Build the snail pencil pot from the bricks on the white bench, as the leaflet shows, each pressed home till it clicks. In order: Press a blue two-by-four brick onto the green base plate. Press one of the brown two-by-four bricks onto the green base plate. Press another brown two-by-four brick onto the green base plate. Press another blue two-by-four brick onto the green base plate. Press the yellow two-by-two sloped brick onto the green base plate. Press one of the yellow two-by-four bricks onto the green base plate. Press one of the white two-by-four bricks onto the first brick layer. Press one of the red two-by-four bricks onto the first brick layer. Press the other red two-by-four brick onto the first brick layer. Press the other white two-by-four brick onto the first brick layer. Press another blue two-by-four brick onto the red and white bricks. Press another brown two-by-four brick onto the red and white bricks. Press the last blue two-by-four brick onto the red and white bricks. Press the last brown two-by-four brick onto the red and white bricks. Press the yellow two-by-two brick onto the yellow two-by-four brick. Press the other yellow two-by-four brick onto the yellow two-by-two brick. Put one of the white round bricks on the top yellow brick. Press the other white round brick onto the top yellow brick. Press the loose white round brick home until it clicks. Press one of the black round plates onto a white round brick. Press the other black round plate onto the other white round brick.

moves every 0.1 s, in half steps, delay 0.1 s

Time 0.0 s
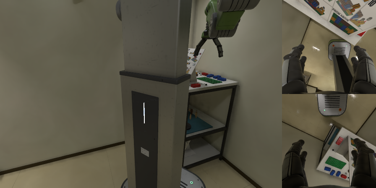C519 R601525484504600498423504564126t518426647i518574647m482574647r482426647e582490413 L551535529500600500577500436126t518574647i518426647m482426647r482574647e507493471

R499498498 L499498498
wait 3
L484498508500494500500
L466498521500486500500
L499498498500500500500
hold
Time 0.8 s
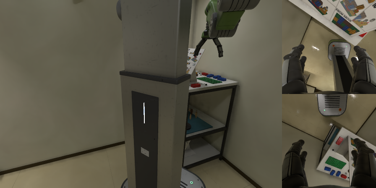C519 R601525484504600498423504564126t518426647i518574647m482574647r482426647e582490413 L548535532500600500580500441126t518574647i518426647m482426647r482574647e507492471

hold
hold
hold
hold
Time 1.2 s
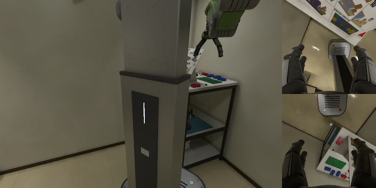C519 R601525484504600498423504564126t518426647i518574647m482574647r482426647e582490413 L551535530500600500578500437126t518574647i518426647m482426647r482574647e507492471

Le501510502
hold
hold
hold
hold
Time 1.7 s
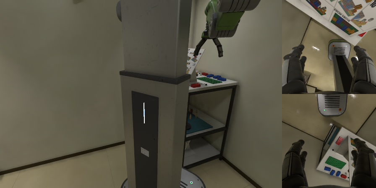C519 R601525485504600498423504564126t518426647i518574647m482574647r482426647e582490413 L551535530500600500578500437126t518574647i518426647m482426647r482574647e507494471

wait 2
L506506508
L513514518
L517520530500498500500
L514522538500496500500
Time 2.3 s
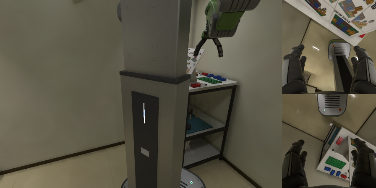C519 R601524484504600498423504564126t518426647i518574647m482574647r482426647e582490413 L552537532500600500578500437126t518574647i518426647m482426647r482574647e510495475

L502522546502492499500e517502530
L492522551502490499500
L473520558502484499500
L457516562502480499500
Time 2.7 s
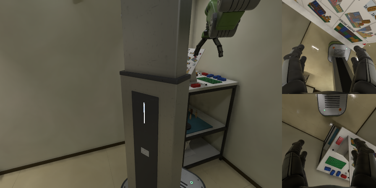C519 R601525485504600498423504564126t518426647i518574647m482574647r482426647e582490413 L553542542500600499582500442126t518574647i518426647m482426647r482574647e513495482

L437512562502474499500
L419508562502472499500
L404504559503468501500
L396502551503466501500e480506523
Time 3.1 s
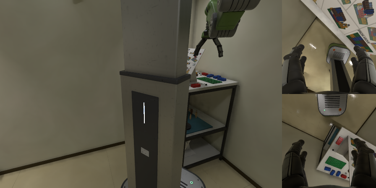C519 R601525485504600498423504564126t518426647i518574647m482574647r482426647e582490413 L539545556501600499591499458126t518574647i518426647m482426647r482574647e511495488

L392500542503466501500
L386500532503468501500
L385498524503468501500
L384498513501466502500
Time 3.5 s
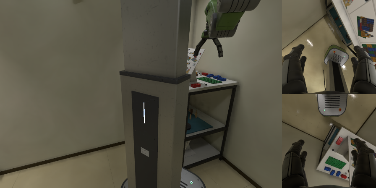C519 R601525485504600498423504564126t518426647i518574647m482574647r482426647e582490413 L517546565501600500598499481126t518574647i518426647m482426647r482574647e505495492

L385498506501466502500
L388498499501470502500e471504505
L398498492501472502500
L411496486501474502500
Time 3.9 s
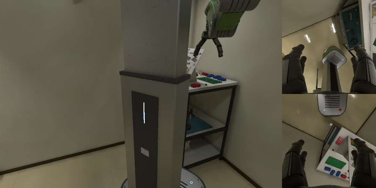C519 R601525485504600498423504564126t518426647i518574647m482574647r482426647e582490413 L494546567501600500600499504126t518574647i518426647m482426647r482574647e499496493

L428496484501480502500
L446498486501484502500
L471500492
L491498495
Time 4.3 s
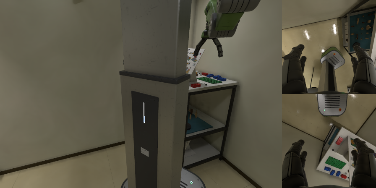C519 R601524485504600498423504564126t518426647i518574647m482574647r482426647e582490413 L480545565501600501598499518126t518574647i518426647m482426647r482574647e496495492

hold
hold
hold
hold
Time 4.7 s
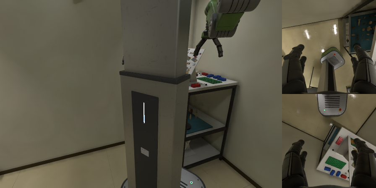C519 R601525485504600498423504564126t518426647i518574647m482574647r482426647e582490413 L480546565500600501598500518126t518574647i518426647m482426647r482574647e496495492

L500498496
L499496494
hold
L501498497
hold
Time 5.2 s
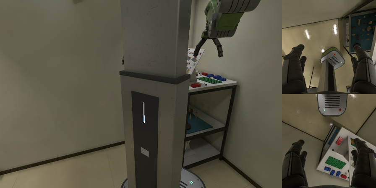C519 R601525485504600498423504564126t518426647i518574647m482574647r482426647e582490413 L480545565500600501598500518126t518574647i518426647m482426647r482574647e496495492

L501498497
R508504494
R521514488
R539526479
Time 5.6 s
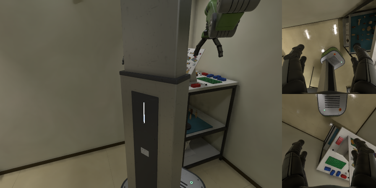C519 R602525484504600498423504564126t518426647i518574647m482574647r482426647e582491413 L480545565500600501598500518126t518574647i518426647m482426647r482574647e496495492

R557538472
R569544468e505516487
R571546467
R571546467e504510489
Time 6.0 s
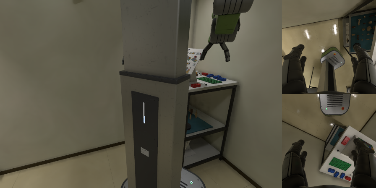C519 R614533479503600498423504564126t518426647i518574647m482574647r482426647e583495411 L480545565500600501598500518126t518574647i518426647m482426647r482574647e496495492

R571546467
R562540472
R547530477
R528516484
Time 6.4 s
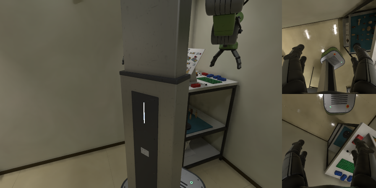C519 R628542473503600498423504564126t518426647i518574647m482574647r482426647e585498410 L480545565500600501598500518126t518574647i518426647m482426647r482574647e496495492

R512506492
hold
hold
hold
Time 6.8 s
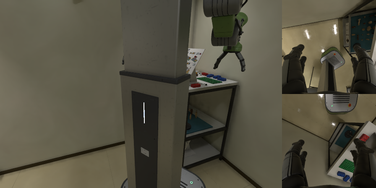C519 R630544472504600498423504564126t518426647i518574647m482574647r482426647e585499410 L480545565500600501598500518126t518574647i518426647m482426647r482574647e496495492

hold
hold
R500498496
hold
hold
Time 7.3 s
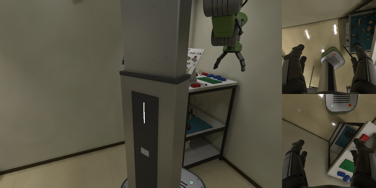C519 R630544472504600498423504564126t518426647i518574647m482574647r482426647e585499410 L480545565500600501598500518126t518574647i518426647m482426647r482574647e496495492

hold
B500498502
B500493508
B501486518
B502478528
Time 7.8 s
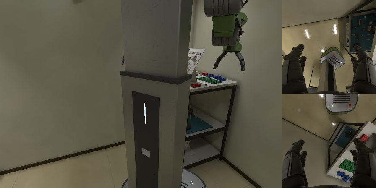C519 R630544473504600498422505562126t518426647i518574647m482574647r482426647e587499410 L478546562500600500598500520126t518574647i518426647m482426647r482574647e497495489

B503470537
B504463545
B504457553
B505451561
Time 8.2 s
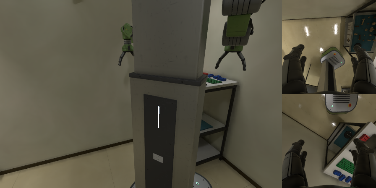C519 R635544477504600499415504552126t518426647i518574647m482574647r482426647e600499409 L473545547500600501595500532126t518574647i518426647m482426647r482574647e501495477

B506445568
B508441574
B508438578
B509435581
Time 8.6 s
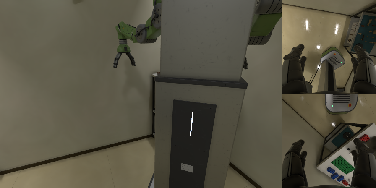C519 R641543485505600500406504533126t518426647i518574647m482574647r482426647e621499412 L468545520500600501586500551126t518574647i518426647m482426647r482574647e510495457

B509433583
B509432585
B509432586
B509432585
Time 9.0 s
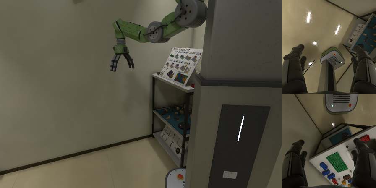C519 R646544497504600501401504509126t518426647i518574647m482574647r482426647e645499421 L470545488500600501571500571126t518574647i518426647m482426647r482574647e525495438

B509434582
B508437579
B508440575
B507444569
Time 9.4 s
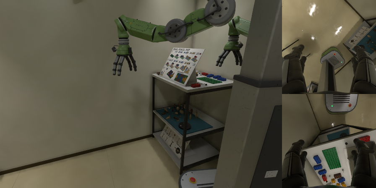C519 R649544508504600502401504486126t518426647i518574647m482574647r482426647e664499434 L479545459500600501553500585126t518574647i518426647m482426647r482574647e544495423

B506449563
B504455557
B504462549
B503468540
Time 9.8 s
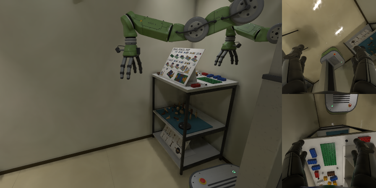C519 R649544517503600502405504470126t518426647i518574647m482574647r482426647e676499446 L490545441499600500538500593126t518574647i518426647m482426647r482574647e559495415

B502475530
B501483521
B501491512
hold
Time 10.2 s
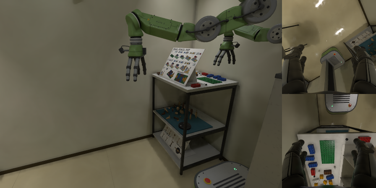C519 R648544521503600503407504464126t518426647i518574647m482574647r482426647e680499452 L495545434499600500531500595126t518574647i518426647m482426647r482574647e566495413

hold
hold
hold
hold
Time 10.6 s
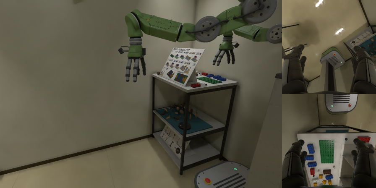C519 R647544520504600503407504464126t518426647i518574647m482574647r482426647e680499452 L494545433500600500531500595126t518574647i518426647m482426647r482574647e566495413

hold
hold
hold
hold
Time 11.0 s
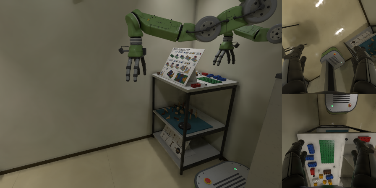C519 R647544521503600503407504464126t518426647i518574647m482574647r482426647e680499452 L494545433499600500531500595126t518574647i518426647m482426647r482574647e566495413

E498500
E481502
E452504
E423507
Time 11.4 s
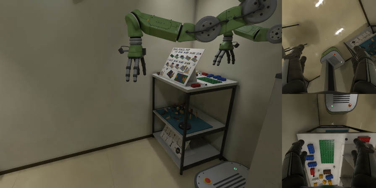C519 R647544521504600503407504464126t518426647i518574647m482574647r482426647e680499452 L494545433500600500531500595126t518574647i518426647m482426647r482574647e566495413

E409508
E418508
E445505
hold
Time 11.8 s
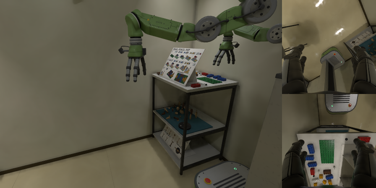C519 R647544521503600503407504464126t518426647i518574647m482574647r482426647e680499452 L494545433500600500531500595126t518574647i518426647m482426647r482574647e566495413

hold
hold
hold
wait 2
R501506518t500503500i500497500m500497500r500503500
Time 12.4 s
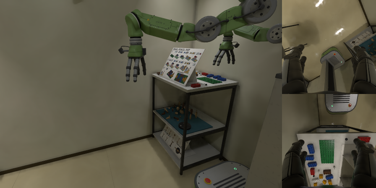C519 R647544521503600503407504464126t518426647i518574647m482574647r482426647e680499452 L494545433500600500531500595126t518574647i518426647m482426647r482574647e566495413

R499514542t500509500i500491500m500491500r500509500
R499522565t500512500i500488500m500488500r500512500
R499526579t500510500i500489500m500489500r500511500
R497530591t500507500i500489500m500489500r500511500
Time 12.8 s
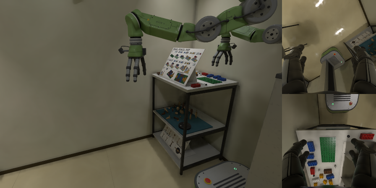C519 R647547530504600502407504464110t518437647i518563647m482563647r482437647e676500462 L494545433500600500531500595126t518574647i518426647m482426647r482574647e566495413

R498532597t500505500i500489500m500489500r500511500
R497534599t500505500i500489500m500489500r500511500
R500534597504502501500t500506500i500489500m500489500r500511500
R499530589t500508500i500489500m500489500r500511500
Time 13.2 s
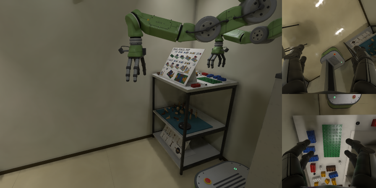C519 R646555550504600501407504464089t518445647i518550647m482550647r482450647e672499480 L494545433499600500531500595126t518574647i518426647m482426647r482574647e566495413

R499524577t500508500i500489500m500489500r500511500
R498518560t500509500i500489500m500489500r500511500
R497512542t500509500i500495500m500495500r500505500
R500506522t500509500i500495500m500495500r500505500
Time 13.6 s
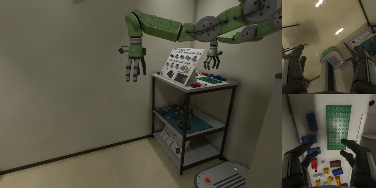C519 R645560566504600502407504464065t518455647i518537647m482537647r482463647e669495492 L494545433499600500531500595126t518574647i518426647m482426647r482574647e566495413

Rt500510500i500496500m500496500r500504500
Rt500502499i500494499m500494499r500506499
Rt500511497i500480495m500480495r500520495
Rt500504500i500499500m500499500r500501500
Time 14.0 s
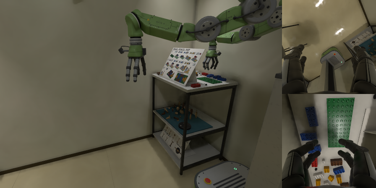C519 R645560567504600503407504464051t518464646i518531646m482531646r482469646e669495493 L494545433500600500531500595126t518574647i518426647m482426647r482574647e566495413

Rt500509499i500492498m500492498r500508498
R506500499t500498501i500509502m500509502r500491502 B500500502
R509500497500502500500i500507501m500507501r500493501 B501499504
R511498496 B501499505
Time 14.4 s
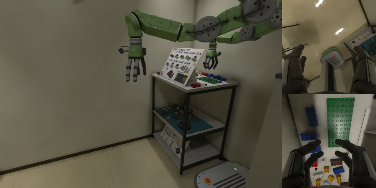C519 R645560567504600503407504464040t518470646i518527646m482527646r482473646e669495493 L494545433500600500531500595126t518574647i518426647m482426647r482574647e566495413

R515498495500502500500 B501498506
R519500495500504500500 B501498507
R520500493 B502498509
R522498492500504500500 B502498510
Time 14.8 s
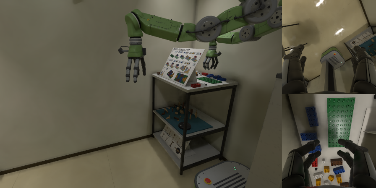C519 R645560568504600503407505465048t518468646i518532646m482532646r482468646e669496493 L494545431500600500529500596126t518574647i518426647m482426647r482574647e567495412

R524498492500504500500 B503498512
R526500491500506500500 B503497513
R529498490500506500500 B503497514
R531498489500506500500 B503496515
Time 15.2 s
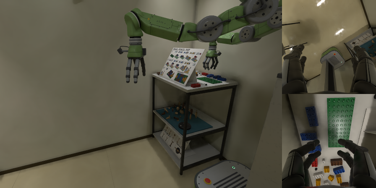C519 R645560568504600503407505465048t518468646i518532646m482532646r482468646e669497493 L494545427500600500526500597126t518574647i518426647m482426647r482574647e567495410

R535498490500506500500 B503496516
R538500489500508500500 B503496518
R538500489500508500500 B503496519
R539500486500508500500 B504496520
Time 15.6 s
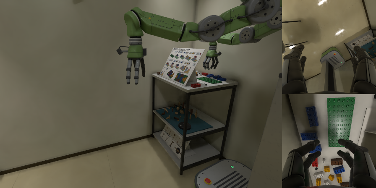C519 R645560567503600503407504465048t518468646i518532646m482532646r482468646e669499493 L494545421499600500521500598126t518574647i518426647m482426647r482574647e568495408

R541498487500508500500 B504496520
R544500486498508499500 B504496521
R544500487500508500500 B505495522
R546500484500510500500 B505495523
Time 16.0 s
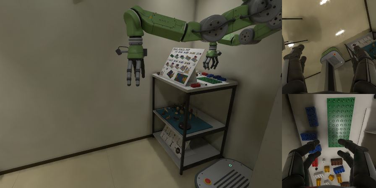C519 R645560567503600503407504464048t518468646i518532646m482532646r482468646e669501492 L494545414500600500515500599126t518574647i518426647m482426647r482574647e569495406

R548500485500510500500 B505495523
R550500487498510499500 B504495524
R549498485500510500500e518498481 Le500502500 B505494525
R550498484500510500500 B505494525
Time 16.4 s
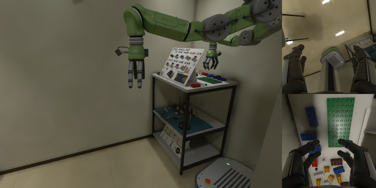C519 R645560567503600503406504465048t518468646i518532646m482532646r482468646e669502492 L495545407499600500509500600126t518574647i518426647m482426647r482574647e570495403

R551500483500510500500 B505494525
R551502484498510499500 B505495526
R553500483498510499500 B505494526
R551498483500510500500 B505494526
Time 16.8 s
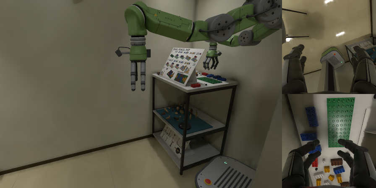C519 R645560567503600503407504465048t518468646i518532646m482532646r482468646e668503492 L497545398499600500501500600126t518574647i518426647m482426647r482574647e572495400

R551500484501510498500 B505494526
R553498483501510498500 B506495526
R553500484498510499500 B506494526
R552500484498510499500 B505494526
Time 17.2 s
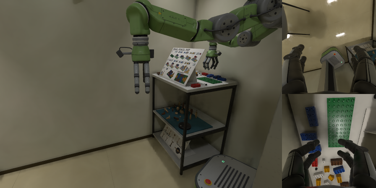C519 R645560567503600503407504464048t518468646i518532646m482532646r482468646e666504492 L500545390499600500494500600126t518574647i518426647m482426647r482574647e574495398

R550500484500510500500 B505494526
R551500484500510500500 B505495525
R550500483500510500500 B505495525
R548500485500510500500 B504495524
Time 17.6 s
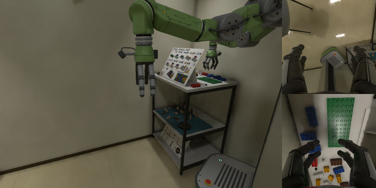C519 R645560567503600503407504464048t518468646i518532646m482532646r482468646e665505492 L502545382499600500486500599126t518574647i518426647m482426647r482574647e576495395

R546498484500510500500 B505495524
R545498487498510499500 B505495523
R546500488500510497500 B505495522
R544502487498508499500 B504495521
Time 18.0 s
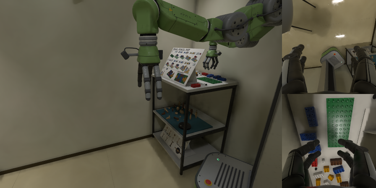C519 R645560567503600503407504465048t518468646i518532646m482532646r482468646e663505492 L505545375499600500479500598126t518574647i518426647m482426647r482574647e578495393

R543500487500508500500 B504495521
R540498487500508500500 B504496520
R539498489501508499500 B504496519
R535500489500506500500 B503496518
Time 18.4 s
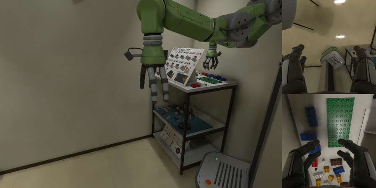C519 R645560567503600503407504465048t518468646i518532646m482532646r482468646e660505491 L509545369499600500474500596126t518574647i518426647m482426647r482574647e580495392

R532500489500506500500 B503496517
R532500490500506500500 B503497516
R531500492499506499500 B503497514
R528500492499506499500 B503497513
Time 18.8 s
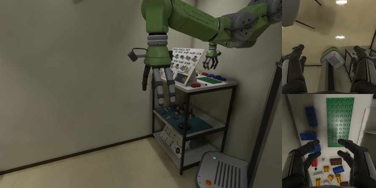C519 R645560567503600503407504464048t518468646i518532646m482532646r482468646e658506491 L512545364499600500469500595126t518574647i518426647m482426647r482574647e582495390

R526500492500506500500 B502497512
R523500495 B502497511
R520498495500504500500 B502498510
R517498495 B502498508
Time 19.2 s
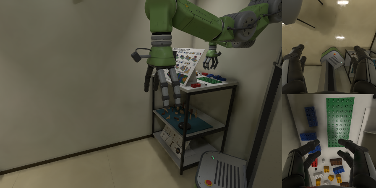C519 R645560567503600503407504464048t518468646i518532646m482532646r482468646e657506491 L514545361499600500466500594126t518574647i518426647m482426647r482574647e583495390

R514500495 B501499507
R513500497500502500500 B501499505
B501499504
R506498498
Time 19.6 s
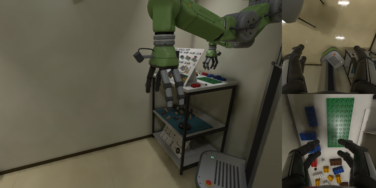C519 R645560567503600503407504464048t518468646i518532646m482532646r482468646e656505491 L515545359499600500464500593126t518574647i518426647m482426647r482574647e583495389

R504500499 B500500501
hold
hold
hold
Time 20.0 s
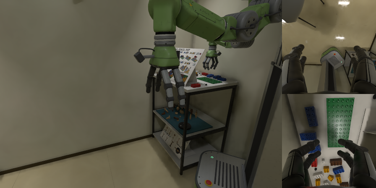C519 R645560567503600503407504464048t518468646i518532646m482532646r482468646e656505491 L515545359499600500464500593126t518574647i518426647m482426647r482574647e583495389

E494501
E472502
E439505
E406507
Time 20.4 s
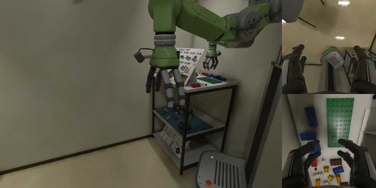C519 R645560567503600503407504464048t518468646i518532646m482532646r482468646e656505491 L515545359499600500464500593126t518574647i518426647m482426647r482574647e583495389

E384508
E381508
E396507
E429505
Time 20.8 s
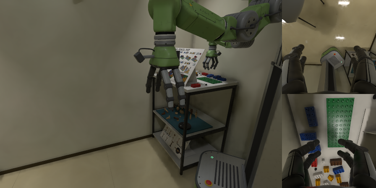C519 R645560567503600503407504464048t518468646i518532646m482532646r482468646e656505491 L515545359499600500464500593126t518574647i518426647m482426647r482574647e583495389

hold
hold
hold
hold
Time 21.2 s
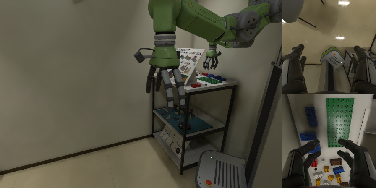C519 R645560567503600503407504464048t518468646i518532646m482532646r482468646e656505491 L515545359499600500464500593126t518574647i518426647m482426647r482574647e583495389

hold
hold
R520502489500498500500
R542504477500496500500
R563514462500494500500
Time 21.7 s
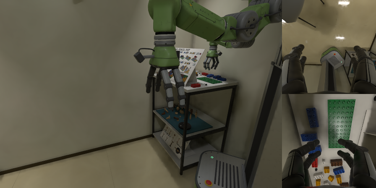C519 R648561565503600503407504463048t518468646i518532646m482532646r482468646e656505488 L515545359499600500464500593126t518574647i518426647m482426647r482574647e583495389

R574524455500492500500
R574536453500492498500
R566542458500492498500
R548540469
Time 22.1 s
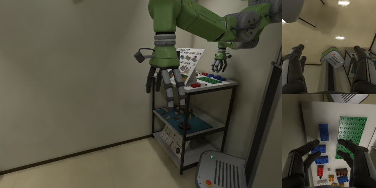C519 R663567556503600504410504458048t518468646i518532646m482532646r482468646e655506479 L515545359499600500464500593126t518574647i518426647m482426647r482574647e583495389

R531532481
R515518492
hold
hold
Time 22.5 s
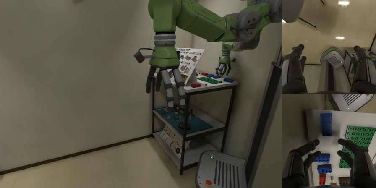C519 R667572553503600503410504457048t518468646i518532646m482532646r482468646e654507477 L515545359499600500464500593126t518574647i518426647m482426647r482574647e583495389

hold
hold
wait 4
R518502475500498500500
R532506451500496500500
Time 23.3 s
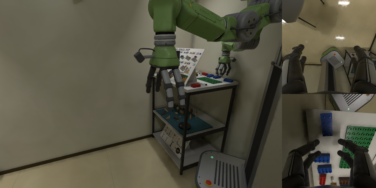C519 R668572552503600503410504457048t518468646i518532646m482532646r482468646e654507476 L515545359499600500464500593126t518574647i518426647m482426647r482574647e583495389

R536516439500496502500
R533528447498496500500
R522538467498496500500
R508542487
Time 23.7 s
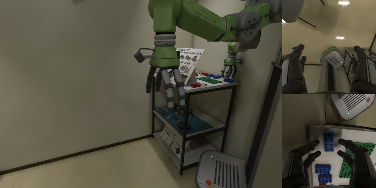C519 R674577541502600503411504454048t518468646i518532646m482532646r482468646e650506470 L515545359499600500464500593126t518574647i518426647m482426647r482574647e583495389

R502528500
hold
hold
R500500498
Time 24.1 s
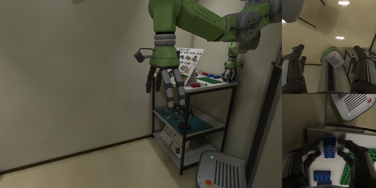C519 R674580541503600503411503454048t518468646i518532646m482532646r482468646e650507470 L515545359499600500464500593126t518574647i518426647m482426647r482574647e583495389

Rt500502500i500497500m500497500r500503500
Rt500505500i500495500m500495500r500505500
hold
Rt500505500i500495500m500495500r500505500
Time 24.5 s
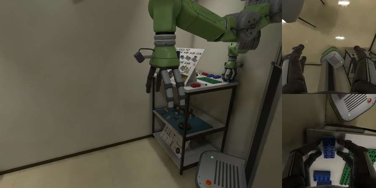C519 R674580541503600503411504454040t518472646i518528646m482528646r482472646e650507470 L515545359499600500464500593126t518574647i518426647m482426647r482574647e583495389

Rt500504500i500495500m500495500r500505500
Rt500504500i500495500m500495500r500505500
R502500500t500504500i500495500m500495500r500505500
Rt500504500i500495500m500495500r500505500
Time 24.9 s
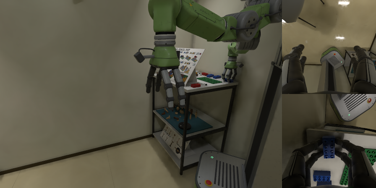C519 R674580541503600503411504454029t518477647i518523647m482523647r482477647e650507470 L515545359499600500464500593126t518574647i518426647m482426647r482574647e583495389

Rt500501500i500499500m500499500r500501500
Rt500510497i500485495m500485495r500515495
Rt500520492i500471487m500471487r500529487
Rt500527488i500462480m500462480r500538480
Rt500526488i500464481
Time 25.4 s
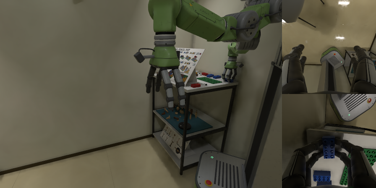C519 R674580541503600503411504454025t518479646i518520646m482520646r482479646e650507470 L515545359499600500464500593126t518574647i518426647m482426647r482574647e583495389

Rt500525488m500464481
Rr500536481
hold
Re497530493
hold
Re497542493
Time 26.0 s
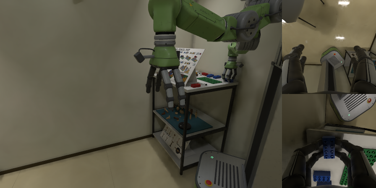C519 R674580541503600503411504454025t518480646i518520646m482521646r482480646e650508470 L515545359499600500464500593126t518574647i518426647m482426647r482574647e583495389

Re497540493
Re497542493
R502486500
R500470502
R487466504500504500500
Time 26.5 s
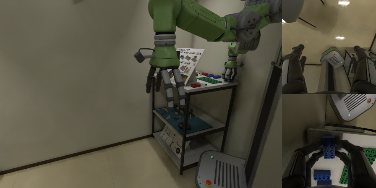C519 R674578541503600503411504454025t518480646i518520646m482521646r482480646e650508469 L515545359499600500464500593126t518574647i518426647m482426647r482574647e583495389

R468472507500510500500
R440480510500512500500
R412486518500514500500
R399492522500512500500
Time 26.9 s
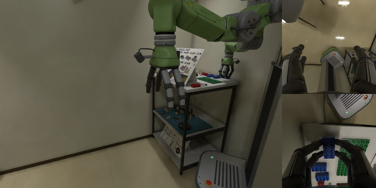C519 R662573543504600503408505461025t518480646i518520646m482521646r482480646e654507467 L515545359499600500464500593126t518574647i518426647m482426647r482574647e583495389

R397496524500510502500
R395500523
R393504521
R410508518
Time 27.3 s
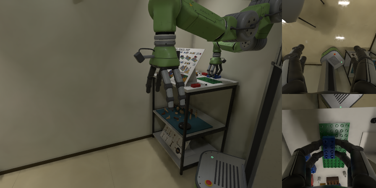C519 R640573548505600502406505465025t518480646i518520646m482521646r482480646e660509473 L515545359499600500464500593126t518574647i518426647m482426647r482574647e583495389

R435510514
R500500498500500502500
hold
hold
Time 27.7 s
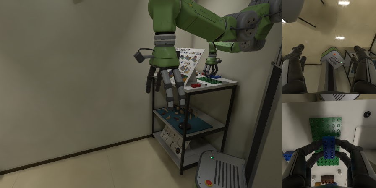C519 R638573548505600502406505466025t518480646i518520646m482521646r482480646e660510474 L515545359499600500464500593126t518574647i518426647m482426647r482574647e583495389

hold
hold
hold
hold
hold
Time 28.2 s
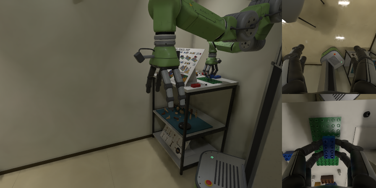C519 R638573548504600502406505465025t518480646i518520646m482521646r482480646e660510474 L515545359499600500464500593126t518574647i518426647m482426647r482574647e583495389

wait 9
R500502500
R498504500
R494504501
R489504502
R486504502
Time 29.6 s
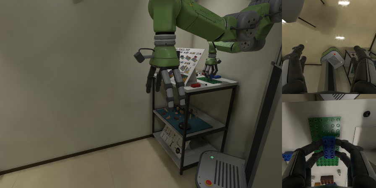C519 R637574549504600502406505466025t518480646i518520646m482521646r482480646e660510474 L515545359499600500464500593126t518574647i518426647m482426647r482574647e583495389

R504500499500500500500
hold
hold
hold
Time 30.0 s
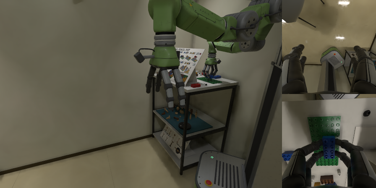C519 R637573549504600503406505466025t518480646i518520646m482521646r482480646e660510474 L515545359499600500464500593126t518574647i518426647m482426647r482574647e583495389

hold
R499500506
R498500514
R494498525
R493498533500500502500
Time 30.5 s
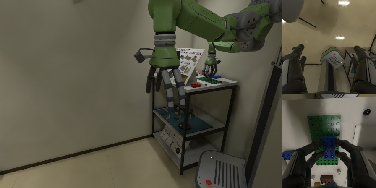C519 R637574550504600502406505466025t518480646i518520646m482521646r482480646e659510477 L515545359499600500464500593126t518574647i518426647m482426647r482574647e583495389

R492498537
R492498535
R494498527
R497498518498500502500
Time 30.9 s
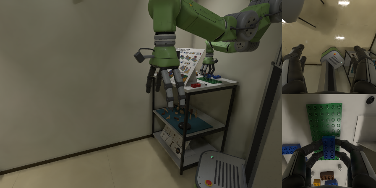C519 R635573558504600502406504465025t518480646i518520646m482521646r482480646e657511484 L515545359499600500464500593126t518574647i518426647m482426647r482574647e583495389

R499498508
hold
hold
hold
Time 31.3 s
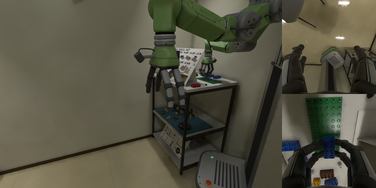C519 R634573559503600501406503465025t518480646i518520646m482521646r482480646e657511486 L515545359499600500464500593126t518574647i518426647m482426647r482574647e583495389

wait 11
R500502498
R499504494
R498506489
R497508483
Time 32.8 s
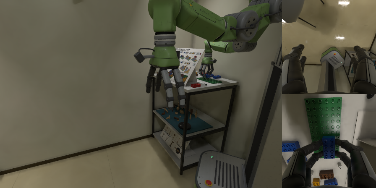C519 R634574558503600501406503465025t518480646i518520646m482521646r482480646e657511485 L515545359499600500464500593126t518574647i518426647m482426647r482574647e583495389

R495506481500498498500
R493504479
R494500477
R494498477
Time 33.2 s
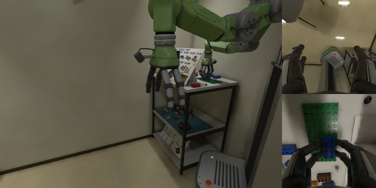C519 R632575554504600501407504465025t518480646i518520646m482521646r482480646e658511481 L515545359499600500464500593126t518574647i518426647m482426647r482574647e583495389

R495496479500500502500
R497494483
R498494488
Re501542492
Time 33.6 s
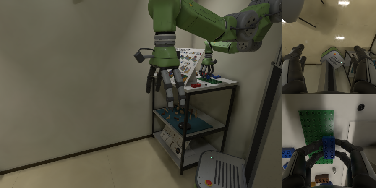C519 R631574550503600501407504465025t518480646i518520646m482521646r482480646e659511478 L515545359499600500464500593126t518574647i518426647m482426647r482574647e583495389

Re501544496
R502500500e502544498
hold
Re501544496
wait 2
R502504498
R502510498502502500500
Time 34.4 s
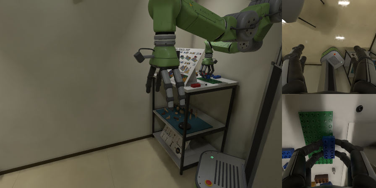C519 R631574550503600501407504465025t518480646i518520646m482521646r482480646e660511478 L515545359499600500464500593126t518574647i518426647m482426647r482574647e583495389

R502514500
R502514500
hold
hold
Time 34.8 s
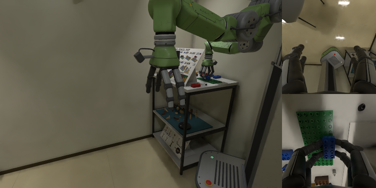C519 R631576550503600502406504465025t518480646i518520646m482521646r482480646e660512478 L515545359499600500464500593126t518574647i518426647m482426647r482574647e583495389

hold
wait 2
R504502501500498500500
R506504501
R504506501
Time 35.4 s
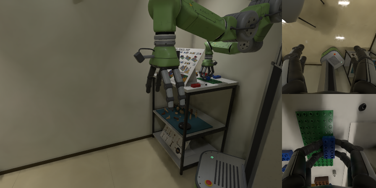C519 R631577550503600502407504465025t518480646i518520646m482521646r482480646e660512477 L515545359499600500464500593126t518574647i518426647m482426647r482574647e583495389

R502504500
R502504500
R502504500
R502504500
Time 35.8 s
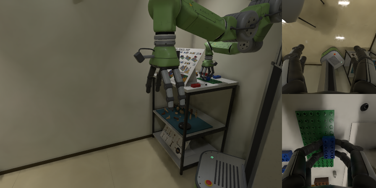C519 R632578550503600502407504465025t518480646i518520646m482521646r482480646e660512477 L515545359499600500464500593126t518574647i518426647m482426647r482574647e583495389

R502504500
hold
hold
hold
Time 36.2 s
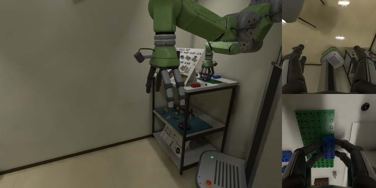C519 R632578550503600502407504465025t518480646i518521646m482521646r482480646e660512478 L515545359499600500464500593126t518574647i518426647m482426647r482574647e583495389

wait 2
R502504500498500498500
R502504502
R502506502
hold
R502508500
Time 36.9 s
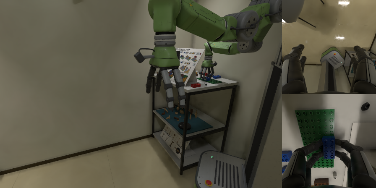C519 R632578550504600502407505465025t518480646i518521646m482521646r482480646e659512478 L515545359499600500464500593126t518574647i518426647m482426647r482574647e583495389

hold
R502510500500500500500
R502512500
R502514500
hold
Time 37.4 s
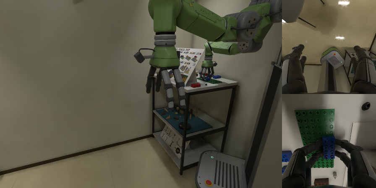C519 R631578550504600502407505465025t518480646i518520646m482520646r482480646e659512478 L515545359499600500464500593126t518574647i518426647m482426647r482574647e583495389

R502514500
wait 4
R502516500
R502518500
R502520500
hold
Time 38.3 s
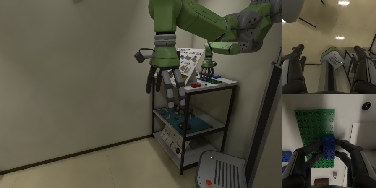C519 R631579550504600503407505465025t519480645i518520646m482520646r482480646e659512478 L515545359499600500464500593126t518574647i518426647m482426647r482574647e584495389

R502520502
R502520502
hold
hold
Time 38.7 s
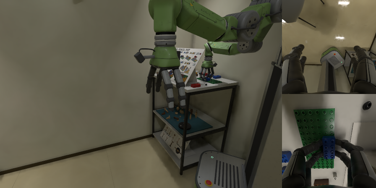C519 R631579550504600503407505465025t519480645i518520646m482521646r482480645e659512479 L515545358499600500464499593126t518574647i518426647m482426647r482574647e584495389

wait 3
R502522500
R502524500
R502526500
R502528500
hold
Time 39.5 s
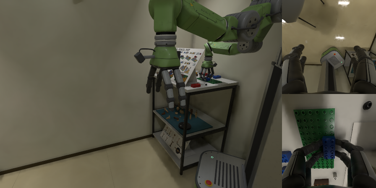C519 R631579550505600503407505465025t519480645i518521646m482521646r482480645e659512479 L515545358499600500464499593126t518574647i518426647m482426647r482574647e584495389

hold
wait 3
R502522500
R502516500
R502510500
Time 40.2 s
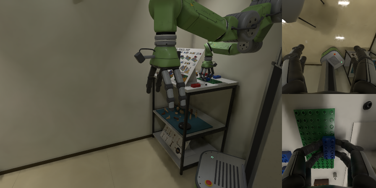C519 R631579550505600502407505465025t519480645i518521646m482521646r482480645e659512479 L515545359499600500464500593126t518574647i518426647m482426647r482574647e584495389

R502502500
R502496500
R502492500
R500490500
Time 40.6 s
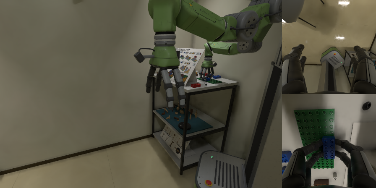C519 R631579550504600502407505465025t518480645i518520646m482521646r482480646e660512478 L515545359499600500464500593126t518574647i518426647m482426647r482574647e583495389

hold
R502498498
hold
hold
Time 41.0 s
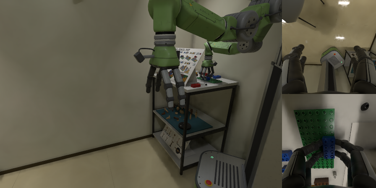C519 R631578550504600502407505465025t518480645i518520646m482521646r482480646e660512478 L515545359499600500464500593126t518574647i518426647m482426647r482574647e583495389

hold
R501500508
R501500516
R500500524
R499502530502500498500
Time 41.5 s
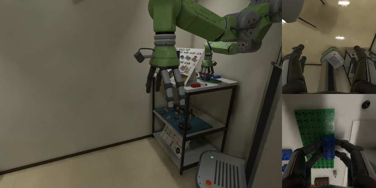C519 R631578552504600502407505465025t518480645i518520646m482521646r482480646e658512481 L515545359499600500464500593126t518574647i518426647m482426647r482574647e583495389

R499502532
R499502528
R498504522
R500506514
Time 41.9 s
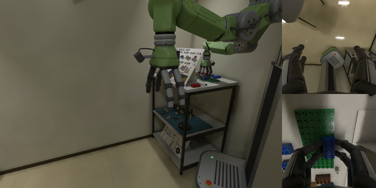C519 R631578558505600503407506465025t518480645i518520646m482521646r482480646e657513486 L515545359499600500464500593126t518574647i518426647m482426647r482574647e583495389

hold
hold
hold
hold
R502502500
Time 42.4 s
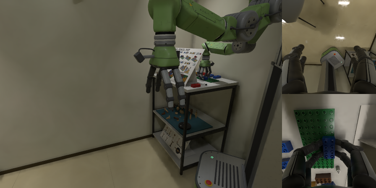C519 R631579560505600503407506465025t518480645i518520646m482521646r482480646e656513486 L515545359499600500464500593126t518574647i518426647m482426647r482574647e583495389

R502502498
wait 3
Rt500513496i500481493m500480493r500520493
Rt500499500i500499500m500499500r500501500
R502504500i500501500m500501500r500499500
Rt500499500i500501500m500501500r500499500
Rt500499500i500501500m500501500r500499500
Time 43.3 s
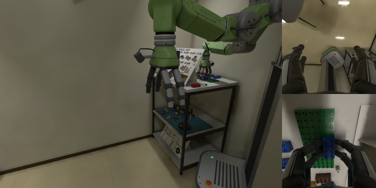C519 R631579560505600503407506465030t518477646i518523646m482523646r482478646e657513486 L515545359499600500464500593126t518574647i518426647m482426647r482574647e583495389

Rt500498500i500502500m500502500r500498500
Rt500492500i500508500m500508500r500491501
Rt500490501i500508500r500489501
Rt500490501r500488501
Rt500498500i500502500m500502500r500489501
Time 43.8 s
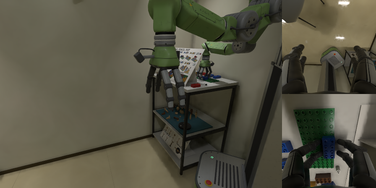C519 R631579560505600503407506465047t518467646i518531646m482530646r482472645e656513486 L515545359499600500464500593126t518574647i518426647m482426647r482574647e583495389

Rt500502500r500491502
Rt500503500i500495499m500495499r500504500
Rt500508498i500487497m500487497r500516497
Rt500513497i500479495m500480495r500524494
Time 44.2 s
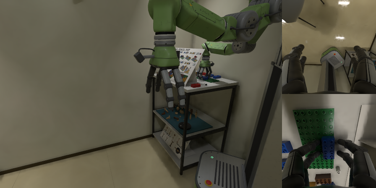C519 R631580560505600503407506465039t518471646i518526645m482526645r482471646e657513486 L515545359499600500464500593126t518574647i518426647m482426647r482574647e583495389

Rt500498501i500505501m500505501r500498501
Rt500495502i500510503m500508502r500494502
R502498498t500494502i500512502m500510502r500493501
R502490498t500495501i500505501m500504501r500497501
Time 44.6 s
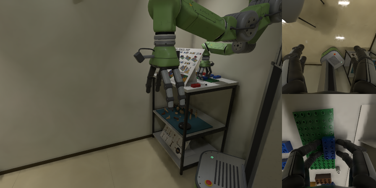C519 R631579559505600503407506465045t518470647i518531647m482531647r482469647e657513486 L515545359499600500464500593126t518574647i518426647m482426647r482574647e583495389

R504478501500500502500i500500499
R504468503501500504500t500500499r500501500
R504466501t500502500i500499500m500499500
R502478500500500502500
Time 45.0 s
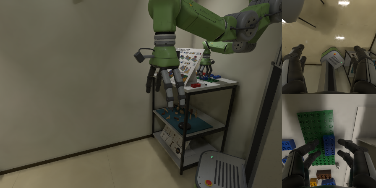C519 R631574559503600504407504465047t518468647i518531646m482532647r482469647e657512485 L515545359499600500464500593126t518574647i518426647m482426647r482574647e583495389

Rt500501500
hold
R502500500
Rt500502500i500498500m500497500r500502500
Rt500505500i500495500m500494500r500506500
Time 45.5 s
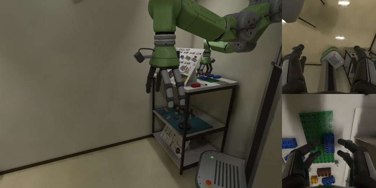C519 R631573560503600503407504465046t518469647i518531647m482531647r482469647e657512486 L515545359499600500464500593126t518574647i518426647m482426647r482574647e583495389

Rt500505500i500495500
Rt500505500i500495500m500494500r500506500
Rt500505500i500495500m500494500r500506500
Rt500505500i500495500m500494500r500506500
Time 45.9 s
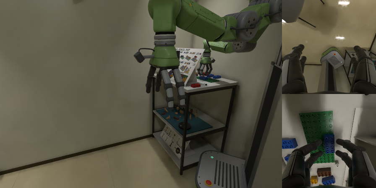C519 R631573560503600503407504465034t518475647i518526647m482525647r482475647e657512486 L515545359499600500464500593126t518574647i518426647m482426647r482574647e583495389

Rt500505500i500495500m500494500r500506500
Rt500505500i500495500m500494500r500506500
Rt500505500i500495500m500494500r500506500
Rt500505500i500495500m500494500r500506500
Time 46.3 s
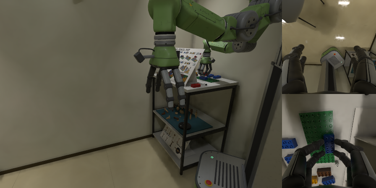C519 R631573560503600503407504465022t518482647i518520647m482517647r482483647e657512486 L515545359499600500464500593126t518574647i518426647m482426647r482574647e583495389

Rt500505500i500495500m500494500r500506500
Rt500505500i500494500m500494500r500506500
Rt500505500i500494500m500494500r500506500
Rt500505500i500494500m500493500r500506500
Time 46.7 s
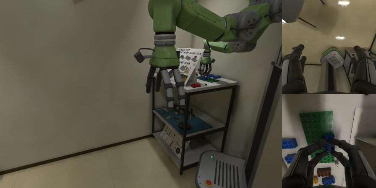C519 R631573560503600503407504465009t518488647i518513647m482510647r482490647e657512486 L515545359499600500464500593126t518574647i518426647m482426647r482574647e583495389

Rt500505500i500494500r500506500
Rt500505500i500494500m500496499r500504499
Rt500502499i500496499m500494498r500505498
Rt500510495i500486493m500483492r500516492
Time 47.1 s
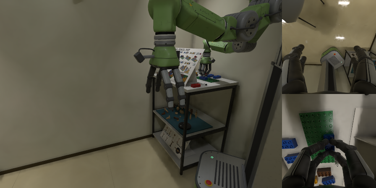C519 R631573560503600503407504465000t518494647i518507647m482506648r482494647e657512486 L515545359499600500464500593126t518574647i518426647m482426647r482574647e583495389

Rt500519490i500473484m500471483r500528483
Rt500526484i500464474m500462472r500538472
Ri500465475r500538473
hold
R502502500
R502506500
R502510500
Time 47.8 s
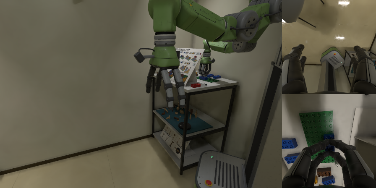C519 R631573560503600503407504465000t518496646i518506646m482504647r482495647e657512486 L515545359499600500464500593126t518574647i518426647m482426647r482574647e583495389

R502510500
R502510498r500537474
R502514498
R502518498
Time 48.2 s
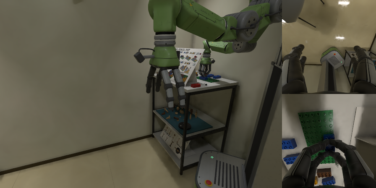C519 R631574560503600504407504465000t518497645i518506646m482505647r482495646e657512486 L515545359499600500464500593126t518574647i518426647m482426647r482574647e583495389

R502522498t500523485
R502524498
R500528498m500463473
R500530498
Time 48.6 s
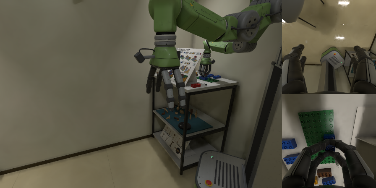C519 R631574560503600504406504465000t519497645i518506646m482505647r482496646e657512486 L515545358499600500464499593126t518574647i518426647m482426647r482574647e584495389

Rr500536475
hold
hold
R500516498
R500504498
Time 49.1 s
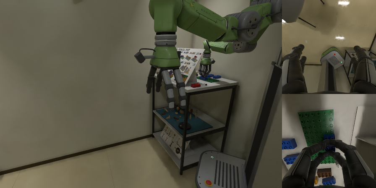C519 R631574560503600504406504465000t519497645i518506646m482505647r482496646e656512486 L515545358499600500464499593126t518574647i518426647m482426647r482574647e584495389

R500490498
R500480498
R502480498
hold
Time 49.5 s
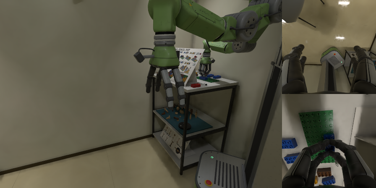C519 R631572560503600503407504465000t519497645i518506646m482505647r482495646e657512486 L515545359499600500464500593126t518574647i518426647m482426647r482574647e583495389

hold
hold
Rt500522486i500466477m500464474r500536475
Rt500508494i500481488m500480486r500520487
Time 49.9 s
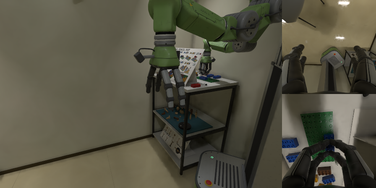C519 R631571560503600503407504465000t519497645i518506646m482505647r482495646e657512486 L515545359499600500464500593126t518574647i518426647m482426647r482574647e583495389

Rt500481502i500514500m500515499r500485500
Rt500459502i500534502m500540500r500460501
Ri500541502m500538502
Rt500475500i500532501m500530501r500470500
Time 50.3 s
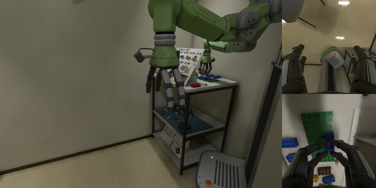C519 R631571560503600503407504465041t519468648i518525647m482527647r482473648e657512486 L515545359499600500464500593126t518574647i518426647m482426647r482574647e583495389

Rt500491499i500516499m500514499
Rt500496499
hold
hold
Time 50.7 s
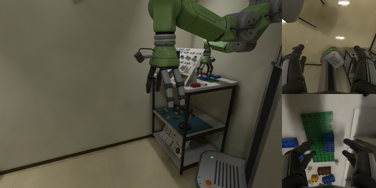C519 R631571560503600503407504465079t519452647i518547647m482547647r482453647e657512486 L515545359499600500464500593126t518574647i518426647m482426647r482574647e583495389

R494484513r500499500
R485466532
R477454555502498500500
R470456572506498503500
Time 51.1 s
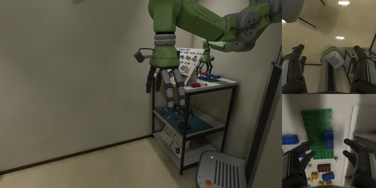C519 R629567564503600503407504465080t519452646i518548647m482548647r482452647e655510492 L515545359499600500464500593126t518574647i518426647m482426647r482574647e583495389

R464458585510498504500
R461464591512498504500
R460470597513496504500
R460478597513496506500
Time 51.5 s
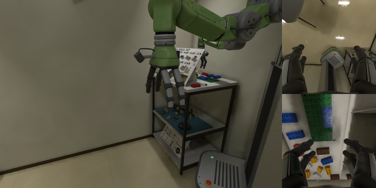C519 R621559582501600510407505463080t519452646i518548647m482548647r482452647e649508507 L515545359499600500464500593126t518574647i518426647m482426647r482574647e583495389

R469486578511498506500
R481494554510498504500
R494498527
hold
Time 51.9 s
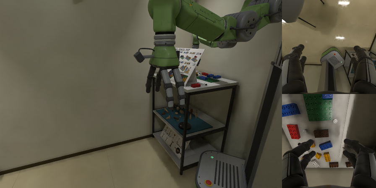C519 R615557597498599516408505461080t519452646i518548647m482548647r482452647e646506516 L515545359499600500464500593126t518574647i518426647m482426647r482574647e584495389

hold
hold
hold
hold
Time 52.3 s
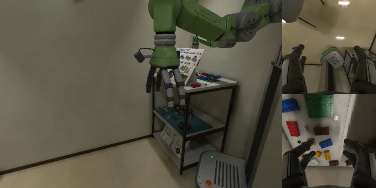C519 R615556597498599517408505461080t519452646i518548647m482548647r482452647e646506516 L515545359499600500464500593126t518574647i518426647m482426647r482574647e584495389

Rt500499500i500501500m500501500r500498500
Rt500492502i500508501m500508501r500492501
Rt500483502i500517501m500517501r500483501
Rt500479500i500522500m500522500r500478500
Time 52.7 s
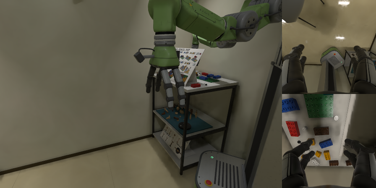C519 R615556597498599517408505461097t519443648i518556648m482556648r482444648e646506516 L515545359499600500464500593126t518574647i518426647m482426647r482574647e584495389

Rt500484499i500518499m500518499r500482499
hold
Rt500496499
hold
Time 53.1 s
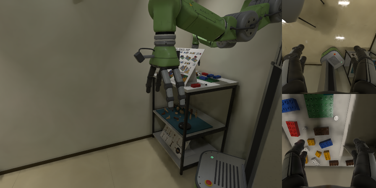C519 R615556597498599517408505461126t519427647i518574647m482574647r482426647e646506516 L515545359499600500464500593126t518574647i518426647m482426647r482574647e584495389

hold
Rt500507500i500494500m500494500r500506500
Rt500513500i500489500m500488500r500512500
Rt500512500i500489500m500489500
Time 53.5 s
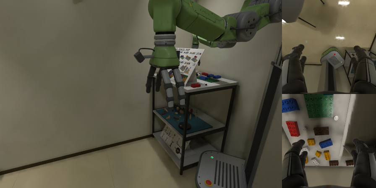C519 R615556597498599517408505461119t519433647i518568647m482568647r482432647e646506516 L515545359499600500464500593126t518574647i518426647m482426647r482574647e584495389

Rt500509499i500490499m500490499r500510499
Rt500506500i500490500m500490500r500510500
Rt500504500i500489500m500489500r500511500
Rt500505500i500496500m500496500r500504500
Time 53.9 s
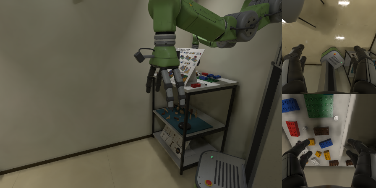C519 R615556597498599517408505461095t519443647i518554647m482554647r482446647e646506516 L515545359499600500464500593126t518574647i518426647m482426647r482574647e584495389

Rt500506500i500496500m500496500r500504500
Rt500501500i500499500m500499500r500501500
Rt500503501i500486500m500486500r500514500
Rt500499500i500499500m500499500r500501500
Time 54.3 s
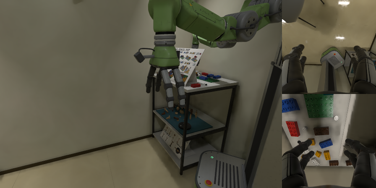C519 R615556597498599517408505461086t519447647i518549647m482549647r482451647e646506516 L515545359499600500464500593126t518574647i518426647m482426647r482574647e584495389

Rt500502500i500499500m500499500r500501500
Rt500503499i500504499m500504499r500496499
hold
Rt500502500i500501500m500501500r500499500
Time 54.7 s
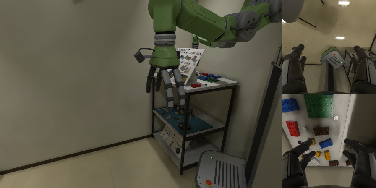C519 R615556597498599517408505461082t519451646i518549646m482549646r482451646e646506516 L515545359499600500464500593126t518574647i518426647m482426647r482574647e584495389

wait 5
R500498500
hold
hold
R502498498
hold
hold
L502500498
L502504498
Re500504500 L502512498e500512500
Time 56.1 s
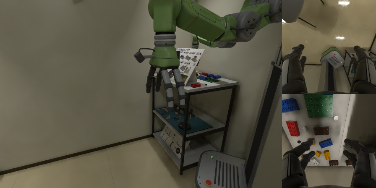C519 R615556597498599517408505461082t519451647i518549647m482549647r482451647e646506516 L515546359499600500464500593126t518574647i518426647m482426647r482574647e584495389

Re497512504 L502518500e498522500
R502498498e497518504 L502524500e498528500
Re497518506 L500528500e498528500
Re497516506 L500532498e498528500
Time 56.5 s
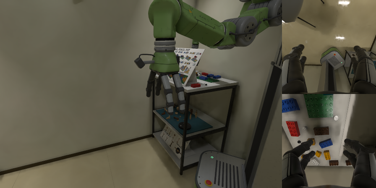C519 R615556597498599517408505461082t519451647i518549647m482549647r482451647e646509517 L515551359499600500464500593126t518574647i518426647m482426647r482574647e584500389

Re497516506 L502532498e500528500
Re497514506 L502528498e500526500
Re497512506 L502522498e500522500
Re497510504 L502518498e500518500
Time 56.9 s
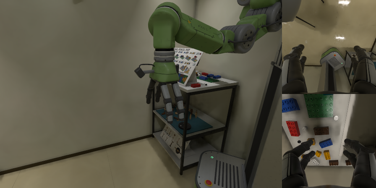C519 R615556597498599517408505461082t519451647i518549647m482549647r482451647e645512517 L515557359499600500464500593126t518574647i518426647m482426647r482574647e584505389

R500498500e497510504 L502514500e500516500
Re497508504 L502512500e500514500
Re497508504 L502510500e498512500
Re497506504 L502512498e498512500
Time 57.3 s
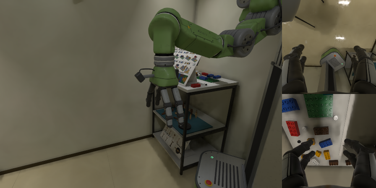C519 R615556597498599517408505461082t519451647i518549647m482549647r482451647e645514518 L515559359499600500464500593126t518574647i518426647m482426647r482574647e584508389

Re498506502 L502512498e498510500
Re500504502 Le498508500
Re500504502 L502506500e500506500
Re500504502 L502506500e498506500
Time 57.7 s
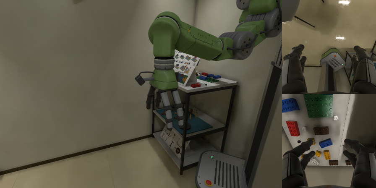C519 R615556597498599517408505461082t519451647i518549647m482549647r482451647e645515518 L515561359499600500464500593126t518574647i518426647m482426647r482574647e584510389

Re500504502 L502506500e498506500
hold
Re500502502 Le498502500
Re500502502 L502502498e498502500
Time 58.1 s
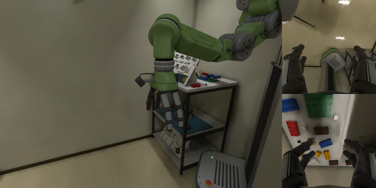C519 R614556597498599517408505461082t519451647i518549647m482549647r482451647e645516518 L515562359499600500464500593126t518574647i518426647m482426647r482574647e584511389

Re500502502 L502504498e498504500
Re500502502 L502504498e498504500
hold
hold
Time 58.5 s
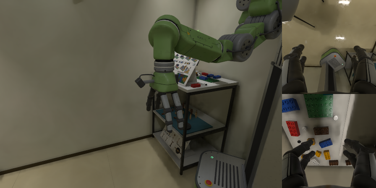C519 R615556597498599517408505461082t519451647i518549647m482549647r482451647e645516519 L515563359499600500464500593126t518574647i518426647m482426647r482574647e584512389

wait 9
R502498498
hold
hold
R495492519502498500500
R489486541504498503500
R482482562507498505500
R476482575509496506500
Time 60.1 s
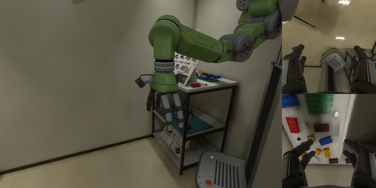C519 R613554603497598518408505461082t519451647i518549647m482549647r482451647e643514524 L515563359499600500464500593126t518574647i518426647m482426647r482574647e584512389

R466476586511496506500
R461474589511496506500
R455476588511494506500
R450478585513494506500
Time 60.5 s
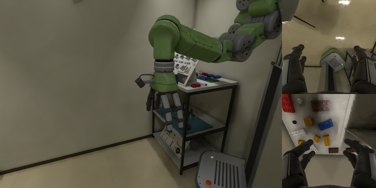C519 R605550621493597524409504458082t519451647i518549647m482549647r482451647e638507538 L515563359499600500464500593126t518574647i518426647m482426647r482574647e584512389

R446480582511496506500
R445480578509500506500
R446482570508500503500
R450486561506500503500
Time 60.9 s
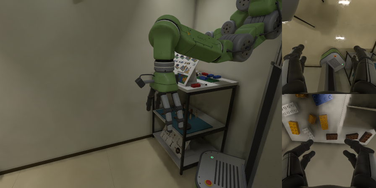C519 R594546638489595529410504456082t519451647i518549647m482549647r482451647e631495551 L515563359499600500464500593126t518574647i518426647m482426647r482574647e584512389

R458488546506500503500
R469488531
R483494516
hold
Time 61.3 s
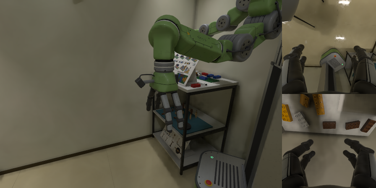C519 R586544647489594531410504456082t519451647i518549647m482549647r482451647e627484558 L515563359499600500464500593126t518574647i518426647m482426647r482574647e584512389

R500498498
hold
hold
hold
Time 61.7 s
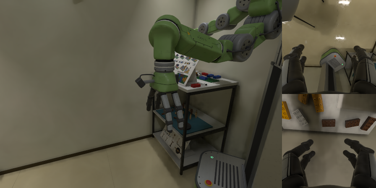C519 R586544648488594532410504456082t519451647i518549647m482549647r482451647e627484558 L515563359499600500464500593126t518574647i518426647m482426647r482574647e584512389

R501498496
hold
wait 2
R501500496 L502504498
R501512496e500514500 L500514498e498514500
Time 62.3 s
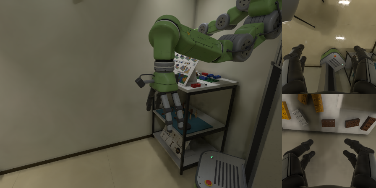C519 R585544647488594532410504456082t519451647i518549647m482549647r482451647e627485558 L515563359499600500464500593126t518574647i518426647m482426647r482574647e584512389

R502528498e500530500 L500530498e498530500
R502544498e500542500 L500544498e498544500
R500552498e500544500 L502554500e500550500
R500552498e498544500 L502554500e500548500
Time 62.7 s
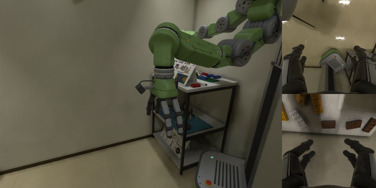C519 R586552647488594532410504456082t519451647i518549647m482549647r482451647e627493558 L515570359499600500464500593126t518574647i518426647m482426647r482574647e584520389

R500546498e500544500 L500548498e500546500
R502540498e500544500 L500544498e498546500
R503544496e500546500 L502546498e498546500
R502542498e500546500 L502546498e500546500
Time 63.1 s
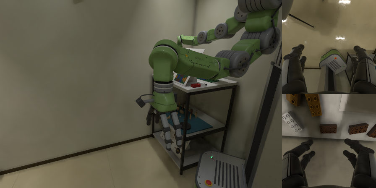C519 R585562647488594532410504456082t519451647i518549647m482549647r482451647e627503558 L515581359499600500464500593126t518574647i518426647m482426647r482574647e584530389

R500542498e500544500 L502542498e498546500
R500534498e500542500 L500534498e496542499
R501520496 L500520498
hold
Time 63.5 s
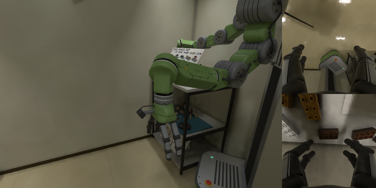C519 R585570647488594532410504456082t519451647i518549647m482549647r482451647e627511558 L515589359499600500464500593126t518574647i518426647m482426647r482574647e584538389

hold
hold
hold
hold
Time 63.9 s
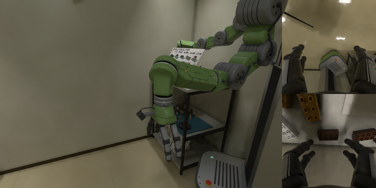C519 R585570647488594532410504456082t519451647i518549647m482549647r482451647e627511558 L515589359499600500464500593126t518574647i518426647m482426647r482574647e584538389

hold
R502498498
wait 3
R500504498
R502510498
R502516498
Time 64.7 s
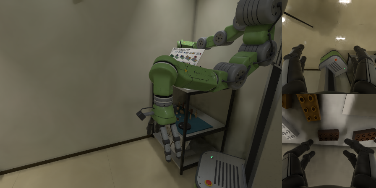C519 R585572647488594532410504456082t519451647i518549647m482549647r482451647e627511558 L515589359499600500464500593126t518574647i518426647m482426647r482574647e584538389

R502520502
R500522502
R500520500
R500516498
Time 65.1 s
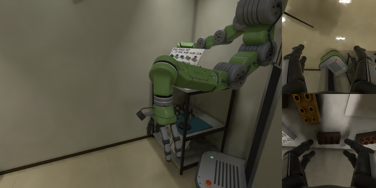C519 R585576648488594532410504456082t519451647i518549647m482549647r482451647e626510559 L515589359499600500464500593126t518574647i518426647m482426647r482574647e584538389

R502512498
hold
hold
hold
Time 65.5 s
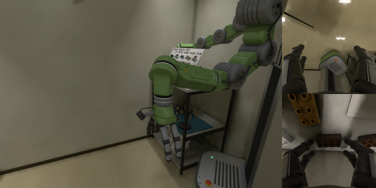C519 R585578648488594532410504456082t519451647i518549647m482549647r482451647e626509559 L515589359499600500464500593126t518574647i518426647m482426647r482574647e584538389

hold
R500498498t500510500i500490500
Rt500521500i500486500
Rt500520500i500486500
Rt500517500i500488500
Rt500519498i500487499
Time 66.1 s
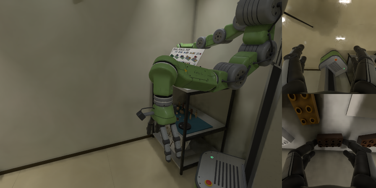C519 R585578648488594532410504456059t519466648i518541647m482549647r482451647e626509559 L515589359499600500464500593126t518574647i518426647m482426647r482574647e584538389

Rt500522496
Rt500525493
Rt500526491
Rt500526491
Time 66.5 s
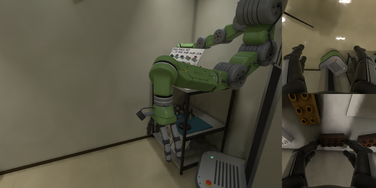C519 R585578648488594532410504456058t519475648i518549647m482549647r482451647e626509559 L515589359499600500464500593126t518574647i518426647m482426647r482574647e584538389

Rt500525490
hold
hold
R502496498 L500496498
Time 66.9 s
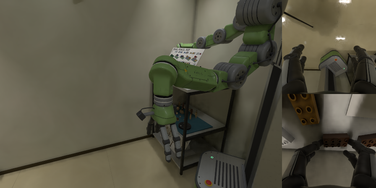C519 R585578648488594532410504456058t519482646i518555647m482549647r482451647e626509559 L515589359499600500464500593126t518574647i518426647m482426647r482574647e584538389

R502488498e500494498 L500488498
R502474498e500480498 L502476500e498480500
R501460496e498464498 L502464500e500466500
R503450496e498452500 L502454498e498454500
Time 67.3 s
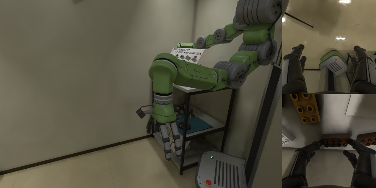C519 R585575648488594532410504456058t519482646i518556647m482549647r482451647e626506559 L515586359499600500464500593126t518574647i518426647m482426647r482574647e584534389

R503442496e500450500 L501444496e498448500
R503440496e500450500 L502444498e498448500
R501444496e498450500 L502448498e498450500
R500450498e498450500 L500454500e498452500
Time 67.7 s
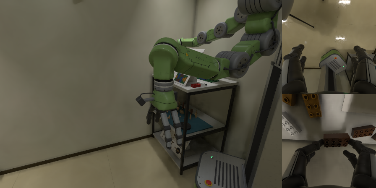C519 R586563648488594532410504456058t519482646i518556647m482549647r482451647e626496559 L515574359499600500464500593126t518574647i518426647m482426647r482574647e584523389

R500454498e498452500 L500454498e498454500
R503454496e500454500 L500456498e498456500
R503450496e500452500 L502452498e498454500
R503452496e498450500 L500454498e498454500
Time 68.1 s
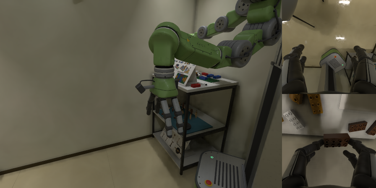C519 R585554648488594532410504456058t519482646i518556647m482549647r482451647e626486559 L515565359499600500464500593126t518574647i518426647m482426647r482574647e584513389

R501452496e498450500 L500454498e498454500
R501452496e498452500 L500452498e498454500
R500454498e498452500 L502454498e500454500
R502454498e500454502 L502458498e500456500
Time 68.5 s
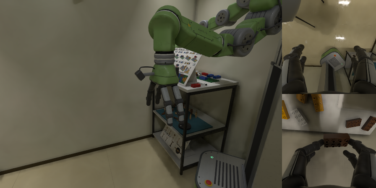C519 R585544648488594532410504456058t519482646i518556647m482549647r482451647e626477559 L515555359499600500464500593126t518574647i518426647m482426647r482574647e584504389

R503456496e500456500 L502460498e498458500
R503462496e498454500 L500464498e498460500
R503476496e498460502 L500476498e500470500
hold
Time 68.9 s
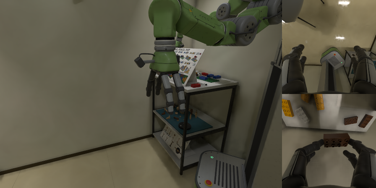C519 R585536648488594532410504456058t519482646i518556647m482549647r482451647e626468559 L515547359499600500464500593126t518574647i518426647m482426647r482574647e584496389

hold
R500496498
hold
hold
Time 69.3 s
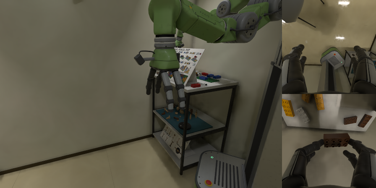C519 R585536648488594532410504456058t519482646i518556647m482549647r482451647e626468559 L515547359499600500464500593126t518574647i518426647m482426647r482574647e584496389

R524502490502494500500
R546510479502488502500
R566522466499484504500
R571522461499478504500
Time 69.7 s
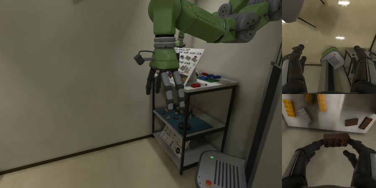C519 R591537646486594532413503452058t519482646i518556647m482549647r482451647e632478554 L515547359499600500464500593126t518574647i518426647m482426647r482574647e584496389

R566526456500470502500
R552524454500464500500
R538522454500462500500
R528520452500462500500
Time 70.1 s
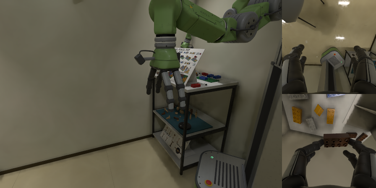C519 R603543637478593528425503434058t519482646i518556647m482549647r482451647e641489546 L515547359499600500464500593126t518574647i518426647m482426647r482574647e584496389

R522518453500460500500
R520518453498460500500
R518518454498460500500
R514516454498462500500
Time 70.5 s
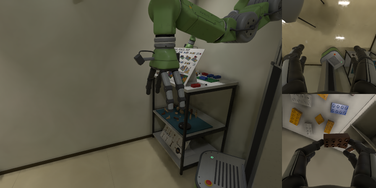C519 R607547626471593521447503415058t519482646i518556647m482549647r482451647e645494541 L515547359499600500464500593126t518574647i518426647m482426647r482574647e584496389

R512514453500462500500
R511514455500460500500
R511514455500460500500
R514514454498460500500
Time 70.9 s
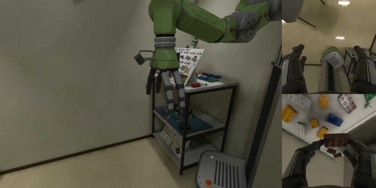C519 R610550617467593512473503404058t519482646i518556647m482549647r482451647e647497537 L515547359499600500464500593126t518574647i518426647m482426647r482574647e584496389

R516512452498460500500
R518510454498460500500
R518510454500462500500
R516510454500462500500
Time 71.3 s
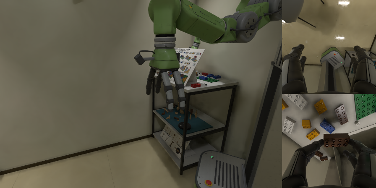C519 R613553606465594502501503400058t519482646i518556647m482549647r482451647e649498533 L515547359499600500464500593126t518574647i518426647m482426647r482574647e584496389

R516508454500460500500
R513508456498460500500
R513508456498460500500
R511508455498460500500
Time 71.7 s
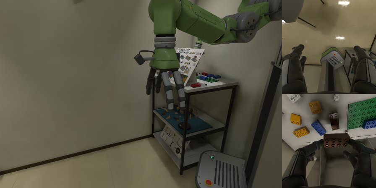C519 R617555597466594492529503404058t519482646i518556647m482549647r482451647e649499529 L515547359499600500464500593126t518574647i518426647m482426647r482574647e584496389

R514508454498460500500
R513508456500460500500
R514508454500460500500
R514508454498462500500
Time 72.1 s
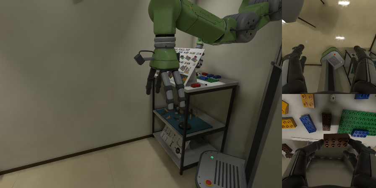C519 R620557587469594483555503417058t519482646i518556647m482549647r482451647e650499525 L515547359499600500464500593126t518574647i518426647m482426647r482574647e584496389

R515508456498462500500
R515508456500460500500
R515508456500460500500
R518508454498460500500
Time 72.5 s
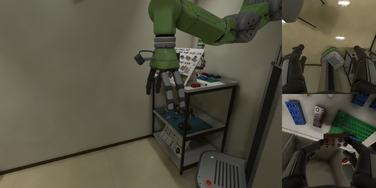C519 R623559578475594475576503435058t519482646i518556647m482549647r482451647e650499520 L515547359499600500464500593126t518574647i518426647m482426647r482574647e584496389

R520506455498460500500
R520506455498460500500
R520506455500462500500
R518506454500462500500
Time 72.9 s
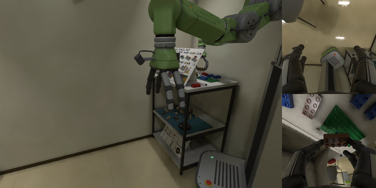C519 R628560569484594469591502460058t519482646i518556647m482549647r482451647e650498514 L515547359499600500464500593126t518574647i518426647m482426647r482574647e584496389

R520506455500460500500
R522506455498460500500
R522506455498460500500
R519508457498460500500
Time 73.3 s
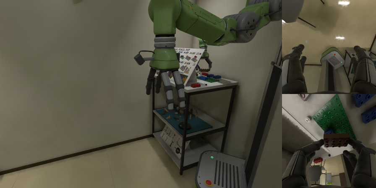C519 R632562560493594465599503487058t519482646i518556647m482549647r482451647e651497507 L515547359499600500464500593126t518574647i518426647m482426647r482574647e584496389

R519510457500460500500
R520512455500462500500
R522514455500462500500
R521516459498462500500
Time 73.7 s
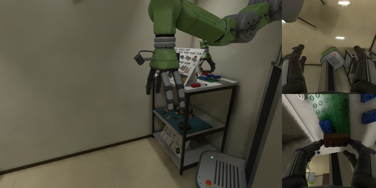C519 R637564551503594465599503515058t519482646i518556647m482549647r482451647e653496498 L515547359499600500464500593126t518574647i518426647m482426647r482574647e584496389

R520524463498464500500
R517532470500470500500
R509538481500482498500
R503536492
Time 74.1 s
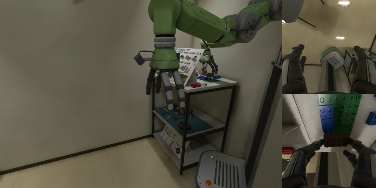C519 R640570544511594466592502538058t519482646i518556647m482549647r482451647e654498492 L515547359499600500464500593126t518574647i518426647m482426647r482574647e584496389

R502522500500498500500
R502508500
hold
hold
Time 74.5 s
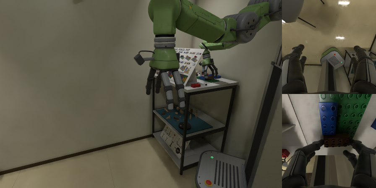C519 R640574544512593466592502540058t519482646i518556647m482549647r482451647e654499493 L515547359499600500464500593126t518574647i518426647m482426647r482574647e584496389

hold
hold
hold
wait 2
R500502500502500498500
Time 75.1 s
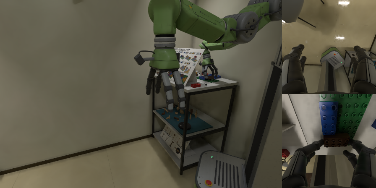C519 R640574544512593467592502540058t519482646i518556647m482549647r482451647e654499493 L515547359499600500464500593126t518574647i518426647m482426647r482574647e584496389

R498506500503500496500
R498506502
R500506502
R502506500
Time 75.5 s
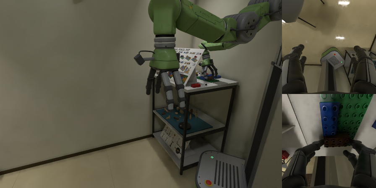C519 R640575544514594468592500540058t519482646i518556647m482549647r482451647e654499493 L515547359499600500464500593126t518574647i518426647m482426647r482574647e584496389

R502506500
R502504500
R502504498
R502504498
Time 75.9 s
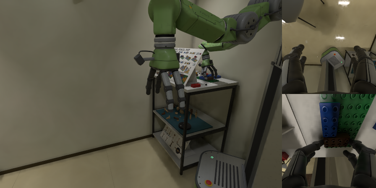C519 R640576544514594467592500540058t519482646i518556647m482549647r482451647e654500493 L515547359499600500464500593126t518574647i518426647m482426647r482574647e584496389

R502504500
R502506500
R502508498
hold
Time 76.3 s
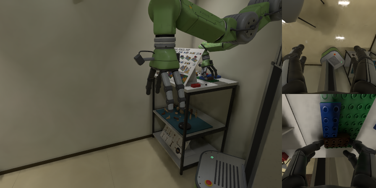C519 R640576544514594468592500540058t518483645i518556646m482549647r482451647e654500493 L515547359499600500464500593126t518574647i518426647m482426647r482574647e584496389

hold
R504506501
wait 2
R504508501
R504512501
R504514501
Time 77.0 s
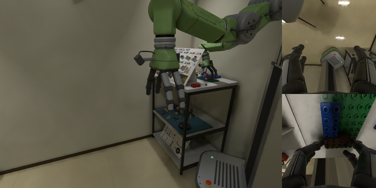C519 R640577544514594468592500540058t518483645i518557646m482549647r482451647e654500493 L515547359499600500464500593126t518574647i518426647m482426647r482574647e584496389

R504514499
R504516501
R504518501
hold
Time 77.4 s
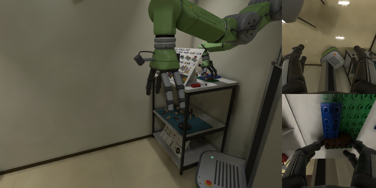C519 R639577544514594469592499540057t518484645i518558646m482549647r482451647e654501493 L515547358499600500464500593126t518574647i518426647m482426647r482574647e584496389

hold
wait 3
R506508501
R506504501
R506500501
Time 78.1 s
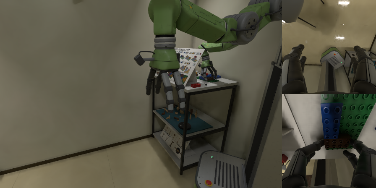C519 R639577544514594469592499540057t518484645i518557646m482549647r482451647e654501493 L515547359499600500464500593126t518574647i518426647m482426647r482574647e584496389

R504498501
R504498499
hold
hold
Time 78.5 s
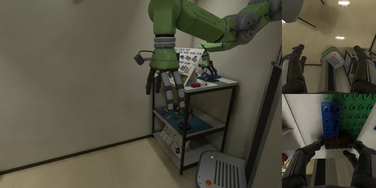C519 R640577544514594468592500540058t518484645i518557646m482549647r482451647e654500493 L515547359499600500464500593126t518574647i518426647m482426647r482574647e584496389

hold
hold
hold
R502500502
hold
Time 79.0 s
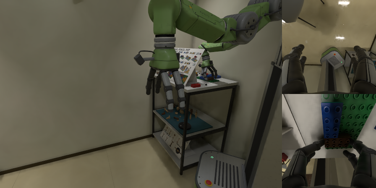C519 R640577544514594468592500540058t518484645i518557646m482549647r482451647e654500493 L515547359499600500464500593126t518574647i518426647m482426647r482574647e584496389

hold
R502500500
hold
Rt500489500i500504500
Rt500485500i500506500
Rt500486499i500507500
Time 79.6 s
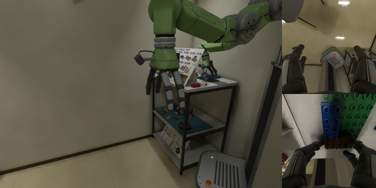C519 R640577544514594468592500540068t518476645i518560647m482549647r482451647e654500493 L515547359499600500464500593126t518574647i518426647m482426647r482574647e584496389

Rt500489500i500506500
Rt500497501i500504500
Rt500501502
hold
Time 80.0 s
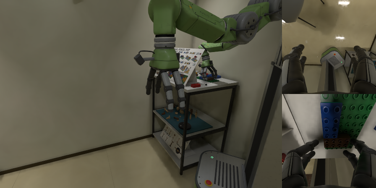C519 R640577544514594468592500540083t518467646i518566646m482549647r482451647e654500493 L515547359499600500464500593126t518574647i518426647m482426647r482574647e584496389

hold
hold
Ri500499500
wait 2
R502486498
R502474498
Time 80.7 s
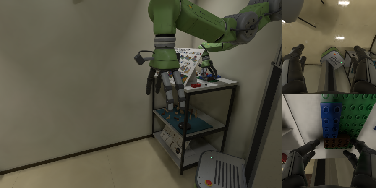C519 R640576544514594468592500540080t518469646i518565646m482549647r482451647e654500493 L515547359499600500464500593126t518574647i518426647m482426647r482574647e584496389

R502466500
R502468500
R502480500
hold
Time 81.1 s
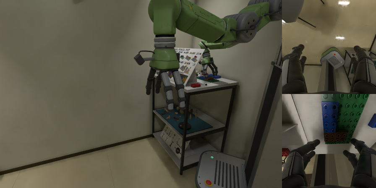C519 R640570544514594468592500540080t518469646i518565646m482549647r482451647e654498492 L515547359499600500464500593126t518574647i518426647m482426647r482574647e584496389

hold
hold
R504498503502506498500t500504500i500495500m500495500r500505500
R505496507506514499500
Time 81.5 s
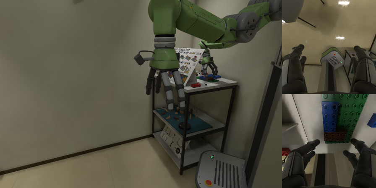C519 R640570544514594468592499538078t518470646i518564647m482548647r482452647e654498492 L515547359499600500464500593126t518574647i518426647m482426647r482574647e584496389

R507496509511522498500t500504500i500495500
R506496511513528496500t500504500i500495500m500495500r500505500
R506494513515532496500t500504500i500495500m500495500r500505500
R502500500500500500500t500505500i500494500m500495500r500505500
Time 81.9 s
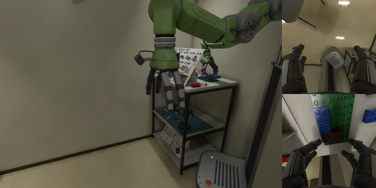C519 R641569547510596474598495520066t518475646i518557646m482542647r482458647e655499490 L515547359499600500464500593126t518574647i518426647m482426647r482574647e584496389

Rt500505500i500494500m500495500r500505500
Rt500504500i500494500m500495500r500505500
Rt500504500i500494500m500495500r500505500
Rt500504500i500494500m500495500r500505500
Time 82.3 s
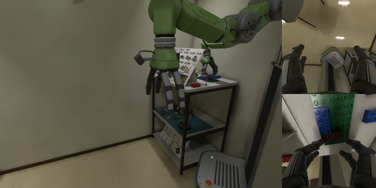C519 R640570546512595472597496526053t518481646i518550646m482536647r482464647e655499491 L515547359499600500464500593126t518574647i518426647m482426647r482574647e584496389

Rt500504500i500494500m500495500r500505500
Rt500504500i500494500m500495500r500505500
Rt500504500i500494500m500495500r500505500
Rt500504500i500495500m500494499r500506499
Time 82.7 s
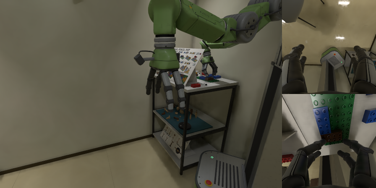C519 R640570546512595472597496526041t518486646i518543646m482530647r482469647e655499491 L515547359499600500464500593126t518574647i518426647m482426647r482574647e584496389

Rt500504500i500495500m500494499r500506499
Rt500504500i500495500m500495500r500505500
Rt500504500i500495500m500496500r500504500
Rt500504500i500495500m500496500r500504500
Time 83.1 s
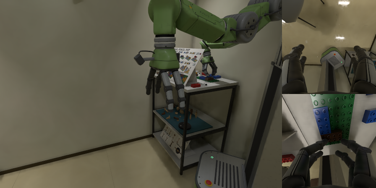C519 R640570546512595472597496526030t518491646i518538646m482524646r482476646e655499491 L515547359499600500464500593126t518574647i518426647m482426647r482574647e584496389

Rt500504500i500495500m500495500r500505500
Rt500503500i500495500
Rt500502500i500495500m500496500r500504500
Ri500495500m500496500r500504500
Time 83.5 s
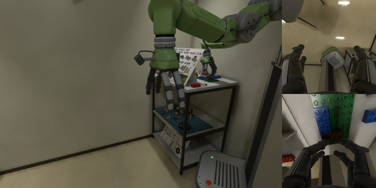C519 R640570546512595472597496526020t519495646i518532646m482519646r482480646e655499491 L515547359499600500464500593126t518574647i518426647m482426647r482574647e584496389

Ri500495500m500496500r500504500
Ri500495500m500496500r500504500
Ri500495500m500496500r500504500
Ri500495500m500496500r500504500
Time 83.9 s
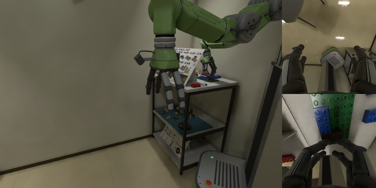C519 R640570546512595472597496526014t519496646i518526646m482515646r482485646e655499491 L515547359499600500464500593126t518574647i518426647m482426647r482574647e584496389

R504500499i500495500m500496500r500504500
R506500499498498502500i500495500m500495500r500505500
R509500497495498503500i500495500m500495500r500505500
R511502498495498505500i500495500m500495500r500505500
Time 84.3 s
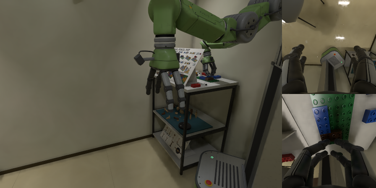C519 R641570546511595470596497527008t519496646i518520646m482509647r482490646e655498491 L515547359499600500464500593126t518574647i518426647m482426647r482574647e584496389

R512502498495496505500i500495500m500495500r500505500
R512502498495496505500i500495500m500496500r500504500
R512502498495496505500i500495500
R512504498493496503500i500495500
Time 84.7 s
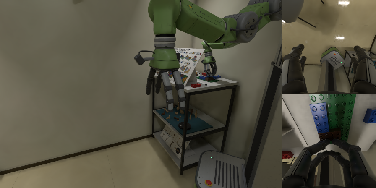C519 R643570545508594467596502529003t519496646i518514646m482507647r482493647e655498492 L515547359499600500464500593126t518574647i518426647m482426647r482574647e584496389

R511502498495498503500i500495500
R506500499498498502500i500495500
R504500499i500495500
Ri500495500
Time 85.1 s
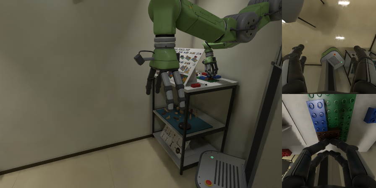C519 R645571545507593465595504531000t519495647i518510647m482507647r482493647e655498492 L515547359499600500464500593126t518574647i518426647m482426647r482574647e584496389

Ri500497500
R502500500t500507497i500491496m500489495r500511495
Rt500516492i500478488m500476487r500524487
R502504500t500524485i500467477m500465476r500535476
R502506500t500524485i500466477m500464475r500536475
R502508500t500524484i500466476m500464474r500536474
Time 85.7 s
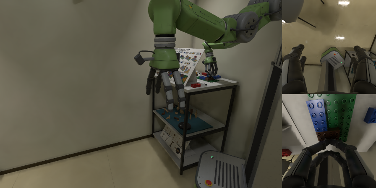C519 R645571545508593465595504531000t519497646i518507646m482505647r482495646e655498493 L515547359499600500464500593126t518574647i518426647m482426647r482574647e584496389

R502510500t500524484i500465476m500463474r500536474
R502512498
R502516498
R503518496i500466477m500464474
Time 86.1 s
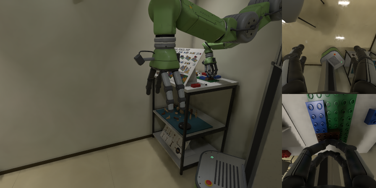C519 R645572545507594466595504531000t519497646i518506645m482504646r482495646e655499493 L515547359499600500464500593126t518574647i518426647m482426647r482574647e584496389

R503520496
R505522497
R505524495
R505524495
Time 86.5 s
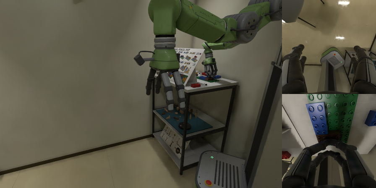C519 R644573546507594467595504531000t518497645i518506644m482504646r482495646e655499493 L515547358499600500464500593126t518574647i518426647m482426647r482574647e584496389

hold
hold
R505512493
R505500493i500467479
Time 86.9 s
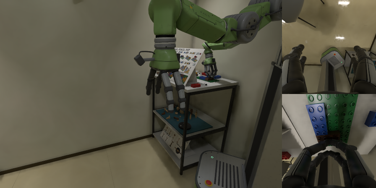C519 R644573546507594467595504531000t518497645i518506644m482504646r482495646e655499493 L515547358499600500464500593126t518574647i518426647m482426647r482574647e584496389

R505488493
R503480494i500466478
R503482496i500465477
hold
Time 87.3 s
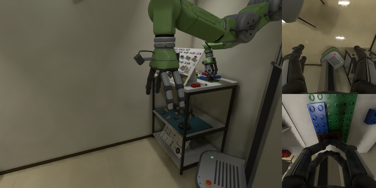C519 R644571545507594466595504531000t518498645i518507645m482504646r482495646e655498492 L515547359499600500464500593126t518574647i518426647m482426647r482574647e584496389

hold
hold
hold
hold
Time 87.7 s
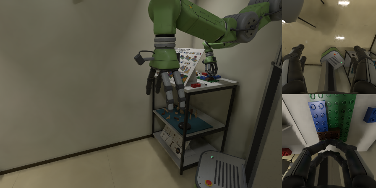C519 R645570545508593465595504531000t518498645i518507646m482504646r482495646e655498492 L515547359499600500464500593126t518574647i518426647m482426647r482574647e584496389

R501498506502504502500t500520488i500470481m500468478r500532478
R500496512504508503500t500501497i500490493m500490492r500510492
R499494520506514501500t500480501i500515500m500517499r500483499
R498492524506516501500t500475501i500525501m500527500r500473500
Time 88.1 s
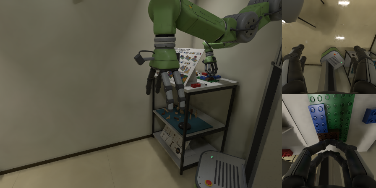C519 R644570547505594466596504527000t518495645i518506644m482505645r482494645e655498493 L515547359499600500464500593126t518574647i518426647m482426647r482574647e584496389

R498492526508518503500t500477502i500525503r500475502
R498492526508518503500t500487500
R498492522506514501500
R500494514504510501500t500498500
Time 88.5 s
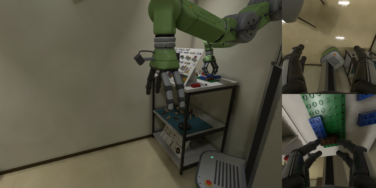C519 R643568552500596471599504515046t518469646i518531647m482531646r482469646e655499495 L515547359499600500464500593126t518574647i518426647m482426647r482574647e584496389

hold
hold
hold
hold
hold
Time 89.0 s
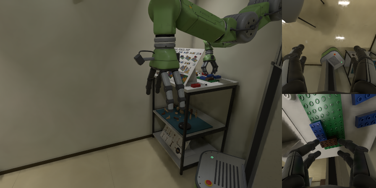C519 R643568553499596472599504512048t518468646i518532647m482532646r482468646e655499495 L515547359499600500464500593126t518574647i518426647m482426647r482574647e584496389

R499498508502508500500t500502500i500497500m500497500r500503500
R495496515504516499500t500508499i500488498m500489498r500511498
R490494525507522497500t500503500i500496500m500497500r500504500
R487494528507528497500t500499500i500502500m500502500r500498500
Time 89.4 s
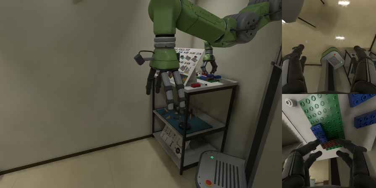C519 R642567556498597475600503503036t518473646i518525646m482525645r482475646e654499497 L515547359499600500464500593126t518574647i518426647m482426647r482574647e584496389

R486494536507532497500m500505501r500495501
R486496538509534497500
R486496538509536495500
R486498538509536495500
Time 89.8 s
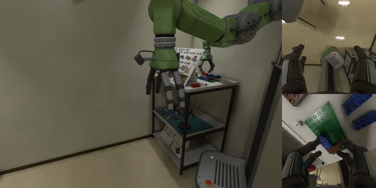C519 R638566563495598481598501478044t518470646i518530646m482530646r482470646e653501501 L515547359499600500464500593126t518574647i518426647m482426647r482574647e584496389

R488498539509536495500
R487498540511536498500
R487496540511536498500
R487498542509536495500
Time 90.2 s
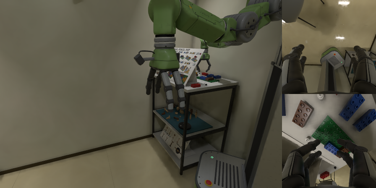C519 R634566572494599488589500454044t518470646i518530646m482530646r482470647e652503506 L515547359499600500464500593126t518574647i518426647m482426647r482574647e584496389

R487500542509536495500
R487504540509536497500
R485506540506536499500
R485508542506536499500
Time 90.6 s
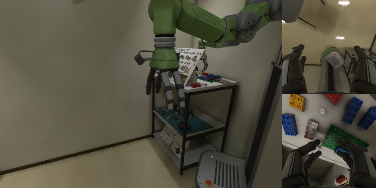C519 R630567581494600495574501432044t518470646i518530646m482530646r482470647e650503512 L515547359499600500464500593126t518574647i518426647m482426647r482574647e584496389

R487510544509536497500
R487512542509536497500
R488512539507532497500
R490510535506528499500
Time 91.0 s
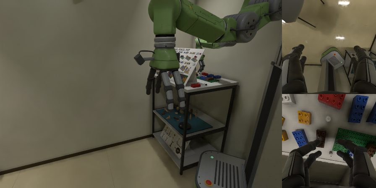C519 R627570590496600500554502416044t518470646i518530646m482530646r482470647e648504519 L515547359499600500464500593126t518574647i518426647m482426647r482574647e584496389

R494508527504522499500
R497506520504516499500
R498502510
R500502502502504500500
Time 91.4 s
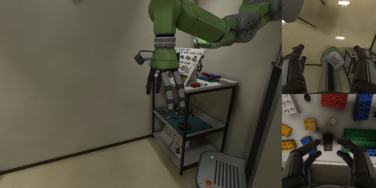C519 R625571594497600503544504410044t518470646i518530646m482530646r482470647e646503522 L515547359499600500464500593126t518574647i518426647m482426647r482574647e584496389

hold
R502498498
hold
hold
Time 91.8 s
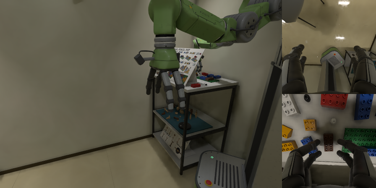C519 R625571594497600504543504410044t518470646i518530646m482530646r482470647e647503522 L515547359499600500464500593126t518574647i518426647m482426647r482574647e584496389

hold
R500508500
R500518500500498500500
R500528500
R500534498498498502500
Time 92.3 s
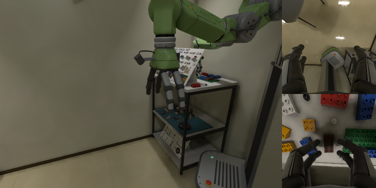C519 R625575595497600503544504410044t518470646i518530646m482530646r482470647e646504523 L515547359499600500464500593126t518574647i518426647m482426647r482574647e584496389

R500530498
R502520500
hold
hold
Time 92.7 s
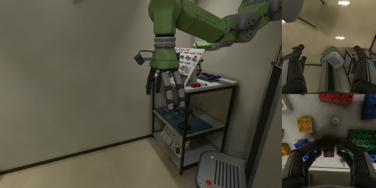C519 R625580595497600502544503410044t518470646i518530646m482530646r482470647e646505524 L515547359499600500464500593126t518574647i518426647m482426647r482574647e584496389

hold
hold
R500500498t500504500i500495500m500496500r500505500
hold
Rt500504500m500496500r500505500
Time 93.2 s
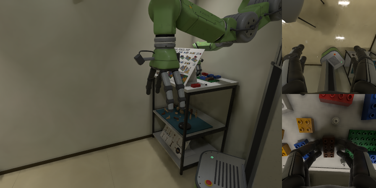C519 R625580595497600502544504410040t518472646i518528646m482528646r482472647e646505524 L515547359499600500464500593126t518574647i518426647m482426647r482574647e584496389

Rt500504500i500496500m500496500r500505500
Rt500504500i500496500m500496500r500505500
Rt500504500i500496500m500496500r500505500
Rt500504500i500496500m500496500r500505500
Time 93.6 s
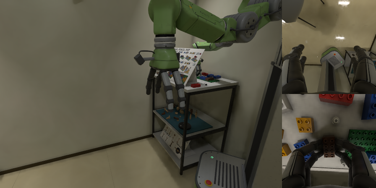C519 R625580595497600502544504410030t518477646i518523647m482524646r482478647e646505524 L515547359499600500464500593126t518574647i518426647m482426647r482574647e584496389

Rt500504499i500493498m500493498r500507498
Rt500514495i500478492m500478492r500522491
Rt500523489i500466483m500466483r500534482
Rt500526488i500463481m500463481r500537480
Rt500525488i500464481
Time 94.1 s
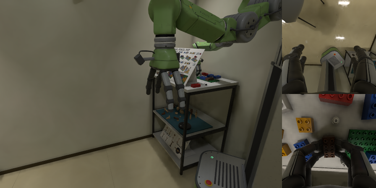C519 R625580595497600502544504410025t518480646i518521646m482521646r482480646e646505524 L515547359499600500464500593126t518574647i518426647m482426647r482574647e584496389

hold
hold
R502482500t500524489m500464482
R502468498
R505464497502502500500
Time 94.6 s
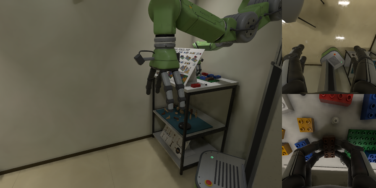C519 R625577595497600503544504410025t518480646i518521646m482521646r482480646e646504523 L515547359499600500464500593126t518574647i518426647m482426647r482574647e584496389

R508472487500504500500
R519478471500506500500
R530484452500508500500
R539488437500508498500
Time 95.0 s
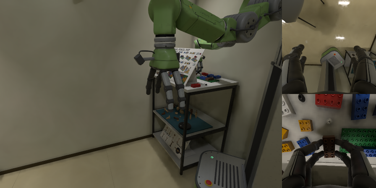C519 R628572589497600504541505409025t518480646i518521646m482521646r482480646e649506516 L515547359499600500464500593126t518574647i518426647m482426647r482574647e584496389

R542490432500508498500
R542496432
R542502432498502500500
R541506436
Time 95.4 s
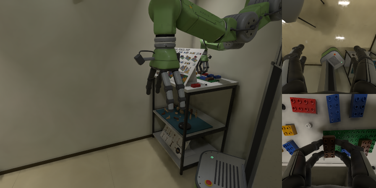C519 R637571575497600504537505407025t518480646i518521646m482521646r482480646e653508501 L515547359499600500464500593126t518574647i518426647m482426647r482574647e584496389

R536508441
R527510458
R516512476
R508518491
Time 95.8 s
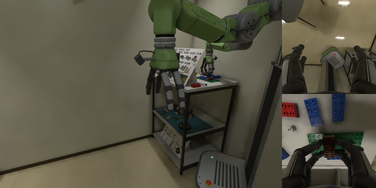C519 R642573566497600504537505407025t518480646i518521646m482521646r482480646e655509492 L515547359499600500464500593126t518574647i518426647m482426647r482574647e584496389

R502524498
R502518500
hold
hold
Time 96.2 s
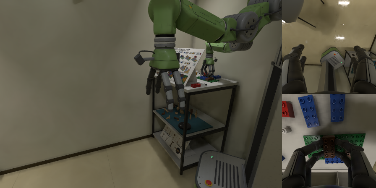C519 R642576566498600503537504407025t518480646i518521646m482521646r482480646e655510492 L515547359499600500464500593126t518574647i518426647m482426647r482574647e584496389

hold
hold
R500500498
R498502498498502502500
R500504498
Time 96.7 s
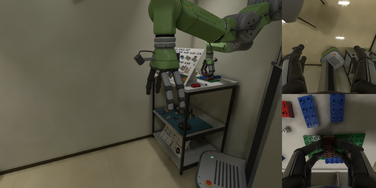C519 R642576566498600503537504407025t518480646i518521646m482521646r482480646e655510492 L515547359499600500464500593126t518574647i518426647m482426647r482574647e584496389

R502504500
R502504500
R500504500
R500504500
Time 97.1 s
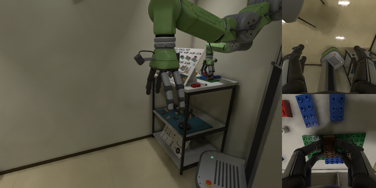C519 R642577566497600502536503407025t518480646i518521646m482521646r482480646e655510492 L515547359499600500464500593126t518574647i518426647m482426647r482574647e584496389

R502504500
R502506498
R502508498
R502512498
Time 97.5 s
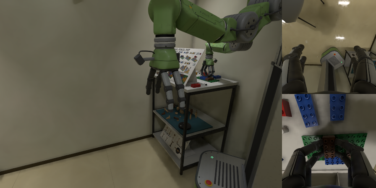C519 R642578566497600503536504407025t518480646i518521646m482521646r482480646e655510492 L515547359499600500464500593126t518574647i518426647m482426647r482574647e584496389

R502516498
R502518498
R502522498
R502524498
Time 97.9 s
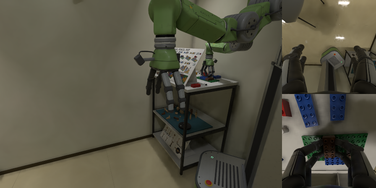C519 R642578566497600503536504407025t518480645i518521646m482522645r482481645e655510493 L515547358499600500464500593126t518574647i518426647m482426647r482574647e584496389

R502526498
R502526498
R502530498
hold
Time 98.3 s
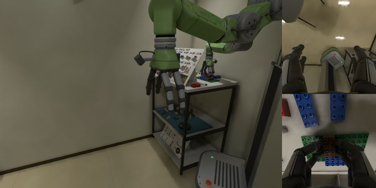C519 R642579566497600503536504407025t518480645i518521645m482522645r482481645e655510493 L515547358499600500464499593126t518574647i518426647m482426647r482574647e584496389

hold
hold
hold
hold
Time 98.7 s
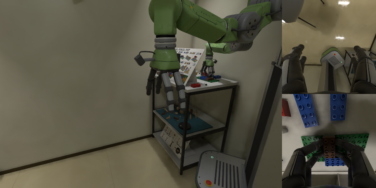C519 R642579566497600503536504407025t518481645i518521645m482522645r482481645e655511493 L515547358499600500464499593126t518574647i518426647m482426647r482574647e584496389

R502522498
R502516498
R502510498
R502504498
R502496498
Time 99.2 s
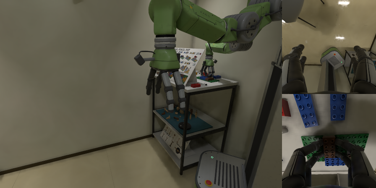C519 R642579566497600503536504407025t518480645i518521645m482522645r482481645e655510493 L515547359499600500464500593126t518574647i518426647m482426647r482574647e584496389

R502492498
R499490506
R496494513
R494498525
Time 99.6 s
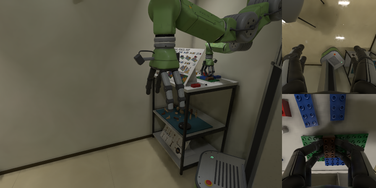C519 R641577567497600503536503407025t518480645i518521645m482522645r482481645e655510494 L515547359499600500464500593126t518574647i518426647m482426647r482574647e584496389

R491500531500502500500
R490500537
R490498539500502500500
R490496537500502500500
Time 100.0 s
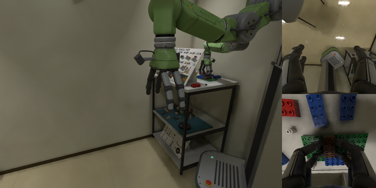C519 R639578573497600502535503407025t518480645i518521645m482522645r482481645e654510501 L515547359499600500464500593126t518574647i518426647m482426647r482574647e584496389

R491498533
R492500523502502500500
R495498515
R499498508
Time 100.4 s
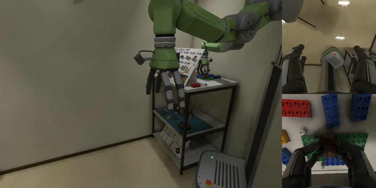C519 R637578580498600503534503406025t518480645i518521645m482522645r482481645e652509507 L515547359499600500464500593126t518574647i518426647m482426647r482574647e584496389

R502502502
hold
R502502498
hold
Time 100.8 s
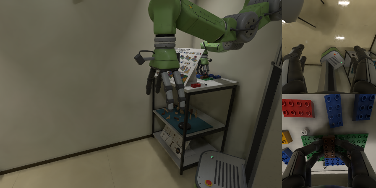C519 R637578580498600503534504406025t518480645i518521645m482522645r482481645e652509507 L515547359499600500464500593126t518574647i518426647m482426647r482574647e584496389

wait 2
R502500500t500513495i500481493m500481493r500519492
Rt500501500i500499500m500499500r500501500
Rt500499500i500501500m500501500r500499500
Rt500499500i500501500m500501500r500499500
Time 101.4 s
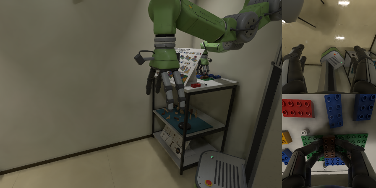C519 R637578580498600503534504406029t518478646i518523646m482524646r482479646e652509507 L515547359499600500464500593126t518574647i518426647m482426647r482574647e584496389

Rt500499500i500501500m500501500r500499500
Rt500498500i500502500m500502500r500498500
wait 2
Rt500498500i500501500r500497500
Rt500498500i500501500m500501500r500497500
Rt500498500i500502500r500497500
hold
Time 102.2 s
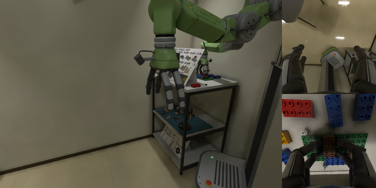C519 R637578580497600503534504406037t518474646i518527646m482527646r482473646e652509507 L515547359499600500464500593126t518574647i518426647m482426647r482574647e584496389

Rt500499500
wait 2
R500476498
R500454500
R497456504500490500500
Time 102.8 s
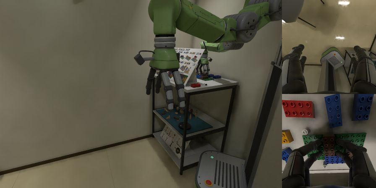C519 R637574580497600503534504406038t518473646i518527646m482527646r482473646e652508507 L515547359499600500464500593126t518574647i518426647m482426647r482574647e584496389

R494474509498478500500
R484484524498468500500
R474486538500466500500
R466490547500464502500
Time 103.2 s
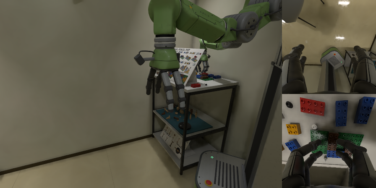C519 R634569585497600502552503415038t518473646i518527646m482527646r482473646e651506512 L515547359499600500464500593126t518574647i518426647m482426647r482574647e584496389

R463494555500464502500
R460498558500470500500
R457500562502480500500
R455506564502490500500
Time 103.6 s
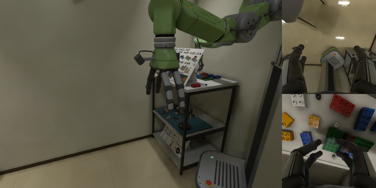C519 R626569597497600501569503427038t518473646i518527646m482527646r482473646e646501526 L515547359499600500464500593126t518574647i518426647m482426647r482574647e584496389

R455510564
R461510554
R471508542
R484504522
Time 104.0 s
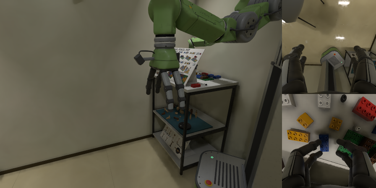C519 R617571609497600500570502429038t518473646i518527646m482527646r482473646e640495539 L515547359499600500464500593126t518574647i518426647m482426647r482574647e584496389

hold
hold
hold
hold
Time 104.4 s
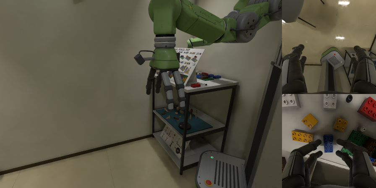C519 R617572609497600501570503428038t518473646i518527646m482527646r482473646e639494540 L515547359499600500464500593126t518574647i518426647m482426647r482574647e584496389

hold
Rt500494500i500515501m500504500r500496500
Rt500494501
Ri500515501
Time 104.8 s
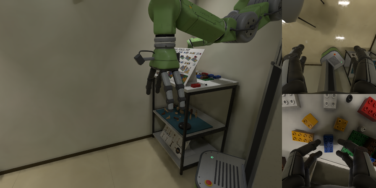C519 R617572610497600501570503428053t518469646i518538647m482529646r482470646e639494540 L515547359499600500464500593126t518574647i518426647m482426647r482574647e584496389

Ri500516499
Ri500516499
Ri500516498
Ri500516497
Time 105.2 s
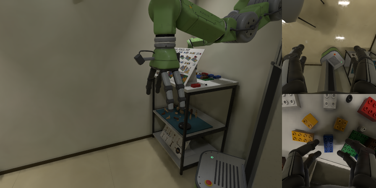C519 R617572609497600501570503428073t518467647i518556647m482531646r482469646e639494540 L515547359499600500464500593126t518574647i518426647m482426647r482574647e584496389

Ri500516496
Ri500515496
Ri500515495
Ri500512496
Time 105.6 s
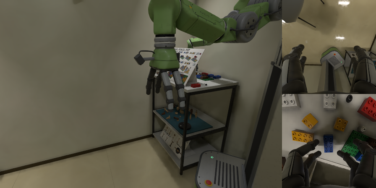C519 R617572610497600501570503428092t518467647i518575642m482531646r482469646e639494540 L515547359499600500464500593126t518574647i518426647m482426647r482574647e584496389

Ri500509497
Ri500507497
Ri500506498
Ri500506498
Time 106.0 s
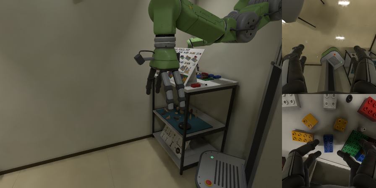C519 R617572610497600501570503428102t518467647i518585638m482531646r482469646e639494540 L515547359499600500464500593126t518574647i518426647m482426647r482574647e584496389

Ri500505498
Ri500505498
Ri500505497
R500506498i500505497
R500514500500500502500i500505497
R500526500
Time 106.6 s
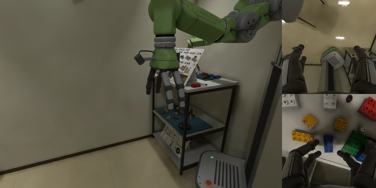C519 R617573609497600501570503428111t518467647i518594634m482531646r482469646e639495540 L515547359499600500464500593126t518574647i518426647m482426647r482574647e584496389

R500532500502500502500i500503498
R501530496i500503498
R500518498i500503498
R500508498i500503498
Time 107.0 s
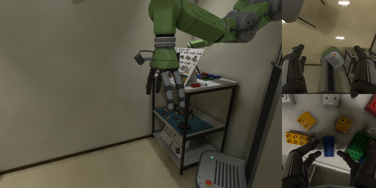C519 R616579610495600502570504428116t518467647i518599631m482531646r482469646e639495541 L515547359499600500464500593126t518574647i518426647m482426647r482574647e584496389

R500502498i500503498
Ri500503498
hold
Rt500502499i500501499m500492500r500508500
Rt500502500m500492501r500508501
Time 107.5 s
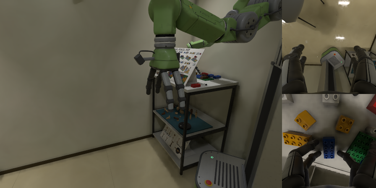C519 R616580610495600502570505428120t518467647i518603628m482530646r482469646e639495541 L515547359499600500464500593126t518574647i518426647m482426647r482574647e584496389

Rm500492501r500508501
Rm500492500r500508500
hold
Rm500492499r500508499
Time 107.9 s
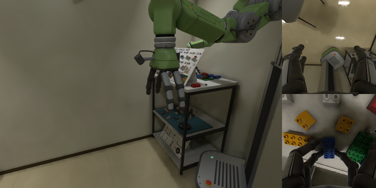C519 R616580610495600502570505428118t518469647i518603628m482522648r482478648e639495541 L515547359499600500464500593126t518574647i518426647m482426647r482574647e584496389

Rm500488498r500512498
Rm500487497r500513497
Rm500485495r500515495
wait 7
R502480498
R502462498500502500500
R505454495500512500500
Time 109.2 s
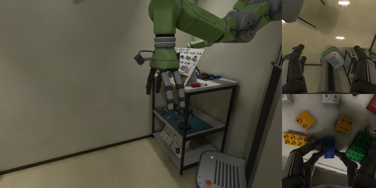C519 R616577610495600502570505428118t518469647i518603628m482521648r482479648e640495540 L515547359499600500464500593126t518574647i518426647m482426647r482574647e584496389

R508460485500522500500
R516466476500532500500
R524474467500536500500
R528484468498538500500
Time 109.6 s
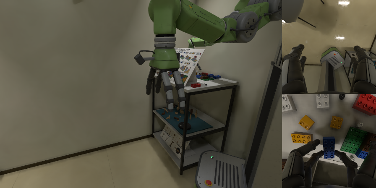C519 R618569606496600503556505417118t518469647i518603628m482521648r482479648e642498533 L515547359499600500464500593126t518574647i518426647m482426647r482574647e584496389

R525492470498540500500
R523494473498540500500
R521496473498538500500
R523496473500538500500
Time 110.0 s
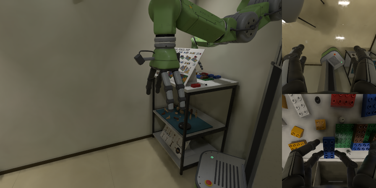C519 R622567600496600504531505405118t518469647i518603628m482521648r482479648e645502527 L515547359499600500464500593126t518574647i518426647m482426647r482574647e584496389

R523498473500538500500
R521498473498538500500
R520496475498538500500
R520498475500540498500
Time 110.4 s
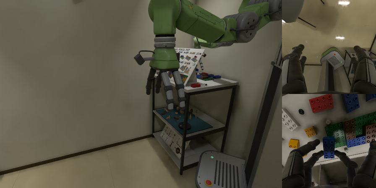C519 R626567595498600504504505400118t518469647i518603628m482521648r482479648e648504521 L515547359499600500464500593126t518574647i518426647m482426647r482574647e584496389

R520498475500540500500
R520498475500538500500
R522498475498538500500
R523500473498538500500
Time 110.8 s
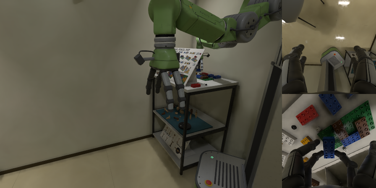C519 R630567591499600505475505403118t518469647i518603628m482521648r482479648e650507516 L515547359499600500464500593126t518574647i518426647m482426647r482574647e584496389

R520500475500538500500
R521500473500538500500
R523498473500538500500
R525498472500538500500
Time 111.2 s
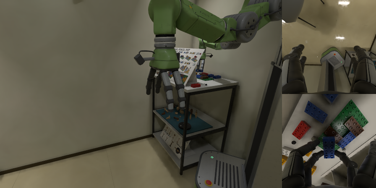C519 R634567586500600505450505414118t518469647i518603628m482521648r482479648e652509510 L515547359499600500464500593126t518574647i518426647m482426647r482574647e584496389

R525498470500538500500
R528500466498538500500
R531500460498538500500
R533502459500538500500
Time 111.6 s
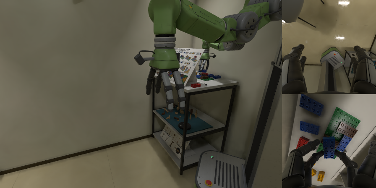C519 R639567580502600505428505431118t518469647i518603628m482521648r482479648e654510503 L515547359499600500464500593126t518574647i518426647m482426647r482574647e584496389

R533504459500540500500
R528506464498540500500
R523508471498536500500
R515518482500526500500
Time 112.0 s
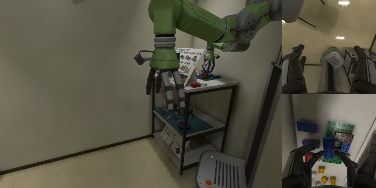C519 R645567573503600504411504454118t518469647i518603628m482521648r482479648e655512495 L515547359499600500464500593126t518574647i518426647m482426647r482574647e584496389

R507526493500518500500
R502536498
R500538500
R500526500
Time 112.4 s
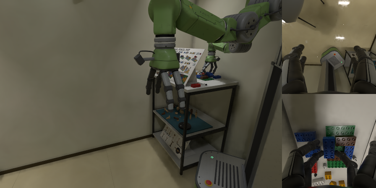C519 R646574571504600503407504464118t518469647i518603628m482521648r482479648e656514494 L515547359499600500464500593126t518574647i518426647m482426647r482574647e584496389

hold
hold
hold
hold
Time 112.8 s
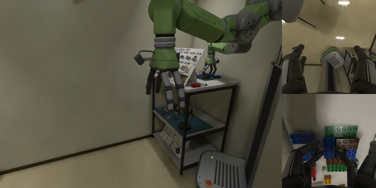C519 R646576571504600503407504464118t518469647i518603628m482521648r482479648e656514494 L515547359499600500464500593126t518574647i518426647m482426647r482574647e584496389

R496500501
R491502505
R493502503
R498502502
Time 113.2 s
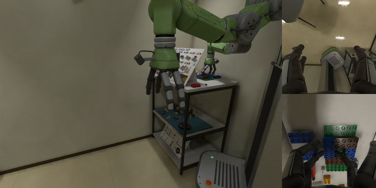C519 R645576572504600503407505464118t518469647i518603628m482521648r482479648e655514495 L515547359499600500464500593126t518574647i518426647m482426647r482574647e584496389

R500504500
hold
R502502498
R502504498
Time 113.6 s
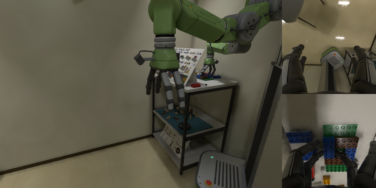C519 R644577572504600503407505464118t518469647i518603628m482521648r482479648e655514495 L515547359499600500464500593126t518574647i518426647m482426647r482574647e584496389

hold
R500504500
R500506500
R502508500
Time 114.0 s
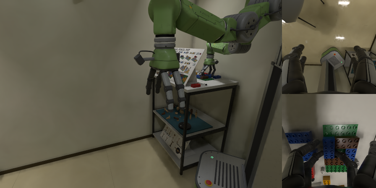C519 R644577572504600504407505464118t518469647i518603628m482521647r482478648e655514495 L515547359499600500464500593126t518574647i518426647m482426647r482574647e584496389

R502508498
R500510498
R500512498
R502512498
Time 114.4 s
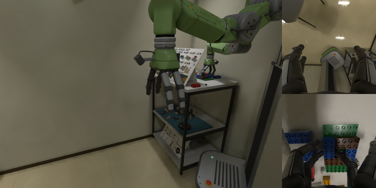C519 R644578572503600504407505464118t518469647i518603628m482521647r482478647e655514494 L515547359499600500464500593126t518574647i518426647m482426647r482574647e584496389

R502514498
hold
R500514498
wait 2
R502512498
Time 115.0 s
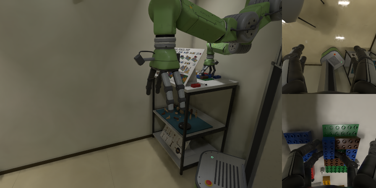C519 R644578572503600505407505464118t518469647i518603628m482520647r482478647e655514494 L515547359499600500464500593126t518574647i518426647m482426647r482574647e584496389

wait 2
R502508498
R502506498
R502502498
R502500498
hold
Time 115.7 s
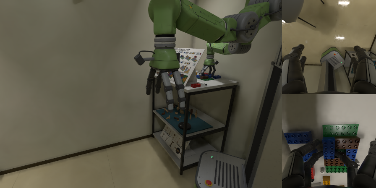C519 R644578572503600504407505464118t518469647i518603628m482521647r482478647e655514494 L515547359499600500464500593126t518574647i518426647m482426647r482574647e584496389

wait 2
Rm500508500r500494500
Rm500509500r500491500
Rr500491500
Rr500496500
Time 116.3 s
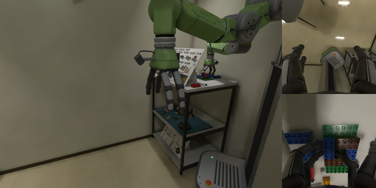C519 R644578572504600503407505464118t518469647i518603628m482527647r482473647e655514494 L515547359499600500464500593126t518574647i518426647m482426647r482574647e584496389

Rm500499500r500502500
Rm500497500
hold
hold
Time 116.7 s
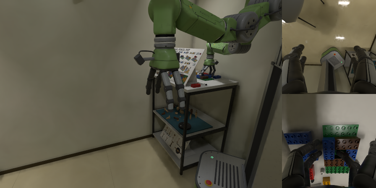C519 R644578572504600503407505464118t518469647i518603628m482527647r482472647e655514494 L515547359499600500464500593126t518574647i518426647m482426647r482574647e584496389

hold
R500484500
R500468500r500501499
R499460504
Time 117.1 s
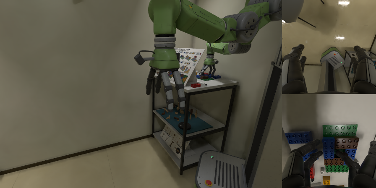C519 R644575572503600504407504464118t518469647i518603628m482526647r482473647e655514494 L515547359499600500464500593126t518574647i518426647m482426647r482574647e584496389

R501466508
R501478508498500500500
hold
hold
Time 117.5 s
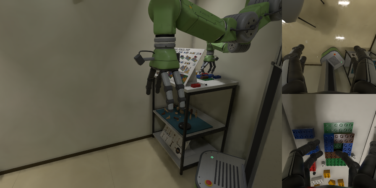C519 R644570573504600503407504464118t518469647i518603628m482526647r482474646e655513496 L515547359499600500464500593126t518574647i518426647m482426647r482574647e584496389

hold
Rt500503500i500471518m500496500r500502501
Rt500506500i500466519m500494500r500504501
Ri500471514m500494500r500505500
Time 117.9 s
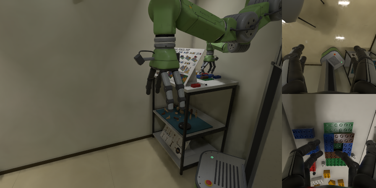C519 R644570573504600503407504464094t518472647i518582642m482523647r482475647e655513496 L515547359499600500464500593126t518574647i518426647m482426647r482574647e584496389

Rt500506500m500494500r500506500
Rt500506500i500493501m500494500r500506500
Rt500506500i500494501m500494500r500506500
Rt500506500i500495500m500494500r500506500
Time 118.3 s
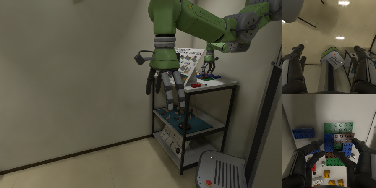C519 R644570573504600503407504464071t518480647i518567647m482516647r482482647e655513496 L515547359499600500464500593126t518574647i518426647m482426647r482574647e584496389

Rt500506500i500495500m500494500r500506500
Rt500506500i500496500m500494500r500506500
Rt500506500i500496500m500494500r500506500
Rt500506500i500496500m500493500r500506500
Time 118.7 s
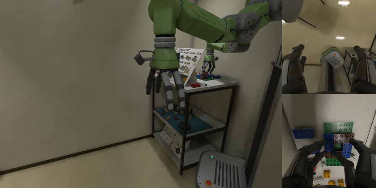C519 R644570573504600503407504464058t518487647i518561647m482509647r482489647e655513496 L515547359499600500464500593126t518574647i518426647m482426647r482574647e584496389

Rt500506500i500496500r500506500
Rt500506499i500496499m500497499r500505499
Rt500505500i500496500m500498499r500504499
Rt500503500i500495500
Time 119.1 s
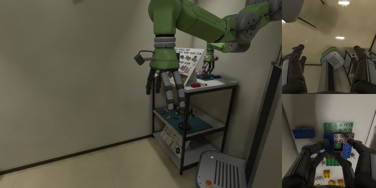C519 R644570573504600503407504464045t518495647i518556646m482507648r482493648e655513496 L515547359499600500464500593126t518574647i518426647m482426647r482574647e584496389

Ri500494500
hold
Ri500495500
Ri500494500
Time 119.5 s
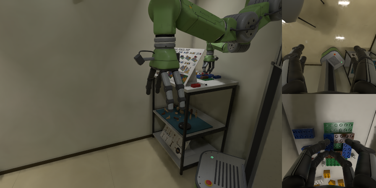C519 R644570573504600503407504464038t518496647i518550646m482507648r482493648e655513496 L515547359499600500464500593126t518574647i518426647m482426647r482574647e584496389

hold
Ri500495500
Ri500495500
Ri500495500
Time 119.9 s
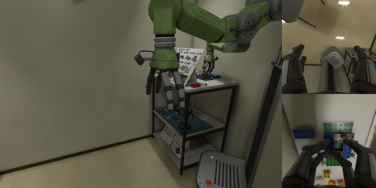C519 R644570573504600503407504464032t518496647i518544646m482507648r482493648e655513496 L515547359499600500464500593126t518574647i518426647m482426647r482574647e584496389

Ri500495500
Ri500495500
Ri500495500
Ri500495500
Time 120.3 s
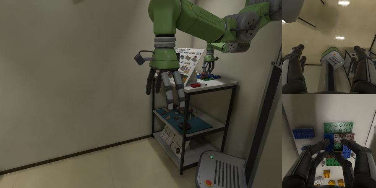C519 R644570573504600503407504464026t518496647i518538646m482507648r482493648e655513496 L515547359499600500464500593126t518574647i518426647m482426647r482574647e584496389

Ri500495500
Ri500495500
Ri500495500
Ri500495500
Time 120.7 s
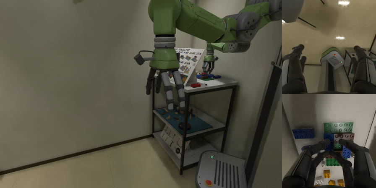C519 R644570573504600503407504464020t518496647i518532646m482507648r482493648e655513496 L515547359499600500464500593126t518574647i518426647m482426647r482574647e584496389

Ri500495500
Ri500495500
Ri500495500
R502500498i500495500
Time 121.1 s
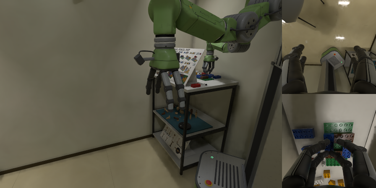C519 R644570573504600503407504464014t518496647i518526646m482507648r482493648e655513496 L515547359499600500464500593126t518574647i518426647m482426647r482574647e584496389

R502500498502502500500i500495500
R502504498i500495500
R502508498i500495500
R502508498i500495500
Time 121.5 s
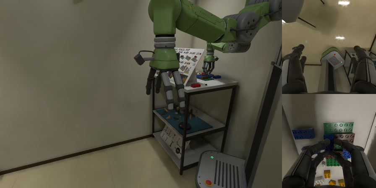C519 R644571573504600503407505465008t518496647i518520646m482507648r482493648e655513496 L515547359499600500464500593126t518574647i518426647m482426647r482574647e584496389

R502508498i500495500
R502508500i500495500
R502506500i500495500
R502506498i500495500
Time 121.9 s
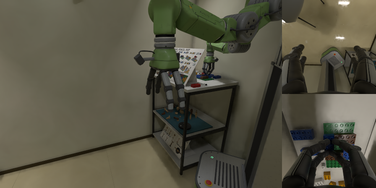C519 R644573573504600503406505465003t518496647i518515647m482507648r482493648e655513496 L515547359499600500464500593126t518574647i518426647m482426647r482574647e584496389

R502508498i500495500
R502512498t500504498i500494498m500492496r500508496
R502516498t500506497i500492496m500489495r500511495
R504518499
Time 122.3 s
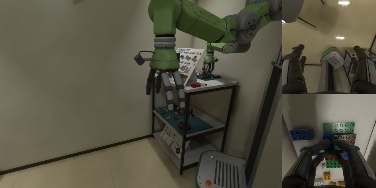C519 R644573573503600504406504465000t519499645i518512646m482505646r482494647e655513496 L515547359499600500464500593126t518574647i518426647m482426647r482574647e584496389

R504520499i500493498
R506524499i500493498
R506526499
R506528499i500492497m500490496r500511495
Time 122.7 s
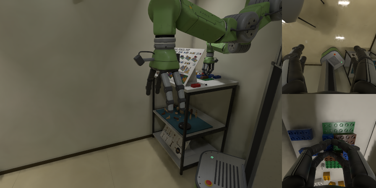C519 R643574573503600505406504465000t519499645i518512646m482505646r482495646e655514495 L515547358499600500464500593126t518574647i518426647m482426647r482574647e584496389

R506532499t500504498i500491497m500488496r500512495
Rt500505498i500489496m500487496r500513495
Rt500506497i500488495m500486495r500514494
Rt500507497i500487495m500485495r500516493
Rt500507496i500486494m500483493r500517492
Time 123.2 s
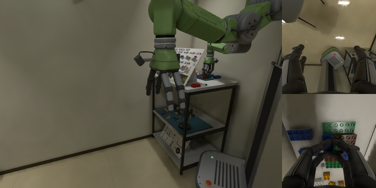C519 R643575573502600506406504465000t519500645i518512645m482505645r482495646e655514495 L515547358499600500464499593126t518574647i518426647m482426647r482574647e584496389

Rt500508496i500484494m500482493r500518492
Rt500509495i500483493m500481492r500519491
Ri500482492m500480492r500520490
Rt500510494i500481491m500479490r500522489
Rt500511494i500480491m500478490
Rt500511493i500479490m500477489r500524487
R506530499496500499500t500512493i500477489m500476488r500525486
R506532499498500500500t500513492i500476488m500474487r500526485
Ri500475488r500527485
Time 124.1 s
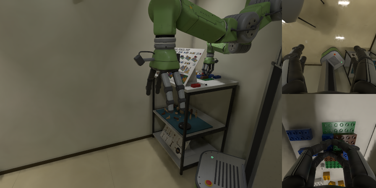C519 R643575573501600507406504465000t519501644i518511645m482505644r482495646e655514495 L515547358499600500464499593126t518574647i518426647m482426647r482574647e584496389

R506532499498500498500t500514492i500474487m500472486r500528484
R506534499498500498500t500515491i500473486m500471485r500529483
Rt500516490i500472485m500471483r500530481
Ri500471484m500470482r500531480
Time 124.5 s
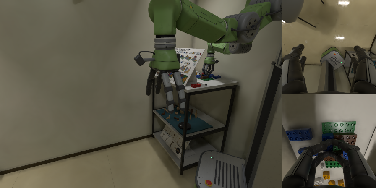C519 R643575573501600508406504465000t518501644i518511645m482504644r482495646e655514494 L515547358499600500464499593126t518574647i518426647m482426647r482574647e584496389

Rt500517489i500470483m500469481r500532479
Rt500518488i500469482m500468480r500533478
Rt500519488i500468482m500467480r500534478
Rt500519487i500467481m500466479r500535477
Rt500520487i500466480m500465478r500536476
Rr500536475
hold
R508532499496500497500
R506534499498500498500
hold
R508536499498500500500
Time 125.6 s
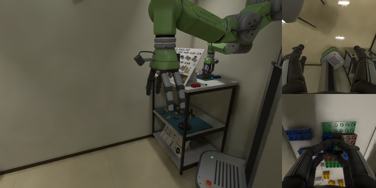C519 R643575573501600510407504465000t518501644i518511645m482504644r482495646e656514493 L515547358499600500464499593126t518574647i518426647m482426647r482574647e584496389

R508536499498500500500
hold
Ri500466480
hold
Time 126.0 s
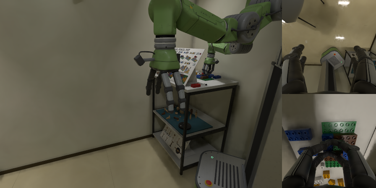C519 R643575573500600510406504465000t518501644i518511645m482504644r482495646e656515493 L515547358499600500464499593126t518574647i518426647m482426647r482574647e584496389

hold
R506528499494500497500
R506522501493500495500
R506514499493500495500
R506508499493500495500i500466479
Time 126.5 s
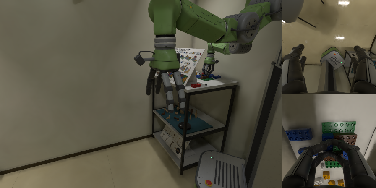C519 R644575573502600508407504465000t518501644i518511645m482504644r482495646e655514494 L515547359499600500464500593126t518574647i518426647m482426647r482574647e584496389

R506502499492500497500t500520486
R504496499492500497500m500465477
R502488498
R502482498t500518488i500470482m500468479r500534478
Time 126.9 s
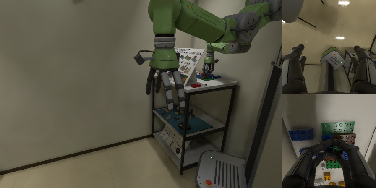C519 R644574573503600504407505465000t518501644i518511645m482504645r482495646e655514495 L515547359499600500464500593126t518574647i518426647m482426647r482574647e583496389

Rt500519487i500468480m500466477r500535476
Rt500520486i500467479m500465475r500537474
hold
R502500500
R502498502t500519487i500467480m500466476r500536475
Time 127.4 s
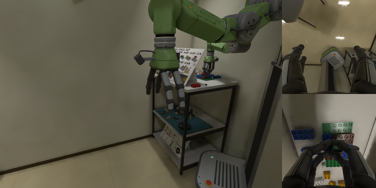C519 R644572573504600504407505464000t518501644i518511645m482504645r482494646e655513495 L515547359499600500464500593126t518574647i518426647m482426647r482574647e584496389

R496488513500494500500t500508493i500478488m500478486r500524485
R490478527500484500500t500486501i500500498m500504498r500498497
R485466542500476500500t500472502i500518501m500524501r500478500
R481458554500472500500t500475503i500521503m500525502r500476501
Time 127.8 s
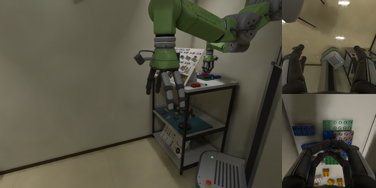C519 R642569576503600504409505458000t518493644i518509643m482506644r482493645e654512501 L515547359499600500464500593126t518574647i518426647m482426647r482574647e584496389

R478458561500468500500t500483502
R477460567500464500500i500508501
R477462569502462500500t500497500
R477464567502464500500
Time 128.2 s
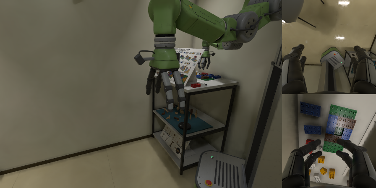C519 R638560589503600504422505437042t518471647i518529647m482529647r482471647e652507515 L515547359499600500464500593126t518574647i518426647m482426647r482574647e584496389

R477466567502464500500
R477468567502464500500
R475468567502462500500
R475470565502462500500
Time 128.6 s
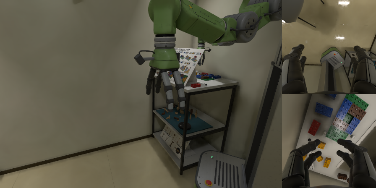C519 R632554603502600505441505419044t518470647i518530647m482529647r482470647e648500529 L515547359499600500464500593126t518574647i518426647m482426647r482574647e584496389

R477472567502464500500
R477474567502464500500
R477476567502464500500
R477480565504464501500
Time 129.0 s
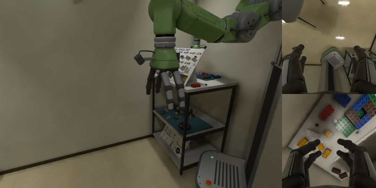C519 R627548617500600506465505406044t518470647i518530647m482529647r482470647e644490543 L515547359499600500464500593126t518574647i518426647m482426647r482574647e584496389

R478486559504468501500
R481490552504472501500
R486492538502478500500
R489494529502484500500
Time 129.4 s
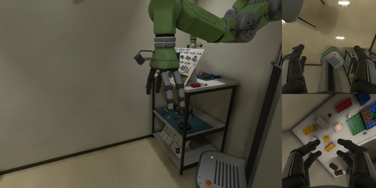C519 R623546629499600506487506401044t518470647i518530647m482530647r482470647e641480554 L515547359499600500464500593126t518574647i518426647m482426647r482574647e584496389

R495496515502490500500
hold
hold
hold
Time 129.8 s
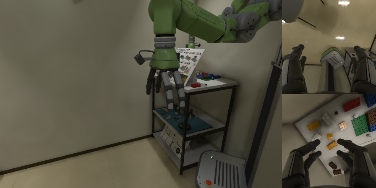C519 R622546632499600506493506400044t518470647i518530647m482530647r482470647e641477556 L515547359499600500464500593126t518574647i518426647m482426647r482574647e584496389

hold
hold
R501498496
hold
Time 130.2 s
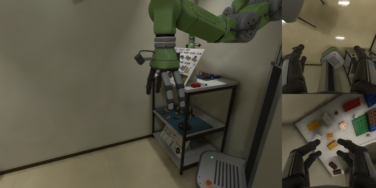C519 R622546632498600507493507400044t518470647i518530647m482530647r482470647e641478556 L515547359499600500464500593126t518574647i518426647m482426647r482574647e584496389

hold
hold
R501500496 L500504498
R501512496e498510500 L500514498e498514500
R500528498e498524500 L502530498e500530500
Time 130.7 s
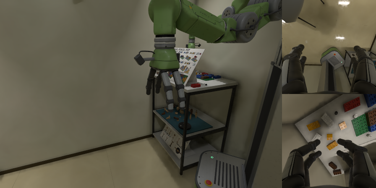C519 R622547631498600507493507401044t518470647i518530647m482530647r482470647e641478556 L515548359499600500464500593126t518574647i518426647m482426647r482574647e584497389

R500544498e498536502 L502544498e500542500
R500548498e500540502 L500550498e500544500
R502544498e500542500 L500546498e500542500
R502538498e500542500 L500540498e500540500
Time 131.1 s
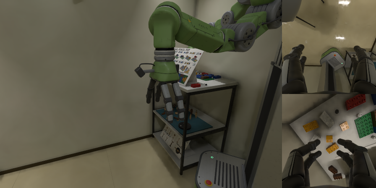C519 R622556631498600507493507400044t518470647i518530647m482530647r482470647e641487556 L515558359499600500464500593126t518574647i518426647m482426647r482574647e584505389

R502536498e500540500 L502538498e500540500
R501536496e498540500 L502538498e498540500
R500538498e498540500 L502540498e498540500
R500540498e498540500 L500542498e498542500
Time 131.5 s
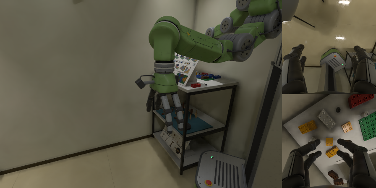C519 R622565631498600507493507400044t518470647i518530647m482530647r482470647e641495556 L515566359499600500464500593126t518574647i518426647m482426647r482574647e584514389

R502540498e500540500 L500542498e498542500
R502532498e500540500 L500534498e498538500
R502518498e500532500 L500520498e498530500
hold
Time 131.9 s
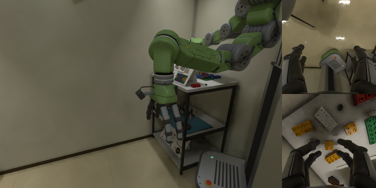C519 R622572631499600507493507400044t518470647i518530647m482530647r482470647e641503556 L515573359499600500464500593126t518574647i518426647m482426647r482574647e584522389

R500498498
hold
L502502498
hold
R500502498
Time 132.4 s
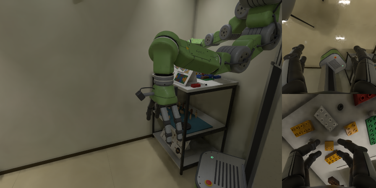C519 R622572631498600507493507400044t518470647i518530647m482530647r482470647e641504556 L515573359499600500464500593126t518574647i518426647m482426647r482574647e584522389

R500508498
R501514496502500500500
R501520496
R501526496
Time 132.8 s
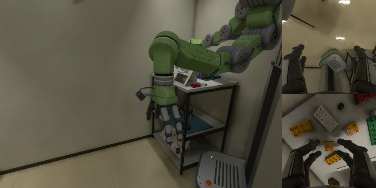C519 R622574631498600507493507401044t518470647i518530647m482530647r482470647e641505556 L515573359499600500464500593126t518574647i518426647m482426647r482574647e584522389

R500526498
R500524498
R502518498
R502510498
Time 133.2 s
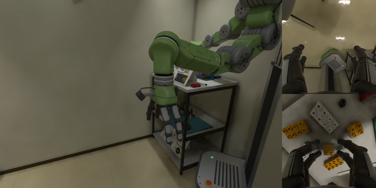C519 R622580631498600507493507401044t518470647i518530647m482530647r482470647e640505556 L515573359499600500464500593126t518574647i518426647m482426647r482574647e584522389

hold
hold
hold
Rt500506500i500494500m500494500r500506500
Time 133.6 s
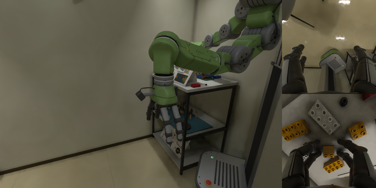C519 R622581631498600508493507401044t518470647i518530647m482530647r482470647e641505556 L515573359499600500464500593126t518574647i518426647m482426647r482574647e584522389

Rt500511500i500488500m500489500r500511500
Rt500504499i500494499m500494499r500505499
Rt500512496i500482494m500482494r500518494
Rt500504500i500496500m500499500r500501500
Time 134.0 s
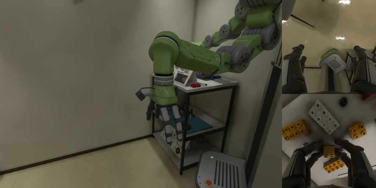C519 R622581631498600508493507401023t518479645i518519645m482521646r482478646e641505556 L515573359499600500464500593126t518574647i518426647m482426647r482574647e584522389

Rt500506499i500492498m500489497r500510497
Rt500511496i500483493m500475490r500524491
Rt500520490i500470483m500463481r500537482
Rt500514492i500479488m500467483r500534484
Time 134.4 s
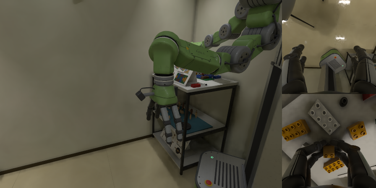C519 R622581631498600508493507401000t518492642i518502640m482520646r482479646e641505556 L515573359499600500464500593126t518574647i518426647m482426647r482574647e584522389

Rt500490505i500516507m500498501r500503501
Rm500497501r500504501
hold
Rt500497501m500495499r500506499
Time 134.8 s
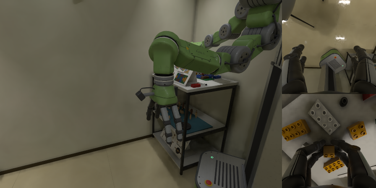C519 R622580631498600508493507401018t518482647i518516646m482522648r482478648e641505556 L515573359499600500464500593126t518574647i518426647m482426647r482574647e584522389

Rm500494499r500507499
Rm500493498r500508498
Rm500492498r500509498
Rr500509498
Rm500491498r500510498
Rr500511497
Rm500490497
R500490498m500489497r500512496
R500474498r500513496
R503460492502504500500m500488496
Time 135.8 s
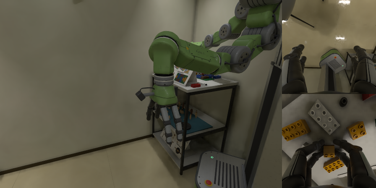C519 R622579631498600507493507401020t518482646i518518646m482522648r482479648e641505556 L515573359499600500464500593126t518574647i518426647m482426647r482574647e584522389

R508456475500512500500m500487496r500514496
R514462454500520500500r500514495
R517470434500528500500m500486495r500515495
R521480420498532500500m500485495
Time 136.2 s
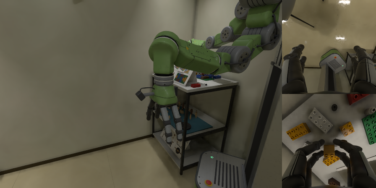C519 R623571625499600509483509402020t518482646i518518646m482522648r482479648e643513546 L515573359499600500464500593126t518574647i518426647m482426647r482574647e584522389

R519486420498532500500r500516494
R518492424498532500500m500484494
R520496428498532500500
R520496428496532499500m500483494r500517494
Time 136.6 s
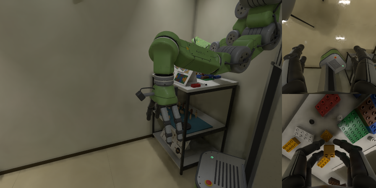C519 R627569610501600509461509409020t518482646i518518646m482522647r482479647e646521532 L515573359499600500464500593126t518574647i518426647m482426647r482574647e584522389

R522496429496532499500m500482494
R522498427498534498500m500482493r500518493
R522498427498534498500m500481493
R522500425498532500500r500519493
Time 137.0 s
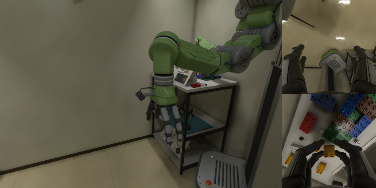C519 R631568595503600509441509420020t518482646i518518646m482521647r482479647e649526519 L515573359499600500464500593126t518574647i518426647m482426647r482574647e584522389

R525500423498532500500m500480493
R525502423496532499500m500480492
R523502423496534499500m500479492r500520492
R523504421498534500500e516502430 Le500502500
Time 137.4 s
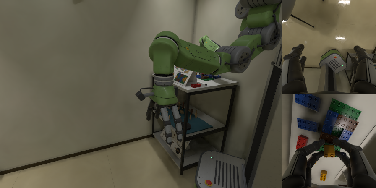C519 R635568580505600507424508436020t518482646i518518646m482521647r482479647e652529505 L515573359499600500464500593126t518574647i518426647m482426647r482574647e584522389

R523504421498532498500m500478492r500521492
R522504416498530500500m500478491
R525508411498530500500m500477491r500522491
R523512421498526500500
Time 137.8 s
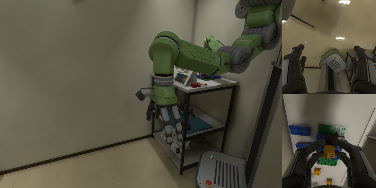C519 R640569564506600506411508454020t518482646i518518646m482521647r482479647e656530488 L515573359499600500464500593126t518574647i518426647m482426647r482574647e584522389

R517520446498518500500m500476491r500523491
R510528475498510500500m500476490
R503538492498506500500m500475490r500524490
R500534502
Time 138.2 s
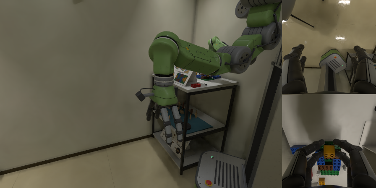C519 R643573554507600505407508465020t518482646i518518646m482521647r482479647e658533480 L515573359499600500464500593126t518574647i518426647m482426647r482574647e584522389

R500518502m500474490
Rm500474489r500525490
Rm500473489
Rr500526489
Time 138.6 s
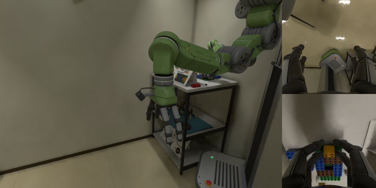C519 R642577555507600504406508466020t518482646i518518646m482521647r482479647e658534480 L515573359499600500464500593126t518574647i518426647m482426647r482574647e584522389

hold
Rm500472488
Rr500527489
Rm500471487r500527488
Rr500528488
R502500500m500470487
hold
R502502502r500529487
Rm500469486
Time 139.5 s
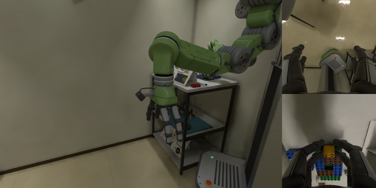C519 R642577555507600504406508466020t518482646i518518646m482521647r482479647e658534480 L515573359499600500464500593126t518574647i518426647m482426647r482574647e584522389

R502500500r500530487
hold
Rm500468485r500531486
R505500505498496502500
R511502510497494504500m500467485
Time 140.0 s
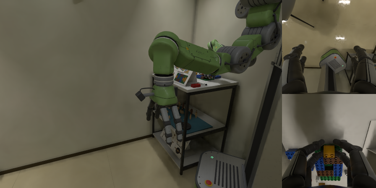C519 R643577555507600504407508465020t518482646i518518646m482521647r482479647e657534481 L515573359499600500464500593126t518574647i518426647m482426647r482574647e584522389

R509502510497494504500r500532486
R506504503r500532485
R502504500m500466484
R502504498r500533485
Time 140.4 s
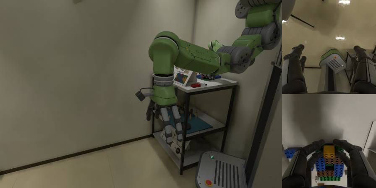C519 R643578556505600503408506462020t518482646i518518646m482520647r482479647e657534482 L515573359499600500464500593126t518574647i518426647m482426647r482574647e584522389

R502504498r500533484
R502504500r500534484
R500504500m500465483
R500506500
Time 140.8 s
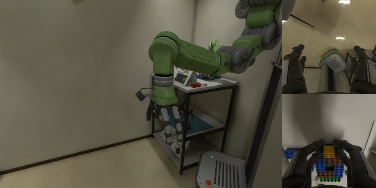C519 R643578556505600503408506462020t518482646i518518646m482520647r482479647e657534482 L515573359499600500464500593126t518574647i518426647m482426647r482574647e584522389

R502508500r500535483
R502510500m500464483
R502510500r500536483
R502512500
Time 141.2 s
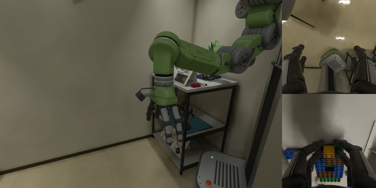C519 R643578556505600504408506462020t518482646i518518646m482520647r482479647e657534482 L515573359499600500464500593126t518574647i518426647m482426647r482574647e584522389

R502512500r500536482
R502514500m500464482r500537482
R502514500
R502516500
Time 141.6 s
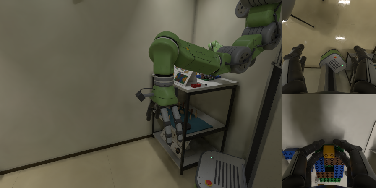C519 R643579556505600504408506462020t518482646i518518646m482520646r482479647e657535482 L515573359499600500464500593126t518574647i518426647m482426647r482574647e584522389

hold
Rr500537482
Rm500464483
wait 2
R502518500r500537481
hold
R502520500
R502522500
hold
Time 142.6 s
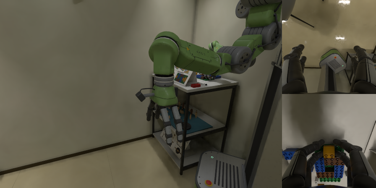C519 R643579556504600505408506462020t518482646i518518646m482520646r482479646e657535481 L515573358499600500464499593126t518574647i518426647m482426647r482574647e584522389

R502524500
Rr500537482
hold
Rm500465484
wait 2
R502520500
R502516500m500465485
R502510500r500537483
R502506500
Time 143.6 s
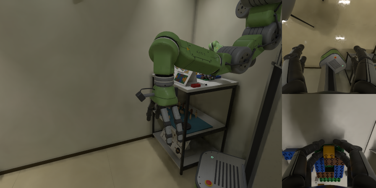C519 R643579556504600505408506462020t518482646i518518646m482520646r482479646e657535481 L515573359499600500464500593126t518574647i518426647m482426647r482574647e584522389

R502502500
R502500500
R502500500
hold
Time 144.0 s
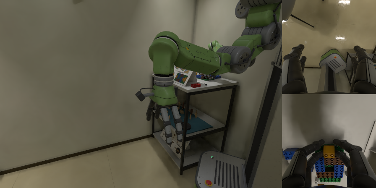C519 R643579556505600503408506462020t518482646i518518646m482520647r482479647e657535482 L515573359499600500464500593126t518574647i518426647m482426647r482574647e583522389

hold
Rt500494500i500506500m500470486r500531484
Rt500491500i500509500m500474487r500527485
Rt500492500m500476487r500525486
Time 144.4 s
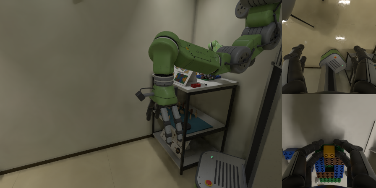C519 R643579556505600503408506462030t518477647i518523647m482521647r482479647e657534482 L515573359499600500464500593126t518574647i518426647m482426647r482574647e584522389

Rm500477488r500524486
Rm500478489r500523488
Rm500479490r500522489
Rm500480491r500520491
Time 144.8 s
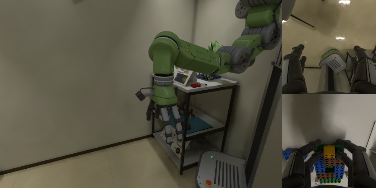C519 R643579556505600503408506462038t518473647i518527647m482521645r482480644e657534482 L515573359499600500464500593126t518574647i518426647m482426647r482574647e584522389

Rm500481492r500519492
Rm500482493r500518493
Rm500483493r500517493
Rm500484494r500516494
R502492498m500485495r500514495
R502480498m500486496r500513496
R502470500m500487496r500512496
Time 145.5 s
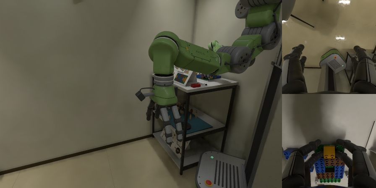C519 R643577556505600503408506462038t518473647i518527647m482522645r482479644e657534482 L515573359499600500464500593126t518574647i518426647m482426647r482574647e584522389

R501468504502500502500m500488497r500511497
R499474506501500504500m500489497r500510497
Rm500490497r500509498
Rm500491498r500508498
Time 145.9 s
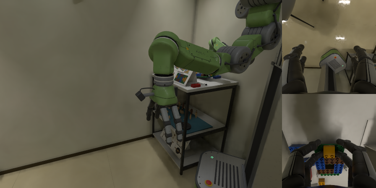C519 R643572557504600504407505462038t518473647i518527647m482522645r482479645e657532483 L515573359499600500464500593126t518574647i518426647m482426647r482574647e584522389

Rm500492498r500507499
Rm500493499r500506499
Rt500505500i500495500m500500501r500501501
Rm500502501r500498501
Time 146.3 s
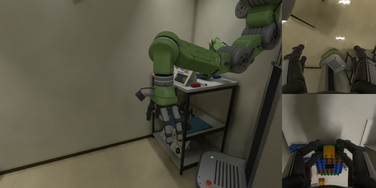C519 R643572557504600503407505462036t518474647i518526647m482522646r482478646e657532483 L515573359499600500464500593126t518574647i518426647m482426647r482574647e584522389

Rt500505500i500495500
Rt500505500i500495500m500502500r500499500
Rt500505500i500495500m500501500r500499500
Rt500505500i500495500
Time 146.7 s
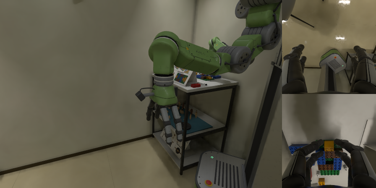C519 R643572557504600504407505462023t518481646i518520647m482524647r482476647e657532483 L515573359499600500464500593126t518574647i518426647m482426647r482574647e584522389

Rt500505500i500495500
Rt500505500i500495500
Rt500505500i500495500
Rt500505500i500495500
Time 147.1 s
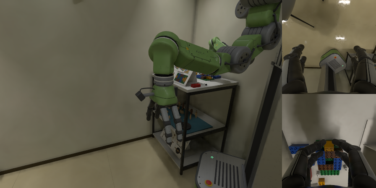C519 R643572557504600504407505462011t518487646i518514647m482524647r482476647e657532483 L515573359499600500464500593126t518574647i518426647m482426647r482574647e584522389

Rt500505500i500495500
Rt500505500i500495500
Rt500505500i500495500
Rt500504500i500495500
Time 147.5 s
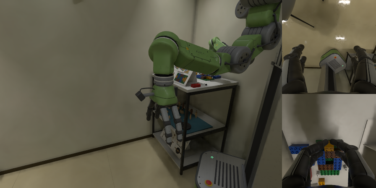C519 R643572557504600503407505462000t518493647i518508647m482524647r482476647e657532483 L515573359499600500464500593126t518574647i518426647m482426647r482574647e584522389

Rt500503499i500495498m500494499r500506499
Rt500511494i500483491m500481494r500519494
Rt500502499i500497499m500496500r500504500
Rt500501500m500499501r500502501
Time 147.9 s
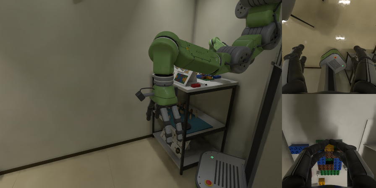C519 R643572557504600504407505462000t518495646i518507646m482513644r482487644e657532483 L515573359499600500464500593126t518574647i518426647m482426647r482574647e584522389

Rm500501503r500499503
Rr500502501
Rm500496501r500504501
Rm500495500r500505500
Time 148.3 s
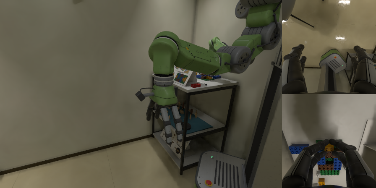C519 R643572557504600503407505462000t518494647i518507647m482514647r482486647e657532483 L515573359499600500464500593126t518574647i518426647m482426647r482574647e584522389

Rm500494500r500505500
Rm500494500r500506500
Rm500494500r500505500
Rt500503499i500496499m500497499r500503499
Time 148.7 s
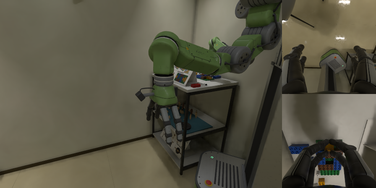C519 R643572557504600503407505462000t518494647i518507647m482508647r482492647e657532483 L515573359499600500464500593126t518574647i518426647m482426647r482574647e584522389

R502502498498500502500t500513493i500481490m500483491r500517491
Rt500523487i500468480m500471481r500529481
R502504500t500527483i500462474m500466476r500534476
R502504500i500463474
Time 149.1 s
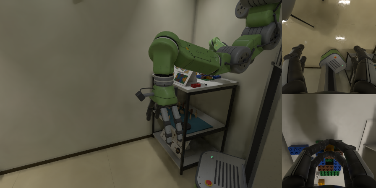C519 R643573557503600502407504462000t518496646i518506646m482505645r482495645e657532483 L515573359499600500464500593126t518574647i518426647m482426647r482574647e584522389

R502506500
R502506500
R502508500
R502508500
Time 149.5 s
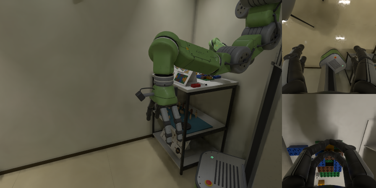C519 R643574557503600502407504462000t518497646i518506646m482505645r482495645e657533483 L515573359499600500464500593126t518574647i518426647m482426647r482574647e584522389

R502506500
R502510500
R502512500
R502516500
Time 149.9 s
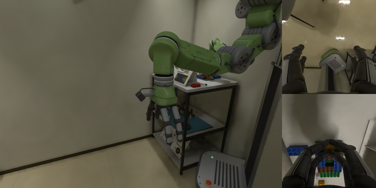C519 R643574557503600503407504462000t518497646i518506646m482504645r482495645e657533483 L515573359499600500464500593126t518574647i518426647m482426647r482574647e584522389

R502518500
R502520500r500532478
R502522500
R502524500r500532479
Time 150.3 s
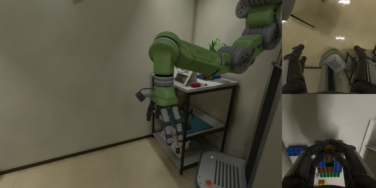C519 R643575557502600504407504462000t518497646i518506646m482504644r482496644e657534483 L515573358499600500464499593126t518574647i518426647m482426647r482574647e584522389

Rm500468478
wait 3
Rm500467479
hold
hold
R500524500
R500526500
R500528500
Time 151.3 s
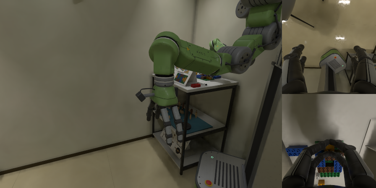C519 R643575557502600505407504462000t518497646i518506646m482505644r482496644e657534483 L515573358499600500464499593126t518574647i518426647m482426647r482574647e584522389

R500530500
hold
hold
Rm500468479
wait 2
R500524500
R500516500
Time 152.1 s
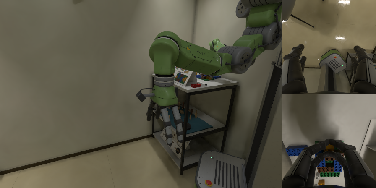C519 R643575557502600505407504462000t518497646i518506646m482505644r482496643e657534483 L515573358499600500464499593126t518574647i518426647m482426647r482574647e584522389

R500510500
R500504500
R500498500
R502494500
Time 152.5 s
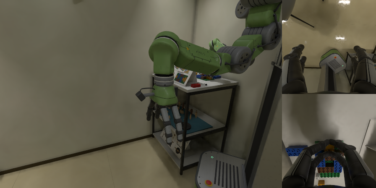C519 R643575557503600503407504462000t518497646i518506646m482505644r482496644e657533483 L515573359499600500464500593126t518574647i518426647m482426647r482574647e584522389

R502494498m500467478
Rr500532478
hold
hold
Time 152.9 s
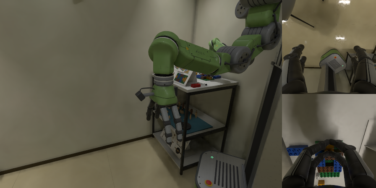C519 R643574557503600503407504462000t518497646i518506646m482505644r482495644e657533483 L515573359499600500464500593126t518574647i518426647m482426647r482574647e583522389

R502496502t500524485i500464475m500468479r500532479
R502490502t500514491i500476485m500479488r500520488
R502488500t500491499i500502497m500504499r500495499
R502488498t500481500i500522500m500523502r500477502
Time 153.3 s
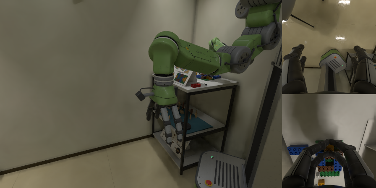C519 R643573557503600503407504462000t518495646i518506646m482505645r482495645e657532484 L515573359499600500464500593126t518574647i518426647m482426647r482574647e584522389

Rt500476501i500525501m500524502r500476502
hold
hold
Ri500503500
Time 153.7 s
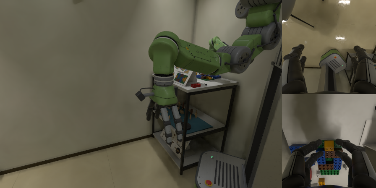C519 R643571557503600503407504462041t518471646i518528646m482528647r482472646e657531484 L515573359499600500464500593126t518574647i518426647m482426647r482574647e584522389

hold
Rm500501500
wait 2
Rt500505500i500495500m500495500r500505500
hold
Rt500505500i500495500m500495500
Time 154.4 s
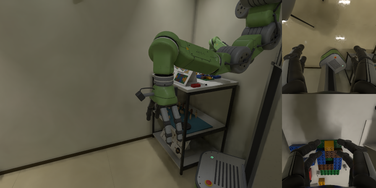C519 R643571557503600503407504462037t518474646i518527646m482527647r482474646e657532484 L515573359499600500464500593126t518574647i518426647m482426647r482574647e584522389

Rt500505500i500495500m500495500r500505500
Rt500505500i500495500m500495500
Rt500505500i500495500m500495500r500505500
Rt500505500i500495500m500495500r500505500
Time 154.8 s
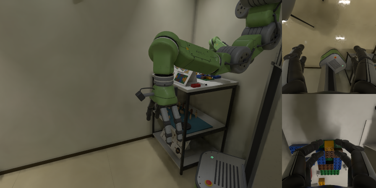C519 R643571557503600503407504462025t518480646i518521646m482521647r482479646e657532484 L515573359499600500464500593126t518574647i518426647m482426647r482574647e584522389

Rt500505500i500495500m500495500r500505500
Rt500505500i500495500m500495500r500505500
Rt500505500i500495500m500495500r500505500
Rt500505500i500495500m500495500r500505500
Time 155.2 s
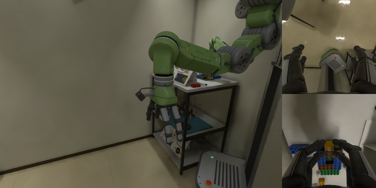C519 R643571557503600502407504462013t518486646i518515646m482515647r482484646e657532484 L515573359499600500464500593126t518574647i518426647m482426647r482574647e584522389

Rt500505500i500495500m500495500r500505500
Rt500505500i500495500m500495500r500505500
Rt500505500i500495500m500495500r500505500
Rt500505500i500495500m500495500r500505500
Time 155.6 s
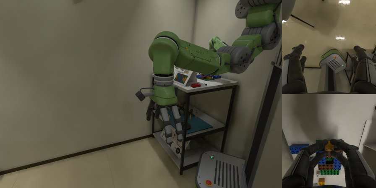C519 R643571557503600502407504462001t518493646i518509647m482509647r482490647e657532484 L515573359499600500464500593126t518574647i518426647m482426647r482574647e584522389

Ri500495500m500495500r500505500
Rt500502499i500496499m500496499r500503499
Rt500511494i500483492m500484492r500516492
Rt500521489i500471483m500472483r500528483
Rt500526483i500464474m500464474r500536475
Rm500465475
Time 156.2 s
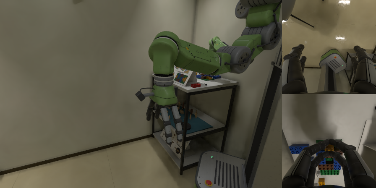C519 R643571557503600503407504462000t518497645i518506646m482505646r482495646e657532484 L515573359499600500464500593126t518574647i518426647m482426647r482574647e584522389

Rt500525484r500534476
R500504498i500464475
R500506498
R500506498
R502506500
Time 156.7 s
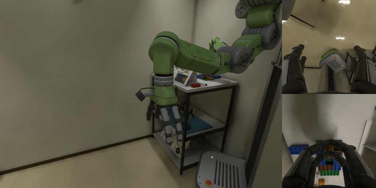C519 R643572556503600502407504462000t518497645i518506646m482505646r482495646e657532483 L515573359499600500464500593126t518574647i518426647m482426647r482574647e584522389

R502508500
R502508500502500500500
R502510500
R502512500
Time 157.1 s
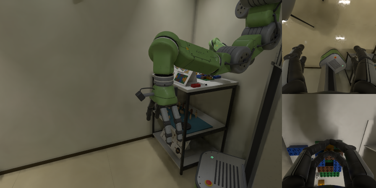C519 R643574557503600503408504462000t518497645i518506646m482505646r482495646e657533483 L515573359499600500464500593126t518574647i518426647m482426647r482574647e584522389

R502512500
R502514498
R502520498m500466476
R502524498
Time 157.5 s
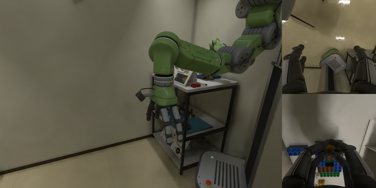C519 R643575557503600505407504462000t518497645i518506646m482504645r482495645e657534482 L515573359499600500464500593126t518574647i518426647m482426647r482574647e584522389

R502528498
R502532498
R502536498
R502536498m500466478r500533479
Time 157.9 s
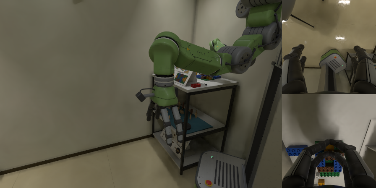C519 R643575557502600507407504462000t518497645i518506646m482504644r482496644e657534482 L515573358499600500464499593126t518574647i518426647m482426647r482574647e584522389

R500536498r500533479
hold
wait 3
R502528498
R500522498
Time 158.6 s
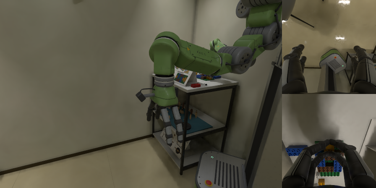C519 R643575557502600507407504462000t518497645i518506646m482504644r482496644e657535482 L515573358499600500464499593126t518574647i518426647m482426647r482574647e584522389

R500514498
R500508498
R500500498
R500496498
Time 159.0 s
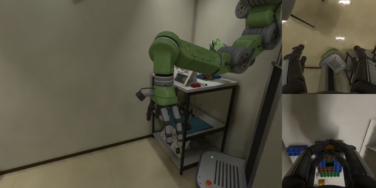C519 R643575557503600505407504462000t518497645i518506646m482504645r482495645e657534482 L515573359499600500464500593126t518574647i518426647m482426647r482574647e584522389

R500496498m500466477
R502498500r500534477
Rm500466476
hold
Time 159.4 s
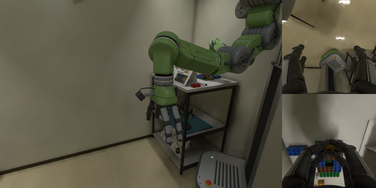C519 R643574557503600503407504462000t518497645i518506646m482504645r482495645e657533483 L515573359499600500464500593126t518574647i518426647m482426647r482574647e583522389

R502498500t500524485i500465475m500467477
R502494500t500513491i500477485m500479486r500522486
R502490500t500491499i500502497m500504498r500496498
R502488500t500480501i500521500m500523501r500478501
R502488500t500476502i500524502m500524502r500476502
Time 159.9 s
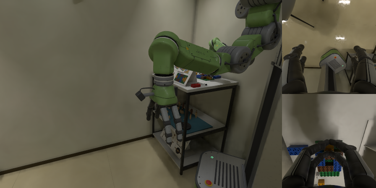C519 R643573557503600503407504462000t518492645i518506644m482507644r482493644e657532483 L515573359499600500464500593126t518574647i518426647m482426647r482574647e584522389

Rm500520502
hold
R502500500
hold
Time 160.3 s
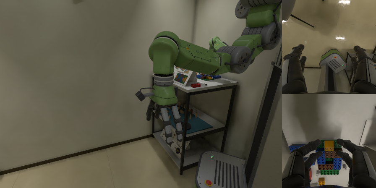C519 R643571557503600503407504462043t518470647i518529647m482530647r482471646e657532483 L515573359499600500464500593126t518574647i518426647m482426647r482574647e584522389

hold
hold
R491492517500498500500
R479486539
R470486560500496500500
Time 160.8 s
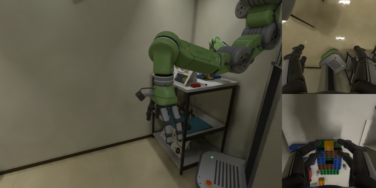C519 R642570559503600503408504462043t518470647i518529647m482530647r482471646e656531488 L515573359499600500464500593126t518574647i518426647m482426647r482574647e584522389

R464488573
R458492584502494500500
R453496592504494503500
R450498595504492503500
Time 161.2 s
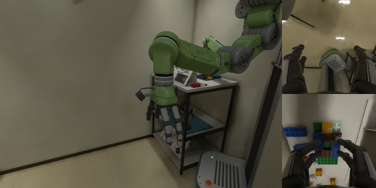C519 R633569575503600503409504458043t518470647i518529647m482530647r482471646e652530505 L515573359499600500464500593126t518574647i518426647m482426647r482574647e584522389

R450498595504492503500
R450498595504494501500
R450498595504494503500
R450498595506492503500
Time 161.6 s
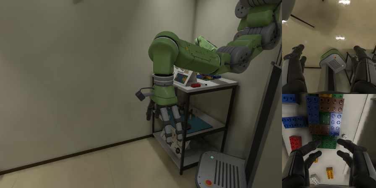C519 R623569594503600504411504454043t518470647i518529647m482530647r482471646e645526525 L515573359499600500464500593126t518574647i518426647m482426647r482574647e584522389

R452498594506492503500
R452500594506494503500
R453504592504494503500
R458508584
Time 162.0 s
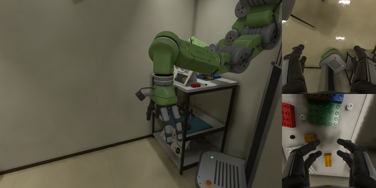C519 R612569614502600505414504450043t518470647i518529647m482530647r482471646e638517542 L515573359499600500464500593126t518574647i518426647m482426647r482574647e584522389

R464510573506496503500
R473510556
R479508541
R490504523
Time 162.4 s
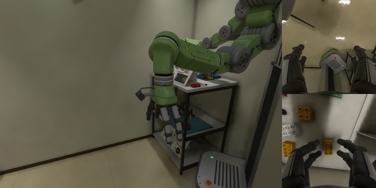C519 R605571628501600506415504448043t518470647i518529647m482530647r482471646e633506554 L515573359499600500464500593126t518574647i518426647m482426647r482574647e584522389

hold
hold
R500498498502498500500
R500498498
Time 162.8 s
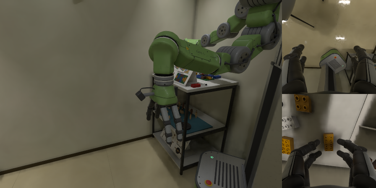C519 R604572630500600507415504448043t518470647i518529647m482530647r482471646e633505555 L515573359499600500464500593126t518574647i518426647m482426647r482574647e584522389

hold
hold
hold
hold
R503496496
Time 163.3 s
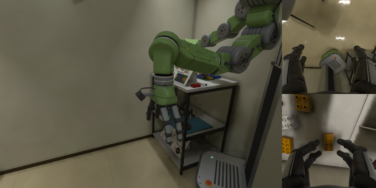C519 R604572630500600508415504447043t518470647i518529647m482530647r482471646e633505555 L515573359499600500464500593126t518574647i518426647m482426647r482574647e584522389

hold
hold
R500498498
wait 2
R500506498
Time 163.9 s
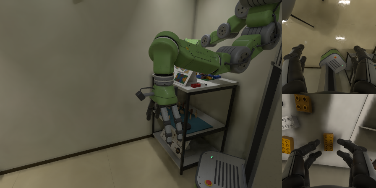C519 R604572630500600508415504447043t518470647i518529647m482530647r482471646e633505554 L515573359499600500464500593126t518574647i518426647m482426647r482574647e584522389

R500516500500502500500
R502526500
R502534500
R500528498500500500500
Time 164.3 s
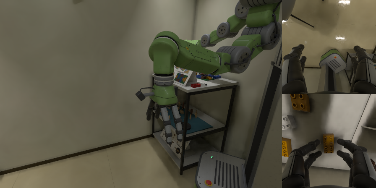C519 R604577631501600507415504448043t518470647i518529647m482530647r482471646e633504556 L515573359499600500464500593126t518574647i518426647m482426647r482574647e584522389

R500520498
R500508498
hold
hold
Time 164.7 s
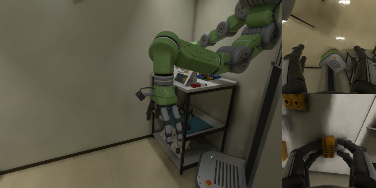C519 R604580631501600507415504448043t518470647i518529647m482530647r482471646e632504556 L515573359499600500464500593126t518574647i518426647m482426647r482574647e584522389

hold
Rt500506500i500494500m500495500r500505500
hold
Rt500506500i500494500m500495500
Rt500506500i500494500m500495500r500505500
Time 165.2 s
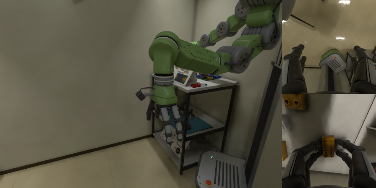C519 R604580631501600507415504448032t518476647i518524647m482526646r482475646e632504556 L515573359499600500464500593126t518574647i518426647m482426647r482574647e584522389

Rt500506500i500494500m500495500
Rt500501499i500499499m500495500r500505500
Rt500503499i500497499m500499500r500501500
Rt500513496i500482494m500485495r500515495
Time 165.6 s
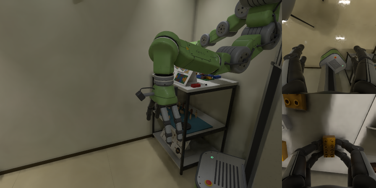C519 R604580631501600507415504448029t518478647i518523647m482523647r482477647e632504556 L515573359499600500464500593126t518574647i518426647m482426647r482574647e584522389

Rt500523491i500468486m500472487r500529487
Rt500529486i500460478m500462480r500537480
Rm500463481r500536481
R502486498i500461479m500464481
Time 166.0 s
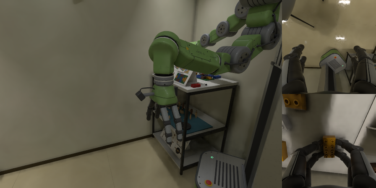C519 R604580631501600507415504448025t518480646i518521646m482521646r482480646e632504556 L515573359499600500464500593126t518574647i518426647m482426647r482574647e584522389

R501466496r500535482
R508452487
R522450467500504500500
R537460445500508500500
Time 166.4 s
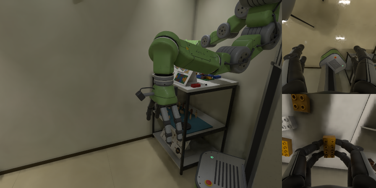C519 R606572628501600508414504449025t518481646i518521646m482521646r482480646e634509552 L515573359499600500464500593126t518574647i518426647m482426647r482574647e584522389

R548474427498510500500
R554488418498510500500
R555496414498510500500
R555500414498510498500
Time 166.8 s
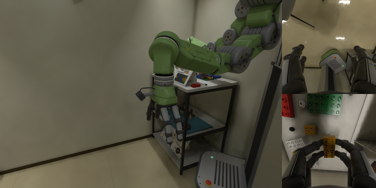C519 R616568613500600509411504455025t518481646i518521646m482521646r482480646e641522536 L515573359499600500464500593126t518574647i518426647m482426647r482574647e584522389

R554502416498510498500
R551508423498508500500
R545518432498508500500
R534528451
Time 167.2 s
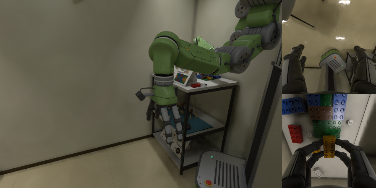C519 R626569597501600509408505460025t518481646i518521646m482521646r482480646e648530521 L515573359499600500464500593126t518574647i518426647m482426647r482574647e584522389

R519536473
R506530489
R500516498
R502504500
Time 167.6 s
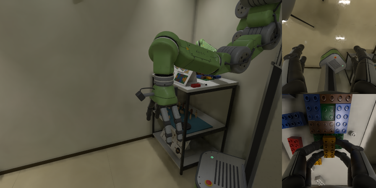C519 R628575594502600508408505461025t518481646i518521646m482521646r482480646e649532517 L515573359499600500464500593126t518574647i518426647m482426647r482574647e584522389

hold
hold
hold
hold
hold
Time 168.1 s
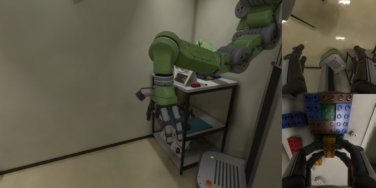C519 R628575594502600508408505461025t518481646i518521646m482521646r482480646e649532517 L515573359499600500464500593126t518574647i518426647m482426647r482574647e584522389

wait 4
R505502495498500500500
R508504491496500499500
R507506493
R505506497498500500500
R502508498
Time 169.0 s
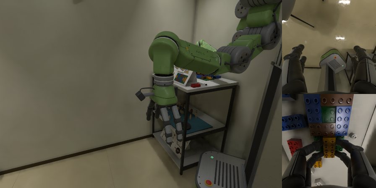C519 R629576592502600506408504461025t518481646i518521646m482521646r482480646e649532517 L515573359499600500464500593126t518574647i518426647m482426647r482574647e584522389

R502508498
R502506498
R502506498
R502508498
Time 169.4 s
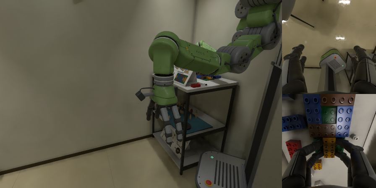C519 R629578592502600506408504461025t518481646i518521646m482521646r482480646e649533517 L515573359499600500464500593126t518574647i518426647m482426647r482574647e584522389

R502512498
R502516498
R502520498
R502524498
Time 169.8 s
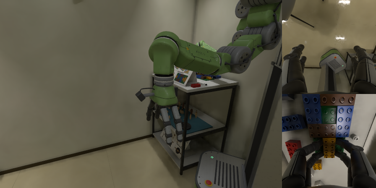C519 R629578592502600507408504461025t518481646i518521646m482521645r482480645e649533517 L515573359499600500464500593126t518574647i518426647m482426647r482574647e584522389

R502526498
R502528500
R502530500
R502534498
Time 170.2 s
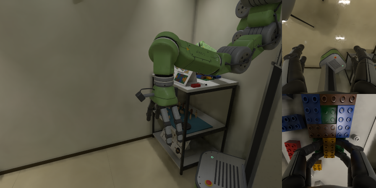C519 R629579592502600507408505461024t518481646i518521646m482521645r482480645e649533517 L515573358499600500464499593126t518574647i518426647m482426647r482574647e584522389

R502538498
hold
R502538498
hold
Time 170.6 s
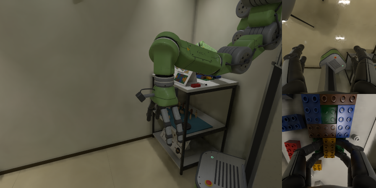C519 R629579592502600507408505461024t518481646i518521646m482521645r482480645e649533517 L515573358499600500464499593126t518574647i518426647m482426647r482574647e584522389

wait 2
R502532498
R502524498
R502518498
R502510498
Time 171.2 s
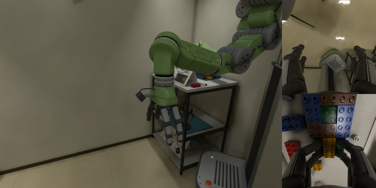C519 R629579592502600506408505461024t518481646i518521646m482521645r482480645e649533517 L515573359499600500464500593126t518574647i518426647m482426647r482574647e584522389

R502504498
R500498498
hold
R502498498
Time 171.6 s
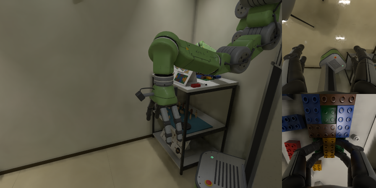C519 R629579592502600506408504461025t518481646i518521646m482521645r482480645e649533517 L515573359499600500464500593126t518574647i518426647m482426647r482574647e583522389

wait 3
Rt500514495i500479493m500481493r500519493
Rt500501500i500499500m500499500r500501500
Rt500499500i500501500m500501500r500499500
Rt500499500i500501500m500501500r500499500
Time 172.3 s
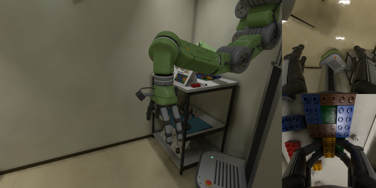C519 R629578592502600506408504461029t518478647i518524647m482523646r482478646e649533517 L515573359499600500464500593126t518574647i518426647m482426647r482574647e584522389

Rt500499500i500501500m500501500r500499500
Rt500498500i500502500m500502500r500498500
Rt500493500i500505500m500506500r500494500
Ri500506499
Ri500506499m500503500
Ri500503500
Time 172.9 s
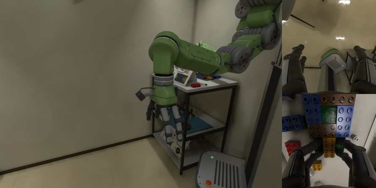C519 R629578592502600506408504461041t518471647i518529646m482528646r482472646e649533517 L515573359499600500464500593126t518574647i518426647m482426647r482574647e584522389

Ri500500501
hold
hold
R502490500i500499500
R502478500
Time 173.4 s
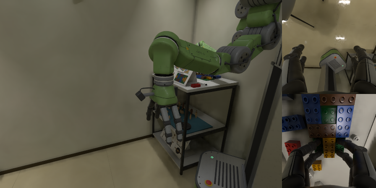C519 R629578592502600506408504461043t518471647i518530647m482529646r482471646e649533517 L515573359499600500464500593126t518574647i518426647m482426647r482574647e584522389

R500468498
R500464498
R500474498
hold
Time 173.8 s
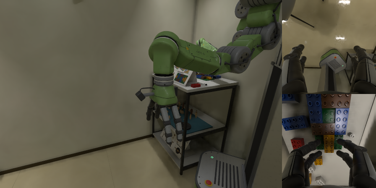C519 R629572592502600506408504461043t518471647i518529647m482529646r482471646e649531518 L515573359499600500464500593126t518574647i518426647m482426647r482574647e584522389

hold
hold
hold
R504492511500508502500
R509486522500516502500
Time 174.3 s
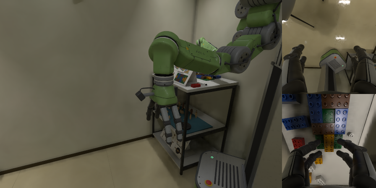C519 R629571593502600506407504463043t518471647i518529647m482529646r482471646e649530519 L515573359499600500464500593126t518574647i518426647m482426647r482574647e584522389

R511486532500524500500
R512490536500530500500
R512494540500534500500
R510496540500536500500
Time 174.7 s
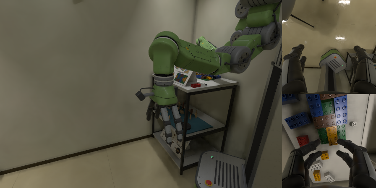C519 R631569601503600505402504482043t518471647i518529647m482529646r482471646e648528526 L515573359499600500464500593126t518574647i518426647m482426647r482574647e584522389

R510498538500538500500
R511498534500538500500
R511498532500536500500
R511496532500536502500
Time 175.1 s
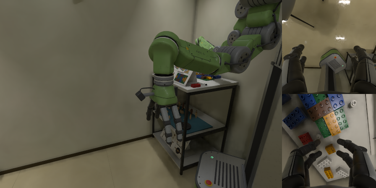C519 R633569609504600503401504509043t518471647i518529647m482529646r482471646e648526533 L515573359499600500464500593126t518574647i518426647m482426647r482574647e584522389

R511498532500538502500
R511498532500538500500
R511498532500536500500
R511498534500536500500
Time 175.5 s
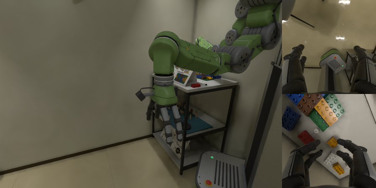C519 R636569616504600501407504535043t518471647i518529647m482529646r482471646e648523540 L515573359499600500464500593126t518574647i518426647m482426647r482574647e584522389

R510498536500538500500
R510496538502538500500
R512498540502536500500
R511502542500536500500
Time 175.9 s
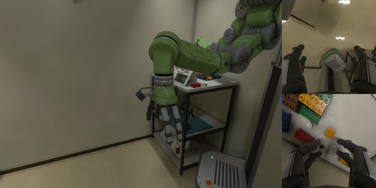C519 R638569625504600499420504559043t518471647i518529647m482529646r482471646e649518547 L515573359499600500464500593126t518574647i518426647m482426647r482574647e584522389

R511508542500534500500
R512510538502528500500
R509510532502522500500
R506506523502516500500
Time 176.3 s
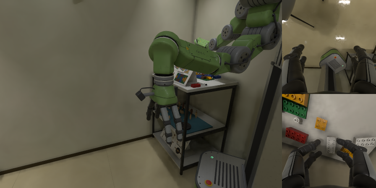C519 R641571633504600498434505575043t518471647i518529647m482529646r482471646e649511555 L515573359499600500464500593126t518574647i518426647m482426647r482574647e584522389

R504502511502510500500
hold
R502498498
hold
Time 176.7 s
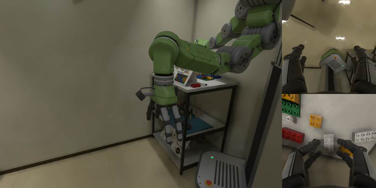C519 R641572635504600498437504578043t518471647i518529647m482529646r482471646e649509556 L515573359499600500464500593126t518574647i518426647m482426647r482574647e584522389

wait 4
R501496496
hold
hold
hold
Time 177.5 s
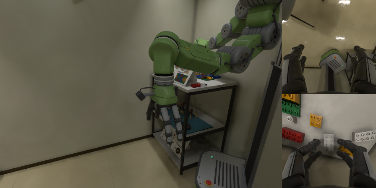C519 R641572635504600498437504578043t518471647i518529647m482529646r482471646e649509556 L515573359499600500464500593126t518574647i518426647m482426647r482574647e584522389

R501514496500498502500t500502500i500497499m500498500r500501500
R501528496t500507498i500489497m500491498r500509498
R501536496t500502500i500497500m500498500r500502500
R500532498i500502501m500501501r500499501
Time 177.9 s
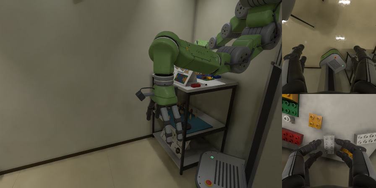C519 R641577635503600498436504577031t518475646i518523645m482524645r482476645e649510556 L515573359499600500464500593126t518574647i518426647m482426647r482574647e584522389

R500520498500500500500
hold
Ri500501500m500501500
hold
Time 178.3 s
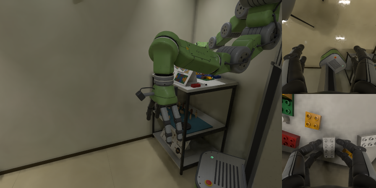C519 R641580635503600497436504577038t518473647i518527647m482527647r482473647e649509557 L515573359499600500464500593126t518574647i518426647m482426647r482574647e584522389

Rt500503500i500497500m500497500r500503500
Rt500505500i500495500m500495500r500505500
Rt500505500i500495500m500495500r500505500
Rt500505500i500495500m500495500r500505500
Rt501500500i500499500m500495500r500505500
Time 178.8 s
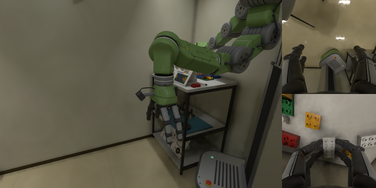C519 R641579635503600498436504577029t518478647i518523647m482522647r482477647e649509556 L515573359499600500464500593126t518574647i518426647m482426647r482574647e584522389

Rt500506498i500492497m500492497r500508497
Rt500516494i500477491m500478491r500522491
Rt500525488i500465482m500465482r500535482
Rt500527487i500463480m500463480r500537480
Ri500463481
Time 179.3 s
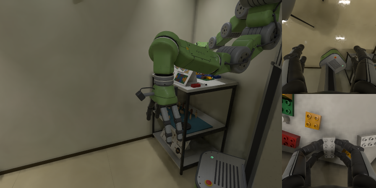C519 R641580635503600498436504577025t518480646i518521646m482521646r482479646e649509556 L515573359499600500464500593126t518574647i518426647m482426647r482574647e584522389

Rr500536481
hold
hold
R500478498
R501458494
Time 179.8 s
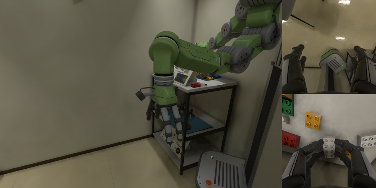C519 R641578635503600497436504577025t518480646i518521646m482521646r482480646e649510556 L515573359499600500464500593126t518574647i518426647m482426647r482574647e584522389

R498448475500504500500
R492454448500508500500
R488466425498512500500
R486478411498514500500
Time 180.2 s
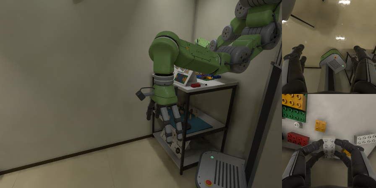C519 R640569626503600498440503580025t518480646i518521646m482521646r482480646e649518548 L515573359499600500464500593126t518574647i518426647m482426647r482574647e584522389

R484488402498516500500
R482494400498516502500
R484498402496514501500
R483500404496514499500
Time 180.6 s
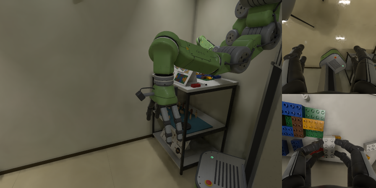C519 R637567606502600498449503586025t518480646i518521646m482521646r482480646e649528531 L515573359499600500464500593126t518574647i518426647m482426647r482574647e584522389

R481502404496514499500
R481506406496514499500
R484508410496512499500
R487512421498510500500
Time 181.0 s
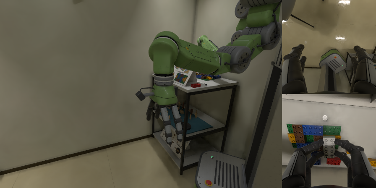C519 R633568587502600497458503591025t518480646i518521646m482521646r482480646e650533515 L515573359499600500464500593126t518574647i518426647m482426647r482574647e584522389

R493518446498508502500
R498522473
R501516492
R500506500498500500500
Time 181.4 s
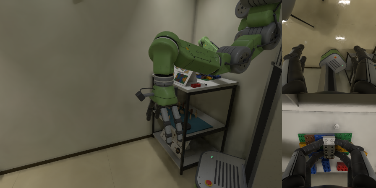C519 R632571580502600497461504592025t518480646i518521646m482521646r482480646e651536509 L515573359499600500464500593126t518574647i518426647m482426647r482574647e584522389

hold
hold
hold
R502500498
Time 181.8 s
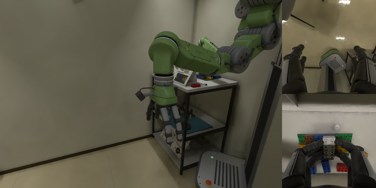C519 R632571580502600496461504592025t518480646i518521646m482521646r482480646e650536509 L515573359499600500464500593126t518574647i518426647m482426647r482574647e584522389

hold
R504502503
hold
R504502503
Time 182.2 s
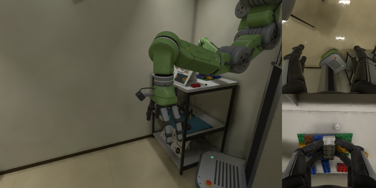C519 R632572580502600496461504592025t518480646i518521646m482521646r482480646e650536509 L515573359499600500464500593126t518574647i518426647m482426647r482574647e584522389

R502502500
R502504500e501494496 Le500502500
hold
R502502498
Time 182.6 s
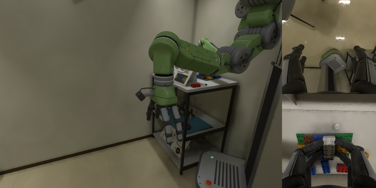C519 R632572581502600496461504592025t518480646i518521646m482521646r482480646e651536509 L515573359499600500464500593126t518574647i518426647m482426647r482574647e584522389

R502504498
R502508498
R502512500
R502514500500498500500
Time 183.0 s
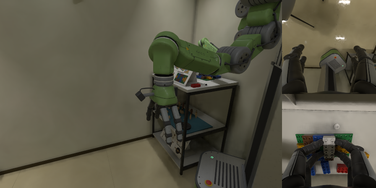C519 R632573581502600497461504592025t518480646i518521646m482520646r482480645e651536509 L515573359499600500464500593126t518574647i518426647m482426647r482574647e584522389

R502518500
R502522500
R502526500
R502528500
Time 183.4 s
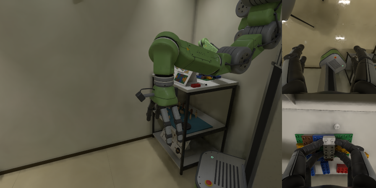C519 R632574581502600497460503592025t518480646i518521646m482520645r482480645e651537509 L515573358499600500464499593126t518574647i518426647m482426647r482574647e584522389

R502528500
R502532500
R502534500
R502536498
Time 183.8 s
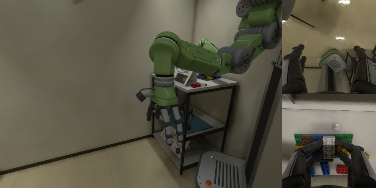C519 R632574581501600498460503592025t518480645i518521645m482520645r482479645e651537509 L515573358499600500464499593126t518574647i518426647m482426647r482574647e584522389

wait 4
R502536498
R502538498
R502540498
R502542498
hold
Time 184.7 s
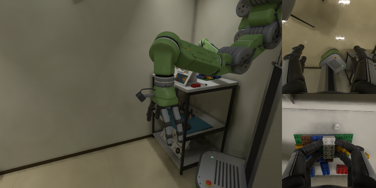C519 R632574581501600498460502592025t518480645i518521645m482520645r482479645e651537509 L515573358499600500464499593126t518574647i518426647m482426647r482574647e584522389

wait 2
R502536498
R502530498
R502524498
R502516498
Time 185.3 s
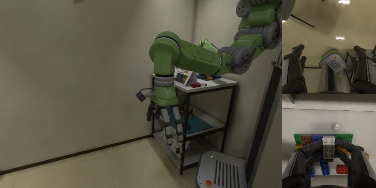C519 R632574581501600498460503592025t518480645i518520645m482520645r482479645e651537509 L515573358499600500464499593126t518574647i518426647m482426647r482574647e584522389

R502510498
R502506498
R502506498
R502506498500500500500
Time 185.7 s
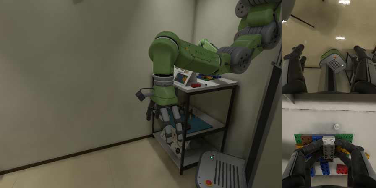C519 R632574581502600497460504592025t518480645i518520645m482520645r482479645e651537509 L515573359499600500464500593126t518574647i518426647m482426647r482574647e583522389

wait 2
Rt500520492i500472488m500472488r500528488
Rt500507498i500490497m500490497r500510497
Rt500499500i500500501m500500501r500500501
Rt500499500i500501500m500501500r500499500
Rt500499500i500501500m500501500r500499500
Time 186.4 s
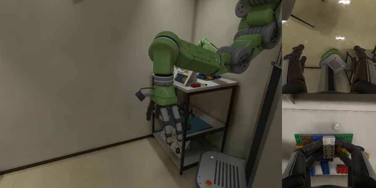C519 R632574581502600497461503592028t518478646i518522646m482521646r482477646e651537509 L515573359499600500464500593126t518574647i518426647m482426647r482574647e583522389

Rt500498500i500501500m500501500r500499500
Rt500496500i500503500m500504500r500497500
Rr500497500
Rt500497500m500505500
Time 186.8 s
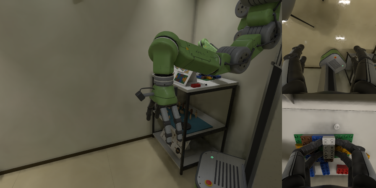C519 R632574581502600497460503592033t518475646i518525646m482523645r482475646e651537508 L515573359499600500464500593126t518574647i518426647m482426647r482574647e583522389

Rr500500499
Rt500500499m500504501r500501500
Rt500501500m500504501
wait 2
Rm500504502
hold
Rm500504502
hold
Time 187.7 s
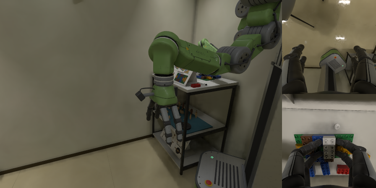C519 R632574581502600497461503592036t518474646i518526646m482525645r482474646e651537508 L515573359499600500464500593126t518574647i518426647m482426647r482574647e583522389

Rm500505502
R502498500 L502496500
R502486500e500480500 L502482500e500484500
R502470500e500462500 L502466500e500464500
R502454498t500499500i500501500m500501500r500499500e500448498 L500452498e500450500
R502450498t500498500i500502500m500499499r500498500e498450500 L502452498e500450500
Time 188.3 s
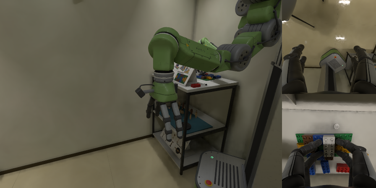C519 R632570581502600497460504592036t518474646i518526646m482529647r482474646e651530508 L515568359499600500464500593126t518574647i518426647m482426647r482574647e583516389

R502454498t500498501m500499500r500497501e498456502 L502456498e500456500
R502470498t500498501i500502501 L502470500
R502488500m500501500
L502498500
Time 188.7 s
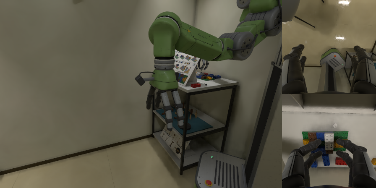C519 R632562581502600497460504592041t518472646i518528646m482528647r482472646e651525508 L515561359499600500464500593126t518574647i518426647m482426647r482574647e583510389

hold
hold
R507498505500492500500
R514498512500484500500
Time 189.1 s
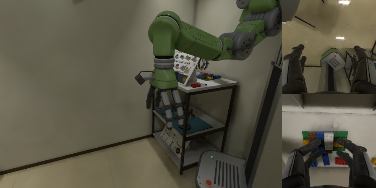C519 R632562581502600497460504592041t518471647i518529647m482529646r482472647e651524509 L515561359499600500464500593126t518574647i518426647m482426647r482574647e584510389

R519498519500476500500
R521500522500470500500
R522500524500466500500
R522500524500462500500
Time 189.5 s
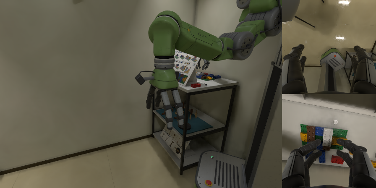C519 R636562585502600497444504583041t518471647i518529647m482529646r482472647e651523512 L515560359499600500464500593126t518574647i518426647m482426647r482574647e583510389

R521500522502462500500
R521500522502462498500
R519502519502462498500
R519502519500462500500
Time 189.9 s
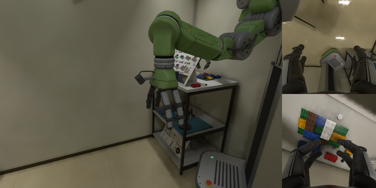C519 R639563590504600498423504564041t518471647i518529647m482529646r482472647e652521515 L515560359499600500464500593126t518574647i518426647m482426647r482574647e584510389

R519504519500462500500
R517504519500462500500e504488513
R519508517500462500500
R519506517502462500500
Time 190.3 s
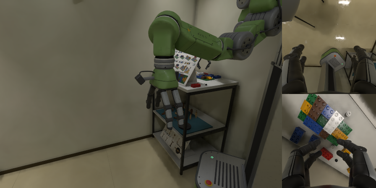C519 R642564594504600499409504540041t518471647i518529647m482529646r482472647e653519519 L515560359499600500464500593126t518574647i518426647m482426647r482574647e584510389

R519508517502462500500
R519506519502462500500
R521506522500462500500
R521508522500462498500
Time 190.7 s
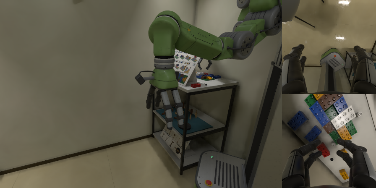C519 R645565598504600500401504514041t518471647i518529647m482529646r482472647e654518522 L515560359499600500464500593126t518574647i518426647m482426647r482574647e584510389

R522512524502462498500
R524516526502462500500
R524518526502466500500
R523518522500470500500
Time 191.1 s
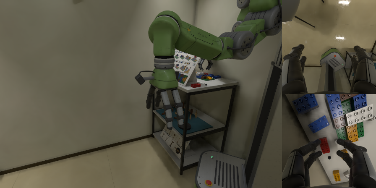C519 R650568603504600502401504486041t518471647i518529647m482529646r482472647e655517526 L515560359499600500464500593126t518574647i518426647m482426647r482574647e584510389

R519516517500476500500
R516510513502482500500
R509506506
hold
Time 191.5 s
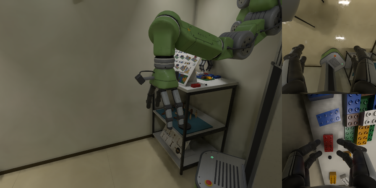C519 R653572606503600502404504471041t518471647i518529647m482529646r482472647e656516529 L515560359499600500464500593126t518574647i518426647m482426647r482574647e584510389

hold
hold
hold
R498514498
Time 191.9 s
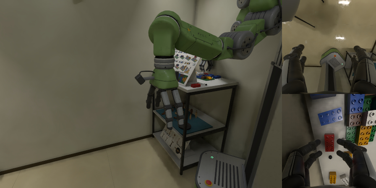C519 R653572606503600503404504471041t518471647i518529647m482529646r482472647e656516529 L515560359499600500464500593126t518574647i518426647m482426647r482574647e584510389

R496530497
R499538496
R500534498
R502522498
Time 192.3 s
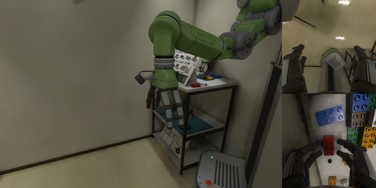C519 R653579606504600502404504471041t518471647i518529647m482529646r482472647e656518528 L515560359499600500464500593126t518574647i518426647m482426647r482574647e584510389

hold
hold
hold
Rt500505500i500494500m500495500r500505500
hold
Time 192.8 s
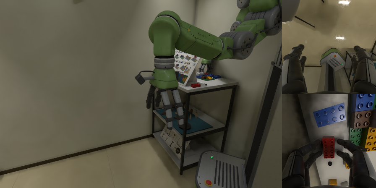C519 R653580606503600503404504471039t518472647i518528647m482528646r482472647e656518528 L515560359499600500464500593126t518574647i518426647m482426647r482574647e584510389

Rt500505500i500494500m500495500r500505500
Rt500505500i500494500m500495500r500505500
Rt500505500i500494500m500495500r500505500
Rt501500500i500499499m500495500r500502500
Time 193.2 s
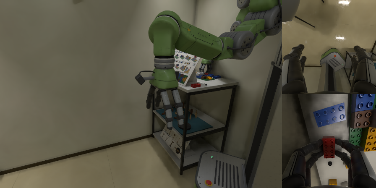C519 R653580606503600503404504471028t518478647i518522648m482523647r482478647e656518528 L515560359499600500464500593126t518574647i518426647m482426647r482574647e584510389

Rt500506498i500490497m500492498r500508498
Rt500517493i500475489m500478491r500523490
Rt500526488i500463481m500466482r500536481
Rt500527487i500462479m500464481r500538480
Rr500537481
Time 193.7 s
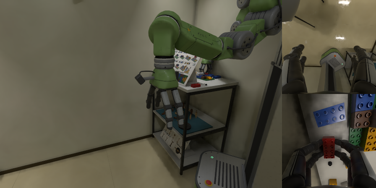C519 R653580606503600503404504471025t519479646i518521646m482521646r482479646e656518528 L515560359499600500464500593126t518574647i518426647m482426647r482574647e584510389

R500488498i500462480r500536481
R500470500
R497452491
R490442476500498500500
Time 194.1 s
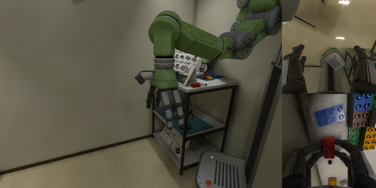C519 R652576606503600503404504471025t519480646i518521646m482521646r482480646e656517528 L515560359499600500464500593126t518574647i518426647m482426647r482574647e584510389

R478442458500496500500
R469450440500496500500
R463464427498496500500
R460478421498494500500
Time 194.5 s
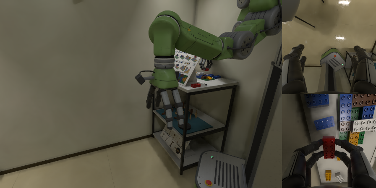C519 R648565597504600504405505469025t519480646i518521646m482521646r482480646e654518518 L515560359499600500464500593126t518574647i518426647m482426647r482574647e584510389

R459488418498494500500
R457496416498494500500
R457502416498494500500
R457506416
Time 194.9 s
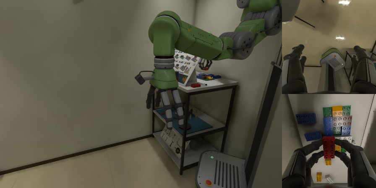C519 R639562580504600505407506465025t519480646i518521646m482521646r482480646e653521503 L515560359499600500464500593126t518574647i518426647m482426647r482574647e584510389

R462512425498496500500
R473520445
R485530467498498502500
R494538487
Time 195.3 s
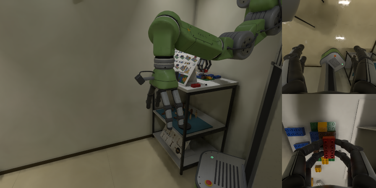C519 R632565567505600505407506463025t519480646i518521646m482521646r482480646e654523493 L515561359499600500464500593126t518574647i518426647m482426647r482574647e584510389

R498534498
hold
R502504500
hold
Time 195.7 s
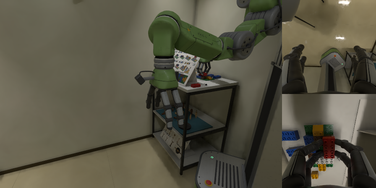C519 R631571566504600504407505462025t519480646i518521646m482521646r482480646e654525493 L515560359499600500464500593126t518574647i518426647m482426647r482574647e584510389

hold
R502498500
hold
hold
hold
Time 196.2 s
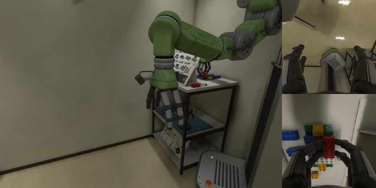C519 R631571566504600504407505462025t519480646i518521646m482521646r482480646e654525493 L515561359499600500464500593126t518574647i518426647m482426647r482574647e584510389

hold
hold
R504500501
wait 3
R502502502500500502500
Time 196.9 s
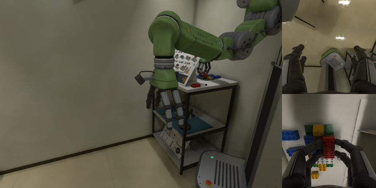C519 R631571566504600504407505462025t519480646i518521646m482521646r482480646e654525493 L515561359499600500464500593126t518574647i518426647m482426647r482574647e584510389

R501502504497500504500
R504504503
R502506500
R502506500
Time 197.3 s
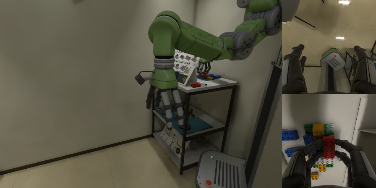C519 R631572567503600502407503462025t519480646i518521646m482521646r482480646e654525494 L515561359499600500464500593126t518574647i518426647m482426647r482574647e584510389

R500504500
R502504498
R502506498
R502508498
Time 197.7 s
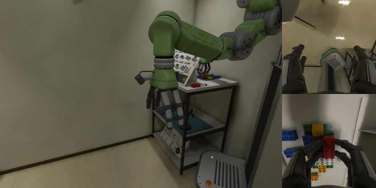C519 R631573567502600503407503462025t519480646i518521646m482521646r482480646e654525494 L515561359499600500464500593126t518574647i518426647m482426647r482574647e584510389

R502512498
R502516498
R502520498
R502526498
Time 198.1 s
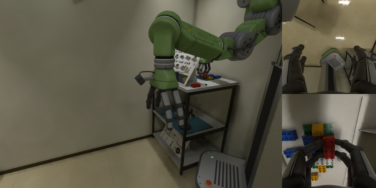C519 R631573567502600503407503462025t519480645i518521646m482521646r482480645e654525494 L515561359499600500464500593126t518574647i518426647m482426647r482574647e584510389

R502530498
R502534498
R502538498498500500500
R502542498
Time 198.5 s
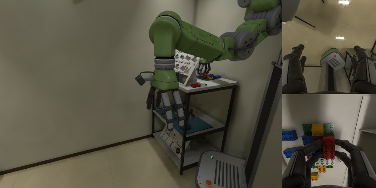C519 R631573567502600504407503463024t519480645i518520645m482521645r482480645e654525494 L515561358499600500464499593126t518574647i518426647m482426647r482574647e584510389

R504544499
R502546498
hold
R502544498
hold
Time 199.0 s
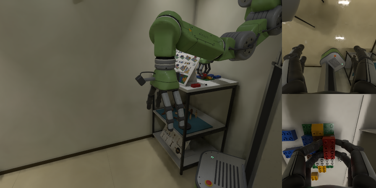C519 R631573567502600505407503463024t519480645i518521645m482521645r482480645e654526494 L516561358499600500464499593126t518574647i518426647m482426647r482574647e584510389

hold
R502536498
R502528498
R502522498
R502514498
R502508498
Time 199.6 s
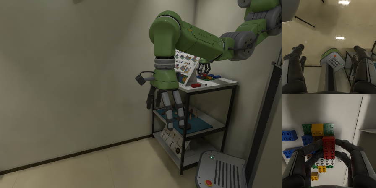C519 R631573567502600504407503463025t519480645i518521645m482521645r482480645e654526494 L515561359499600500464500593126t518574647i518426647m482426647r482574647e584510389

R502502498
R502500498
hold
hold
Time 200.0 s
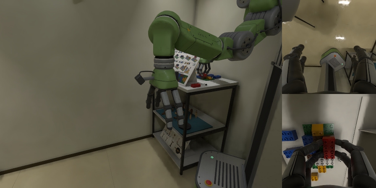C519 R631573567502600503407503463025t519480645i518521646m482521645r482480645e654525493 L515560359499600500464500593126t518574647i518426647m482426647r482574647e583510389

hold
hold
hold
R502498500
R502498500502502500500
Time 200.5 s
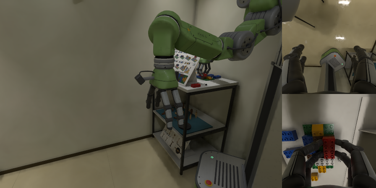C519 R631573567502600503407503462025t519480645i518521646m482521645r482480645e654525493 L515560359499600500464500593126t518574647i518426647m482426647r482574647e584510389

hold
R500500498500500500500
hold
hold
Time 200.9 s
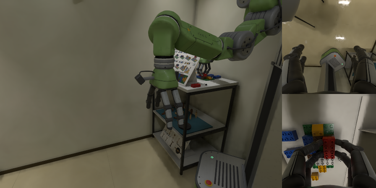C519 R631573566502600503407503463025t519480645i518521646m482521645r482480645e654525493 L515560359499600500464500593126t518574647i518426647m482426647r482574647e584510389

hold
hold
R500498500
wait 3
R502500498500500502500
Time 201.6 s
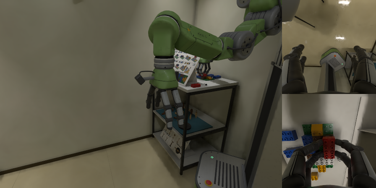C519 R631573567502600503407503463025t519480645i518521646m482521645r482480645e654525493 L515560359499600500464500593126t518574647i518426647m482426647r482574647e584510389

hold
hold
hold
R504500501
hold
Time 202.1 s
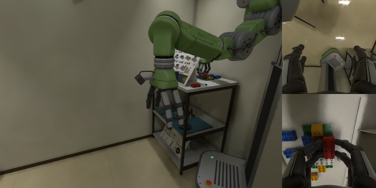C519 R631573566502600503407503463025t519480645i518521646m482521645r482480645e654525493 L515560359499600500464500593126t518574647i518426647m482426647r482574647e584510389

R504498501
hold
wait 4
R500502500
hold
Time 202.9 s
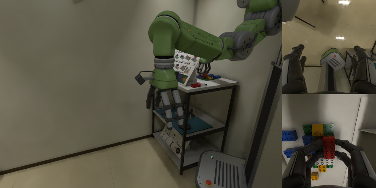C519 R631572567502600503407503463025t519480645i518521646m482521645r482480645e654525493 L515561359499600500464500593126t518574647i518426647m482426647r482574647e584510389

R502504500
hold
R502504498
R502506498
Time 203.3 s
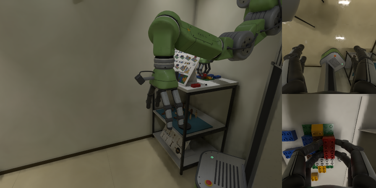C519 R631573567502600503407503463025t519480645i518521646m482521645r482480645e654525493 L515561359499600500464500593126t518574647i518426647m482426647r482574647e584510389

R502510498
R502514498
R502518498
R502522498
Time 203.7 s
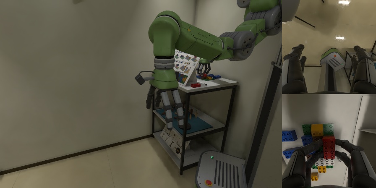C519 R631573567501600504407503463025t519480645i518521645m482521645r482480645e655526493 L515561359499600500464500593126t518574647i518426647m482426647r482574647e584510389

R502524498
R502526498
R502528498
R502532498
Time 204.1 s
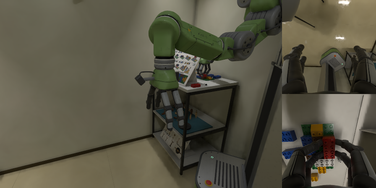C519 R631574567502600504407503463025t519480645i518521645m482521645r482480645e654526493 L515561358499600500464499593126t518574647i518426647m482426647r482574647e584510389

R502536498
R502536498496500501500
hold
hold
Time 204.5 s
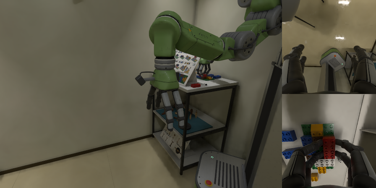C519 R631574567502600504407503463025t519480645i518521645m482521645r482480645e654526494 L515561358499600500464499593126t518574647i518426647m482426647r482574647e584510389

hold
hold
R502530498
R502524498
R502518498
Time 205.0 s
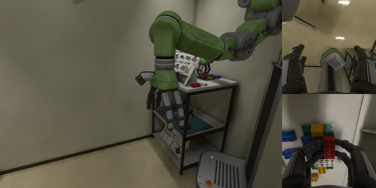C519 R631574567502600504407503463025t519480645i518521645m482521645r482480645e654526494 L515561358499600500464499593126t518574647i518426647m482426647r482574647e584510389

R502510498
R502504498
R502500498
R502498498
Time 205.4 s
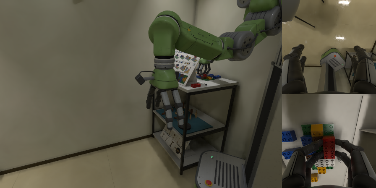C519 R631574567501600503407502463025t519480645i518521646m482521645r482480645e654526493 L515561359499600500464500593126t518574647i518426647m482426647r482574647e583510389

hold
hold
Rt500520492i500470487m500472488r500528488
Rt500507498i500489497m500490497r500510497
Rt500499500i500501500m500501500r500500501
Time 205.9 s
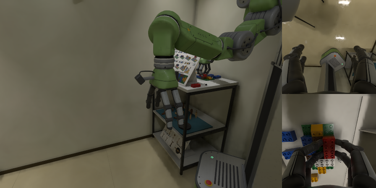C519 R631574567501600503407502463026t519479645i518521646m482521646r482480645e655526493 L515560359499600500464500593126t518574647i518426647m482426647r482574647e583510389

Rt500499500r500499500
Rt500499500i500501500m500501500r500499500
Rt500498500i500501500m500501500r500498500
Rt500495500i500506500m500505500r500494500
Rt500493500i500507500m500506500r500493500
Rt500495500i500505500
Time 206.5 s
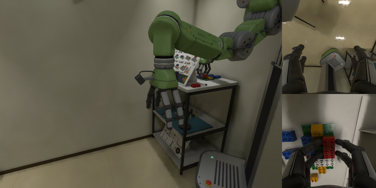C519 R631574567501600503407502463036t519474646i518526646m482526646r482474646e655526493 L515560359499600500464500593126t518574647i518426647m482426647r482574647e584510389

Rt500498500
Rt500500501
Rt500500501
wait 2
R502490500m500500501r500500501
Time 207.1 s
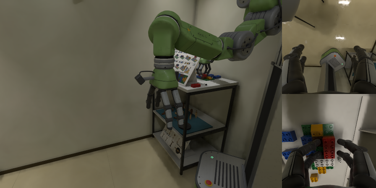C519 R631574567501600503407502463043t519470647i518530646m482530646r482470646e655526493 L515560359499600500464500593126t518574647i518426647m482426647r482574647e584510389

R502478500
R502466500
R502460498
R502472498
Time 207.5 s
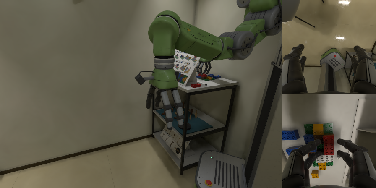C519 R631568567501600503407502463043t519470647i518530646m482530647r482470647e654524494 L515560359499600500464500593126t518574647i518426647m482426647r482574647e584510389

hold
hold
hold
hold
B497502500
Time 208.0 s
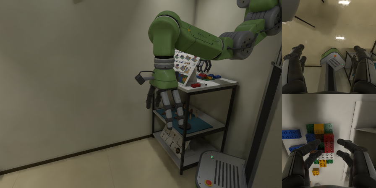C519 R631566567501600503407502463043t519470647i518530646m482530647r482470647e654523494 L515560359499600500464500593126t518574647i518426647m482426647r482574647e584510389

B489509500
R502498498 B478518500
B467527500
B459534501
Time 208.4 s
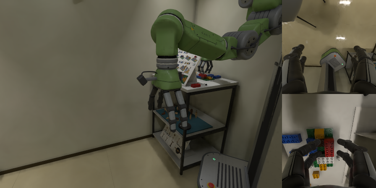C519 R634567559501600502407502463043t519470647i518530646m482530647r482470647e658523485 L519560351500600499464501593126t518574647i518426647m482426647r482574647e588510380

B454539501
R501496494 B452540501
B454538500
B460532500
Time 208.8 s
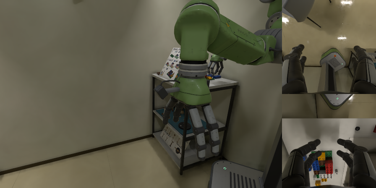C519 R644566533501600503407502463043t519470647i518530646m482530647r482470647e667523461 L528561325499600500464499593126t518574647i518426647m482426647r482574647e597510356

B469525500
B480517501
hold
hold
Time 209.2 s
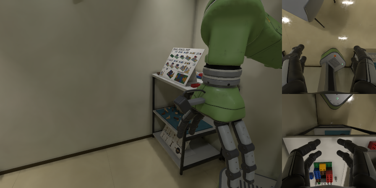C519 R648566521501600503407502463043t519470647i518530646m482530647r482470647e671523450 L533560313499600501464499593126t518574647i518426647m482426647r482574647e601510345

hold
hold
hold
hold
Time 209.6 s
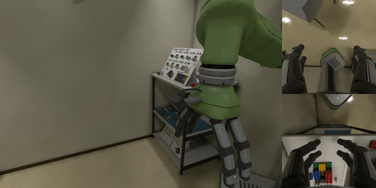C519 R647567523501600502407502463043t519470647i518530646m482530647r482470647e671523451 L532560315499600500464500593126t518574647i518426647m482426647r482574647e601510345

hold
hold
hold
hold
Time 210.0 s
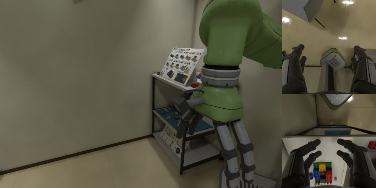C519 R648566522501600503407502463043t519470647i518530646m482530647r482470647e671523450 L532561314499600500464500593126t518574647i518426647m482426647r482574647e601510345

hold
R488500486500502500500t500495500i500505500m500505500r500495500
R470500471500502498500t500489500i500511500m500511500r500489500
R452502460500504498500t500484500i500516500m500516500r500484500
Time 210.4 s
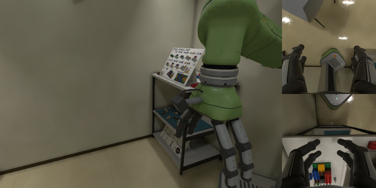C519 R644567520502600503407503463053t519465647i518534647m482534647r482466647e671524449 L532560315499600500464500593126t518574647i518426647m482426647r482574647e601510345

R440504456500504498500i500513500
R429506454500504498500t500493500
R420508454
R416508460
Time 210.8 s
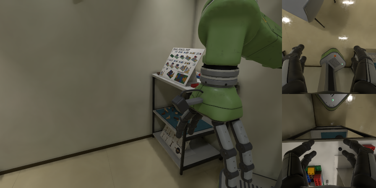C519 R630568511504600503406505466077t519453647i518546647m482546647r482454647e671525447 L532561315499600500464500593126t518574647i518426647m482426647r482574647e601510345

R413508463
R410508471
R408510479
R416510490
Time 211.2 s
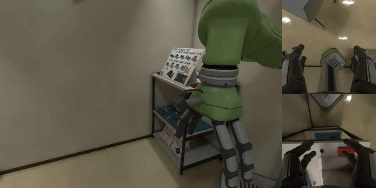C519 R611570504505600503406505466078t519453647i518547647m482546647r482454647e665526451 L532561315499600500464500593126t518574647i518426647m482426647r482574647e601510345

R429508500
R446506509
R461506514
R480502511
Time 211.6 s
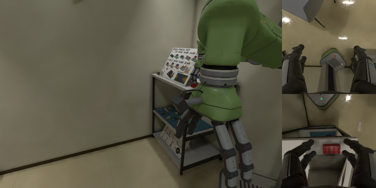C519 R598572505504600503406505466078t519453647i518547647m482546647r482454647e658525456 L532561315499600500464500593126t518574647i518426647m482426647r482574647e601510345

hold
hold
hold
hold
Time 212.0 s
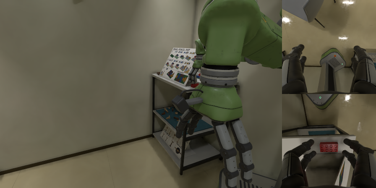C519 R598572506504600503406504466078t519453647i518547647m482546647r482454647e657525457 L532561315499600500464500593126t518574647i518426647m482426647r482574647e601510345

R502500500
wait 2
R502506500
R502516500
R502528500
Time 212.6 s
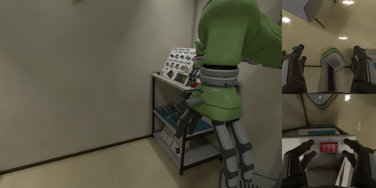C519 R598573506504600503406504466078t519453647i518547647m482546647r482454647e657526456 L532561315499600500464500593126t518574647i518426647m482426647r482574647e601510345

R502534500
R502530500
R502520500
hold
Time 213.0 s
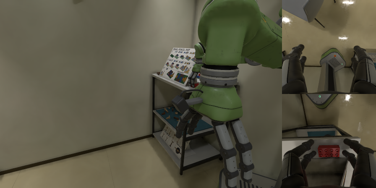C519 R597580506504600503406504466078t519453647i518547647m482546647r482454647e658527456 L532561315499600500464500593126t518574647i518426647m482426647r482574647e601510345

hold
hold
Rt500506500i500494500m500495500r500505500
R502500500t500511500i500489500m500490500r500511500
Rt500512500i500488500m500489500r500511500
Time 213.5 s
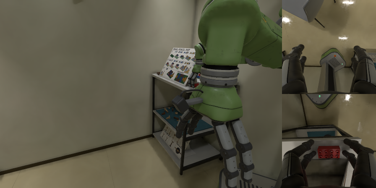C519 R598580506504600503406504466072t519456647i518544647m482544647r482456647e658527456 L532561315499600500464500593126t518574647i518426647m482426647r482574647e601510345

Rt500504499i500494499m500494499r500506499
Rt500511498i500482497m500481497r500518497
Rt500519495i500471492m500468491r500532491
Rt500522494i500469490m500463489r500537489
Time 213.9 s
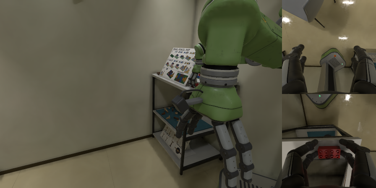C519 R597580506504600503406504466042t519470645i518527645m482537647r482463647e658527456 L532561315499600500464500593126t518574647i518426647m482426647r482574647e601510345

Rt500492502i500512503m500497500r500504500
Rm500496500
Ri500523506r500505500
Rm500494500
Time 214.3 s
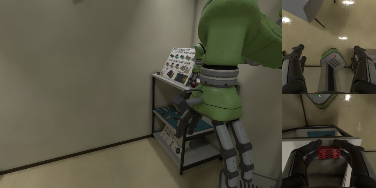C519 R598580506504600503406504466044t519468646i518528646m482538647r482462647e658527456 L532561315499600500464500593126t518574647i518426647m482426647r482574647e601510345

Rm500493499r500507499
Rm500492499r500508499
Rm500491499
Rm500491499r500509499
Rm500490499r500510499
Rm500489498
Rr500511498
Rm500488498r500512498
Rm500488498r500513498
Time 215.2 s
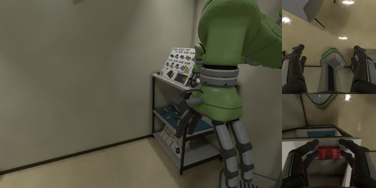C519 R598580506504600503406504466051t519466647i518534646m482537647r482462647e658527456 L532561315499600500464500593126t518574647i518426647m482426647r482574647e601510345

Rm500487498r500513498
Rm500486498r500514498
R502490500
R502470500m500485498r500515497
R517452497r500516497
R547448488m500484497
R579456489500496500500m500483497r500517497
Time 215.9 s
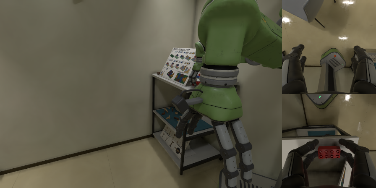C519 R600573506503600503406504466051t519466647i518534646m482537647r482463647e660526454 L532561315499600500464500593126t518574647i518426647m482426647r482574647e601510345

R603468503500486500500
R607480516498476500500m500482497r500518497
R595488526498472498500m500481497
R579492527500468498500r500519497
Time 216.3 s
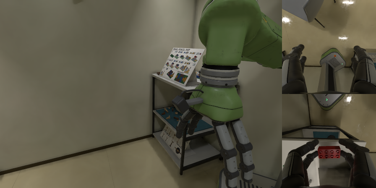C519 R619567506502600503411503455052t519466647i518534646m482537647r482463647e669525448 L533560314499600500464500593126t518574647i518426647m482426647r482574647e601510345

R564496527500464498500m500480496
R555498523500462498500r500520496
R549498522500462498500m500479496
R545498522500462498500r500521496
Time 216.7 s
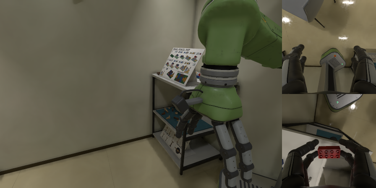C519 R632566511501600504425503434052t519466647i518534646m482537647r482463647e671523447 L532561315499600500464500593126t518574647i518426647m482426647r482574647e601510345

R543498523500462498500m500478496r500522496
R540498525500462498500
R538498525502462498500m500477495r500523495
R537500522502462500500
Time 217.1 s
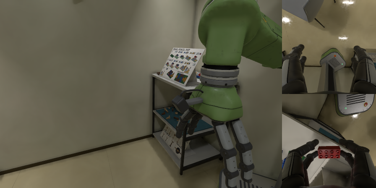C519 R640566516501600504446504416052t519466647i518534646m482537647r482463647e671522448 L532561315499600500464500593126t518574647i518426647m482426647r482574647e601510345

R537498522500462500500m500476495r500524495
R537498522500462498500
R536498526502462498500m500475495r500525495
R534500526500462500500
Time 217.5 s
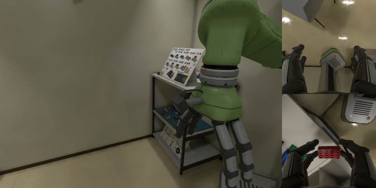C519 R648566520500600504471504404052t519466647i518534646m482537647r482463647e671520450 L532561315499600500464500593126t518574647i518426647m482426647r482574647e601510345

R534498528500462500500m500474494r500526494
R534498528500462500500
R535498532502462498500m500473494
R535500536502462498500r500527494
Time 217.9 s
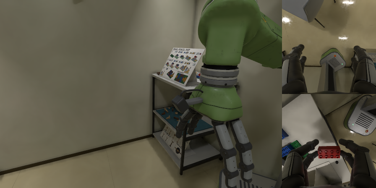C519 R655566525498600504499504400052t519466647i518534646m482537647r482463647e671518454 L532561315499600500464500593126t518574647i518426647m482426647r482574647e601510345

R534500538500462500500m500472493r500527493
R534498538500464500500r500528493
R531498536502466500500m500471493
R527500531502472500500r500529493
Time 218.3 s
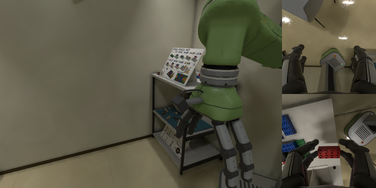C519 R662566533498600503525504403052t519466647i518534646m482537647r482463647e671517460 L532561315499600500464500593126t518574647i518426647m482426647r482574647e601510345

R520500524502480498500
R514498514500486498500m500470492r500530492
R507498507
Rm500469492r500531492
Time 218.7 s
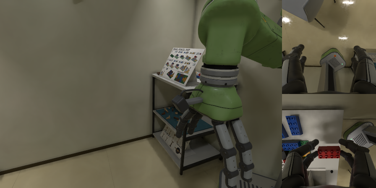C519 R666566538498600503539504408052t519466647i518534646m482537647r482463647e672516464 L532560315499600500464500593126t518574647i518426647m482426647r482574647e601510345

hold
Rm500468491
Rr500532491
B501499500
Rm500467491r500533491 B502498500
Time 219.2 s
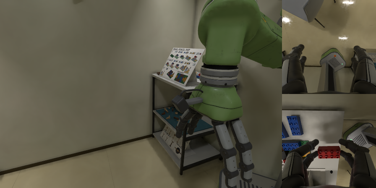C519 R666566538498600503538504408052t519466647i518534646m482537647r482463647e672516464 L532561315499600500464500593126t518574647i518426647m482426647r482574647e601510345

B503497500
Rm500466490r500534490 B505496500
B506495500
B507495500
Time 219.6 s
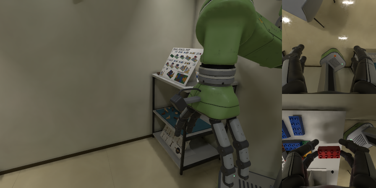C519 R665566540498600504538504408052t519466647i518534646m482537647r482463647e671516466 L532560317499600500464500593126t518574647i518426647m482426647r482574647e600510347

Rr500535489 B507494500
Rm500465489 B508493500
Rr500536489 B508493500
Rm500464489 B508493500
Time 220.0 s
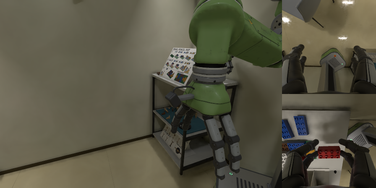C519 R663566544498600503538504408052t519466647i518534646m482537647r482463647e669516470 L530561321499600500464500593126t518574647i518426647m482426647r482574647e598510351

B508493500
Rm500463488r500537488 B508493500
B507494500
Rr500538488 B506494500
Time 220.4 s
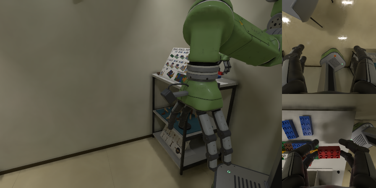C519 R662566548498600503538504408052t519466647i518534646m482537647r482463647e668516474 L529560325499600500464500593126t518574647i518426647m482426647r482574647e597510355

Rm500462488 B506495500
Rm500462487 B505496500
Rr500539487 B504497500
Rm500461487 B503497500
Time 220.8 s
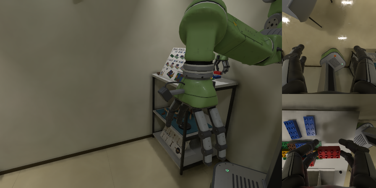C519 R661566551498600503538504408052t519466647i518534646m482536647r482463647e667516477 L528560328499600500464500593126t518574647i518426647m482426647r482574647e596510358

hold
Rr500540487
B501499500
Rm500460486 B502498500
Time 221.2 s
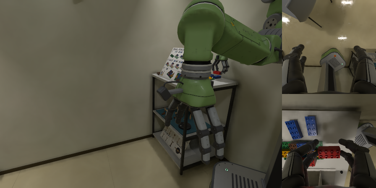C519 R661566551498600503538504408052t519466647i518534646m482537647r482464647e667516477 L528560328499600500464500593126t518574647i518426647m482426647r482574647e596510359

B504497500
B505496500
B506495500
B507494500
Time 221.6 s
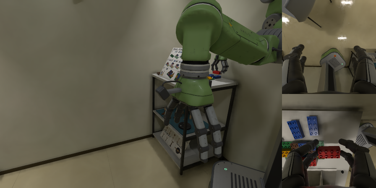C519 R660566554498600504538504408052t519466647i518534646m482536647r482464647e666516480 L527561330499600500464500593126t518574647i518426647m482426647r482574647e595510361

B507494500
B508494500
B508493499
B508493499
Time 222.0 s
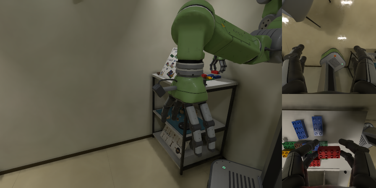C519 R658566557498600503538504408052t519466647i518534646m482536647r482464647e664516484 L525560335499600500464500593126t518574647i518426647m482426647r482574647e593510365

B507493500
B507494500
B507494500
B507495500
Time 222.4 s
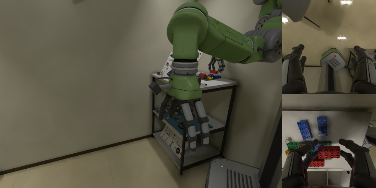C519 R657566561498600503538504408052t519466647i518534646m482536647r482464647e663516487 L524560339499600500464500593126t518574647i518426647m482426647r482574647e592510369

B505495500
B504496500
hold
B502499500
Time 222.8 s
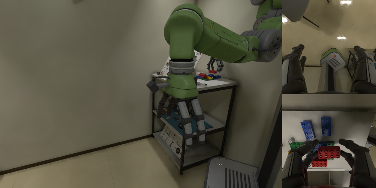C519 R656566564498600503538504408052t519466647i518534646m482536647r482464647e662516490 L523560341499600500464500593126t518574647i518426647m482426647r482574647e591510371

hold
B501499500
B502498500
B504497500
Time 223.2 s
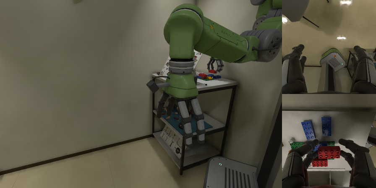C519 R656566564498600504538504408052t519466647i518534646m482536647r482464647e662516490 L523561341499600500464500593126t518574647i518426647m482426647r482574647e591510372

B505496500
B506495500
B507494500
B508493500
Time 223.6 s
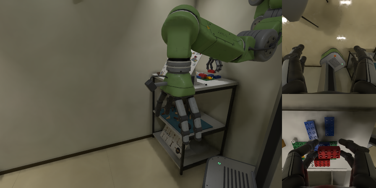C519 R655566567498600503538504408052t519466647i518534646m482536647r482464647e661516493 L521560344499600500464500593126t518574647i518426647m482426647r482574647e590510374

B508493500
B508493500
B508493500
B508493500
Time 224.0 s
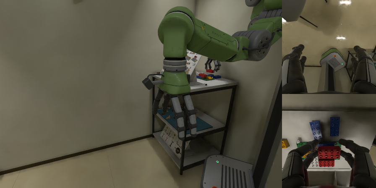C519 R653566571498600503538504408052t519466647i518534646m482536647r482464647e659516497 L520560349499600500464500593126t518574647i518426647m482426647r482574647e588510379

B507494500
B506494500
B506495500
B505496500
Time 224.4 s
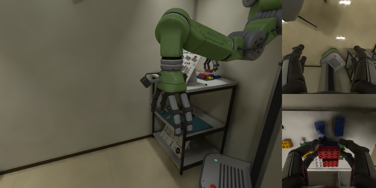C519 R652566575498600503538504408052t519466647i518534646m482536647r482464647e658516501 L519560352499600500464500593126t518574647i518426647m482426647r482574647e587510382

B504497500
hold
hold
B501499500
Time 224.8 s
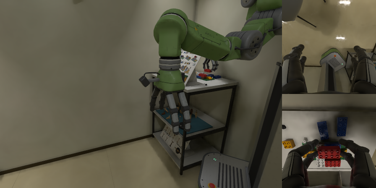C519 R652566576498600503538504408052t519466647i518534646m482536647r482464647e658516502 L518560353499600500464500593126t518574647i518426647m482426647r482574647e587510383

B503498500
B505496500
B506495500
B507494500
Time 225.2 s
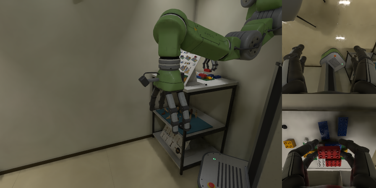C519 R651565578498600504538504408052t519466647i518534646m482536647r482464647e657516504 L517561355499600500464500593126t518574647i518426647m482426647r482574647e586510385

B507494500
B507494500
B506494500
B504496500
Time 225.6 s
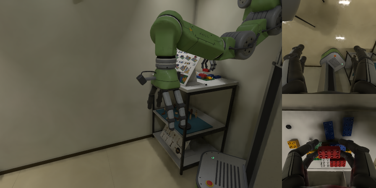C519 R650566582498600503538504408052t519466647i518534646m482536647r482464647e655516508 L516560359499600500464500593126t518574647i518426647m482426647r482574647e584510389

B502498500
hold
hold
hold
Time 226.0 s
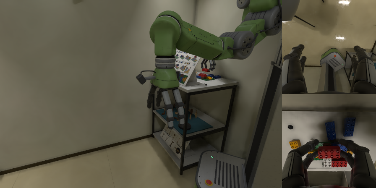C519 R650566582498600503538504408052t519466647i518534646m482536647r482464647e655516508 L516560360499600500464500593126t518574647i518426647m482426647r482574647e584510390

hold
hold
R501502496
R502506490
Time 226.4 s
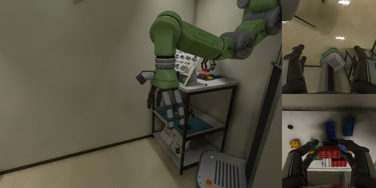C519 R649566582498600503538504408052t519466647i518534646m482536647r482464647e655516508 L516560360499600500464500593126t518574647i518426647m482426647r482574647e584510390

R500512486
R498516486502502500500
R496518489
R497520493
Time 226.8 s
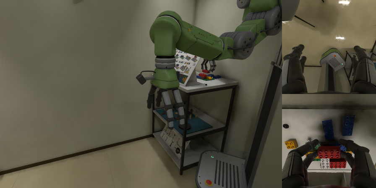C519 R649569580498600504538505407052t519466647i518534646m482536647r482464647e655517505 L516560359499600500464500593126t518574647i518426647m482426647r482574647e584510390

R498518498
R500512500
R500506500
hold
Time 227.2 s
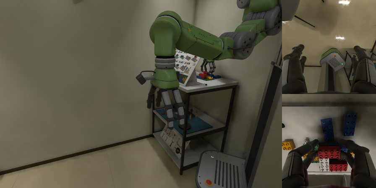C519 R648572579498600504538505407052t519466647i518534646m482536647r482464647e655518505 L516560360499600500464500593126t518574647i518426647m482426647r482574647e584510390

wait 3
R500500500
R500502500
hold
hold
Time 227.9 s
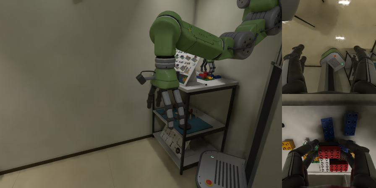C519 R648572580498600504538505407052t519466647i518534646m482536647r482464647e655519505 L516560359499600500464500593126t518574647i518426647m482426647r482574647e584510390

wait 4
R500500500
R500502500
hold
R502502498
R502504498
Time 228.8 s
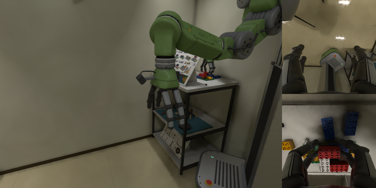C519 R648573580498600504538505407052t519466647i518534646m482536647r482463647e655519505 L516560359499600500464500593126t518574647i518426647m482426647r482574647e584510390

R502506498
R502506500
R502508500
R502510498
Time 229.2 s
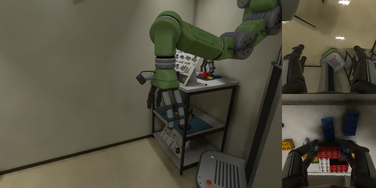C519 R648573580498600504538505408052t519466647i518534646m482537646r482464647e655519505 L516561359499600500464500593126t518574647i518426647m482426647r482574647e584510390

R502512498
R502514498
R502516498
hold
R500518498498500500500
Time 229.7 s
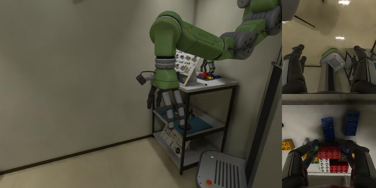C519 R648573580497600505538505408052t519466647i518534646m482536646r482463646e655519505 L516561359499600500464500593126t518574647i518426647m482426647r482574647e584510390

R500520498
R500520498r500540487
Rm500460487
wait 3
R500522498m500460488
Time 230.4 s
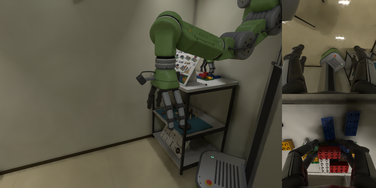C519 R648573580497600504538505408052t519466647i518534646m482537646r482464646e655519505 L516561359499600500464500593126t518574647i518426647m482426647r482574647e584510390

R500524498
R502526498m500460488r500539487
R502528498
R502528498
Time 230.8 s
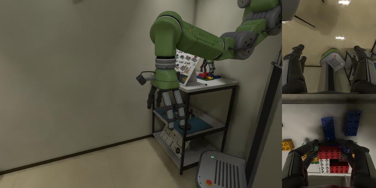C519 R648574580496600504538505408052t519466647i518534646m482537646r482465646e655519506 L516561359499600500464500593126t518574647i518426647m482426647r482574647e584510390

R501530496m500460488
R501532496r500538488
R501534496
Rm500460489
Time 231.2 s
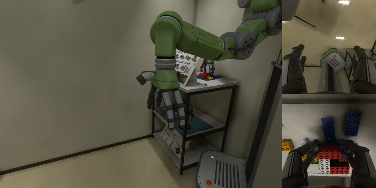C519 R648575580496600504538505408052t519466647i518534646m482538645r482465646e655519506 L516561359499600500464499593126t518574647i518426647m482426647r482574647e584510390

Rm500460490
Rr500538489
Rm500461491
Rr500537489
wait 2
R501534494m500462492r500537490
R501536494503500496500
Rm500462493
R501538494502502498500
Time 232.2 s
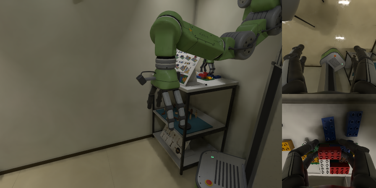C519 R648575580496600505538506408052t519466647i518534646m482537645r482465646e655519506 L516561359499600500464499593126t518574647i518426647m482426647r482574647e584510390

Rm500463493r500537490
Rm500463494
hold
Rm500464494r500536490
Rm500464495
Rr500536491
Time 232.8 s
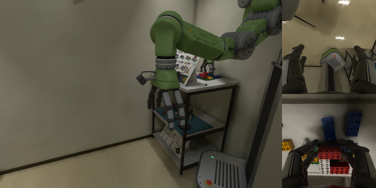C519 R648575580495600505538506408052t519466647i518534646m482538645r482465646e655519506 L516561359499600500464499593126t518574647i518426647m482426647r482574647e584510390

Rm500465496
R501532494
R501526494501502496500m500465496
R501518496
R501512496501500496500
R501508496m500466495
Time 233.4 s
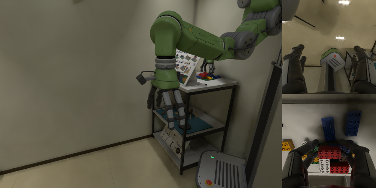C519 R648574580496600504538505408052t519466647i518534646m482537647r482464647e655519505 L516561359499600500464500593126t518574647i518426647m482426647r482574647e584510390

R501502496500502498500
Rm500465493r500537489
Rm500465492
Rm500464491r500537488
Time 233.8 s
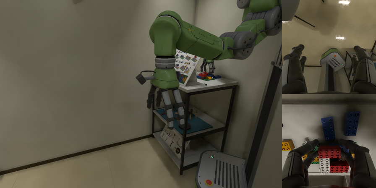C519 R648573580497600504538504407052t519466647i518534646m482537648r482464648e655519505 L516560359499600500464500593126t518574647i518426647m482426647r482574647e584510390

hold
Rt500497500i500503500m500467491r500535488
Rt500491500i500509500m500472493r500529491
Rt500489500i500512500m500477494r500525492
Rm500479494r500523493
Rt500496500m500480495r500521494
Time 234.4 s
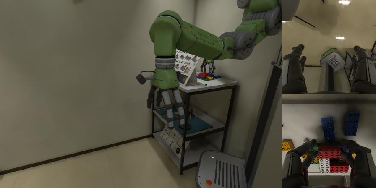C519 R648574580497600504538504407070t519457647i518543647m482537647r482464647e655519505 L516560359499600500464500593126t518574647i518426647m482426647r482574647e584510390

Rm500482496r500520495
R500502498500500500500m500483497r500518495
Rm500485497r500516496
Rm500487498r500514497
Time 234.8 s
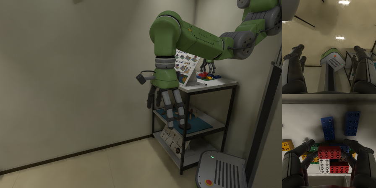C519 R648574580498600504538504407075t519454647i518546646m482538646r482463646e655519505 L516560359499600500464500593126t518574647i518426647m482426647r482574647e584510390

Rm500488498r500513497
Rm500490498r500511498
Rm500491499r500509498
Rm500493499r500508499
Rm500494500r500506499
Rm500496500r500504500
Rm500497500r500503500
Rm500498500r500501500
Rm500500501r500500501
Rm500501501r500499501
Rm500502501r500498501
Rm500504500r500496500
Rm500505500r500494500
Rm500506500
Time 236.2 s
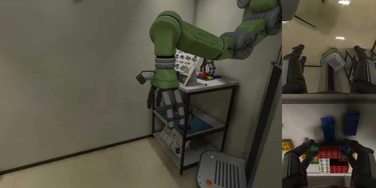C519 R647574580497600504538504407075t519454647i518546646m482540647r482459647e655519505 L516560359499600500464500593126t518574647i518426647m482426647r482574647e584510390

Rm500506500r500496500
Rm500506501
hold
Rm500501500
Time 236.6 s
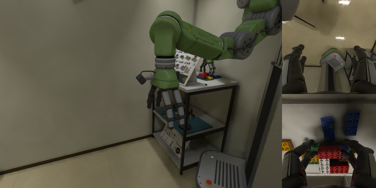C519 R648574580498600504538504407075t519454647i518546646m482547647r482454647e655519505 L516560359499600500464500593126t518574647i518426647m482426647r482574647e584510390

hold
Rm500499499
R502498498
R502490498
R502478498
R502466500
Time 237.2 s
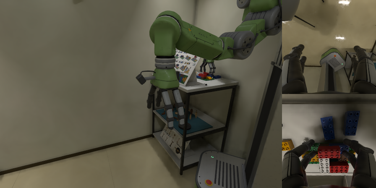C519 R648572579498600504538505407075t519454647i518546646m482546646r482454647e655519505 L516560360499600500464500593126t518574647i518426647m482426647r482574647e584510390

R502460500
R502472500
hold
R502498498
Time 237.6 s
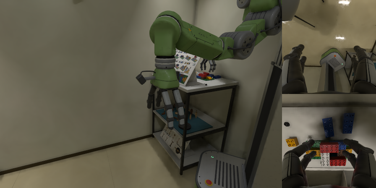C519 R648567579497600504538505407075t519454647i518546646m482546646r482454647e655517505 L516561359499600500464500593126t518574647i518426647m482426647r482574647e584510390

R502498500
hold
hold
hold
R498490512502508500500t500505500i500494500m500494500r500505500
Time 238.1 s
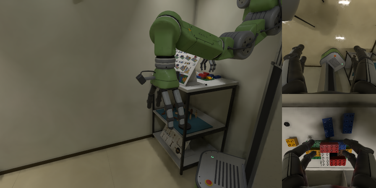C519 R648567580498600504538505407075t519454647i518546646m482546646r482454647e655517506 L516560359499600500464500593126t518574647i518426647m482426647r482574647e584510390

R493480527502516500500t500511500i500488500m500488500r500511500
R487472542502524502500t500512500i500488500m500487500r500512500
R481466554502530502500t500503500i500498500m500498500r500502500
R477462565502536502500t500508498i500488498m500489498r500512498
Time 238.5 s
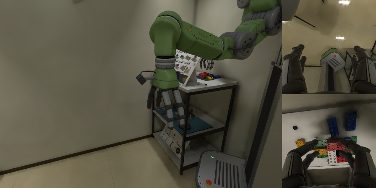C519 R645561588498600505522506403054t519465647i518535646m482535646r482464647e654515514 L516561359499600500464500593126t518574647i518426647m482426647r482574647e584510390

R474458571502540502500t500502500i500498500m500498500r500503500
R473458575503540505500t500505500i500493500m500493500r500508499
R473458575503540505500t500515497i500480495m500480495r500520495
R473458579504538503500t500504499i500495499m500495499r500506499
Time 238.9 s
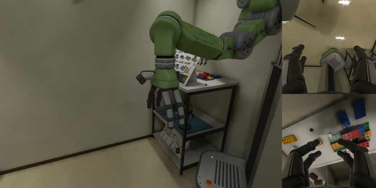C519 R638553604497600507494507400036t519473646i518525645m482525645r482475645e651509529 L516560360499600500464500593126t518574647i518426647m482426647r482574647e584510390

R470458582504538503500t500496501i500506502m500506502r500494502
R470460584504540503500i500512503r500488503
R470462586506540503500
R469462590506540503500m500502500
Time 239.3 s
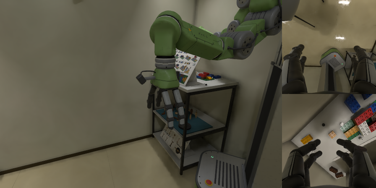C519 R631545622498600509466508406044t519470647i518530647m482530647r482470647e647499546 L516560360499600500464500593126t518574647i518426647m482426647r482574647e584510390

R469462590506538503500
R470464584506534503500
R473470575506530503500
R480476560504524503500
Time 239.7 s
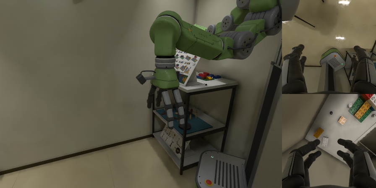C519 R625539640500599511443509418045t519469647i518531647m482531647r482469647e643483561 L516560360499600500464500593126t518574647i518426647m482426647r482574647e584510390

R487482544504518503500
R492490523504510501500
hold
hold
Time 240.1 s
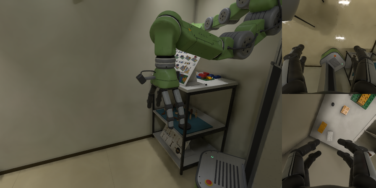C519 R623536647500599512436509423045t519469647i518531647m482531647r482469647e641473566 L516560360499600500464500593126t518574647i518426647m482426647r482574647e584510390

hold
hold
hold
R501496496
hold
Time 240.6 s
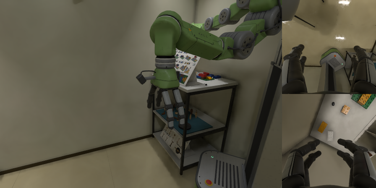C519 R623537647500599512437510423045t519469647i518531647m482531647r482469647e641474566 L516560360499600500464500593126t518574647i518426647m482426647r482574647e584510390

hold
hold
R503502496 L500504498
R503510496e500512500 L500512498e498512500
R501524496e500526500 L502526498e498526500
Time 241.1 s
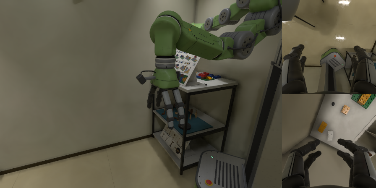C519 R623537647500599512437510423045t519469647i518531647m482531647r482469647e641475566 L516561360499600500464500593126t518574647i518426647m482426647r482574647e584511390

R501538496e500538500 L502540498e500538500
R500548498e500540500 L500550498e500544500
R500548498e500542502 L500550498e500546500
R501546496e500544500 L500546498e500546500
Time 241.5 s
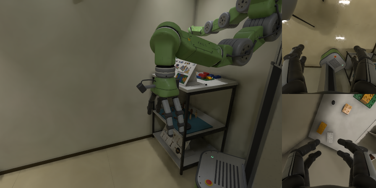C519 R623546647500599512437510423045t519469647i518531647m482531647r482469647e641484566 L516570360499600500464500593126t518574647i518426647m482426647r482574647e585519390

R500540498e500544500 L500544498e500544500
R501542496e500544500 L501546496e498546500
R500538498e500542500 L502542498e498544500
R501540496e500542500 L500542498e500544500
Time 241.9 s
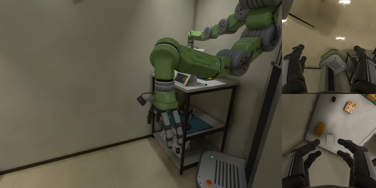C519 R623555647500599512437510423045t519469647i518531647m482531647r482469647e641493566 L516579360499600500464500593126t518574647i518426647m482426647r482574647e585529390

R502540498e500542500 L500542498e500542500
R503544496e500544500 L500544498e498544500
R500540498e500542500 L502544498e500544500
R501538496e500542500 L500542498e500544500
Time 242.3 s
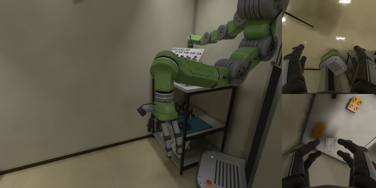C519 R623565647500599512437510423045t519469647i518531647m482531647r482469647e641502566 L516588360499600500464500593126t518574647i518426647m482426647r482574647e585538390

R501534496e500540500 L500538498e498540500
R501526496e500536500 L500528498e498534500
R500512498e500522502 L502514498e498520500
hold
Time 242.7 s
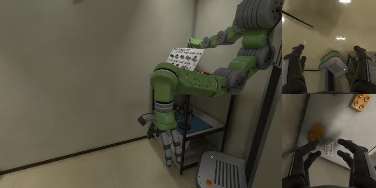C519 R622571646500599512437510423045t519469647i518531647m482531647r482469647e641510566 L516595360499600500464500593126t518574647i518426647m482426647r482574647e584545390

hold
hold
L500502498
Rt500493500i500507500
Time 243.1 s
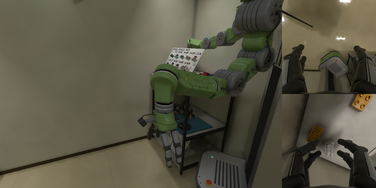C519 R623571647500599512437510423045t519469647i518531647m482531647r482469647e641510566 L516595360499600500464500593126t518574647i518426647m482426647r482574647e584545390

Rt500476500i500515501
Rt500484501i500515501
Rt500482499i500516500
Rt500480496i500516499
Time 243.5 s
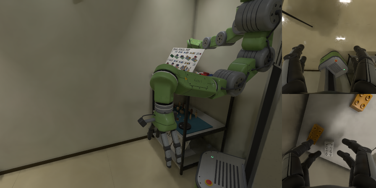C519 R622571647500599512437510423082t519449647i518547648m482531647r482469647e641510566 L516595360499600500464500593126t518574647i518426647m482426647r482574647e584545390

Rt500478495i500516498
Rt500484496i500516497
Rt500490498i500516496
Rt500492498i500515495
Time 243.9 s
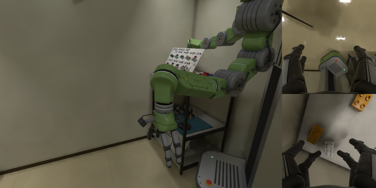C519 R622571647500599512437510423125t519426642i518567645m482531647r482469647e641510566 L516595360499600500464500593126t518574647i518426647m482426647r482574647e584545390

Rt500493498i500515494
Rt500493498i500512495
Rt500494498i500508497
Rt500494498i500506498
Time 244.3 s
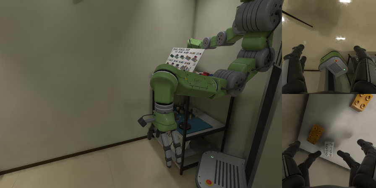C519 R622571647500599512437510423126t519417640i518582639m482531647r482469647e641510566 L516595360499600500464500593126t518574647i518426647m482426647r482574647e584545390

Rt500494498i500505499
R503502496500504502500t500495498i500505499
R505506497500508502500t500494497i500505498
R505512495500508502500t500494497i500506497
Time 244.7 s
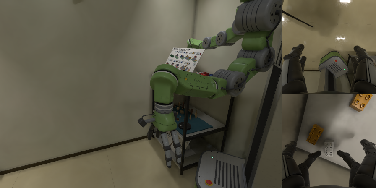C519 R623572646500599512434509425126t519409637i518589637m482531647r482469647e641510566 L516595360499600500464500593126t518574647i518426647m482426647r482574647e584545390

R503514496502508502500t500495497i500506497
R503518496t500495497
R503518496500504500500t500495496i500505497
R501520496t500495496i500505497
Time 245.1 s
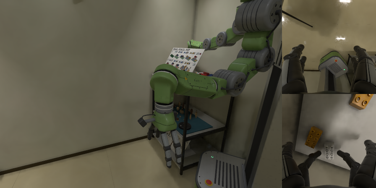C519 R623576646499599512431509428126t519402633i518595634m482531647r482469647e642512566 L516595360499600500464500593126t518574647i518426647m482426647r482574647e584545390

R501520496500500500500t500496497
R500514498i500504497
R500508498t500499499i500504497
R500502498i500504497
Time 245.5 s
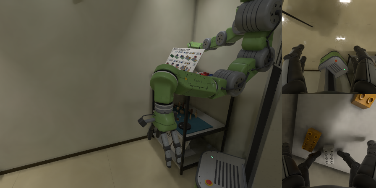C519 R623579646499599512431509428126t519398630i518601630m482531647r482469647e641512566 L516595360499600500464500593126t518574647i518426647m482426647r482574647e584545390

hold
Rt500501500
hold
Rt500501501m500495500r500505500
Rt500502501m500491501r500509501
Rr500509501
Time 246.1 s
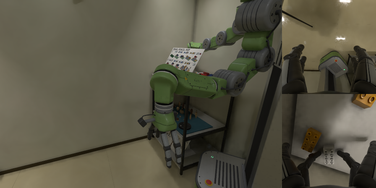C519 R623580646499599512431509428126t519399630i518604628m482528647r482471647e641512566 L516595360499600500464500593126t518574647i518426647m482426647r482574647e584545390

Rm500491500r500510500
Rm500492499r500508499
Rm500489498r500511498
Rm500489498r500511497
Rr500511497
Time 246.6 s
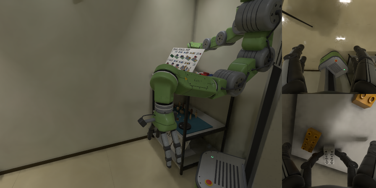C519 R623580646499599512431509428126t519401631i518604628m482522648r482479648e641512566 L516595360499600500464500593126t518574647i518426647m482426647r482574647e584545390

hold
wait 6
L500498498
R502492498e500492500 L500492498e498492500
R502480498e500480500 L500482498e500482500
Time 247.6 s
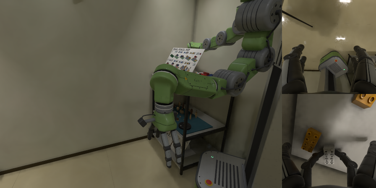C519 R623579646499599512431508428126t519401631i518604628m482522648r482479648e642512566 L516595360499600500464500593126t518574647i518426647m482426647r482574647e584544390

R502466498e500466500 L502470498e500470500
R501456496e498460498 L502458498e500460500
R501446496e498456498 L500450498e498452500
R501440496e498452498 L500444498e498450500
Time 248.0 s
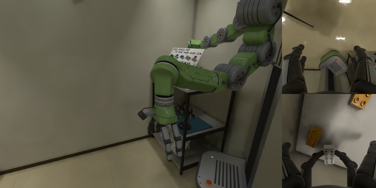C519 R623571646499599512431508428126t519401631i518604628m482522648r482479648e642504566 L516586360499600500464500593126t518574647i518426647m482426647r482574647e584536390

R500442498e500450500 L500446498e498450500
R501450496e500452500 L500452498e498452500
R501454496e500454500 L500458498e498454500
R501454496e500454500 L500456498e498456500
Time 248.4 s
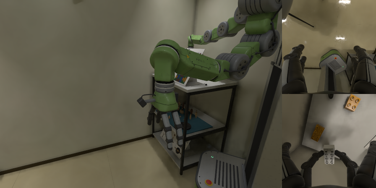C519 R623561646499599512431509428126t519401631i518604628m482522648r482479648e642494566 L516576360499600500464500593126t518574647i518426647m482426647r482574647e584526390

R500454498e500454500 L500454498e498456500
R501456496e500456500 L500458498e500458500
R503456496e500456500 L502458498e500458500
R503454496e500454500 L502458498e500456500
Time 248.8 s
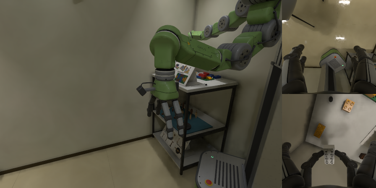C519 R623552646499599512431509428126t519401631i518604628m482522648r482479648e642485566 L516567360499600500464500593126t518574647i518426647m482426647r482574647e584517390

R501452496e500452500 L500454498e498454500
R500450498e498452500 L500454498e498452500
R501456496e498456500 L500458498e498456500
R501456496e500456500 L500458498e500458500
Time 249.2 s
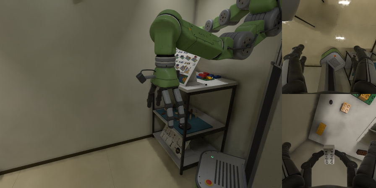C519 R623542646499599512431509428126t519401631i518604628m482522648r482479648e642476566 L516558360499600500464500593126t518574647i518426647m482426647r482574647e584508390

R501454496e500454500 L500456498e498458500
R500456498e500454502 L501458496e500458500
R503464496e500458502 L503466496e500462500
R503474496e500464500 L502476498e500470500
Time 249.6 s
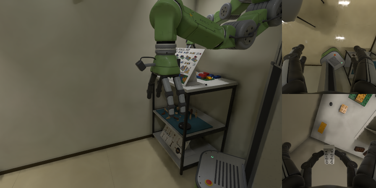C519 R623534646499599512431508428126t519401631i518604628m482522648r482479648e642467566 L516549360499600500464500593126t518574647i518426647m482426647r482574647e584499390

R502484498 L500488498
hold
hold
hold
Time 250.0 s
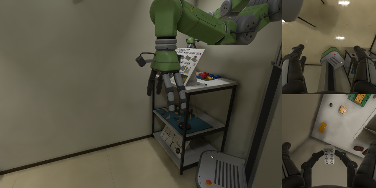C519 R623533646499599512431509428126t519401631i518604628m482522648r482479648e642464566 L516548360499600500464500593126t518574647i518426647m482426647r482574647e584498390

R501496496
hold
R502500486500506500500
R504504474500514500500
R507510459500522500500
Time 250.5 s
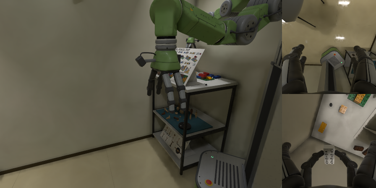C519 R623533645500599512429509430126t519401631i518604628m482522648r482479648e642469563 L516548360499600500464500593126t518574647i518426647m482426647r482574647e584498390

R508512449500530500500
R510516441500534500500
R512518437500536500500
R512520437500538500500
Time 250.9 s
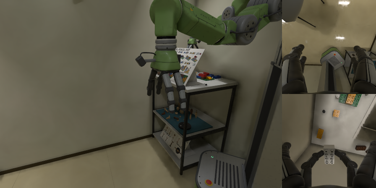C519 R625536636502599513416509446126t519401631i518604628m482522648r482479648e643484553 L516548360499600500464500593126t518574647i518426647m482426647r482574647e584498390

R510520439498540500500
R510520441498538500500
R510522441498538500500
R509522443498538500500
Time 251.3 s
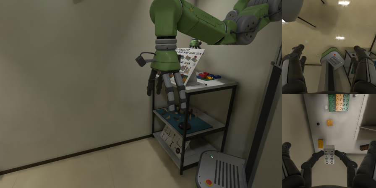C519 R627540624506599512405509472126t519401631i518604628m482522648r482479648e645495542 L516548360499600500464500593126t518574647i518426647m482426647r482574647e584498390

R509522445498540500500
R509522445498538500500
R509522447500538500500
R508522449500538500500
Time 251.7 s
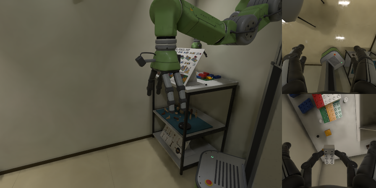C519 R629545613509599510400509499126t519401631i518604628m482522648r482479648e646502532 L516548359499600500464500593126t518574647i518426647m482426647r482574647e584498390

R510522451498538500500
R510520453498538500500
R508520453500538500500
R508522453500538500500
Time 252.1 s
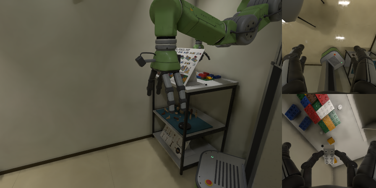C519 R631549603511599507404509527126t519401631i518604628m482522648r482479648e647507524 L516548359499600500464500593126t518574647i518426647m482426647r482574647e584498390

R508522451498538500500
R510522451498538500500
R510522451500538500500
R510522449500538500500
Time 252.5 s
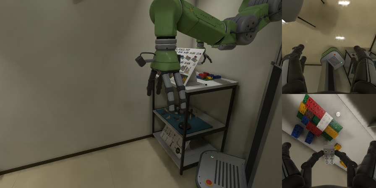C519 R633554593512599503415509552126t519401631i518604628m482522648r482479648e649511515 L516548359499600500464500593126t518574647i518426647m482426647r482574647e584498390

R511522447500538500500
R511522445500538500500
R511520443498538500500
R513520435498538500500
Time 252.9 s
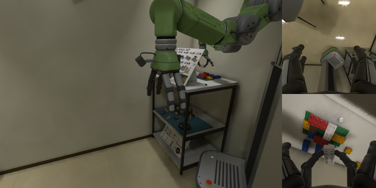C519 R636559582513599501433508574126t519401631i518604628m482522648r482479648e652515506 L516548359499600500464500593126t518574647i518426647m482426647r482574647e584498390

R516518430500538500500
R515518432500534500500
R512516441500530500500
R505520460498522500500
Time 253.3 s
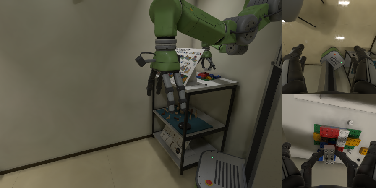C519 R639563569513599497454508588126t519401631i518604628m482522648r482479648e655517493 L516548359499600500464500593126t518574647i518426647m482426647r482574647e584498390

R499522482498514502500
R497518495498508502500
hold
hold
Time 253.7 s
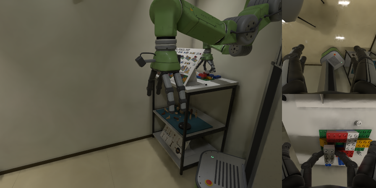C519 R639566565512599495463509592126t519401631i518604628m482522648r482479648e656518492 L516548359499600500464500593126t518574647i518426647m482426647r482574647e584498390

hold
hold
hold
hold
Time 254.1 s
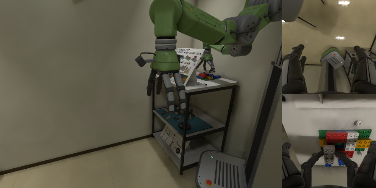C519 R639566565512599495463509592126t519401631i518604628m482522648r482479648e656518492 L516548359499600500464500593126t518574647i518426647m482426647r482574647e584498390

R502500502
hold
hold
hold
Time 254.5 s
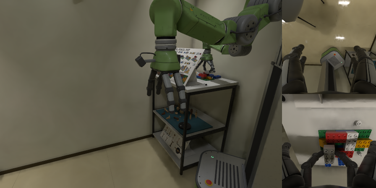C519 R639566565512599495463509592126t519401631i518604628m482522648r482479648e655518492 L516548359499600500464500593126t518574647i518426647m482426647r482574647e584498390

R502504500502500498500
R504508503504500499500
R501512504506498499500
R501514504
R500516502502500498500
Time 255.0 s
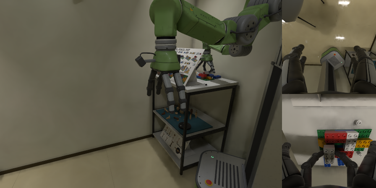C519 R639568566513599498462507592126t519401631i518604628m482522648r482479648e656519491 L516548359499600500464500593126t518574647i518426647m482426647r482574647e584498390

R500516502
R500514500
R502508498
hold
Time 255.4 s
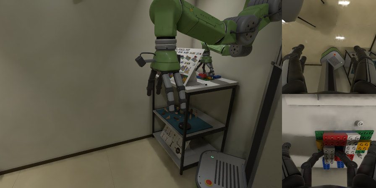C519 R638572566514599498462507592126t519401631i518604628m482522648r482479648e656519491 L516548359499600500464500593126t518574647i518426647m482426647r482574647e584498390

hold
R502500500
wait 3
R500502500
R498502500
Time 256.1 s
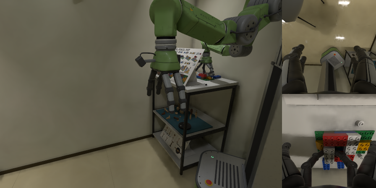C519 R639572566514599499462506592126t519401631i518604628m482522648r482479648e656519491 L516548359499600500464500593126t518574647i518426647m482426647r482574647e584498390

R498502500
hold
hold
hold
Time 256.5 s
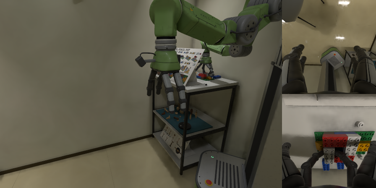C519 R638572566514599499462506592126t519401631i518604628m482522648r482479648e656519491 L516548359499600500464500593126t518574647i518426647m482426647r482574647e584498390

hold
R500498498
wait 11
R504500499
hold
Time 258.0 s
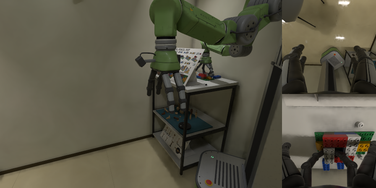C519 R638572566514599499462506592126t519401631i518604628m482522648r482479648e656519491 L516548359499600500464500593126t518574647i518426647m482426647r482574647e584498390

R502502498
R502502500
R502502500
R502504500
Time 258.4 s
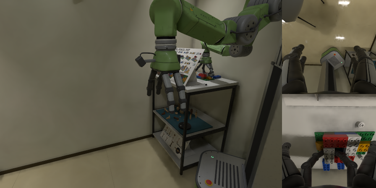C519 R638572566514599499462506592126t519401631i518604628m482522648r482479648e656519491 L516548359499600500464500593126t518574647i518426647m482426647r482574647e584497390

hold
R502506500
R502508500
R502508498
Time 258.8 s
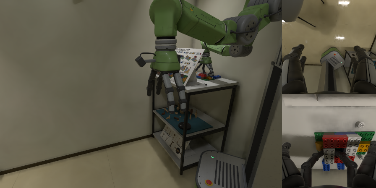C519 R638573566514599499463506593126t519401631i518604628m482521648r482479648e656519491 L516548359499600500464500593126t518574647i518426647m482426647r482574647e584497390

R502510498
hold
R502512498
R502512498
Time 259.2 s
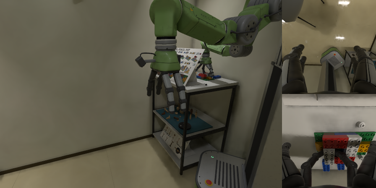C519 R638573566514599499462506592126t519401631i518604628m482521648r482479648e656519490 L516548359499600500464500593126t518574647i518426647m482426647r482574647e584498390

R502512498
R502512500
hold
hold
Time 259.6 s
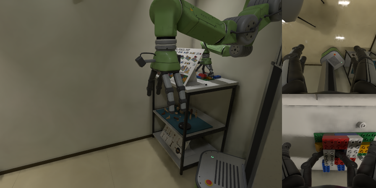C519 R638574566514599499463506593126t519401631i518604628m482521648r482478647e656519491 L516548359499600500464500593126t518574647i518426647m482426647r482574647e584497390

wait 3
R502506498
R502502498
R502500498
R502498498
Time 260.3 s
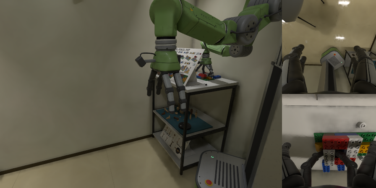C519 R638574566514599499462506592126t519401631i518604628m482522648r482479648e656519490 L516548359499600500464500593126t518574647i518426647m482426647r482574647e584498390

hold
hold
Rm500504500r500496500
Rm500507500r500493500
Rm500509500r500490500
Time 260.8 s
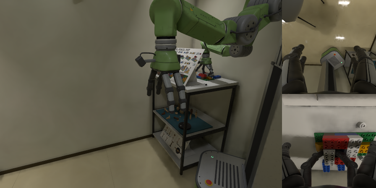C519 R638574566514599499462506592126t519401631i518604628m482525648r482476648e656519490 L516548359499600500464500593126t518574647i518426647m482426647r482574647e584497390

Rm500505500r500495500
R502498500m500499499r500500499
Rr500503499
hold
Rm500498499
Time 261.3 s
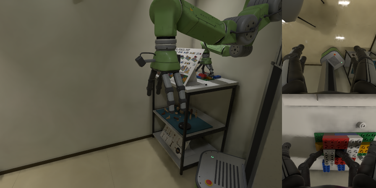C519 R638574566514599499462506592126t519401631i518604628m482527647r482473647e656519490 L516548359499600500464500593126t518574647i518426647m482426647r482574647e584497390

hold
R502500500
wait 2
R502488500
R502476500
R502466500
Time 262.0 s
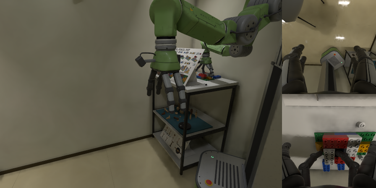C519 R638571566513599499462506592126t519401631i518604628m482526647r482473647e656519491 L516548359499600500464500593126t518574647i518426647m482426647r482574647e584497390

R502466500
R502476500
hold
hold
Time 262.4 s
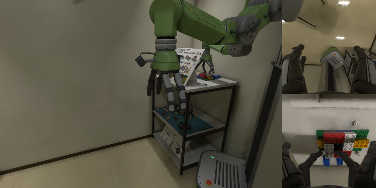C519 R638567566513599499462506592126t519401631i518604628m482526647r482473647e656518491 L516548359499600500464500593126t518574647i518426647m482426647r482574647e584498390

hold
R506500501500500502500t500529516i500465519m500494500r500506500
R510500502499500504500t500531516
R513500504499500504500t500525511m500494500r500506500
R515498505499500506500t500512503i500488503m500494500r500506500
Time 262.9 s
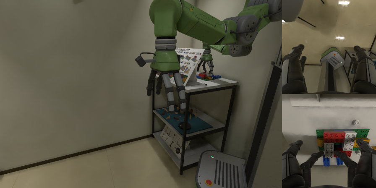C519 R639567566512599498462506592126t519430646i518572646m482521647r482479647e656519491 L516548359499600500464500593126t518574647i518426647m482426647r482574647e584497390

R519498505499500506500t500509501i500494501m500494500r500506500
R521498506499500506500t500510500i500495500m500494500r500506500
R519498507499500506500t500512500i500496500m500494500r500506500
R519498507499500506500t500513500i500496500m500494500r500506500
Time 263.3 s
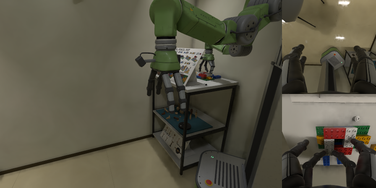C519 R643567568507600497462505592105t519443647i518564647m482514647r482486647e656518492 L516548359499600500464500593126t518574647i518426647m482426647r482574647e584497390

R517498507499500506500t500511500i500496500m500494500r500506500
R515498505499500506500t500509500i500496500m500494500r500506500
R512500504t500506500i500496500m500494500r500506500
R510500502500500502500t500505500i500496500r500505500
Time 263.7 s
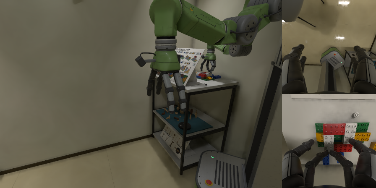C519 R646566569503600497462504592088t519456647i518559647m482507647r482492647e656518492 L516548359499600500464500593126t518574647i518426647m482426647r482574647e584497390

Rt500505500i500496500m500497499r500504499
Rt500505500i500496500r500503499
Rt500505500i500496500
Rt500505500i500496500
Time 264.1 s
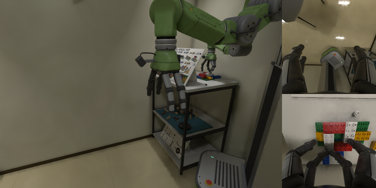C519 R646566569503600497462504592077t519462647i518555647m482507647r482493648e656518492 L516548359499600500464500593126t518574647i518426647m482426647r482574647e584497390

Rt500505500i500496500
Rt500505500i500495500
Rt500505500i500495500
Rt500506500i500495500
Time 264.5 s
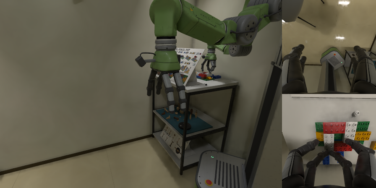C519 R646566569503600497462504592065t519468647i518549647m482507647r482493648e656518492 L516548359499600500464500593126t518574647i518426647m482426647r482574647e584498390

Rt500506500i500495500
Rt500506500i500495500
Rt500506500i500495500
Rt500506500i500495500
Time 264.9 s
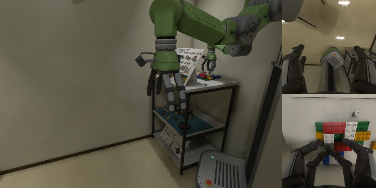C519 R646566569503600497462504592052t519476647i518544647m482507647r482493648e656518492 L516548359499600500464500593126t518574647i518426647m482426647r482574647e584498390

Rt500506500i500495500
Rt500506500i500495500
Rt500506500i500495500
Rt500506500i500495500
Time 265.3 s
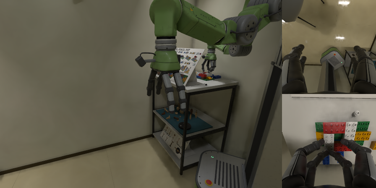C519 R646566569503600497462504592038t519484647i518538647m482507647r482493648e656518492 L516548359499600500464500593126t518574647i518426647m482426647r482574647e584498390

Rt500506500i500495500
Rt500506500i500495500
Rt500506500i500495500
Rt500506500i500495500
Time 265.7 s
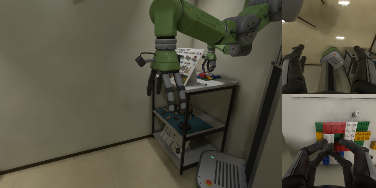C519 R646566569503600497462504592025t519491647i518532647m482507647r482493648e656518492 L516548359499600500464500593126t518574647i518426647m482426647r482574647e584498390

Rt500505500i500495500
R502500500i500495500
R500500500500502502500i500495500
R500502500i500495500
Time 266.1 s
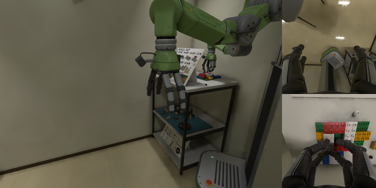C519 R646566569503600497462504592014t519496647i518526647m482507647r482493648e656518493 L516548359499600500464500593126t518574647i518426647m482426647r482574647e584498390

Ri500495500
R502502498i500495500
R502504498i500495500
R502506498i500495500
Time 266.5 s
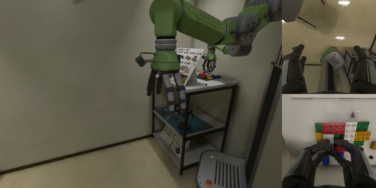C519 R646567569502600497462504593008t519496647i518521647m482507647r482493648e656519492 L516548359499600500464500593126t518574647i518426647m482426647r482574647e584498390

R502506500i500495500
R502506500i500495500
R502508500i500495500
R502510498i500494500
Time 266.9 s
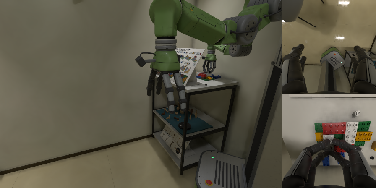C519 R646568569503600497463504593003t519496647i518515647m482507647r482494647e656519492 L516548359499600500464500593126t518574647i518426647m482426647r482574647e584497390

R500514498i500494500
R500518500i500494500
R502522500t500505498i500493497m500492497r500508497
R502526498t500506497i500491496m500490496r500510496
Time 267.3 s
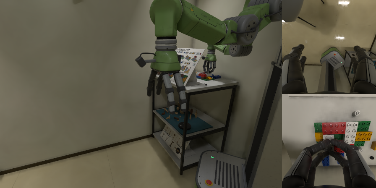C519 R646569570502600498463503593000t519497647i518511647m482506647r482494647e656519492 L516548359499600500464500593126t518574647i518426647m482426647r482574647e584497390

R503528496t500506497m500491496r500510496
R501528494t500505497i500491496m500490496r500511495
R501532494t500506497i500490495m500489496r500513494
R501536494i500489495m500488496r500514494
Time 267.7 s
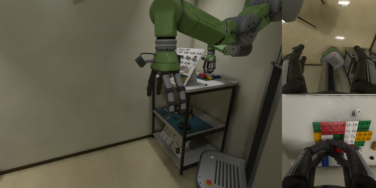C519 R646570570503600499463502593000t519498646i518510646m482504645r482494646e656519492 L516548359499600500464499593126t518574647i518426647m482426647r482574647e584497390

R501540494t500508496i500487494m500487495r500515493
R501542494i500486494m500486495r500516493
Rt500509495i500485493m500485494r500518492
Rt500510495i500484493m500484494r500519492
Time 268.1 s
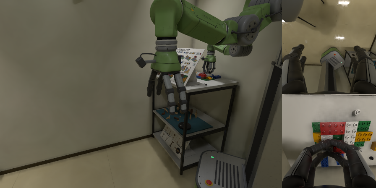C519 R646570570504600499462502593000t519498645i518509646m482504643r482494645e656519493 L516548358499600500464499593126t518574647i518426647m482426647r482574647e584498390

Rt500511494i500483492m500483494r500520491
Rt500508496i500487494m500487496r500516494
Rt500504499i500494498m500493500r500510498
Rt500504498i500493497m500492499r500510497
Rt500505497i500491496m500491498r500512496
Rt500506497i500489496m500490498r500513496
R503538492496500501500t500507497i500488495m500489497r500515495
R504540490496500499500t500508496i500487494m500487496r500516494
R503540492496500499500t500509496i500486494m500486496r500517493
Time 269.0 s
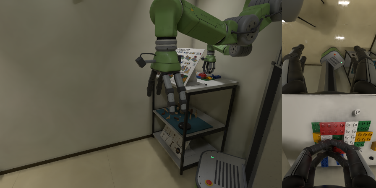C519 R645570570504600500463502593000t519498645i518509646m482503643r482494645e656519492 L516548359499600500464499593126t518574647i518426647m482426647r482574647e584498390

R503540492496500499500t500510495i500485493m500485495r500518492
R503540492496500497500t500511495i500483493m500484494r500520492
Rt500511494i500482491m500483493r500521490
R505542493496500497500t500512494
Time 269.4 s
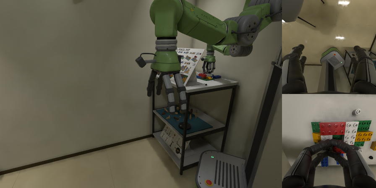C519 R645570570507600501463502593000t519498645i518509645m482503643r482494646e656519492 L516548359499600500464499593126t518574647i518426647m482426647r482574647e584498390

Rt500508497i500488495m500488497r500515494
Rt500504499i500494498m500493499r500510497
R505542493494500499500
hold
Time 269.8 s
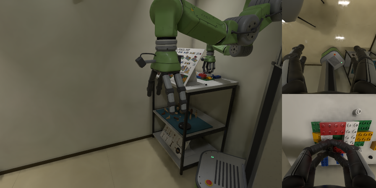C519 R645570570507600501462501593000t519499645i518510645m482504643r482494646e656519492 L516548358499600500464499593126t518574647i518426647m482426647r482574647e584498390

Ri500492498m500492499
Rt500505498i500491497m500491498r500512496
Rt500506498i500490496m500490497r500513495
Ri500488496m500488497r500514495
R505542493494500501500t500507497i500487495m500487496r500516494
R505542493493500503500t500508496i500486494m500486495r500517492
R505542493493500505500r500517493
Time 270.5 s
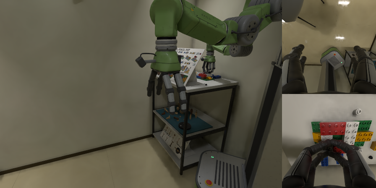C519 R645570570507600501462502593000t519499645i518509645m482504643r482494646e656519492 L516548358499600500464499593126t518574647i518426647m482426647r482574647e584498390

R505542493493500507500t500509496i500485494m500485495r500518492
R505542493491500507500t500510495i500484493m500484494r500519492
R505542493490500509500t500511495i500482492m500483494r500520491
Rt500507497i500488495m500488497r500515495
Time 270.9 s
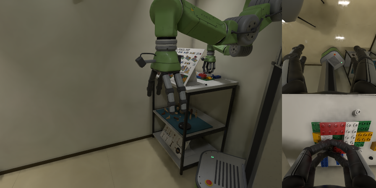C519 R645570570504600500462502593000t519498645i518509645m482503643r482494645e656519493 L516548359499600500464499593126t518574647i518426647m482426647r482574647e584497390

R506542491493500507500t500505499i500494498m500493500r500509498
hold
hold
hold
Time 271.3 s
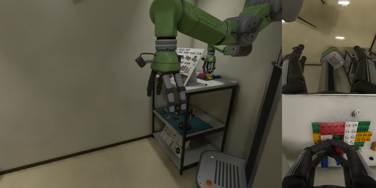C519 R646570570502600499462502592000t519498646i518510646m482504643r482494645e656519493 L516548359499600500464499593126t518574647i518426647m482426647r482574647e584497390

R506534491493500503500
R503526492
R503518492t500503498i500492497
R504510490496502501500t500504498
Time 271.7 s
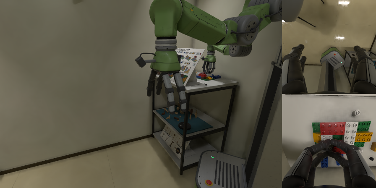C519 R646570570502600498462503592000t519498646i518510646m482504643r482494646e656519493 L516548359499600500464500593126t518574647i518426647m482426647r482574647e584498390

R504504490r500510496
R503498492498500502500t500505497i500491496m500490497r500511495
R503500494498500502500t500506497i500489496m500488496r500513495
Rt500508496i500488495m500487495r500514494
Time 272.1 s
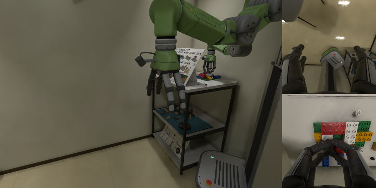C519 R646569569503600497462504593000t519498646i518510646m482505646r482494647e656519492 L516548359499600500464500593126t518574647i518426647m482426647r482574647e584498390

Rt500505498i500493497m500491497r500510496
Ri500493497
R502500500t500503498m500492497
R500496498t500496499i500499498m500499498r500502497
R500490498t500483500i500511500m500514500r500487499
R502486500t500476501i500519501m500523501r500478500
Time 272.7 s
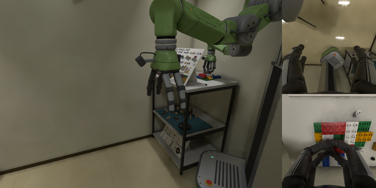C519 R646569569503600497462504593000t519495646i518510645m482506646r482493646e656519492 L516548359499600500464500593126t518574647i518426647m482426647r482574647e584497390

R502488500t500478501i500519502m500522501r500479501
R502492500
Ri500505500r500494500
hold
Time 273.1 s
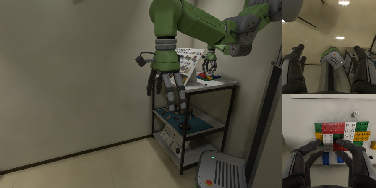C519 R646566569502600497462504593042t519471647i518529647m482528647r482472647e656518492 L516548359499600500464500593126t518574647i518426647m482426647r482574647e584497390

hold
hold
R520500503
R539500508
R561502512
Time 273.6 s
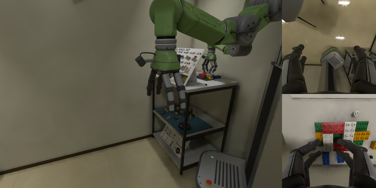C519 R648566570502600497462504593044t519470647i518530647m482530647r482470647e656518493 L516548359499600500464500593126t518574647i518426647m482426647r482574647e584497390

R573504514
R577512515500500498500
R570520516
R553524511
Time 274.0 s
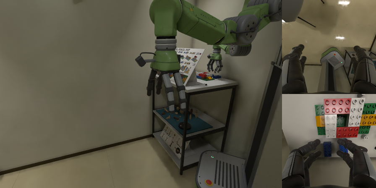C519 R662568573502600497462504593044t519470647i518530647m482530647r482470647e657518496 L516548359499600500464500593126t518574647i518426647m482426647r482574647e584497390

R534522506
R516514501
hold
R502500498
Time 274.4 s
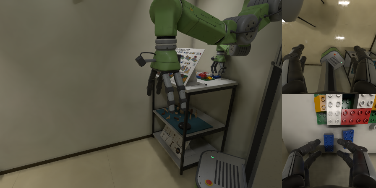C519 R668572574503600496462504593044t519470647i518530647m482530647r482470647e658519496 L516548359499600500464500593126t518574647i518426647m482426647r482574647e584497390

hold
hold
hold
R502516500500498500500
R502530502
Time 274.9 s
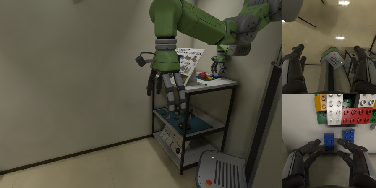C519 R668572574503600497462504593044t519470647i518530647m482530647r482470647e658519496 L516548359499600500464500593126t518574647i518426647m482426647r482574647e584497390

R502538502
R502534502
R502522500
R502508498502500500500
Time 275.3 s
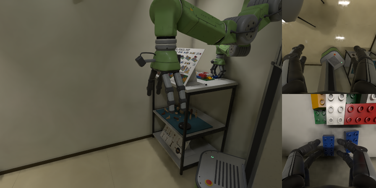C519 R669580574503600496462505592044t519470647i518530647m482530647r482470647e658519496 L516548359499600500464500593126t518574647i518426647m482426647r482574647e584497390

hold
hold
Rt500503500i500497500m500497500r500503500
Rt500505500i500495500m500495500r500506500
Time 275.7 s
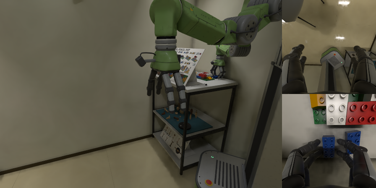C519 R669580574503600497462504592044t519470647i518530647m482530647r482470647e658519496 L516548359499600500464500593126t518574647i518426647m482426647r482574647e584497390

Rt500505500i500495500m500495500
Rt500505500i500495500m500495500r500506500
Rt500505500i500495500m500495500r500506500
Rt500505500i500495500m500495500r500506500
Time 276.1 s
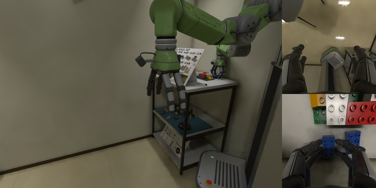C519 R669580574503600497462504592031t519477647i518524647m482524647r482477647e658519496 L516548359499600500464500593126t518574647i518426647m482426647r482574647e584497390

Rt500501500i500498500m500499500r500501500
Rt500510496i500485495m500485495r500515494
Rt500520491i500471487m500471487r500529486
Rt500527487i500462480m500462480r500538479
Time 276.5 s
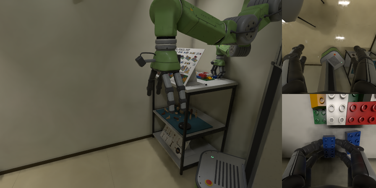C519 R669580574503600497462504592026t519480646i518522646m482522646r482480646e658519496 L516548359499600500464500593126t518574647i518426647m482426647r482574647e584497390

Rr500537480
R500494500
R502474500r500536481
R502452500
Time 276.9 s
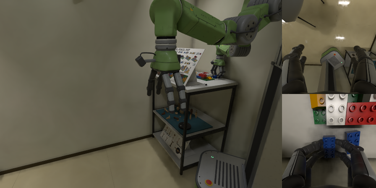C519 R668578574503600497462504592025t519480646i518521646m482521646r482480646e658519496 L516548359499600500464500593126t518574647i518426647m482426647r482574647e584498390

R496442497
R487442496
R458448487
R427456478
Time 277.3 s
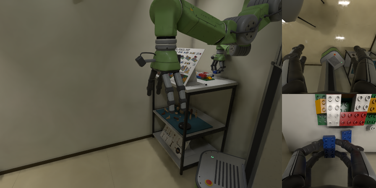C519 R665566573503600498462503592025t519480646i518521646m482521646r482480646e657518495 L516548359499600500464500593126t518574647i518426647m482426647r482574647e584498390

R409472473500500500500
R409490475
R415502476
R427510478
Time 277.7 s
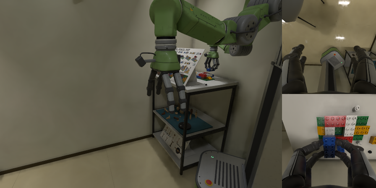C519 R646563568504600498462503592025t519480646i518521646m482521646r482480646e656518491 L516548359499600500464500593126t518574647i518426647m482426647r482574647e584498390

R450518484
R473524490
hold
R500506498
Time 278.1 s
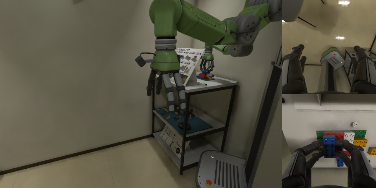C519 R638567565504600497462504592025t519480646i518521646m482521646r482480646e656519490 L516548359499600500464500593126t518574647i518426647m482426647r482574647e584498390

R502500500
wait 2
R500502498
R500504498
hold
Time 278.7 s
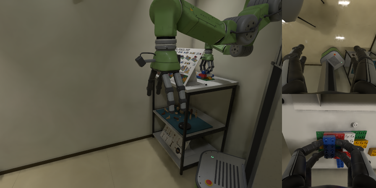C519 R638567565503600498462504592025t519480646i518521646m482521646r482480646e656519490 L516548359499600500464500593126t518574647i518426647m482426647r482574647e584498390

R502504500
hold
hold
hold
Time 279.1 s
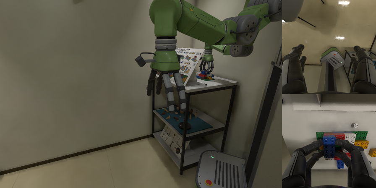C519 R638568565503600498462503592025t519480646i518521646m482521646r482480646e656519490 L516548359499600500464500593126t518574647i518426647m482426647r482574647e584497390

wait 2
R502500498
hold
R502502498
hold
R502502500
R502502500t500524489i500462480r500536482
R502506500
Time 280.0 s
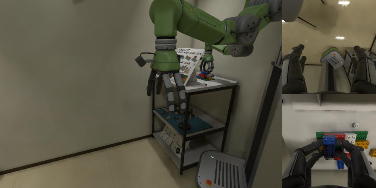C519 R638568565503600498462503592025t519480646i518521646m482521646r482480646e656519489 L516548359499600500464500593126t518574647i518426647m482426647r482574647e584497390

R502510500
R502514498
R502518498
R502522500
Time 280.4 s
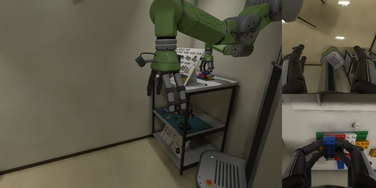C519 R638568565503600498462503592025t519480646i518521646m482521646r482480646e656519489 L516548359499600500464500593126t518574647i518426647m482426647r482574647e584497390

R502526500t500525488i500463481r500537480
R502528500
R502528498
R502532498498500498500
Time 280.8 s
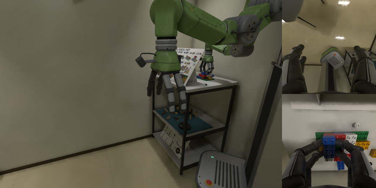C519 R638569565503600499462502592025t519480645i518521645m482521645r482480645e656519489 L516548359499600500464499593126t518574647i518426647m482426647r482574647e584497390

R502536500
hold
hold
hold
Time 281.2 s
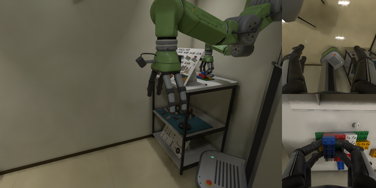C519 R638570565503600499462502592025t519480645i518520645m482520645r482480645e656519490 L516548358499600500464499593126t518574647i518426647m482426647r482574647e584498390

hold
R502536498
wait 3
R502538498
R502540498
hold
R502540498
hold
hold
R502534498
R502526498i500465483m500465483r500537482
R502520498
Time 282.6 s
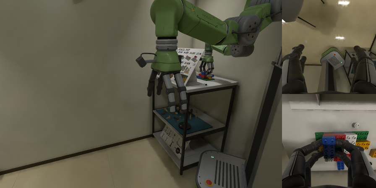C519 R638570565503600499462502592025t519480645i518520645m482520645r482480645e656519490 L516548359499600500464499593126t518574647i518426647m482426647r482574647e584498390

R502512498
R502506498
R502500498
hold
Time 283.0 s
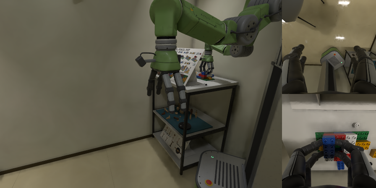C519 R638569565504600498462503592025t519480645i518521645m482520645r482480645e656519489 L516548359499600500464500593126t518574647i518426647m482426647r482574647e584498390

hold
hold
Rt500520493i500472488m500472488r500529488
Rt500507498i500490497m500490497r500511497
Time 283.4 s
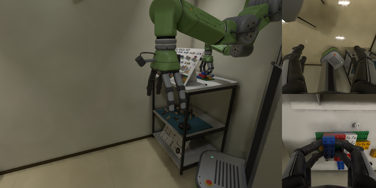C519 R638569565504600498462503592026t519479646i518521646m482521646r482479646e656519489 L516548359499600500464500593126t518574647i518426647m482426647r482574647e584497390

Rt500499500i500500501m500501500r500499500
R502502498i500501500
Rt500498500i500501500m500501500r500499500
Rt500498500i500501500m500501500r500498500
Rt500495500i500505500m500505500r500494500
Rt500495500i500507500m500507500r500493500
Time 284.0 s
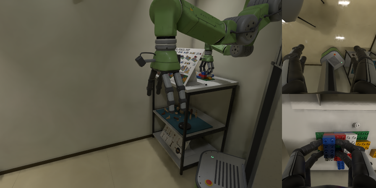C519 R638569565504600498462503592031t519476646i518523646m482524646r482476646e656519489 L516548359499600500464500593126t518574647i518426647m482426647r482574647e584497390

Rt500496501i500508501
Rt500497501i500508501m500503501
Ri500507501
Ri500506501
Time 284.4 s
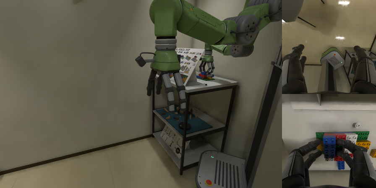C519 R638569565504600498462503592043t519471647i518529646m482530646r482470646e656519489 L516548359499600500464500593126t518574647i518426647m482426647r482574647e584497390

Ri500503501r500500501
Ri500498500
Ri500497500
R502498500i500497500
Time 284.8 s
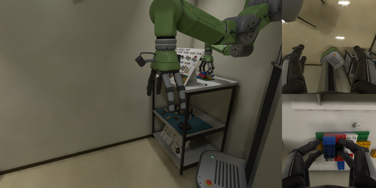C519 R638569565504600498462504592046t519470647i518533647m482530647r482470647e656519489 L516548359499600500464500593126t518574647i518426647m482426647r482574647e584497390

R502490500
R502478500
R502466500
R502462498
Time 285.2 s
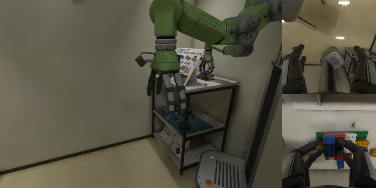C519 R638566565504600498462503592044t519470647i518530647m482530647r482470647e656519490 L516548359499600500464500593126t518574647i518426647m482426647r482574647e584497390

R502474498
hold
R500498500
hold
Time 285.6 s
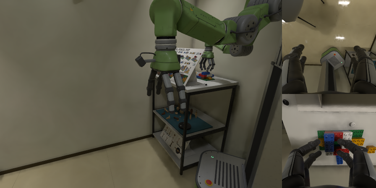C519 R638562565504600498462503592044t519470647i518530647m482530647r482470647e656518490 L516548359499600500464500593126t518574647i518426647m482426647r482574647e584497390

R502500500
hold
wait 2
E505499
E521495
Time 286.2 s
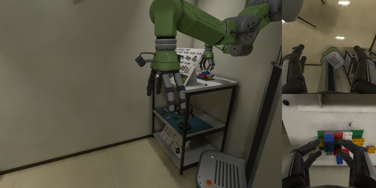C519 R638562565504600498462504592044t519470647i518530647m482530647r482470647e656518490 L516548359499600500464500593126t518574647i518426647m482426647r482574647e584497390

E546488
E576480
E605472
E631465
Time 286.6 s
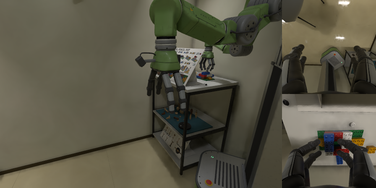C519 R638562565504600498462504592044t519470647i518530647m482530647r482470647e656518490 L516548359499600500464500593126t518574647i518426647m482426647r482574647e584497390

E651460
E666456
E673455
E674454
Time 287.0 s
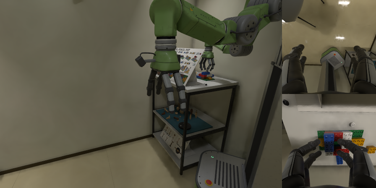C519 R638562565504600498462504592044t519470647i518530647m482530647r482470647e656518490 L516548359499600500464500593126t518574647i518426647m482426647r482574647e584497390

E668456
E655459
E636464
E612471
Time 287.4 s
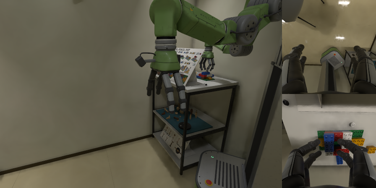C519 R638562565504600498462504592044t519470647i518530647m482530647r482470647e656518490 L516548359499600500464500593126t518574647i518426647m482426647r482574647e584497390

E583478
E552486
hold
hold
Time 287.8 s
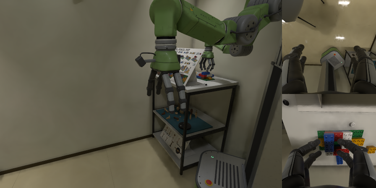C519 R638562565504600498462504592044t519470647i518530647m482530647r482470647e656518490 L516548359499600500464500593126t518574647i518426647m482426647r482574647e584497390

hold
hold
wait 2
L494500520500506500500
L484500542500512500500
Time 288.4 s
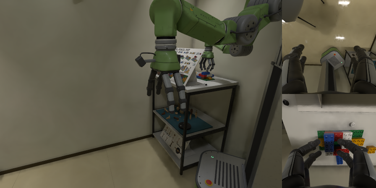C519 R638562565504600498462504592044t519470647i518530647m482530647r482470647e656518490 L516548360499600500464500593126t518574647i518426647m482426647r482574647e584497390

L479498564500518500500
L477498576500522500500
L475498589500526500500
L476498596502528501500
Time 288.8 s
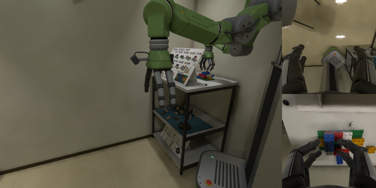C519 R638562565504600498462504592044t519470647i518530647m482530647r482470647e656518490 L511548373500600500477500597126t518574647i518426647m482426647r482574647e583497394

L480498601502530501500
L486500602502530501500
L493500601502528501500
L498500601502528501500
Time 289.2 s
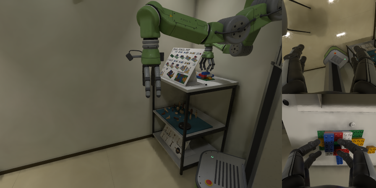C519 R638562565504600498462504592044t519470647i518530647m482530647r482470647e656518490 L507548394499600500498500600126t518574647i518426647m482426647r482574647e582497400

Re500498500 L503500604502528501500e499506527
L508500604503528499500
L515498603503528499500
L518498598502528501500
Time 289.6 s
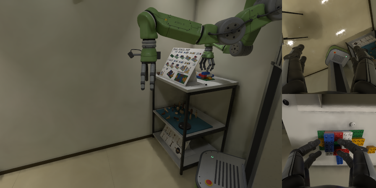C519 R638562565504600498462504592044t519470647i518530647m482530647r482470647e656518490 L509548416500600500519500598126t518574647i518426647m482426647r482574647e583497405

L521498588500526500500
L522498578501524498500
L520498561503518499500
L516498543502514501500
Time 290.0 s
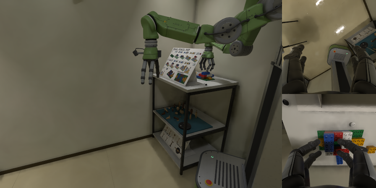C519 R638562565504600498462504592044t519470647i518530647m482530647r482470647e656518490 L513548433500600500536500593126t518574647i518426647m482426647r482574647e584497410

L509498521
L503498506
hold
hold
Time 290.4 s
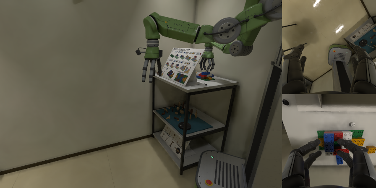C519 R638562565504600498462504592044t519470647i518530647m482530647r482470647e656518490 L514548437499600500540500592126t518574647i518426647m482426647r482574647e584497410

hold
hold
L499500497
hold
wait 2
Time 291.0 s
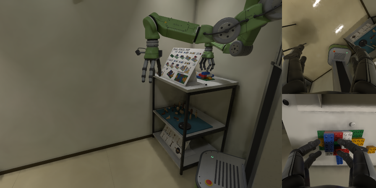C519 R638562565504600498462504592044t519470647i518530647m482530647r482470647e656518490 L514548437499600500540500592126t518574647i518426647m482426647r482574647e584497410

E494501
E478504
E453508
E424512
E395517
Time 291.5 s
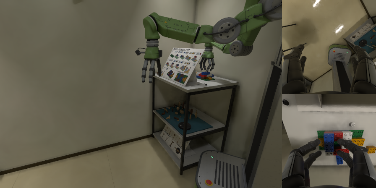C519 R638562565504600498462504592044t519470647i518530647m482530647r482470647e656518490 L514548437499600500540500592126t518574647i518426647m482426647r482574647e584497410

E370521
E349524
E335526
E327527
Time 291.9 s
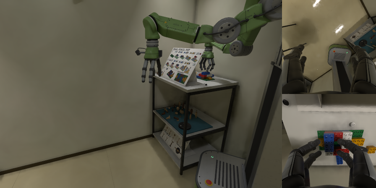C519 R638562565504600498462504592044t519470647i518530647m482530647r482470647e656518490 L514548437499600500540500592126t518574647i518426647m482426647r482574647e584497410

E326527
E332526
E344525
E363522
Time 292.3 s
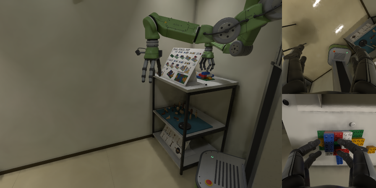C519 R638562565504600498462504592044t519470647i518530647m482530647r482470647e656518490 L514548437499600500540500592126t518574647i518426647m482426647r482574647e584497410

E388518
E417513
E448508
hold
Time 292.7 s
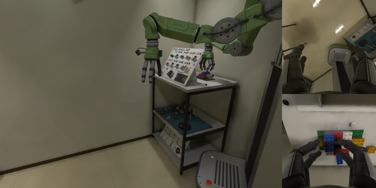C519 R638562565504600498462504592044t519470647i518530647m482530647r482470647e656518490 L514548437499600500540500592126t518574647i518426647m482426647r482574647e584497410

hold
hold
hold
hold
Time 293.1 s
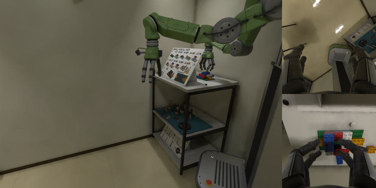C519 R638562565504600498462504592044t519470647i518530647m482530647r482470647e656518490 L514548437499600500540500592126t518574647i518426647m482426647r482574647e584497410

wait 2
B497505500
B490514500
B482526500
B474537500
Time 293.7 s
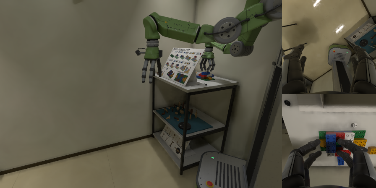C519 R639563561504600497462504592044t519470647i518530647m482530647r482470647e657518484 L514548433499600499540501592126t518574647i518426647m482426647r482574647e585497404

B468545500
B464550500
B463552500
B465551500
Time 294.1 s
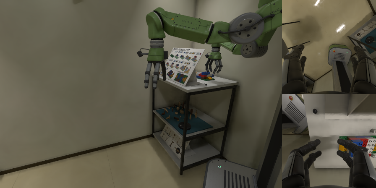C519 R642562534504600498462503592044t519470647i518530647m482530647r482470647e660518459 L518548406499600500540500592126t518574647i518426647m482426647r482574647e588497379

B469546500
B474538500
B480528500
B488516500
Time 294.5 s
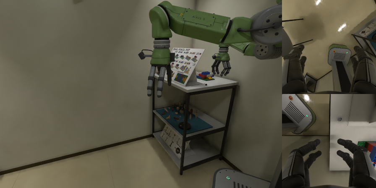C519 R643561514504600498462503592044t519470647i518530647m482530647r482470647e661518440 L519548386499600501540500592126t518574647i518426647m482426647r482574647e589497360

B498507500
B507509500
B516518500
L492504499500500498500 B525530499
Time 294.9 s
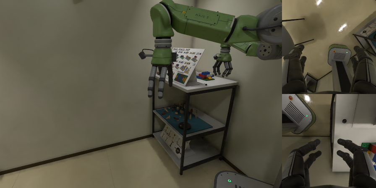C519 R641563512503600497462504592044t519470647i518530647m482530647r482470647e657518436 L517547385498600500540501592126t518574647i518426647m482426647r482574647e585497356

B532539500
B537547500
B540550500
B541551499
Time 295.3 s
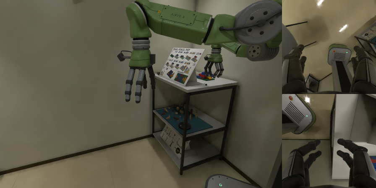C519 R618562502504600498462503592044t519470647i518530647m482530647r482470647e636518427 L493548374500600501540499592126t518574647i518426647m482426647r482574647e563497348

B540549500
B536544500
B530537500
B523528499
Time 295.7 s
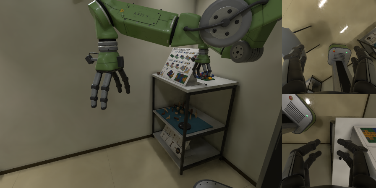C519 R595562494504600498462504592044t519470647i518530647m482530647r482470647e614518419 L471549366500600500540500591126t518574647i518426647m482426647r482574647e541497339

B515518500
B507507500
B504501500
B507498500
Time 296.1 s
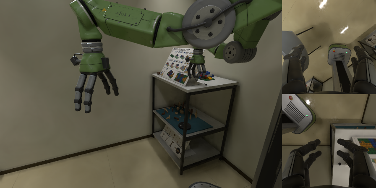C519 R590562491504600498462503592044t519470647i518530647m482530647r482470647e608518417 L465548364500600501540499591126t518574647i518426647m482426647r482574647e536497337

B513496500
B519495500
B525494500
B530493500
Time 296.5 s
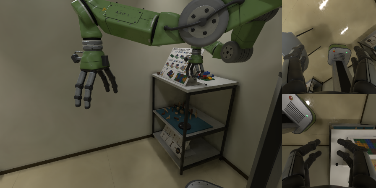C519 R585562497504600498462503592044t519470647i518530647m482530647r482470647e602518422 L461548369499600500540500591126t518574647i518426647m482426647r482574647e530497342

B534492500
B538491500
B543489500
B547488500
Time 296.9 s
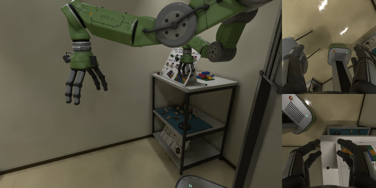C519 R573562508504600498462503592044t519470647i518530647m482530647r482470647e590518433 L448548380500600501540500591126t518574647i518426647m482426647r482574647e518497353

B551488500
B554487500
B557486500
B559486500
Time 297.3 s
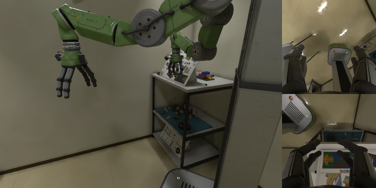C519 R556562524504600498462504592044t519470647i518530647m482530647r482470647e574518449 L432548396500600500540500591126t518574647i518426647m482426647r482574647e501497369

B561485500
B562485500
B563484500
B563485500
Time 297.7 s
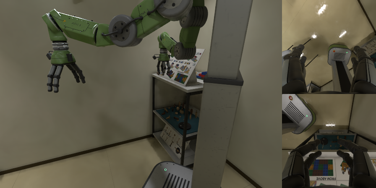C519 R537562542504600498462504592044t519470647i518530647m482530647r482470647e554518467 L412548414500600500540500591126t518574647i518426647m482426647r482574647e482497387

B564484500
B563485500
B562485500
B561486500
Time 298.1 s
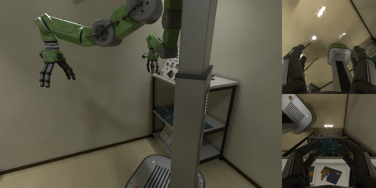C519 R517562560504600498462504592044t519470647i518530647m482530647r482470647e535518485 L392548432500600500540500591126t518574647i518426647m482426647r482574647e462497405

B559486500
B556486500
B553487500
B550488500
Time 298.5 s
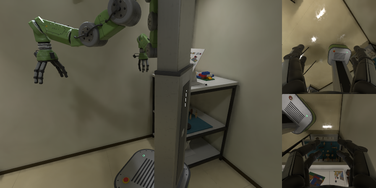C519 R499562577504600498462504592044t519470647i518530647m482530647r482470647e517518501 L374548449500600500540500591126t518574647i518426647m482426647r482574647e445497421

B547488499
B543489500
B538491500
B533492500
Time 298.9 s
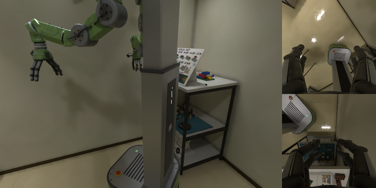C519 R485562589504600498462504592044t519470647i518530647m482530647r482470647e503518514 L361548462500600500540500591126t518574647i518426647m482426647r482574647e431497434

B528493500
B523494500
B518496500
B513497500
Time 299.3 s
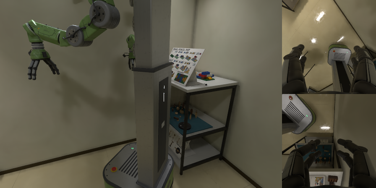C519 R478562596504600498462504592044t519470647i518530647m482530647r482470647e496518521 L353548469500600500540500591126t518574647i518426647m482426647r482574647e423497441

B507498500
hold
hold
hold
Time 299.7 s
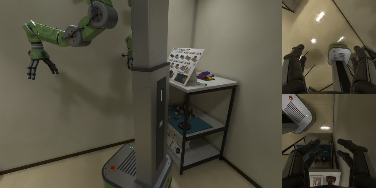C519 R477562598504600498462504592044t519470647i518530647m482530647r482470647e494518522 L352548470500600500540500591126t518574647i518426647m482426647r482574647e422497443

hold
hold
hold
hold
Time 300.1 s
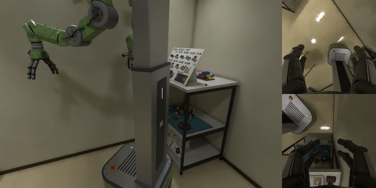C519 R477562598504600498462504592044t519470647i518530647m482530647r482470647e494518523 L352548470500600500540500591126t518574647i518426647m482426647r482574647e422497443

hold
hold
R510498502500492500500
R517500505500484500500
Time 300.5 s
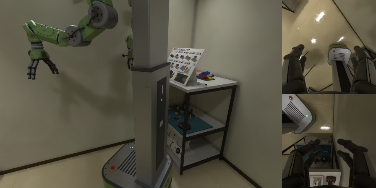C519 R477562598504600498460504592044t519470647i518530647m482530647r482470647e494518523 L352548470500600500540500591126t518574647i518426647m482426647r482574647e422497443

R527500508500474500500
R535500512500468500500
R542500517500464500500
R546500517500462500500
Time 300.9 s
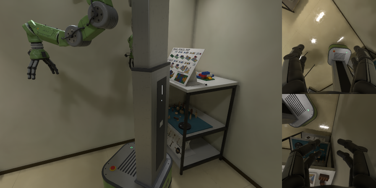C519 R483562601504600498442504581044t519470647i518530647m482530647r482470647e494517524 L352548470500600500540500591126t518574647i518426647m482426647r482574647e422497443

R549500520500462500500
R551502520500462500500
R551500522500460500500
R553500521500460498500
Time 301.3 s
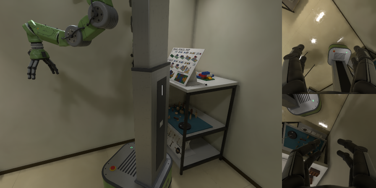C519 R493563605504600499421503562044t519470647i518530647m482530647r482470647e495516527 L352548470500600500540500591126t518574647i518426647m482426647r482574647e422497443

R555502521500460498500
R557502523500460498500
R557502525500462500500
R559502524500462500500
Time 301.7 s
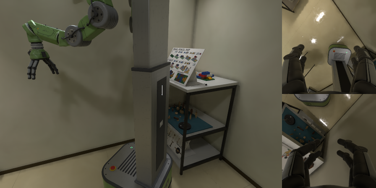C519 R504563610504600500407504537044t519470647i518530647m482530647r482470647e497515533 L352548470500600500540500591126t518574647i518426647m482426647r482574647e422497443

R563504526500460500500
R564506528500460498500
R566508531500462498500
R568510529500462498500
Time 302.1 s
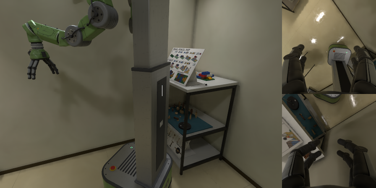C519 R517565616504600501401504509044t519470647i518530647m482530647r482470647e500513541 L352548470500600500540500591126t518574647i518426647m482426647r482574647e422497443

R572512532500462500500
R576512532502464500500
R578514535502472500500
R572520532502482498500
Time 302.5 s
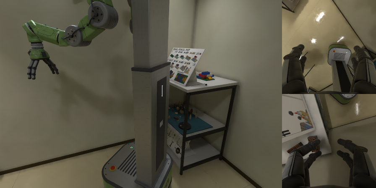C519 R532568623503600501401503484044t519470647i518530647m482530647r482470647e507510550 L352548470500600500540500591126t518574647i518426647m482426647r482574647e422497443

R561518526500490498500
R546514517500494498500
R527506508
hold
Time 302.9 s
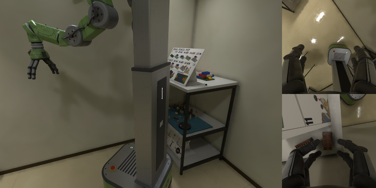C519 R542572627503600501402503479044t519470647i518530647m482530647r482470647e512508557 L352548470500600500540500591126t518574647i518426647m482426647r482574647e422497443

R501498496
hold
hold
hold
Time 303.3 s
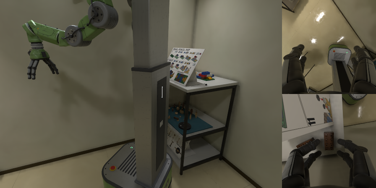C519 R542572627504600502402504479044t519470647i518530647m482530647r482470647e512508556 L352548470500600500540500591126t518574647i518426647m482426647r482574647e422497443

hold
hold
R499498496
hold
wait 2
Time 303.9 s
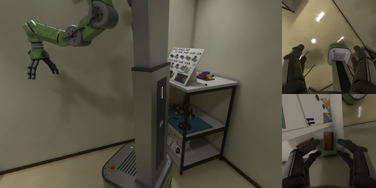C519 R542572627504600502402504479044t519470647i518530647m482530647r482470647e512508556 L352548470500600500540500591126t518574647i518426647m482426647r482574647e422497443

R501506496
R501516494502500500500
R501526494
R501532494
R501526496
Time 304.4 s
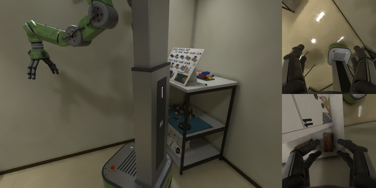C519 R541576626503600502402504479044t519470647i518530647m482530647r482470647e511509555 L352548470500600500540500591126t518574647i518426647m482426647r482574647e422497443

R502516498
R502508498
hold
R501498496
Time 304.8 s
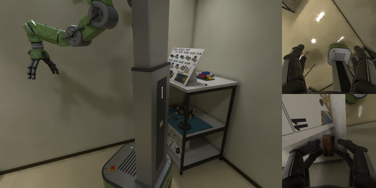C519 R542580626503600502402504479044t519470647i518530647m482530647r482470647e512509556 L352548470500600500540500591126t518574647i518426647m482426647r482574647e422497443

hold
Rt500503500i500497500m500497500r500504500
Rt500505500i500495500m500494500r500506500
Rt500505500i500495500r500506500
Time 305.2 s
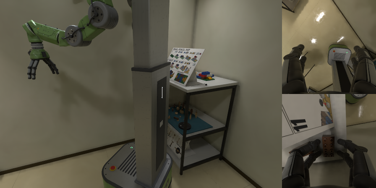C519 R542579626503600502402504479041t519472647i518529647m482529647r482472647e511509555 L352548470500600500540500591126t518574647i518426647m482426647r482574647e422497443

Rt500505500i500495500m500494500r500506500
Rt500505500i500495500m500494500r500506500
Rt500505500i500495500m500494500r500506500
Rt500501500i500495500m500499500r500501500
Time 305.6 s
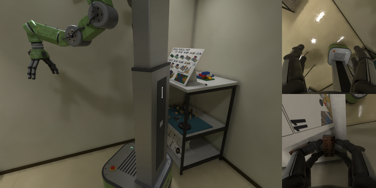C519 R542579626504600502402504479030t519478647i518523647m482523647r482478647e511509555 L352548470500600500540500591126t518574647i518426647m482426647r482574647e422497443

Rt500510496i500486495m500485494r500515494
Rt500520492i500472488m500470487r500529487
Rt500528487i500463480m500461479r500539479
hold
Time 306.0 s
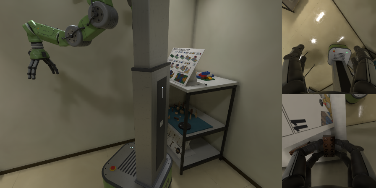C519 R542579626503600502402504479025t519480646i518521646m482521646r482480646e511509555 L352548470500600500540500591126t518574647i518426647m482426647r482574647e422497443

R500494498
R500476498t500526488
R499458496
R477446490
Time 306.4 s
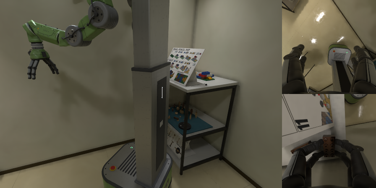C519 R541575626504600503402504479025t519480646i518521646m482521646r482480646e511509555 L352548470500600500540500591126t518574647i518426647m482426647r482574647e422497443

R450446482
R429450473500496500500
R419458465500494500500
R411466460498492500500
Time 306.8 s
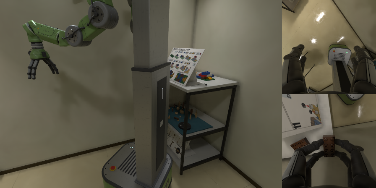C519 R529565621504600504403505477025t519480646i518521646m482521646r482480646e505511547 L352548470500600500540500591126t518574647i518426647m482426647r482574647e422497443

R410470457498490502500
R410478453498490502500
R410484453498492502500
R410490453500492502500
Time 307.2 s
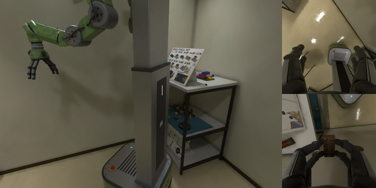C519 R510560612504600503404505471025t519480646i518521646m482521646r482480646e498513537 L352548470500600500540500591126t518574647i518426647m482426647r482574647e422497443

R408492453500492502500
R406496453498492502500
R408496455498494500500
R418498457500494502500
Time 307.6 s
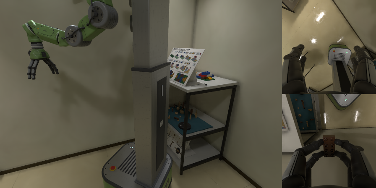C519 R491559603505600503406506466025t519480646i518521646m482521646r482480646e495514527 L352548470500600500540500591126t518574647i518426647m482426647r482574647e422497443

R431498461500494502500
R446500467
R459500475498496502500
R478500486
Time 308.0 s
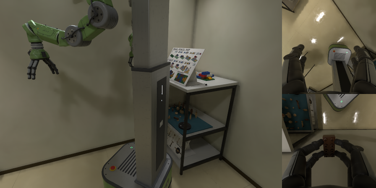C519 R479559596504600503407505463025t519480646i518521646m482521646r482480646e495514522 L352548470500600500540500591126t518574647i518426647m482426647r482574647e422497443

hold
hold
hold
hold
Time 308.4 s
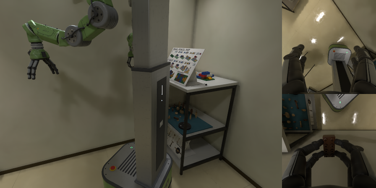C519 R478559596504600503407505463025t519480646i518521646m482521646r482480646e495514522 L352548470500600500540500591126t518574647i518426647m482426647r482574647e422497443

hold
B496501500
B490502500
B482504500
B475506500
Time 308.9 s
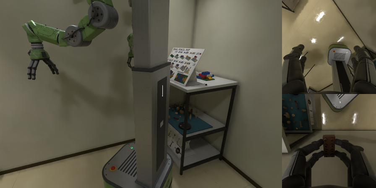C519 R479559595504600502407505463025t519480646i518521646m482521646r482480646e497514519 L353548469500600500540500591126t518574647i518426647m482426647r482574647e425497440

B468508500
B461510500
B455511500
B449513500
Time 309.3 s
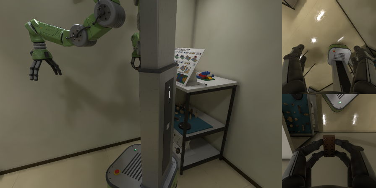C519 R490559584504600503407504463025t519480646i518521646m482521646r482480646e509514508 L365548458500600500540500591126t518574647i518426647m482426647r482574647e437497429

B444514500
B439515500
B435515500
B432516500
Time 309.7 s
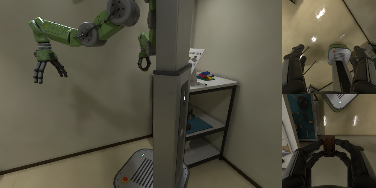C519 R508559568504600503407505463025t519480646i518521646m482521646r482480646e528514491 L382548442500600500540500591126t518574647i518426647m482426647r482574647e455497412

B429517500
B428518500
R500498498 B427518500
B427518500
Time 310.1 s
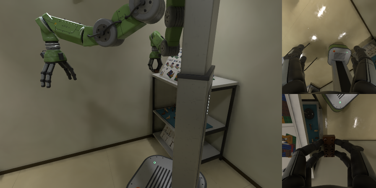C519 R530559547504600503407504463025t519480646i518521646m482521646r482480646e550514470 L405548421500600500540500591126t518574647i518426647m482426647r482574647e477497391

B427518500
B428518499
B431517499
B434516500
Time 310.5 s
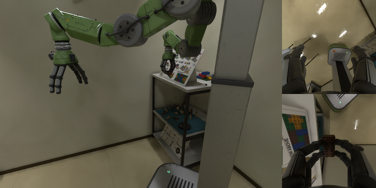C519 R553559525504600503407505463025t519480646i518521646m482521646r482480646e573514449 L427548400500600500541500591126t518574647i518426647m482426647r482574647e500497370

B437515500
B441514500
B447513500
B452512500
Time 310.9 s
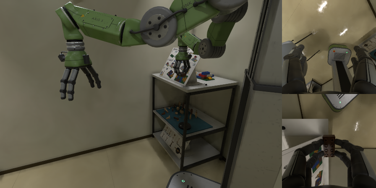C519 R573559507504600503407504463025t519480646i518521646m482521646r482480646e591514432 L447548382499600501541500591126t518574647i518426647m482426647r482574647e518497353

B458510500
B464509500
B471507500
B479505500
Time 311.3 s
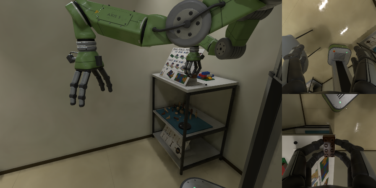C519 R585559495504600503407504463025t519480646i518521646m482521646r482480646e603514421 L460548370499600501541500591126t518574647i518426647m482426647r482574647e530497342

B486503500
hold
B495496500
B490487500
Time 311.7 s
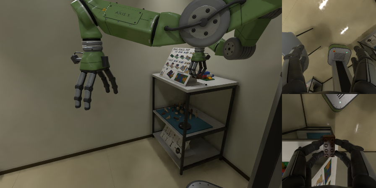C519 R589558492504600503407504463025t519480646i518521646m482521646r482480646e606514419 L463548366499600501541500591126t518574647i518426647m482426647r482574647e533497340

B481477500
B473467500
B465459500
B460453500
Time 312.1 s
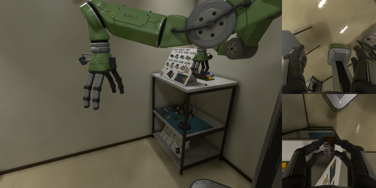C519 R600559497504600503407505463025t519480646i518521646m482521646r482480646e621514424 L475549371500600501541499591126t518574647i518426647m482426647r482574647e549497345

B459450500
B460450500
B462453500
B466459500
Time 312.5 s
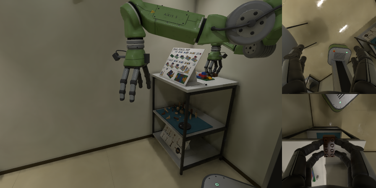C519 R627559507503600503407504463025t519480646i518521646m482521646r482480646e646514434 L501548381499600500541500591126t518574647i518426647m482426647r482574647e573497355

B472466500
B479475500
B488485500
B497493500
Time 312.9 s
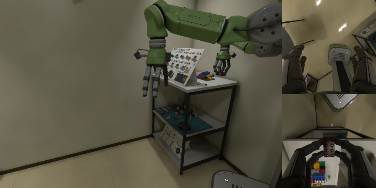C519 R643559513503600503407504463025t519480646i518521646m482521646r482480646e659514439 L517548388499600500541500591126t518574647i518426647m482426647r482574647e586497360

B508489500
B518477500
B527464500
Rt499526487m501463481 B532457500
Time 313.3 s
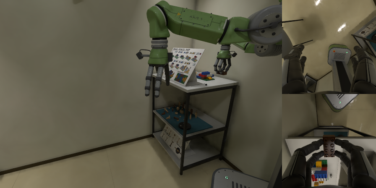C519 R641557519504600504407505463025t519480646i518521646m482521646r482480646e658514450 L515548393500600502541499591126t518574647i518426647m482426647r482574647e585497371

B534454500
B532456500
B526464500
B518476500
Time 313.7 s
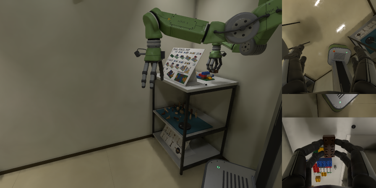C519 R639560545504600502407504463025t518480646i518521646m482521646r482480646e656514472 L513548420500600500541501591126t518574647i518426647m482426647r482574647e583497393

hold
hold
hold
R502498498502500500500
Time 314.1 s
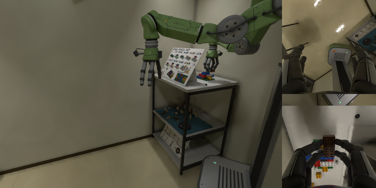C519 R638559548504600503407505463025t518480646i518521646m482521646r482480646e655514474 L512548422500600501541500591126t518574647i518426647m482426647r482574647e582497395

hold
hold
hold
hold
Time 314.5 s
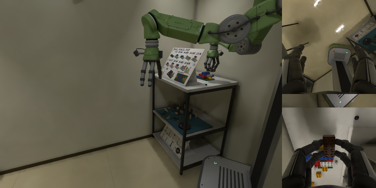C519 R638559549504600503407505463025t518480646i518521646m482521646r482480646e655514474 L512548423500600500541500591126t518574647i518426647m482426647r482574647e582497396

hold
hold
R497498508
R490500525
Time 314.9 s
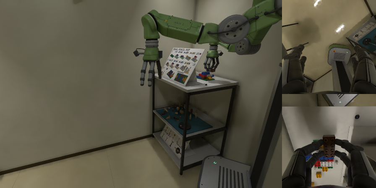C519 R638559548504600503407505463025t518480646i518521646m482521646r482480646e655514475 L512548423500600500541500591126t518574647i518426647m482426647r482574647e582497395

R484500540
R483500546
R480498549
R480498551
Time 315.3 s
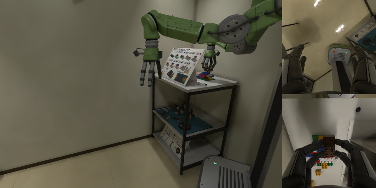C519 R635559557504600503407505463025t518480646i518521646m482521646r482480646e653514484 L512548423500600500541500591126t518574647i518426647m482426647r482574647e582497395

R477496553500500502500
R477498555
R477502559
R477508557
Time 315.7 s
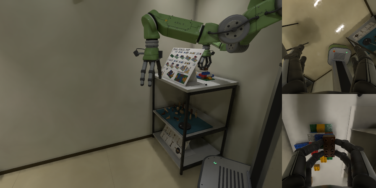C519 R630559569503600502407504463025t518480646i518521646m482521646r482480646e649512497 L512548423500600500541500591126t518574647i518426647m482426647r482574647e582497395

R484514540
R494520515
R500526498
R503526492
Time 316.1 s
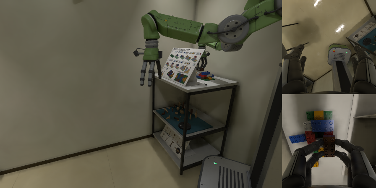C519 R627563576503600502407504463025t518480646i518521646m482521646r482480646e648512501 L512548423500600500541500591126t518574647i518426647m482426647r482574647e582497395

hold
R503504496
hold
hold
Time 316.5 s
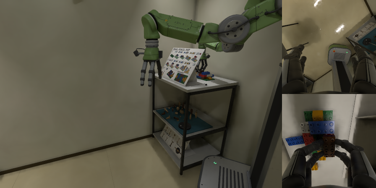C519 R627566575503600502407504463025t518480646i518521646m482521646r482480646e648512501 L512548423500600500541500591126t518574647i518426647m482426647r482574647e582497395

hold
hold
R503500492
R506502491
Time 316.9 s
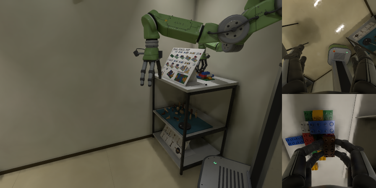C519 R627566575503600502407504463025t518480646i518521646m482521646r482480646e648512500 L512548423500600500541500591126t518574647i518426647m482426647r482574647e582497395

R505504493
R503504494
hold
hold
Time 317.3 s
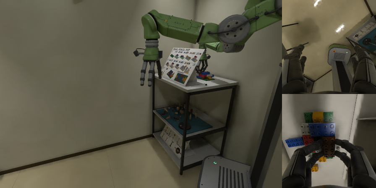C519 R627567574503600502407504463025t518480646i518521646m482521646r482480646e649513499 L512548423500600500541500591126t518574647i518426647m482426647r482574647e582497395

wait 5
R500500498
R500502498
R500502498
R502502498
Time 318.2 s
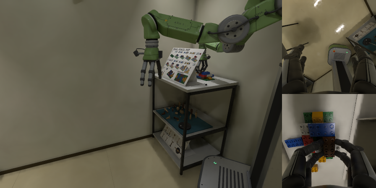C519 R627568574503600502407504463025t518480646i518521646m482521646r482480646e649513499 L512548423500600500541500591126t518574647i518426647m482426647r482574647e582497395

R502506498t501526488i499463480m499462481r499537480
R502510498
R502514498
R502518498
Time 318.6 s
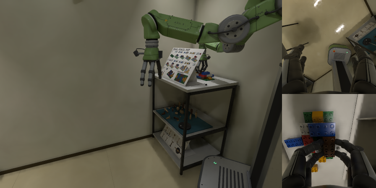C519 R627568574503600503407504462025t519480646i518521646m482521646r482480646e649513499 L512548422500600501541500591126t518574647i518426647m482426647r482574647e582497395

R502522498
R502526498
R502528498
R502530498
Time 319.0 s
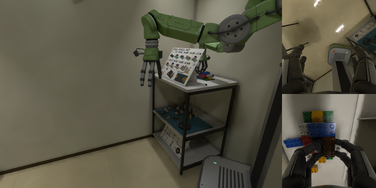C519 R627569574503600503407504462025t519480646i518521646m482521646r482480646e649513499 L512548422500600501541500591126t518574647i518426647m482426647r482574647e582497395

R502534498
R502538498t499525488i500464482m500462480
hold
R502538498
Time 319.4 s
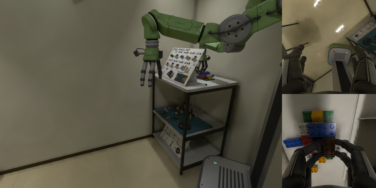C519 R627569574503600504407504463025t519480645i518521645m482521646r482481646e648513500 L513548422500600501541499591126t518574647i518426647m482426647r482574647e582497395

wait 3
R502530498
R502524498
R502516498
R502510498
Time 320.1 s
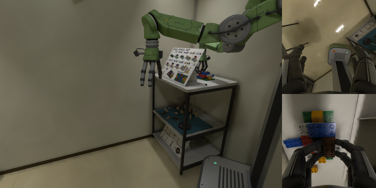C519 R627569574503600503407504463025t518480645i518521645m482521646r482481646e649513500 L512548422500600501541500591126t518574647i518426647m482426647r482574647e582497395

R502504498
R502498498
R502496498
hold
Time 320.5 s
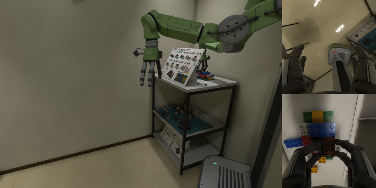C519 R627569574503600502407504463025t518480645i518521646m482521646r482480646e649513499 L512548423500600500541500591126t518574647i518426647m482426647r482574647e582497396

hold
hold
hold
R500498498 L500500498
Rt500516494i500477491m500476490r500524490
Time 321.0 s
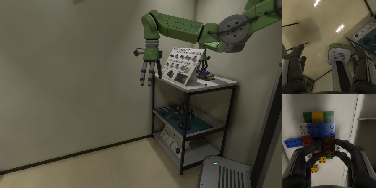C519 R628569574503600502407504463025t518480646i518521646m482521646r482480646e649513499 L512548423500600500541500591126t518574647i518426647m482426647r482574647e582497395

Rt500503499i500496499m500495499r500505499
Rt500499500i500501500m500501500r500499500
Rt500499500i500501500m500501500r500499500
Rt500499500i500501500m500501500r500499500
Rt500498500i500501500m500501500r500498500
Rt500493500i500506500m500506500r500492500
Rt500493500i500506500m500506500
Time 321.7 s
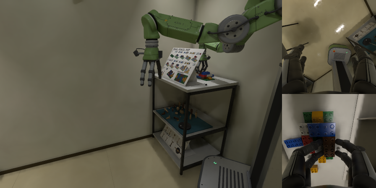C519 R628568574503600502407504463034t518475646i518525646m482525647r482475647e649513499 L512548423500600500541500591126t518574647i518426647m482426647r482574647e582497395

hold
Rr500498500
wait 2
R500488498
R500478498
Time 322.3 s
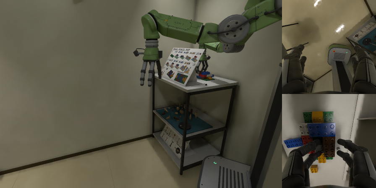C519 R628568574503600502407504463044t518470646i518530646m482530647r482470647e649513499 L512548423500600500541500591126t518574647i518426647m482426647r482574647e582497395

R500464498
R500460498
R500470498
hold
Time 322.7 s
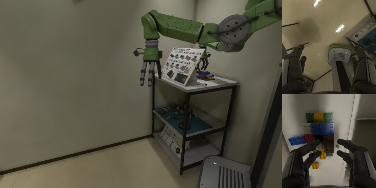C519 R627561574503600503407504463044t518470646i518530646m482530647r482470647e648512500 L512548423500600500541500591126t518574647i518426647m482426647r482574647e582497395

hold
hold
hold
R508498501500508500500
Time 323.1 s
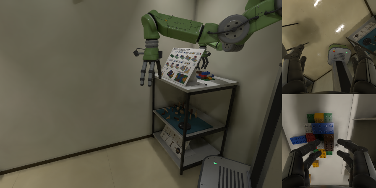C519 R627561574503600502407504463044t518470646i518530646m482530647r482470647e648512500 L512548423500600500541500591126t518574647i518426647m482426647r482574647e582497395

R515498504500516500500
R523498508500524500500
R527498508502528500500
R531498511502534500500
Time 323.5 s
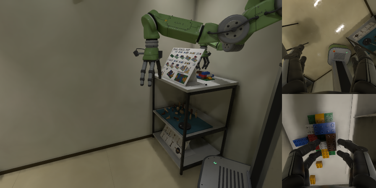C519 R631561576503600502403504475044t518470646i518530646m482530647r482470647e649512501 L512548423500600500541500591126t518574647i518426647m482426647r482574647e582497395

R531500511500536500500
R531500511500538500500
R531498511500538500500
R531498511500538498500
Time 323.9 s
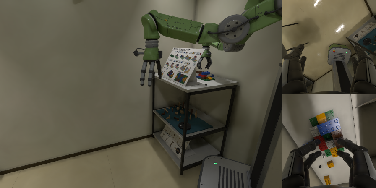C519 R637561579504600501400504501044t518470646i518530646m482530647r482470647e651511503 L512548423500600500541500591126t518574647i518426647m482426647r482574647e582497395

R531500511500538498500
R529500511500538500500
R529498511500538500500
R529500511500536500500
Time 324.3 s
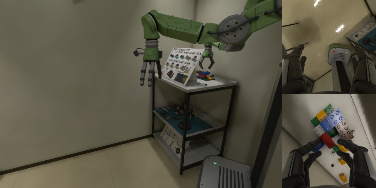C519 R644561582504600500404504528044t518470646i518530646m482530647r482470647e652511505 L512548423500600500541500591126t518574647i518426647m482426647r482574647e582497395

R531502511502536500500
R531504511502538500500
R529508511500538498500
R527508510500538500500
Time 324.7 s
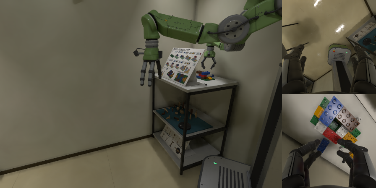C519 R650562585504600499415504553044t518470646i518530646m482530647r482470647e654511507 L512548423500600500541500591126t518574647i518426647m482426647r482574647e582497395

R527512508500538500500
R525512510500538500500
R521514507500536500500
R519520507502534498500
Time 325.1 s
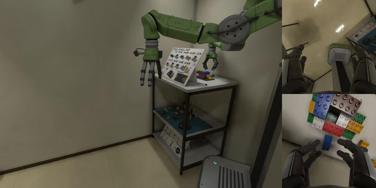C519 R656565587504600497433505574044t518470646i518530646m482530647r482470647e656511509 L512548423500600500541500591126t518574647i518426647m482426647r482574647e582497395

R515528504502530498500
R510526502502522500500
R506520501500516500500
R504510499
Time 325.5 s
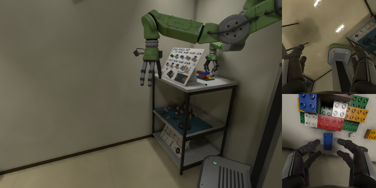C519 R659571589503600497448504585044t518470646i518530646m482530647r482470647e656511510 L512548423500600500541500591126t518574647i518426647m482426647r482574647e582497395

hold
R500498498502500500500
R500498498
hold
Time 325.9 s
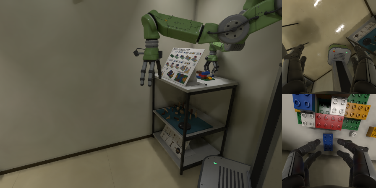C519 R659572589504600497450504587044t518470646i518530646m482530647r482470647e657511510 L512548423500600500541500591126t518574647i518426647m482426647r482574647e582497395

hold
R501506496
R501516494
R501526494
R501532494
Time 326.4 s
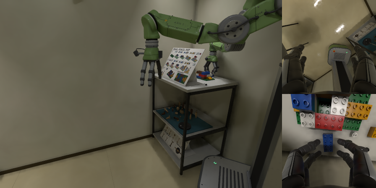C519 R659574589503600497450504587044t518470646i518530646m482530647r482470647e657512509 L512548423500600500541500591126t518574647i518426647m482426647r482574647e582497395

R503528496
R501518496
R501508496
hold
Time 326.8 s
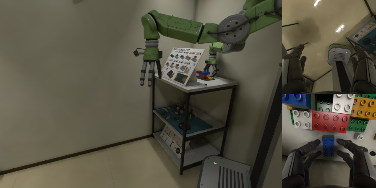C519 R659579588504600497450505587044t518470646i518530646m482530647r482470647e657512509 L512548423500600500541500591126t518574647i518426647m482426647r482574647e582497395

hold
hold
Rt500502500i500498500m500497500r500503500
Rt500504500i500496500m500495500r500505500
Ri500496500m500495500r500505500
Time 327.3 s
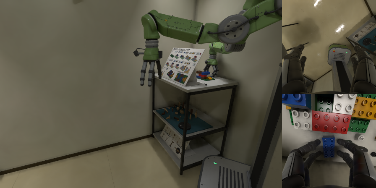C519 R659580588504600497450504587040t518472646i518528646m482528647r482472647e657512509 L512548423500600500541500591126t518574647i518426647m482426647r482574647e582497395

Rt500504500i500496500m500495500r500505500
Rt500504501i500496501m500495500r500505500
Ri500496501m500495500r500505500
Rt500504500i500495500m500495500r500505500
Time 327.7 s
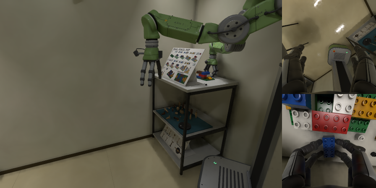C519 R659580588504600497450504587031t518477647i518524647m482523647r482477647e657512509 L512548423500600500541500591126t518574647i518426647m482426647r482574647e582497395

Rt500506500i500494500m500500499r500500499
Rt500505499i500493498m500493498r500508498
Rt500515494i500478491m500477491r500523491
Rt500524489i500465482m500464483r500535483
Rt500527487i500461479m500461480r500538480
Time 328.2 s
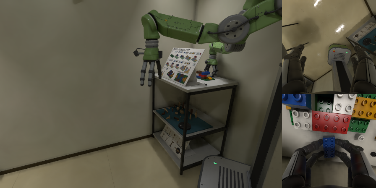C519 R659580588504600497450504587026t518479647i518521647m482521646r482479646e657512509 L512548423500600500541500591126t518574647i518426647m482426647r482574647e582497395

Ri500462480
R500496498
R500486498
R500474498
R502460498
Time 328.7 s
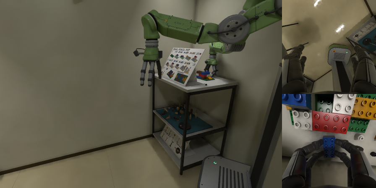C519 R659578588504600497450504587025t518480646i518521646m482521646r482480646e657512509 L512548423500600500541500591126t518574647i518426647m482426647r482574647e582497395

R500452498
R497444495
R491444494
R479458495500506500500
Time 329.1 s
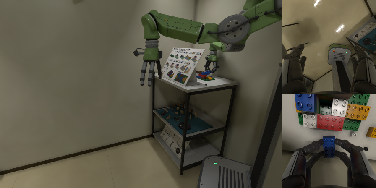C519 R659568588503600498450504587025t518480646i518521646m482521646r482480646e656511509 L512548423500600500541500591126t518574647i518426647m482426647r482574647e582497395

R465480492498512502500
R449492488498514502500
R439496486500516502500
R442500483500512500500
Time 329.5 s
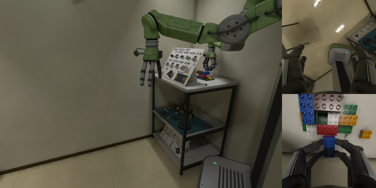C519 R651564586503600497457504590025t518480646i518521646m482521646r482480646e653511508 L512548423500600500541500591126t518574647i518426647m482426647r482574647e582497395

R454504485500508500500
R470508487500504502500
R481512489500502502500
R491508493
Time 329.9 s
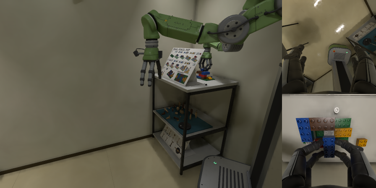C519 R642565584502600496463504593025t518480646i518521646m482521646r482480646e651512506 L512548423500600500541500591126t518574647i518426647m482426647r482574647e582497395

hold
hold
hold
hold
R494500497
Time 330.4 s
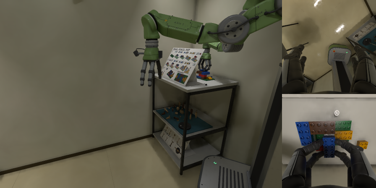C519 R641566583502600496463504593025t518480646i518521646m482521646r482480646e651513506 L512548423500600500541500591126t518574647i518426647m482426647r482574647e582497395

R490502496
R493504495
R497504495
hold
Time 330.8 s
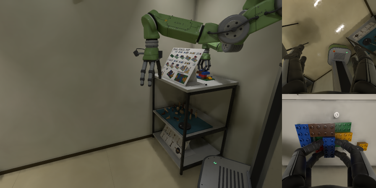C519 R640567583502600496463504593025t518480646i518521646m482521646r482480646e651513505 L512548423500600500541500591126t518574647i518426647m482426647r482574647e582497395

hold
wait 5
R502500498
hold
R500502498
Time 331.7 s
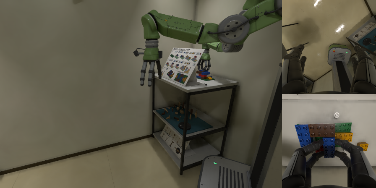C519 R640568583502600496462504593025t518480646i518521646m482521646r482480646e651513505 L512548423500600500541500591126t518574647i518426647m482426647r482574647e582497395

R500502498
R500506498
R500510498
R500514498
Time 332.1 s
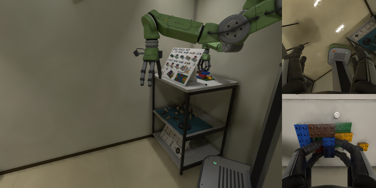C519 R640568583502600497462504593025t518480646i518521646m482521646r482480646e651513505 L512548423500600500541500591126t518574647i518426647m482426647r482574647e582497395

R500518498
R500522498
R502526498
R502530498
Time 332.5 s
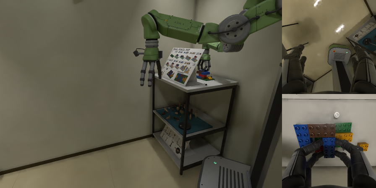C519 R640568583502600497462503593025t518480646i518521646m482521646r482480646e651513506 L512548422500600501541500591126t518574647i518426647m482426647r482574647e582496396

R502534498
R502534498
R502538498
hold
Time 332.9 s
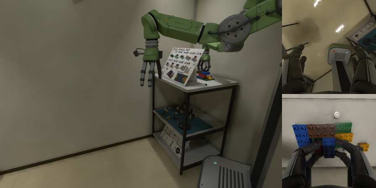C519 R640569583502600498463503593025t518480646i518521646m482521646r482480645e651513506 L512548422500600501541499591126t518574647i518426647m482426647r482574647e582497395

hold
hold
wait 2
R500538498498500500500
R500540498
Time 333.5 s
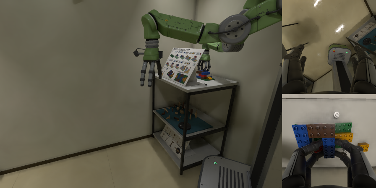C519 R639569583502600498463503593025t518480646i518520646m482520645r482480645e651513506 L512548422500600501541499591126t518574647i518426647m482426647r482574647e582497396

R500540498498500498500
R501542496
hold
R503542496498500500500
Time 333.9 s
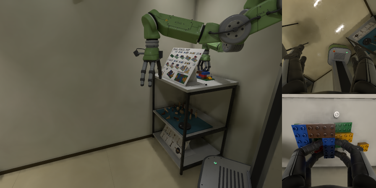C519 R639569583503600499463502593025t518480646i518520645m482520645r482480645e650513506 L512548422500600501541499591126t518574647i518426647m482426647r482574647e582497396

hold
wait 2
R500534498
R500528498
R500520498
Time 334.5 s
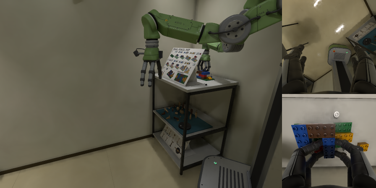C519 R639569583503600499463502593025t518480646i518520646m482520645r482480645e650513505 L512548422500600501541499591126t518574647i518426647m482426647r482574647e582497396

R500514498
R500506498
R500502498
R500500498
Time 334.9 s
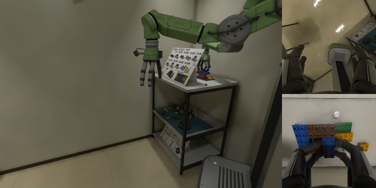C519 R639569583503600498463503593025t518480646i518520646m482520646r482480646e650513505 L512548423500600500541500591126t518574647i518426647m482426647r482574647e582497396

hold
hold
Rt500520492i500471487m500471487r500529487
Rt500507498i500489497m500489497r500511497
Rt500499500i500500501m500500501r500500501
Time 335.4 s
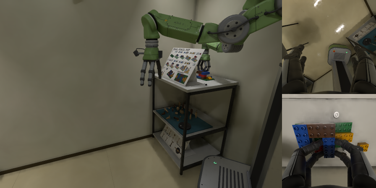C519 R639569583503600498463503593028t518478646i518522647m482522647r482478647e650513505 L512548423500600500541500591126t518574647i518426647m482426647r482574647e582497395

Rt500499500i500501500m500501500r500499500
Rt500499500i500501500m500501500r500499500
Rt500498499i500501499m500501499r500498499
Rt500494500i500505500m500505500r500494500
Rt500493500i500507499m500507499r500493500
Rt500495501i500506500m500506500
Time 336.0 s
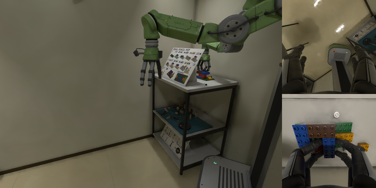C519 R639569583503600497463504593036t518474646i518526646m482526646r482474646e650513505 L512548423500600500541500591126t518574647i518426647m482426647r482574647e582497395

Ri500503500m500503500r500496500
hold
hold
R502488498
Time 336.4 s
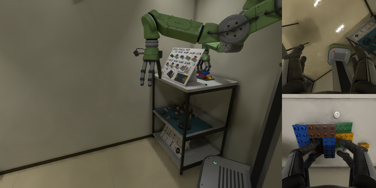C519 R639569583503600497463504593044t518470647i518530646m482530646r482470646e650513505 L512548423500600500541500591126t518574647i518426647m482426647r482574647e582497395

R502476498
R500464498
R500460498
R500472498r500501500
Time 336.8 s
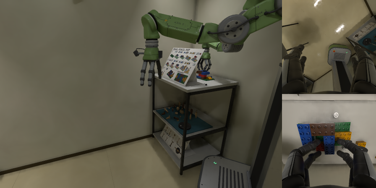C519 R639563583503600498463503593044t518470647i518530646m482530646r482469646e650512505 L512548423500600500541500591126t518574647i518426647m482426647r482574647e582497395

hold
hold
R500498498
hold
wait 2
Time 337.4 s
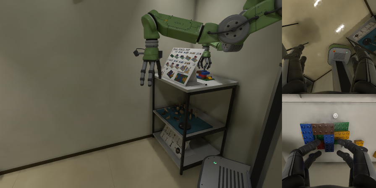C519 R639562583503600497463504593044t518470647i518530646m482530646r482470646e650512505 L512548423500600500541500591126t518574647i518426647m482426647r482574647e582497395

R501496492500492500500
R502496484500482500500
R502494476500474500500
R501492470500470500500
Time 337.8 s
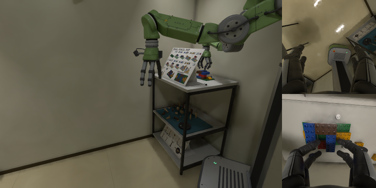C519 R639561581503600498453504588044t518470647i518530646m482530646r482470646e651513503 L512548423500600500541500591126t518574647i518426647m482426647r482574647e582497395

R501492466500464500500
R501492466500462500500
R501492466500460500500
R502492464498460500500
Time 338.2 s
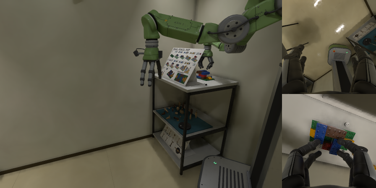C519 R639559574504600499431503572044t518470647i518530646m482530646r482470646e651514497 L512548423500600500541500591126t518574647i518426647m482426647r482574647e582497395

R502492464498460500500
R501492466500460500500
R501492466500460500500
R502492464498460500500
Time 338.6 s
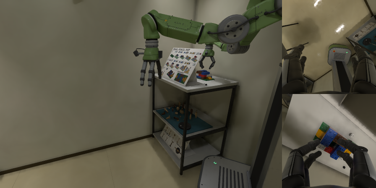C519 R638558567504600500413503549044t518470647i518530646m482530646r482470646e652514490 L512548423500600500541500591126t518574647i518426647m482426647r482574647e582497395

R502490464498460500500
R501490466500462500500
R501492466500462500500
R501494466498460500500
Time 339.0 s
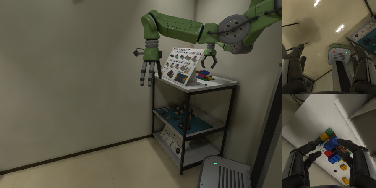C519 R638556559504600501403504523044t518470647i518530646m482530646r482470646e653514484 L512548423500600500541500591126t518574647i518426647m482426647r482574647e582497395

R502492464498460500500
R501492466500462500500
R503492468500464500500
R502494472500468500500
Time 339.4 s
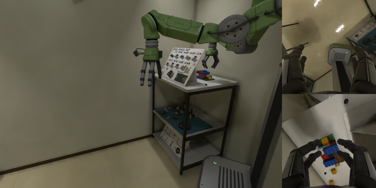C519 R638555552504600502400504495044t518470647i518530646m482530646r482470646e654513478 L512548423500600500541500591126t518574647i518426647m482426647r482574647e582497395

R501496478500476500500
R501496484498482500500
R501498492498490500500
hold
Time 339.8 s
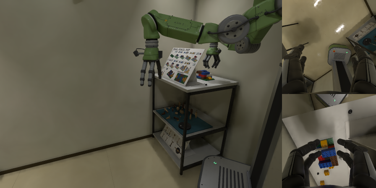C519 R638554549504600502402504481044t518470647i518530646m482530646r482470646e655512475 L512548423500600500541500591126t518574647i518426647m482426647r482574647e582497395

hold
hold
R502498498
B495506500
B485518500
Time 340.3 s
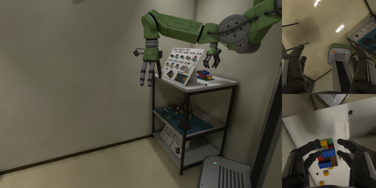C519 R638554548504600502402504481044t518470647i518530646m482530646r482470646e655512474 L512548422500600500541500591126t518574647i518426647m482426647r482574647e582497395

B475530500
B468539500
B464544500
B464544500
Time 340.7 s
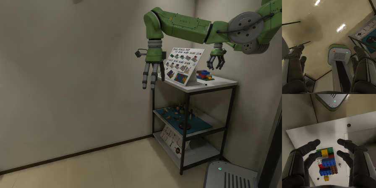C519 R641554529504600502402504481044t518470647i518530646m482530646r482470646e659512455 L516548403500600500541500591126t518574647i518426647m482426647r482574647e586497376

B468538500
B477528500
B487516500
B498507500
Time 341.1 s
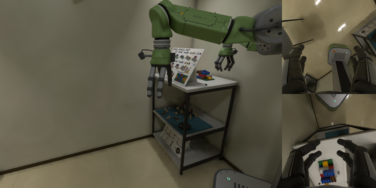C519 R644553512503600503402504481044t518470647i518530646m482530646r482470646e661513440 L519548386499600501541499591126t518574647i518426647m482426647r482574647e588496360

B508509500
B517519500
B525531500
B532540500
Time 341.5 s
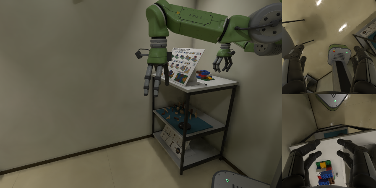C519 R637555512503600501402503481044t518470647i518530646m482530646r482470646e653512436 L512547386499600500541501591126t518574647i518426647m482426647r482574647e580497357

B537547501
B539550501
B540551500
B539549499
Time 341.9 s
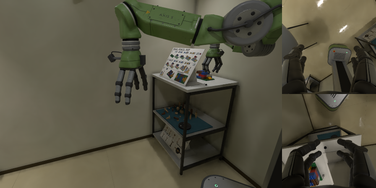C519 R611554499504600502402504481044t518470647i518530646m482530646r482470646e629512427 L486549373500600501540499591126t518574647i518426647m482426647r482574647e556497347

B536544500
B531538500
B524530500
B516520500
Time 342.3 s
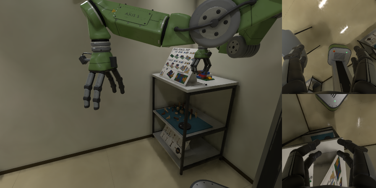C519 R591554492504600502402504481044t518470647i518530646m482530646r482470646e609512419 L466549366500600501541499591126t518574647i518426647m482426647r482574647e537497339

B508509500
B504501500
B506497500
B512496500
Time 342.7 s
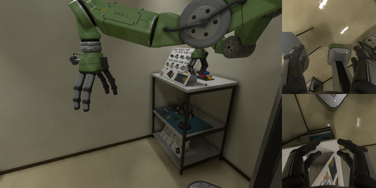C519 R589554492503600502402504481044t518470647i518530646m482530646r482470646e606512419 L464548366499600501541500591126t518574647i518426647m482426647r482574647e533497339

B518496500
B524495500
B529493500
B534492500
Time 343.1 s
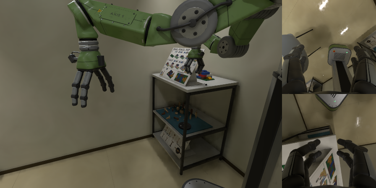C519 R582554498504600502402504481044t518470647i518530646m482530646r482470646e599512425 L456548372500600501541500591126t518574647i518426647m482426647r482574647e526497345

B538491500
B543489500
B547488500
B550487500
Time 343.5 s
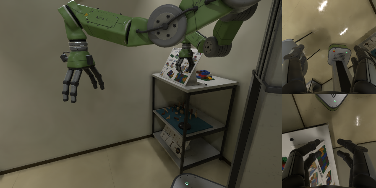C519 R569554511503600502402504481044t518470647i518530646m482530646r482470646e586512437 L444548385499600501541500591126t518574647i518426647m482426647r482574647e513497358

B553487500
B557486500
B559486500
B561485500
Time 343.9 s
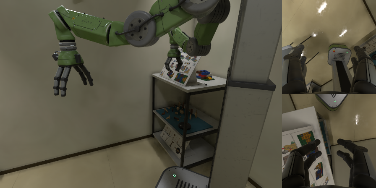C519 R551554527504600502402504481044t518470647i518530646m482530646r482470646e568512454 L426548401500600500541500591126t518574647i518426647m482426647r482574647e495497374

B562485500
B563484500
B564484500
B564484500
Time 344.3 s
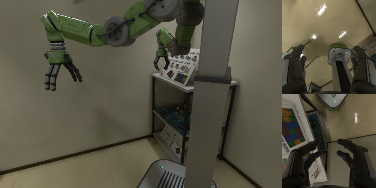C519 R532554546504600502402504481044t518470647i518530646m482530646r482470646e549512472 L406548420500600500541500591126t518574647i518426647m482426647r482574647e476497392

B563485500
B562485500
B561485500
B559486500
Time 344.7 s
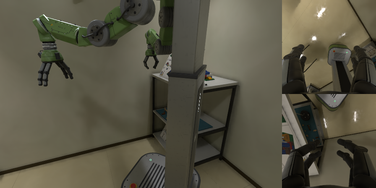C519 R512554564504600502402504481044t518470647i518530646m482530646r482470646e529512490 L386548438500600500541500591126t518574647i518426647m482426647r482574647e456497411

B556487500
B553487500
B549487500
B546488500
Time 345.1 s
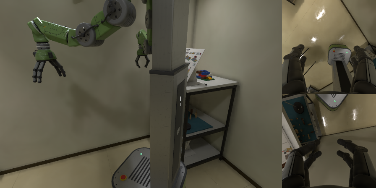C519 R495554580504600502402504481044t518470647i518530646m482530646r482470646e512512506 L370548454500600500541500591126t518574647i518426647m482426647r482574647e440497426

B542490500
B538491500
B532492500
B528493500
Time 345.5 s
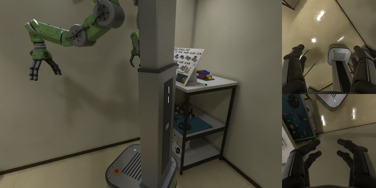C519 R483554591504600502402504481044t518470647i518530646m482530646r482470646e500512517 L358548465500600500541500591126t518574647i518426647m482426647r482574647e428497437

B522495500
B517496500
B511497500
B506498500
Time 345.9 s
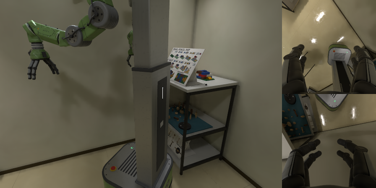C519 R477554596504600502402504481044t518470647i518530646m482530646r482470646e495512522 L352548470500600500541500591126t518574647i518426647m482426647r482574647e422497443

hold
hold
hold
hold
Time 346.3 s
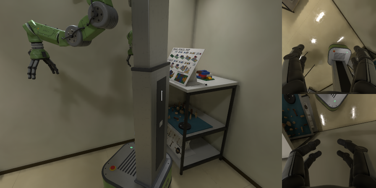C519 R477554596504600502402504481044t518470647i518530646m482530646r482470646e494512523 L352548470500600500541500591126t518574647i518426647m482426647r482574647e422497443

hold
R519504509
R540510516
R563516524500502500500
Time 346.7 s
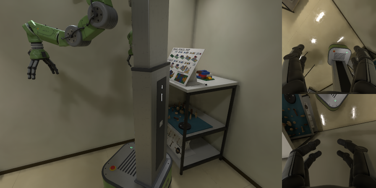C519 R481555598503600502402504481044t518470647i518530646m482530646r482470646e494513524 L352548471500600500541500591126t518574647i518426647m482426647r482574647e421497443

R576520530
R585522538
R591524541502502498500
R592526543
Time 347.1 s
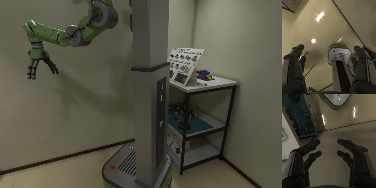C519 R498560606503600502402503482044t518470647i518530646m482530646r482470646e495513530 L352548470500600500541500591126t518574647i518426647m482426647r482574647e422497443

R592528543500502498500
R590528543500502498500
R588526542502502498500
R581526541502502498500
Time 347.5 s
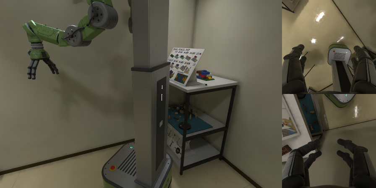C519 R516566615503600501401503484044t518470647i518530646m482530646r482470646e500513540 L352548471500600500541500591126t518574647i518426647m482426647r482574647e422497443

R571522536502502498500
R556518527
R540512518502502498500
R521506509
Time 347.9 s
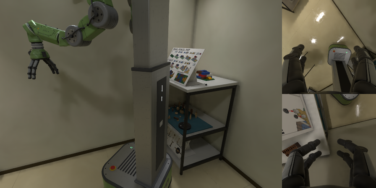C519 R528571621503600502401504485044t518470647i518530646m482530646r482470646e505511548 L352548471500600500541500591126t518574647i518426647m482426647r482574647e422497443

R508500501
hold
hold
hold
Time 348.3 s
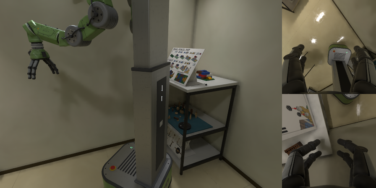C519 R529571622504600502401504485044t518470647i518530646m482530646r482470646e505511548 L352548471500600500541500591126t518574647i518426647m482426647r482574647e422497443

hold
R512500502500502500500
R525502508500504500500
R536504514500506500500
R540506514500508500500
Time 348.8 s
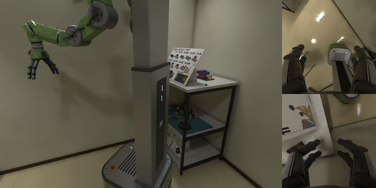C519 R532571623504600502401504487044t518470647i518530646m482530646r482470646e507510551 L352548471500600500541500591126t518574647i518426647m482426647r482574647e422497443

R544506515500508500500
R546506515500510500500
R544504515502514500500
R540502516502520500500
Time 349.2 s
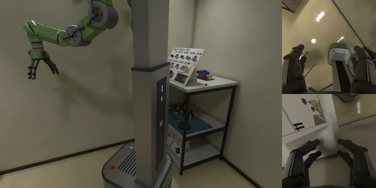C519 R542573627504600501400504494044t518470647i518530646m482530646r482470646e512508557 L352548471500600500541500591126t518574647i518426647m482426647r482574647e421497443

R538502516500528498500
R536502514500534498500
R532502513500538500500
R531500511502540500500
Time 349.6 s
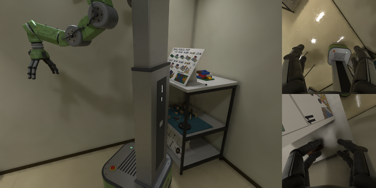C519 R549574631504600500401504515044t518470647i518530646m482530646r482470646e517504562 L352548471500600500541500591126t518574647i518426647m482426647r482574647e421497443

R527500508500540498500
R525498506500538498500
R522498503500538500500
R520498503500538500500
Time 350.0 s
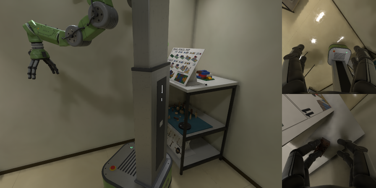C519 R556574634505600499409505542044t518470647i518530646m482530646r482470646e520502566 L352548471500600500541500591126t518574647i518426647m482426647r482574647e421497443

R516500501498540498500
R514498500500540498500
R512498498500538498500
R511498498500538498500
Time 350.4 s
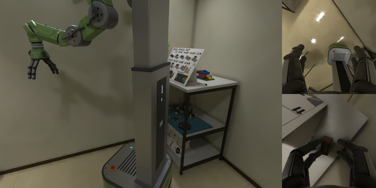C519 R559575634504600497425505566044t518470647i518530646m482530646r482470646e522501567 L352548471500600500541500591126t518574647i518426647m482426647r482574647e421497443

R509498497500534498500
R507498497500530500500
R505498497500524500500
R503498496500518500500
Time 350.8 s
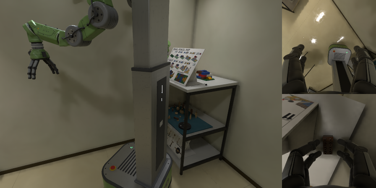C519 R561574634504600496443506582044t518470647i518530646m482530646r482470646e522500568 L352548471500600500541500591126t518574647i518426647m482426647r482574647e421497443

hold
hold
hold
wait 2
R501508496500498498500
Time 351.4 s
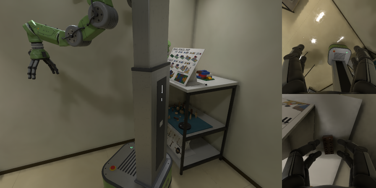C519 R561574634504600495447506585044t518470647i518530646m482530646r482470646e522500568 L352548471500600500541500591126t518574647i518426647m482426647r482574647e421497443

R501518496
R501524496
R500522498500498500500
hold
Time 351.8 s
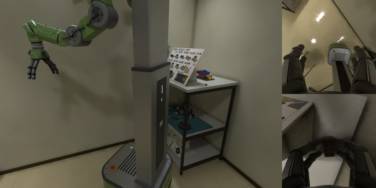C519 R562579634505600495446507584044t518470647i518530646m482530646r482470646e523500568 L352548471500600500541500591126t518574647i518426647m482426647r482574647e421497443

R501502496500500500500
hold
hold
R500498498t500503500i500498500m500498500r500502500
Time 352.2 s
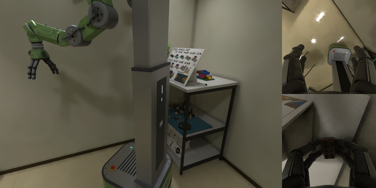C519 R562580634505600495446507584044t518470647i518530646m482530646r482470646e523500568 L352548471500600500541500591126t518574647i518426647m482426647r482574647e421497443

Rt500505500i500496500m500496500r500504500
Rt500505500i500496500m500496500r500504500
Rt500505500i500496500m500496500r500504500
Rt500505500i500496500m500496500r500504500
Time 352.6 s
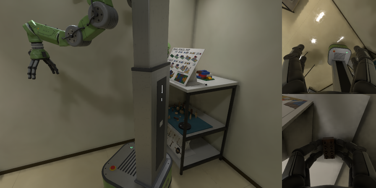C519 R561580634505600495446507584034t518476647i518526646m482526646r482474646e523500568 L352548471500600500541500591126t518574647i518426647m482426647r482574647e421497443

Rt500505500i500496500m500496500r500504500
Rt500505500i500496500m500496500r500504500
Rt500500499i500501500m500496500r500504500
Rt500502499i500499500m500499500r500500501
Rt500512496i500484495m500485495r500514495
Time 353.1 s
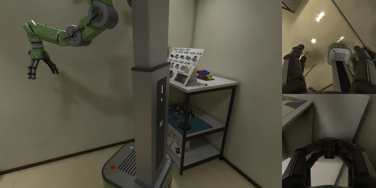C519 R561580634505600495446507584030t518478646i518525647m482523647r482478647e523500568 L352548471500600500541500591126t518574647i518426647m482426647r482574647e421497443

Rt500522492i500470488m500471488r500528488
Rt500528487i500461480m500463480r500537480
Rm500463481r500535481
R500496498t500526487
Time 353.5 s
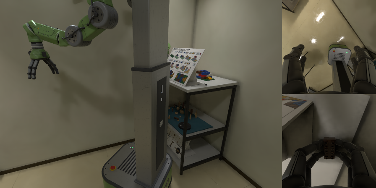C519 R561580634505600495446507584025t518481646i518522646m482521646r482480646e523500568 L352548471500600500541500591126t518574647i518426647m482426647r482574647e421497443

R500482498r500534482
R501470496500496500500
R498472498500486500500
R498482498502474502500
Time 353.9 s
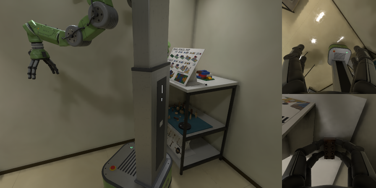C519 R561576634505600495443507582025t519481646i518522646m482521646r482480645e522500567 L352548471500600500541500591126t518574647i518426647m482426647r482574647e421497443

R496490497502468502500
R494494497500466502500
R490496498500464502500
R488496498502464502500
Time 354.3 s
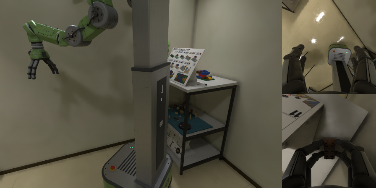C519 R559574634505600497425506566025t519481646i518522646m482521646r482480645e521501567 L352548471500600500541500591126t518574647i518426647m482426647r482574647e421497443

R486496496502464502500
R486496496502464500500
R485496494500464500500
R481496491500466502500
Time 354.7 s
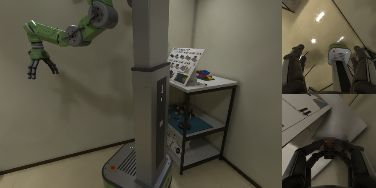C519 R556574633505600499410505544025t519481646i518522646m482521646r482480645e519502565 L352548471500600500541500591126t518574647i518426647m482426647r482574647e421497443

R479496491502466502500
R479496493502464500500
R478498488500464500500
R476496488500464500500
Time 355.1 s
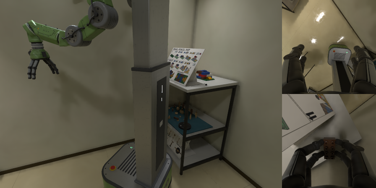C519 R551573632504600501402504520025t519481646i518522646m482521646r482480645e517505562 L352548471500600500541500591126t518574647i518426647m482426647r482574647e421497443

R472496483500464500500
R467492481500466500500
R451488474500470502500
R436484470500472502500
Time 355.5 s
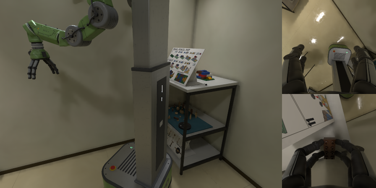C519 R543572628504600502400504495025t519481646i518522646m482521646r482480645e512508556 L352548471500600500541500591126t518574647i518426647m482426647r482574647e421497443

R423480463500476500500
R415474462500480500500
R415470460500484502500
R419468461498488502500
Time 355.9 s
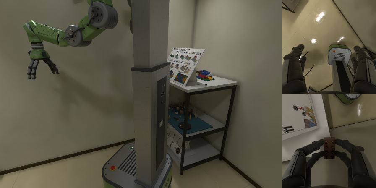C519 R526567620504600503402505480025t519481646i518522646m482521646r482480645e503512546 L352548471500600500541500591126t518574647i518426647m482426647r482574647e421497443

R421468459498490502500
R423470460498492502500
R423472460500492502500
R421474459500494502500
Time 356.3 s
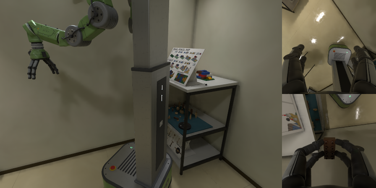C519 R510561612504600503404504473025t519481646i518522646m482521646r482480645e498513536 L352548471500600500541500591126t518574647i518426647m482426647r482574647e422497443

R421474461498494502500
R421476461498494502500
R419478463500494502500
R421482463500494502500
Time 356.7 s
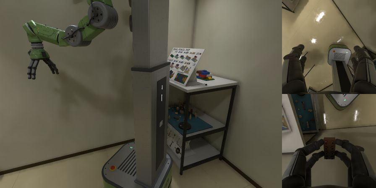C519 R493556604504600503405504469025t519481646i518522646m482521646r482480645e495512528 L352548470500600500541500591126t518574647i518426647m482426647r482574647e422497443

R427484464
R436488468498496502500
R449492474498496502500
R462494482
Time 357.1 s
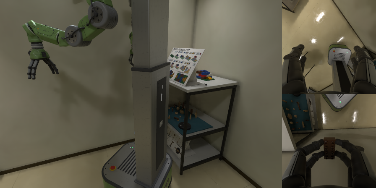C519 R479553597504600503406504465025t519481646i518522646m482521646r482480645e494512524 L352548470500600500541500591126t518574647i518426647m482426647r482574647e422497443

R480496489
R494498497500500500500
hold
hold
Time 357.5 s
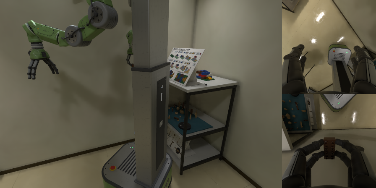C519 R476553596504600503406504465025t519481646i518522646m482521646r482480645e494512523 L352548470500600500541500591126t518574647i518426647m482426647r482574647e422497443

hold
hold
B498500500
B494502500
B487504500
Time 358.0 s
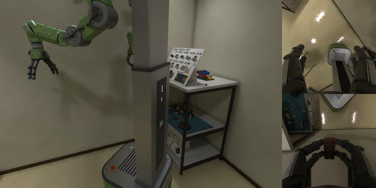C519 R477553596504600502406504465025t519481646i518522646m482521646r482480645e495512523 L352548470500600500541500591126t518574647i518426647m482426647r482574647e422497442

B479506500
R505496493 B471507500
B464509500
B458511500
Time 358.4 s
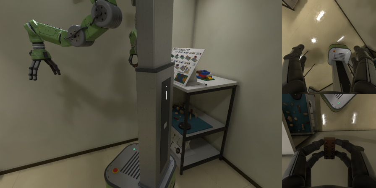C519 R485553588504600502406504465025t519481646i518522646m482521646r482480645e503512514 L361548462500600500541500591126t518574647i518426647m482426647r482574647e431497434

B452513500
B447514500
B442515500
B438517500
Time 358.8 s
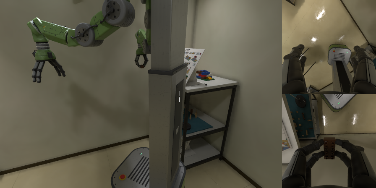C519 R501553572504600502406504465025t519481646i518522646m482521646r482480645e519512499 L377548447500600500541500591126t518574647i518426647m482426647r482574647e447497419

B434518500
Rt500525488i500462479 B431518501
B429518501
B427519500
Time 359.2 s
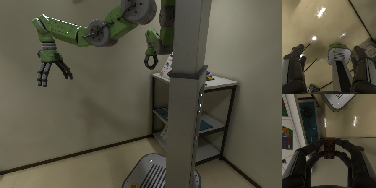C519 R522553552503600503406504465025t519481646i518522646m482521646r482480645e540512479 L398548426500600500540500591126t518574647i518426647m482426647r482574647e468497398

B427520500
B427520500
B428519500
B430518500
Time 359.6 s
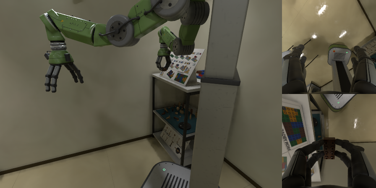C519 R545553530503600503406504465025t519481646i518522646m482521646r482480645e563512457 L420548404500600500540500591126t518574647i518426647m482426647r482574647e490497377

B432518500
B435517500
B439516500
B444515500
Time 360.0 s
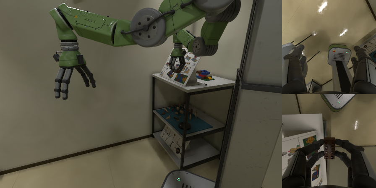C519 R565553510503600503406504465025t519481646i518522646m482521646r482480645e583512438 L441548384500600501540500591126t518574647i518426647m482426647r482574647e510497357

B449514500
B455512500
B461510501
B467509500
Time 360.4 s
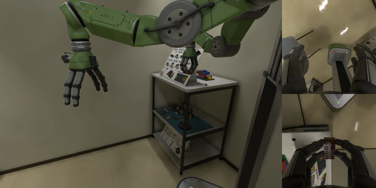C519 R580553496503600503406504465025t519481646i518522646m482521646r482480645e597512424 L455548370499600501540500592126t518574647i518426647m482426647r482574647e525497343

B474507500
B481505500
B489503500
B495500500
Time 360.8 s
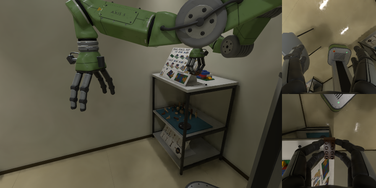C519 R586553490503600503406504465025t519481646i518522646m482521646r482480645e604512417 L462548364499600501540500592126t518574647i518426647m482426647r482574647e531497337

B494493500
B487483500
B477473500
B470464500
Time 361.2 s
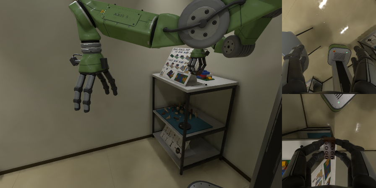C519 R591553493504600503407505465025t519481646i518522646m482521646r482480645e611512420 L466549367501600501540499592126t518574647i518426647m482426647r482574647e538497340

B463456500
B459452500
B458450500
B459451500
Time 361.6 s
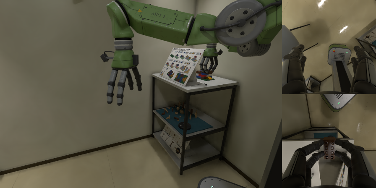C519 R617553502503600503406504465025t519481646i518522646m482521646r482480645e634512429 L493548376499600500540500591126t518574647i518426647m482426647r482574647e562497349

B462454501
B467460501
B474468500
B481478499
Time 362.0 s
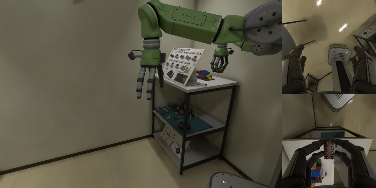C519 R638553510503600502406504465025t519481646i518522646m482521646r482480645e655512437 L513548384499600500540500592126t518574647i518426647m482426647r482574647e582497357

B490488500
B499493500
B508488500
B517476500
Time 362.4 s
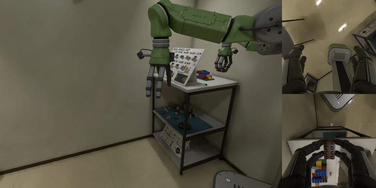C519 R641552512503600503406504465025t519481646i518522646m482521646r482480645e659512440 L516548386499600501540499592126t518574647i518426647m482426647r482574647e586497360

B524464500
B530455500
B533449500
B534446500
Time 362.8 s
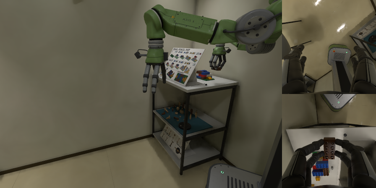C519 R639553534503600503406504465025t519481646i518522646m482521646r482480645e657512462 L515548408500600500540500592126t518574647i518426647m482426647r482574647e584496381

B533448499
B531453499
B526462500
B519472500
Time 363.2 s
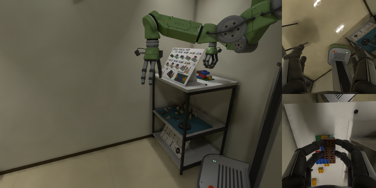C519 R637553558504600502406504465025t519481646i518522646m482521646r482480645e655512484 L513548432500600500540500591126t518574647i518426647m482426647r482574647e583497404

B511483500
hold
hold
hold
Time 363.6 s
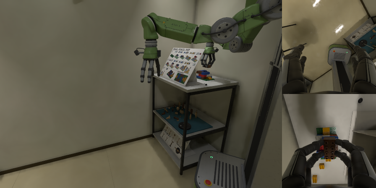C519 R637553563503600502406504465025t519481646i518522646m482521646r482480645e655512489 L513548437500600500540500591126t518574647i518426647m482426647r482574647e583497409

hold
hold
hold
hold
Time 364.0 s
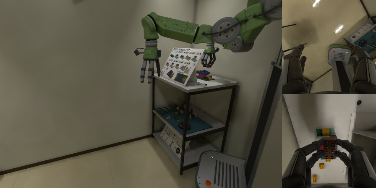C519 R637553563504600503406504465025t519481646i518522646m482521646r482480645e655512490 L512548436500600500540500591126t518574647i518426647m482426647r482574647e582497409

hold
hold
hold
R508504503
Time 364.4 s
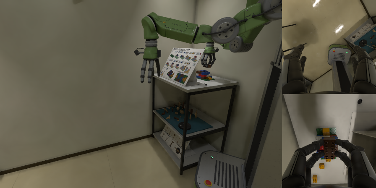C519 R637553563503600503406504465025t519481646i518522646m482521646r482480645e655512490 L513548437500600500540500591126t518574647i518426647m482426647r482574647e582497409

R515510510500498500500
R525518518500496498500
R533524521500496498500
R537526524500494498500
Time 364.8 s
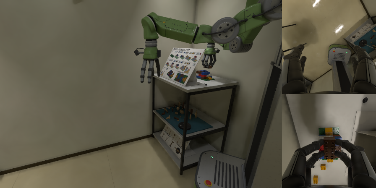C519 R642556566504600502407505463025t519481646i518522646m482521646r482480645e655513492 L512548437500600500540500591126t518574647i518426647m482426647r482574647e582497409

R535524522
R528518517502496498500
R517510511
R510506504
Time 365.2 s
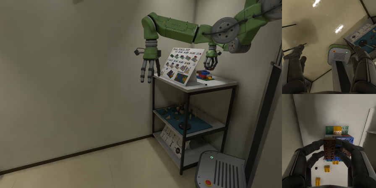C519 R647561570505600503408506460025t519481646i518522646m482521646r482480645e655514494 L513548437500600500540500591126t518574647i518426647m482426647r482574647e582497409

hold
hold
hold
Rt500487500i500508501m500493502r500506502
Rt500486499i500515502r500507501
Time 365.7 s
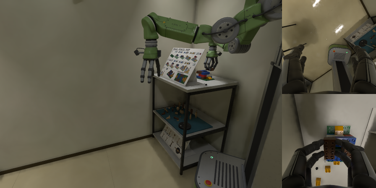C519 R647561570505600503408506460027t519479646i518522646m482521647r482479646e655514494 L513548437500600500540500591126t518574647i518426647m482426647r482574647e582497409

Rt500486498r500507501
Rt500490500i500515502m500489498r500510499
Rt500499501i500516501m500486496r500513497
Rt500503501i500516500r500515495
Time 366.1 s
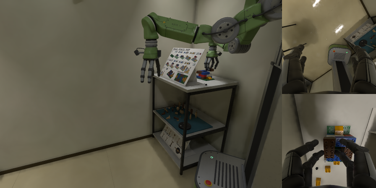C519 R647561570505600503408506460061t519465645i518541649m482522649r482478649e655514494 L513548437500600500540500591126t518574647i518426647m482426647r482574647e582497409

Rt500505501i500516499r500515496
Ri500516498r500514496
Ri500516497m500486496
Ri500516496
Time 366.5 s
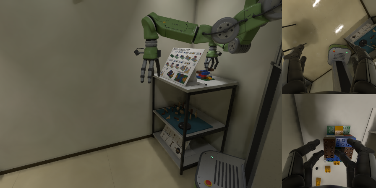C519 R647561570505600503408506460076t519470646i518561647m482522649r482479649e655514494 L513548437500600500540500591126t518574647i518426647m482426647r482574647e582497409

Ri500516495
hold
hold
hold
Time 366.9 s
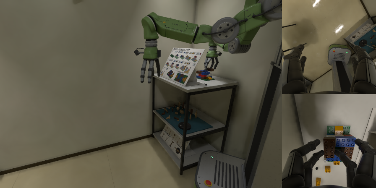C519 R647561570505600503408506460091t519470646i518577642m482522649r482479649e655514494 L513548437500600500540500591126t518574647i518426647m482426647r482574647e582497409

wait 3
R498506502498500498500
R495512503496500497500
R496516501
R498516500
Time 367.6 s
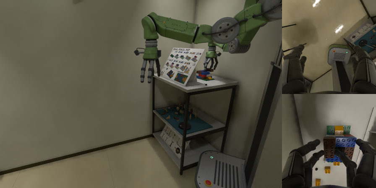C519 R647563571506600502408506460091t519470646i518577642m482522649r482479649e655514496 L513548437500600500540500591126t518574647i518426647m482426647r482574647e582497409

R500510500
hold
hold
hold
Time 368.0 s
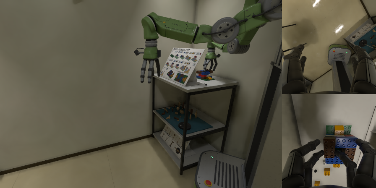C519 R646565571506600502408506460091t519470646i518577642m482522649r482479649e655514496 L513548437500600500540500591126t518574647i518426647m482426647r482574647e582497409

hold
Ri500501501
Ri500509496
Ri500512495
R500498498i500512494
Ri500509495
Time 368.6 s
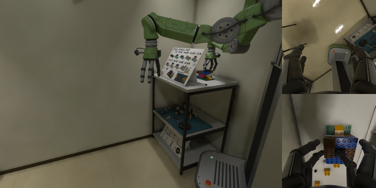C519 R646565571506600502408506460103t519470646i518588638m482522649r482479649e655514495 L513548437500600500540500591126t518574647i518426647m482426647r482574647e582497409

Ri500507496
Ri500506497
Ri500505497
hold
hold
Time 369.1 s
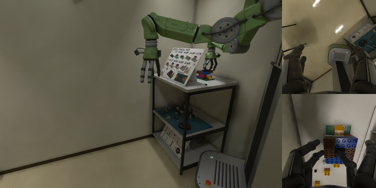C519 R646565571506600502408506460112t519470646i518598633m482522649r482479649e655514495 L513548437500600500540500591126t518574647i518426647m482426647r482574647e582497409

R498502500
R496504499
R498506500
R500506498
hold
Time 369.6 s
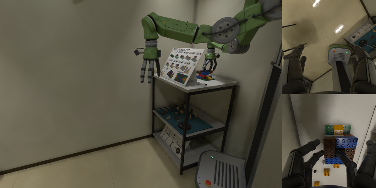C519 R646566571506600502408506460112t519470646i518598632m482522649r482479649e655515496 L513548437500600500540500591126t518574647i518426647m482426647r482574647e582497409

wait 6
R502500500
hold
R500502498
R500502498
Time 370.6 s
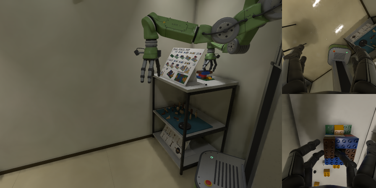C519 R646567571506600502408506460112t519470646i518598632m482522649r482479649e655515496 L513548437500600500540500591126t518574647i518426647m482426647r482574647e582497409

R502504498
R502504498
R500506498
R500508498
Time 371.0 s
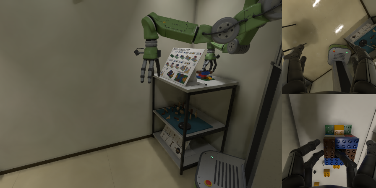C519 R646567571506600502408507460112t519470646i518598632m482522649r482479649e655515496 L513548436500600500540500591126t518574647i518426647m482426647r482574647e582497409

R502508498498500500500
R502510498
hold
R500512498
R500514498
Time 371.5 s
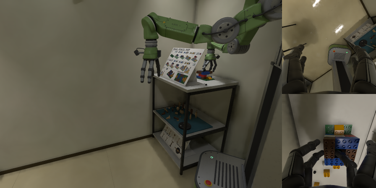C519 R646567571506600502408507460112t519470646i518598632m482522649r482479649e655515496 L512548436500600500540500591126t518574647i518426647m482426647r482574647e582497410

R500514498
R502512498
hold
hold
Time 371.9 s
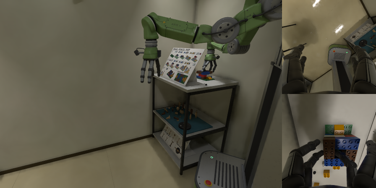C519 R646568571506600502408506460112t519470646i518598632m482521649r482479649e655515496 L512548436500600500540500591126t518574647i518426647m482426647r482574647e582497410

hold
hold
R502506498
hold
R502504498
R500500498
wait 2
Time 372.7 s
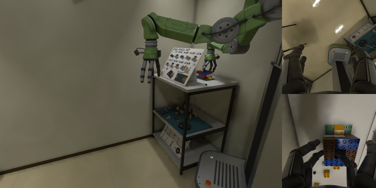C519 R646568571506600502408506460112t519470646i518598632m482521649r482479649e655515496 L513548437500600500540500591126t518574647i518426647m482426647r482574647e582497410

Ri500504497m500504500r500495500
Rm500507500r500492500
Ri500504497m500510500r500490500
R502500498i500503498m500505500r500495500
Rm500500499r500501499
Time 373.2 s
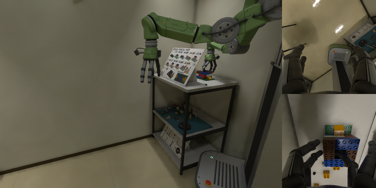C519 R646568571506600501408506460116t519470646i518602629m482529649r482471649e655515496 L513548437500600500540500591126t518574647i518426647m482426647r482574647e582497409

Rt500499500m500497498r500504498
Rm500497498
hold
Ri500500499r500500499
hold
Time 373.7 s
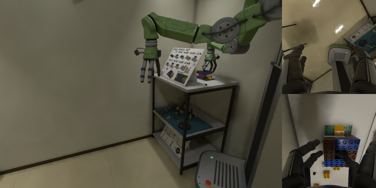C519 R646568571506600501408506460119t519469646i518604628m482526647r482474647e655515496 L513548437500600500540500591126t518574647i518426647m482426647r482574647e582497409

Ri500502498
Ri500505496
R500498498
R500488500i500501499
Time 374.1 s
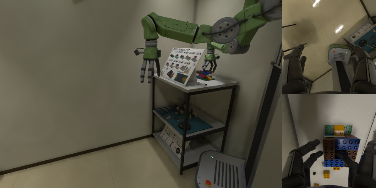C519 R646568571506600501408506460119t519469646i518604628m482526647r482474647e655515496 L513548437500600500540500591126t518574647i518426647m482426647r482574647e582497409

R500478500i500499501
R502470498
R502470498
R502480498
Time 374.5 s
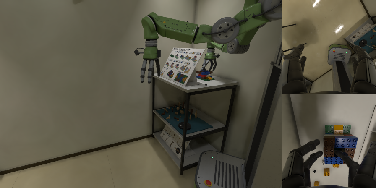C519 R646564571506600501408506460119t519469646i518604628m482526647r482474647e654514496 L513548437500600500540500591126t518574647i518426647m482426647r482574647e582497409

hold
hold
hold
hold
R500496500502502502500t500502500i500470518m500496500r500503500
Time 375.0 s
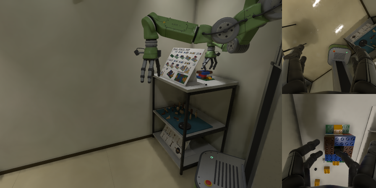C519 R646562571506600501408506460119t519469646i518604628m482526647r482474647e654514497 L513548437500600500540500591126t518574647i518426647m482426647r482574647e582497409

R500492502t500505500i500465519m500494500r500505500
R500492502503502505500r500505500
R498492502503502505500t500505500i500487504m500494500r500505500
Rt500505500i500493501m500494500r500505500
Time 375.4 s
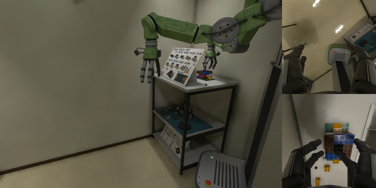C519 R645561572504600503408505462080t519474646i518570647m482520647r482479647e655514496 L513548437500600500540500591126t518574647i518426647m482426647r482574647e582497409

Rt500505500i500495500m500494500r500505500
Rt500505500i500495500m500494500r500505500
Rt500505500i500496500m500494500r500505500
Rt500505500i500495500m500494500r500505500
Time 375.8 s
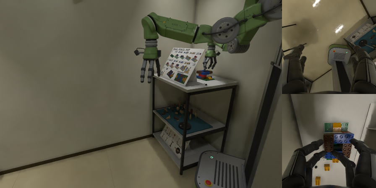C519 R645561572504600503408504462067t519481646i518563647m482513647r482485647e655514496 L513548437500600500540500591126t518574647i518426647m482426647r482574647e582497409

Rt500505500i500496500m500494500r500505500
Rt500505500i500496500m500494499r500505500
Rt500504500i500495500m500495499r500505500
Rt500504500i500495500r500505500
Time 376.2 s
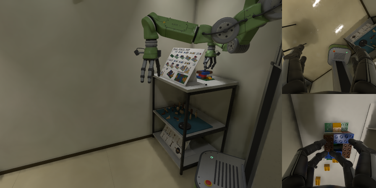C519 R645561572504600503408504462055t519487646i518558647m482506647r482490647e655514496 L513548437500600500540500591126t518574647i518426647m482426647r482574647e582497409

Rt500504500i500495500m500498500r500506500
Rt500504500i500495500
Rt500504500i500495500r500504499
Rt500504500i500495500
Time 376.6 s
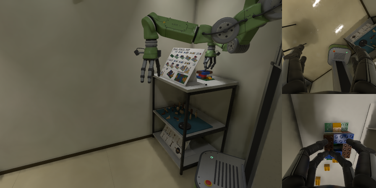C519 R645561572504600503408504462044t519492646i518552647m482507647r482493648e655514496 L513548437500600500540500591126t518574647i518426647m482426647r482574647e582497409

Rt500504500i500495500
Ri500495500
Ri500495500
Ri500495500
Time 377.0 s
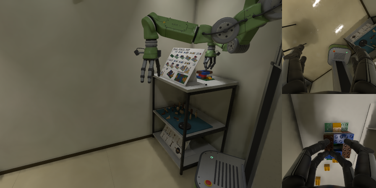C519 R645561572504600503408504462035t519496646i518546647m482507648r482493648e655514496 L513548437500600500540500591126t518574647i518426647m482426647r482574647e582497409

Ri500495500
Ri500495500
Ri500495500
Ri500495500
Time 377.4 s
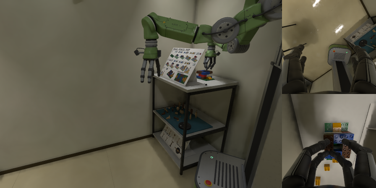C519 R645561572504600503408504462029t519496646i518540647m482507648r482493648e655514496 L513548437500600500540500591126t518574647i518426647m482426647r482574647e582497409

Ri500495500
R502500498i500495500
Ri500495500
R502502500i500495500
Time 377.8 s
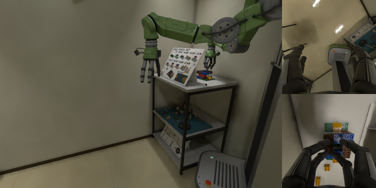C519 R645561572504600503408504462023t519496646i518535647m482507648r482493648e655514496 L513548437500600500540500591126t518574647i518426647m482426647r482574647e582497409

Ri500495500
R500502498i500495500
Ri500495500
Ri500495500
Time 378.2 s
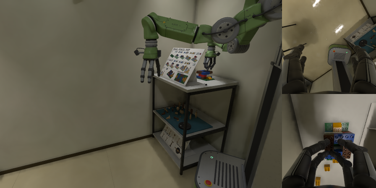C519 R645561572504600503408504462017t519496646i518529647m482507648r482493648e655514496 L513548437500600500540500591126t518574647i518426647m482426647r482574647e582497409

R502500498i500495500
Ri500495500
Ri500495500
Ri500495500
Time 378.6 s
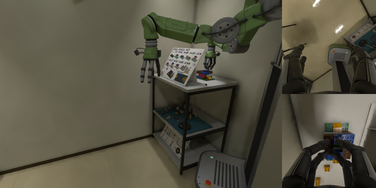C519 R645562572504600503408504462011t519496646i518523647m482507648r482493648e655514496 L513548437500600500540500591126t518574647i518426647m482426647r482574647e582497409

Ri500495500
Ri500495500
Ri500495500
Ri500495500
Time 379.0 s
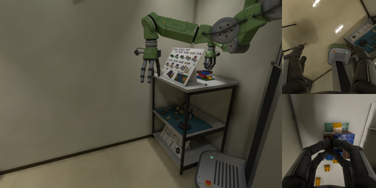C519 R645562572504600503408504462005t519496646i518517647m482507648r482493648e655514496 L513548437500600500540500591126t518574647i518426647m482426647r482574647e582497409

Ri500495500
Ri500495500
R500500498i500495500
R501500496i500495500
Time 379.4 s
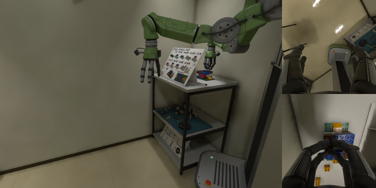C519 R645562572504600503408504462000t519496646i518511647m482507648r482493648e655514496 L513548437500600500540500591126t518574647i518426647m482426647r482574647e582497409

Ri500495500
R501500496500500502500i500494500
R500504498t500503499i500495498m500494497r500507497
R500508498t500511495i500485492m500483491r500518491
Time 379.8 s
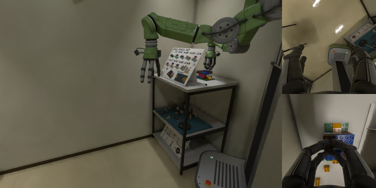C519 R645562572503600503408504462000t519495647i518508648m482506647r482494648e655514496 L513548437500600500540500591126t518574647i518426647m482426647r482574647e582497409

R502508498t500519490i500475485m500472484r500528484
R502508498t500525484i500466476m500464475r500536474
R500508498t500523485i500468478m500466477r500534476
R500510498i500467478m500465476r500535475
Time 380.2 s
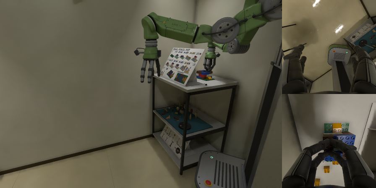C519 R645564572503600503408504462000t519497646i518507646m482505646r482495647e655515496 L513548437500600500540500591126t518574647i518426647m482426647r482574647e582497409

R500514498t500524484i500466476m500463474r500537473
R502518498i500466477
R502520498m500464474
R502524498
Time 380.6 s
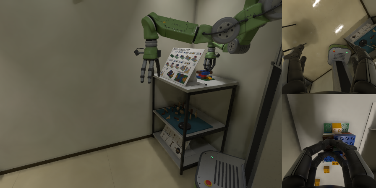C519 R645564572503600503407504462000t519497646i518506645m482504646r482495647e655515496 L512548436500600501540500591126t518574647i518426647m482426647r482574647e582496410

R504530501
R504532501
R502534498t500525484m500465475
R502538498
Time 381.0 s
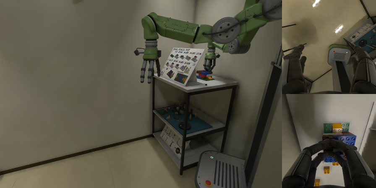C519 R645565572503600504407504462000t519497646i518506644m482503645r482495647e655515496 L513548436500600501540499591126t518574647i518426647m482426647r482574647e582497409

hold
Ri500467479m500465476
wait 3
R504530499
R502522500
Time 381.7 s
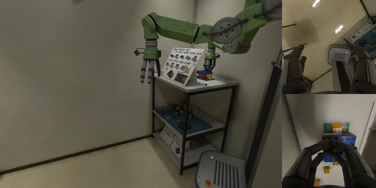C519 R645565572502600504407504462000t519497646i518506644m482503645r482495647e655515496 L513548436500600501540499591126t518574647i518426647m482426647r482574647e582497410

R502514500
R502506498
R502498498
R500492498i500466478
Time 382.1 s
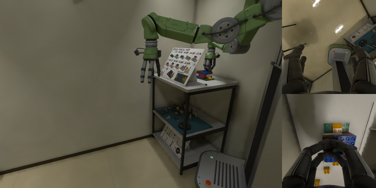C519 R645565572503600503408504462000t519497646i518507645m482504646r482495647e655515496 L513548437500600500540500591126t518574647i518426647m482426647r482574647e582497410

R500490498i500466477m500464474
hold
hold
hold
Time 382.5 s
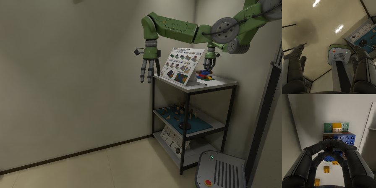C519 R645563572503600503408504462000t519498646i518507645m482504646r482495647e655515496 L513548437500600500540500591126t518574647i518426647m482426647r482574647e582497410

R502494498t500523485m500465475r500536474
R502488500t500512491i500478486m500477485r500524484
R500484500t500490499i500502498m500504497r500497496
R500486498t500477501i500521501m500523500r500478500
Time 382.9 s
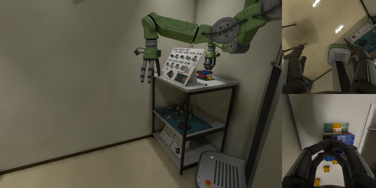C519 R645562572503600503408504462000t519496645i518506645m482505646r482495646e655514496 L513548437500600500540500591126t518574647i518426647m482426647r482574647e582497409

R500490498i500524503m500525502r500476501
R502496498t500483501m500520502
hold
Rt500496500i500503500
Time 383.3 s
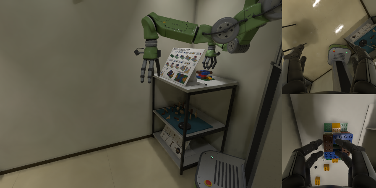C519 R645560572503600503408504462040t519473646i518528647m482528647r482472647e655514496 L513548437500600500540500591126t518574647i518426647m482426647r482574647e582497409

hold
hold
R495500521
R486500546500498500500
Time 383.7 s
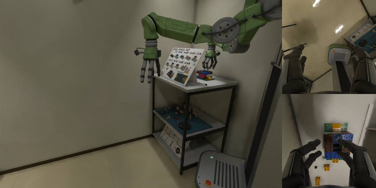C519 R645560573503600503408504462043t519470646i518530647m482530646r482470647e654514498 L513548437500600500540500591126t518574647i518426647m482426647r482574647e582497409

R479500570
R475502583502496500500
R471502595502496500500
R470506600
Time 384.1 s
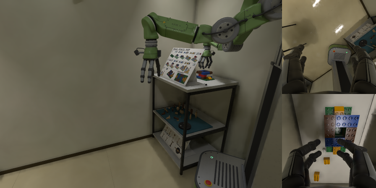C519 R639561590503600502409504460043t519470646i518530647m482530646r482470647e652511514 L513548437500600500540500591126t518574647i518426647m482426647r482574647e582497409

R467516602502498500500
R466526598
R470532588
R476534575
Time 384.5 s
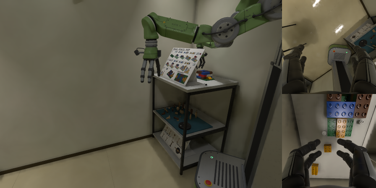C519 R633567611504600502409504459043t519470646i518530647m482530646r482470647e647503535 L513548437500600500540500591126t518574647i518426647m482426647r482574647e583497409

R483532556
R488526537
R493514517
R497504504
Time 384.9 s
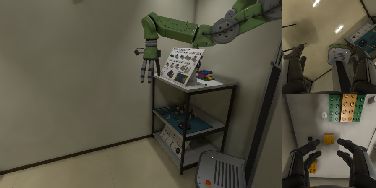C519 R630572620503600502409504459043t519470646i518530647m482530646r482470647e645497544 L513548437500600500540500591126t518574647i518426647m482426647r482574647e583497409

hold
hold
hold
R500514498
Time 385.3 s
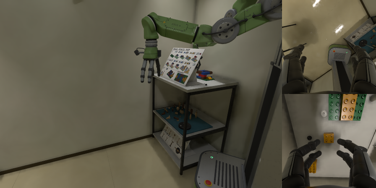C519 R630572620503600503409504459043t519470646i518530647m482530646r482470647e645497544 L513548437500600500540500591126t518574647i518426647m482426647r482574647e583497409

R501530496
R499536496
R501532496
R500518498
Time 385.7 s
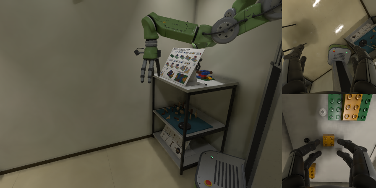C519 R629579620503600503409504459043t519470646i518530647m482530646r482470647e645496546 L513548437500600500540500591126t518574647i518426647m482426647r482574647e583497409

hold
R500496498
hold
Rt500502500i500497500m500498500r500503500
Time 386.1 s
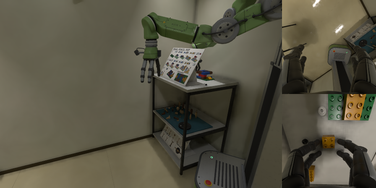C519 R629580620503600503409504459043t519470646i518530647m482530646r482470647e645496546 L513548437500600500540500591126t518574647i518426647m482426647r482574647e583497409

Rt500508500i500491500m500492500r500508500
Rt500506500i500495500m500495500r500505500
Rt500507498i500488496m500489497r500511497
Rt500501500i500497500m500499500r500502500
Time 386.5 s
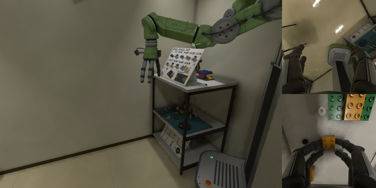C519 R629580620503600503409504459029t519477646i518523646m482523646r482477646e645496546 L513548437500600500540500591126t518574647i518426647m482426647r482574647e583497409

Rt500499501i500500501m500497501r500504501
Rt500499501i500502501m500499502
Rt500501500i500498499m500498500r500501500
Rt500513496i500481494m500484494r500516494
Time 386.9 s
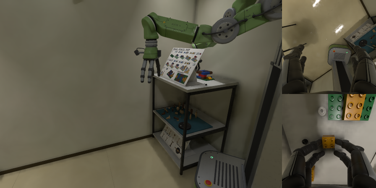C519 R629580620503600503409504459031t519476647i518523647m482520647r482481647e645496546 L513548437500600500540500591126t518574647i518426647m482426647r482574647e583497409

Rt500523491i500468486m500471486r500529486
Rt500528487i500462480m500467482r500533481
Rt500526488i500465482m500481489r500520489
Rt500525490i500466484m500483492r500517491
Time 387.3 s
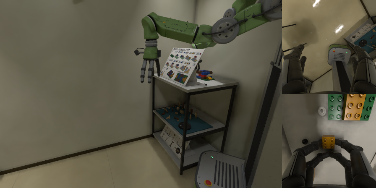C519 R629580620503600503409504459025t519479646i518520646m482505641r482495641e645496546 L513548437500600500540500591126t518574647i518426647m482426647r482574647e583497409

Rt500523491i500468485m500485493r500515492
Rt500522491i500469486m500486493r500514493
Rt500520492i500471487m500488494r500512494
Rt500518493i500473489m500490495r500511495
R500486498t500517494i500474490m500491496r500510496
R500474498i500475490m500492496r500509496
R501462494t500516495i500476491m500493497r500508497
R500458488500500498500t500515495i500477492m500494498r500507497
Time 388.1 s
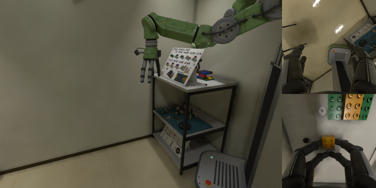C519 R629577620503600503409504459026t519479646i518520646m482506642r482494642e645497544 L513548437500600500540500591126t518574647i518426647m482426647r482574647e583497409

R498456477i500479492m500495498r500506497
R495460465500502500500t500513495i500481493m500497498r500504498
R494472450500504500500t500512496i500483494m500498499r500502499
R491482444t500511497i500484495m500499500r500501500
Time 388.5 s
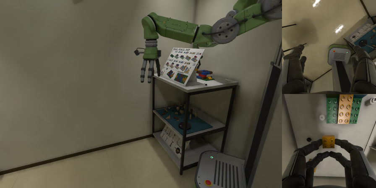C519 R629569615503600504409505460026t519478647i518520647m482507642r482494642e646502536 L513548437500600500540500591126t518574647i518426647m482426647r482574647e583497409

R491494442500502498500m500499500
R491500444500502498500m500499500
R492506448t500510497i500486495m500501500r500500499
R492512458500502500500t500509497i500487496m500502500r500499500
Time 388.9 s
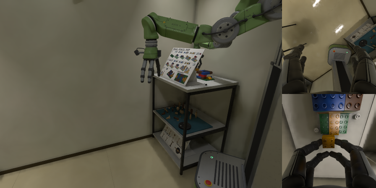C519 R627568604505600505408506461026t519478647i518520647m482507643r482493643e646508525 L513548437500600500540500591126t518574647i518426647m482426647r482574647e582497409

R496518473t500508497i500488496r500497500
R500520490t500509497r500498501
R500514498t500510497i500486495m500499500r500501500
Rt500513495i500481493m500495498r500506498
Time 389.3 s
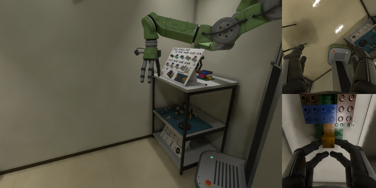C519 R626572599505600505408506462027t519478647i518520647m482509643r482491643e646510523 L513548437500600500540500591126t518574647i518426647m482426647r482574647e582497409

Rt500514495m500494498r500507497
Rm500496498r500504498
Rt500512496i500482494m500497499
hold
Ri500483494m500498499r500502499
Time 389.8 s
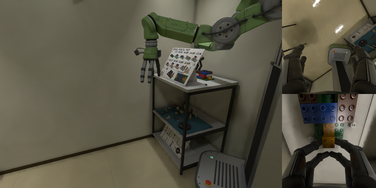C519 R626572599505600505408506462026t519478647i518520647m482507642r482494642e646510523 L513548437500600500540500591126t518574647i518426647m482426647r482574647e583497409

Rr500501499
Rt500511496m500499499
R500500498
R498502498t500512496m500498499r500503499
Rt500513496i500481493m500496499r500504499
R500500498t500514495i500480492m500495498r500505498
Rr500504498
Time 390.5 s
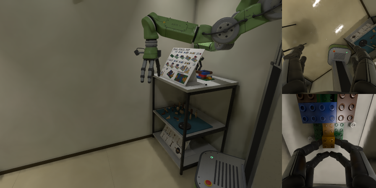C519 R625573599505600505408506462026t519478647i518520647m482507642r482494642e646510523 L513548437500600500540500591126t518574647i518426647m482426647r482574647e582497409

Rt500513496i500481493m500497499
Ri500482494r500503499
hold
Rt500512496m500498499r500502499
Ri501483494r500502499
Rt500511497i501484495m500499500r500501500
hold
Ri501485495m500499500r500501500
R500500498t499510497i501486495m500501500r500499500
Rt499509497i501487496m500502501r500498501
R500500498t500508498i501489497m500503501r500497501
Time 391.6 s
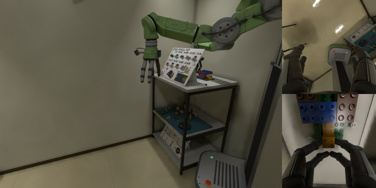C519 R625573599505600505408506462027t518478647i518521647m482508643r482493643e646510523 L513548437500600500540500591126t518574647i518426647m482426647r482574647e582497409

R500502498
R501504496
R501508496t500507497
R501512496
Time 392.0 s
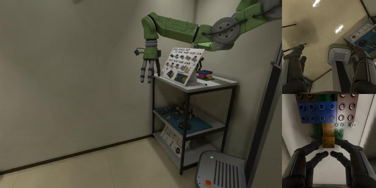C519 R625573599505600505408506462027t519478647i518521647m482510644r482491644e646510523 L513548437500600500540500591126t518574647i518426647m482426647r482574647e582497409

R500514498t500508497i501488496
R503518496t500511497i501484495m500496498r500504498
R503520496t500517495i501477491m500489495r500511495
R503520496t500520493i500474489m500486493r500514493
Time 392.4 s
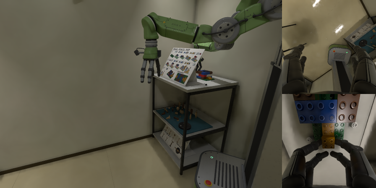C519 R625575599505600505408506462026t519478646i518520646m482507642r482494642e646510523 L513548436500600500540500591126t518574647i518426647m482426647r482574647e582497409

R503522496t500519493m500489495
R503526496t500518494i501476491m500491496r500509496
R503528496
R503528496
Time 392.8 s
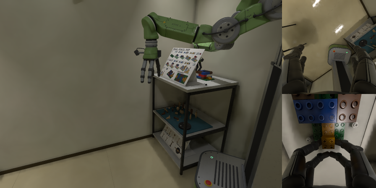C519 R625575600505600505408506462025t519478646i518519645m482506642r482495642e646510524 L513548436500600501540500591126t518574647i518426647m482426647r482574647e582497410

R503528496
hold
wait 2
R503518494
R503512494
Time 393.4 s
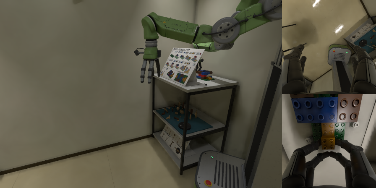C519 R625576600505600505408506462025t519478646i518519645m482506642r482495642e646510524 L513548436500600501540500591126t518574647i518426647m482426647r482574647e582497409

R503508496
R503502496
R503498496t499517494i500477492m500492497r500508496
R503494496m500493497r500507496
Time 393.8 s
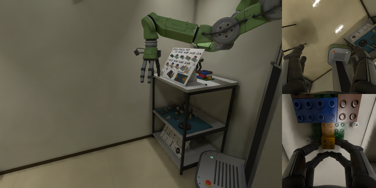C519 R625575600505600505408506462026t519478647i518520646m482506642r482495642e646510523 L513548437500600500540500591126t518574647i518426647m482426647r482574647e582497409

Rt500516494i500478492m500494497r500506497
Rt500515495i500479493m500495498r500505498
Ri500480493m500496498r500504498
Rt500514495i500481493
Rt500511497i500486495m500497499r500503499
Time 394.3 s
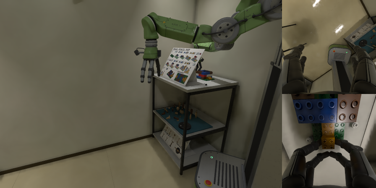C519 R625575599504600505408506462027t519477647i518520647m482507643r482494643e646510523 L513548437500600500540500591126t518574647i518426647m482426647r482574647e583497409

Rt500504499i500495499m500499500r500501500
Rt500499500i500501500m500501500r500499500
Ri500501500m500501500
Rt500499500i500502500m500502500r500498500
Rt500498500i500502500m500502500r500498500
Rt500495500i500505500m500508501r500492501
Rt500492500i500507500m500517503r500482503
Rt500495499m500517503r500482503
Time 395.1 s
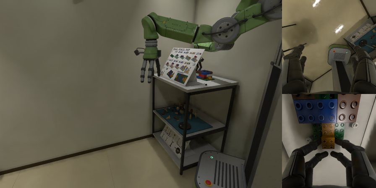C519 R625575599505600505408506462040t519471647i518526647m482516644r482485644e646510523 L513548437500600500540500591126t518574647i518426647m482426647r482574647e583497409

Rt500499499m500513502r500486502
Rm500507501
Rr500496501
hold
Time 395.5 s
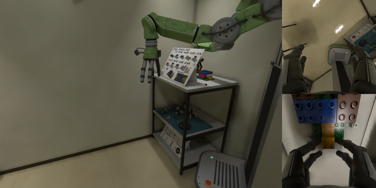C519 R625575599505600505408506462044t519470646i518529647m482529646r482470647e646510523 L513548437500600500540500591126t518574647i518426647m482426647r482574647e582497409

Rt500501500
Rm500501500
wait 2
R502486498
R502470498
R500456498
R500452498
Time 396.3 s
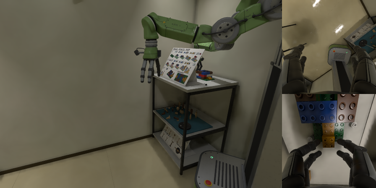C519 R625571599504600505408506462043t519470646i518529647m482530646r482470647e646510523 L513548437500600500540500591126t518574647i518426647m482426647r482574647e582497409

R500466498
hold
hold
hold
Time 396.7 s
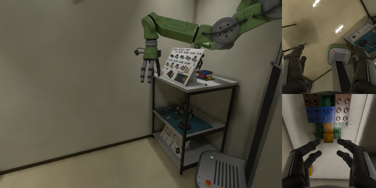C519 R625566599504600505408506462043t519470646i518529647m482530646r482470647e646509523 L513548437500600500540500591126t518574647i518426647m482426647r482574647e582497409

hold
hold
R507498519502502500500
R515500545504504503500
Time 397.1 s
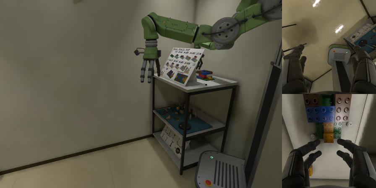C519 R626566601505600505407506463043t519470646i518529647m482530646r482470647e646509524 L513548437500600500540500591126t518574647i518426647m482426647r482574647e582497409

R526502577506506503500
R531502598508508503500
R535500609509510506500
R534500605511510506500
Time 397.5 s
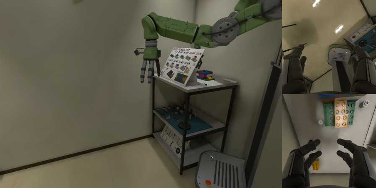C519 R631567620502600509405505468043t519470646i518529647m482530646r482470647e647500539 L513548437500600500540500591126t518574647i518426647m482426647r482574647e583497409

R527498581510508504500
R518496553508504503500
R510496526
R503496507
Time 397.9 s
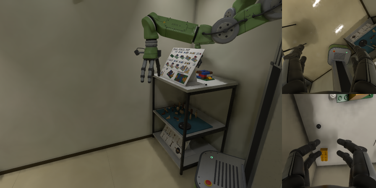C519 R636567633500599512404504472043t519470646i518529647m482530646r482470647e648491550 L513548437500600500540500591126t518574647i518426647m482426647r482574647e583497409

hold
hold
hold
L500502498
L500504498
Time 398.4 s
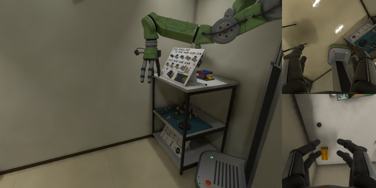C519 R635567633500599513404504472043t519470646i518529647m482530646r482470647e648492550 L513548437500600500540500591126t518574647i518426647m482426647r482574647e582497409

R500496498e498512500 L502510498e498510502
Re498518498 L503514496e498516502
R501496496e498522498 L503518496e498522502
Re498520500 L498518498e498522502
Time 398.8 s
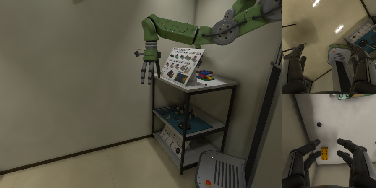C519 R635567633500599513404504472043t519470646i518529647m482530646r482470647e648495549 L513551437500600500540500591126t518574647i518426647m482426647r482574647e583500409

Re498524500 L500526498e498526502
Re498528500 L500530498e498528502
Re498530500 L502532498e498532500
Re498530502 L503534496e498536500
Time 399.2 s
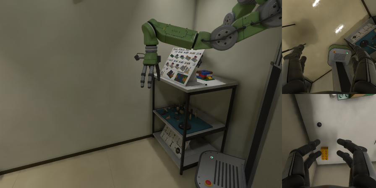C519 R635567633500599513404504472043t519470646i518529647m482530646r482470647e648501549 L513556437500600500540500591126t518574647i518426647m482426647r482574647e582505409

Re498528502 L501538496e500536500
Re497526504 L501540496e498536500
Re499524504 L500540498e498536502
Re499522504 L500534498e498532502
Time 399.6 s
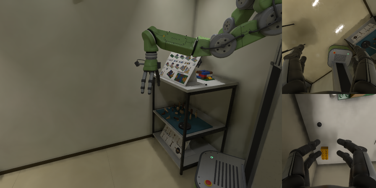C519 R635567633500599514404504472043t519470646i518529647m482530646r482470647e648507549 L513564437500600500540500592126t518574647i518426647m482426647r482574647e583513409

Re499520506 L500528498e498528502
Re499520506 L500524498e498526502
Re499518506 L500524498e498526502
Re499516506 L500522498e498524502
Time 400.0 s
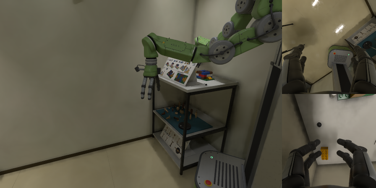C519 R636567633500599513404504472043t519470646i518529647m482530646r482470647e648512549 L513571437500600500540500591126t518574647i518426647m482426647r482574647e582519409

Re499514504 L501522496e498522502
Re499512504 L503520496e498520502
Re499510504 L502518498e498518502
Re499510504 L500514498e498514502
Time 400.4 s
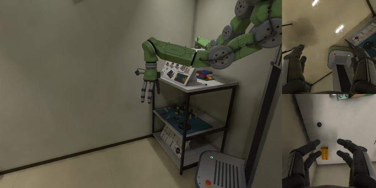C519 R635567633500599513404504472043t519470646i518529647m482530646r482470647e648515550 L513575437500600500540500591126t518574647i518426647m482426647r482574647e583523409

Re499510504 L500514498e498514502
Re499508504 L501514496e498514502
Re499508504 L502512498e498512502
Re499508504 L500512498e498512502
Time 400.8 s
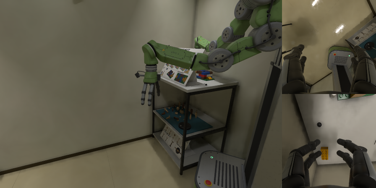C519 R635567633500599513404504472043t519470646i518529647m482530646r482470647e648517550 L513578437500600500540500591126t518574647i518426647m482426647r482574647e583526409

Re499508504 L500512498e498512502
Re499506504 L500512498e498512502
Re499504504 L502510498e498512502
Re499504504 L503508496e498508502
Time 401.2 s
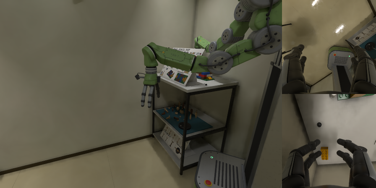C519 R635567633500599513404504472043t519470646i518529647m482530646r482470647e648519550 L513581437500600500540500591126t518574647i518426647m482426647r482574647e583529409

Re499504504 L501506496e498506502
Re499504504 L500506498e498506502
Re500504502 L500506498e498508502
Re500502502 L500506498e498508502
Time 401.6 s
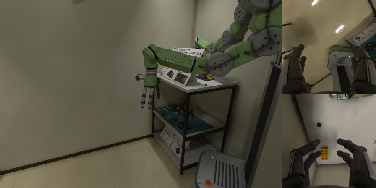C519 R635567633500599513404504472043t519470646i518529647m482530646r482470647e648520550 L513582437500600500540500591126t518574647i518426647m482426647r482574647e583530409

Re500502502 L500506498e498504502
Re500502502 L500504498e498504502
Re499502504 L503504496e498504502
Re500502502 L500504498e498504502
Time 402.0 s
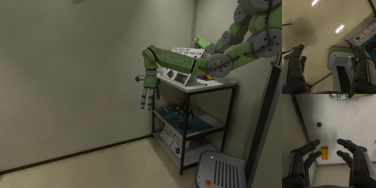C519 R635567633500599513404504472043t519470646i518529647m482530646r482470647e648520551 L513583437500600500540500591126t518574647i518426647m482426647r482574647e583531409

hold
Re500500502 L500500498e498502502
L503500496
hold
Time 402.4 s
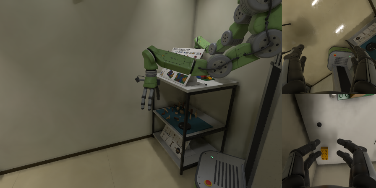C519 R635567633500599513404504472043t519470646i518529647m482530646r482470647e648521551 L513584437500600500540500591126t518574647i518426647m482426647r482574647e583532409

Re500500502 L500500498e498500502
L500502498e496508501
L500510498
hold
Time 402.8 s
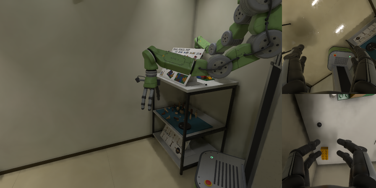C519 R636567633500599513404504471043t519470646i518529647m482530646r482470647e648522551 L513584437500600500540500591126t518574647i518426647m482426647r482574647e583533409

hold
hold
hold
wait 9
R498492510t500494501i500506500m500506501r500494500
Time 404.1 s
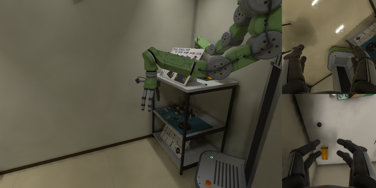C519 R635567633500599513404504472043t519470646i518529647m482530646r482470647e648522551 L513585437500600500540500591126t518574647i518426647m482426647r482574647e583533409

R496488524502502498500t500492501i500509500m500508501r500492500
R493482541504502499500t500493500m500507500
R492480551505502497500r500496500
R491472559505502497500
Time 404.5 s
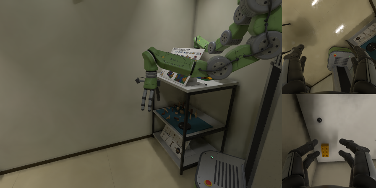C519 R634565640501599514404505473059t519463647i518537647m482537647r482463647e647514557 L513585437500600500540500591126t518574647i518426647m482426647r482574647e583533409

R493474558505502497500
R495478544506502499500
R498484528
R500490512
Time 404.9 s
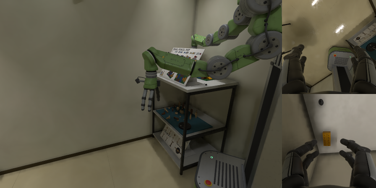C519 R633561651503599517404508474060t519462647i518538647m482538647r482462647e645501565 L513585437500600500540500591126t518574647i518426647m482426647r482574647e583533409

hold
hold
hold
hold
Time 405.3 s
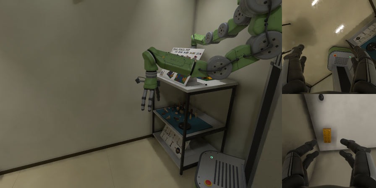C519 R633560652503598517404508474060t519462647i518538647m482538647r482462647e645500565 L513585437500600500540500591126t518574647i518426647m482426647r482574647e583533409

hold
R501496496
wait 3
R501502496 L500504498
R501516496e498516500 L500518498e498518502
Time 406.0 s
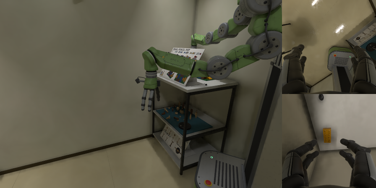C519 R633560652503598517404508474060t519462647i518538647m482538647r482462647e645500565 L513586437500600500540500591126t518574647i518426647m482426647r482574647e583533409

R501532496e498534500 L500534498e498536502
R501546496e498546500 L500546498e500546500
R500546498e498544502 L500548498e500546500
R501542496e498544500 L502544498e500546500
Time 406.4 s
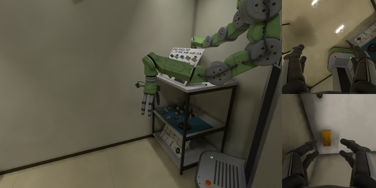C519 R633569652503598517404508474060t519462647i518538647m482538647r482462647e645508565 L513594437500600500540500591126t518574647i518426647m482426647r482574647e583541409

R503526496e498534500 L500530498e498536502
hold
L501500496
hold
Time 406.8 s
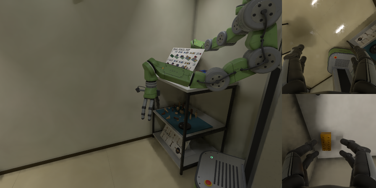C519 R633573652503598518404508474060t519462647i518538647m482538647r482462647e645513565 L513598437499600500540500591126t518574647i518426647m482426647r482574647e583546409

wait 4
R501498496
hold
hold
R501502496
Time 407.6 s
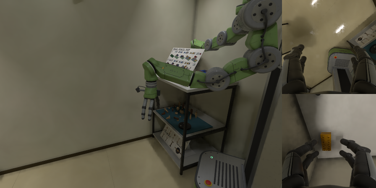C519 R633573652503598517404508474060t519462647i518538647m482538647r482462647e645513565 L513598437500600500540500591126t518574647i518426647m482426647r482574647e583546409

R501508496
R500514498500500498500
R500518498
R500520498
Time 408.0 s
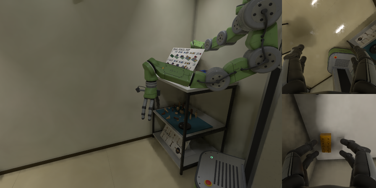C519 R633576652504598517404509474060t519462647i518538647m482538647r482462647e645512565 L513598437500600500540500591126t518574647i518426647m482426647r482574647e583546409

R501522496
R501516496
R503508496
R503502496
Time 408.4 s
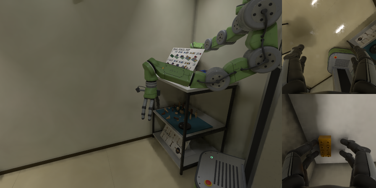C519 R633580652504598517404509474060t519462647i518538647m482538647r482462647e645512566 L513598437500600500540500591126t518574647i518426647m482426647r482574647e583546409

hold
R501500496
Ri500499500
Rt500503500i500497500m500497500r500503500
Rt500505500i500495500m500495500r500505500
Rt500505500m500495500r500505500
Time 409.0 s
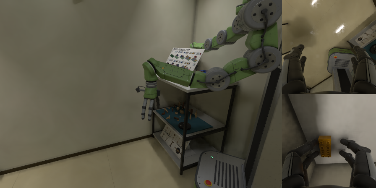C519 R633580652504598517404508474057t519464647i518538647m482536647r482465647e645512566 L513598437500600500540500591126t518574647i518426647m482426647r482574647e583546409

Rt500505500i500495500m500495500r500505500
Rt500505500i500495500m500495500r500505500
Rt500505500i500495500m500495500r500505500
Rt500505500i500495500m500495500r500505500
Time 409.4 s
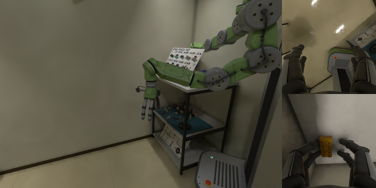C519 R633580652504598517404508474047t519471647i518534647m482530647r482470647e645512566 L513598437500600500540500591126t518574647i518426647m482426647r482574647e583546409

Rt500505500i500495500m500495500r500505500
Rt500505500i500495500m500495500r500505500
Rt500505500i500495500m500495500r500505500
Rt500505500i500495500m500495500r500505500
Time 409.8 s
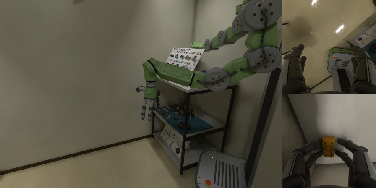C519 R633580652504598517404508474036t519477647i518529647m482524647r482476647e645512566 L513598437500600500540500591126t518574647i518426647m482426647r482574647e583546409

Rt500505500i500495500m500495500r500505500
Rt500505500i500495500m500499500r500501500
Rt500500499i500495500
Rt500504499i500495499m500493498r500506498
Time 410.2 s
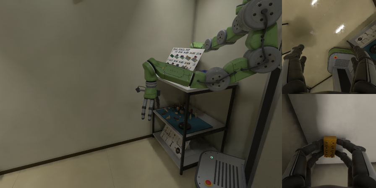C519 R633580652504598517404509474029t519480647i518526647m482524647r482478647e645512566 L513598437500600500540500591126t518574647i518426647m482426647r482574647e583546409

Rt500515494i500480493m500478492r500522492
Rt500525489i500468486m500466484r500534484
R501490496t500527486i500462481m500461479r500539479e498494500 L500492498e498494502
R501478496i500463482r500537480e498482500 L500480498e498480502
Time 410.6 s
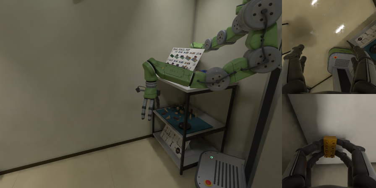C519 R633580652504598517404509474025t519483646i518524646m482522646r482481646e645512565 L513598437500600500540500591126t518574647i518426647m482426647r482574647e583546409

R500462498t500526487e500464500 L500466498e498466502
R501450496e500458500 L502454498e498458502
R501442496e500456500 L502446498e498454502
R501448494e500458500 L500450498e498454502
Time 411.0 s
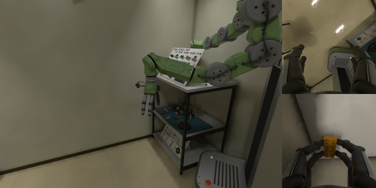C519 R633571652504598518404509474025t519483646i518524646m482522646r482481646e645505565 L513589437500600500540500591126t518574647i518426647m482426647r482574647e583538409

R501454494e500454500 L500456498e498456502
R501456496e500452500 L500456498e498454502
R501454496e500454502 L500456498e498456502
R503454496e500456502 L501458496e498458502
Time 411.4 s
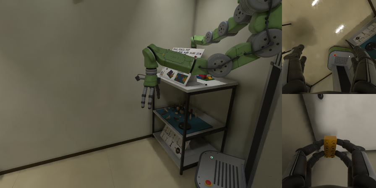C519 R633562652504598517404509474025t519483646i518524646m482522646r482481646e645496565 L513580437500600500540500591126t518574647i518426647m482426647r482574647e583528409

R503456496e500456502 L501458496e498460502
R501458496e500456502 L500462498e498460502
R501458496e498456502 L500460498e498460502
R501458496e500456500 L500460498e498460502
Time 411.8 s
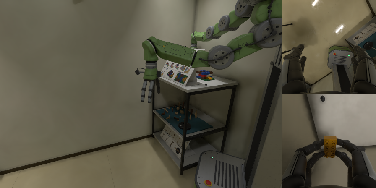C519 R633553652504598517404509474025t519483646i518524646m482522646r482481646e645488565 L513571437500600500540500591126t518574647i518426647m482426647r482574647e582520409

R501462496e500456502 L500462498e498460502
R501472496e500456502 L500474498e500466500
R501484494
hold
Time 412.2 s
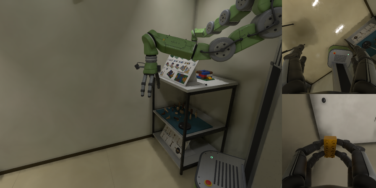C519 R633548652504598518404509474025t519483646i518524646m482522646r482481646e645480565 L512566437500600500540500592126t518574647i518426647m482426647r482574647e583513409

R501498496 L503498496
hold
hold
R499498482500508500500 L500498498
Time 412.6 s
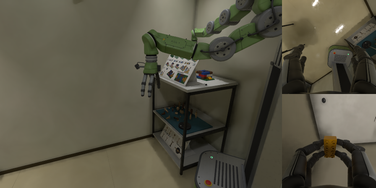C519 R633548652504598517404509474025t519483646i518524646m482522646r482481646e645481565 L513566437500600500540500591126t518574647i518426647m482426647r482574647e583514409

R494502465500516500500
R490506448500524500500
R487506441502530500500
R488508435500536500500
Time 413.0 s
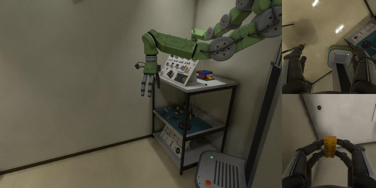C519 R631549644507598517401509489025t519483646i518524646m482522646r482481646e644495557 L513566437500600500540500591126t518574647i518426647m482426647r482574647e583514409

R490508434500538500500
R490508438500538502500
R493510442500540502500
R494508446498540500500
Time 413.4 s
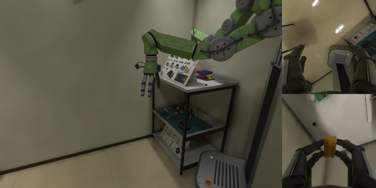C519 R630551632510598516402508517025t519483646i518524646m482522646r482481646e643506547 L513566437500600500540500591126t518574647i518426647m482426647r482574647e583513409

R496506449498540500500
R497506453500538500500
R499508453500538500500
R499508453498538500500
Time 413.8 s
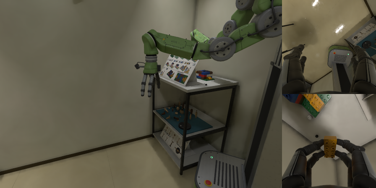C519 R630553623514598513410507543025t519483646i518524646m482522646r482481646e642512540 L513566437500600500540500591126t518574647i518426647m482426647r482574647e583513409

R499508455498540502500
R499508457500540502500t500525488i500462481m500460479
R499510455500538500500
R499510453500538500500
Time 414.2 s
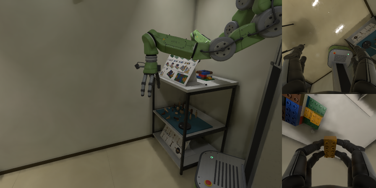C519 R630555614516598508426507566025t519483646i518524646m482522646r482481646e642516535 L513566437500600500540500591126t518574647i518426647m482426647r482574647e583513409

R500510451500538500500
R498512447500538500500
R497516445500538500500
R494520446500534500500
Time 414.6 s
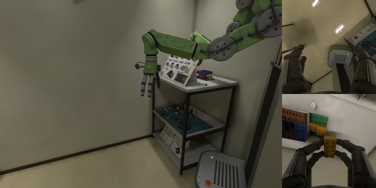C519 R630558604518598504447506584025t519483646i518524646m482522646r482481646e643521527 L513566437500600500540500591126t518574647i518426647m482426647r482574647e583513409

R496526451498528500500
R497534465498516500500
R501538482
R501524492
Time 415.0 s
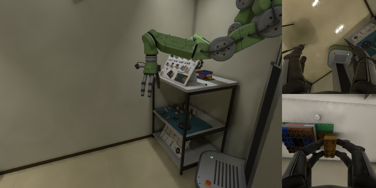C519 R629565596518598501458507591025t519483646i518524646m482522646r482481646e644524521 L513566437500600500540500591126t518574647i518426647m482426647r482574647e583513409

R501508496500500502500
hold
hold
hold
R502502498
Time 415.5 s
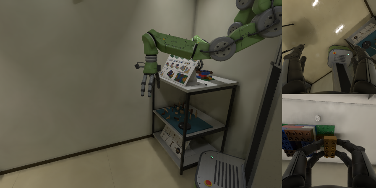C519 R629566596518598501458507591025t519483646i518524646m482522646r482481646e644525521 L513566437500600500540500591126t518574647i518426647m482426647r482574647e583513409

R502506498
R500506498
R500504498
R501502496
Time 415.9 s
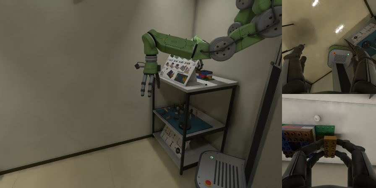C519 R629568596518598501458507591025t519483646i518524646m482522646r482481646e644525521 L513566437500600500540500591126t518574647i518426647m482426647r482574647e583513409

hold
hold
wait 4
R502498500
hold
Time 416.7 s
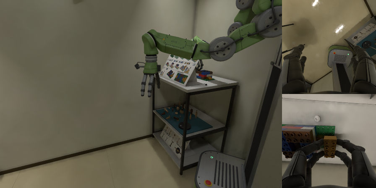C519 R629568596518598501458507591025t519483646i518524646m482522646r482481646e644525521 L513566437500600500540500591126t518574647i518426647m482426647r482574647e583513409

hold
R500500498
hold
R500498498
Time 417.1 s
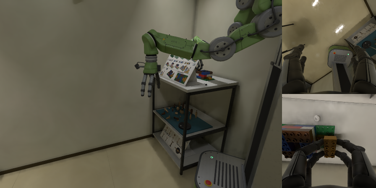C519 R629568596518598501458507591025t519483646i518524646m482522646r482481646e644525521 L513566437500600500540500591126t518574647i518426647m482426647r482574647e583513409

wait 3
R502500498
R502502498
R500502498
R500506498
R500512498
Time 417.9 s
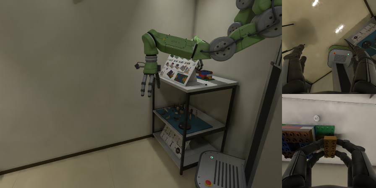C519 R629568596518598501458506591025t519483646i518524646m482522646r482481646e644525521 L513566437500600500540500591126t518574647i518426647m482426647r482574647e583513409

R503516496
R503520496
R502524498
R500528498t500526487i500463482m500461480
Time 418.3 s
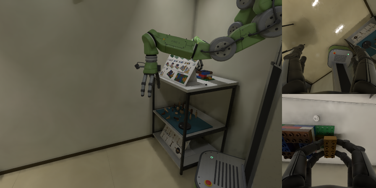C519 R629568596517598502458506591025t519483646i518524646m482522646r482481646e644525521 L513566436500600501540500591126t518574647i518426647m482426647r482574647e582513409

R503532496
R503536496498500500500 L501500504
R502540498
R502544498
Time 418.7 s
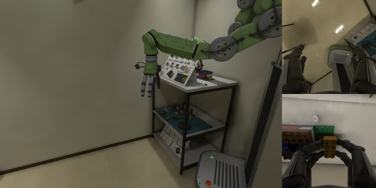C519 R629569596517598503458505591025t519483645i518523645m482522646r482481645e644525521 L513566436500600501540499591126t518574647i518426647m482426647r482574647e582513409

hold
R503544496
hold
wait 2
R501534496
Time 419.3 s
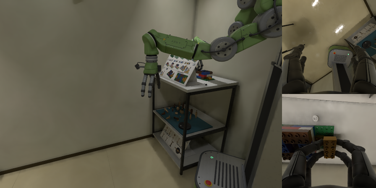C519 R629569596517598503458504591025t519482645i518523645m482521646r482481645e644526521 L513566436500600501540499591126t518574647i518426647m482426647r482574647e583514409

R501524496
R501514496
R501508496
R501504496
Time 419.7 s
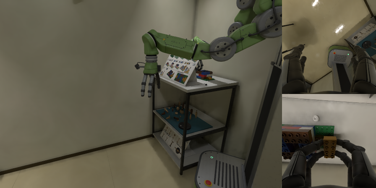C519 R629568596518598502458506591025t519482646i518523645m482521646r482480645e644526521 L513566437500600500540500591126t518574647i518426647m482426647r482574647e582514409

R501502494
R503500494
hold
R503498496
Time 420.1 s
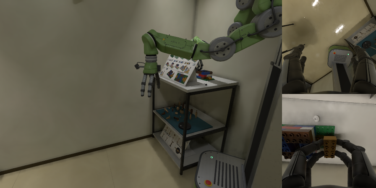C519 R629568596518598501458506591025t519482646i518523645m482521646r482481645e644526521 L513566437500600500540500591126t518574647i518426647m482426647r482574647e583514409

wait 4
R500500498
R500502498
R500506498
R500510498
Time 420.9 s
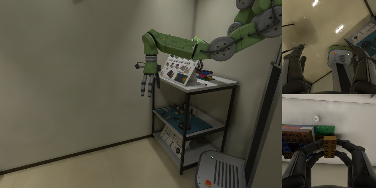C519 R629569596518598501458506591025t519482646i518523645m482521646r482480645e644526520 L513566437500600500540500591126t518574647i518426647m482426647r482574647e583513409

R500512498
R500516498
R502520498
R502520498
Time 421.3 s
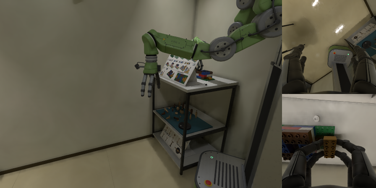C519 R629570596518598502458506591025t519482646i518523645m482521646r482480645e644526520 L513566436500600501540500591126t518574647i518426647m482426647r482574647e582513409

R502522498
R502526498
R502530498
R502534498
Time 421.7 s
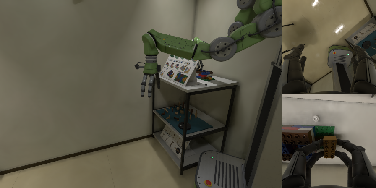C519 R629570596518598503458505591025t519482646i518523645m482521646r482480645e644526520 L513566436500600501540499591126t518574647i518426647m482426647r482574647e582513409

hold
hold
R502534498
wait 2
R502536498
hold
R502538498
R502540498
hold
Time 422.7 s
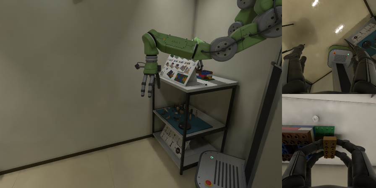C519 R629570596517598503459505591025t519482646i518523645m482521646r482480645e644526521 L513566436500600501540499591126t518574647i518426647m482426647r482574647e582513409

hold
hold
R502532498
R502526498
R502518498
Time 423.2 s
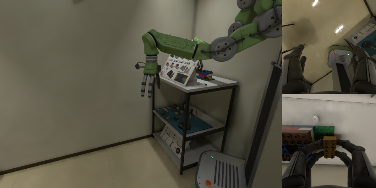C519 R629570596518598502458505591025t519482646i518523645m482521646r482480645e644526521 L513566436500600501540499591126t518574647i518426647m482426647r482574647e582514409

R503512496
R503506496
R502500498
hold
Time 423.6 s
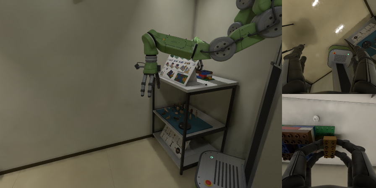C519 R629569596518598501458506591025t519482646i518523645m482521646r482480645e644526520 L512566437500600500540500591126t518574647i518426647m482426647r482574647e582514409

R503500496
R503500496
hold
Rt500520491i500472489m500470487r500529487
R500500498t500507498i500490498m500489497r500511497
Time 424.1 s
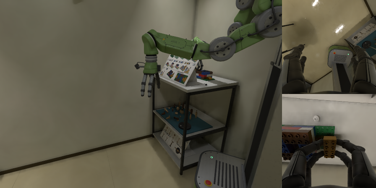C519 R629569596518598501458506591027t519481646i518524646m482522646r482479646e644526520 L513566437500600500540500591126t518574647i518426647m482426647r482574647e583513409

R500500500t500499500i500500501m500500501r500500501
Rt500499500i500501500m500501500r500499500
Rt500499499i500501499m500501499r500499499
Rt500499499i500502499m500502499r500499499
Rt500497500i500503500m500503500r500497500
Rt500497500i500503500m500503500
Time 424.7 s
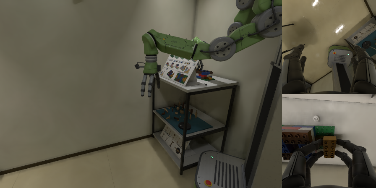C519 R629570596518598501458507591031t519478646i518526645m482524646r482477646e644526521 L513566437500600500540500591126t518574647i518426647m482426647r482574647e583513409

Rt500498500i500501500m500501500
Rt500497500i500499500m500501500
Ri500498501r500499501
Rt500498501i500499501
Rr500499501
Rr500499500
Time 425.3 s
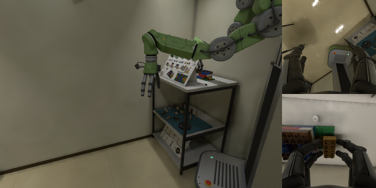C519 R629570596518598501458507591037t519474647i518527646m482526646r482474647e644526521 L513566437500600500540500591126t518574647i518426647m482426647r482574647e583514409

R500492498
R500482498
R500468498
R500456498
R500458498
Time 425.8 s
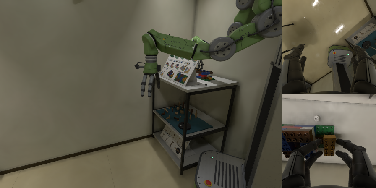C519 R629565596518598501458506591037t519474647i518527646m482526646r482473647e644524521 L513566437500600500540500591126t518574647i518426647m482426647r482574647e583514409

R500476498
hold
hold
hold
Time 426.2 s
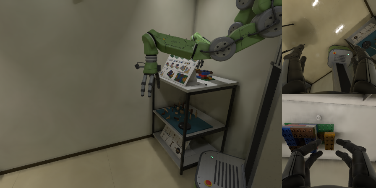C519 R629561596518598501458506591037t519474647i518527646m482526646r482473647e643523522 L513566437500600500540500591126t518574647i518426647m482426647r482574647e583514409

hold
R491500492499504504500t500504500i500495500m500496501r500505500
R478500486498508510500
R466502482495512515500t500501500i500499500m500499500r500502500
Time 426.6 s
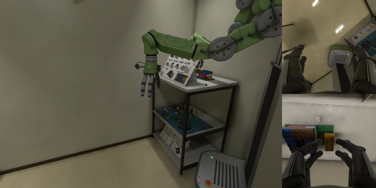C519 R627561595515599500461506592031t519477647i518523646m482524647r482476647e643524522 L513566437500600500540500591126t518574647i518426647m482426647r482574647e583514409

R459506479495514517500t499507498i500491497m500491497r500510497
R453512474495512517500t499501500i500499500m500499500r500501500
R452518468495510515500
R459524465496508514500t500498501
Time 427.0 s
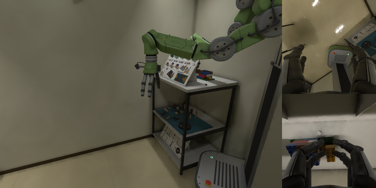C519 R617564590503600496468505595025t518479646i518520646m482521646r482480646e643525520 L513566437500600500540500591126t518574647i518426647m482426647r482574647e583514409

R467530464498506510500
R480532462
R492530462500502502500
R503522468
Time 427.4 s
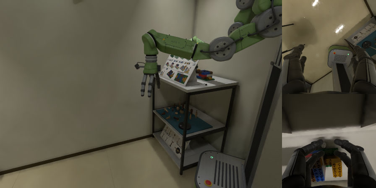C519 R612571583499600495471505596027t518478647i518521646m482522647r482478647e644529514 L513566437500600500540500591126t518574647i518426647m482426647r482574647e583514409

R508514477
R506508485
hold
hold
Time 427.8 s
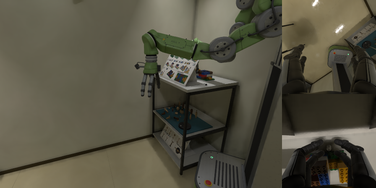C519 R613573580499600495471505596027t518478647i518521646m482522647r482478647e645530511 L513566437500600500540500591126t518574647i518426647m482426647r482574647e583514409

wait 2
R502506498
R502514498
R502524498
R500528498
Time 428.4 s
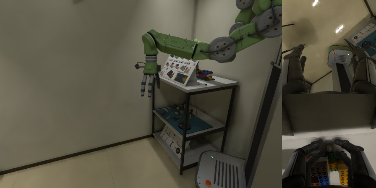C519 R613575580499600495471505596027t518478647i518521646m482522647r482478647e645531510 L513566437500600500540500591126t518574647i518426647m482426647r482574647e583514409

R500524498
R500516498
R502508498502500500500
hold
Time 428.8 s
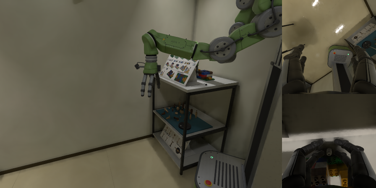C519 R613580580499600495471505596027t518478647i518521646m482522647r482478647e646531509 L513566437500600500540500591126t518574647i518426647m482426647r482574647e583514409

hold
R500498498
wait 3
Rt500505500i500496500m500495500r500505500
hold
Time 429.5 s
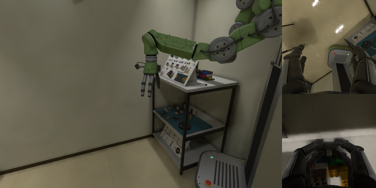C519 R613580580499600495471504596027t518478647i518521646m482522647r482478647e646531509 L513566437500600500540500591126t518574647i518426647m482426647r482574647e583514409

R500498498t500505500i500495500m500494500r500506500
Rt500505500i500495500m500494500r500506500
Rt500505500i500495500m500494500r500505500
Rt500505500i500495500m500494500r500506500
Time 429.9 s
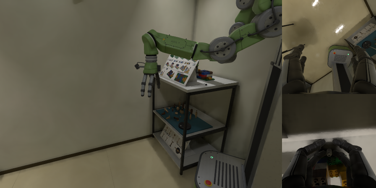C519 R613580580499600495471504596014t518486647i518516646m482515647r482485647e646531509 L513566437500600500540500591126t518574647i518426647m482426647r482574647e583514409

Rt500505500i500495500m500499499r500501499
Rt500505500i500495500m500500499
Rt500505500i500495500
Rt500505500i500495500
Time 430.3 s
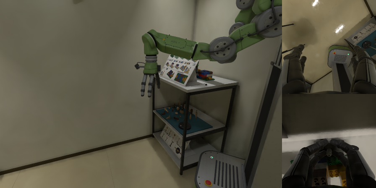C519 R613580580499600495471504596002t518492647i518510647m482515647r482485647e646531509 L513566437500600500540500591126t518574647i518426647m482426647r482574647e583514409

Ri500495500
Rt500503498i500495498m500493498r500506498
Rt500508495i500488493m500485494r500514495
Rt500514492i500480488m500478490r500521490
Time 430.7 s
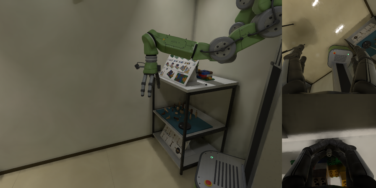C519 R613580580499600495471504596000t518495646i518507646m482514647r482486646e646531509 L513566437500600500540500591126t518574647i518426647m482426647r482574647e583514409

Rt500515492i500479488m500477489r500523489
Ri500480489
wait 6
R502488498
R502476498
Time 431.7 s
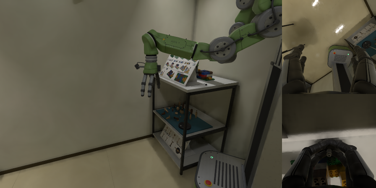C519 R613580579499600495471504596000t518496646i518506646m482513646r482487646e646531509 L513566437500600500540500591126t518574647i518426647m482426647r482574647e583514409

R500466502
R499462506
R497458516
R498458526
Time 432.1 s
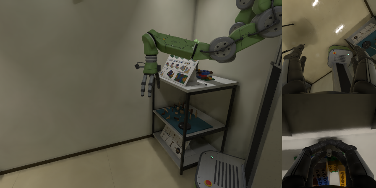C519 R613573581499600495471504596000t518496646i518506646m482513646r482487646e645530512 L513566437500600500540500591126t518574647i518426647m482426647r482574647e583514409

R501454531
R505456531502502498500
R511460530
R520468529502500498500
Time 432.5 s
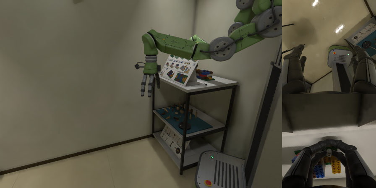C519 R613564587499600496472503596000t518496646i518506646m482513646r482487646e643526519 L513566437500600500540500591126t518574647i518426647m482426647r482574647e583514409

R524478528502500498500
R524486526
R519498521
R514506514
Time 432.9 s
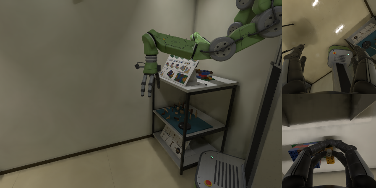C519 R618560593500600497472503596000t518496646i518506646m482513646r482487646e643524523 L513566437500600500540500591126t518574647i518426647m482426647r482574647e583514409

R507506505
hold
hold
hold
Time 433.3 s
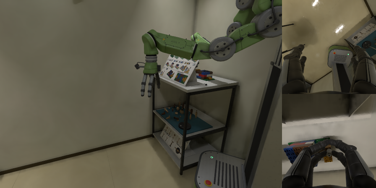C519 R619562595500600497472503596000t518496646i518506646m482513646r482487646e643524523 L513566437500600500540500591126t518574647i518426647m482426647r482574647e583514409

hold
R502502498
R505504497
R505504497
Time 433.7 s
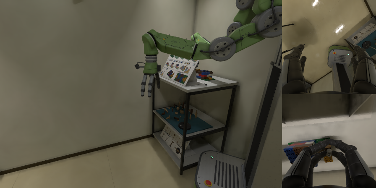C519 R619562595500600497472503596000t518496646i518506646m482513646r482487646e643524523 L513566437500600500540500591126t518574647i518426647m482426647r482574647e583514409

R502504498
hold
hold
hold
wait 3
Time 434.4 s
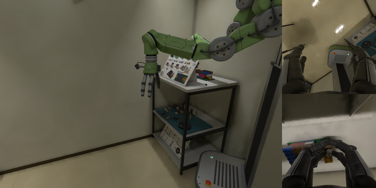C519 R619563595500600497472503596000t518496646i518506646m482513646r482487646e644525523 L513566437500600500540500591126t518574647i518426647m482426647r482574647e583514409

R500500498
R500502498
hold
R503500496
R503502496
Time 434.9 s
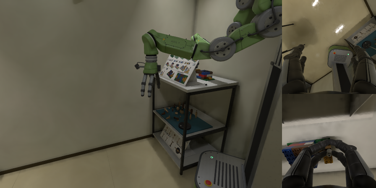C519 R619563595500600497472503596000t518496646i518506646m482513646r482487646e644525523 L513566437500600500540500591126t518574647i518426647m482426647r482574647e583514409

R502504498
R500504498
R500506498
R502508498
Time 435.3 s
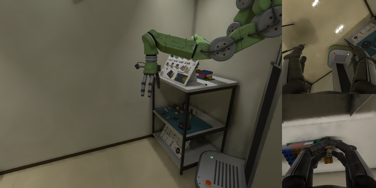C519 R619564595500600498472502596000t518496646i518506646m482513646r482487646e644525522 L513566437500600500540500591126t518574647i518426647m482426647r482574647e583514409

R502508498
R502508498
Rr500521490
hold
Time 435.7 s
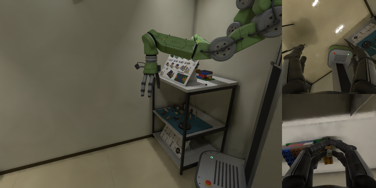C519 R619565595500600498472502596000t518496646i518506646m482513646r482488645e644525522 L513566436500600500540500591126t518574647i518426647m482426647r482574647e583514409

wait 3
Rt500520487i500471481m500469482r500530483
Rt500523485i500467478m500465479r500534480
R502508498i500467477m500464478
R502510498
hold
R502512498r500534480
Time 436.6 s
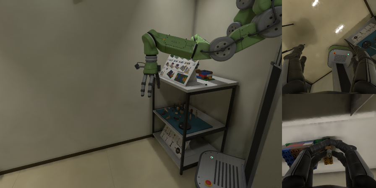C519 R619565595500600498472502596000t518496645i518506645m482513646r482488645e644525522 L513566436500600501540500591126t518574647i518426647m482426647r482574647e583514409

hold
R501512496
hold
R502512498
hold
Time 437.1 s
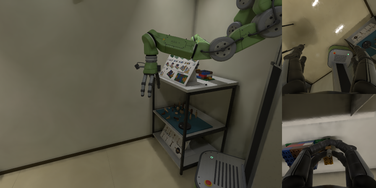C519 R619565595500600498472502596000t518496645i518506645m482513646r482488645e644525522 L513566436500600501540500591126t518574647i518426647m482426647r482574647e582514409

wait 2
R502508498
R502506498
R502502498
R502498498
hold
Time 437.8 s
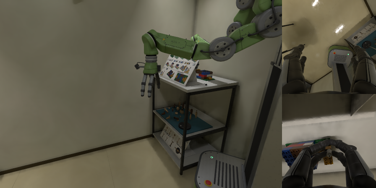C519 R619565595500600498472502596000t518496645i518506645m482513646r482488645e644525522 L513566437500600500540500591126t518574647i518426647m482426647r482574647e583514409

hold
hold
Rt500519488i500471481m500468482r500531483
Rt500505496i500487492m500483492r500516493
Rt500488501i500508500m500502500r500497500
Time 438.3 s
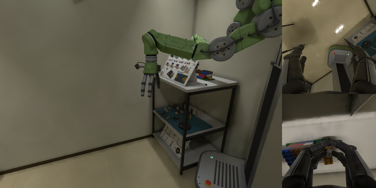C519 R619565595500600497472503596000t518495645i518506645m482513646r482488645e644525522 L513566437500600500540500591126t518574647i518426647m482426647r482574647e583514409

Rt501483502i500516502m500509501r500490502
Rm500510501r500489502
Rr500488502
Rt500497500m500503500r500489502
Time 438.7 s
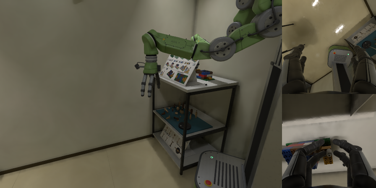C519 R619565595500600497472502596025t519479647i518520647m482522647r482482645e644525522 L513566437500600500540500591126t518574647i518426647m482426647r482574647e583514409

Ri500502500r500490502
Rm500499500r500491503
hold
Rr500492503
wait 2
R501494496r500492503
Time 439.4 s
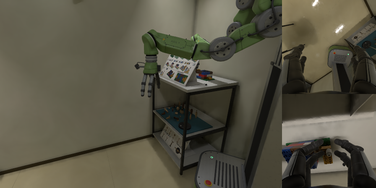C519 R619564595500600497472502596028t519478647i518522647m482522647r482478646e644525523 L513566437500600500540500591126t518574647i518426647m482426647r482574647e583514409

R501482496
R500468498r500501500
R500464498r500505499
R500474498r500506498
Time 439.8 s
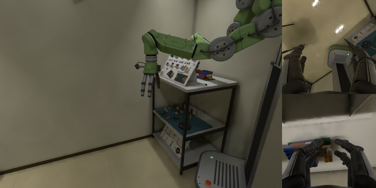C519 R619560595500600497472503596028t519478647i518522647m482522647r482473648e643524523 L513566437500600500540500591126t518574647i518426647m482426647r482574647e583514409

hold
hold
hold
hold
R516498503500496500500t500506500i500494500m500495500r500505500
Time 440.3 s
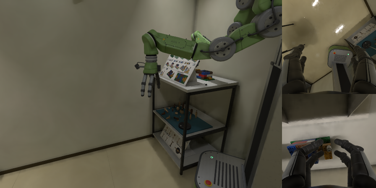C519 R619558595500600497472503596028t519478647i518522647m482522647r482477647e643523524 L513566437500600500540500591126t518574647i518426647m482426647r482574647e583514409

R529500507500492498500
R545500511498488498500t500506500i500494500m500494500r500505500
R557502513499486496500t500506500i500494500m500494500r500505500
R563506512498488498500t500506500i500494500m500494500r500505500
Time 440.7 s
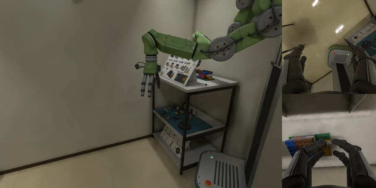C519 R626558597501600497466504594015t519484647i518516647m482517647r482482647e646522525 L513566437500600500540500591126t518574647i518426647m482426647r482574647e583514409

R559514509500492498500t500506500i500494500m500494500r500505500
R539518506t500506500i500494500m500494500r500505500
R516520501t500506500i500494500m500494500r500505500
R502512498i500494500m500494500r500505500
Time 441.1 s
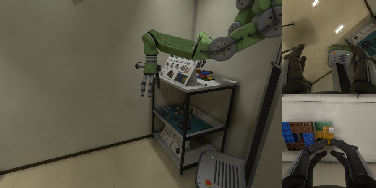C519 R636562599502600496461504592001t519492647i518509647m482510647r482488647e649523525 L513566437500600500540500591126t518574647i518426647m482426647r482574647e583514409

Rr500506500
Rr500505500
Rt500508497i500489495m500491496r500509496
Rt500513494i500482491m500483492r500515492
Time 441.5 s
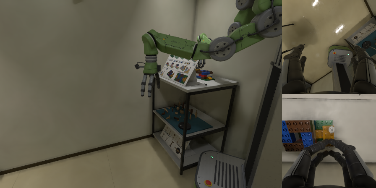C519 R636563599503600497461504592000t519495647i518506648m482506647r482494647e649524525 L513566437500600500540500591126t518574647i518426647m482426647r482574647e583514409

Rt500516492i500477487m500478488r500520489
Rt500517490i500474485m500476486r500522487
hold
Rt500519489i500471483m500473484r500525485
Rt500522487i500467478m500469479r500530481
hold
Ri500468479m500470480r500529482
Ri500467478m500469480r500529481
Rr500530481
Rm500469479
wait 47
R503502496
R503506496
R503508496
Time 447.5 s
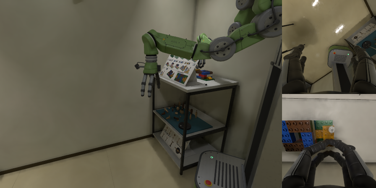C519 R636564599503600497461504592000t519496646i518506647m482504646r482494646e649524524 L513566437500600500540500591126t518574647i518426647m482426647r482574647e583514409

R503508496
R503510496t500523486i500466478r500530480
R500514498i500466477m500468478r500531480
R500518498t500524485i500465476m500467477r500532478
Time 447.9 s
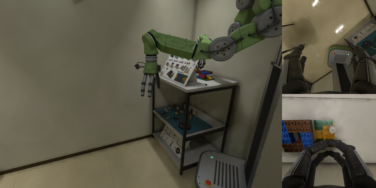C519 R636564599502600497461503592000t519496646i518505647m482504646r482494646e649524524 L513566436500600500540500591126t518574647i518426647m482426647r482574647e583513409

R500522498i500464475m500466476r500533478
R500528498t500526484i500463473m500465474r500534476
R500532498
R500536498
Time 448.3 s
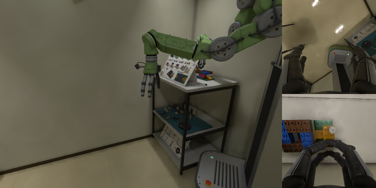C519 R636565599502600498461503592000t519496646i518505647m482504646r482494646e649524525 L513566436500600501540499591126t518574647i518426647m482426647r482574647e582513409

R500540498
Rt500525484
hold
hold
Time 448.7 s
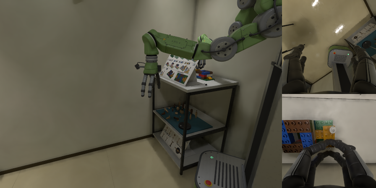C519 R636565599501600498461502592000t519497645i518505646m482504646r482494646e649524525 L513566435500600501540499591126t518574647i518426647m482426647r482574647e582514409

Rt500525485i500463474
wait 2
R500530498
R500520498
R500512498
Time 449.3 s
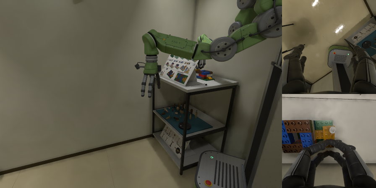C519 R636565599501600497461503592000t518496645i518505646m482504646r482494646e649524525 L513566436500600501540500591126t518574647i518426647m482426647r482574647e582514409

R500504498
R500496498
R501488496
R501488496
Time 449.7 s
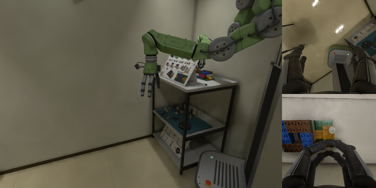C519 R636564599502600496461504592000t519496646i518505646m482504646r482494646e649524525 L512566437500600500540500591126t518574647i518426647m482426647r482574647e582514409

Rt500526484
hold
hold
R510498504500492500500t500525485m500465475
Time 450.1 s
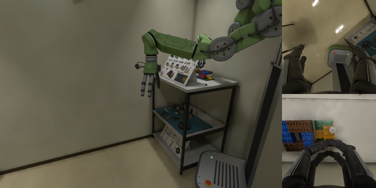C519 R636563599503600497461504592000t519496646i518505646m482504646r482494646e649524524 L513566437500600500540500591126t518574647i518426647m482426647r482574647e583514409

R521498509500484500500t500516491i500474484m500476484r500524485
R532498517500476500500t500497498i500497496m500499496r500502496
R537500520500468500500t500484500i500515500m500516500r500486500
R541508523500468500500t500484501i500517500m500517501r500484501
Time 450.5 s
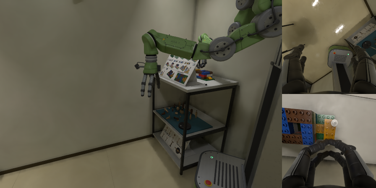C519 R641563602503600497447504585001t519490645i518507645m482507645r482492644e650522527 L513566437500600500540500591126t518574647i518426647m482426647r482574647e583513409

R541518521500472500500i500515502
R528530513502482498500
R512538504502490498500
R500534498
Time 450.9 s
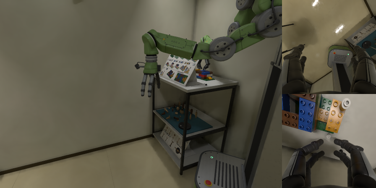C519 R646569606504600497435505576027t519479647i518521647m482521647r482479646e652523529 L513566437500600500540500591126t518574647i518426647m482426647r482574647e583514409

R499524496
R499514496
hold
hold
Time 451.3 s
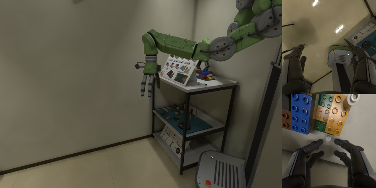C519 R646573606504600498435504576027t519478647i518522647m482521647r482478646e652523528 L513566437500600500540500591126t518574647i518426647m482426647r482574647e583514409

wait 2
R503506496
R503514496
R503524496500500502500
R502528498
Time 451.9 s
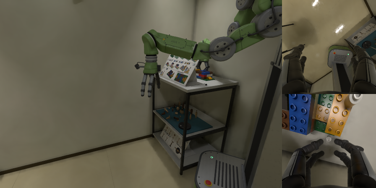C519 R646575605504600498435504576027t519478647i518522647m482521647r482478646e652524527 L513566437500600500540500591126t518574647i518426647m482426647r482574647e583514409

R500524498
R500516498
R500506498
hold
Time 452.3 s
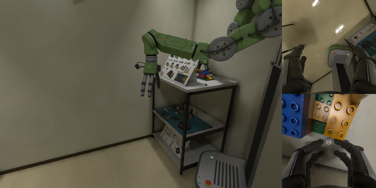C519 R646580605504600497435504576027t519478647i518522647m482521647r482478646e653524527 L513566437500600500540500591126t518574647i518426647m482426647r482574647e583514409

hold
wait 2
Rt500505500i500495500m500495500r500504500
hold
Rt500505500i500494500m500495500r500504500
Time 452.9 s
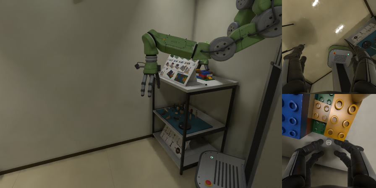C519 R646580605503600498435504576023t519481647i518520647m482519647r482480646e653524527 L513566437500600500540500591126t518574647i518426647m482426647r482574647e583514409

Rt500505500i500494500m500495500r500504500
Rt500505500i500494500m500495500r500504500
Rt500505500i500494500m500495500r500504501
Rt500500499i500499499m500495500r500504500
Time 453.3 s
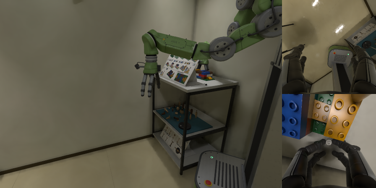C519 R646580605503600498435504576013t519486647i518515647m482513647r482485646e653524527 L513566437500600500540500591126t518574647i518426647m482426647r482574647e583514409

Rm500495500r500505500
Rm500495500r500506500
Rm500495500r500505500
Rm500495500r500505500
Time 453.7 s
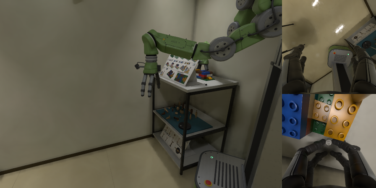C519 R646580605503600498435504576014t519485646i518515647m482508647r482490647e653524527 L513566437500600500540500591126t518574647i518426647m482426647r482574647e583514409

Ri500498499m500498499r500502499
Rt500507497i500490496m500491495r500509495
Rt500513495i500481492m500483490r500517491
Rt500516493i500477489m500479487r500522488
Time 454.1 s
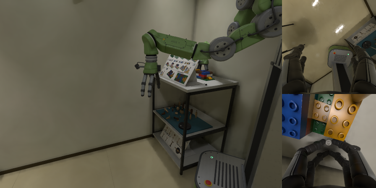C519 R646580605503600498435504576011t519486646i518513646m482505646r482493646e653524527 L513566437500600500540500591126t518574647i518426647m482426647r482574647e583514409

Ri500478490r500521489
Rm500480489
hold
R500492498
R500482498
R500470498500504500500
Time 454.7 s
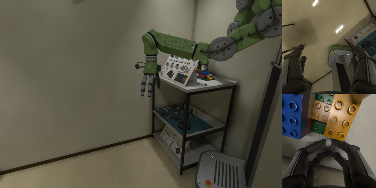C519 R646579605503600498435504576010t519487646i518512646m482504645r482494645e653524527 L513566437500600500540500591126t518574647i518426647m482426647r482574647e583514409

R502458498500508500500
R502450498500512500500
R500446498500516500500
R494444497498522500500
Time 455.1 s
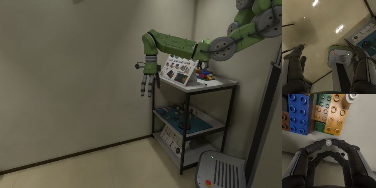C519 R646571606503600498440504580010t519487646i518512646m482504645r482494645e653523528 L513566437500600500540500591126t518574647i518426647m482426647r482574647e583514409

R487446494498528500500
R477456490498528500500
R468476485498524500500
R468494485498518500500
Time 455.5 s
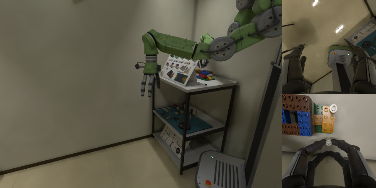C519 R643561604503600496456504590010t519487646i518512646m482504645r482494645e651521529 L513566437500600500540500591126t518574647i518426647m482426647r482574647e583514409

R476506488
R485508492498504502500
hold
hold
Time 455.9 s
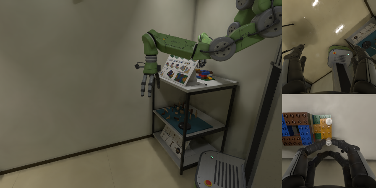C519 R639562602502600495462506592010t519487646i518512646m482504645r482494645e649522528 L513566437500600500540500591126t518574647i518426647m482426647r482574647e583514409

hold
hold
hold
R500500498
R500504500
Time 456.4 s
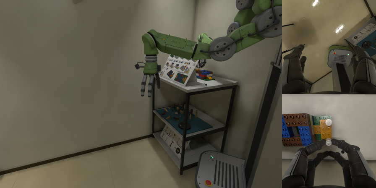C519 R639562602502600495462506592010t519487646i518512646m482504645r482494645e650522528 L513566437500600500540500591126t518574647i518426647m482426647r482574647e583514409

hold
R500502498
R501500496502500500500
hold
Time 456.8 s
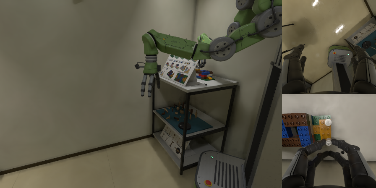C519 R639563603502600495462505592010t519487646i518512646m482504645r482494645e650522528 L513566437500600500540500591126t518574647i518426647m482426647r482574647e583514409

hold
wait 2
R502500498
hold
R500500498
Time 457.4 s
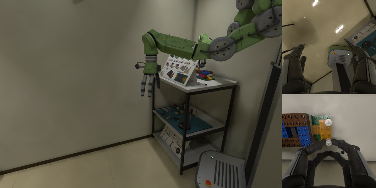C519 R639564603502600495462505592010t519487646i518512646m482504645r482494645e650522528 L513566437500600500540500591126t518574647i518426647m482426647r482574647e583514409

R500500498
R500500498
R500502498
hold
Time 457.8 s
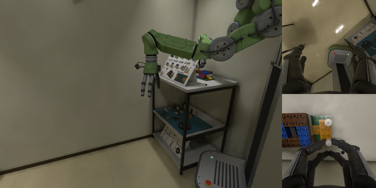C519 R639564603502600495462505592010t519487646i518512646m482504645r482494645e650522528 L513566437500600500540500591126t518574647i518426647m482426647r482574647e583514409

R500504498
R501506496
R501508496
R500508498
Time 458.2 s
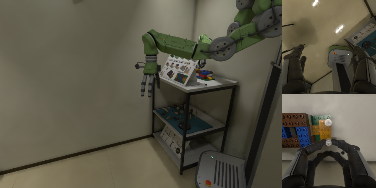C519 R639564602502600495462505592010t519487646i518512646m482504645r482494645e650523528 L513566437500600500540500591126t518574647i518426647m482426647r482574647e583514409

R502508498
hold
hold
hold
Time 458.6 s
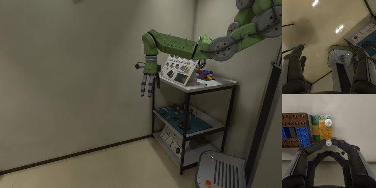C519 R639565603502600495462505592010t519487646i518512646m482504645r482494645e650523528 L513566436500600500540500591126t518574647i518426647m482426647r482574647e583514409

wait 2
R500504498
R500502498
R500498498
R500496498
hold
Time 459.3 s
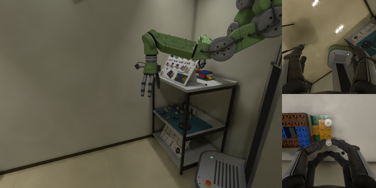C519 R639565603502600495462505592010t519487646i518512646m482504645r482494645e650523528 L513566437500600500540500591126t518574647i518426647m482426647r482574647e583514409

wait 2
Rt500508497i500489496m500489495r500511495
Rt500499500i500499500m500499500r500501500
Ri500501500m500501500r500499500
Rt500499500i500501500m500501500r500499500
Rt500498499i500502499m500502499r500498499
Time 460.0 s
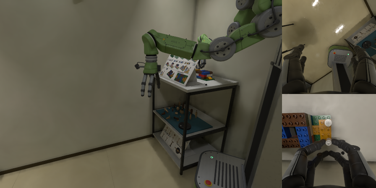C519 R639564603502600495462505592014t519485646i518515646m482506646r482492646e650522528 L513566437500600500540500591126t518574647i518426647m482426647r482574647e583514409

Ri500502499m500502499r500498499
Rt500494500i500507500m500511500r500489500
Rt500495501i500505501m500512501
Rt500498501m500510501r500491501
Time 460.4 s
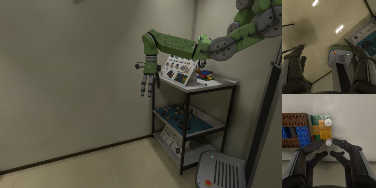C519 R639564603502600495462505592024t519480646i518520646m482515646r482484646e650523528 L513566437500600500540500591126t518574647i518426647m482426647r482574647e583514409

Rm500506501
hold
hold
R500490498
R500480498
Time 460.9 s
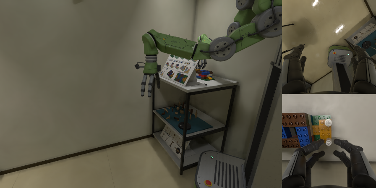C519 R639564603502600495462505592025t519480646i518520647m482520647r482480646e650522528 L513566437500600500540500591126t518574647i518426647m482426647r482574647e583514409

R501470496
R501468496
R500478498
hold
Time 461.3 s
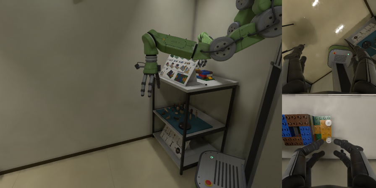C519 R638559602502600496462505592025t519480646i518520647m482520647r482480646e649521529 L513566437500600500540500591126t518574647i518426647m482426647r482574647e583514409

hold
hold
hold
R503500496502500498500t500504500i500495500m500495500r500504500
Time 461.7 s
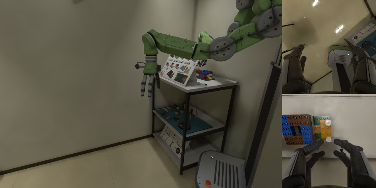C519 R638559603502600495462505592025t519480646i518520647m482520647r482480646e649521529 L513566437500600500540500591126t518574647i518426647m482426647r482574647e583514409

R503502496
R503502496t500504500i500495500m500495500r500504500
Rt500504500i500495500m500495500r500504500
Rt500504500i500495500m500495500r500504500
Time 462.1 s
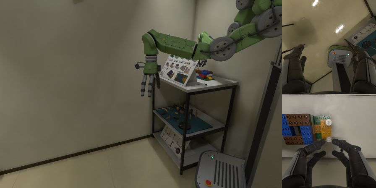C519 R639559603503600496462505592014t519485646i518515647m482515647r482484646e649521528 L513566437500600500540500591126t518574647i518426647m482426647r482574647e583514409

R500498498t500504500i500495500m500494500r500504500
Rt500504500i500495500m500494500r500504500
Rt500504500i500495500m500494500r500504500
Rt500504500i500494500m500494500r500504500
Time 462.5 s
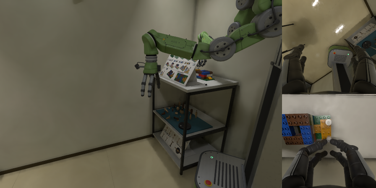C519 R639559603503600496462505592003t519490646i518509647m482508647r482489646e649521528 L513566437500600500540500591126t518574647i518426647m482426647r482574647e583514409

Rt500504500r500505500
Rt500504500r500505500
Rt500502500i500498499m500498499r500503500
Rt500508497i500487494m500488494r500511495
R500500498t500517491i500474485m500475485r500524486
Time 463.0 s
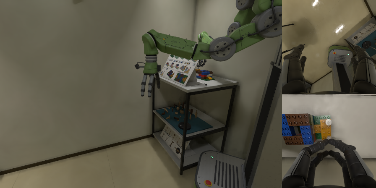C519 R639559603503600496462505592000t519494647i518506647m482505647r482493647e649521528 L513566437500600500540500591126t518574647i518426647m482426647r482574647e583514409

R500504498t500525484i500463474m500464474r500535475
R500504498t500526483i500463473m500464473r500536475
R501504496i500464474m500465474r500535476
R503506496t499525484
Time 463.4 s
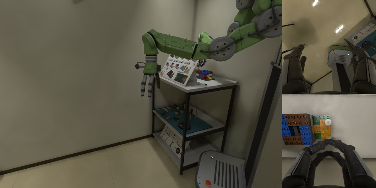C519 R639560603503600497462504592000t519495646i518504646m482503646r482494646e649521528 L513566437500600500540500591126t518574647i518426647m482426647r482574647e583514409

R501508496
R501510496
R501512494
R501514494
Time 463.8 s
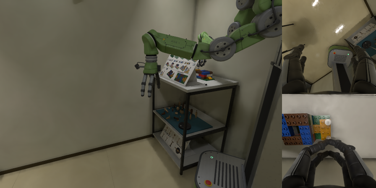C519 R639560603502600497462504592000t518495646i518504646m482503646r482494646e649521528 L513566436500600500540500591126t518574647i518426647m482426647r482574647e583513409

R501516494
R501518494t500525484
Rt500524485i500465476m500464475r500533477
R501518492t500525484m500464474r500534476
Ri500464476m500463474r500535476
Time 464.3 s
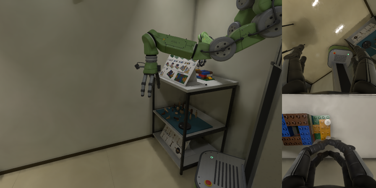C519 R639560603502600497462503592000t518494646i518503645m482503646r482494646e649522529 L513566436500600500540500591126t518574647i518426647m482426647r482574647e582514409

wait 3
R501512492
R501506492
R501502492i500465475m500465474
R501496494
hold
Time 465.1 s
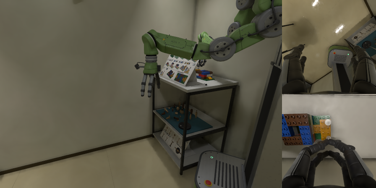C519 R639560603502600497462504592000t518495646i518504646m482503646r482494646e649521528 L513566437500600500540500591126t518574647i518426647m482426647r482574647e583514409

hold
hold
hold
R495492493
R487488490
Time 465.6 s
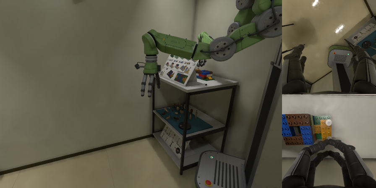C519 R639559602503600496462504592000t518495646i518504646m482503646r482494646e649521528 L513566437500600500540500591126t518574647i518426647m482426647r482574647e583514409

R478490486502500498500
R470494483
R464498482
R464498482
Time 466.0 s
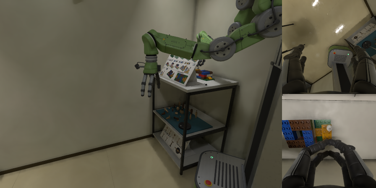C519 R633558600504600497462504592000t518495646i518504646m482503646r482494646e647522526 L513566437500600500540500591126t518574647i518426647m482426647r482574647e583514409

R472502485
R483504491
R493504495
hold
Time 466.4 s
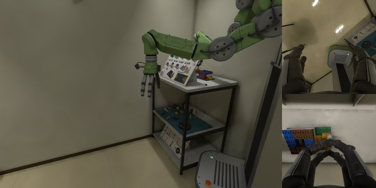C519 R628559598504600497462504592000t518495646i518504646m482503646r482494646e646522525 L513566437500600500540500591126t518574647i518426647m482426647r482574647e583514409

hold
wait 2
R498502498
R496506499
R498506500
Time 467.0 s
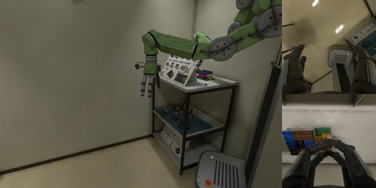C519 R628559598504600497462504592000t518495646i518504646m482503646r482494646e645523525 L513566437500600500540500591126t518574647i518426647m482426647r482574647e583514409

R500504498
R501506496
R503508496
R503510496
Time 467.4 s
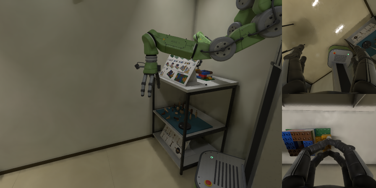C519 R627560598503600497462504592000t518495646i518504646m482503646r482494646e645523525 L513566437500600500540500591126t518574647i518426647m482426647r482574647e583513409

R503512496
R503512496
R505514497i500465476
R505516497
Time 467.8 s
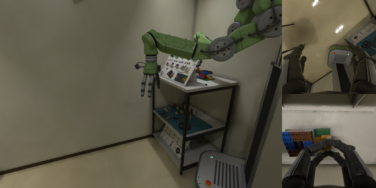C519 R627560598503600498462503592000t518494646i518503645m482503646r482494646e646523525 L513566436500600500540500591126t518574647i518426647m482426647r482574647e583514409

hold
R505518495
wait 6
R507518497
hold
hold
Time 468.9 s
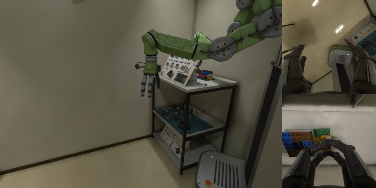C519 R627560598502600498462503592000t518494646i518503645m482503646r482494646e646523525 L513566436500600501540500591126t518574647i518426647m482426647r482574647e582514409

hold
hold
hold
hold
hold
R509518497
hold
R511518498
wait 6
R511518498
R512518498
hold
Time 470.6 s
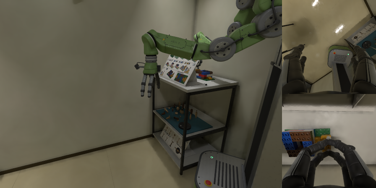C519 R628560598502600498462503592000t518494646i518503645m482503646r482494646e646523525 L512566436500600501540500591126t518574647i518426647m482426647r482574647e583514409

hold
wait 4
R509514497
R509510497
R507506497
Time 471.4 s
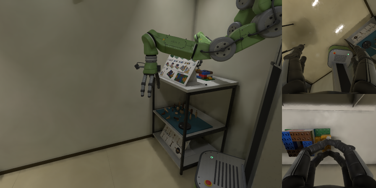C519 R628560598502600498462503592000t518494646i518503645m482503646r482494646e646523525 L512566436500600501540500591126t518574647i518426647m482426647r482574647e583514409

R505504497
R503500496
R503496496
Ri500465475
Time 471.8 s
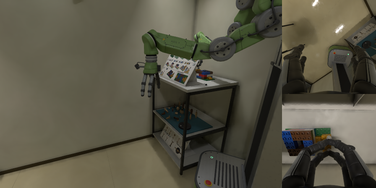C519 R629560598503600497462504592000t518494646i518504646m482503646r482494646e646523525 L513566437500600500540500591126t518574647i518426647m482426647r482574647e583514409

hold
hold
R514490502t500522487i500469479m500469478r500531480
R529484509498500502500t500507494i500487491m500488490r500514491
R540486515t500489500i500510500m500511499r500492500
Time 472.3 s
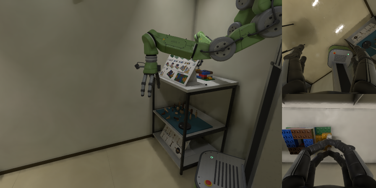C519 R631558599503600497462504592000t519494646i518504646m482504646r482494646e647522526 L513566437500600500540500591126t518574647i518426647m482426647r482574647e583513409

R542492515t500483501i500519501m500519501r500483501
R529496509
hold
hold
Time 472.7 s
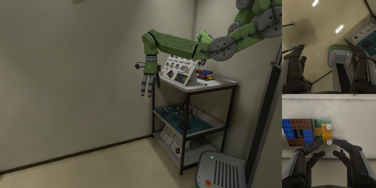C519 R637557601502600496462505592028t519477647i518521647m482521647r482478647e649521528 L513566437500600500540500591126t518574647i518426647m482426647r482574647e583513409

Rm500502500
hold
hold
hold
R506498511
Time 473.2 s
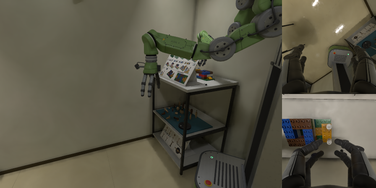C519 R637557601503600496462505592030t519477647i518523647m482523647r482477647e649521528 L513566437500600500540500591126t518574647i518426647m482426647r482574647e583514409

R514500527
R520504540
R523510546
R523516548502502500500
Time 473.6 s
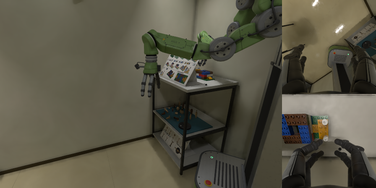C519 R640558608503600496462505592030t519477647i518523647m482523647r482477647e649518534 L513566437500600500540500591126t518574647i518426647m482426647r482574647e583514409

R523524548502506502500
R519538546501508504500
R516550541501510504500
R509552530
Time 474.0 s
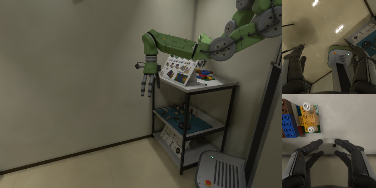C519 R644565618501600495465505594030t519477647i518523647m482523647r482477647e651514542 L513566437500600500540500591126t518574647i518426647m482426647r482574647e583514409

R505546521504504501500
R502538512
R501528506
R500514502
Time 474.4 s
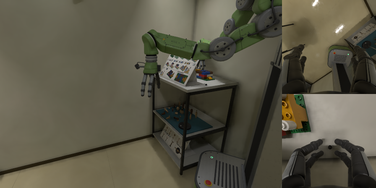C519 R645575623500600495468505595030t519477647i518523647m482523647r482477647e651513544 L513566437500600500540500591126t518574647i518426647m482426647r482574647e583514409

R500504498
hold
hold
hold
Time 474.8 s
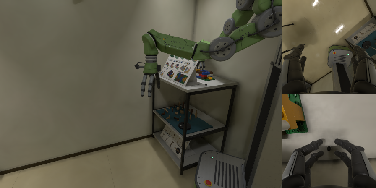C519 R645576623500600496468504595030t519477647i518523647m482523647r482477647e651513544 L513566437500600500540500591126t518574647i518426647m482426647r482574647e583514409

R503502496
R502506498
R502512498
R502516498
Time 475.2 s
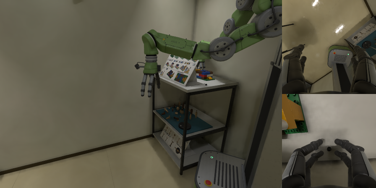C519 R645578623500600496468504595030t519477647i518523647m482523647r482477647e652513544 L513566437500600500540500591126t518574647i518426647m482426647r482574647e583514409

R500518498
R500516498
R500512498
R503508496
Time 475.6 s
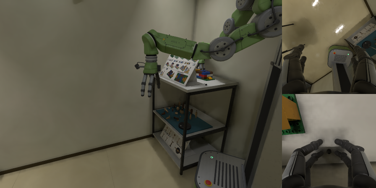C519 R645581623500600496468504595030t519477647i518523647m482523647r482476647e651513545 L513566437500600500540500591126t518574647i518426647m482426647r482574647e583514409

hold
Rr500501500
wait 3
R501504496t500505500i500495500m500495500r500504500
R501502496
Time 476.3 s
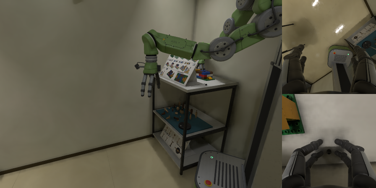C519 R645581623501600496468504595030t519477647i518523647m482523647r482477646e651513545 L513566437500600500540500591126t518574647i518426647m482426647r482574647e583514409

Rt500505500i500495500r500504500
Rt500505500i500495500m500495500r500504500
Rt500505500i500495500m500495500r500504500
Rt500505500i500495500m500495500r500504500
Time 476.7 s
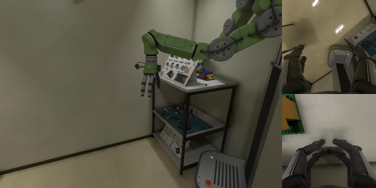C519 R645581623501600496468504595016t519484647i518516647m482518647r482481646e651513545 L513566437500600500540500591126t518574647i518426647m482426647r482574647e583514409

Rt500505500i500495500m500495500r500504500
Rt500505500i500495500m500495500r500504500
Rt500505500i500494500m500495500r500504500
Rt500505500i500494500m500495500r500504500
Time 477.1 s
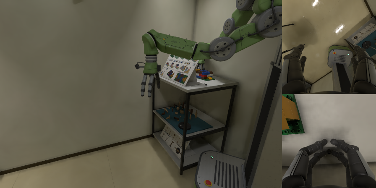C519 R645581623501600497468503595004t519491647i518510647m482514647r482485646e651513545 L513566437500600500540500591126t518574647i518426647m482426647r482574647e583514409

Rt500503500i500497500m500499500r500501500
Rt500503498i500495497m500494497r500505498
Rt500504497i500492496m500491496r500509497
R501500496i500493496r500508497
R501498496
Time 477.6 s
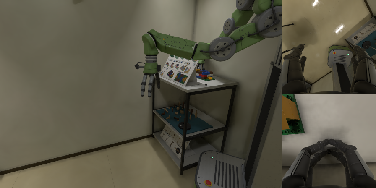C519 R645581623501600496468504595000t519494646i518506646m482512646r482486646e651513545 L513566437500600500540500591126t518574647i518426647m482426647r482574647e583514409

R501494496
R501492496
R501488496
R500486498t500505498i500493497m500494498r500505498
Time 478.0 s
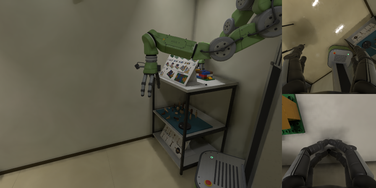C519 R645580623500600496468504595000t519494646i518506646m482509645r482489645e652513544 L513566437500600500540500591126t518574647i518426647m482426647r482574647e583514409

Ri500492496m500493497r500507497
Rt500506497i500491496m500492497r500508497
Rt500507497i500489495m500490496r500509496
Rr500510496
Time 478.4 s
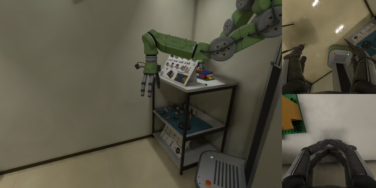C519 R645579623500600496468504595000t519494646i518506646m482509645r482489645e652513544 L513566437500600500540500591126t518574647i518426647m482426647r482574647e583514409

Rt500507497
hold
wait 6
R501494496e499490504 L500496498e498496502
R501484496e500480502 L500484498e498484502
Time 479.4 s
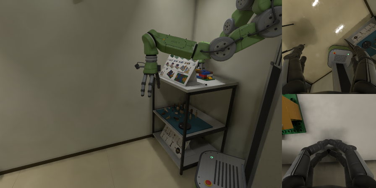C519 R645579623500600496468504595000t519494646i518506645m482509645r482489645e652512544 L513566437500600500540500591126t518574647i518426647m482426647r482574647e583513409

R500466498e499464504 L500468498e498468500
R500452498e500456502 L503456496e500458500
R502446498e500452502 L503448496e498452500
R503450496e500454502 L503452496e498452502
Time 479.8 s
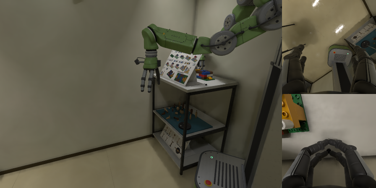C519 R645570623500600496468504595000t519494646i518506645m482509645r482489645e652504544 L513557437499600500540500591126t518574647i518426647m482426647r482574647e583505409

R501460496e499454504 L500462498e498458502
R501478496 L500478498
hold
R500498498
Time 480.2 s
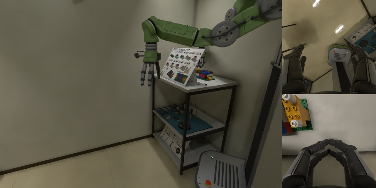C519 R645566623500600496468504595000t519494646i518506645m482509645r482489645e652499544 L513552437500600500540500591126t518574647i518426647m482426647r482574647e583500409

R500494500
hold
hold
R495490493
R485482490 L500500498
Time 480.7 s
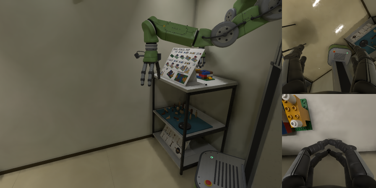C519 R645565623500600496468504595000t519494646i518506645m482509645r482489645e651499544 L513552437500600500540500591126t518574647i518426647m482426647r482574647e583500409

R474474484
R467470477
R464470472
R461474465
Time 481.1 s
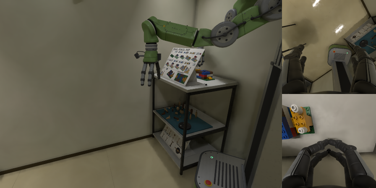C519 R640560620500600497468503595000t519494646i518506645m482509645r482489645e649502540 L513552437500600500540500591126t518574647i518426647m482426647r482574647e583500409

R458480459
R457484455498498500500
R457486453
R457488453
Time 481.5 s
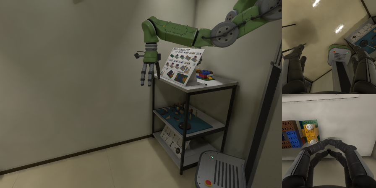C519 R631556612501600496467504594000t519494646i518506645m482509645r482489645e646506534 L513552437500600500540500591126t518574647i518426647m482426647r482574647e583500409

R459494451
R459496451
R465500450
R478502450
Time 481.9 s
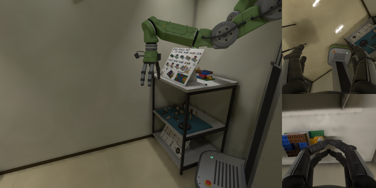C519 R622555602501600496467504594000t519494646i518506645m482509645r482489645e644509527 L513552437500600500540500591126t518574647i518426647m482426647r482574647e583500409

R490508460
R500510474
R502508486
hold
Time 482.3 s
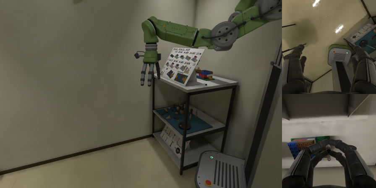C519 R620557595501600496467504594000t519494646i518506645m482509645r482489645e644512522 L513552437500600500540500591126t518574647i518426647m482426647r482574647e583500409

hold
hold
hold
R502500500
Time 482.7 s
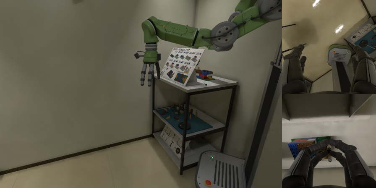C519 R620557595501600496467504594000t519494646i518506645m482509645r482489645e644512522 L513552437500600500540500591126t518574647i518426647m482426647r482574647e583500409

R504502501
R504504501
hold
R500500498
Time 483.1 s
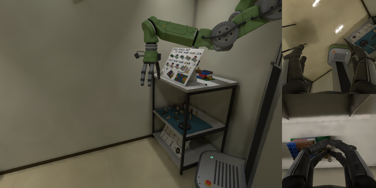C519 R620558595501600496467504594000t519494646i518506645m482509645r482489645e644512522 L513552437500600500540500591126t518574647i518426647m482426647r482574647e583500409

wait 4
R501500496
hold
hold
R500498498
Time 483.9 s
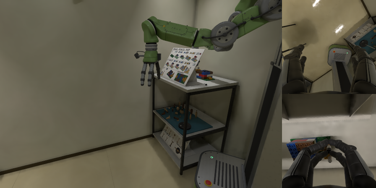C519 R620559595501600496467504594000t519494646i518506645m482509645r482489645e644512522 L513552437500600500540500591126t518574647i518426647m482426647r482574647e583500409

hold
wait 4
R502500498
R500502498
R500502498
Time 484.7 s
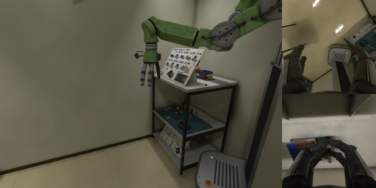C519 R620559595501600496467504594000t519494646i518506645m482509645r482489645e644512522 L513552437500600500540500591126t518574647i518426647m482426647r482574647e583500409

R500502498
R502504498
hold
hold
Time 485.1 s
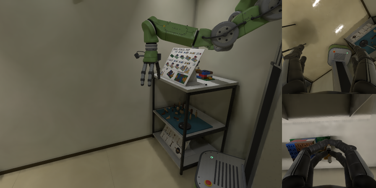C519 R620559595501600496467504594000t519494646i518506645m482509645r482489645e644512522 L513552437500600500540500591126t518574647i518426647m482426647r482574647e583500409

hold
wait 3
R500504498
R502506498
R502506498
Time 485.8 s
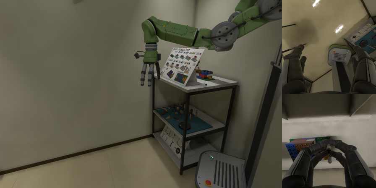C519 R620560595501600496467504594000t519494646i518506645m482509645r482489645e644512522 L513552437500600500540500591126t518574647i518426647m482426647r482574647e583500409

R503506496
R503508496
R504510499
R504512499
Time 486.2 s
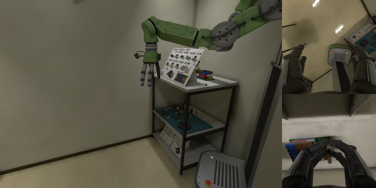C519 R620560595501600496467504594000t519494646i518506645m482508645r482489645e644512522 L513552437500600500540500591126t518574647i518426647m482426647r482574647e583500409

R504514499
hold
hold
hold
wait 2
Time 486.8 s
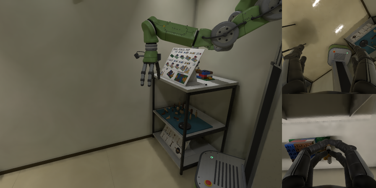C519 R620560595501600497467504594000t519494646i518506645m482508645r482489645e644512522 L513552436500600501540500591126t518574647i518426647m482426647r482574647e582500409

R505510497
R505506497
R503502496
R503500496
R503500496500500502500
hold
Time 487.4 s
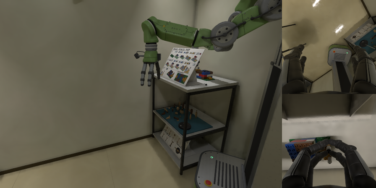C519 R620560595501600496467504594000t519494646i518506645m482508645r482489645e644512522 L513552437500600500540500591126t518574647i518426647m482426647r482574647e583500409

R502500498
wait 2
Rt500502498i500496497m500496497r500505498
Rt500492500i500507500m500506500r500496500
Rt500485501i500515501m500513501r500490501
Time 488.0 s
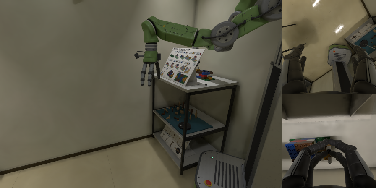C519 R620560595500600496467504594000t519493645i518506645m482509645r482489645e644512522 L513552437500600500540500591126t518574647i518426647m482426647r482574647e583500409

Rt500486502i500515502m500514502r500488502
Rm500509501
Rt500497500
Ri500502500r500499500
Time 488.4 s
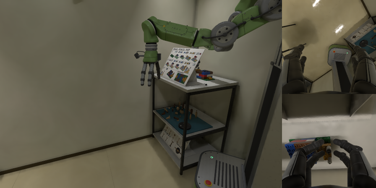C519 R620560595500600496467504594026t519479647i518521647m482522646r482478647e644512522 L513552437500600500540500591126t518574647i518426647m482426647r482574647e583500409

hold
hold
R500492498
R500486498
R500480498
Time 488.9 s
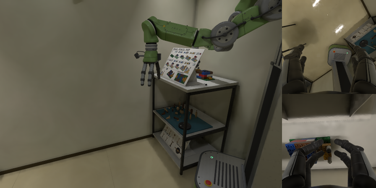C519 R620559595500600496467504594028t519478647i518522647m482522646r482478646e644512522 L513552437500600500540500591126t518574647i518426647m482426647r482574647e583500409

R501478496
R501484496
R502492498
hold
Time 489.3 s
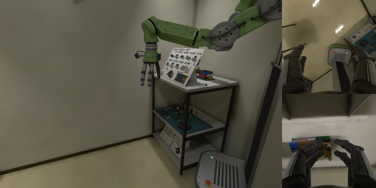C519 R620556595500600496467504594028t519478647i518522647m482522646r482478646e644512522 L513552437500600500540500591126t518574647i518426647m482426647r482574647e583500409

hold
R500498498
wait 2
B497503500
B489512500
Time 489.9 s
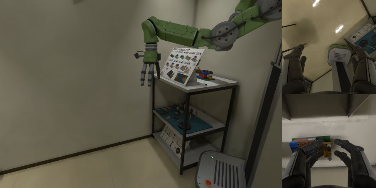C519 R620556595500600496467504594028t519478647i518522647m482522646r482478646e644511522 L513552437500600500540500591126t518574647i518426647m482426647r482574647e583500409

B478525500
B470534500
B469536500
B473530500
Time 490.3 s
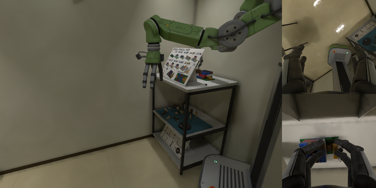C519 R624556579500600496467504594028t519478647i518522647m482522646r482478646e648512505 L516552420500600500540500591126t518574647i518426647m482426647r482574647e587500393

B483519500
hold
hold
hold
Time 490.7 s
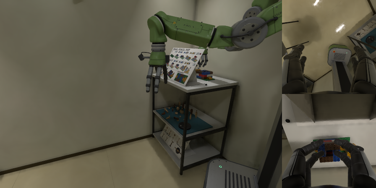C519 R625555572500600496467503594028t519478647i518522647m482522646r482478646e649511500 L518552413500600501540499591126t518574647i518426647m482426647r482574647e587500387

hold
hold
hold
hold
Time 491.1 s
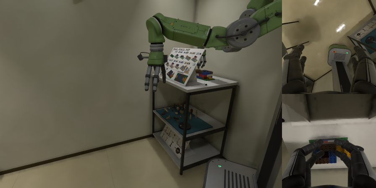C519 R625556573500600496467504594028t519478647i518522647m482522646r482478646e649512500 L517552415500600500540500591126t518574647i518426647m482426647r482574647e588500387

hold
hold
hold
R505502495500492500500
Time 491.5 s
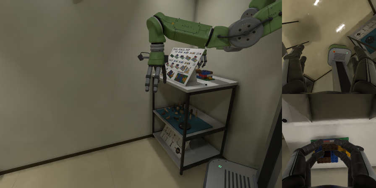C519 R625556573500600496467504594028t519478647i518522647m482522646r482478646e649511500 L517552415500600500540500591126t518574647i518426647m482426647r482574647e587500387

R513500484502484498500
R518500477504476499500
R519504471504470499500
R519506471506466499500
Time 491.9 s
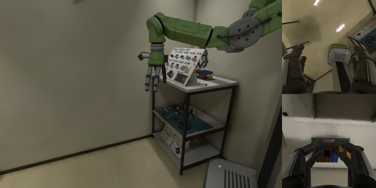C519 R627557569501600498453502588028t519478647i518522647m482522646r482478646e651513495 L518552414500600500540500591126t518574647i518426647m482426647r482574647e588500387

R517510468507464497500
R515510468505462497500
R516510466505462497500
R516508466505462497500
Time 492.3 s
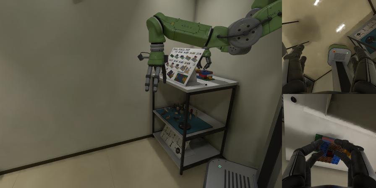C519 R630559563503600503431500572028t519478647i518522647m482522646r482478646e653516487 L517552415500600500540500591126t518574647i518426647m482426647r482574647e587500387

R514508466505462497500
R514510466507462497500
R514512464506462499500
R512512461504462499500
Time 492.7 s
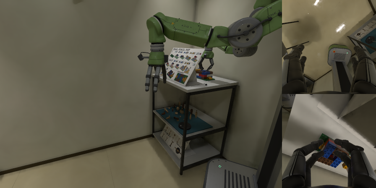C519 R632561556503600508414499550028t519478647i518522647m482522646r482478646e656518477 L517552414500600500540500591126t518574647i518426647m482426647r482574647e587500387

R510512461505462497500
R506514461505462497500
R504516460505462497500
R500516462507464497500
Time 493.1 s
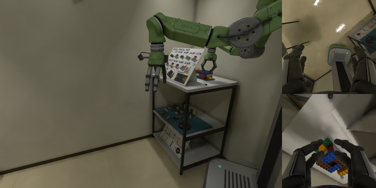C519 R633564548503599512403499525028t519478647i518522647m482522646r482478646e659519468 L517552415500600500540500591126t518574647i518426647m482426647r482574647e587500387

R498516461506464499500
R494516461504462499500
R492514462505462497500
R490514462507462497500
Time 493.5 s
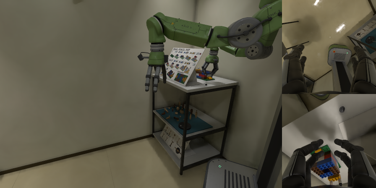C519 R632567540501599517400501498028t519478647i518522647m482522646r482478646e663520459 L517552414500600500540500591126t518574647i518426647m482426647r482574647e587500387

R484518459506462499500
R478520458506462499500
R472520457504464499500
R463518456504470499500
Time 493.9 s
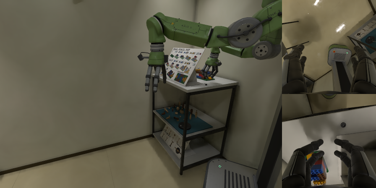C519 R627571531497598521404503471028t519478647i518522647m482522646r482478646e667519451 L517552414500600500540500591126t518574647i518426647m482426647r482574647e587500387

R456520457502476498500
R459518465502482500500
R468514473502488502500
R482508485
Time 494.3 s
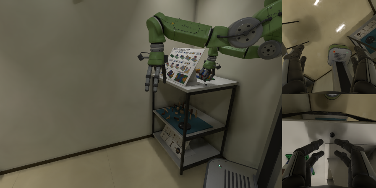C519 R618575524495597522409505458028t519478647i518522647m482522646r482478646e671518450 L517552414500600500540500591126t518574647i518426647m482426647r482574647e587500387

R495502493500498500500
hold
hold
hold
R502502500
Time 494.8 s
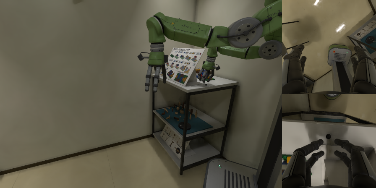C519 R617575523495597522410505458028t519478647i518522647m482522646r482478646e672518450 L517552414500600500540500591126t518574647i518426647m482426647r482574647e587500387

R502508498500500502500
R504512499
R505516497500500502500
R504516499
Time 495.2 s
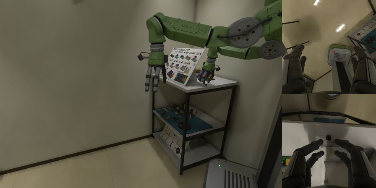C519 R617578523494597522410504458028t519478647i518522647m482522646r482478646e672518450 L517552414500600500540500591126t518574647i518426647m482426647r482574647e587500387

R504516499
R502512500
R500510500
hold
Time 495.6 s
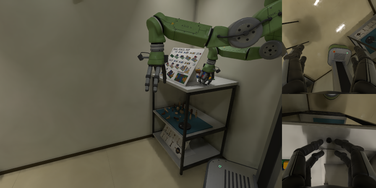C519 R618580523494597522409504458027t519478646i518521646m482522646r482478646e672518449 L517552414500600500540500591126t518574647i518426647m482426647r482574647e587500387

hold
hold
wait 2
Rt500504500i500496500m500496500r500505500
R502504498
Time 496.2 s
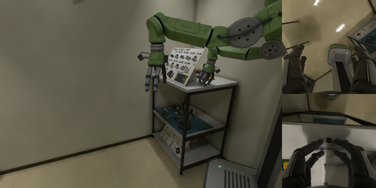C519 R618580523494597522409504458027t519478646i518521646m482522646r482479646e672518450 L517552414500600500540500591126t518574647i518426647m482426647r482574647e587500387

Rm500496500r500505500
Rt500505500i500496500m500496500r500505500
Ri500496500m500496500r500505500
R502504498500500502500t500505500m500496500r500505500
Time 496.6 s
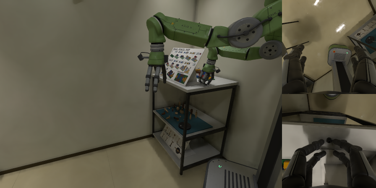C519 R618580523494597522410504458018t518482647i518516646m482516646r482485647e672518450 L517552414500600500540500591126t518574647i518426647m482426647r482574647e587500387

Rt500505500i500496500m500496500r500505500
Rt500505500i500496500m500496500r500505500
Rt500505500i500496500m500496500r500505500
Rt500506500i500496500m500496500r500505500
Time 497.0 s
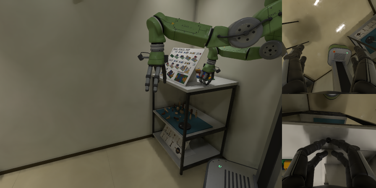C519 R618580523494597522410504458012t518485647i518513646m482512646r482491647e672518449 L518552414500600500540500591126t518574647i518426647m482426647r482574647e587500387

Rt500501499i500501500m500495500r500505500
Rt500500499m500495500
Rm500495500
R500506498t500503500i500497500m500498499r500503499
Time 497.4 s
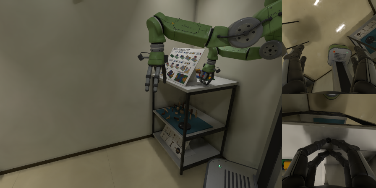C519 R618580523494597522410504458012t518485646i518513646m482508647r482494647e672518449 L517552414500600500540500591126t518574647i518426647m482426647r482574647e587500387

R500506498t500507498i500492498m500493496r500508496
Ri500491497m500492496r500510495
Rt500507498
hold
Ri500494498
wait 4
R500504498
R500500498
R502496498
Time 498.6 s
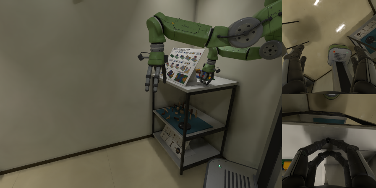C519 R618580523494597521410504458008t518487647i518511646m482507646r482495646e672518449 L517552414500600500540500591126t518574647i518426647m482426647r482574647e587500387

R502492498
R502488498
R500490498t500505498i500493497m500491496r500510496
Ri500492497m500490496r500511495
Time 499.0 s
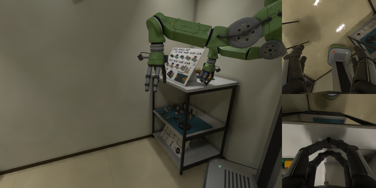C519 R618578523494597522409503458004t518490646i518509646m482507646r482496646e672518449 L517552414500600500540500591126t518574647i518426647m482426647r482574647e587500387

R502498500t500503499i500495498m500493497r500508497
Rt500502500i500496499m500494498r500506498
Rt500502499r500507497
Rr500507497
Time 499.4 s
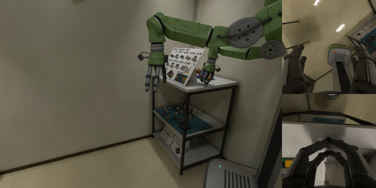C519 R618578523494597522409503458004t518490646i518509646m482508647r482495647e672518449 L517552414500600500540500591126t518574647i518426647m482426647r482574647e587500387

Rt500503499i500495498m500493497r500508497
hold
hold
hold
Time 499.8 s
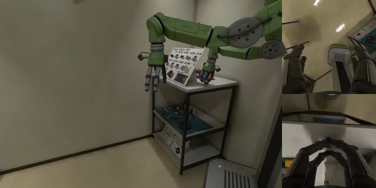C519 R618578523494597522409503458003t518490646i518509646m482508647r482496647e672518449 L517552414500600500540500591126t518574647i518426647m482426647r482574647e587500387

hold
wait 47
R512494504
R520486511
R529480519
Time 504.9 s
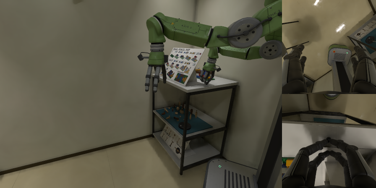C519 R620577524493597522410503458003t518490646i518509646m482508647r482496647e672518448 L517552414500600500540500591126t518574647i518426647m482426647r482574647e587500387

R534478526
R537476532
R536474538
R532474544
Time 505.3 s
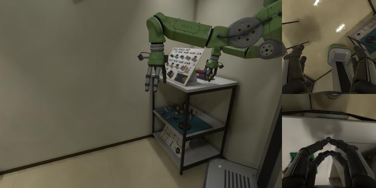C519 R627572530493597522410503457003t518490646i518509646m482508647r482496647e668518449 L517552414500600500540500591126t518574647i518426647m482426647r482574647e587500387

R529476547
R524476550
R522474552
R518474552
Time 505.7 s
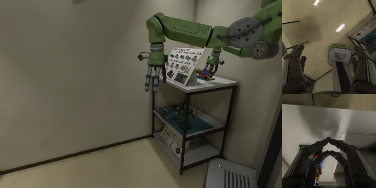C519 R632567541493597521410503457003t518490646i518509646m482508647r482496647e663519456 L517552414500600500540500591126t518574647i518426647m482426647r482574647e587500387

R514472551
R512472553
R508472554
R505476556
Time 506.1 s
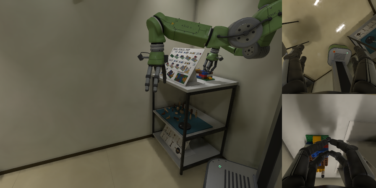C519 R634562552493597521410503458003t518490646i518509646m482508647r482496647e660519467 L517552414500600500540500591126t518574647i518426647m482426647r482574647e587500387

R505478556
R505482556
R505484556
R505486558
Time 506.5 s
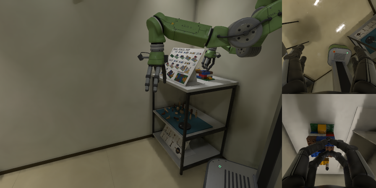C519 R635558564493597521410503458003t518490646i518509646m482508647r482496647e658518479 L517552415500600500540500591126t518574647i518426647m482426647r482574647e587500387

R505486558
R503488557
R501490557
R499494559i500494498m500492497r500508496
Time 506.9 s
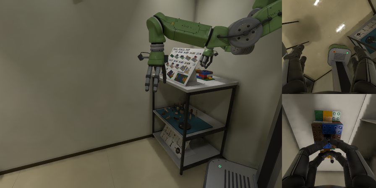C519 R635556576493598521410503458003t518490646i518509646m482508647r482496647e656515491 L517552415500600500540500591126t518574647i518426647m482426647r482574647e587500387

R499496559t500504498i500493497m500491496r500510495
R497496556t500505498i500492497m500489496r500511495
R495496556t500506498i500490496m500488495r500512495
R491496557t500506497i500489495m500487494r500513493
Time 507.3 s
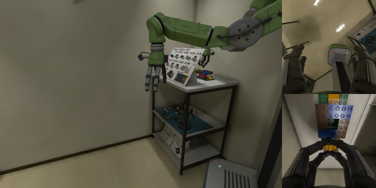C519 R634556589493598521410503457000t518493645i518506645m482507647r482496647e654510502 L517552415500600500540500591126t518574647i518426647m482426647r482574647e587500387

R489498555t500506498i500491496m500485494r500514493
R488498549i500491496m500485493
R489500543
R493500533m500485493
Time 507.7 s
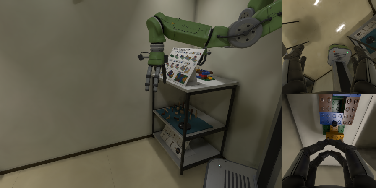C519 R632556600494598521410503458000t518493645i518505645m482507647r482496647e653504513 L517552415500600500540500591126t518574647i518426647m482426647r482574647e587500387

R495500521
R498496510
hold
hold
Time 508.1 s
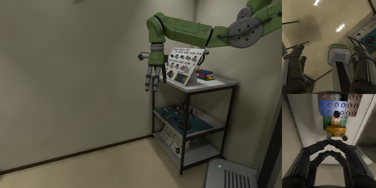C519 R631556603493598521409503458000t518493645i518505645m482507647r482496647e652502516 L518552415500600500540500591126t518574647i518426647m482426647r482574647e587500387

R500498498
hold
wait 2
R501494484496502497500
R501492470491502494500
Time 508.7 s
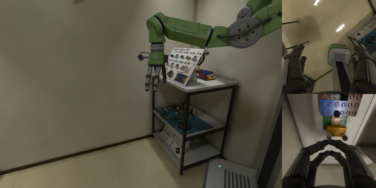C519 R631556603494598521409503458000t518493645i518505645m482507647r482496647e652503515 L518552415500600500540500591126t518574647i518426647m482426647r482574647e587500387

R503492456487504494500
R505492446483504493500
R506496438481506491500
R508498438483506491500
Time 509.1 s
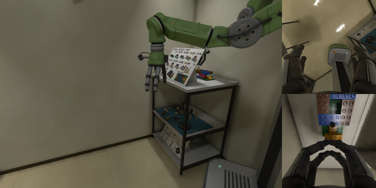C519 R632555594499599512408504460000t518493645i518505645m482507647r482496647e651504512 L518552415500600500540500591126t518574647i518426647m482426647r482574647e587500387

R508502451487504494500
R505502466490502496500
R503500482
hold
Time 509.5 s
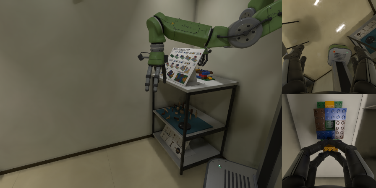C519 R633556585503600504407504462000t518493645i518505645m482507647r482496647e651505509 L518552415500600500540500591126t518574647i518426647m482426647r482574647e587500387

hold
hold
hold
hold
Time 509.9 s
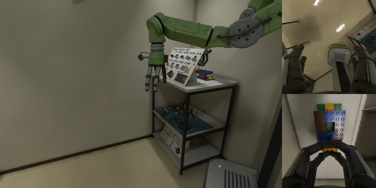C519 R633556585503600503408504462000t518493645i518505645m482507647r482496647e651505509 L518552415500600500540500591126t518574647i518426647m482426647r482574647e587500387

hold
R503498496
hold
R501498496
R501498496
hold
Rr500513493
Rt500496502i500501501m500496499r500502499
Rt500475507i500525507m500521505r500476506
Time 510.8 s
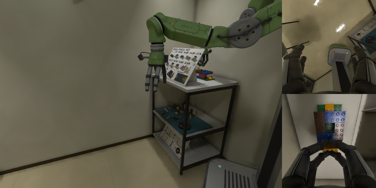C519 R633556585503600503408504462000t518493646i518506645m482507647r482496647e651506509 L518552415500600500540500591126t518574647i518426647m482426647r482574647e587500387

Rt500451506i500543507m500545505r500449505
Rt500444500i500562500m500554502r500446502
Rt501465497m500542498r500460497
Rt501480494i500528493m500529493r500472493
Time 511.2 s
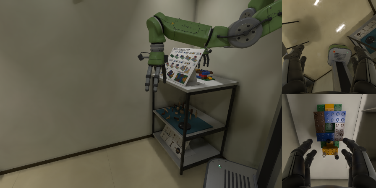C519 R633556585503600503408504462112t518435650i518563650m482559652r482442652e651506509 L518552415500600500540500591126t518574647i518426647m482426647r482574647e587500387

Rt500491496i500511496m500515495
hold
hold
Rt500499500
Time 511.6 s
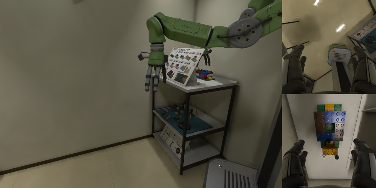C519 R633556585503600503408504462126t518426646i518574647m482573647r482426647e651506509 L518552415500600500540500591126t518574647i518426647m482426647r482574647e587500387

hold
R500498498500498500500t500510500i500494500m500495500r500505500
R500500498500494500500t500513500i500489500m500489500r500511500
R500502498500488500500t500511500i500488500m500489500r500512500
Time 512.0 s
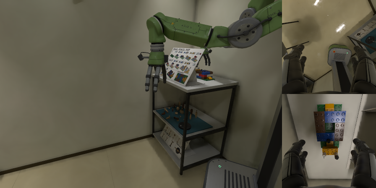C519 R633556585503600503408504460117t518435647i518568647m482568647r482432647e651506509 L518552415500600500540500591126t518574647i518426647m482426647r482574647e587500387

R501504496500484500500t500508500i500489500m500490500r500511500
R499504496500482500500t500506500i500489500m500490500r500511500
R499504496500480500500t500505500i500489500m500490500r500511500
R498504498500478500500t500505500i500489500m500490500r500511500
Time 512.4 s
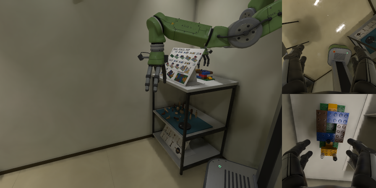C519 R633557584503600503414504449093t518444647i518553647m482554647r482447647e651506509 L518552415500600500540500591126t518574647i518426647m482426647r482574647e587500387

R500504498500478500500t500506500i500489498m500489500r500511498
R500502498500478500500t500507500i500489493m500489495r500511493
R501502496500480500500t500508500i500488488m500489491r500512488
R499504496500480500500t500508497i500488486m500488485r500512486
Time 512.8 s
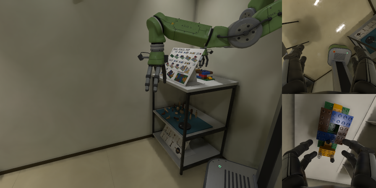C519 R633559584502600503423504436070t518452647i518538640m482540643r482462640e651505509 L517552415500600500540500591126t518574647i518426647m482426647r482574647e587500387

R499504496500478500500t500509493i500489490m500489488r500511490
R498504498502480500500t500508490i500490495m500490492r500510495
R500504498502482500500t500510488i500494499m500490498r500508499
R501502496500484500500t500511491i500495500m500495500
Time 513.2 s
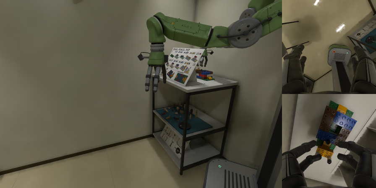C519 R632560584502600504433504426045t518465636i518525630m482526631r482475631e651506509 L517552415500600500540500591126t518574647i518426647m482426647r482574647e587500387

R501500496500488500500t500509494i500497500m500496500r500503500
R500500498500494500500t500507498
Rt500503500m500499500
Rt500500499i500495499m500495499r500504499
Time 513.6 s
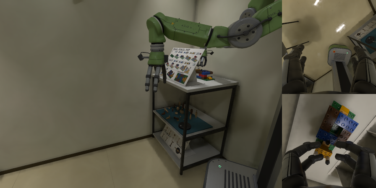C519 R632560583501600504437504422032t518475631i518523630m482523631r482478631e651506509 L518552415500600500540500591126t518574647i518426647m482426647r482574647e587500387

Rt500502500i500499500m500499500r500501500
Rt500502499i500499499m500498499r500502499
Rt500503500i500502500m500501500r500498500
Rt500502500
Ri500501501
hold
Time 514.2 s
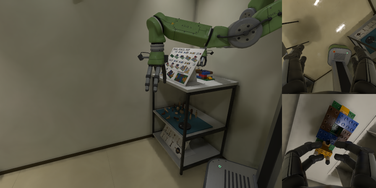C519 R632560583501600504437504422028t518478630i518522630m482521630r482478630e651506509 L518552415500600500540500591126t518574647i518426647m482426647r482574647e587500387

R503498496498498498500
R503500496495498493500
R505502497491496491500
R505504495488496486500
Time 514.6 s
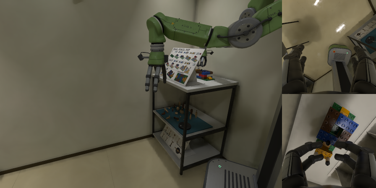C519 R633561583505600501439504421028t518478631i518522631m482521630r482478630e650504511 L518552415500600500540500591126t518574647i518426647m482426647r482574647e587500387

R507506495486496484500
R507506495485494481500
R509506495483494481500
R509506493483494481500
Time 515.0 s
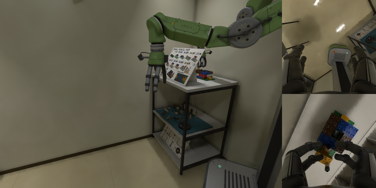C519 R635563582518598490442502418028t518478631i518522631m482521630r482478630e646499517 L517552415500600500540500591126t518574647i518426647m482426647r482574647e587500387

R509506493485494481500
R507506493487494482500
R505504495490496486500
R505502497491498491500
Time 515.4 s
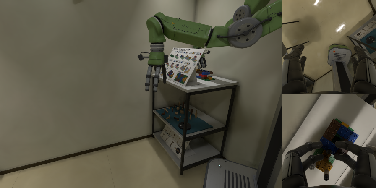C519 R636565581530593481445501416028t518478631i518522631m482521630r482478630e643494523 L517552415500600500540500591126t518574647i518426647m482426647r482574647e588500387

R503500496495498493500
hold
hold
hold
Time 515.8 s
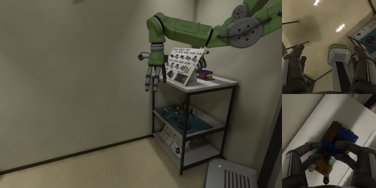C519 R637565581533592479446500416028t518478631i518522631m482521630r482478630e641492525 L518552415500600500540500591126t518574647i518426647m482426647r482574647e588500387

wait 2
R503500496
R503504494
R505506495
R505506495
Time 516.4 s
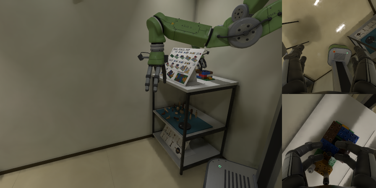C519 R637566581534592479446501416028t518478631i518522631m482521630r482478630e642492525 L517552415500600500540500591126t518574647i518426647m482426647r482574647e588500387

R505504495
R503502494
hold
hold
Rm500501500
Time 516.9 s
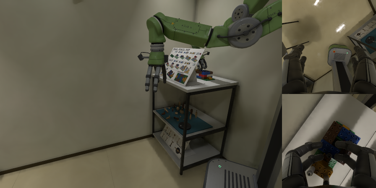C519 R638567580533592479446501416028t518478630i518522631m482522630r482478630e642493524 L518552415500600500540500591126t518574647i518426647m482426647r482574647e588500387

Rm500501501
hold
Rm500501501
hold
R501500496
hold
Rm500502501
hold
hold
R503500496
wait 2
Rt500502500i500498500m500499501r500502500
Rt500505500i500495500m500496501r500504501
Ri500495500r500504500
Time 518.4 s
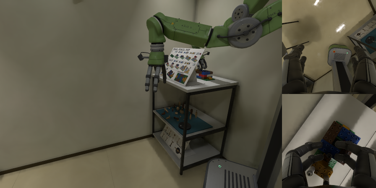C519 R638567580533592479446500416026t518479630i518521631m482521630r482479630e642493524 L517552415500600500540500591126t518574647i518426647m482426647r482574647e588500387

Rt500504500i500495500m500495500r500505500
Ri500495500m500495500r500505500
Rt500502500i500495500m500495500r500505500
Rt500503500i500495500m500496501r500505500
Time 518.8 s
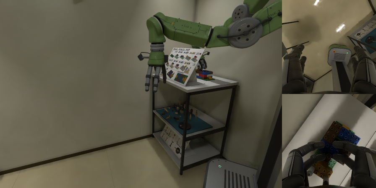C519 R638567580533592479446500416015t518484630i518515631m482515630r482484631e642493524 L517552415500600500540500591126t518574647i518426647m482426647r482574647e587500387

Rt500503500i500495500m500496501r500505500
Rt500504500i500495500m500501501r500501500
Rt500504500i500495500r500499500
Rt500504500i500495500
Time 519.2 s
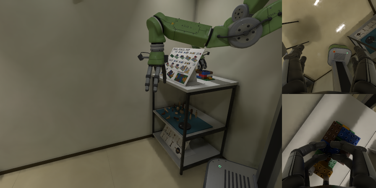C519 R638567580533592479446501416005t518488631i518509631m482514630r482487631e642493524 L517552415500600500540500591126t518574647i518426647m482426647r482574647e587500387

Rt500504500i500496500
Rt500504500
Rt500504500
Rt500502499r500501499
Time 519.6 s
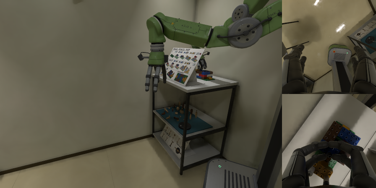C519 R638567580533592479446500416000t518493631i518506631m482514630r482486631e642493524 L517552415500600500540500591126t518574647i518426647m482426647r482574647e588500387

Rt500501498i500495497m500497499r500504498
Rt500502497i500493496m500495498r500506497
hold
Rr500505498
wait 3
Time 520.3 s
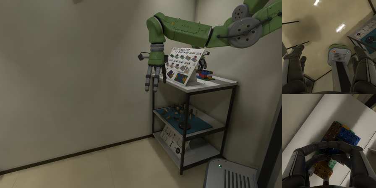C519 R638567580533592479446500416000t518492630i518504630m482514630r482487630e642493524 L517552415500600500540500591126t518574647i518426647m482426647r482574647e588500387

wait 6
R501498496
R501496496
R498494498
R498492498
R498490498
R501488496
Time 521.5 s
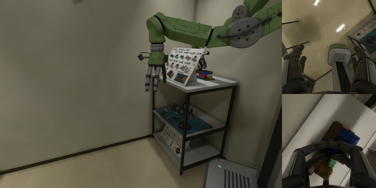C519 R638566580533592479446500416000t518492630i518504630m482514630r482487630e642493524 L518552415500600500540500591126t518574647i518426647m482426647r482574647e588500387

hold
hold
hold
R500498498
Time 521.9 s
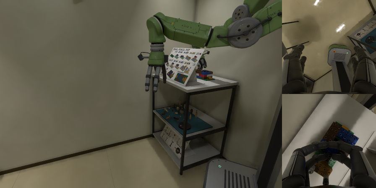C519 R638565580533592479446501416000t518492630i518504630m482514630r482487630e642493524 L518552415500600500540500591126t518574647i518426647m482426647r482574647e588500387

hold
hold
hold
R500492498502500502500
R500486500503500507500
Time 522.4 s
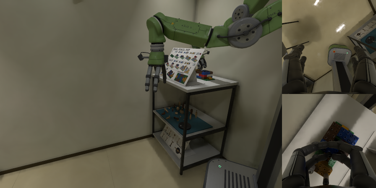C519 R637565581533592480446501416000t518492630i518504630m482514630r482487630e642493524 L517552415500600500540500591126t518574647i518426647m482426647r482574647e588500387

R502480502504502511500
R501478506506502513500
R502482511506502513500
R502486512506500513500
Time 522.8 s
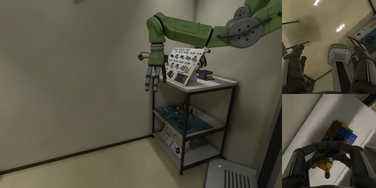C519 R637561582525595483445499416000t518492630i518504630m482514630r482487630e645494522 L518552415500600500540500591126t518574647i518426647m482426647r482574647e588500387

R501490518508500515500
R500492522508502515500
R500494522508502515500
R500494524508502515500
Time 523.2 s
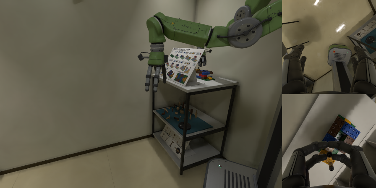C519 R637560587514598487445497417000t518492630i518504630m482514630r482488630e647494523 L518552415500600500540500591126t518574647i518426647m482426647r482574647e587500387

R502500523508502515500
R500500522508502513500
R500502522508500513500
R499504520508500513500
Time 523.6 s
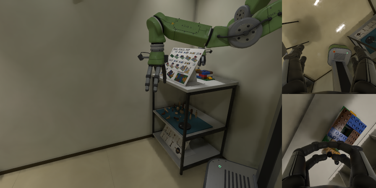C519 R637560593505600492445496417000t518492630i518504630m482514630r482488630e650494525 L518552415500600500540500591126t518574647i518426647m482426647r482574647e587500387

R500506514506500511500
R502504511505502507500
hold
hold
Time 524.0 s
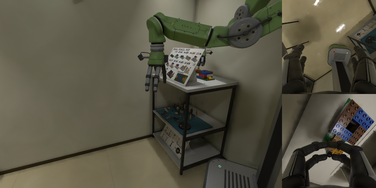C519 R636562596499600495444495417000t518492630i518504630m482514630r482488630e651493526 L518552415500600500540500591126t518574647i518426647m482426647r482574647e587500387

hold
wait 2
R500498498502498500500
R500500498504498501500
R500500498506500501500
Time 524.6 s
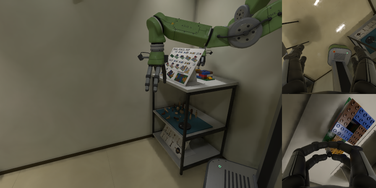C519 R636562596499600496445496417000t518492630i518504630m482514630r482488630e651494525 L518552415500600500540500591126t518574647i518426647m482426647r482574647e587500387

R500500498506500501500
R500500498508500501500
R501500496508500501500
R500500498506500501500
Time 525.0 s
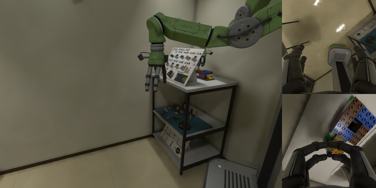C519 R636562596498600501445500417000t518492630i518504630m482514630r482488630e652497522 L518552415500600500540500591126t518574647i518426647m482426647r482574647e587500387

R500500498504498501500
hold
hold
hold
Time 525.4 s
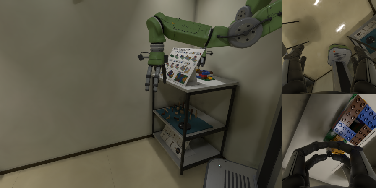C519 R636563596498600503445501416000t518492630i518504630m482514630r482488630e652498521 L518552415500600500540500591126t518574647i518426647m482426647r482574647e587500387

R501498496
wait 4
R502500498
hold
R501502496
hold
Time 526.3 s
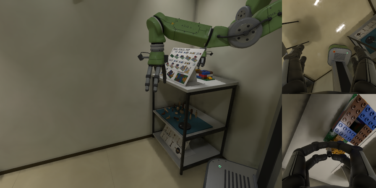C519 R636563596498600503445501416000t518492630i518504630m482514630r482488630e652498521 L518552415500600500540500591126t518574647i518426647m482426647r482574647e587500387

R501502496
hold
R501502496
hold
hold
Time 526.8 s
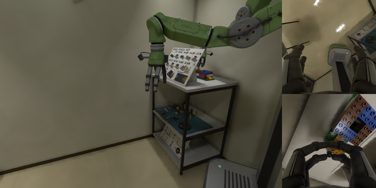C519 R636563596498600503445501416000t518492630i518504630m482514630r482487630e652498521 L518552415500600500540500591126t518574647i518426647m482426647r482574647e587500387

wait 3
R501502496
R501504496
hold
R501504496
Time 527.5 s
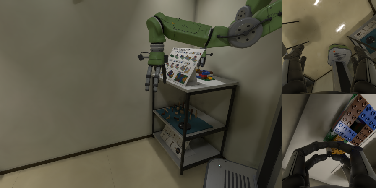C519 R636564596498600503445501416000t518492630i518504630m482514630r482487630e652498521 L518552415500600500540500591126t518574647i518426647m482426647r482574647e587500387

R501504496
R499504496
R499504496
hold
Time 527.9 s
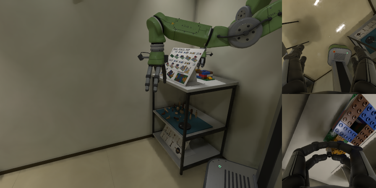C519 R636564596498600503445501416000t518492630i518504630m482514630r482487630e652498521 L518552415500600500540500591126t518574647i518426647m482426647r482574647e587500387

R501504496
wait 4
R499506496
hold
R499508496
hold
R499508494
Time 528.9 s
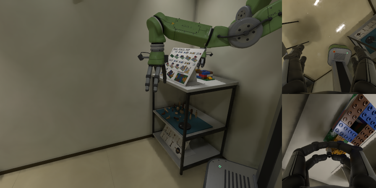C519 R636564596498600504445502416000t518492630i518504630m482514629r482487629e652498521 L518552414500600500540500591126t518574647i518426647m482426647r482574647e587500387

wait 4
R499506496
R501502496
R501500496
R501500496
R501498496
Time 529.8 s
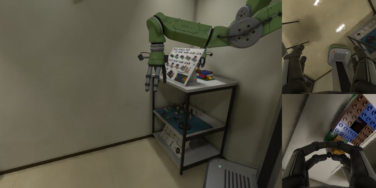C519 R636564596498600503445501416000t518492630i518504630m482514629r482487630e652498521 L517552415500600500540500591126t518574647i518426647m482426647r482574647e587500387

R503496496
R503496496
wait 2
Rt500501499i500497497m500497498r500504498
Rt500495500i500506499m500502499r500498499
Rt500488501i500516500m500507500r500492500
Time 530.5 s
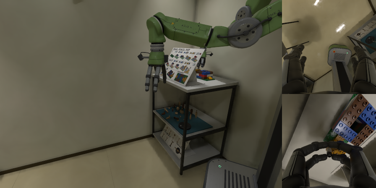C519 R636564596498600503445501416000t518491630i518505630m482514630r482488630e652498521 L517552415500600500540500591126t518574647i518426647m482426647r482574647e587500387

Rt500486502i500518501m500509501r500490501
hold
hold
Rt500499499r500498500
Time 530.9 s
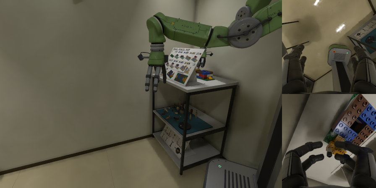C519 R636564596498600503445501416030t518477632i518522631m482523631r482478631e652498521 L518552415500600500540500591126t518574647i518426647m482426647r482574647e587500387

hold
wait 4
R500494498
R500488498
R500482498
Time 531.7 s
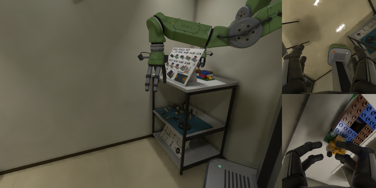C519 R636563596498600503445501416030t518477631i518523631m482523631r482477630e652498521 L518552415500600500540500591126t518574647i518426647m482426647r482574647e587500387

R501478496
R501476496
R501478496
R501486496
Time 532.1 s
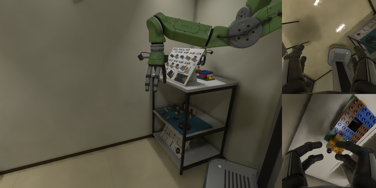C519 R636559596498600503445501416030t518477631i518523631m482523631r482477630e652498521 L518552415500600500540500591126t518574647i518426647m482426647r482574647e587500387

hold
R500496498
hold
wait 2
R501480496502504500500t500495500i500505500m500505500r500495500
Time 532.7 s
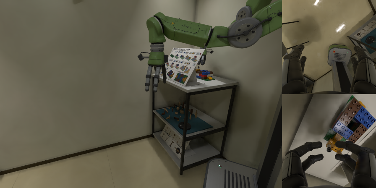C519 R636558596498600503445501416030t518477631i518523631m482523631r482477630e652498521 L518552415500600500540500591126t518574647i518426647m482426647r482574647e587500387

R501460494502506500500t500490502i500511502m500511502r500489502
R502446488504508501500t500487507i500515509m500515509r500485509
R503442478504510501500t500484515i500516515m500516515r500484515
R508442463506516503500t500483513i500517512m500517512r500483512
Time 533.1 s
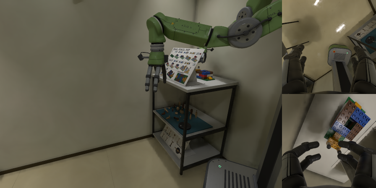C519 R636550595498600505442503419055t518465636i518536637m482536637r482464637e652499518 L518552415500600500540500591126t518574647i518426647m482426647r482574647e587500387

R512442449506520503500t500483507i500517506m500517506r500483506
R515450433507522505500t500484502i500517502m500517502r500483502
R517458422507522505500t500482500i500518501m500518501r500482501
R518470416506522503500t500484500i500518500m500518500r500482500
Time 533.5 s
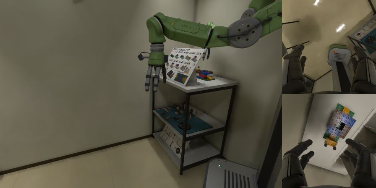C519 R639539584496599512431506428099t518443647i518558647m482558647r482442646e655504505 L518552415500600500540500591126t518574647i518426647m482426647r482574647e587500387

R517480418506520503500t500486500i500513500m500513500r500487500
R515486419506520503500t500493500
R517490422506522503500t500497499i500502500
R516492426506520503500e510508423 Le498502500
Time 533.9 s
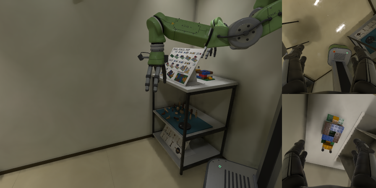C519 R642535568496598518421508440126t518426647i518574647m482574647r482426646e657509489 L518552415500600500540500591126t518574647i518426647m482426647r482574647e587500387

R515496433504516503500
R511498445504512503500
R509502459502510502500
R505502479
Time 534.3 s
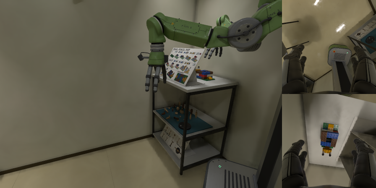C519 R644534556496597523414508449126t518426646i518574647m482574647r482426647e659511476 L518552414500600500540500591126t518574647i518426647m482426647r482574647e587500387

hold
hold
hold
hold
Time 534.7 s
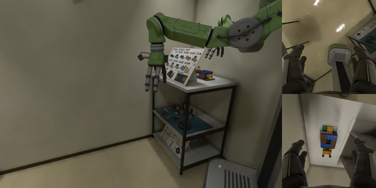C519 R644534555496597523413508451126t518426646i518574647m482574647r482426647e659511475 L517552415500600500540500591126t518574647i518426647m482426647r482574647e587500387

hold
hold
hold
R500498498
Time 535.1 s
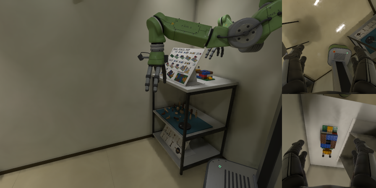C519 R644534554496597522413508451126t518426646i518574647m482574647r482426647e659511476 L517552414500600500540500591126t518574647i518426647m482426647r482574647e587500387

hold
hold
hold
hold
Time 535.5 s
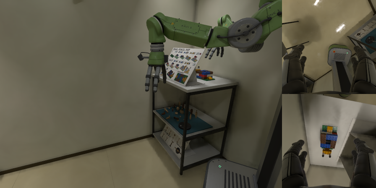C519 R644534554496597522413508451126t518426646i518574647m482574647r482426647e659511475 L517552415500600500540500591126t518574647i518426647m482426647r482574647e587500387

hold
hold
hold
hold
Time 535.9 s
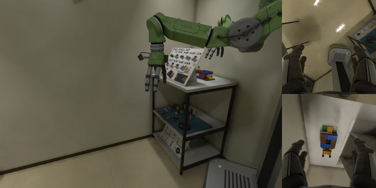C519 R644534554496597522413508451126t518426646i518574647m482574647r482426647e659511475 L517552415500600500540500591126t518574647i518426647m482426647r482574647e587500387

done
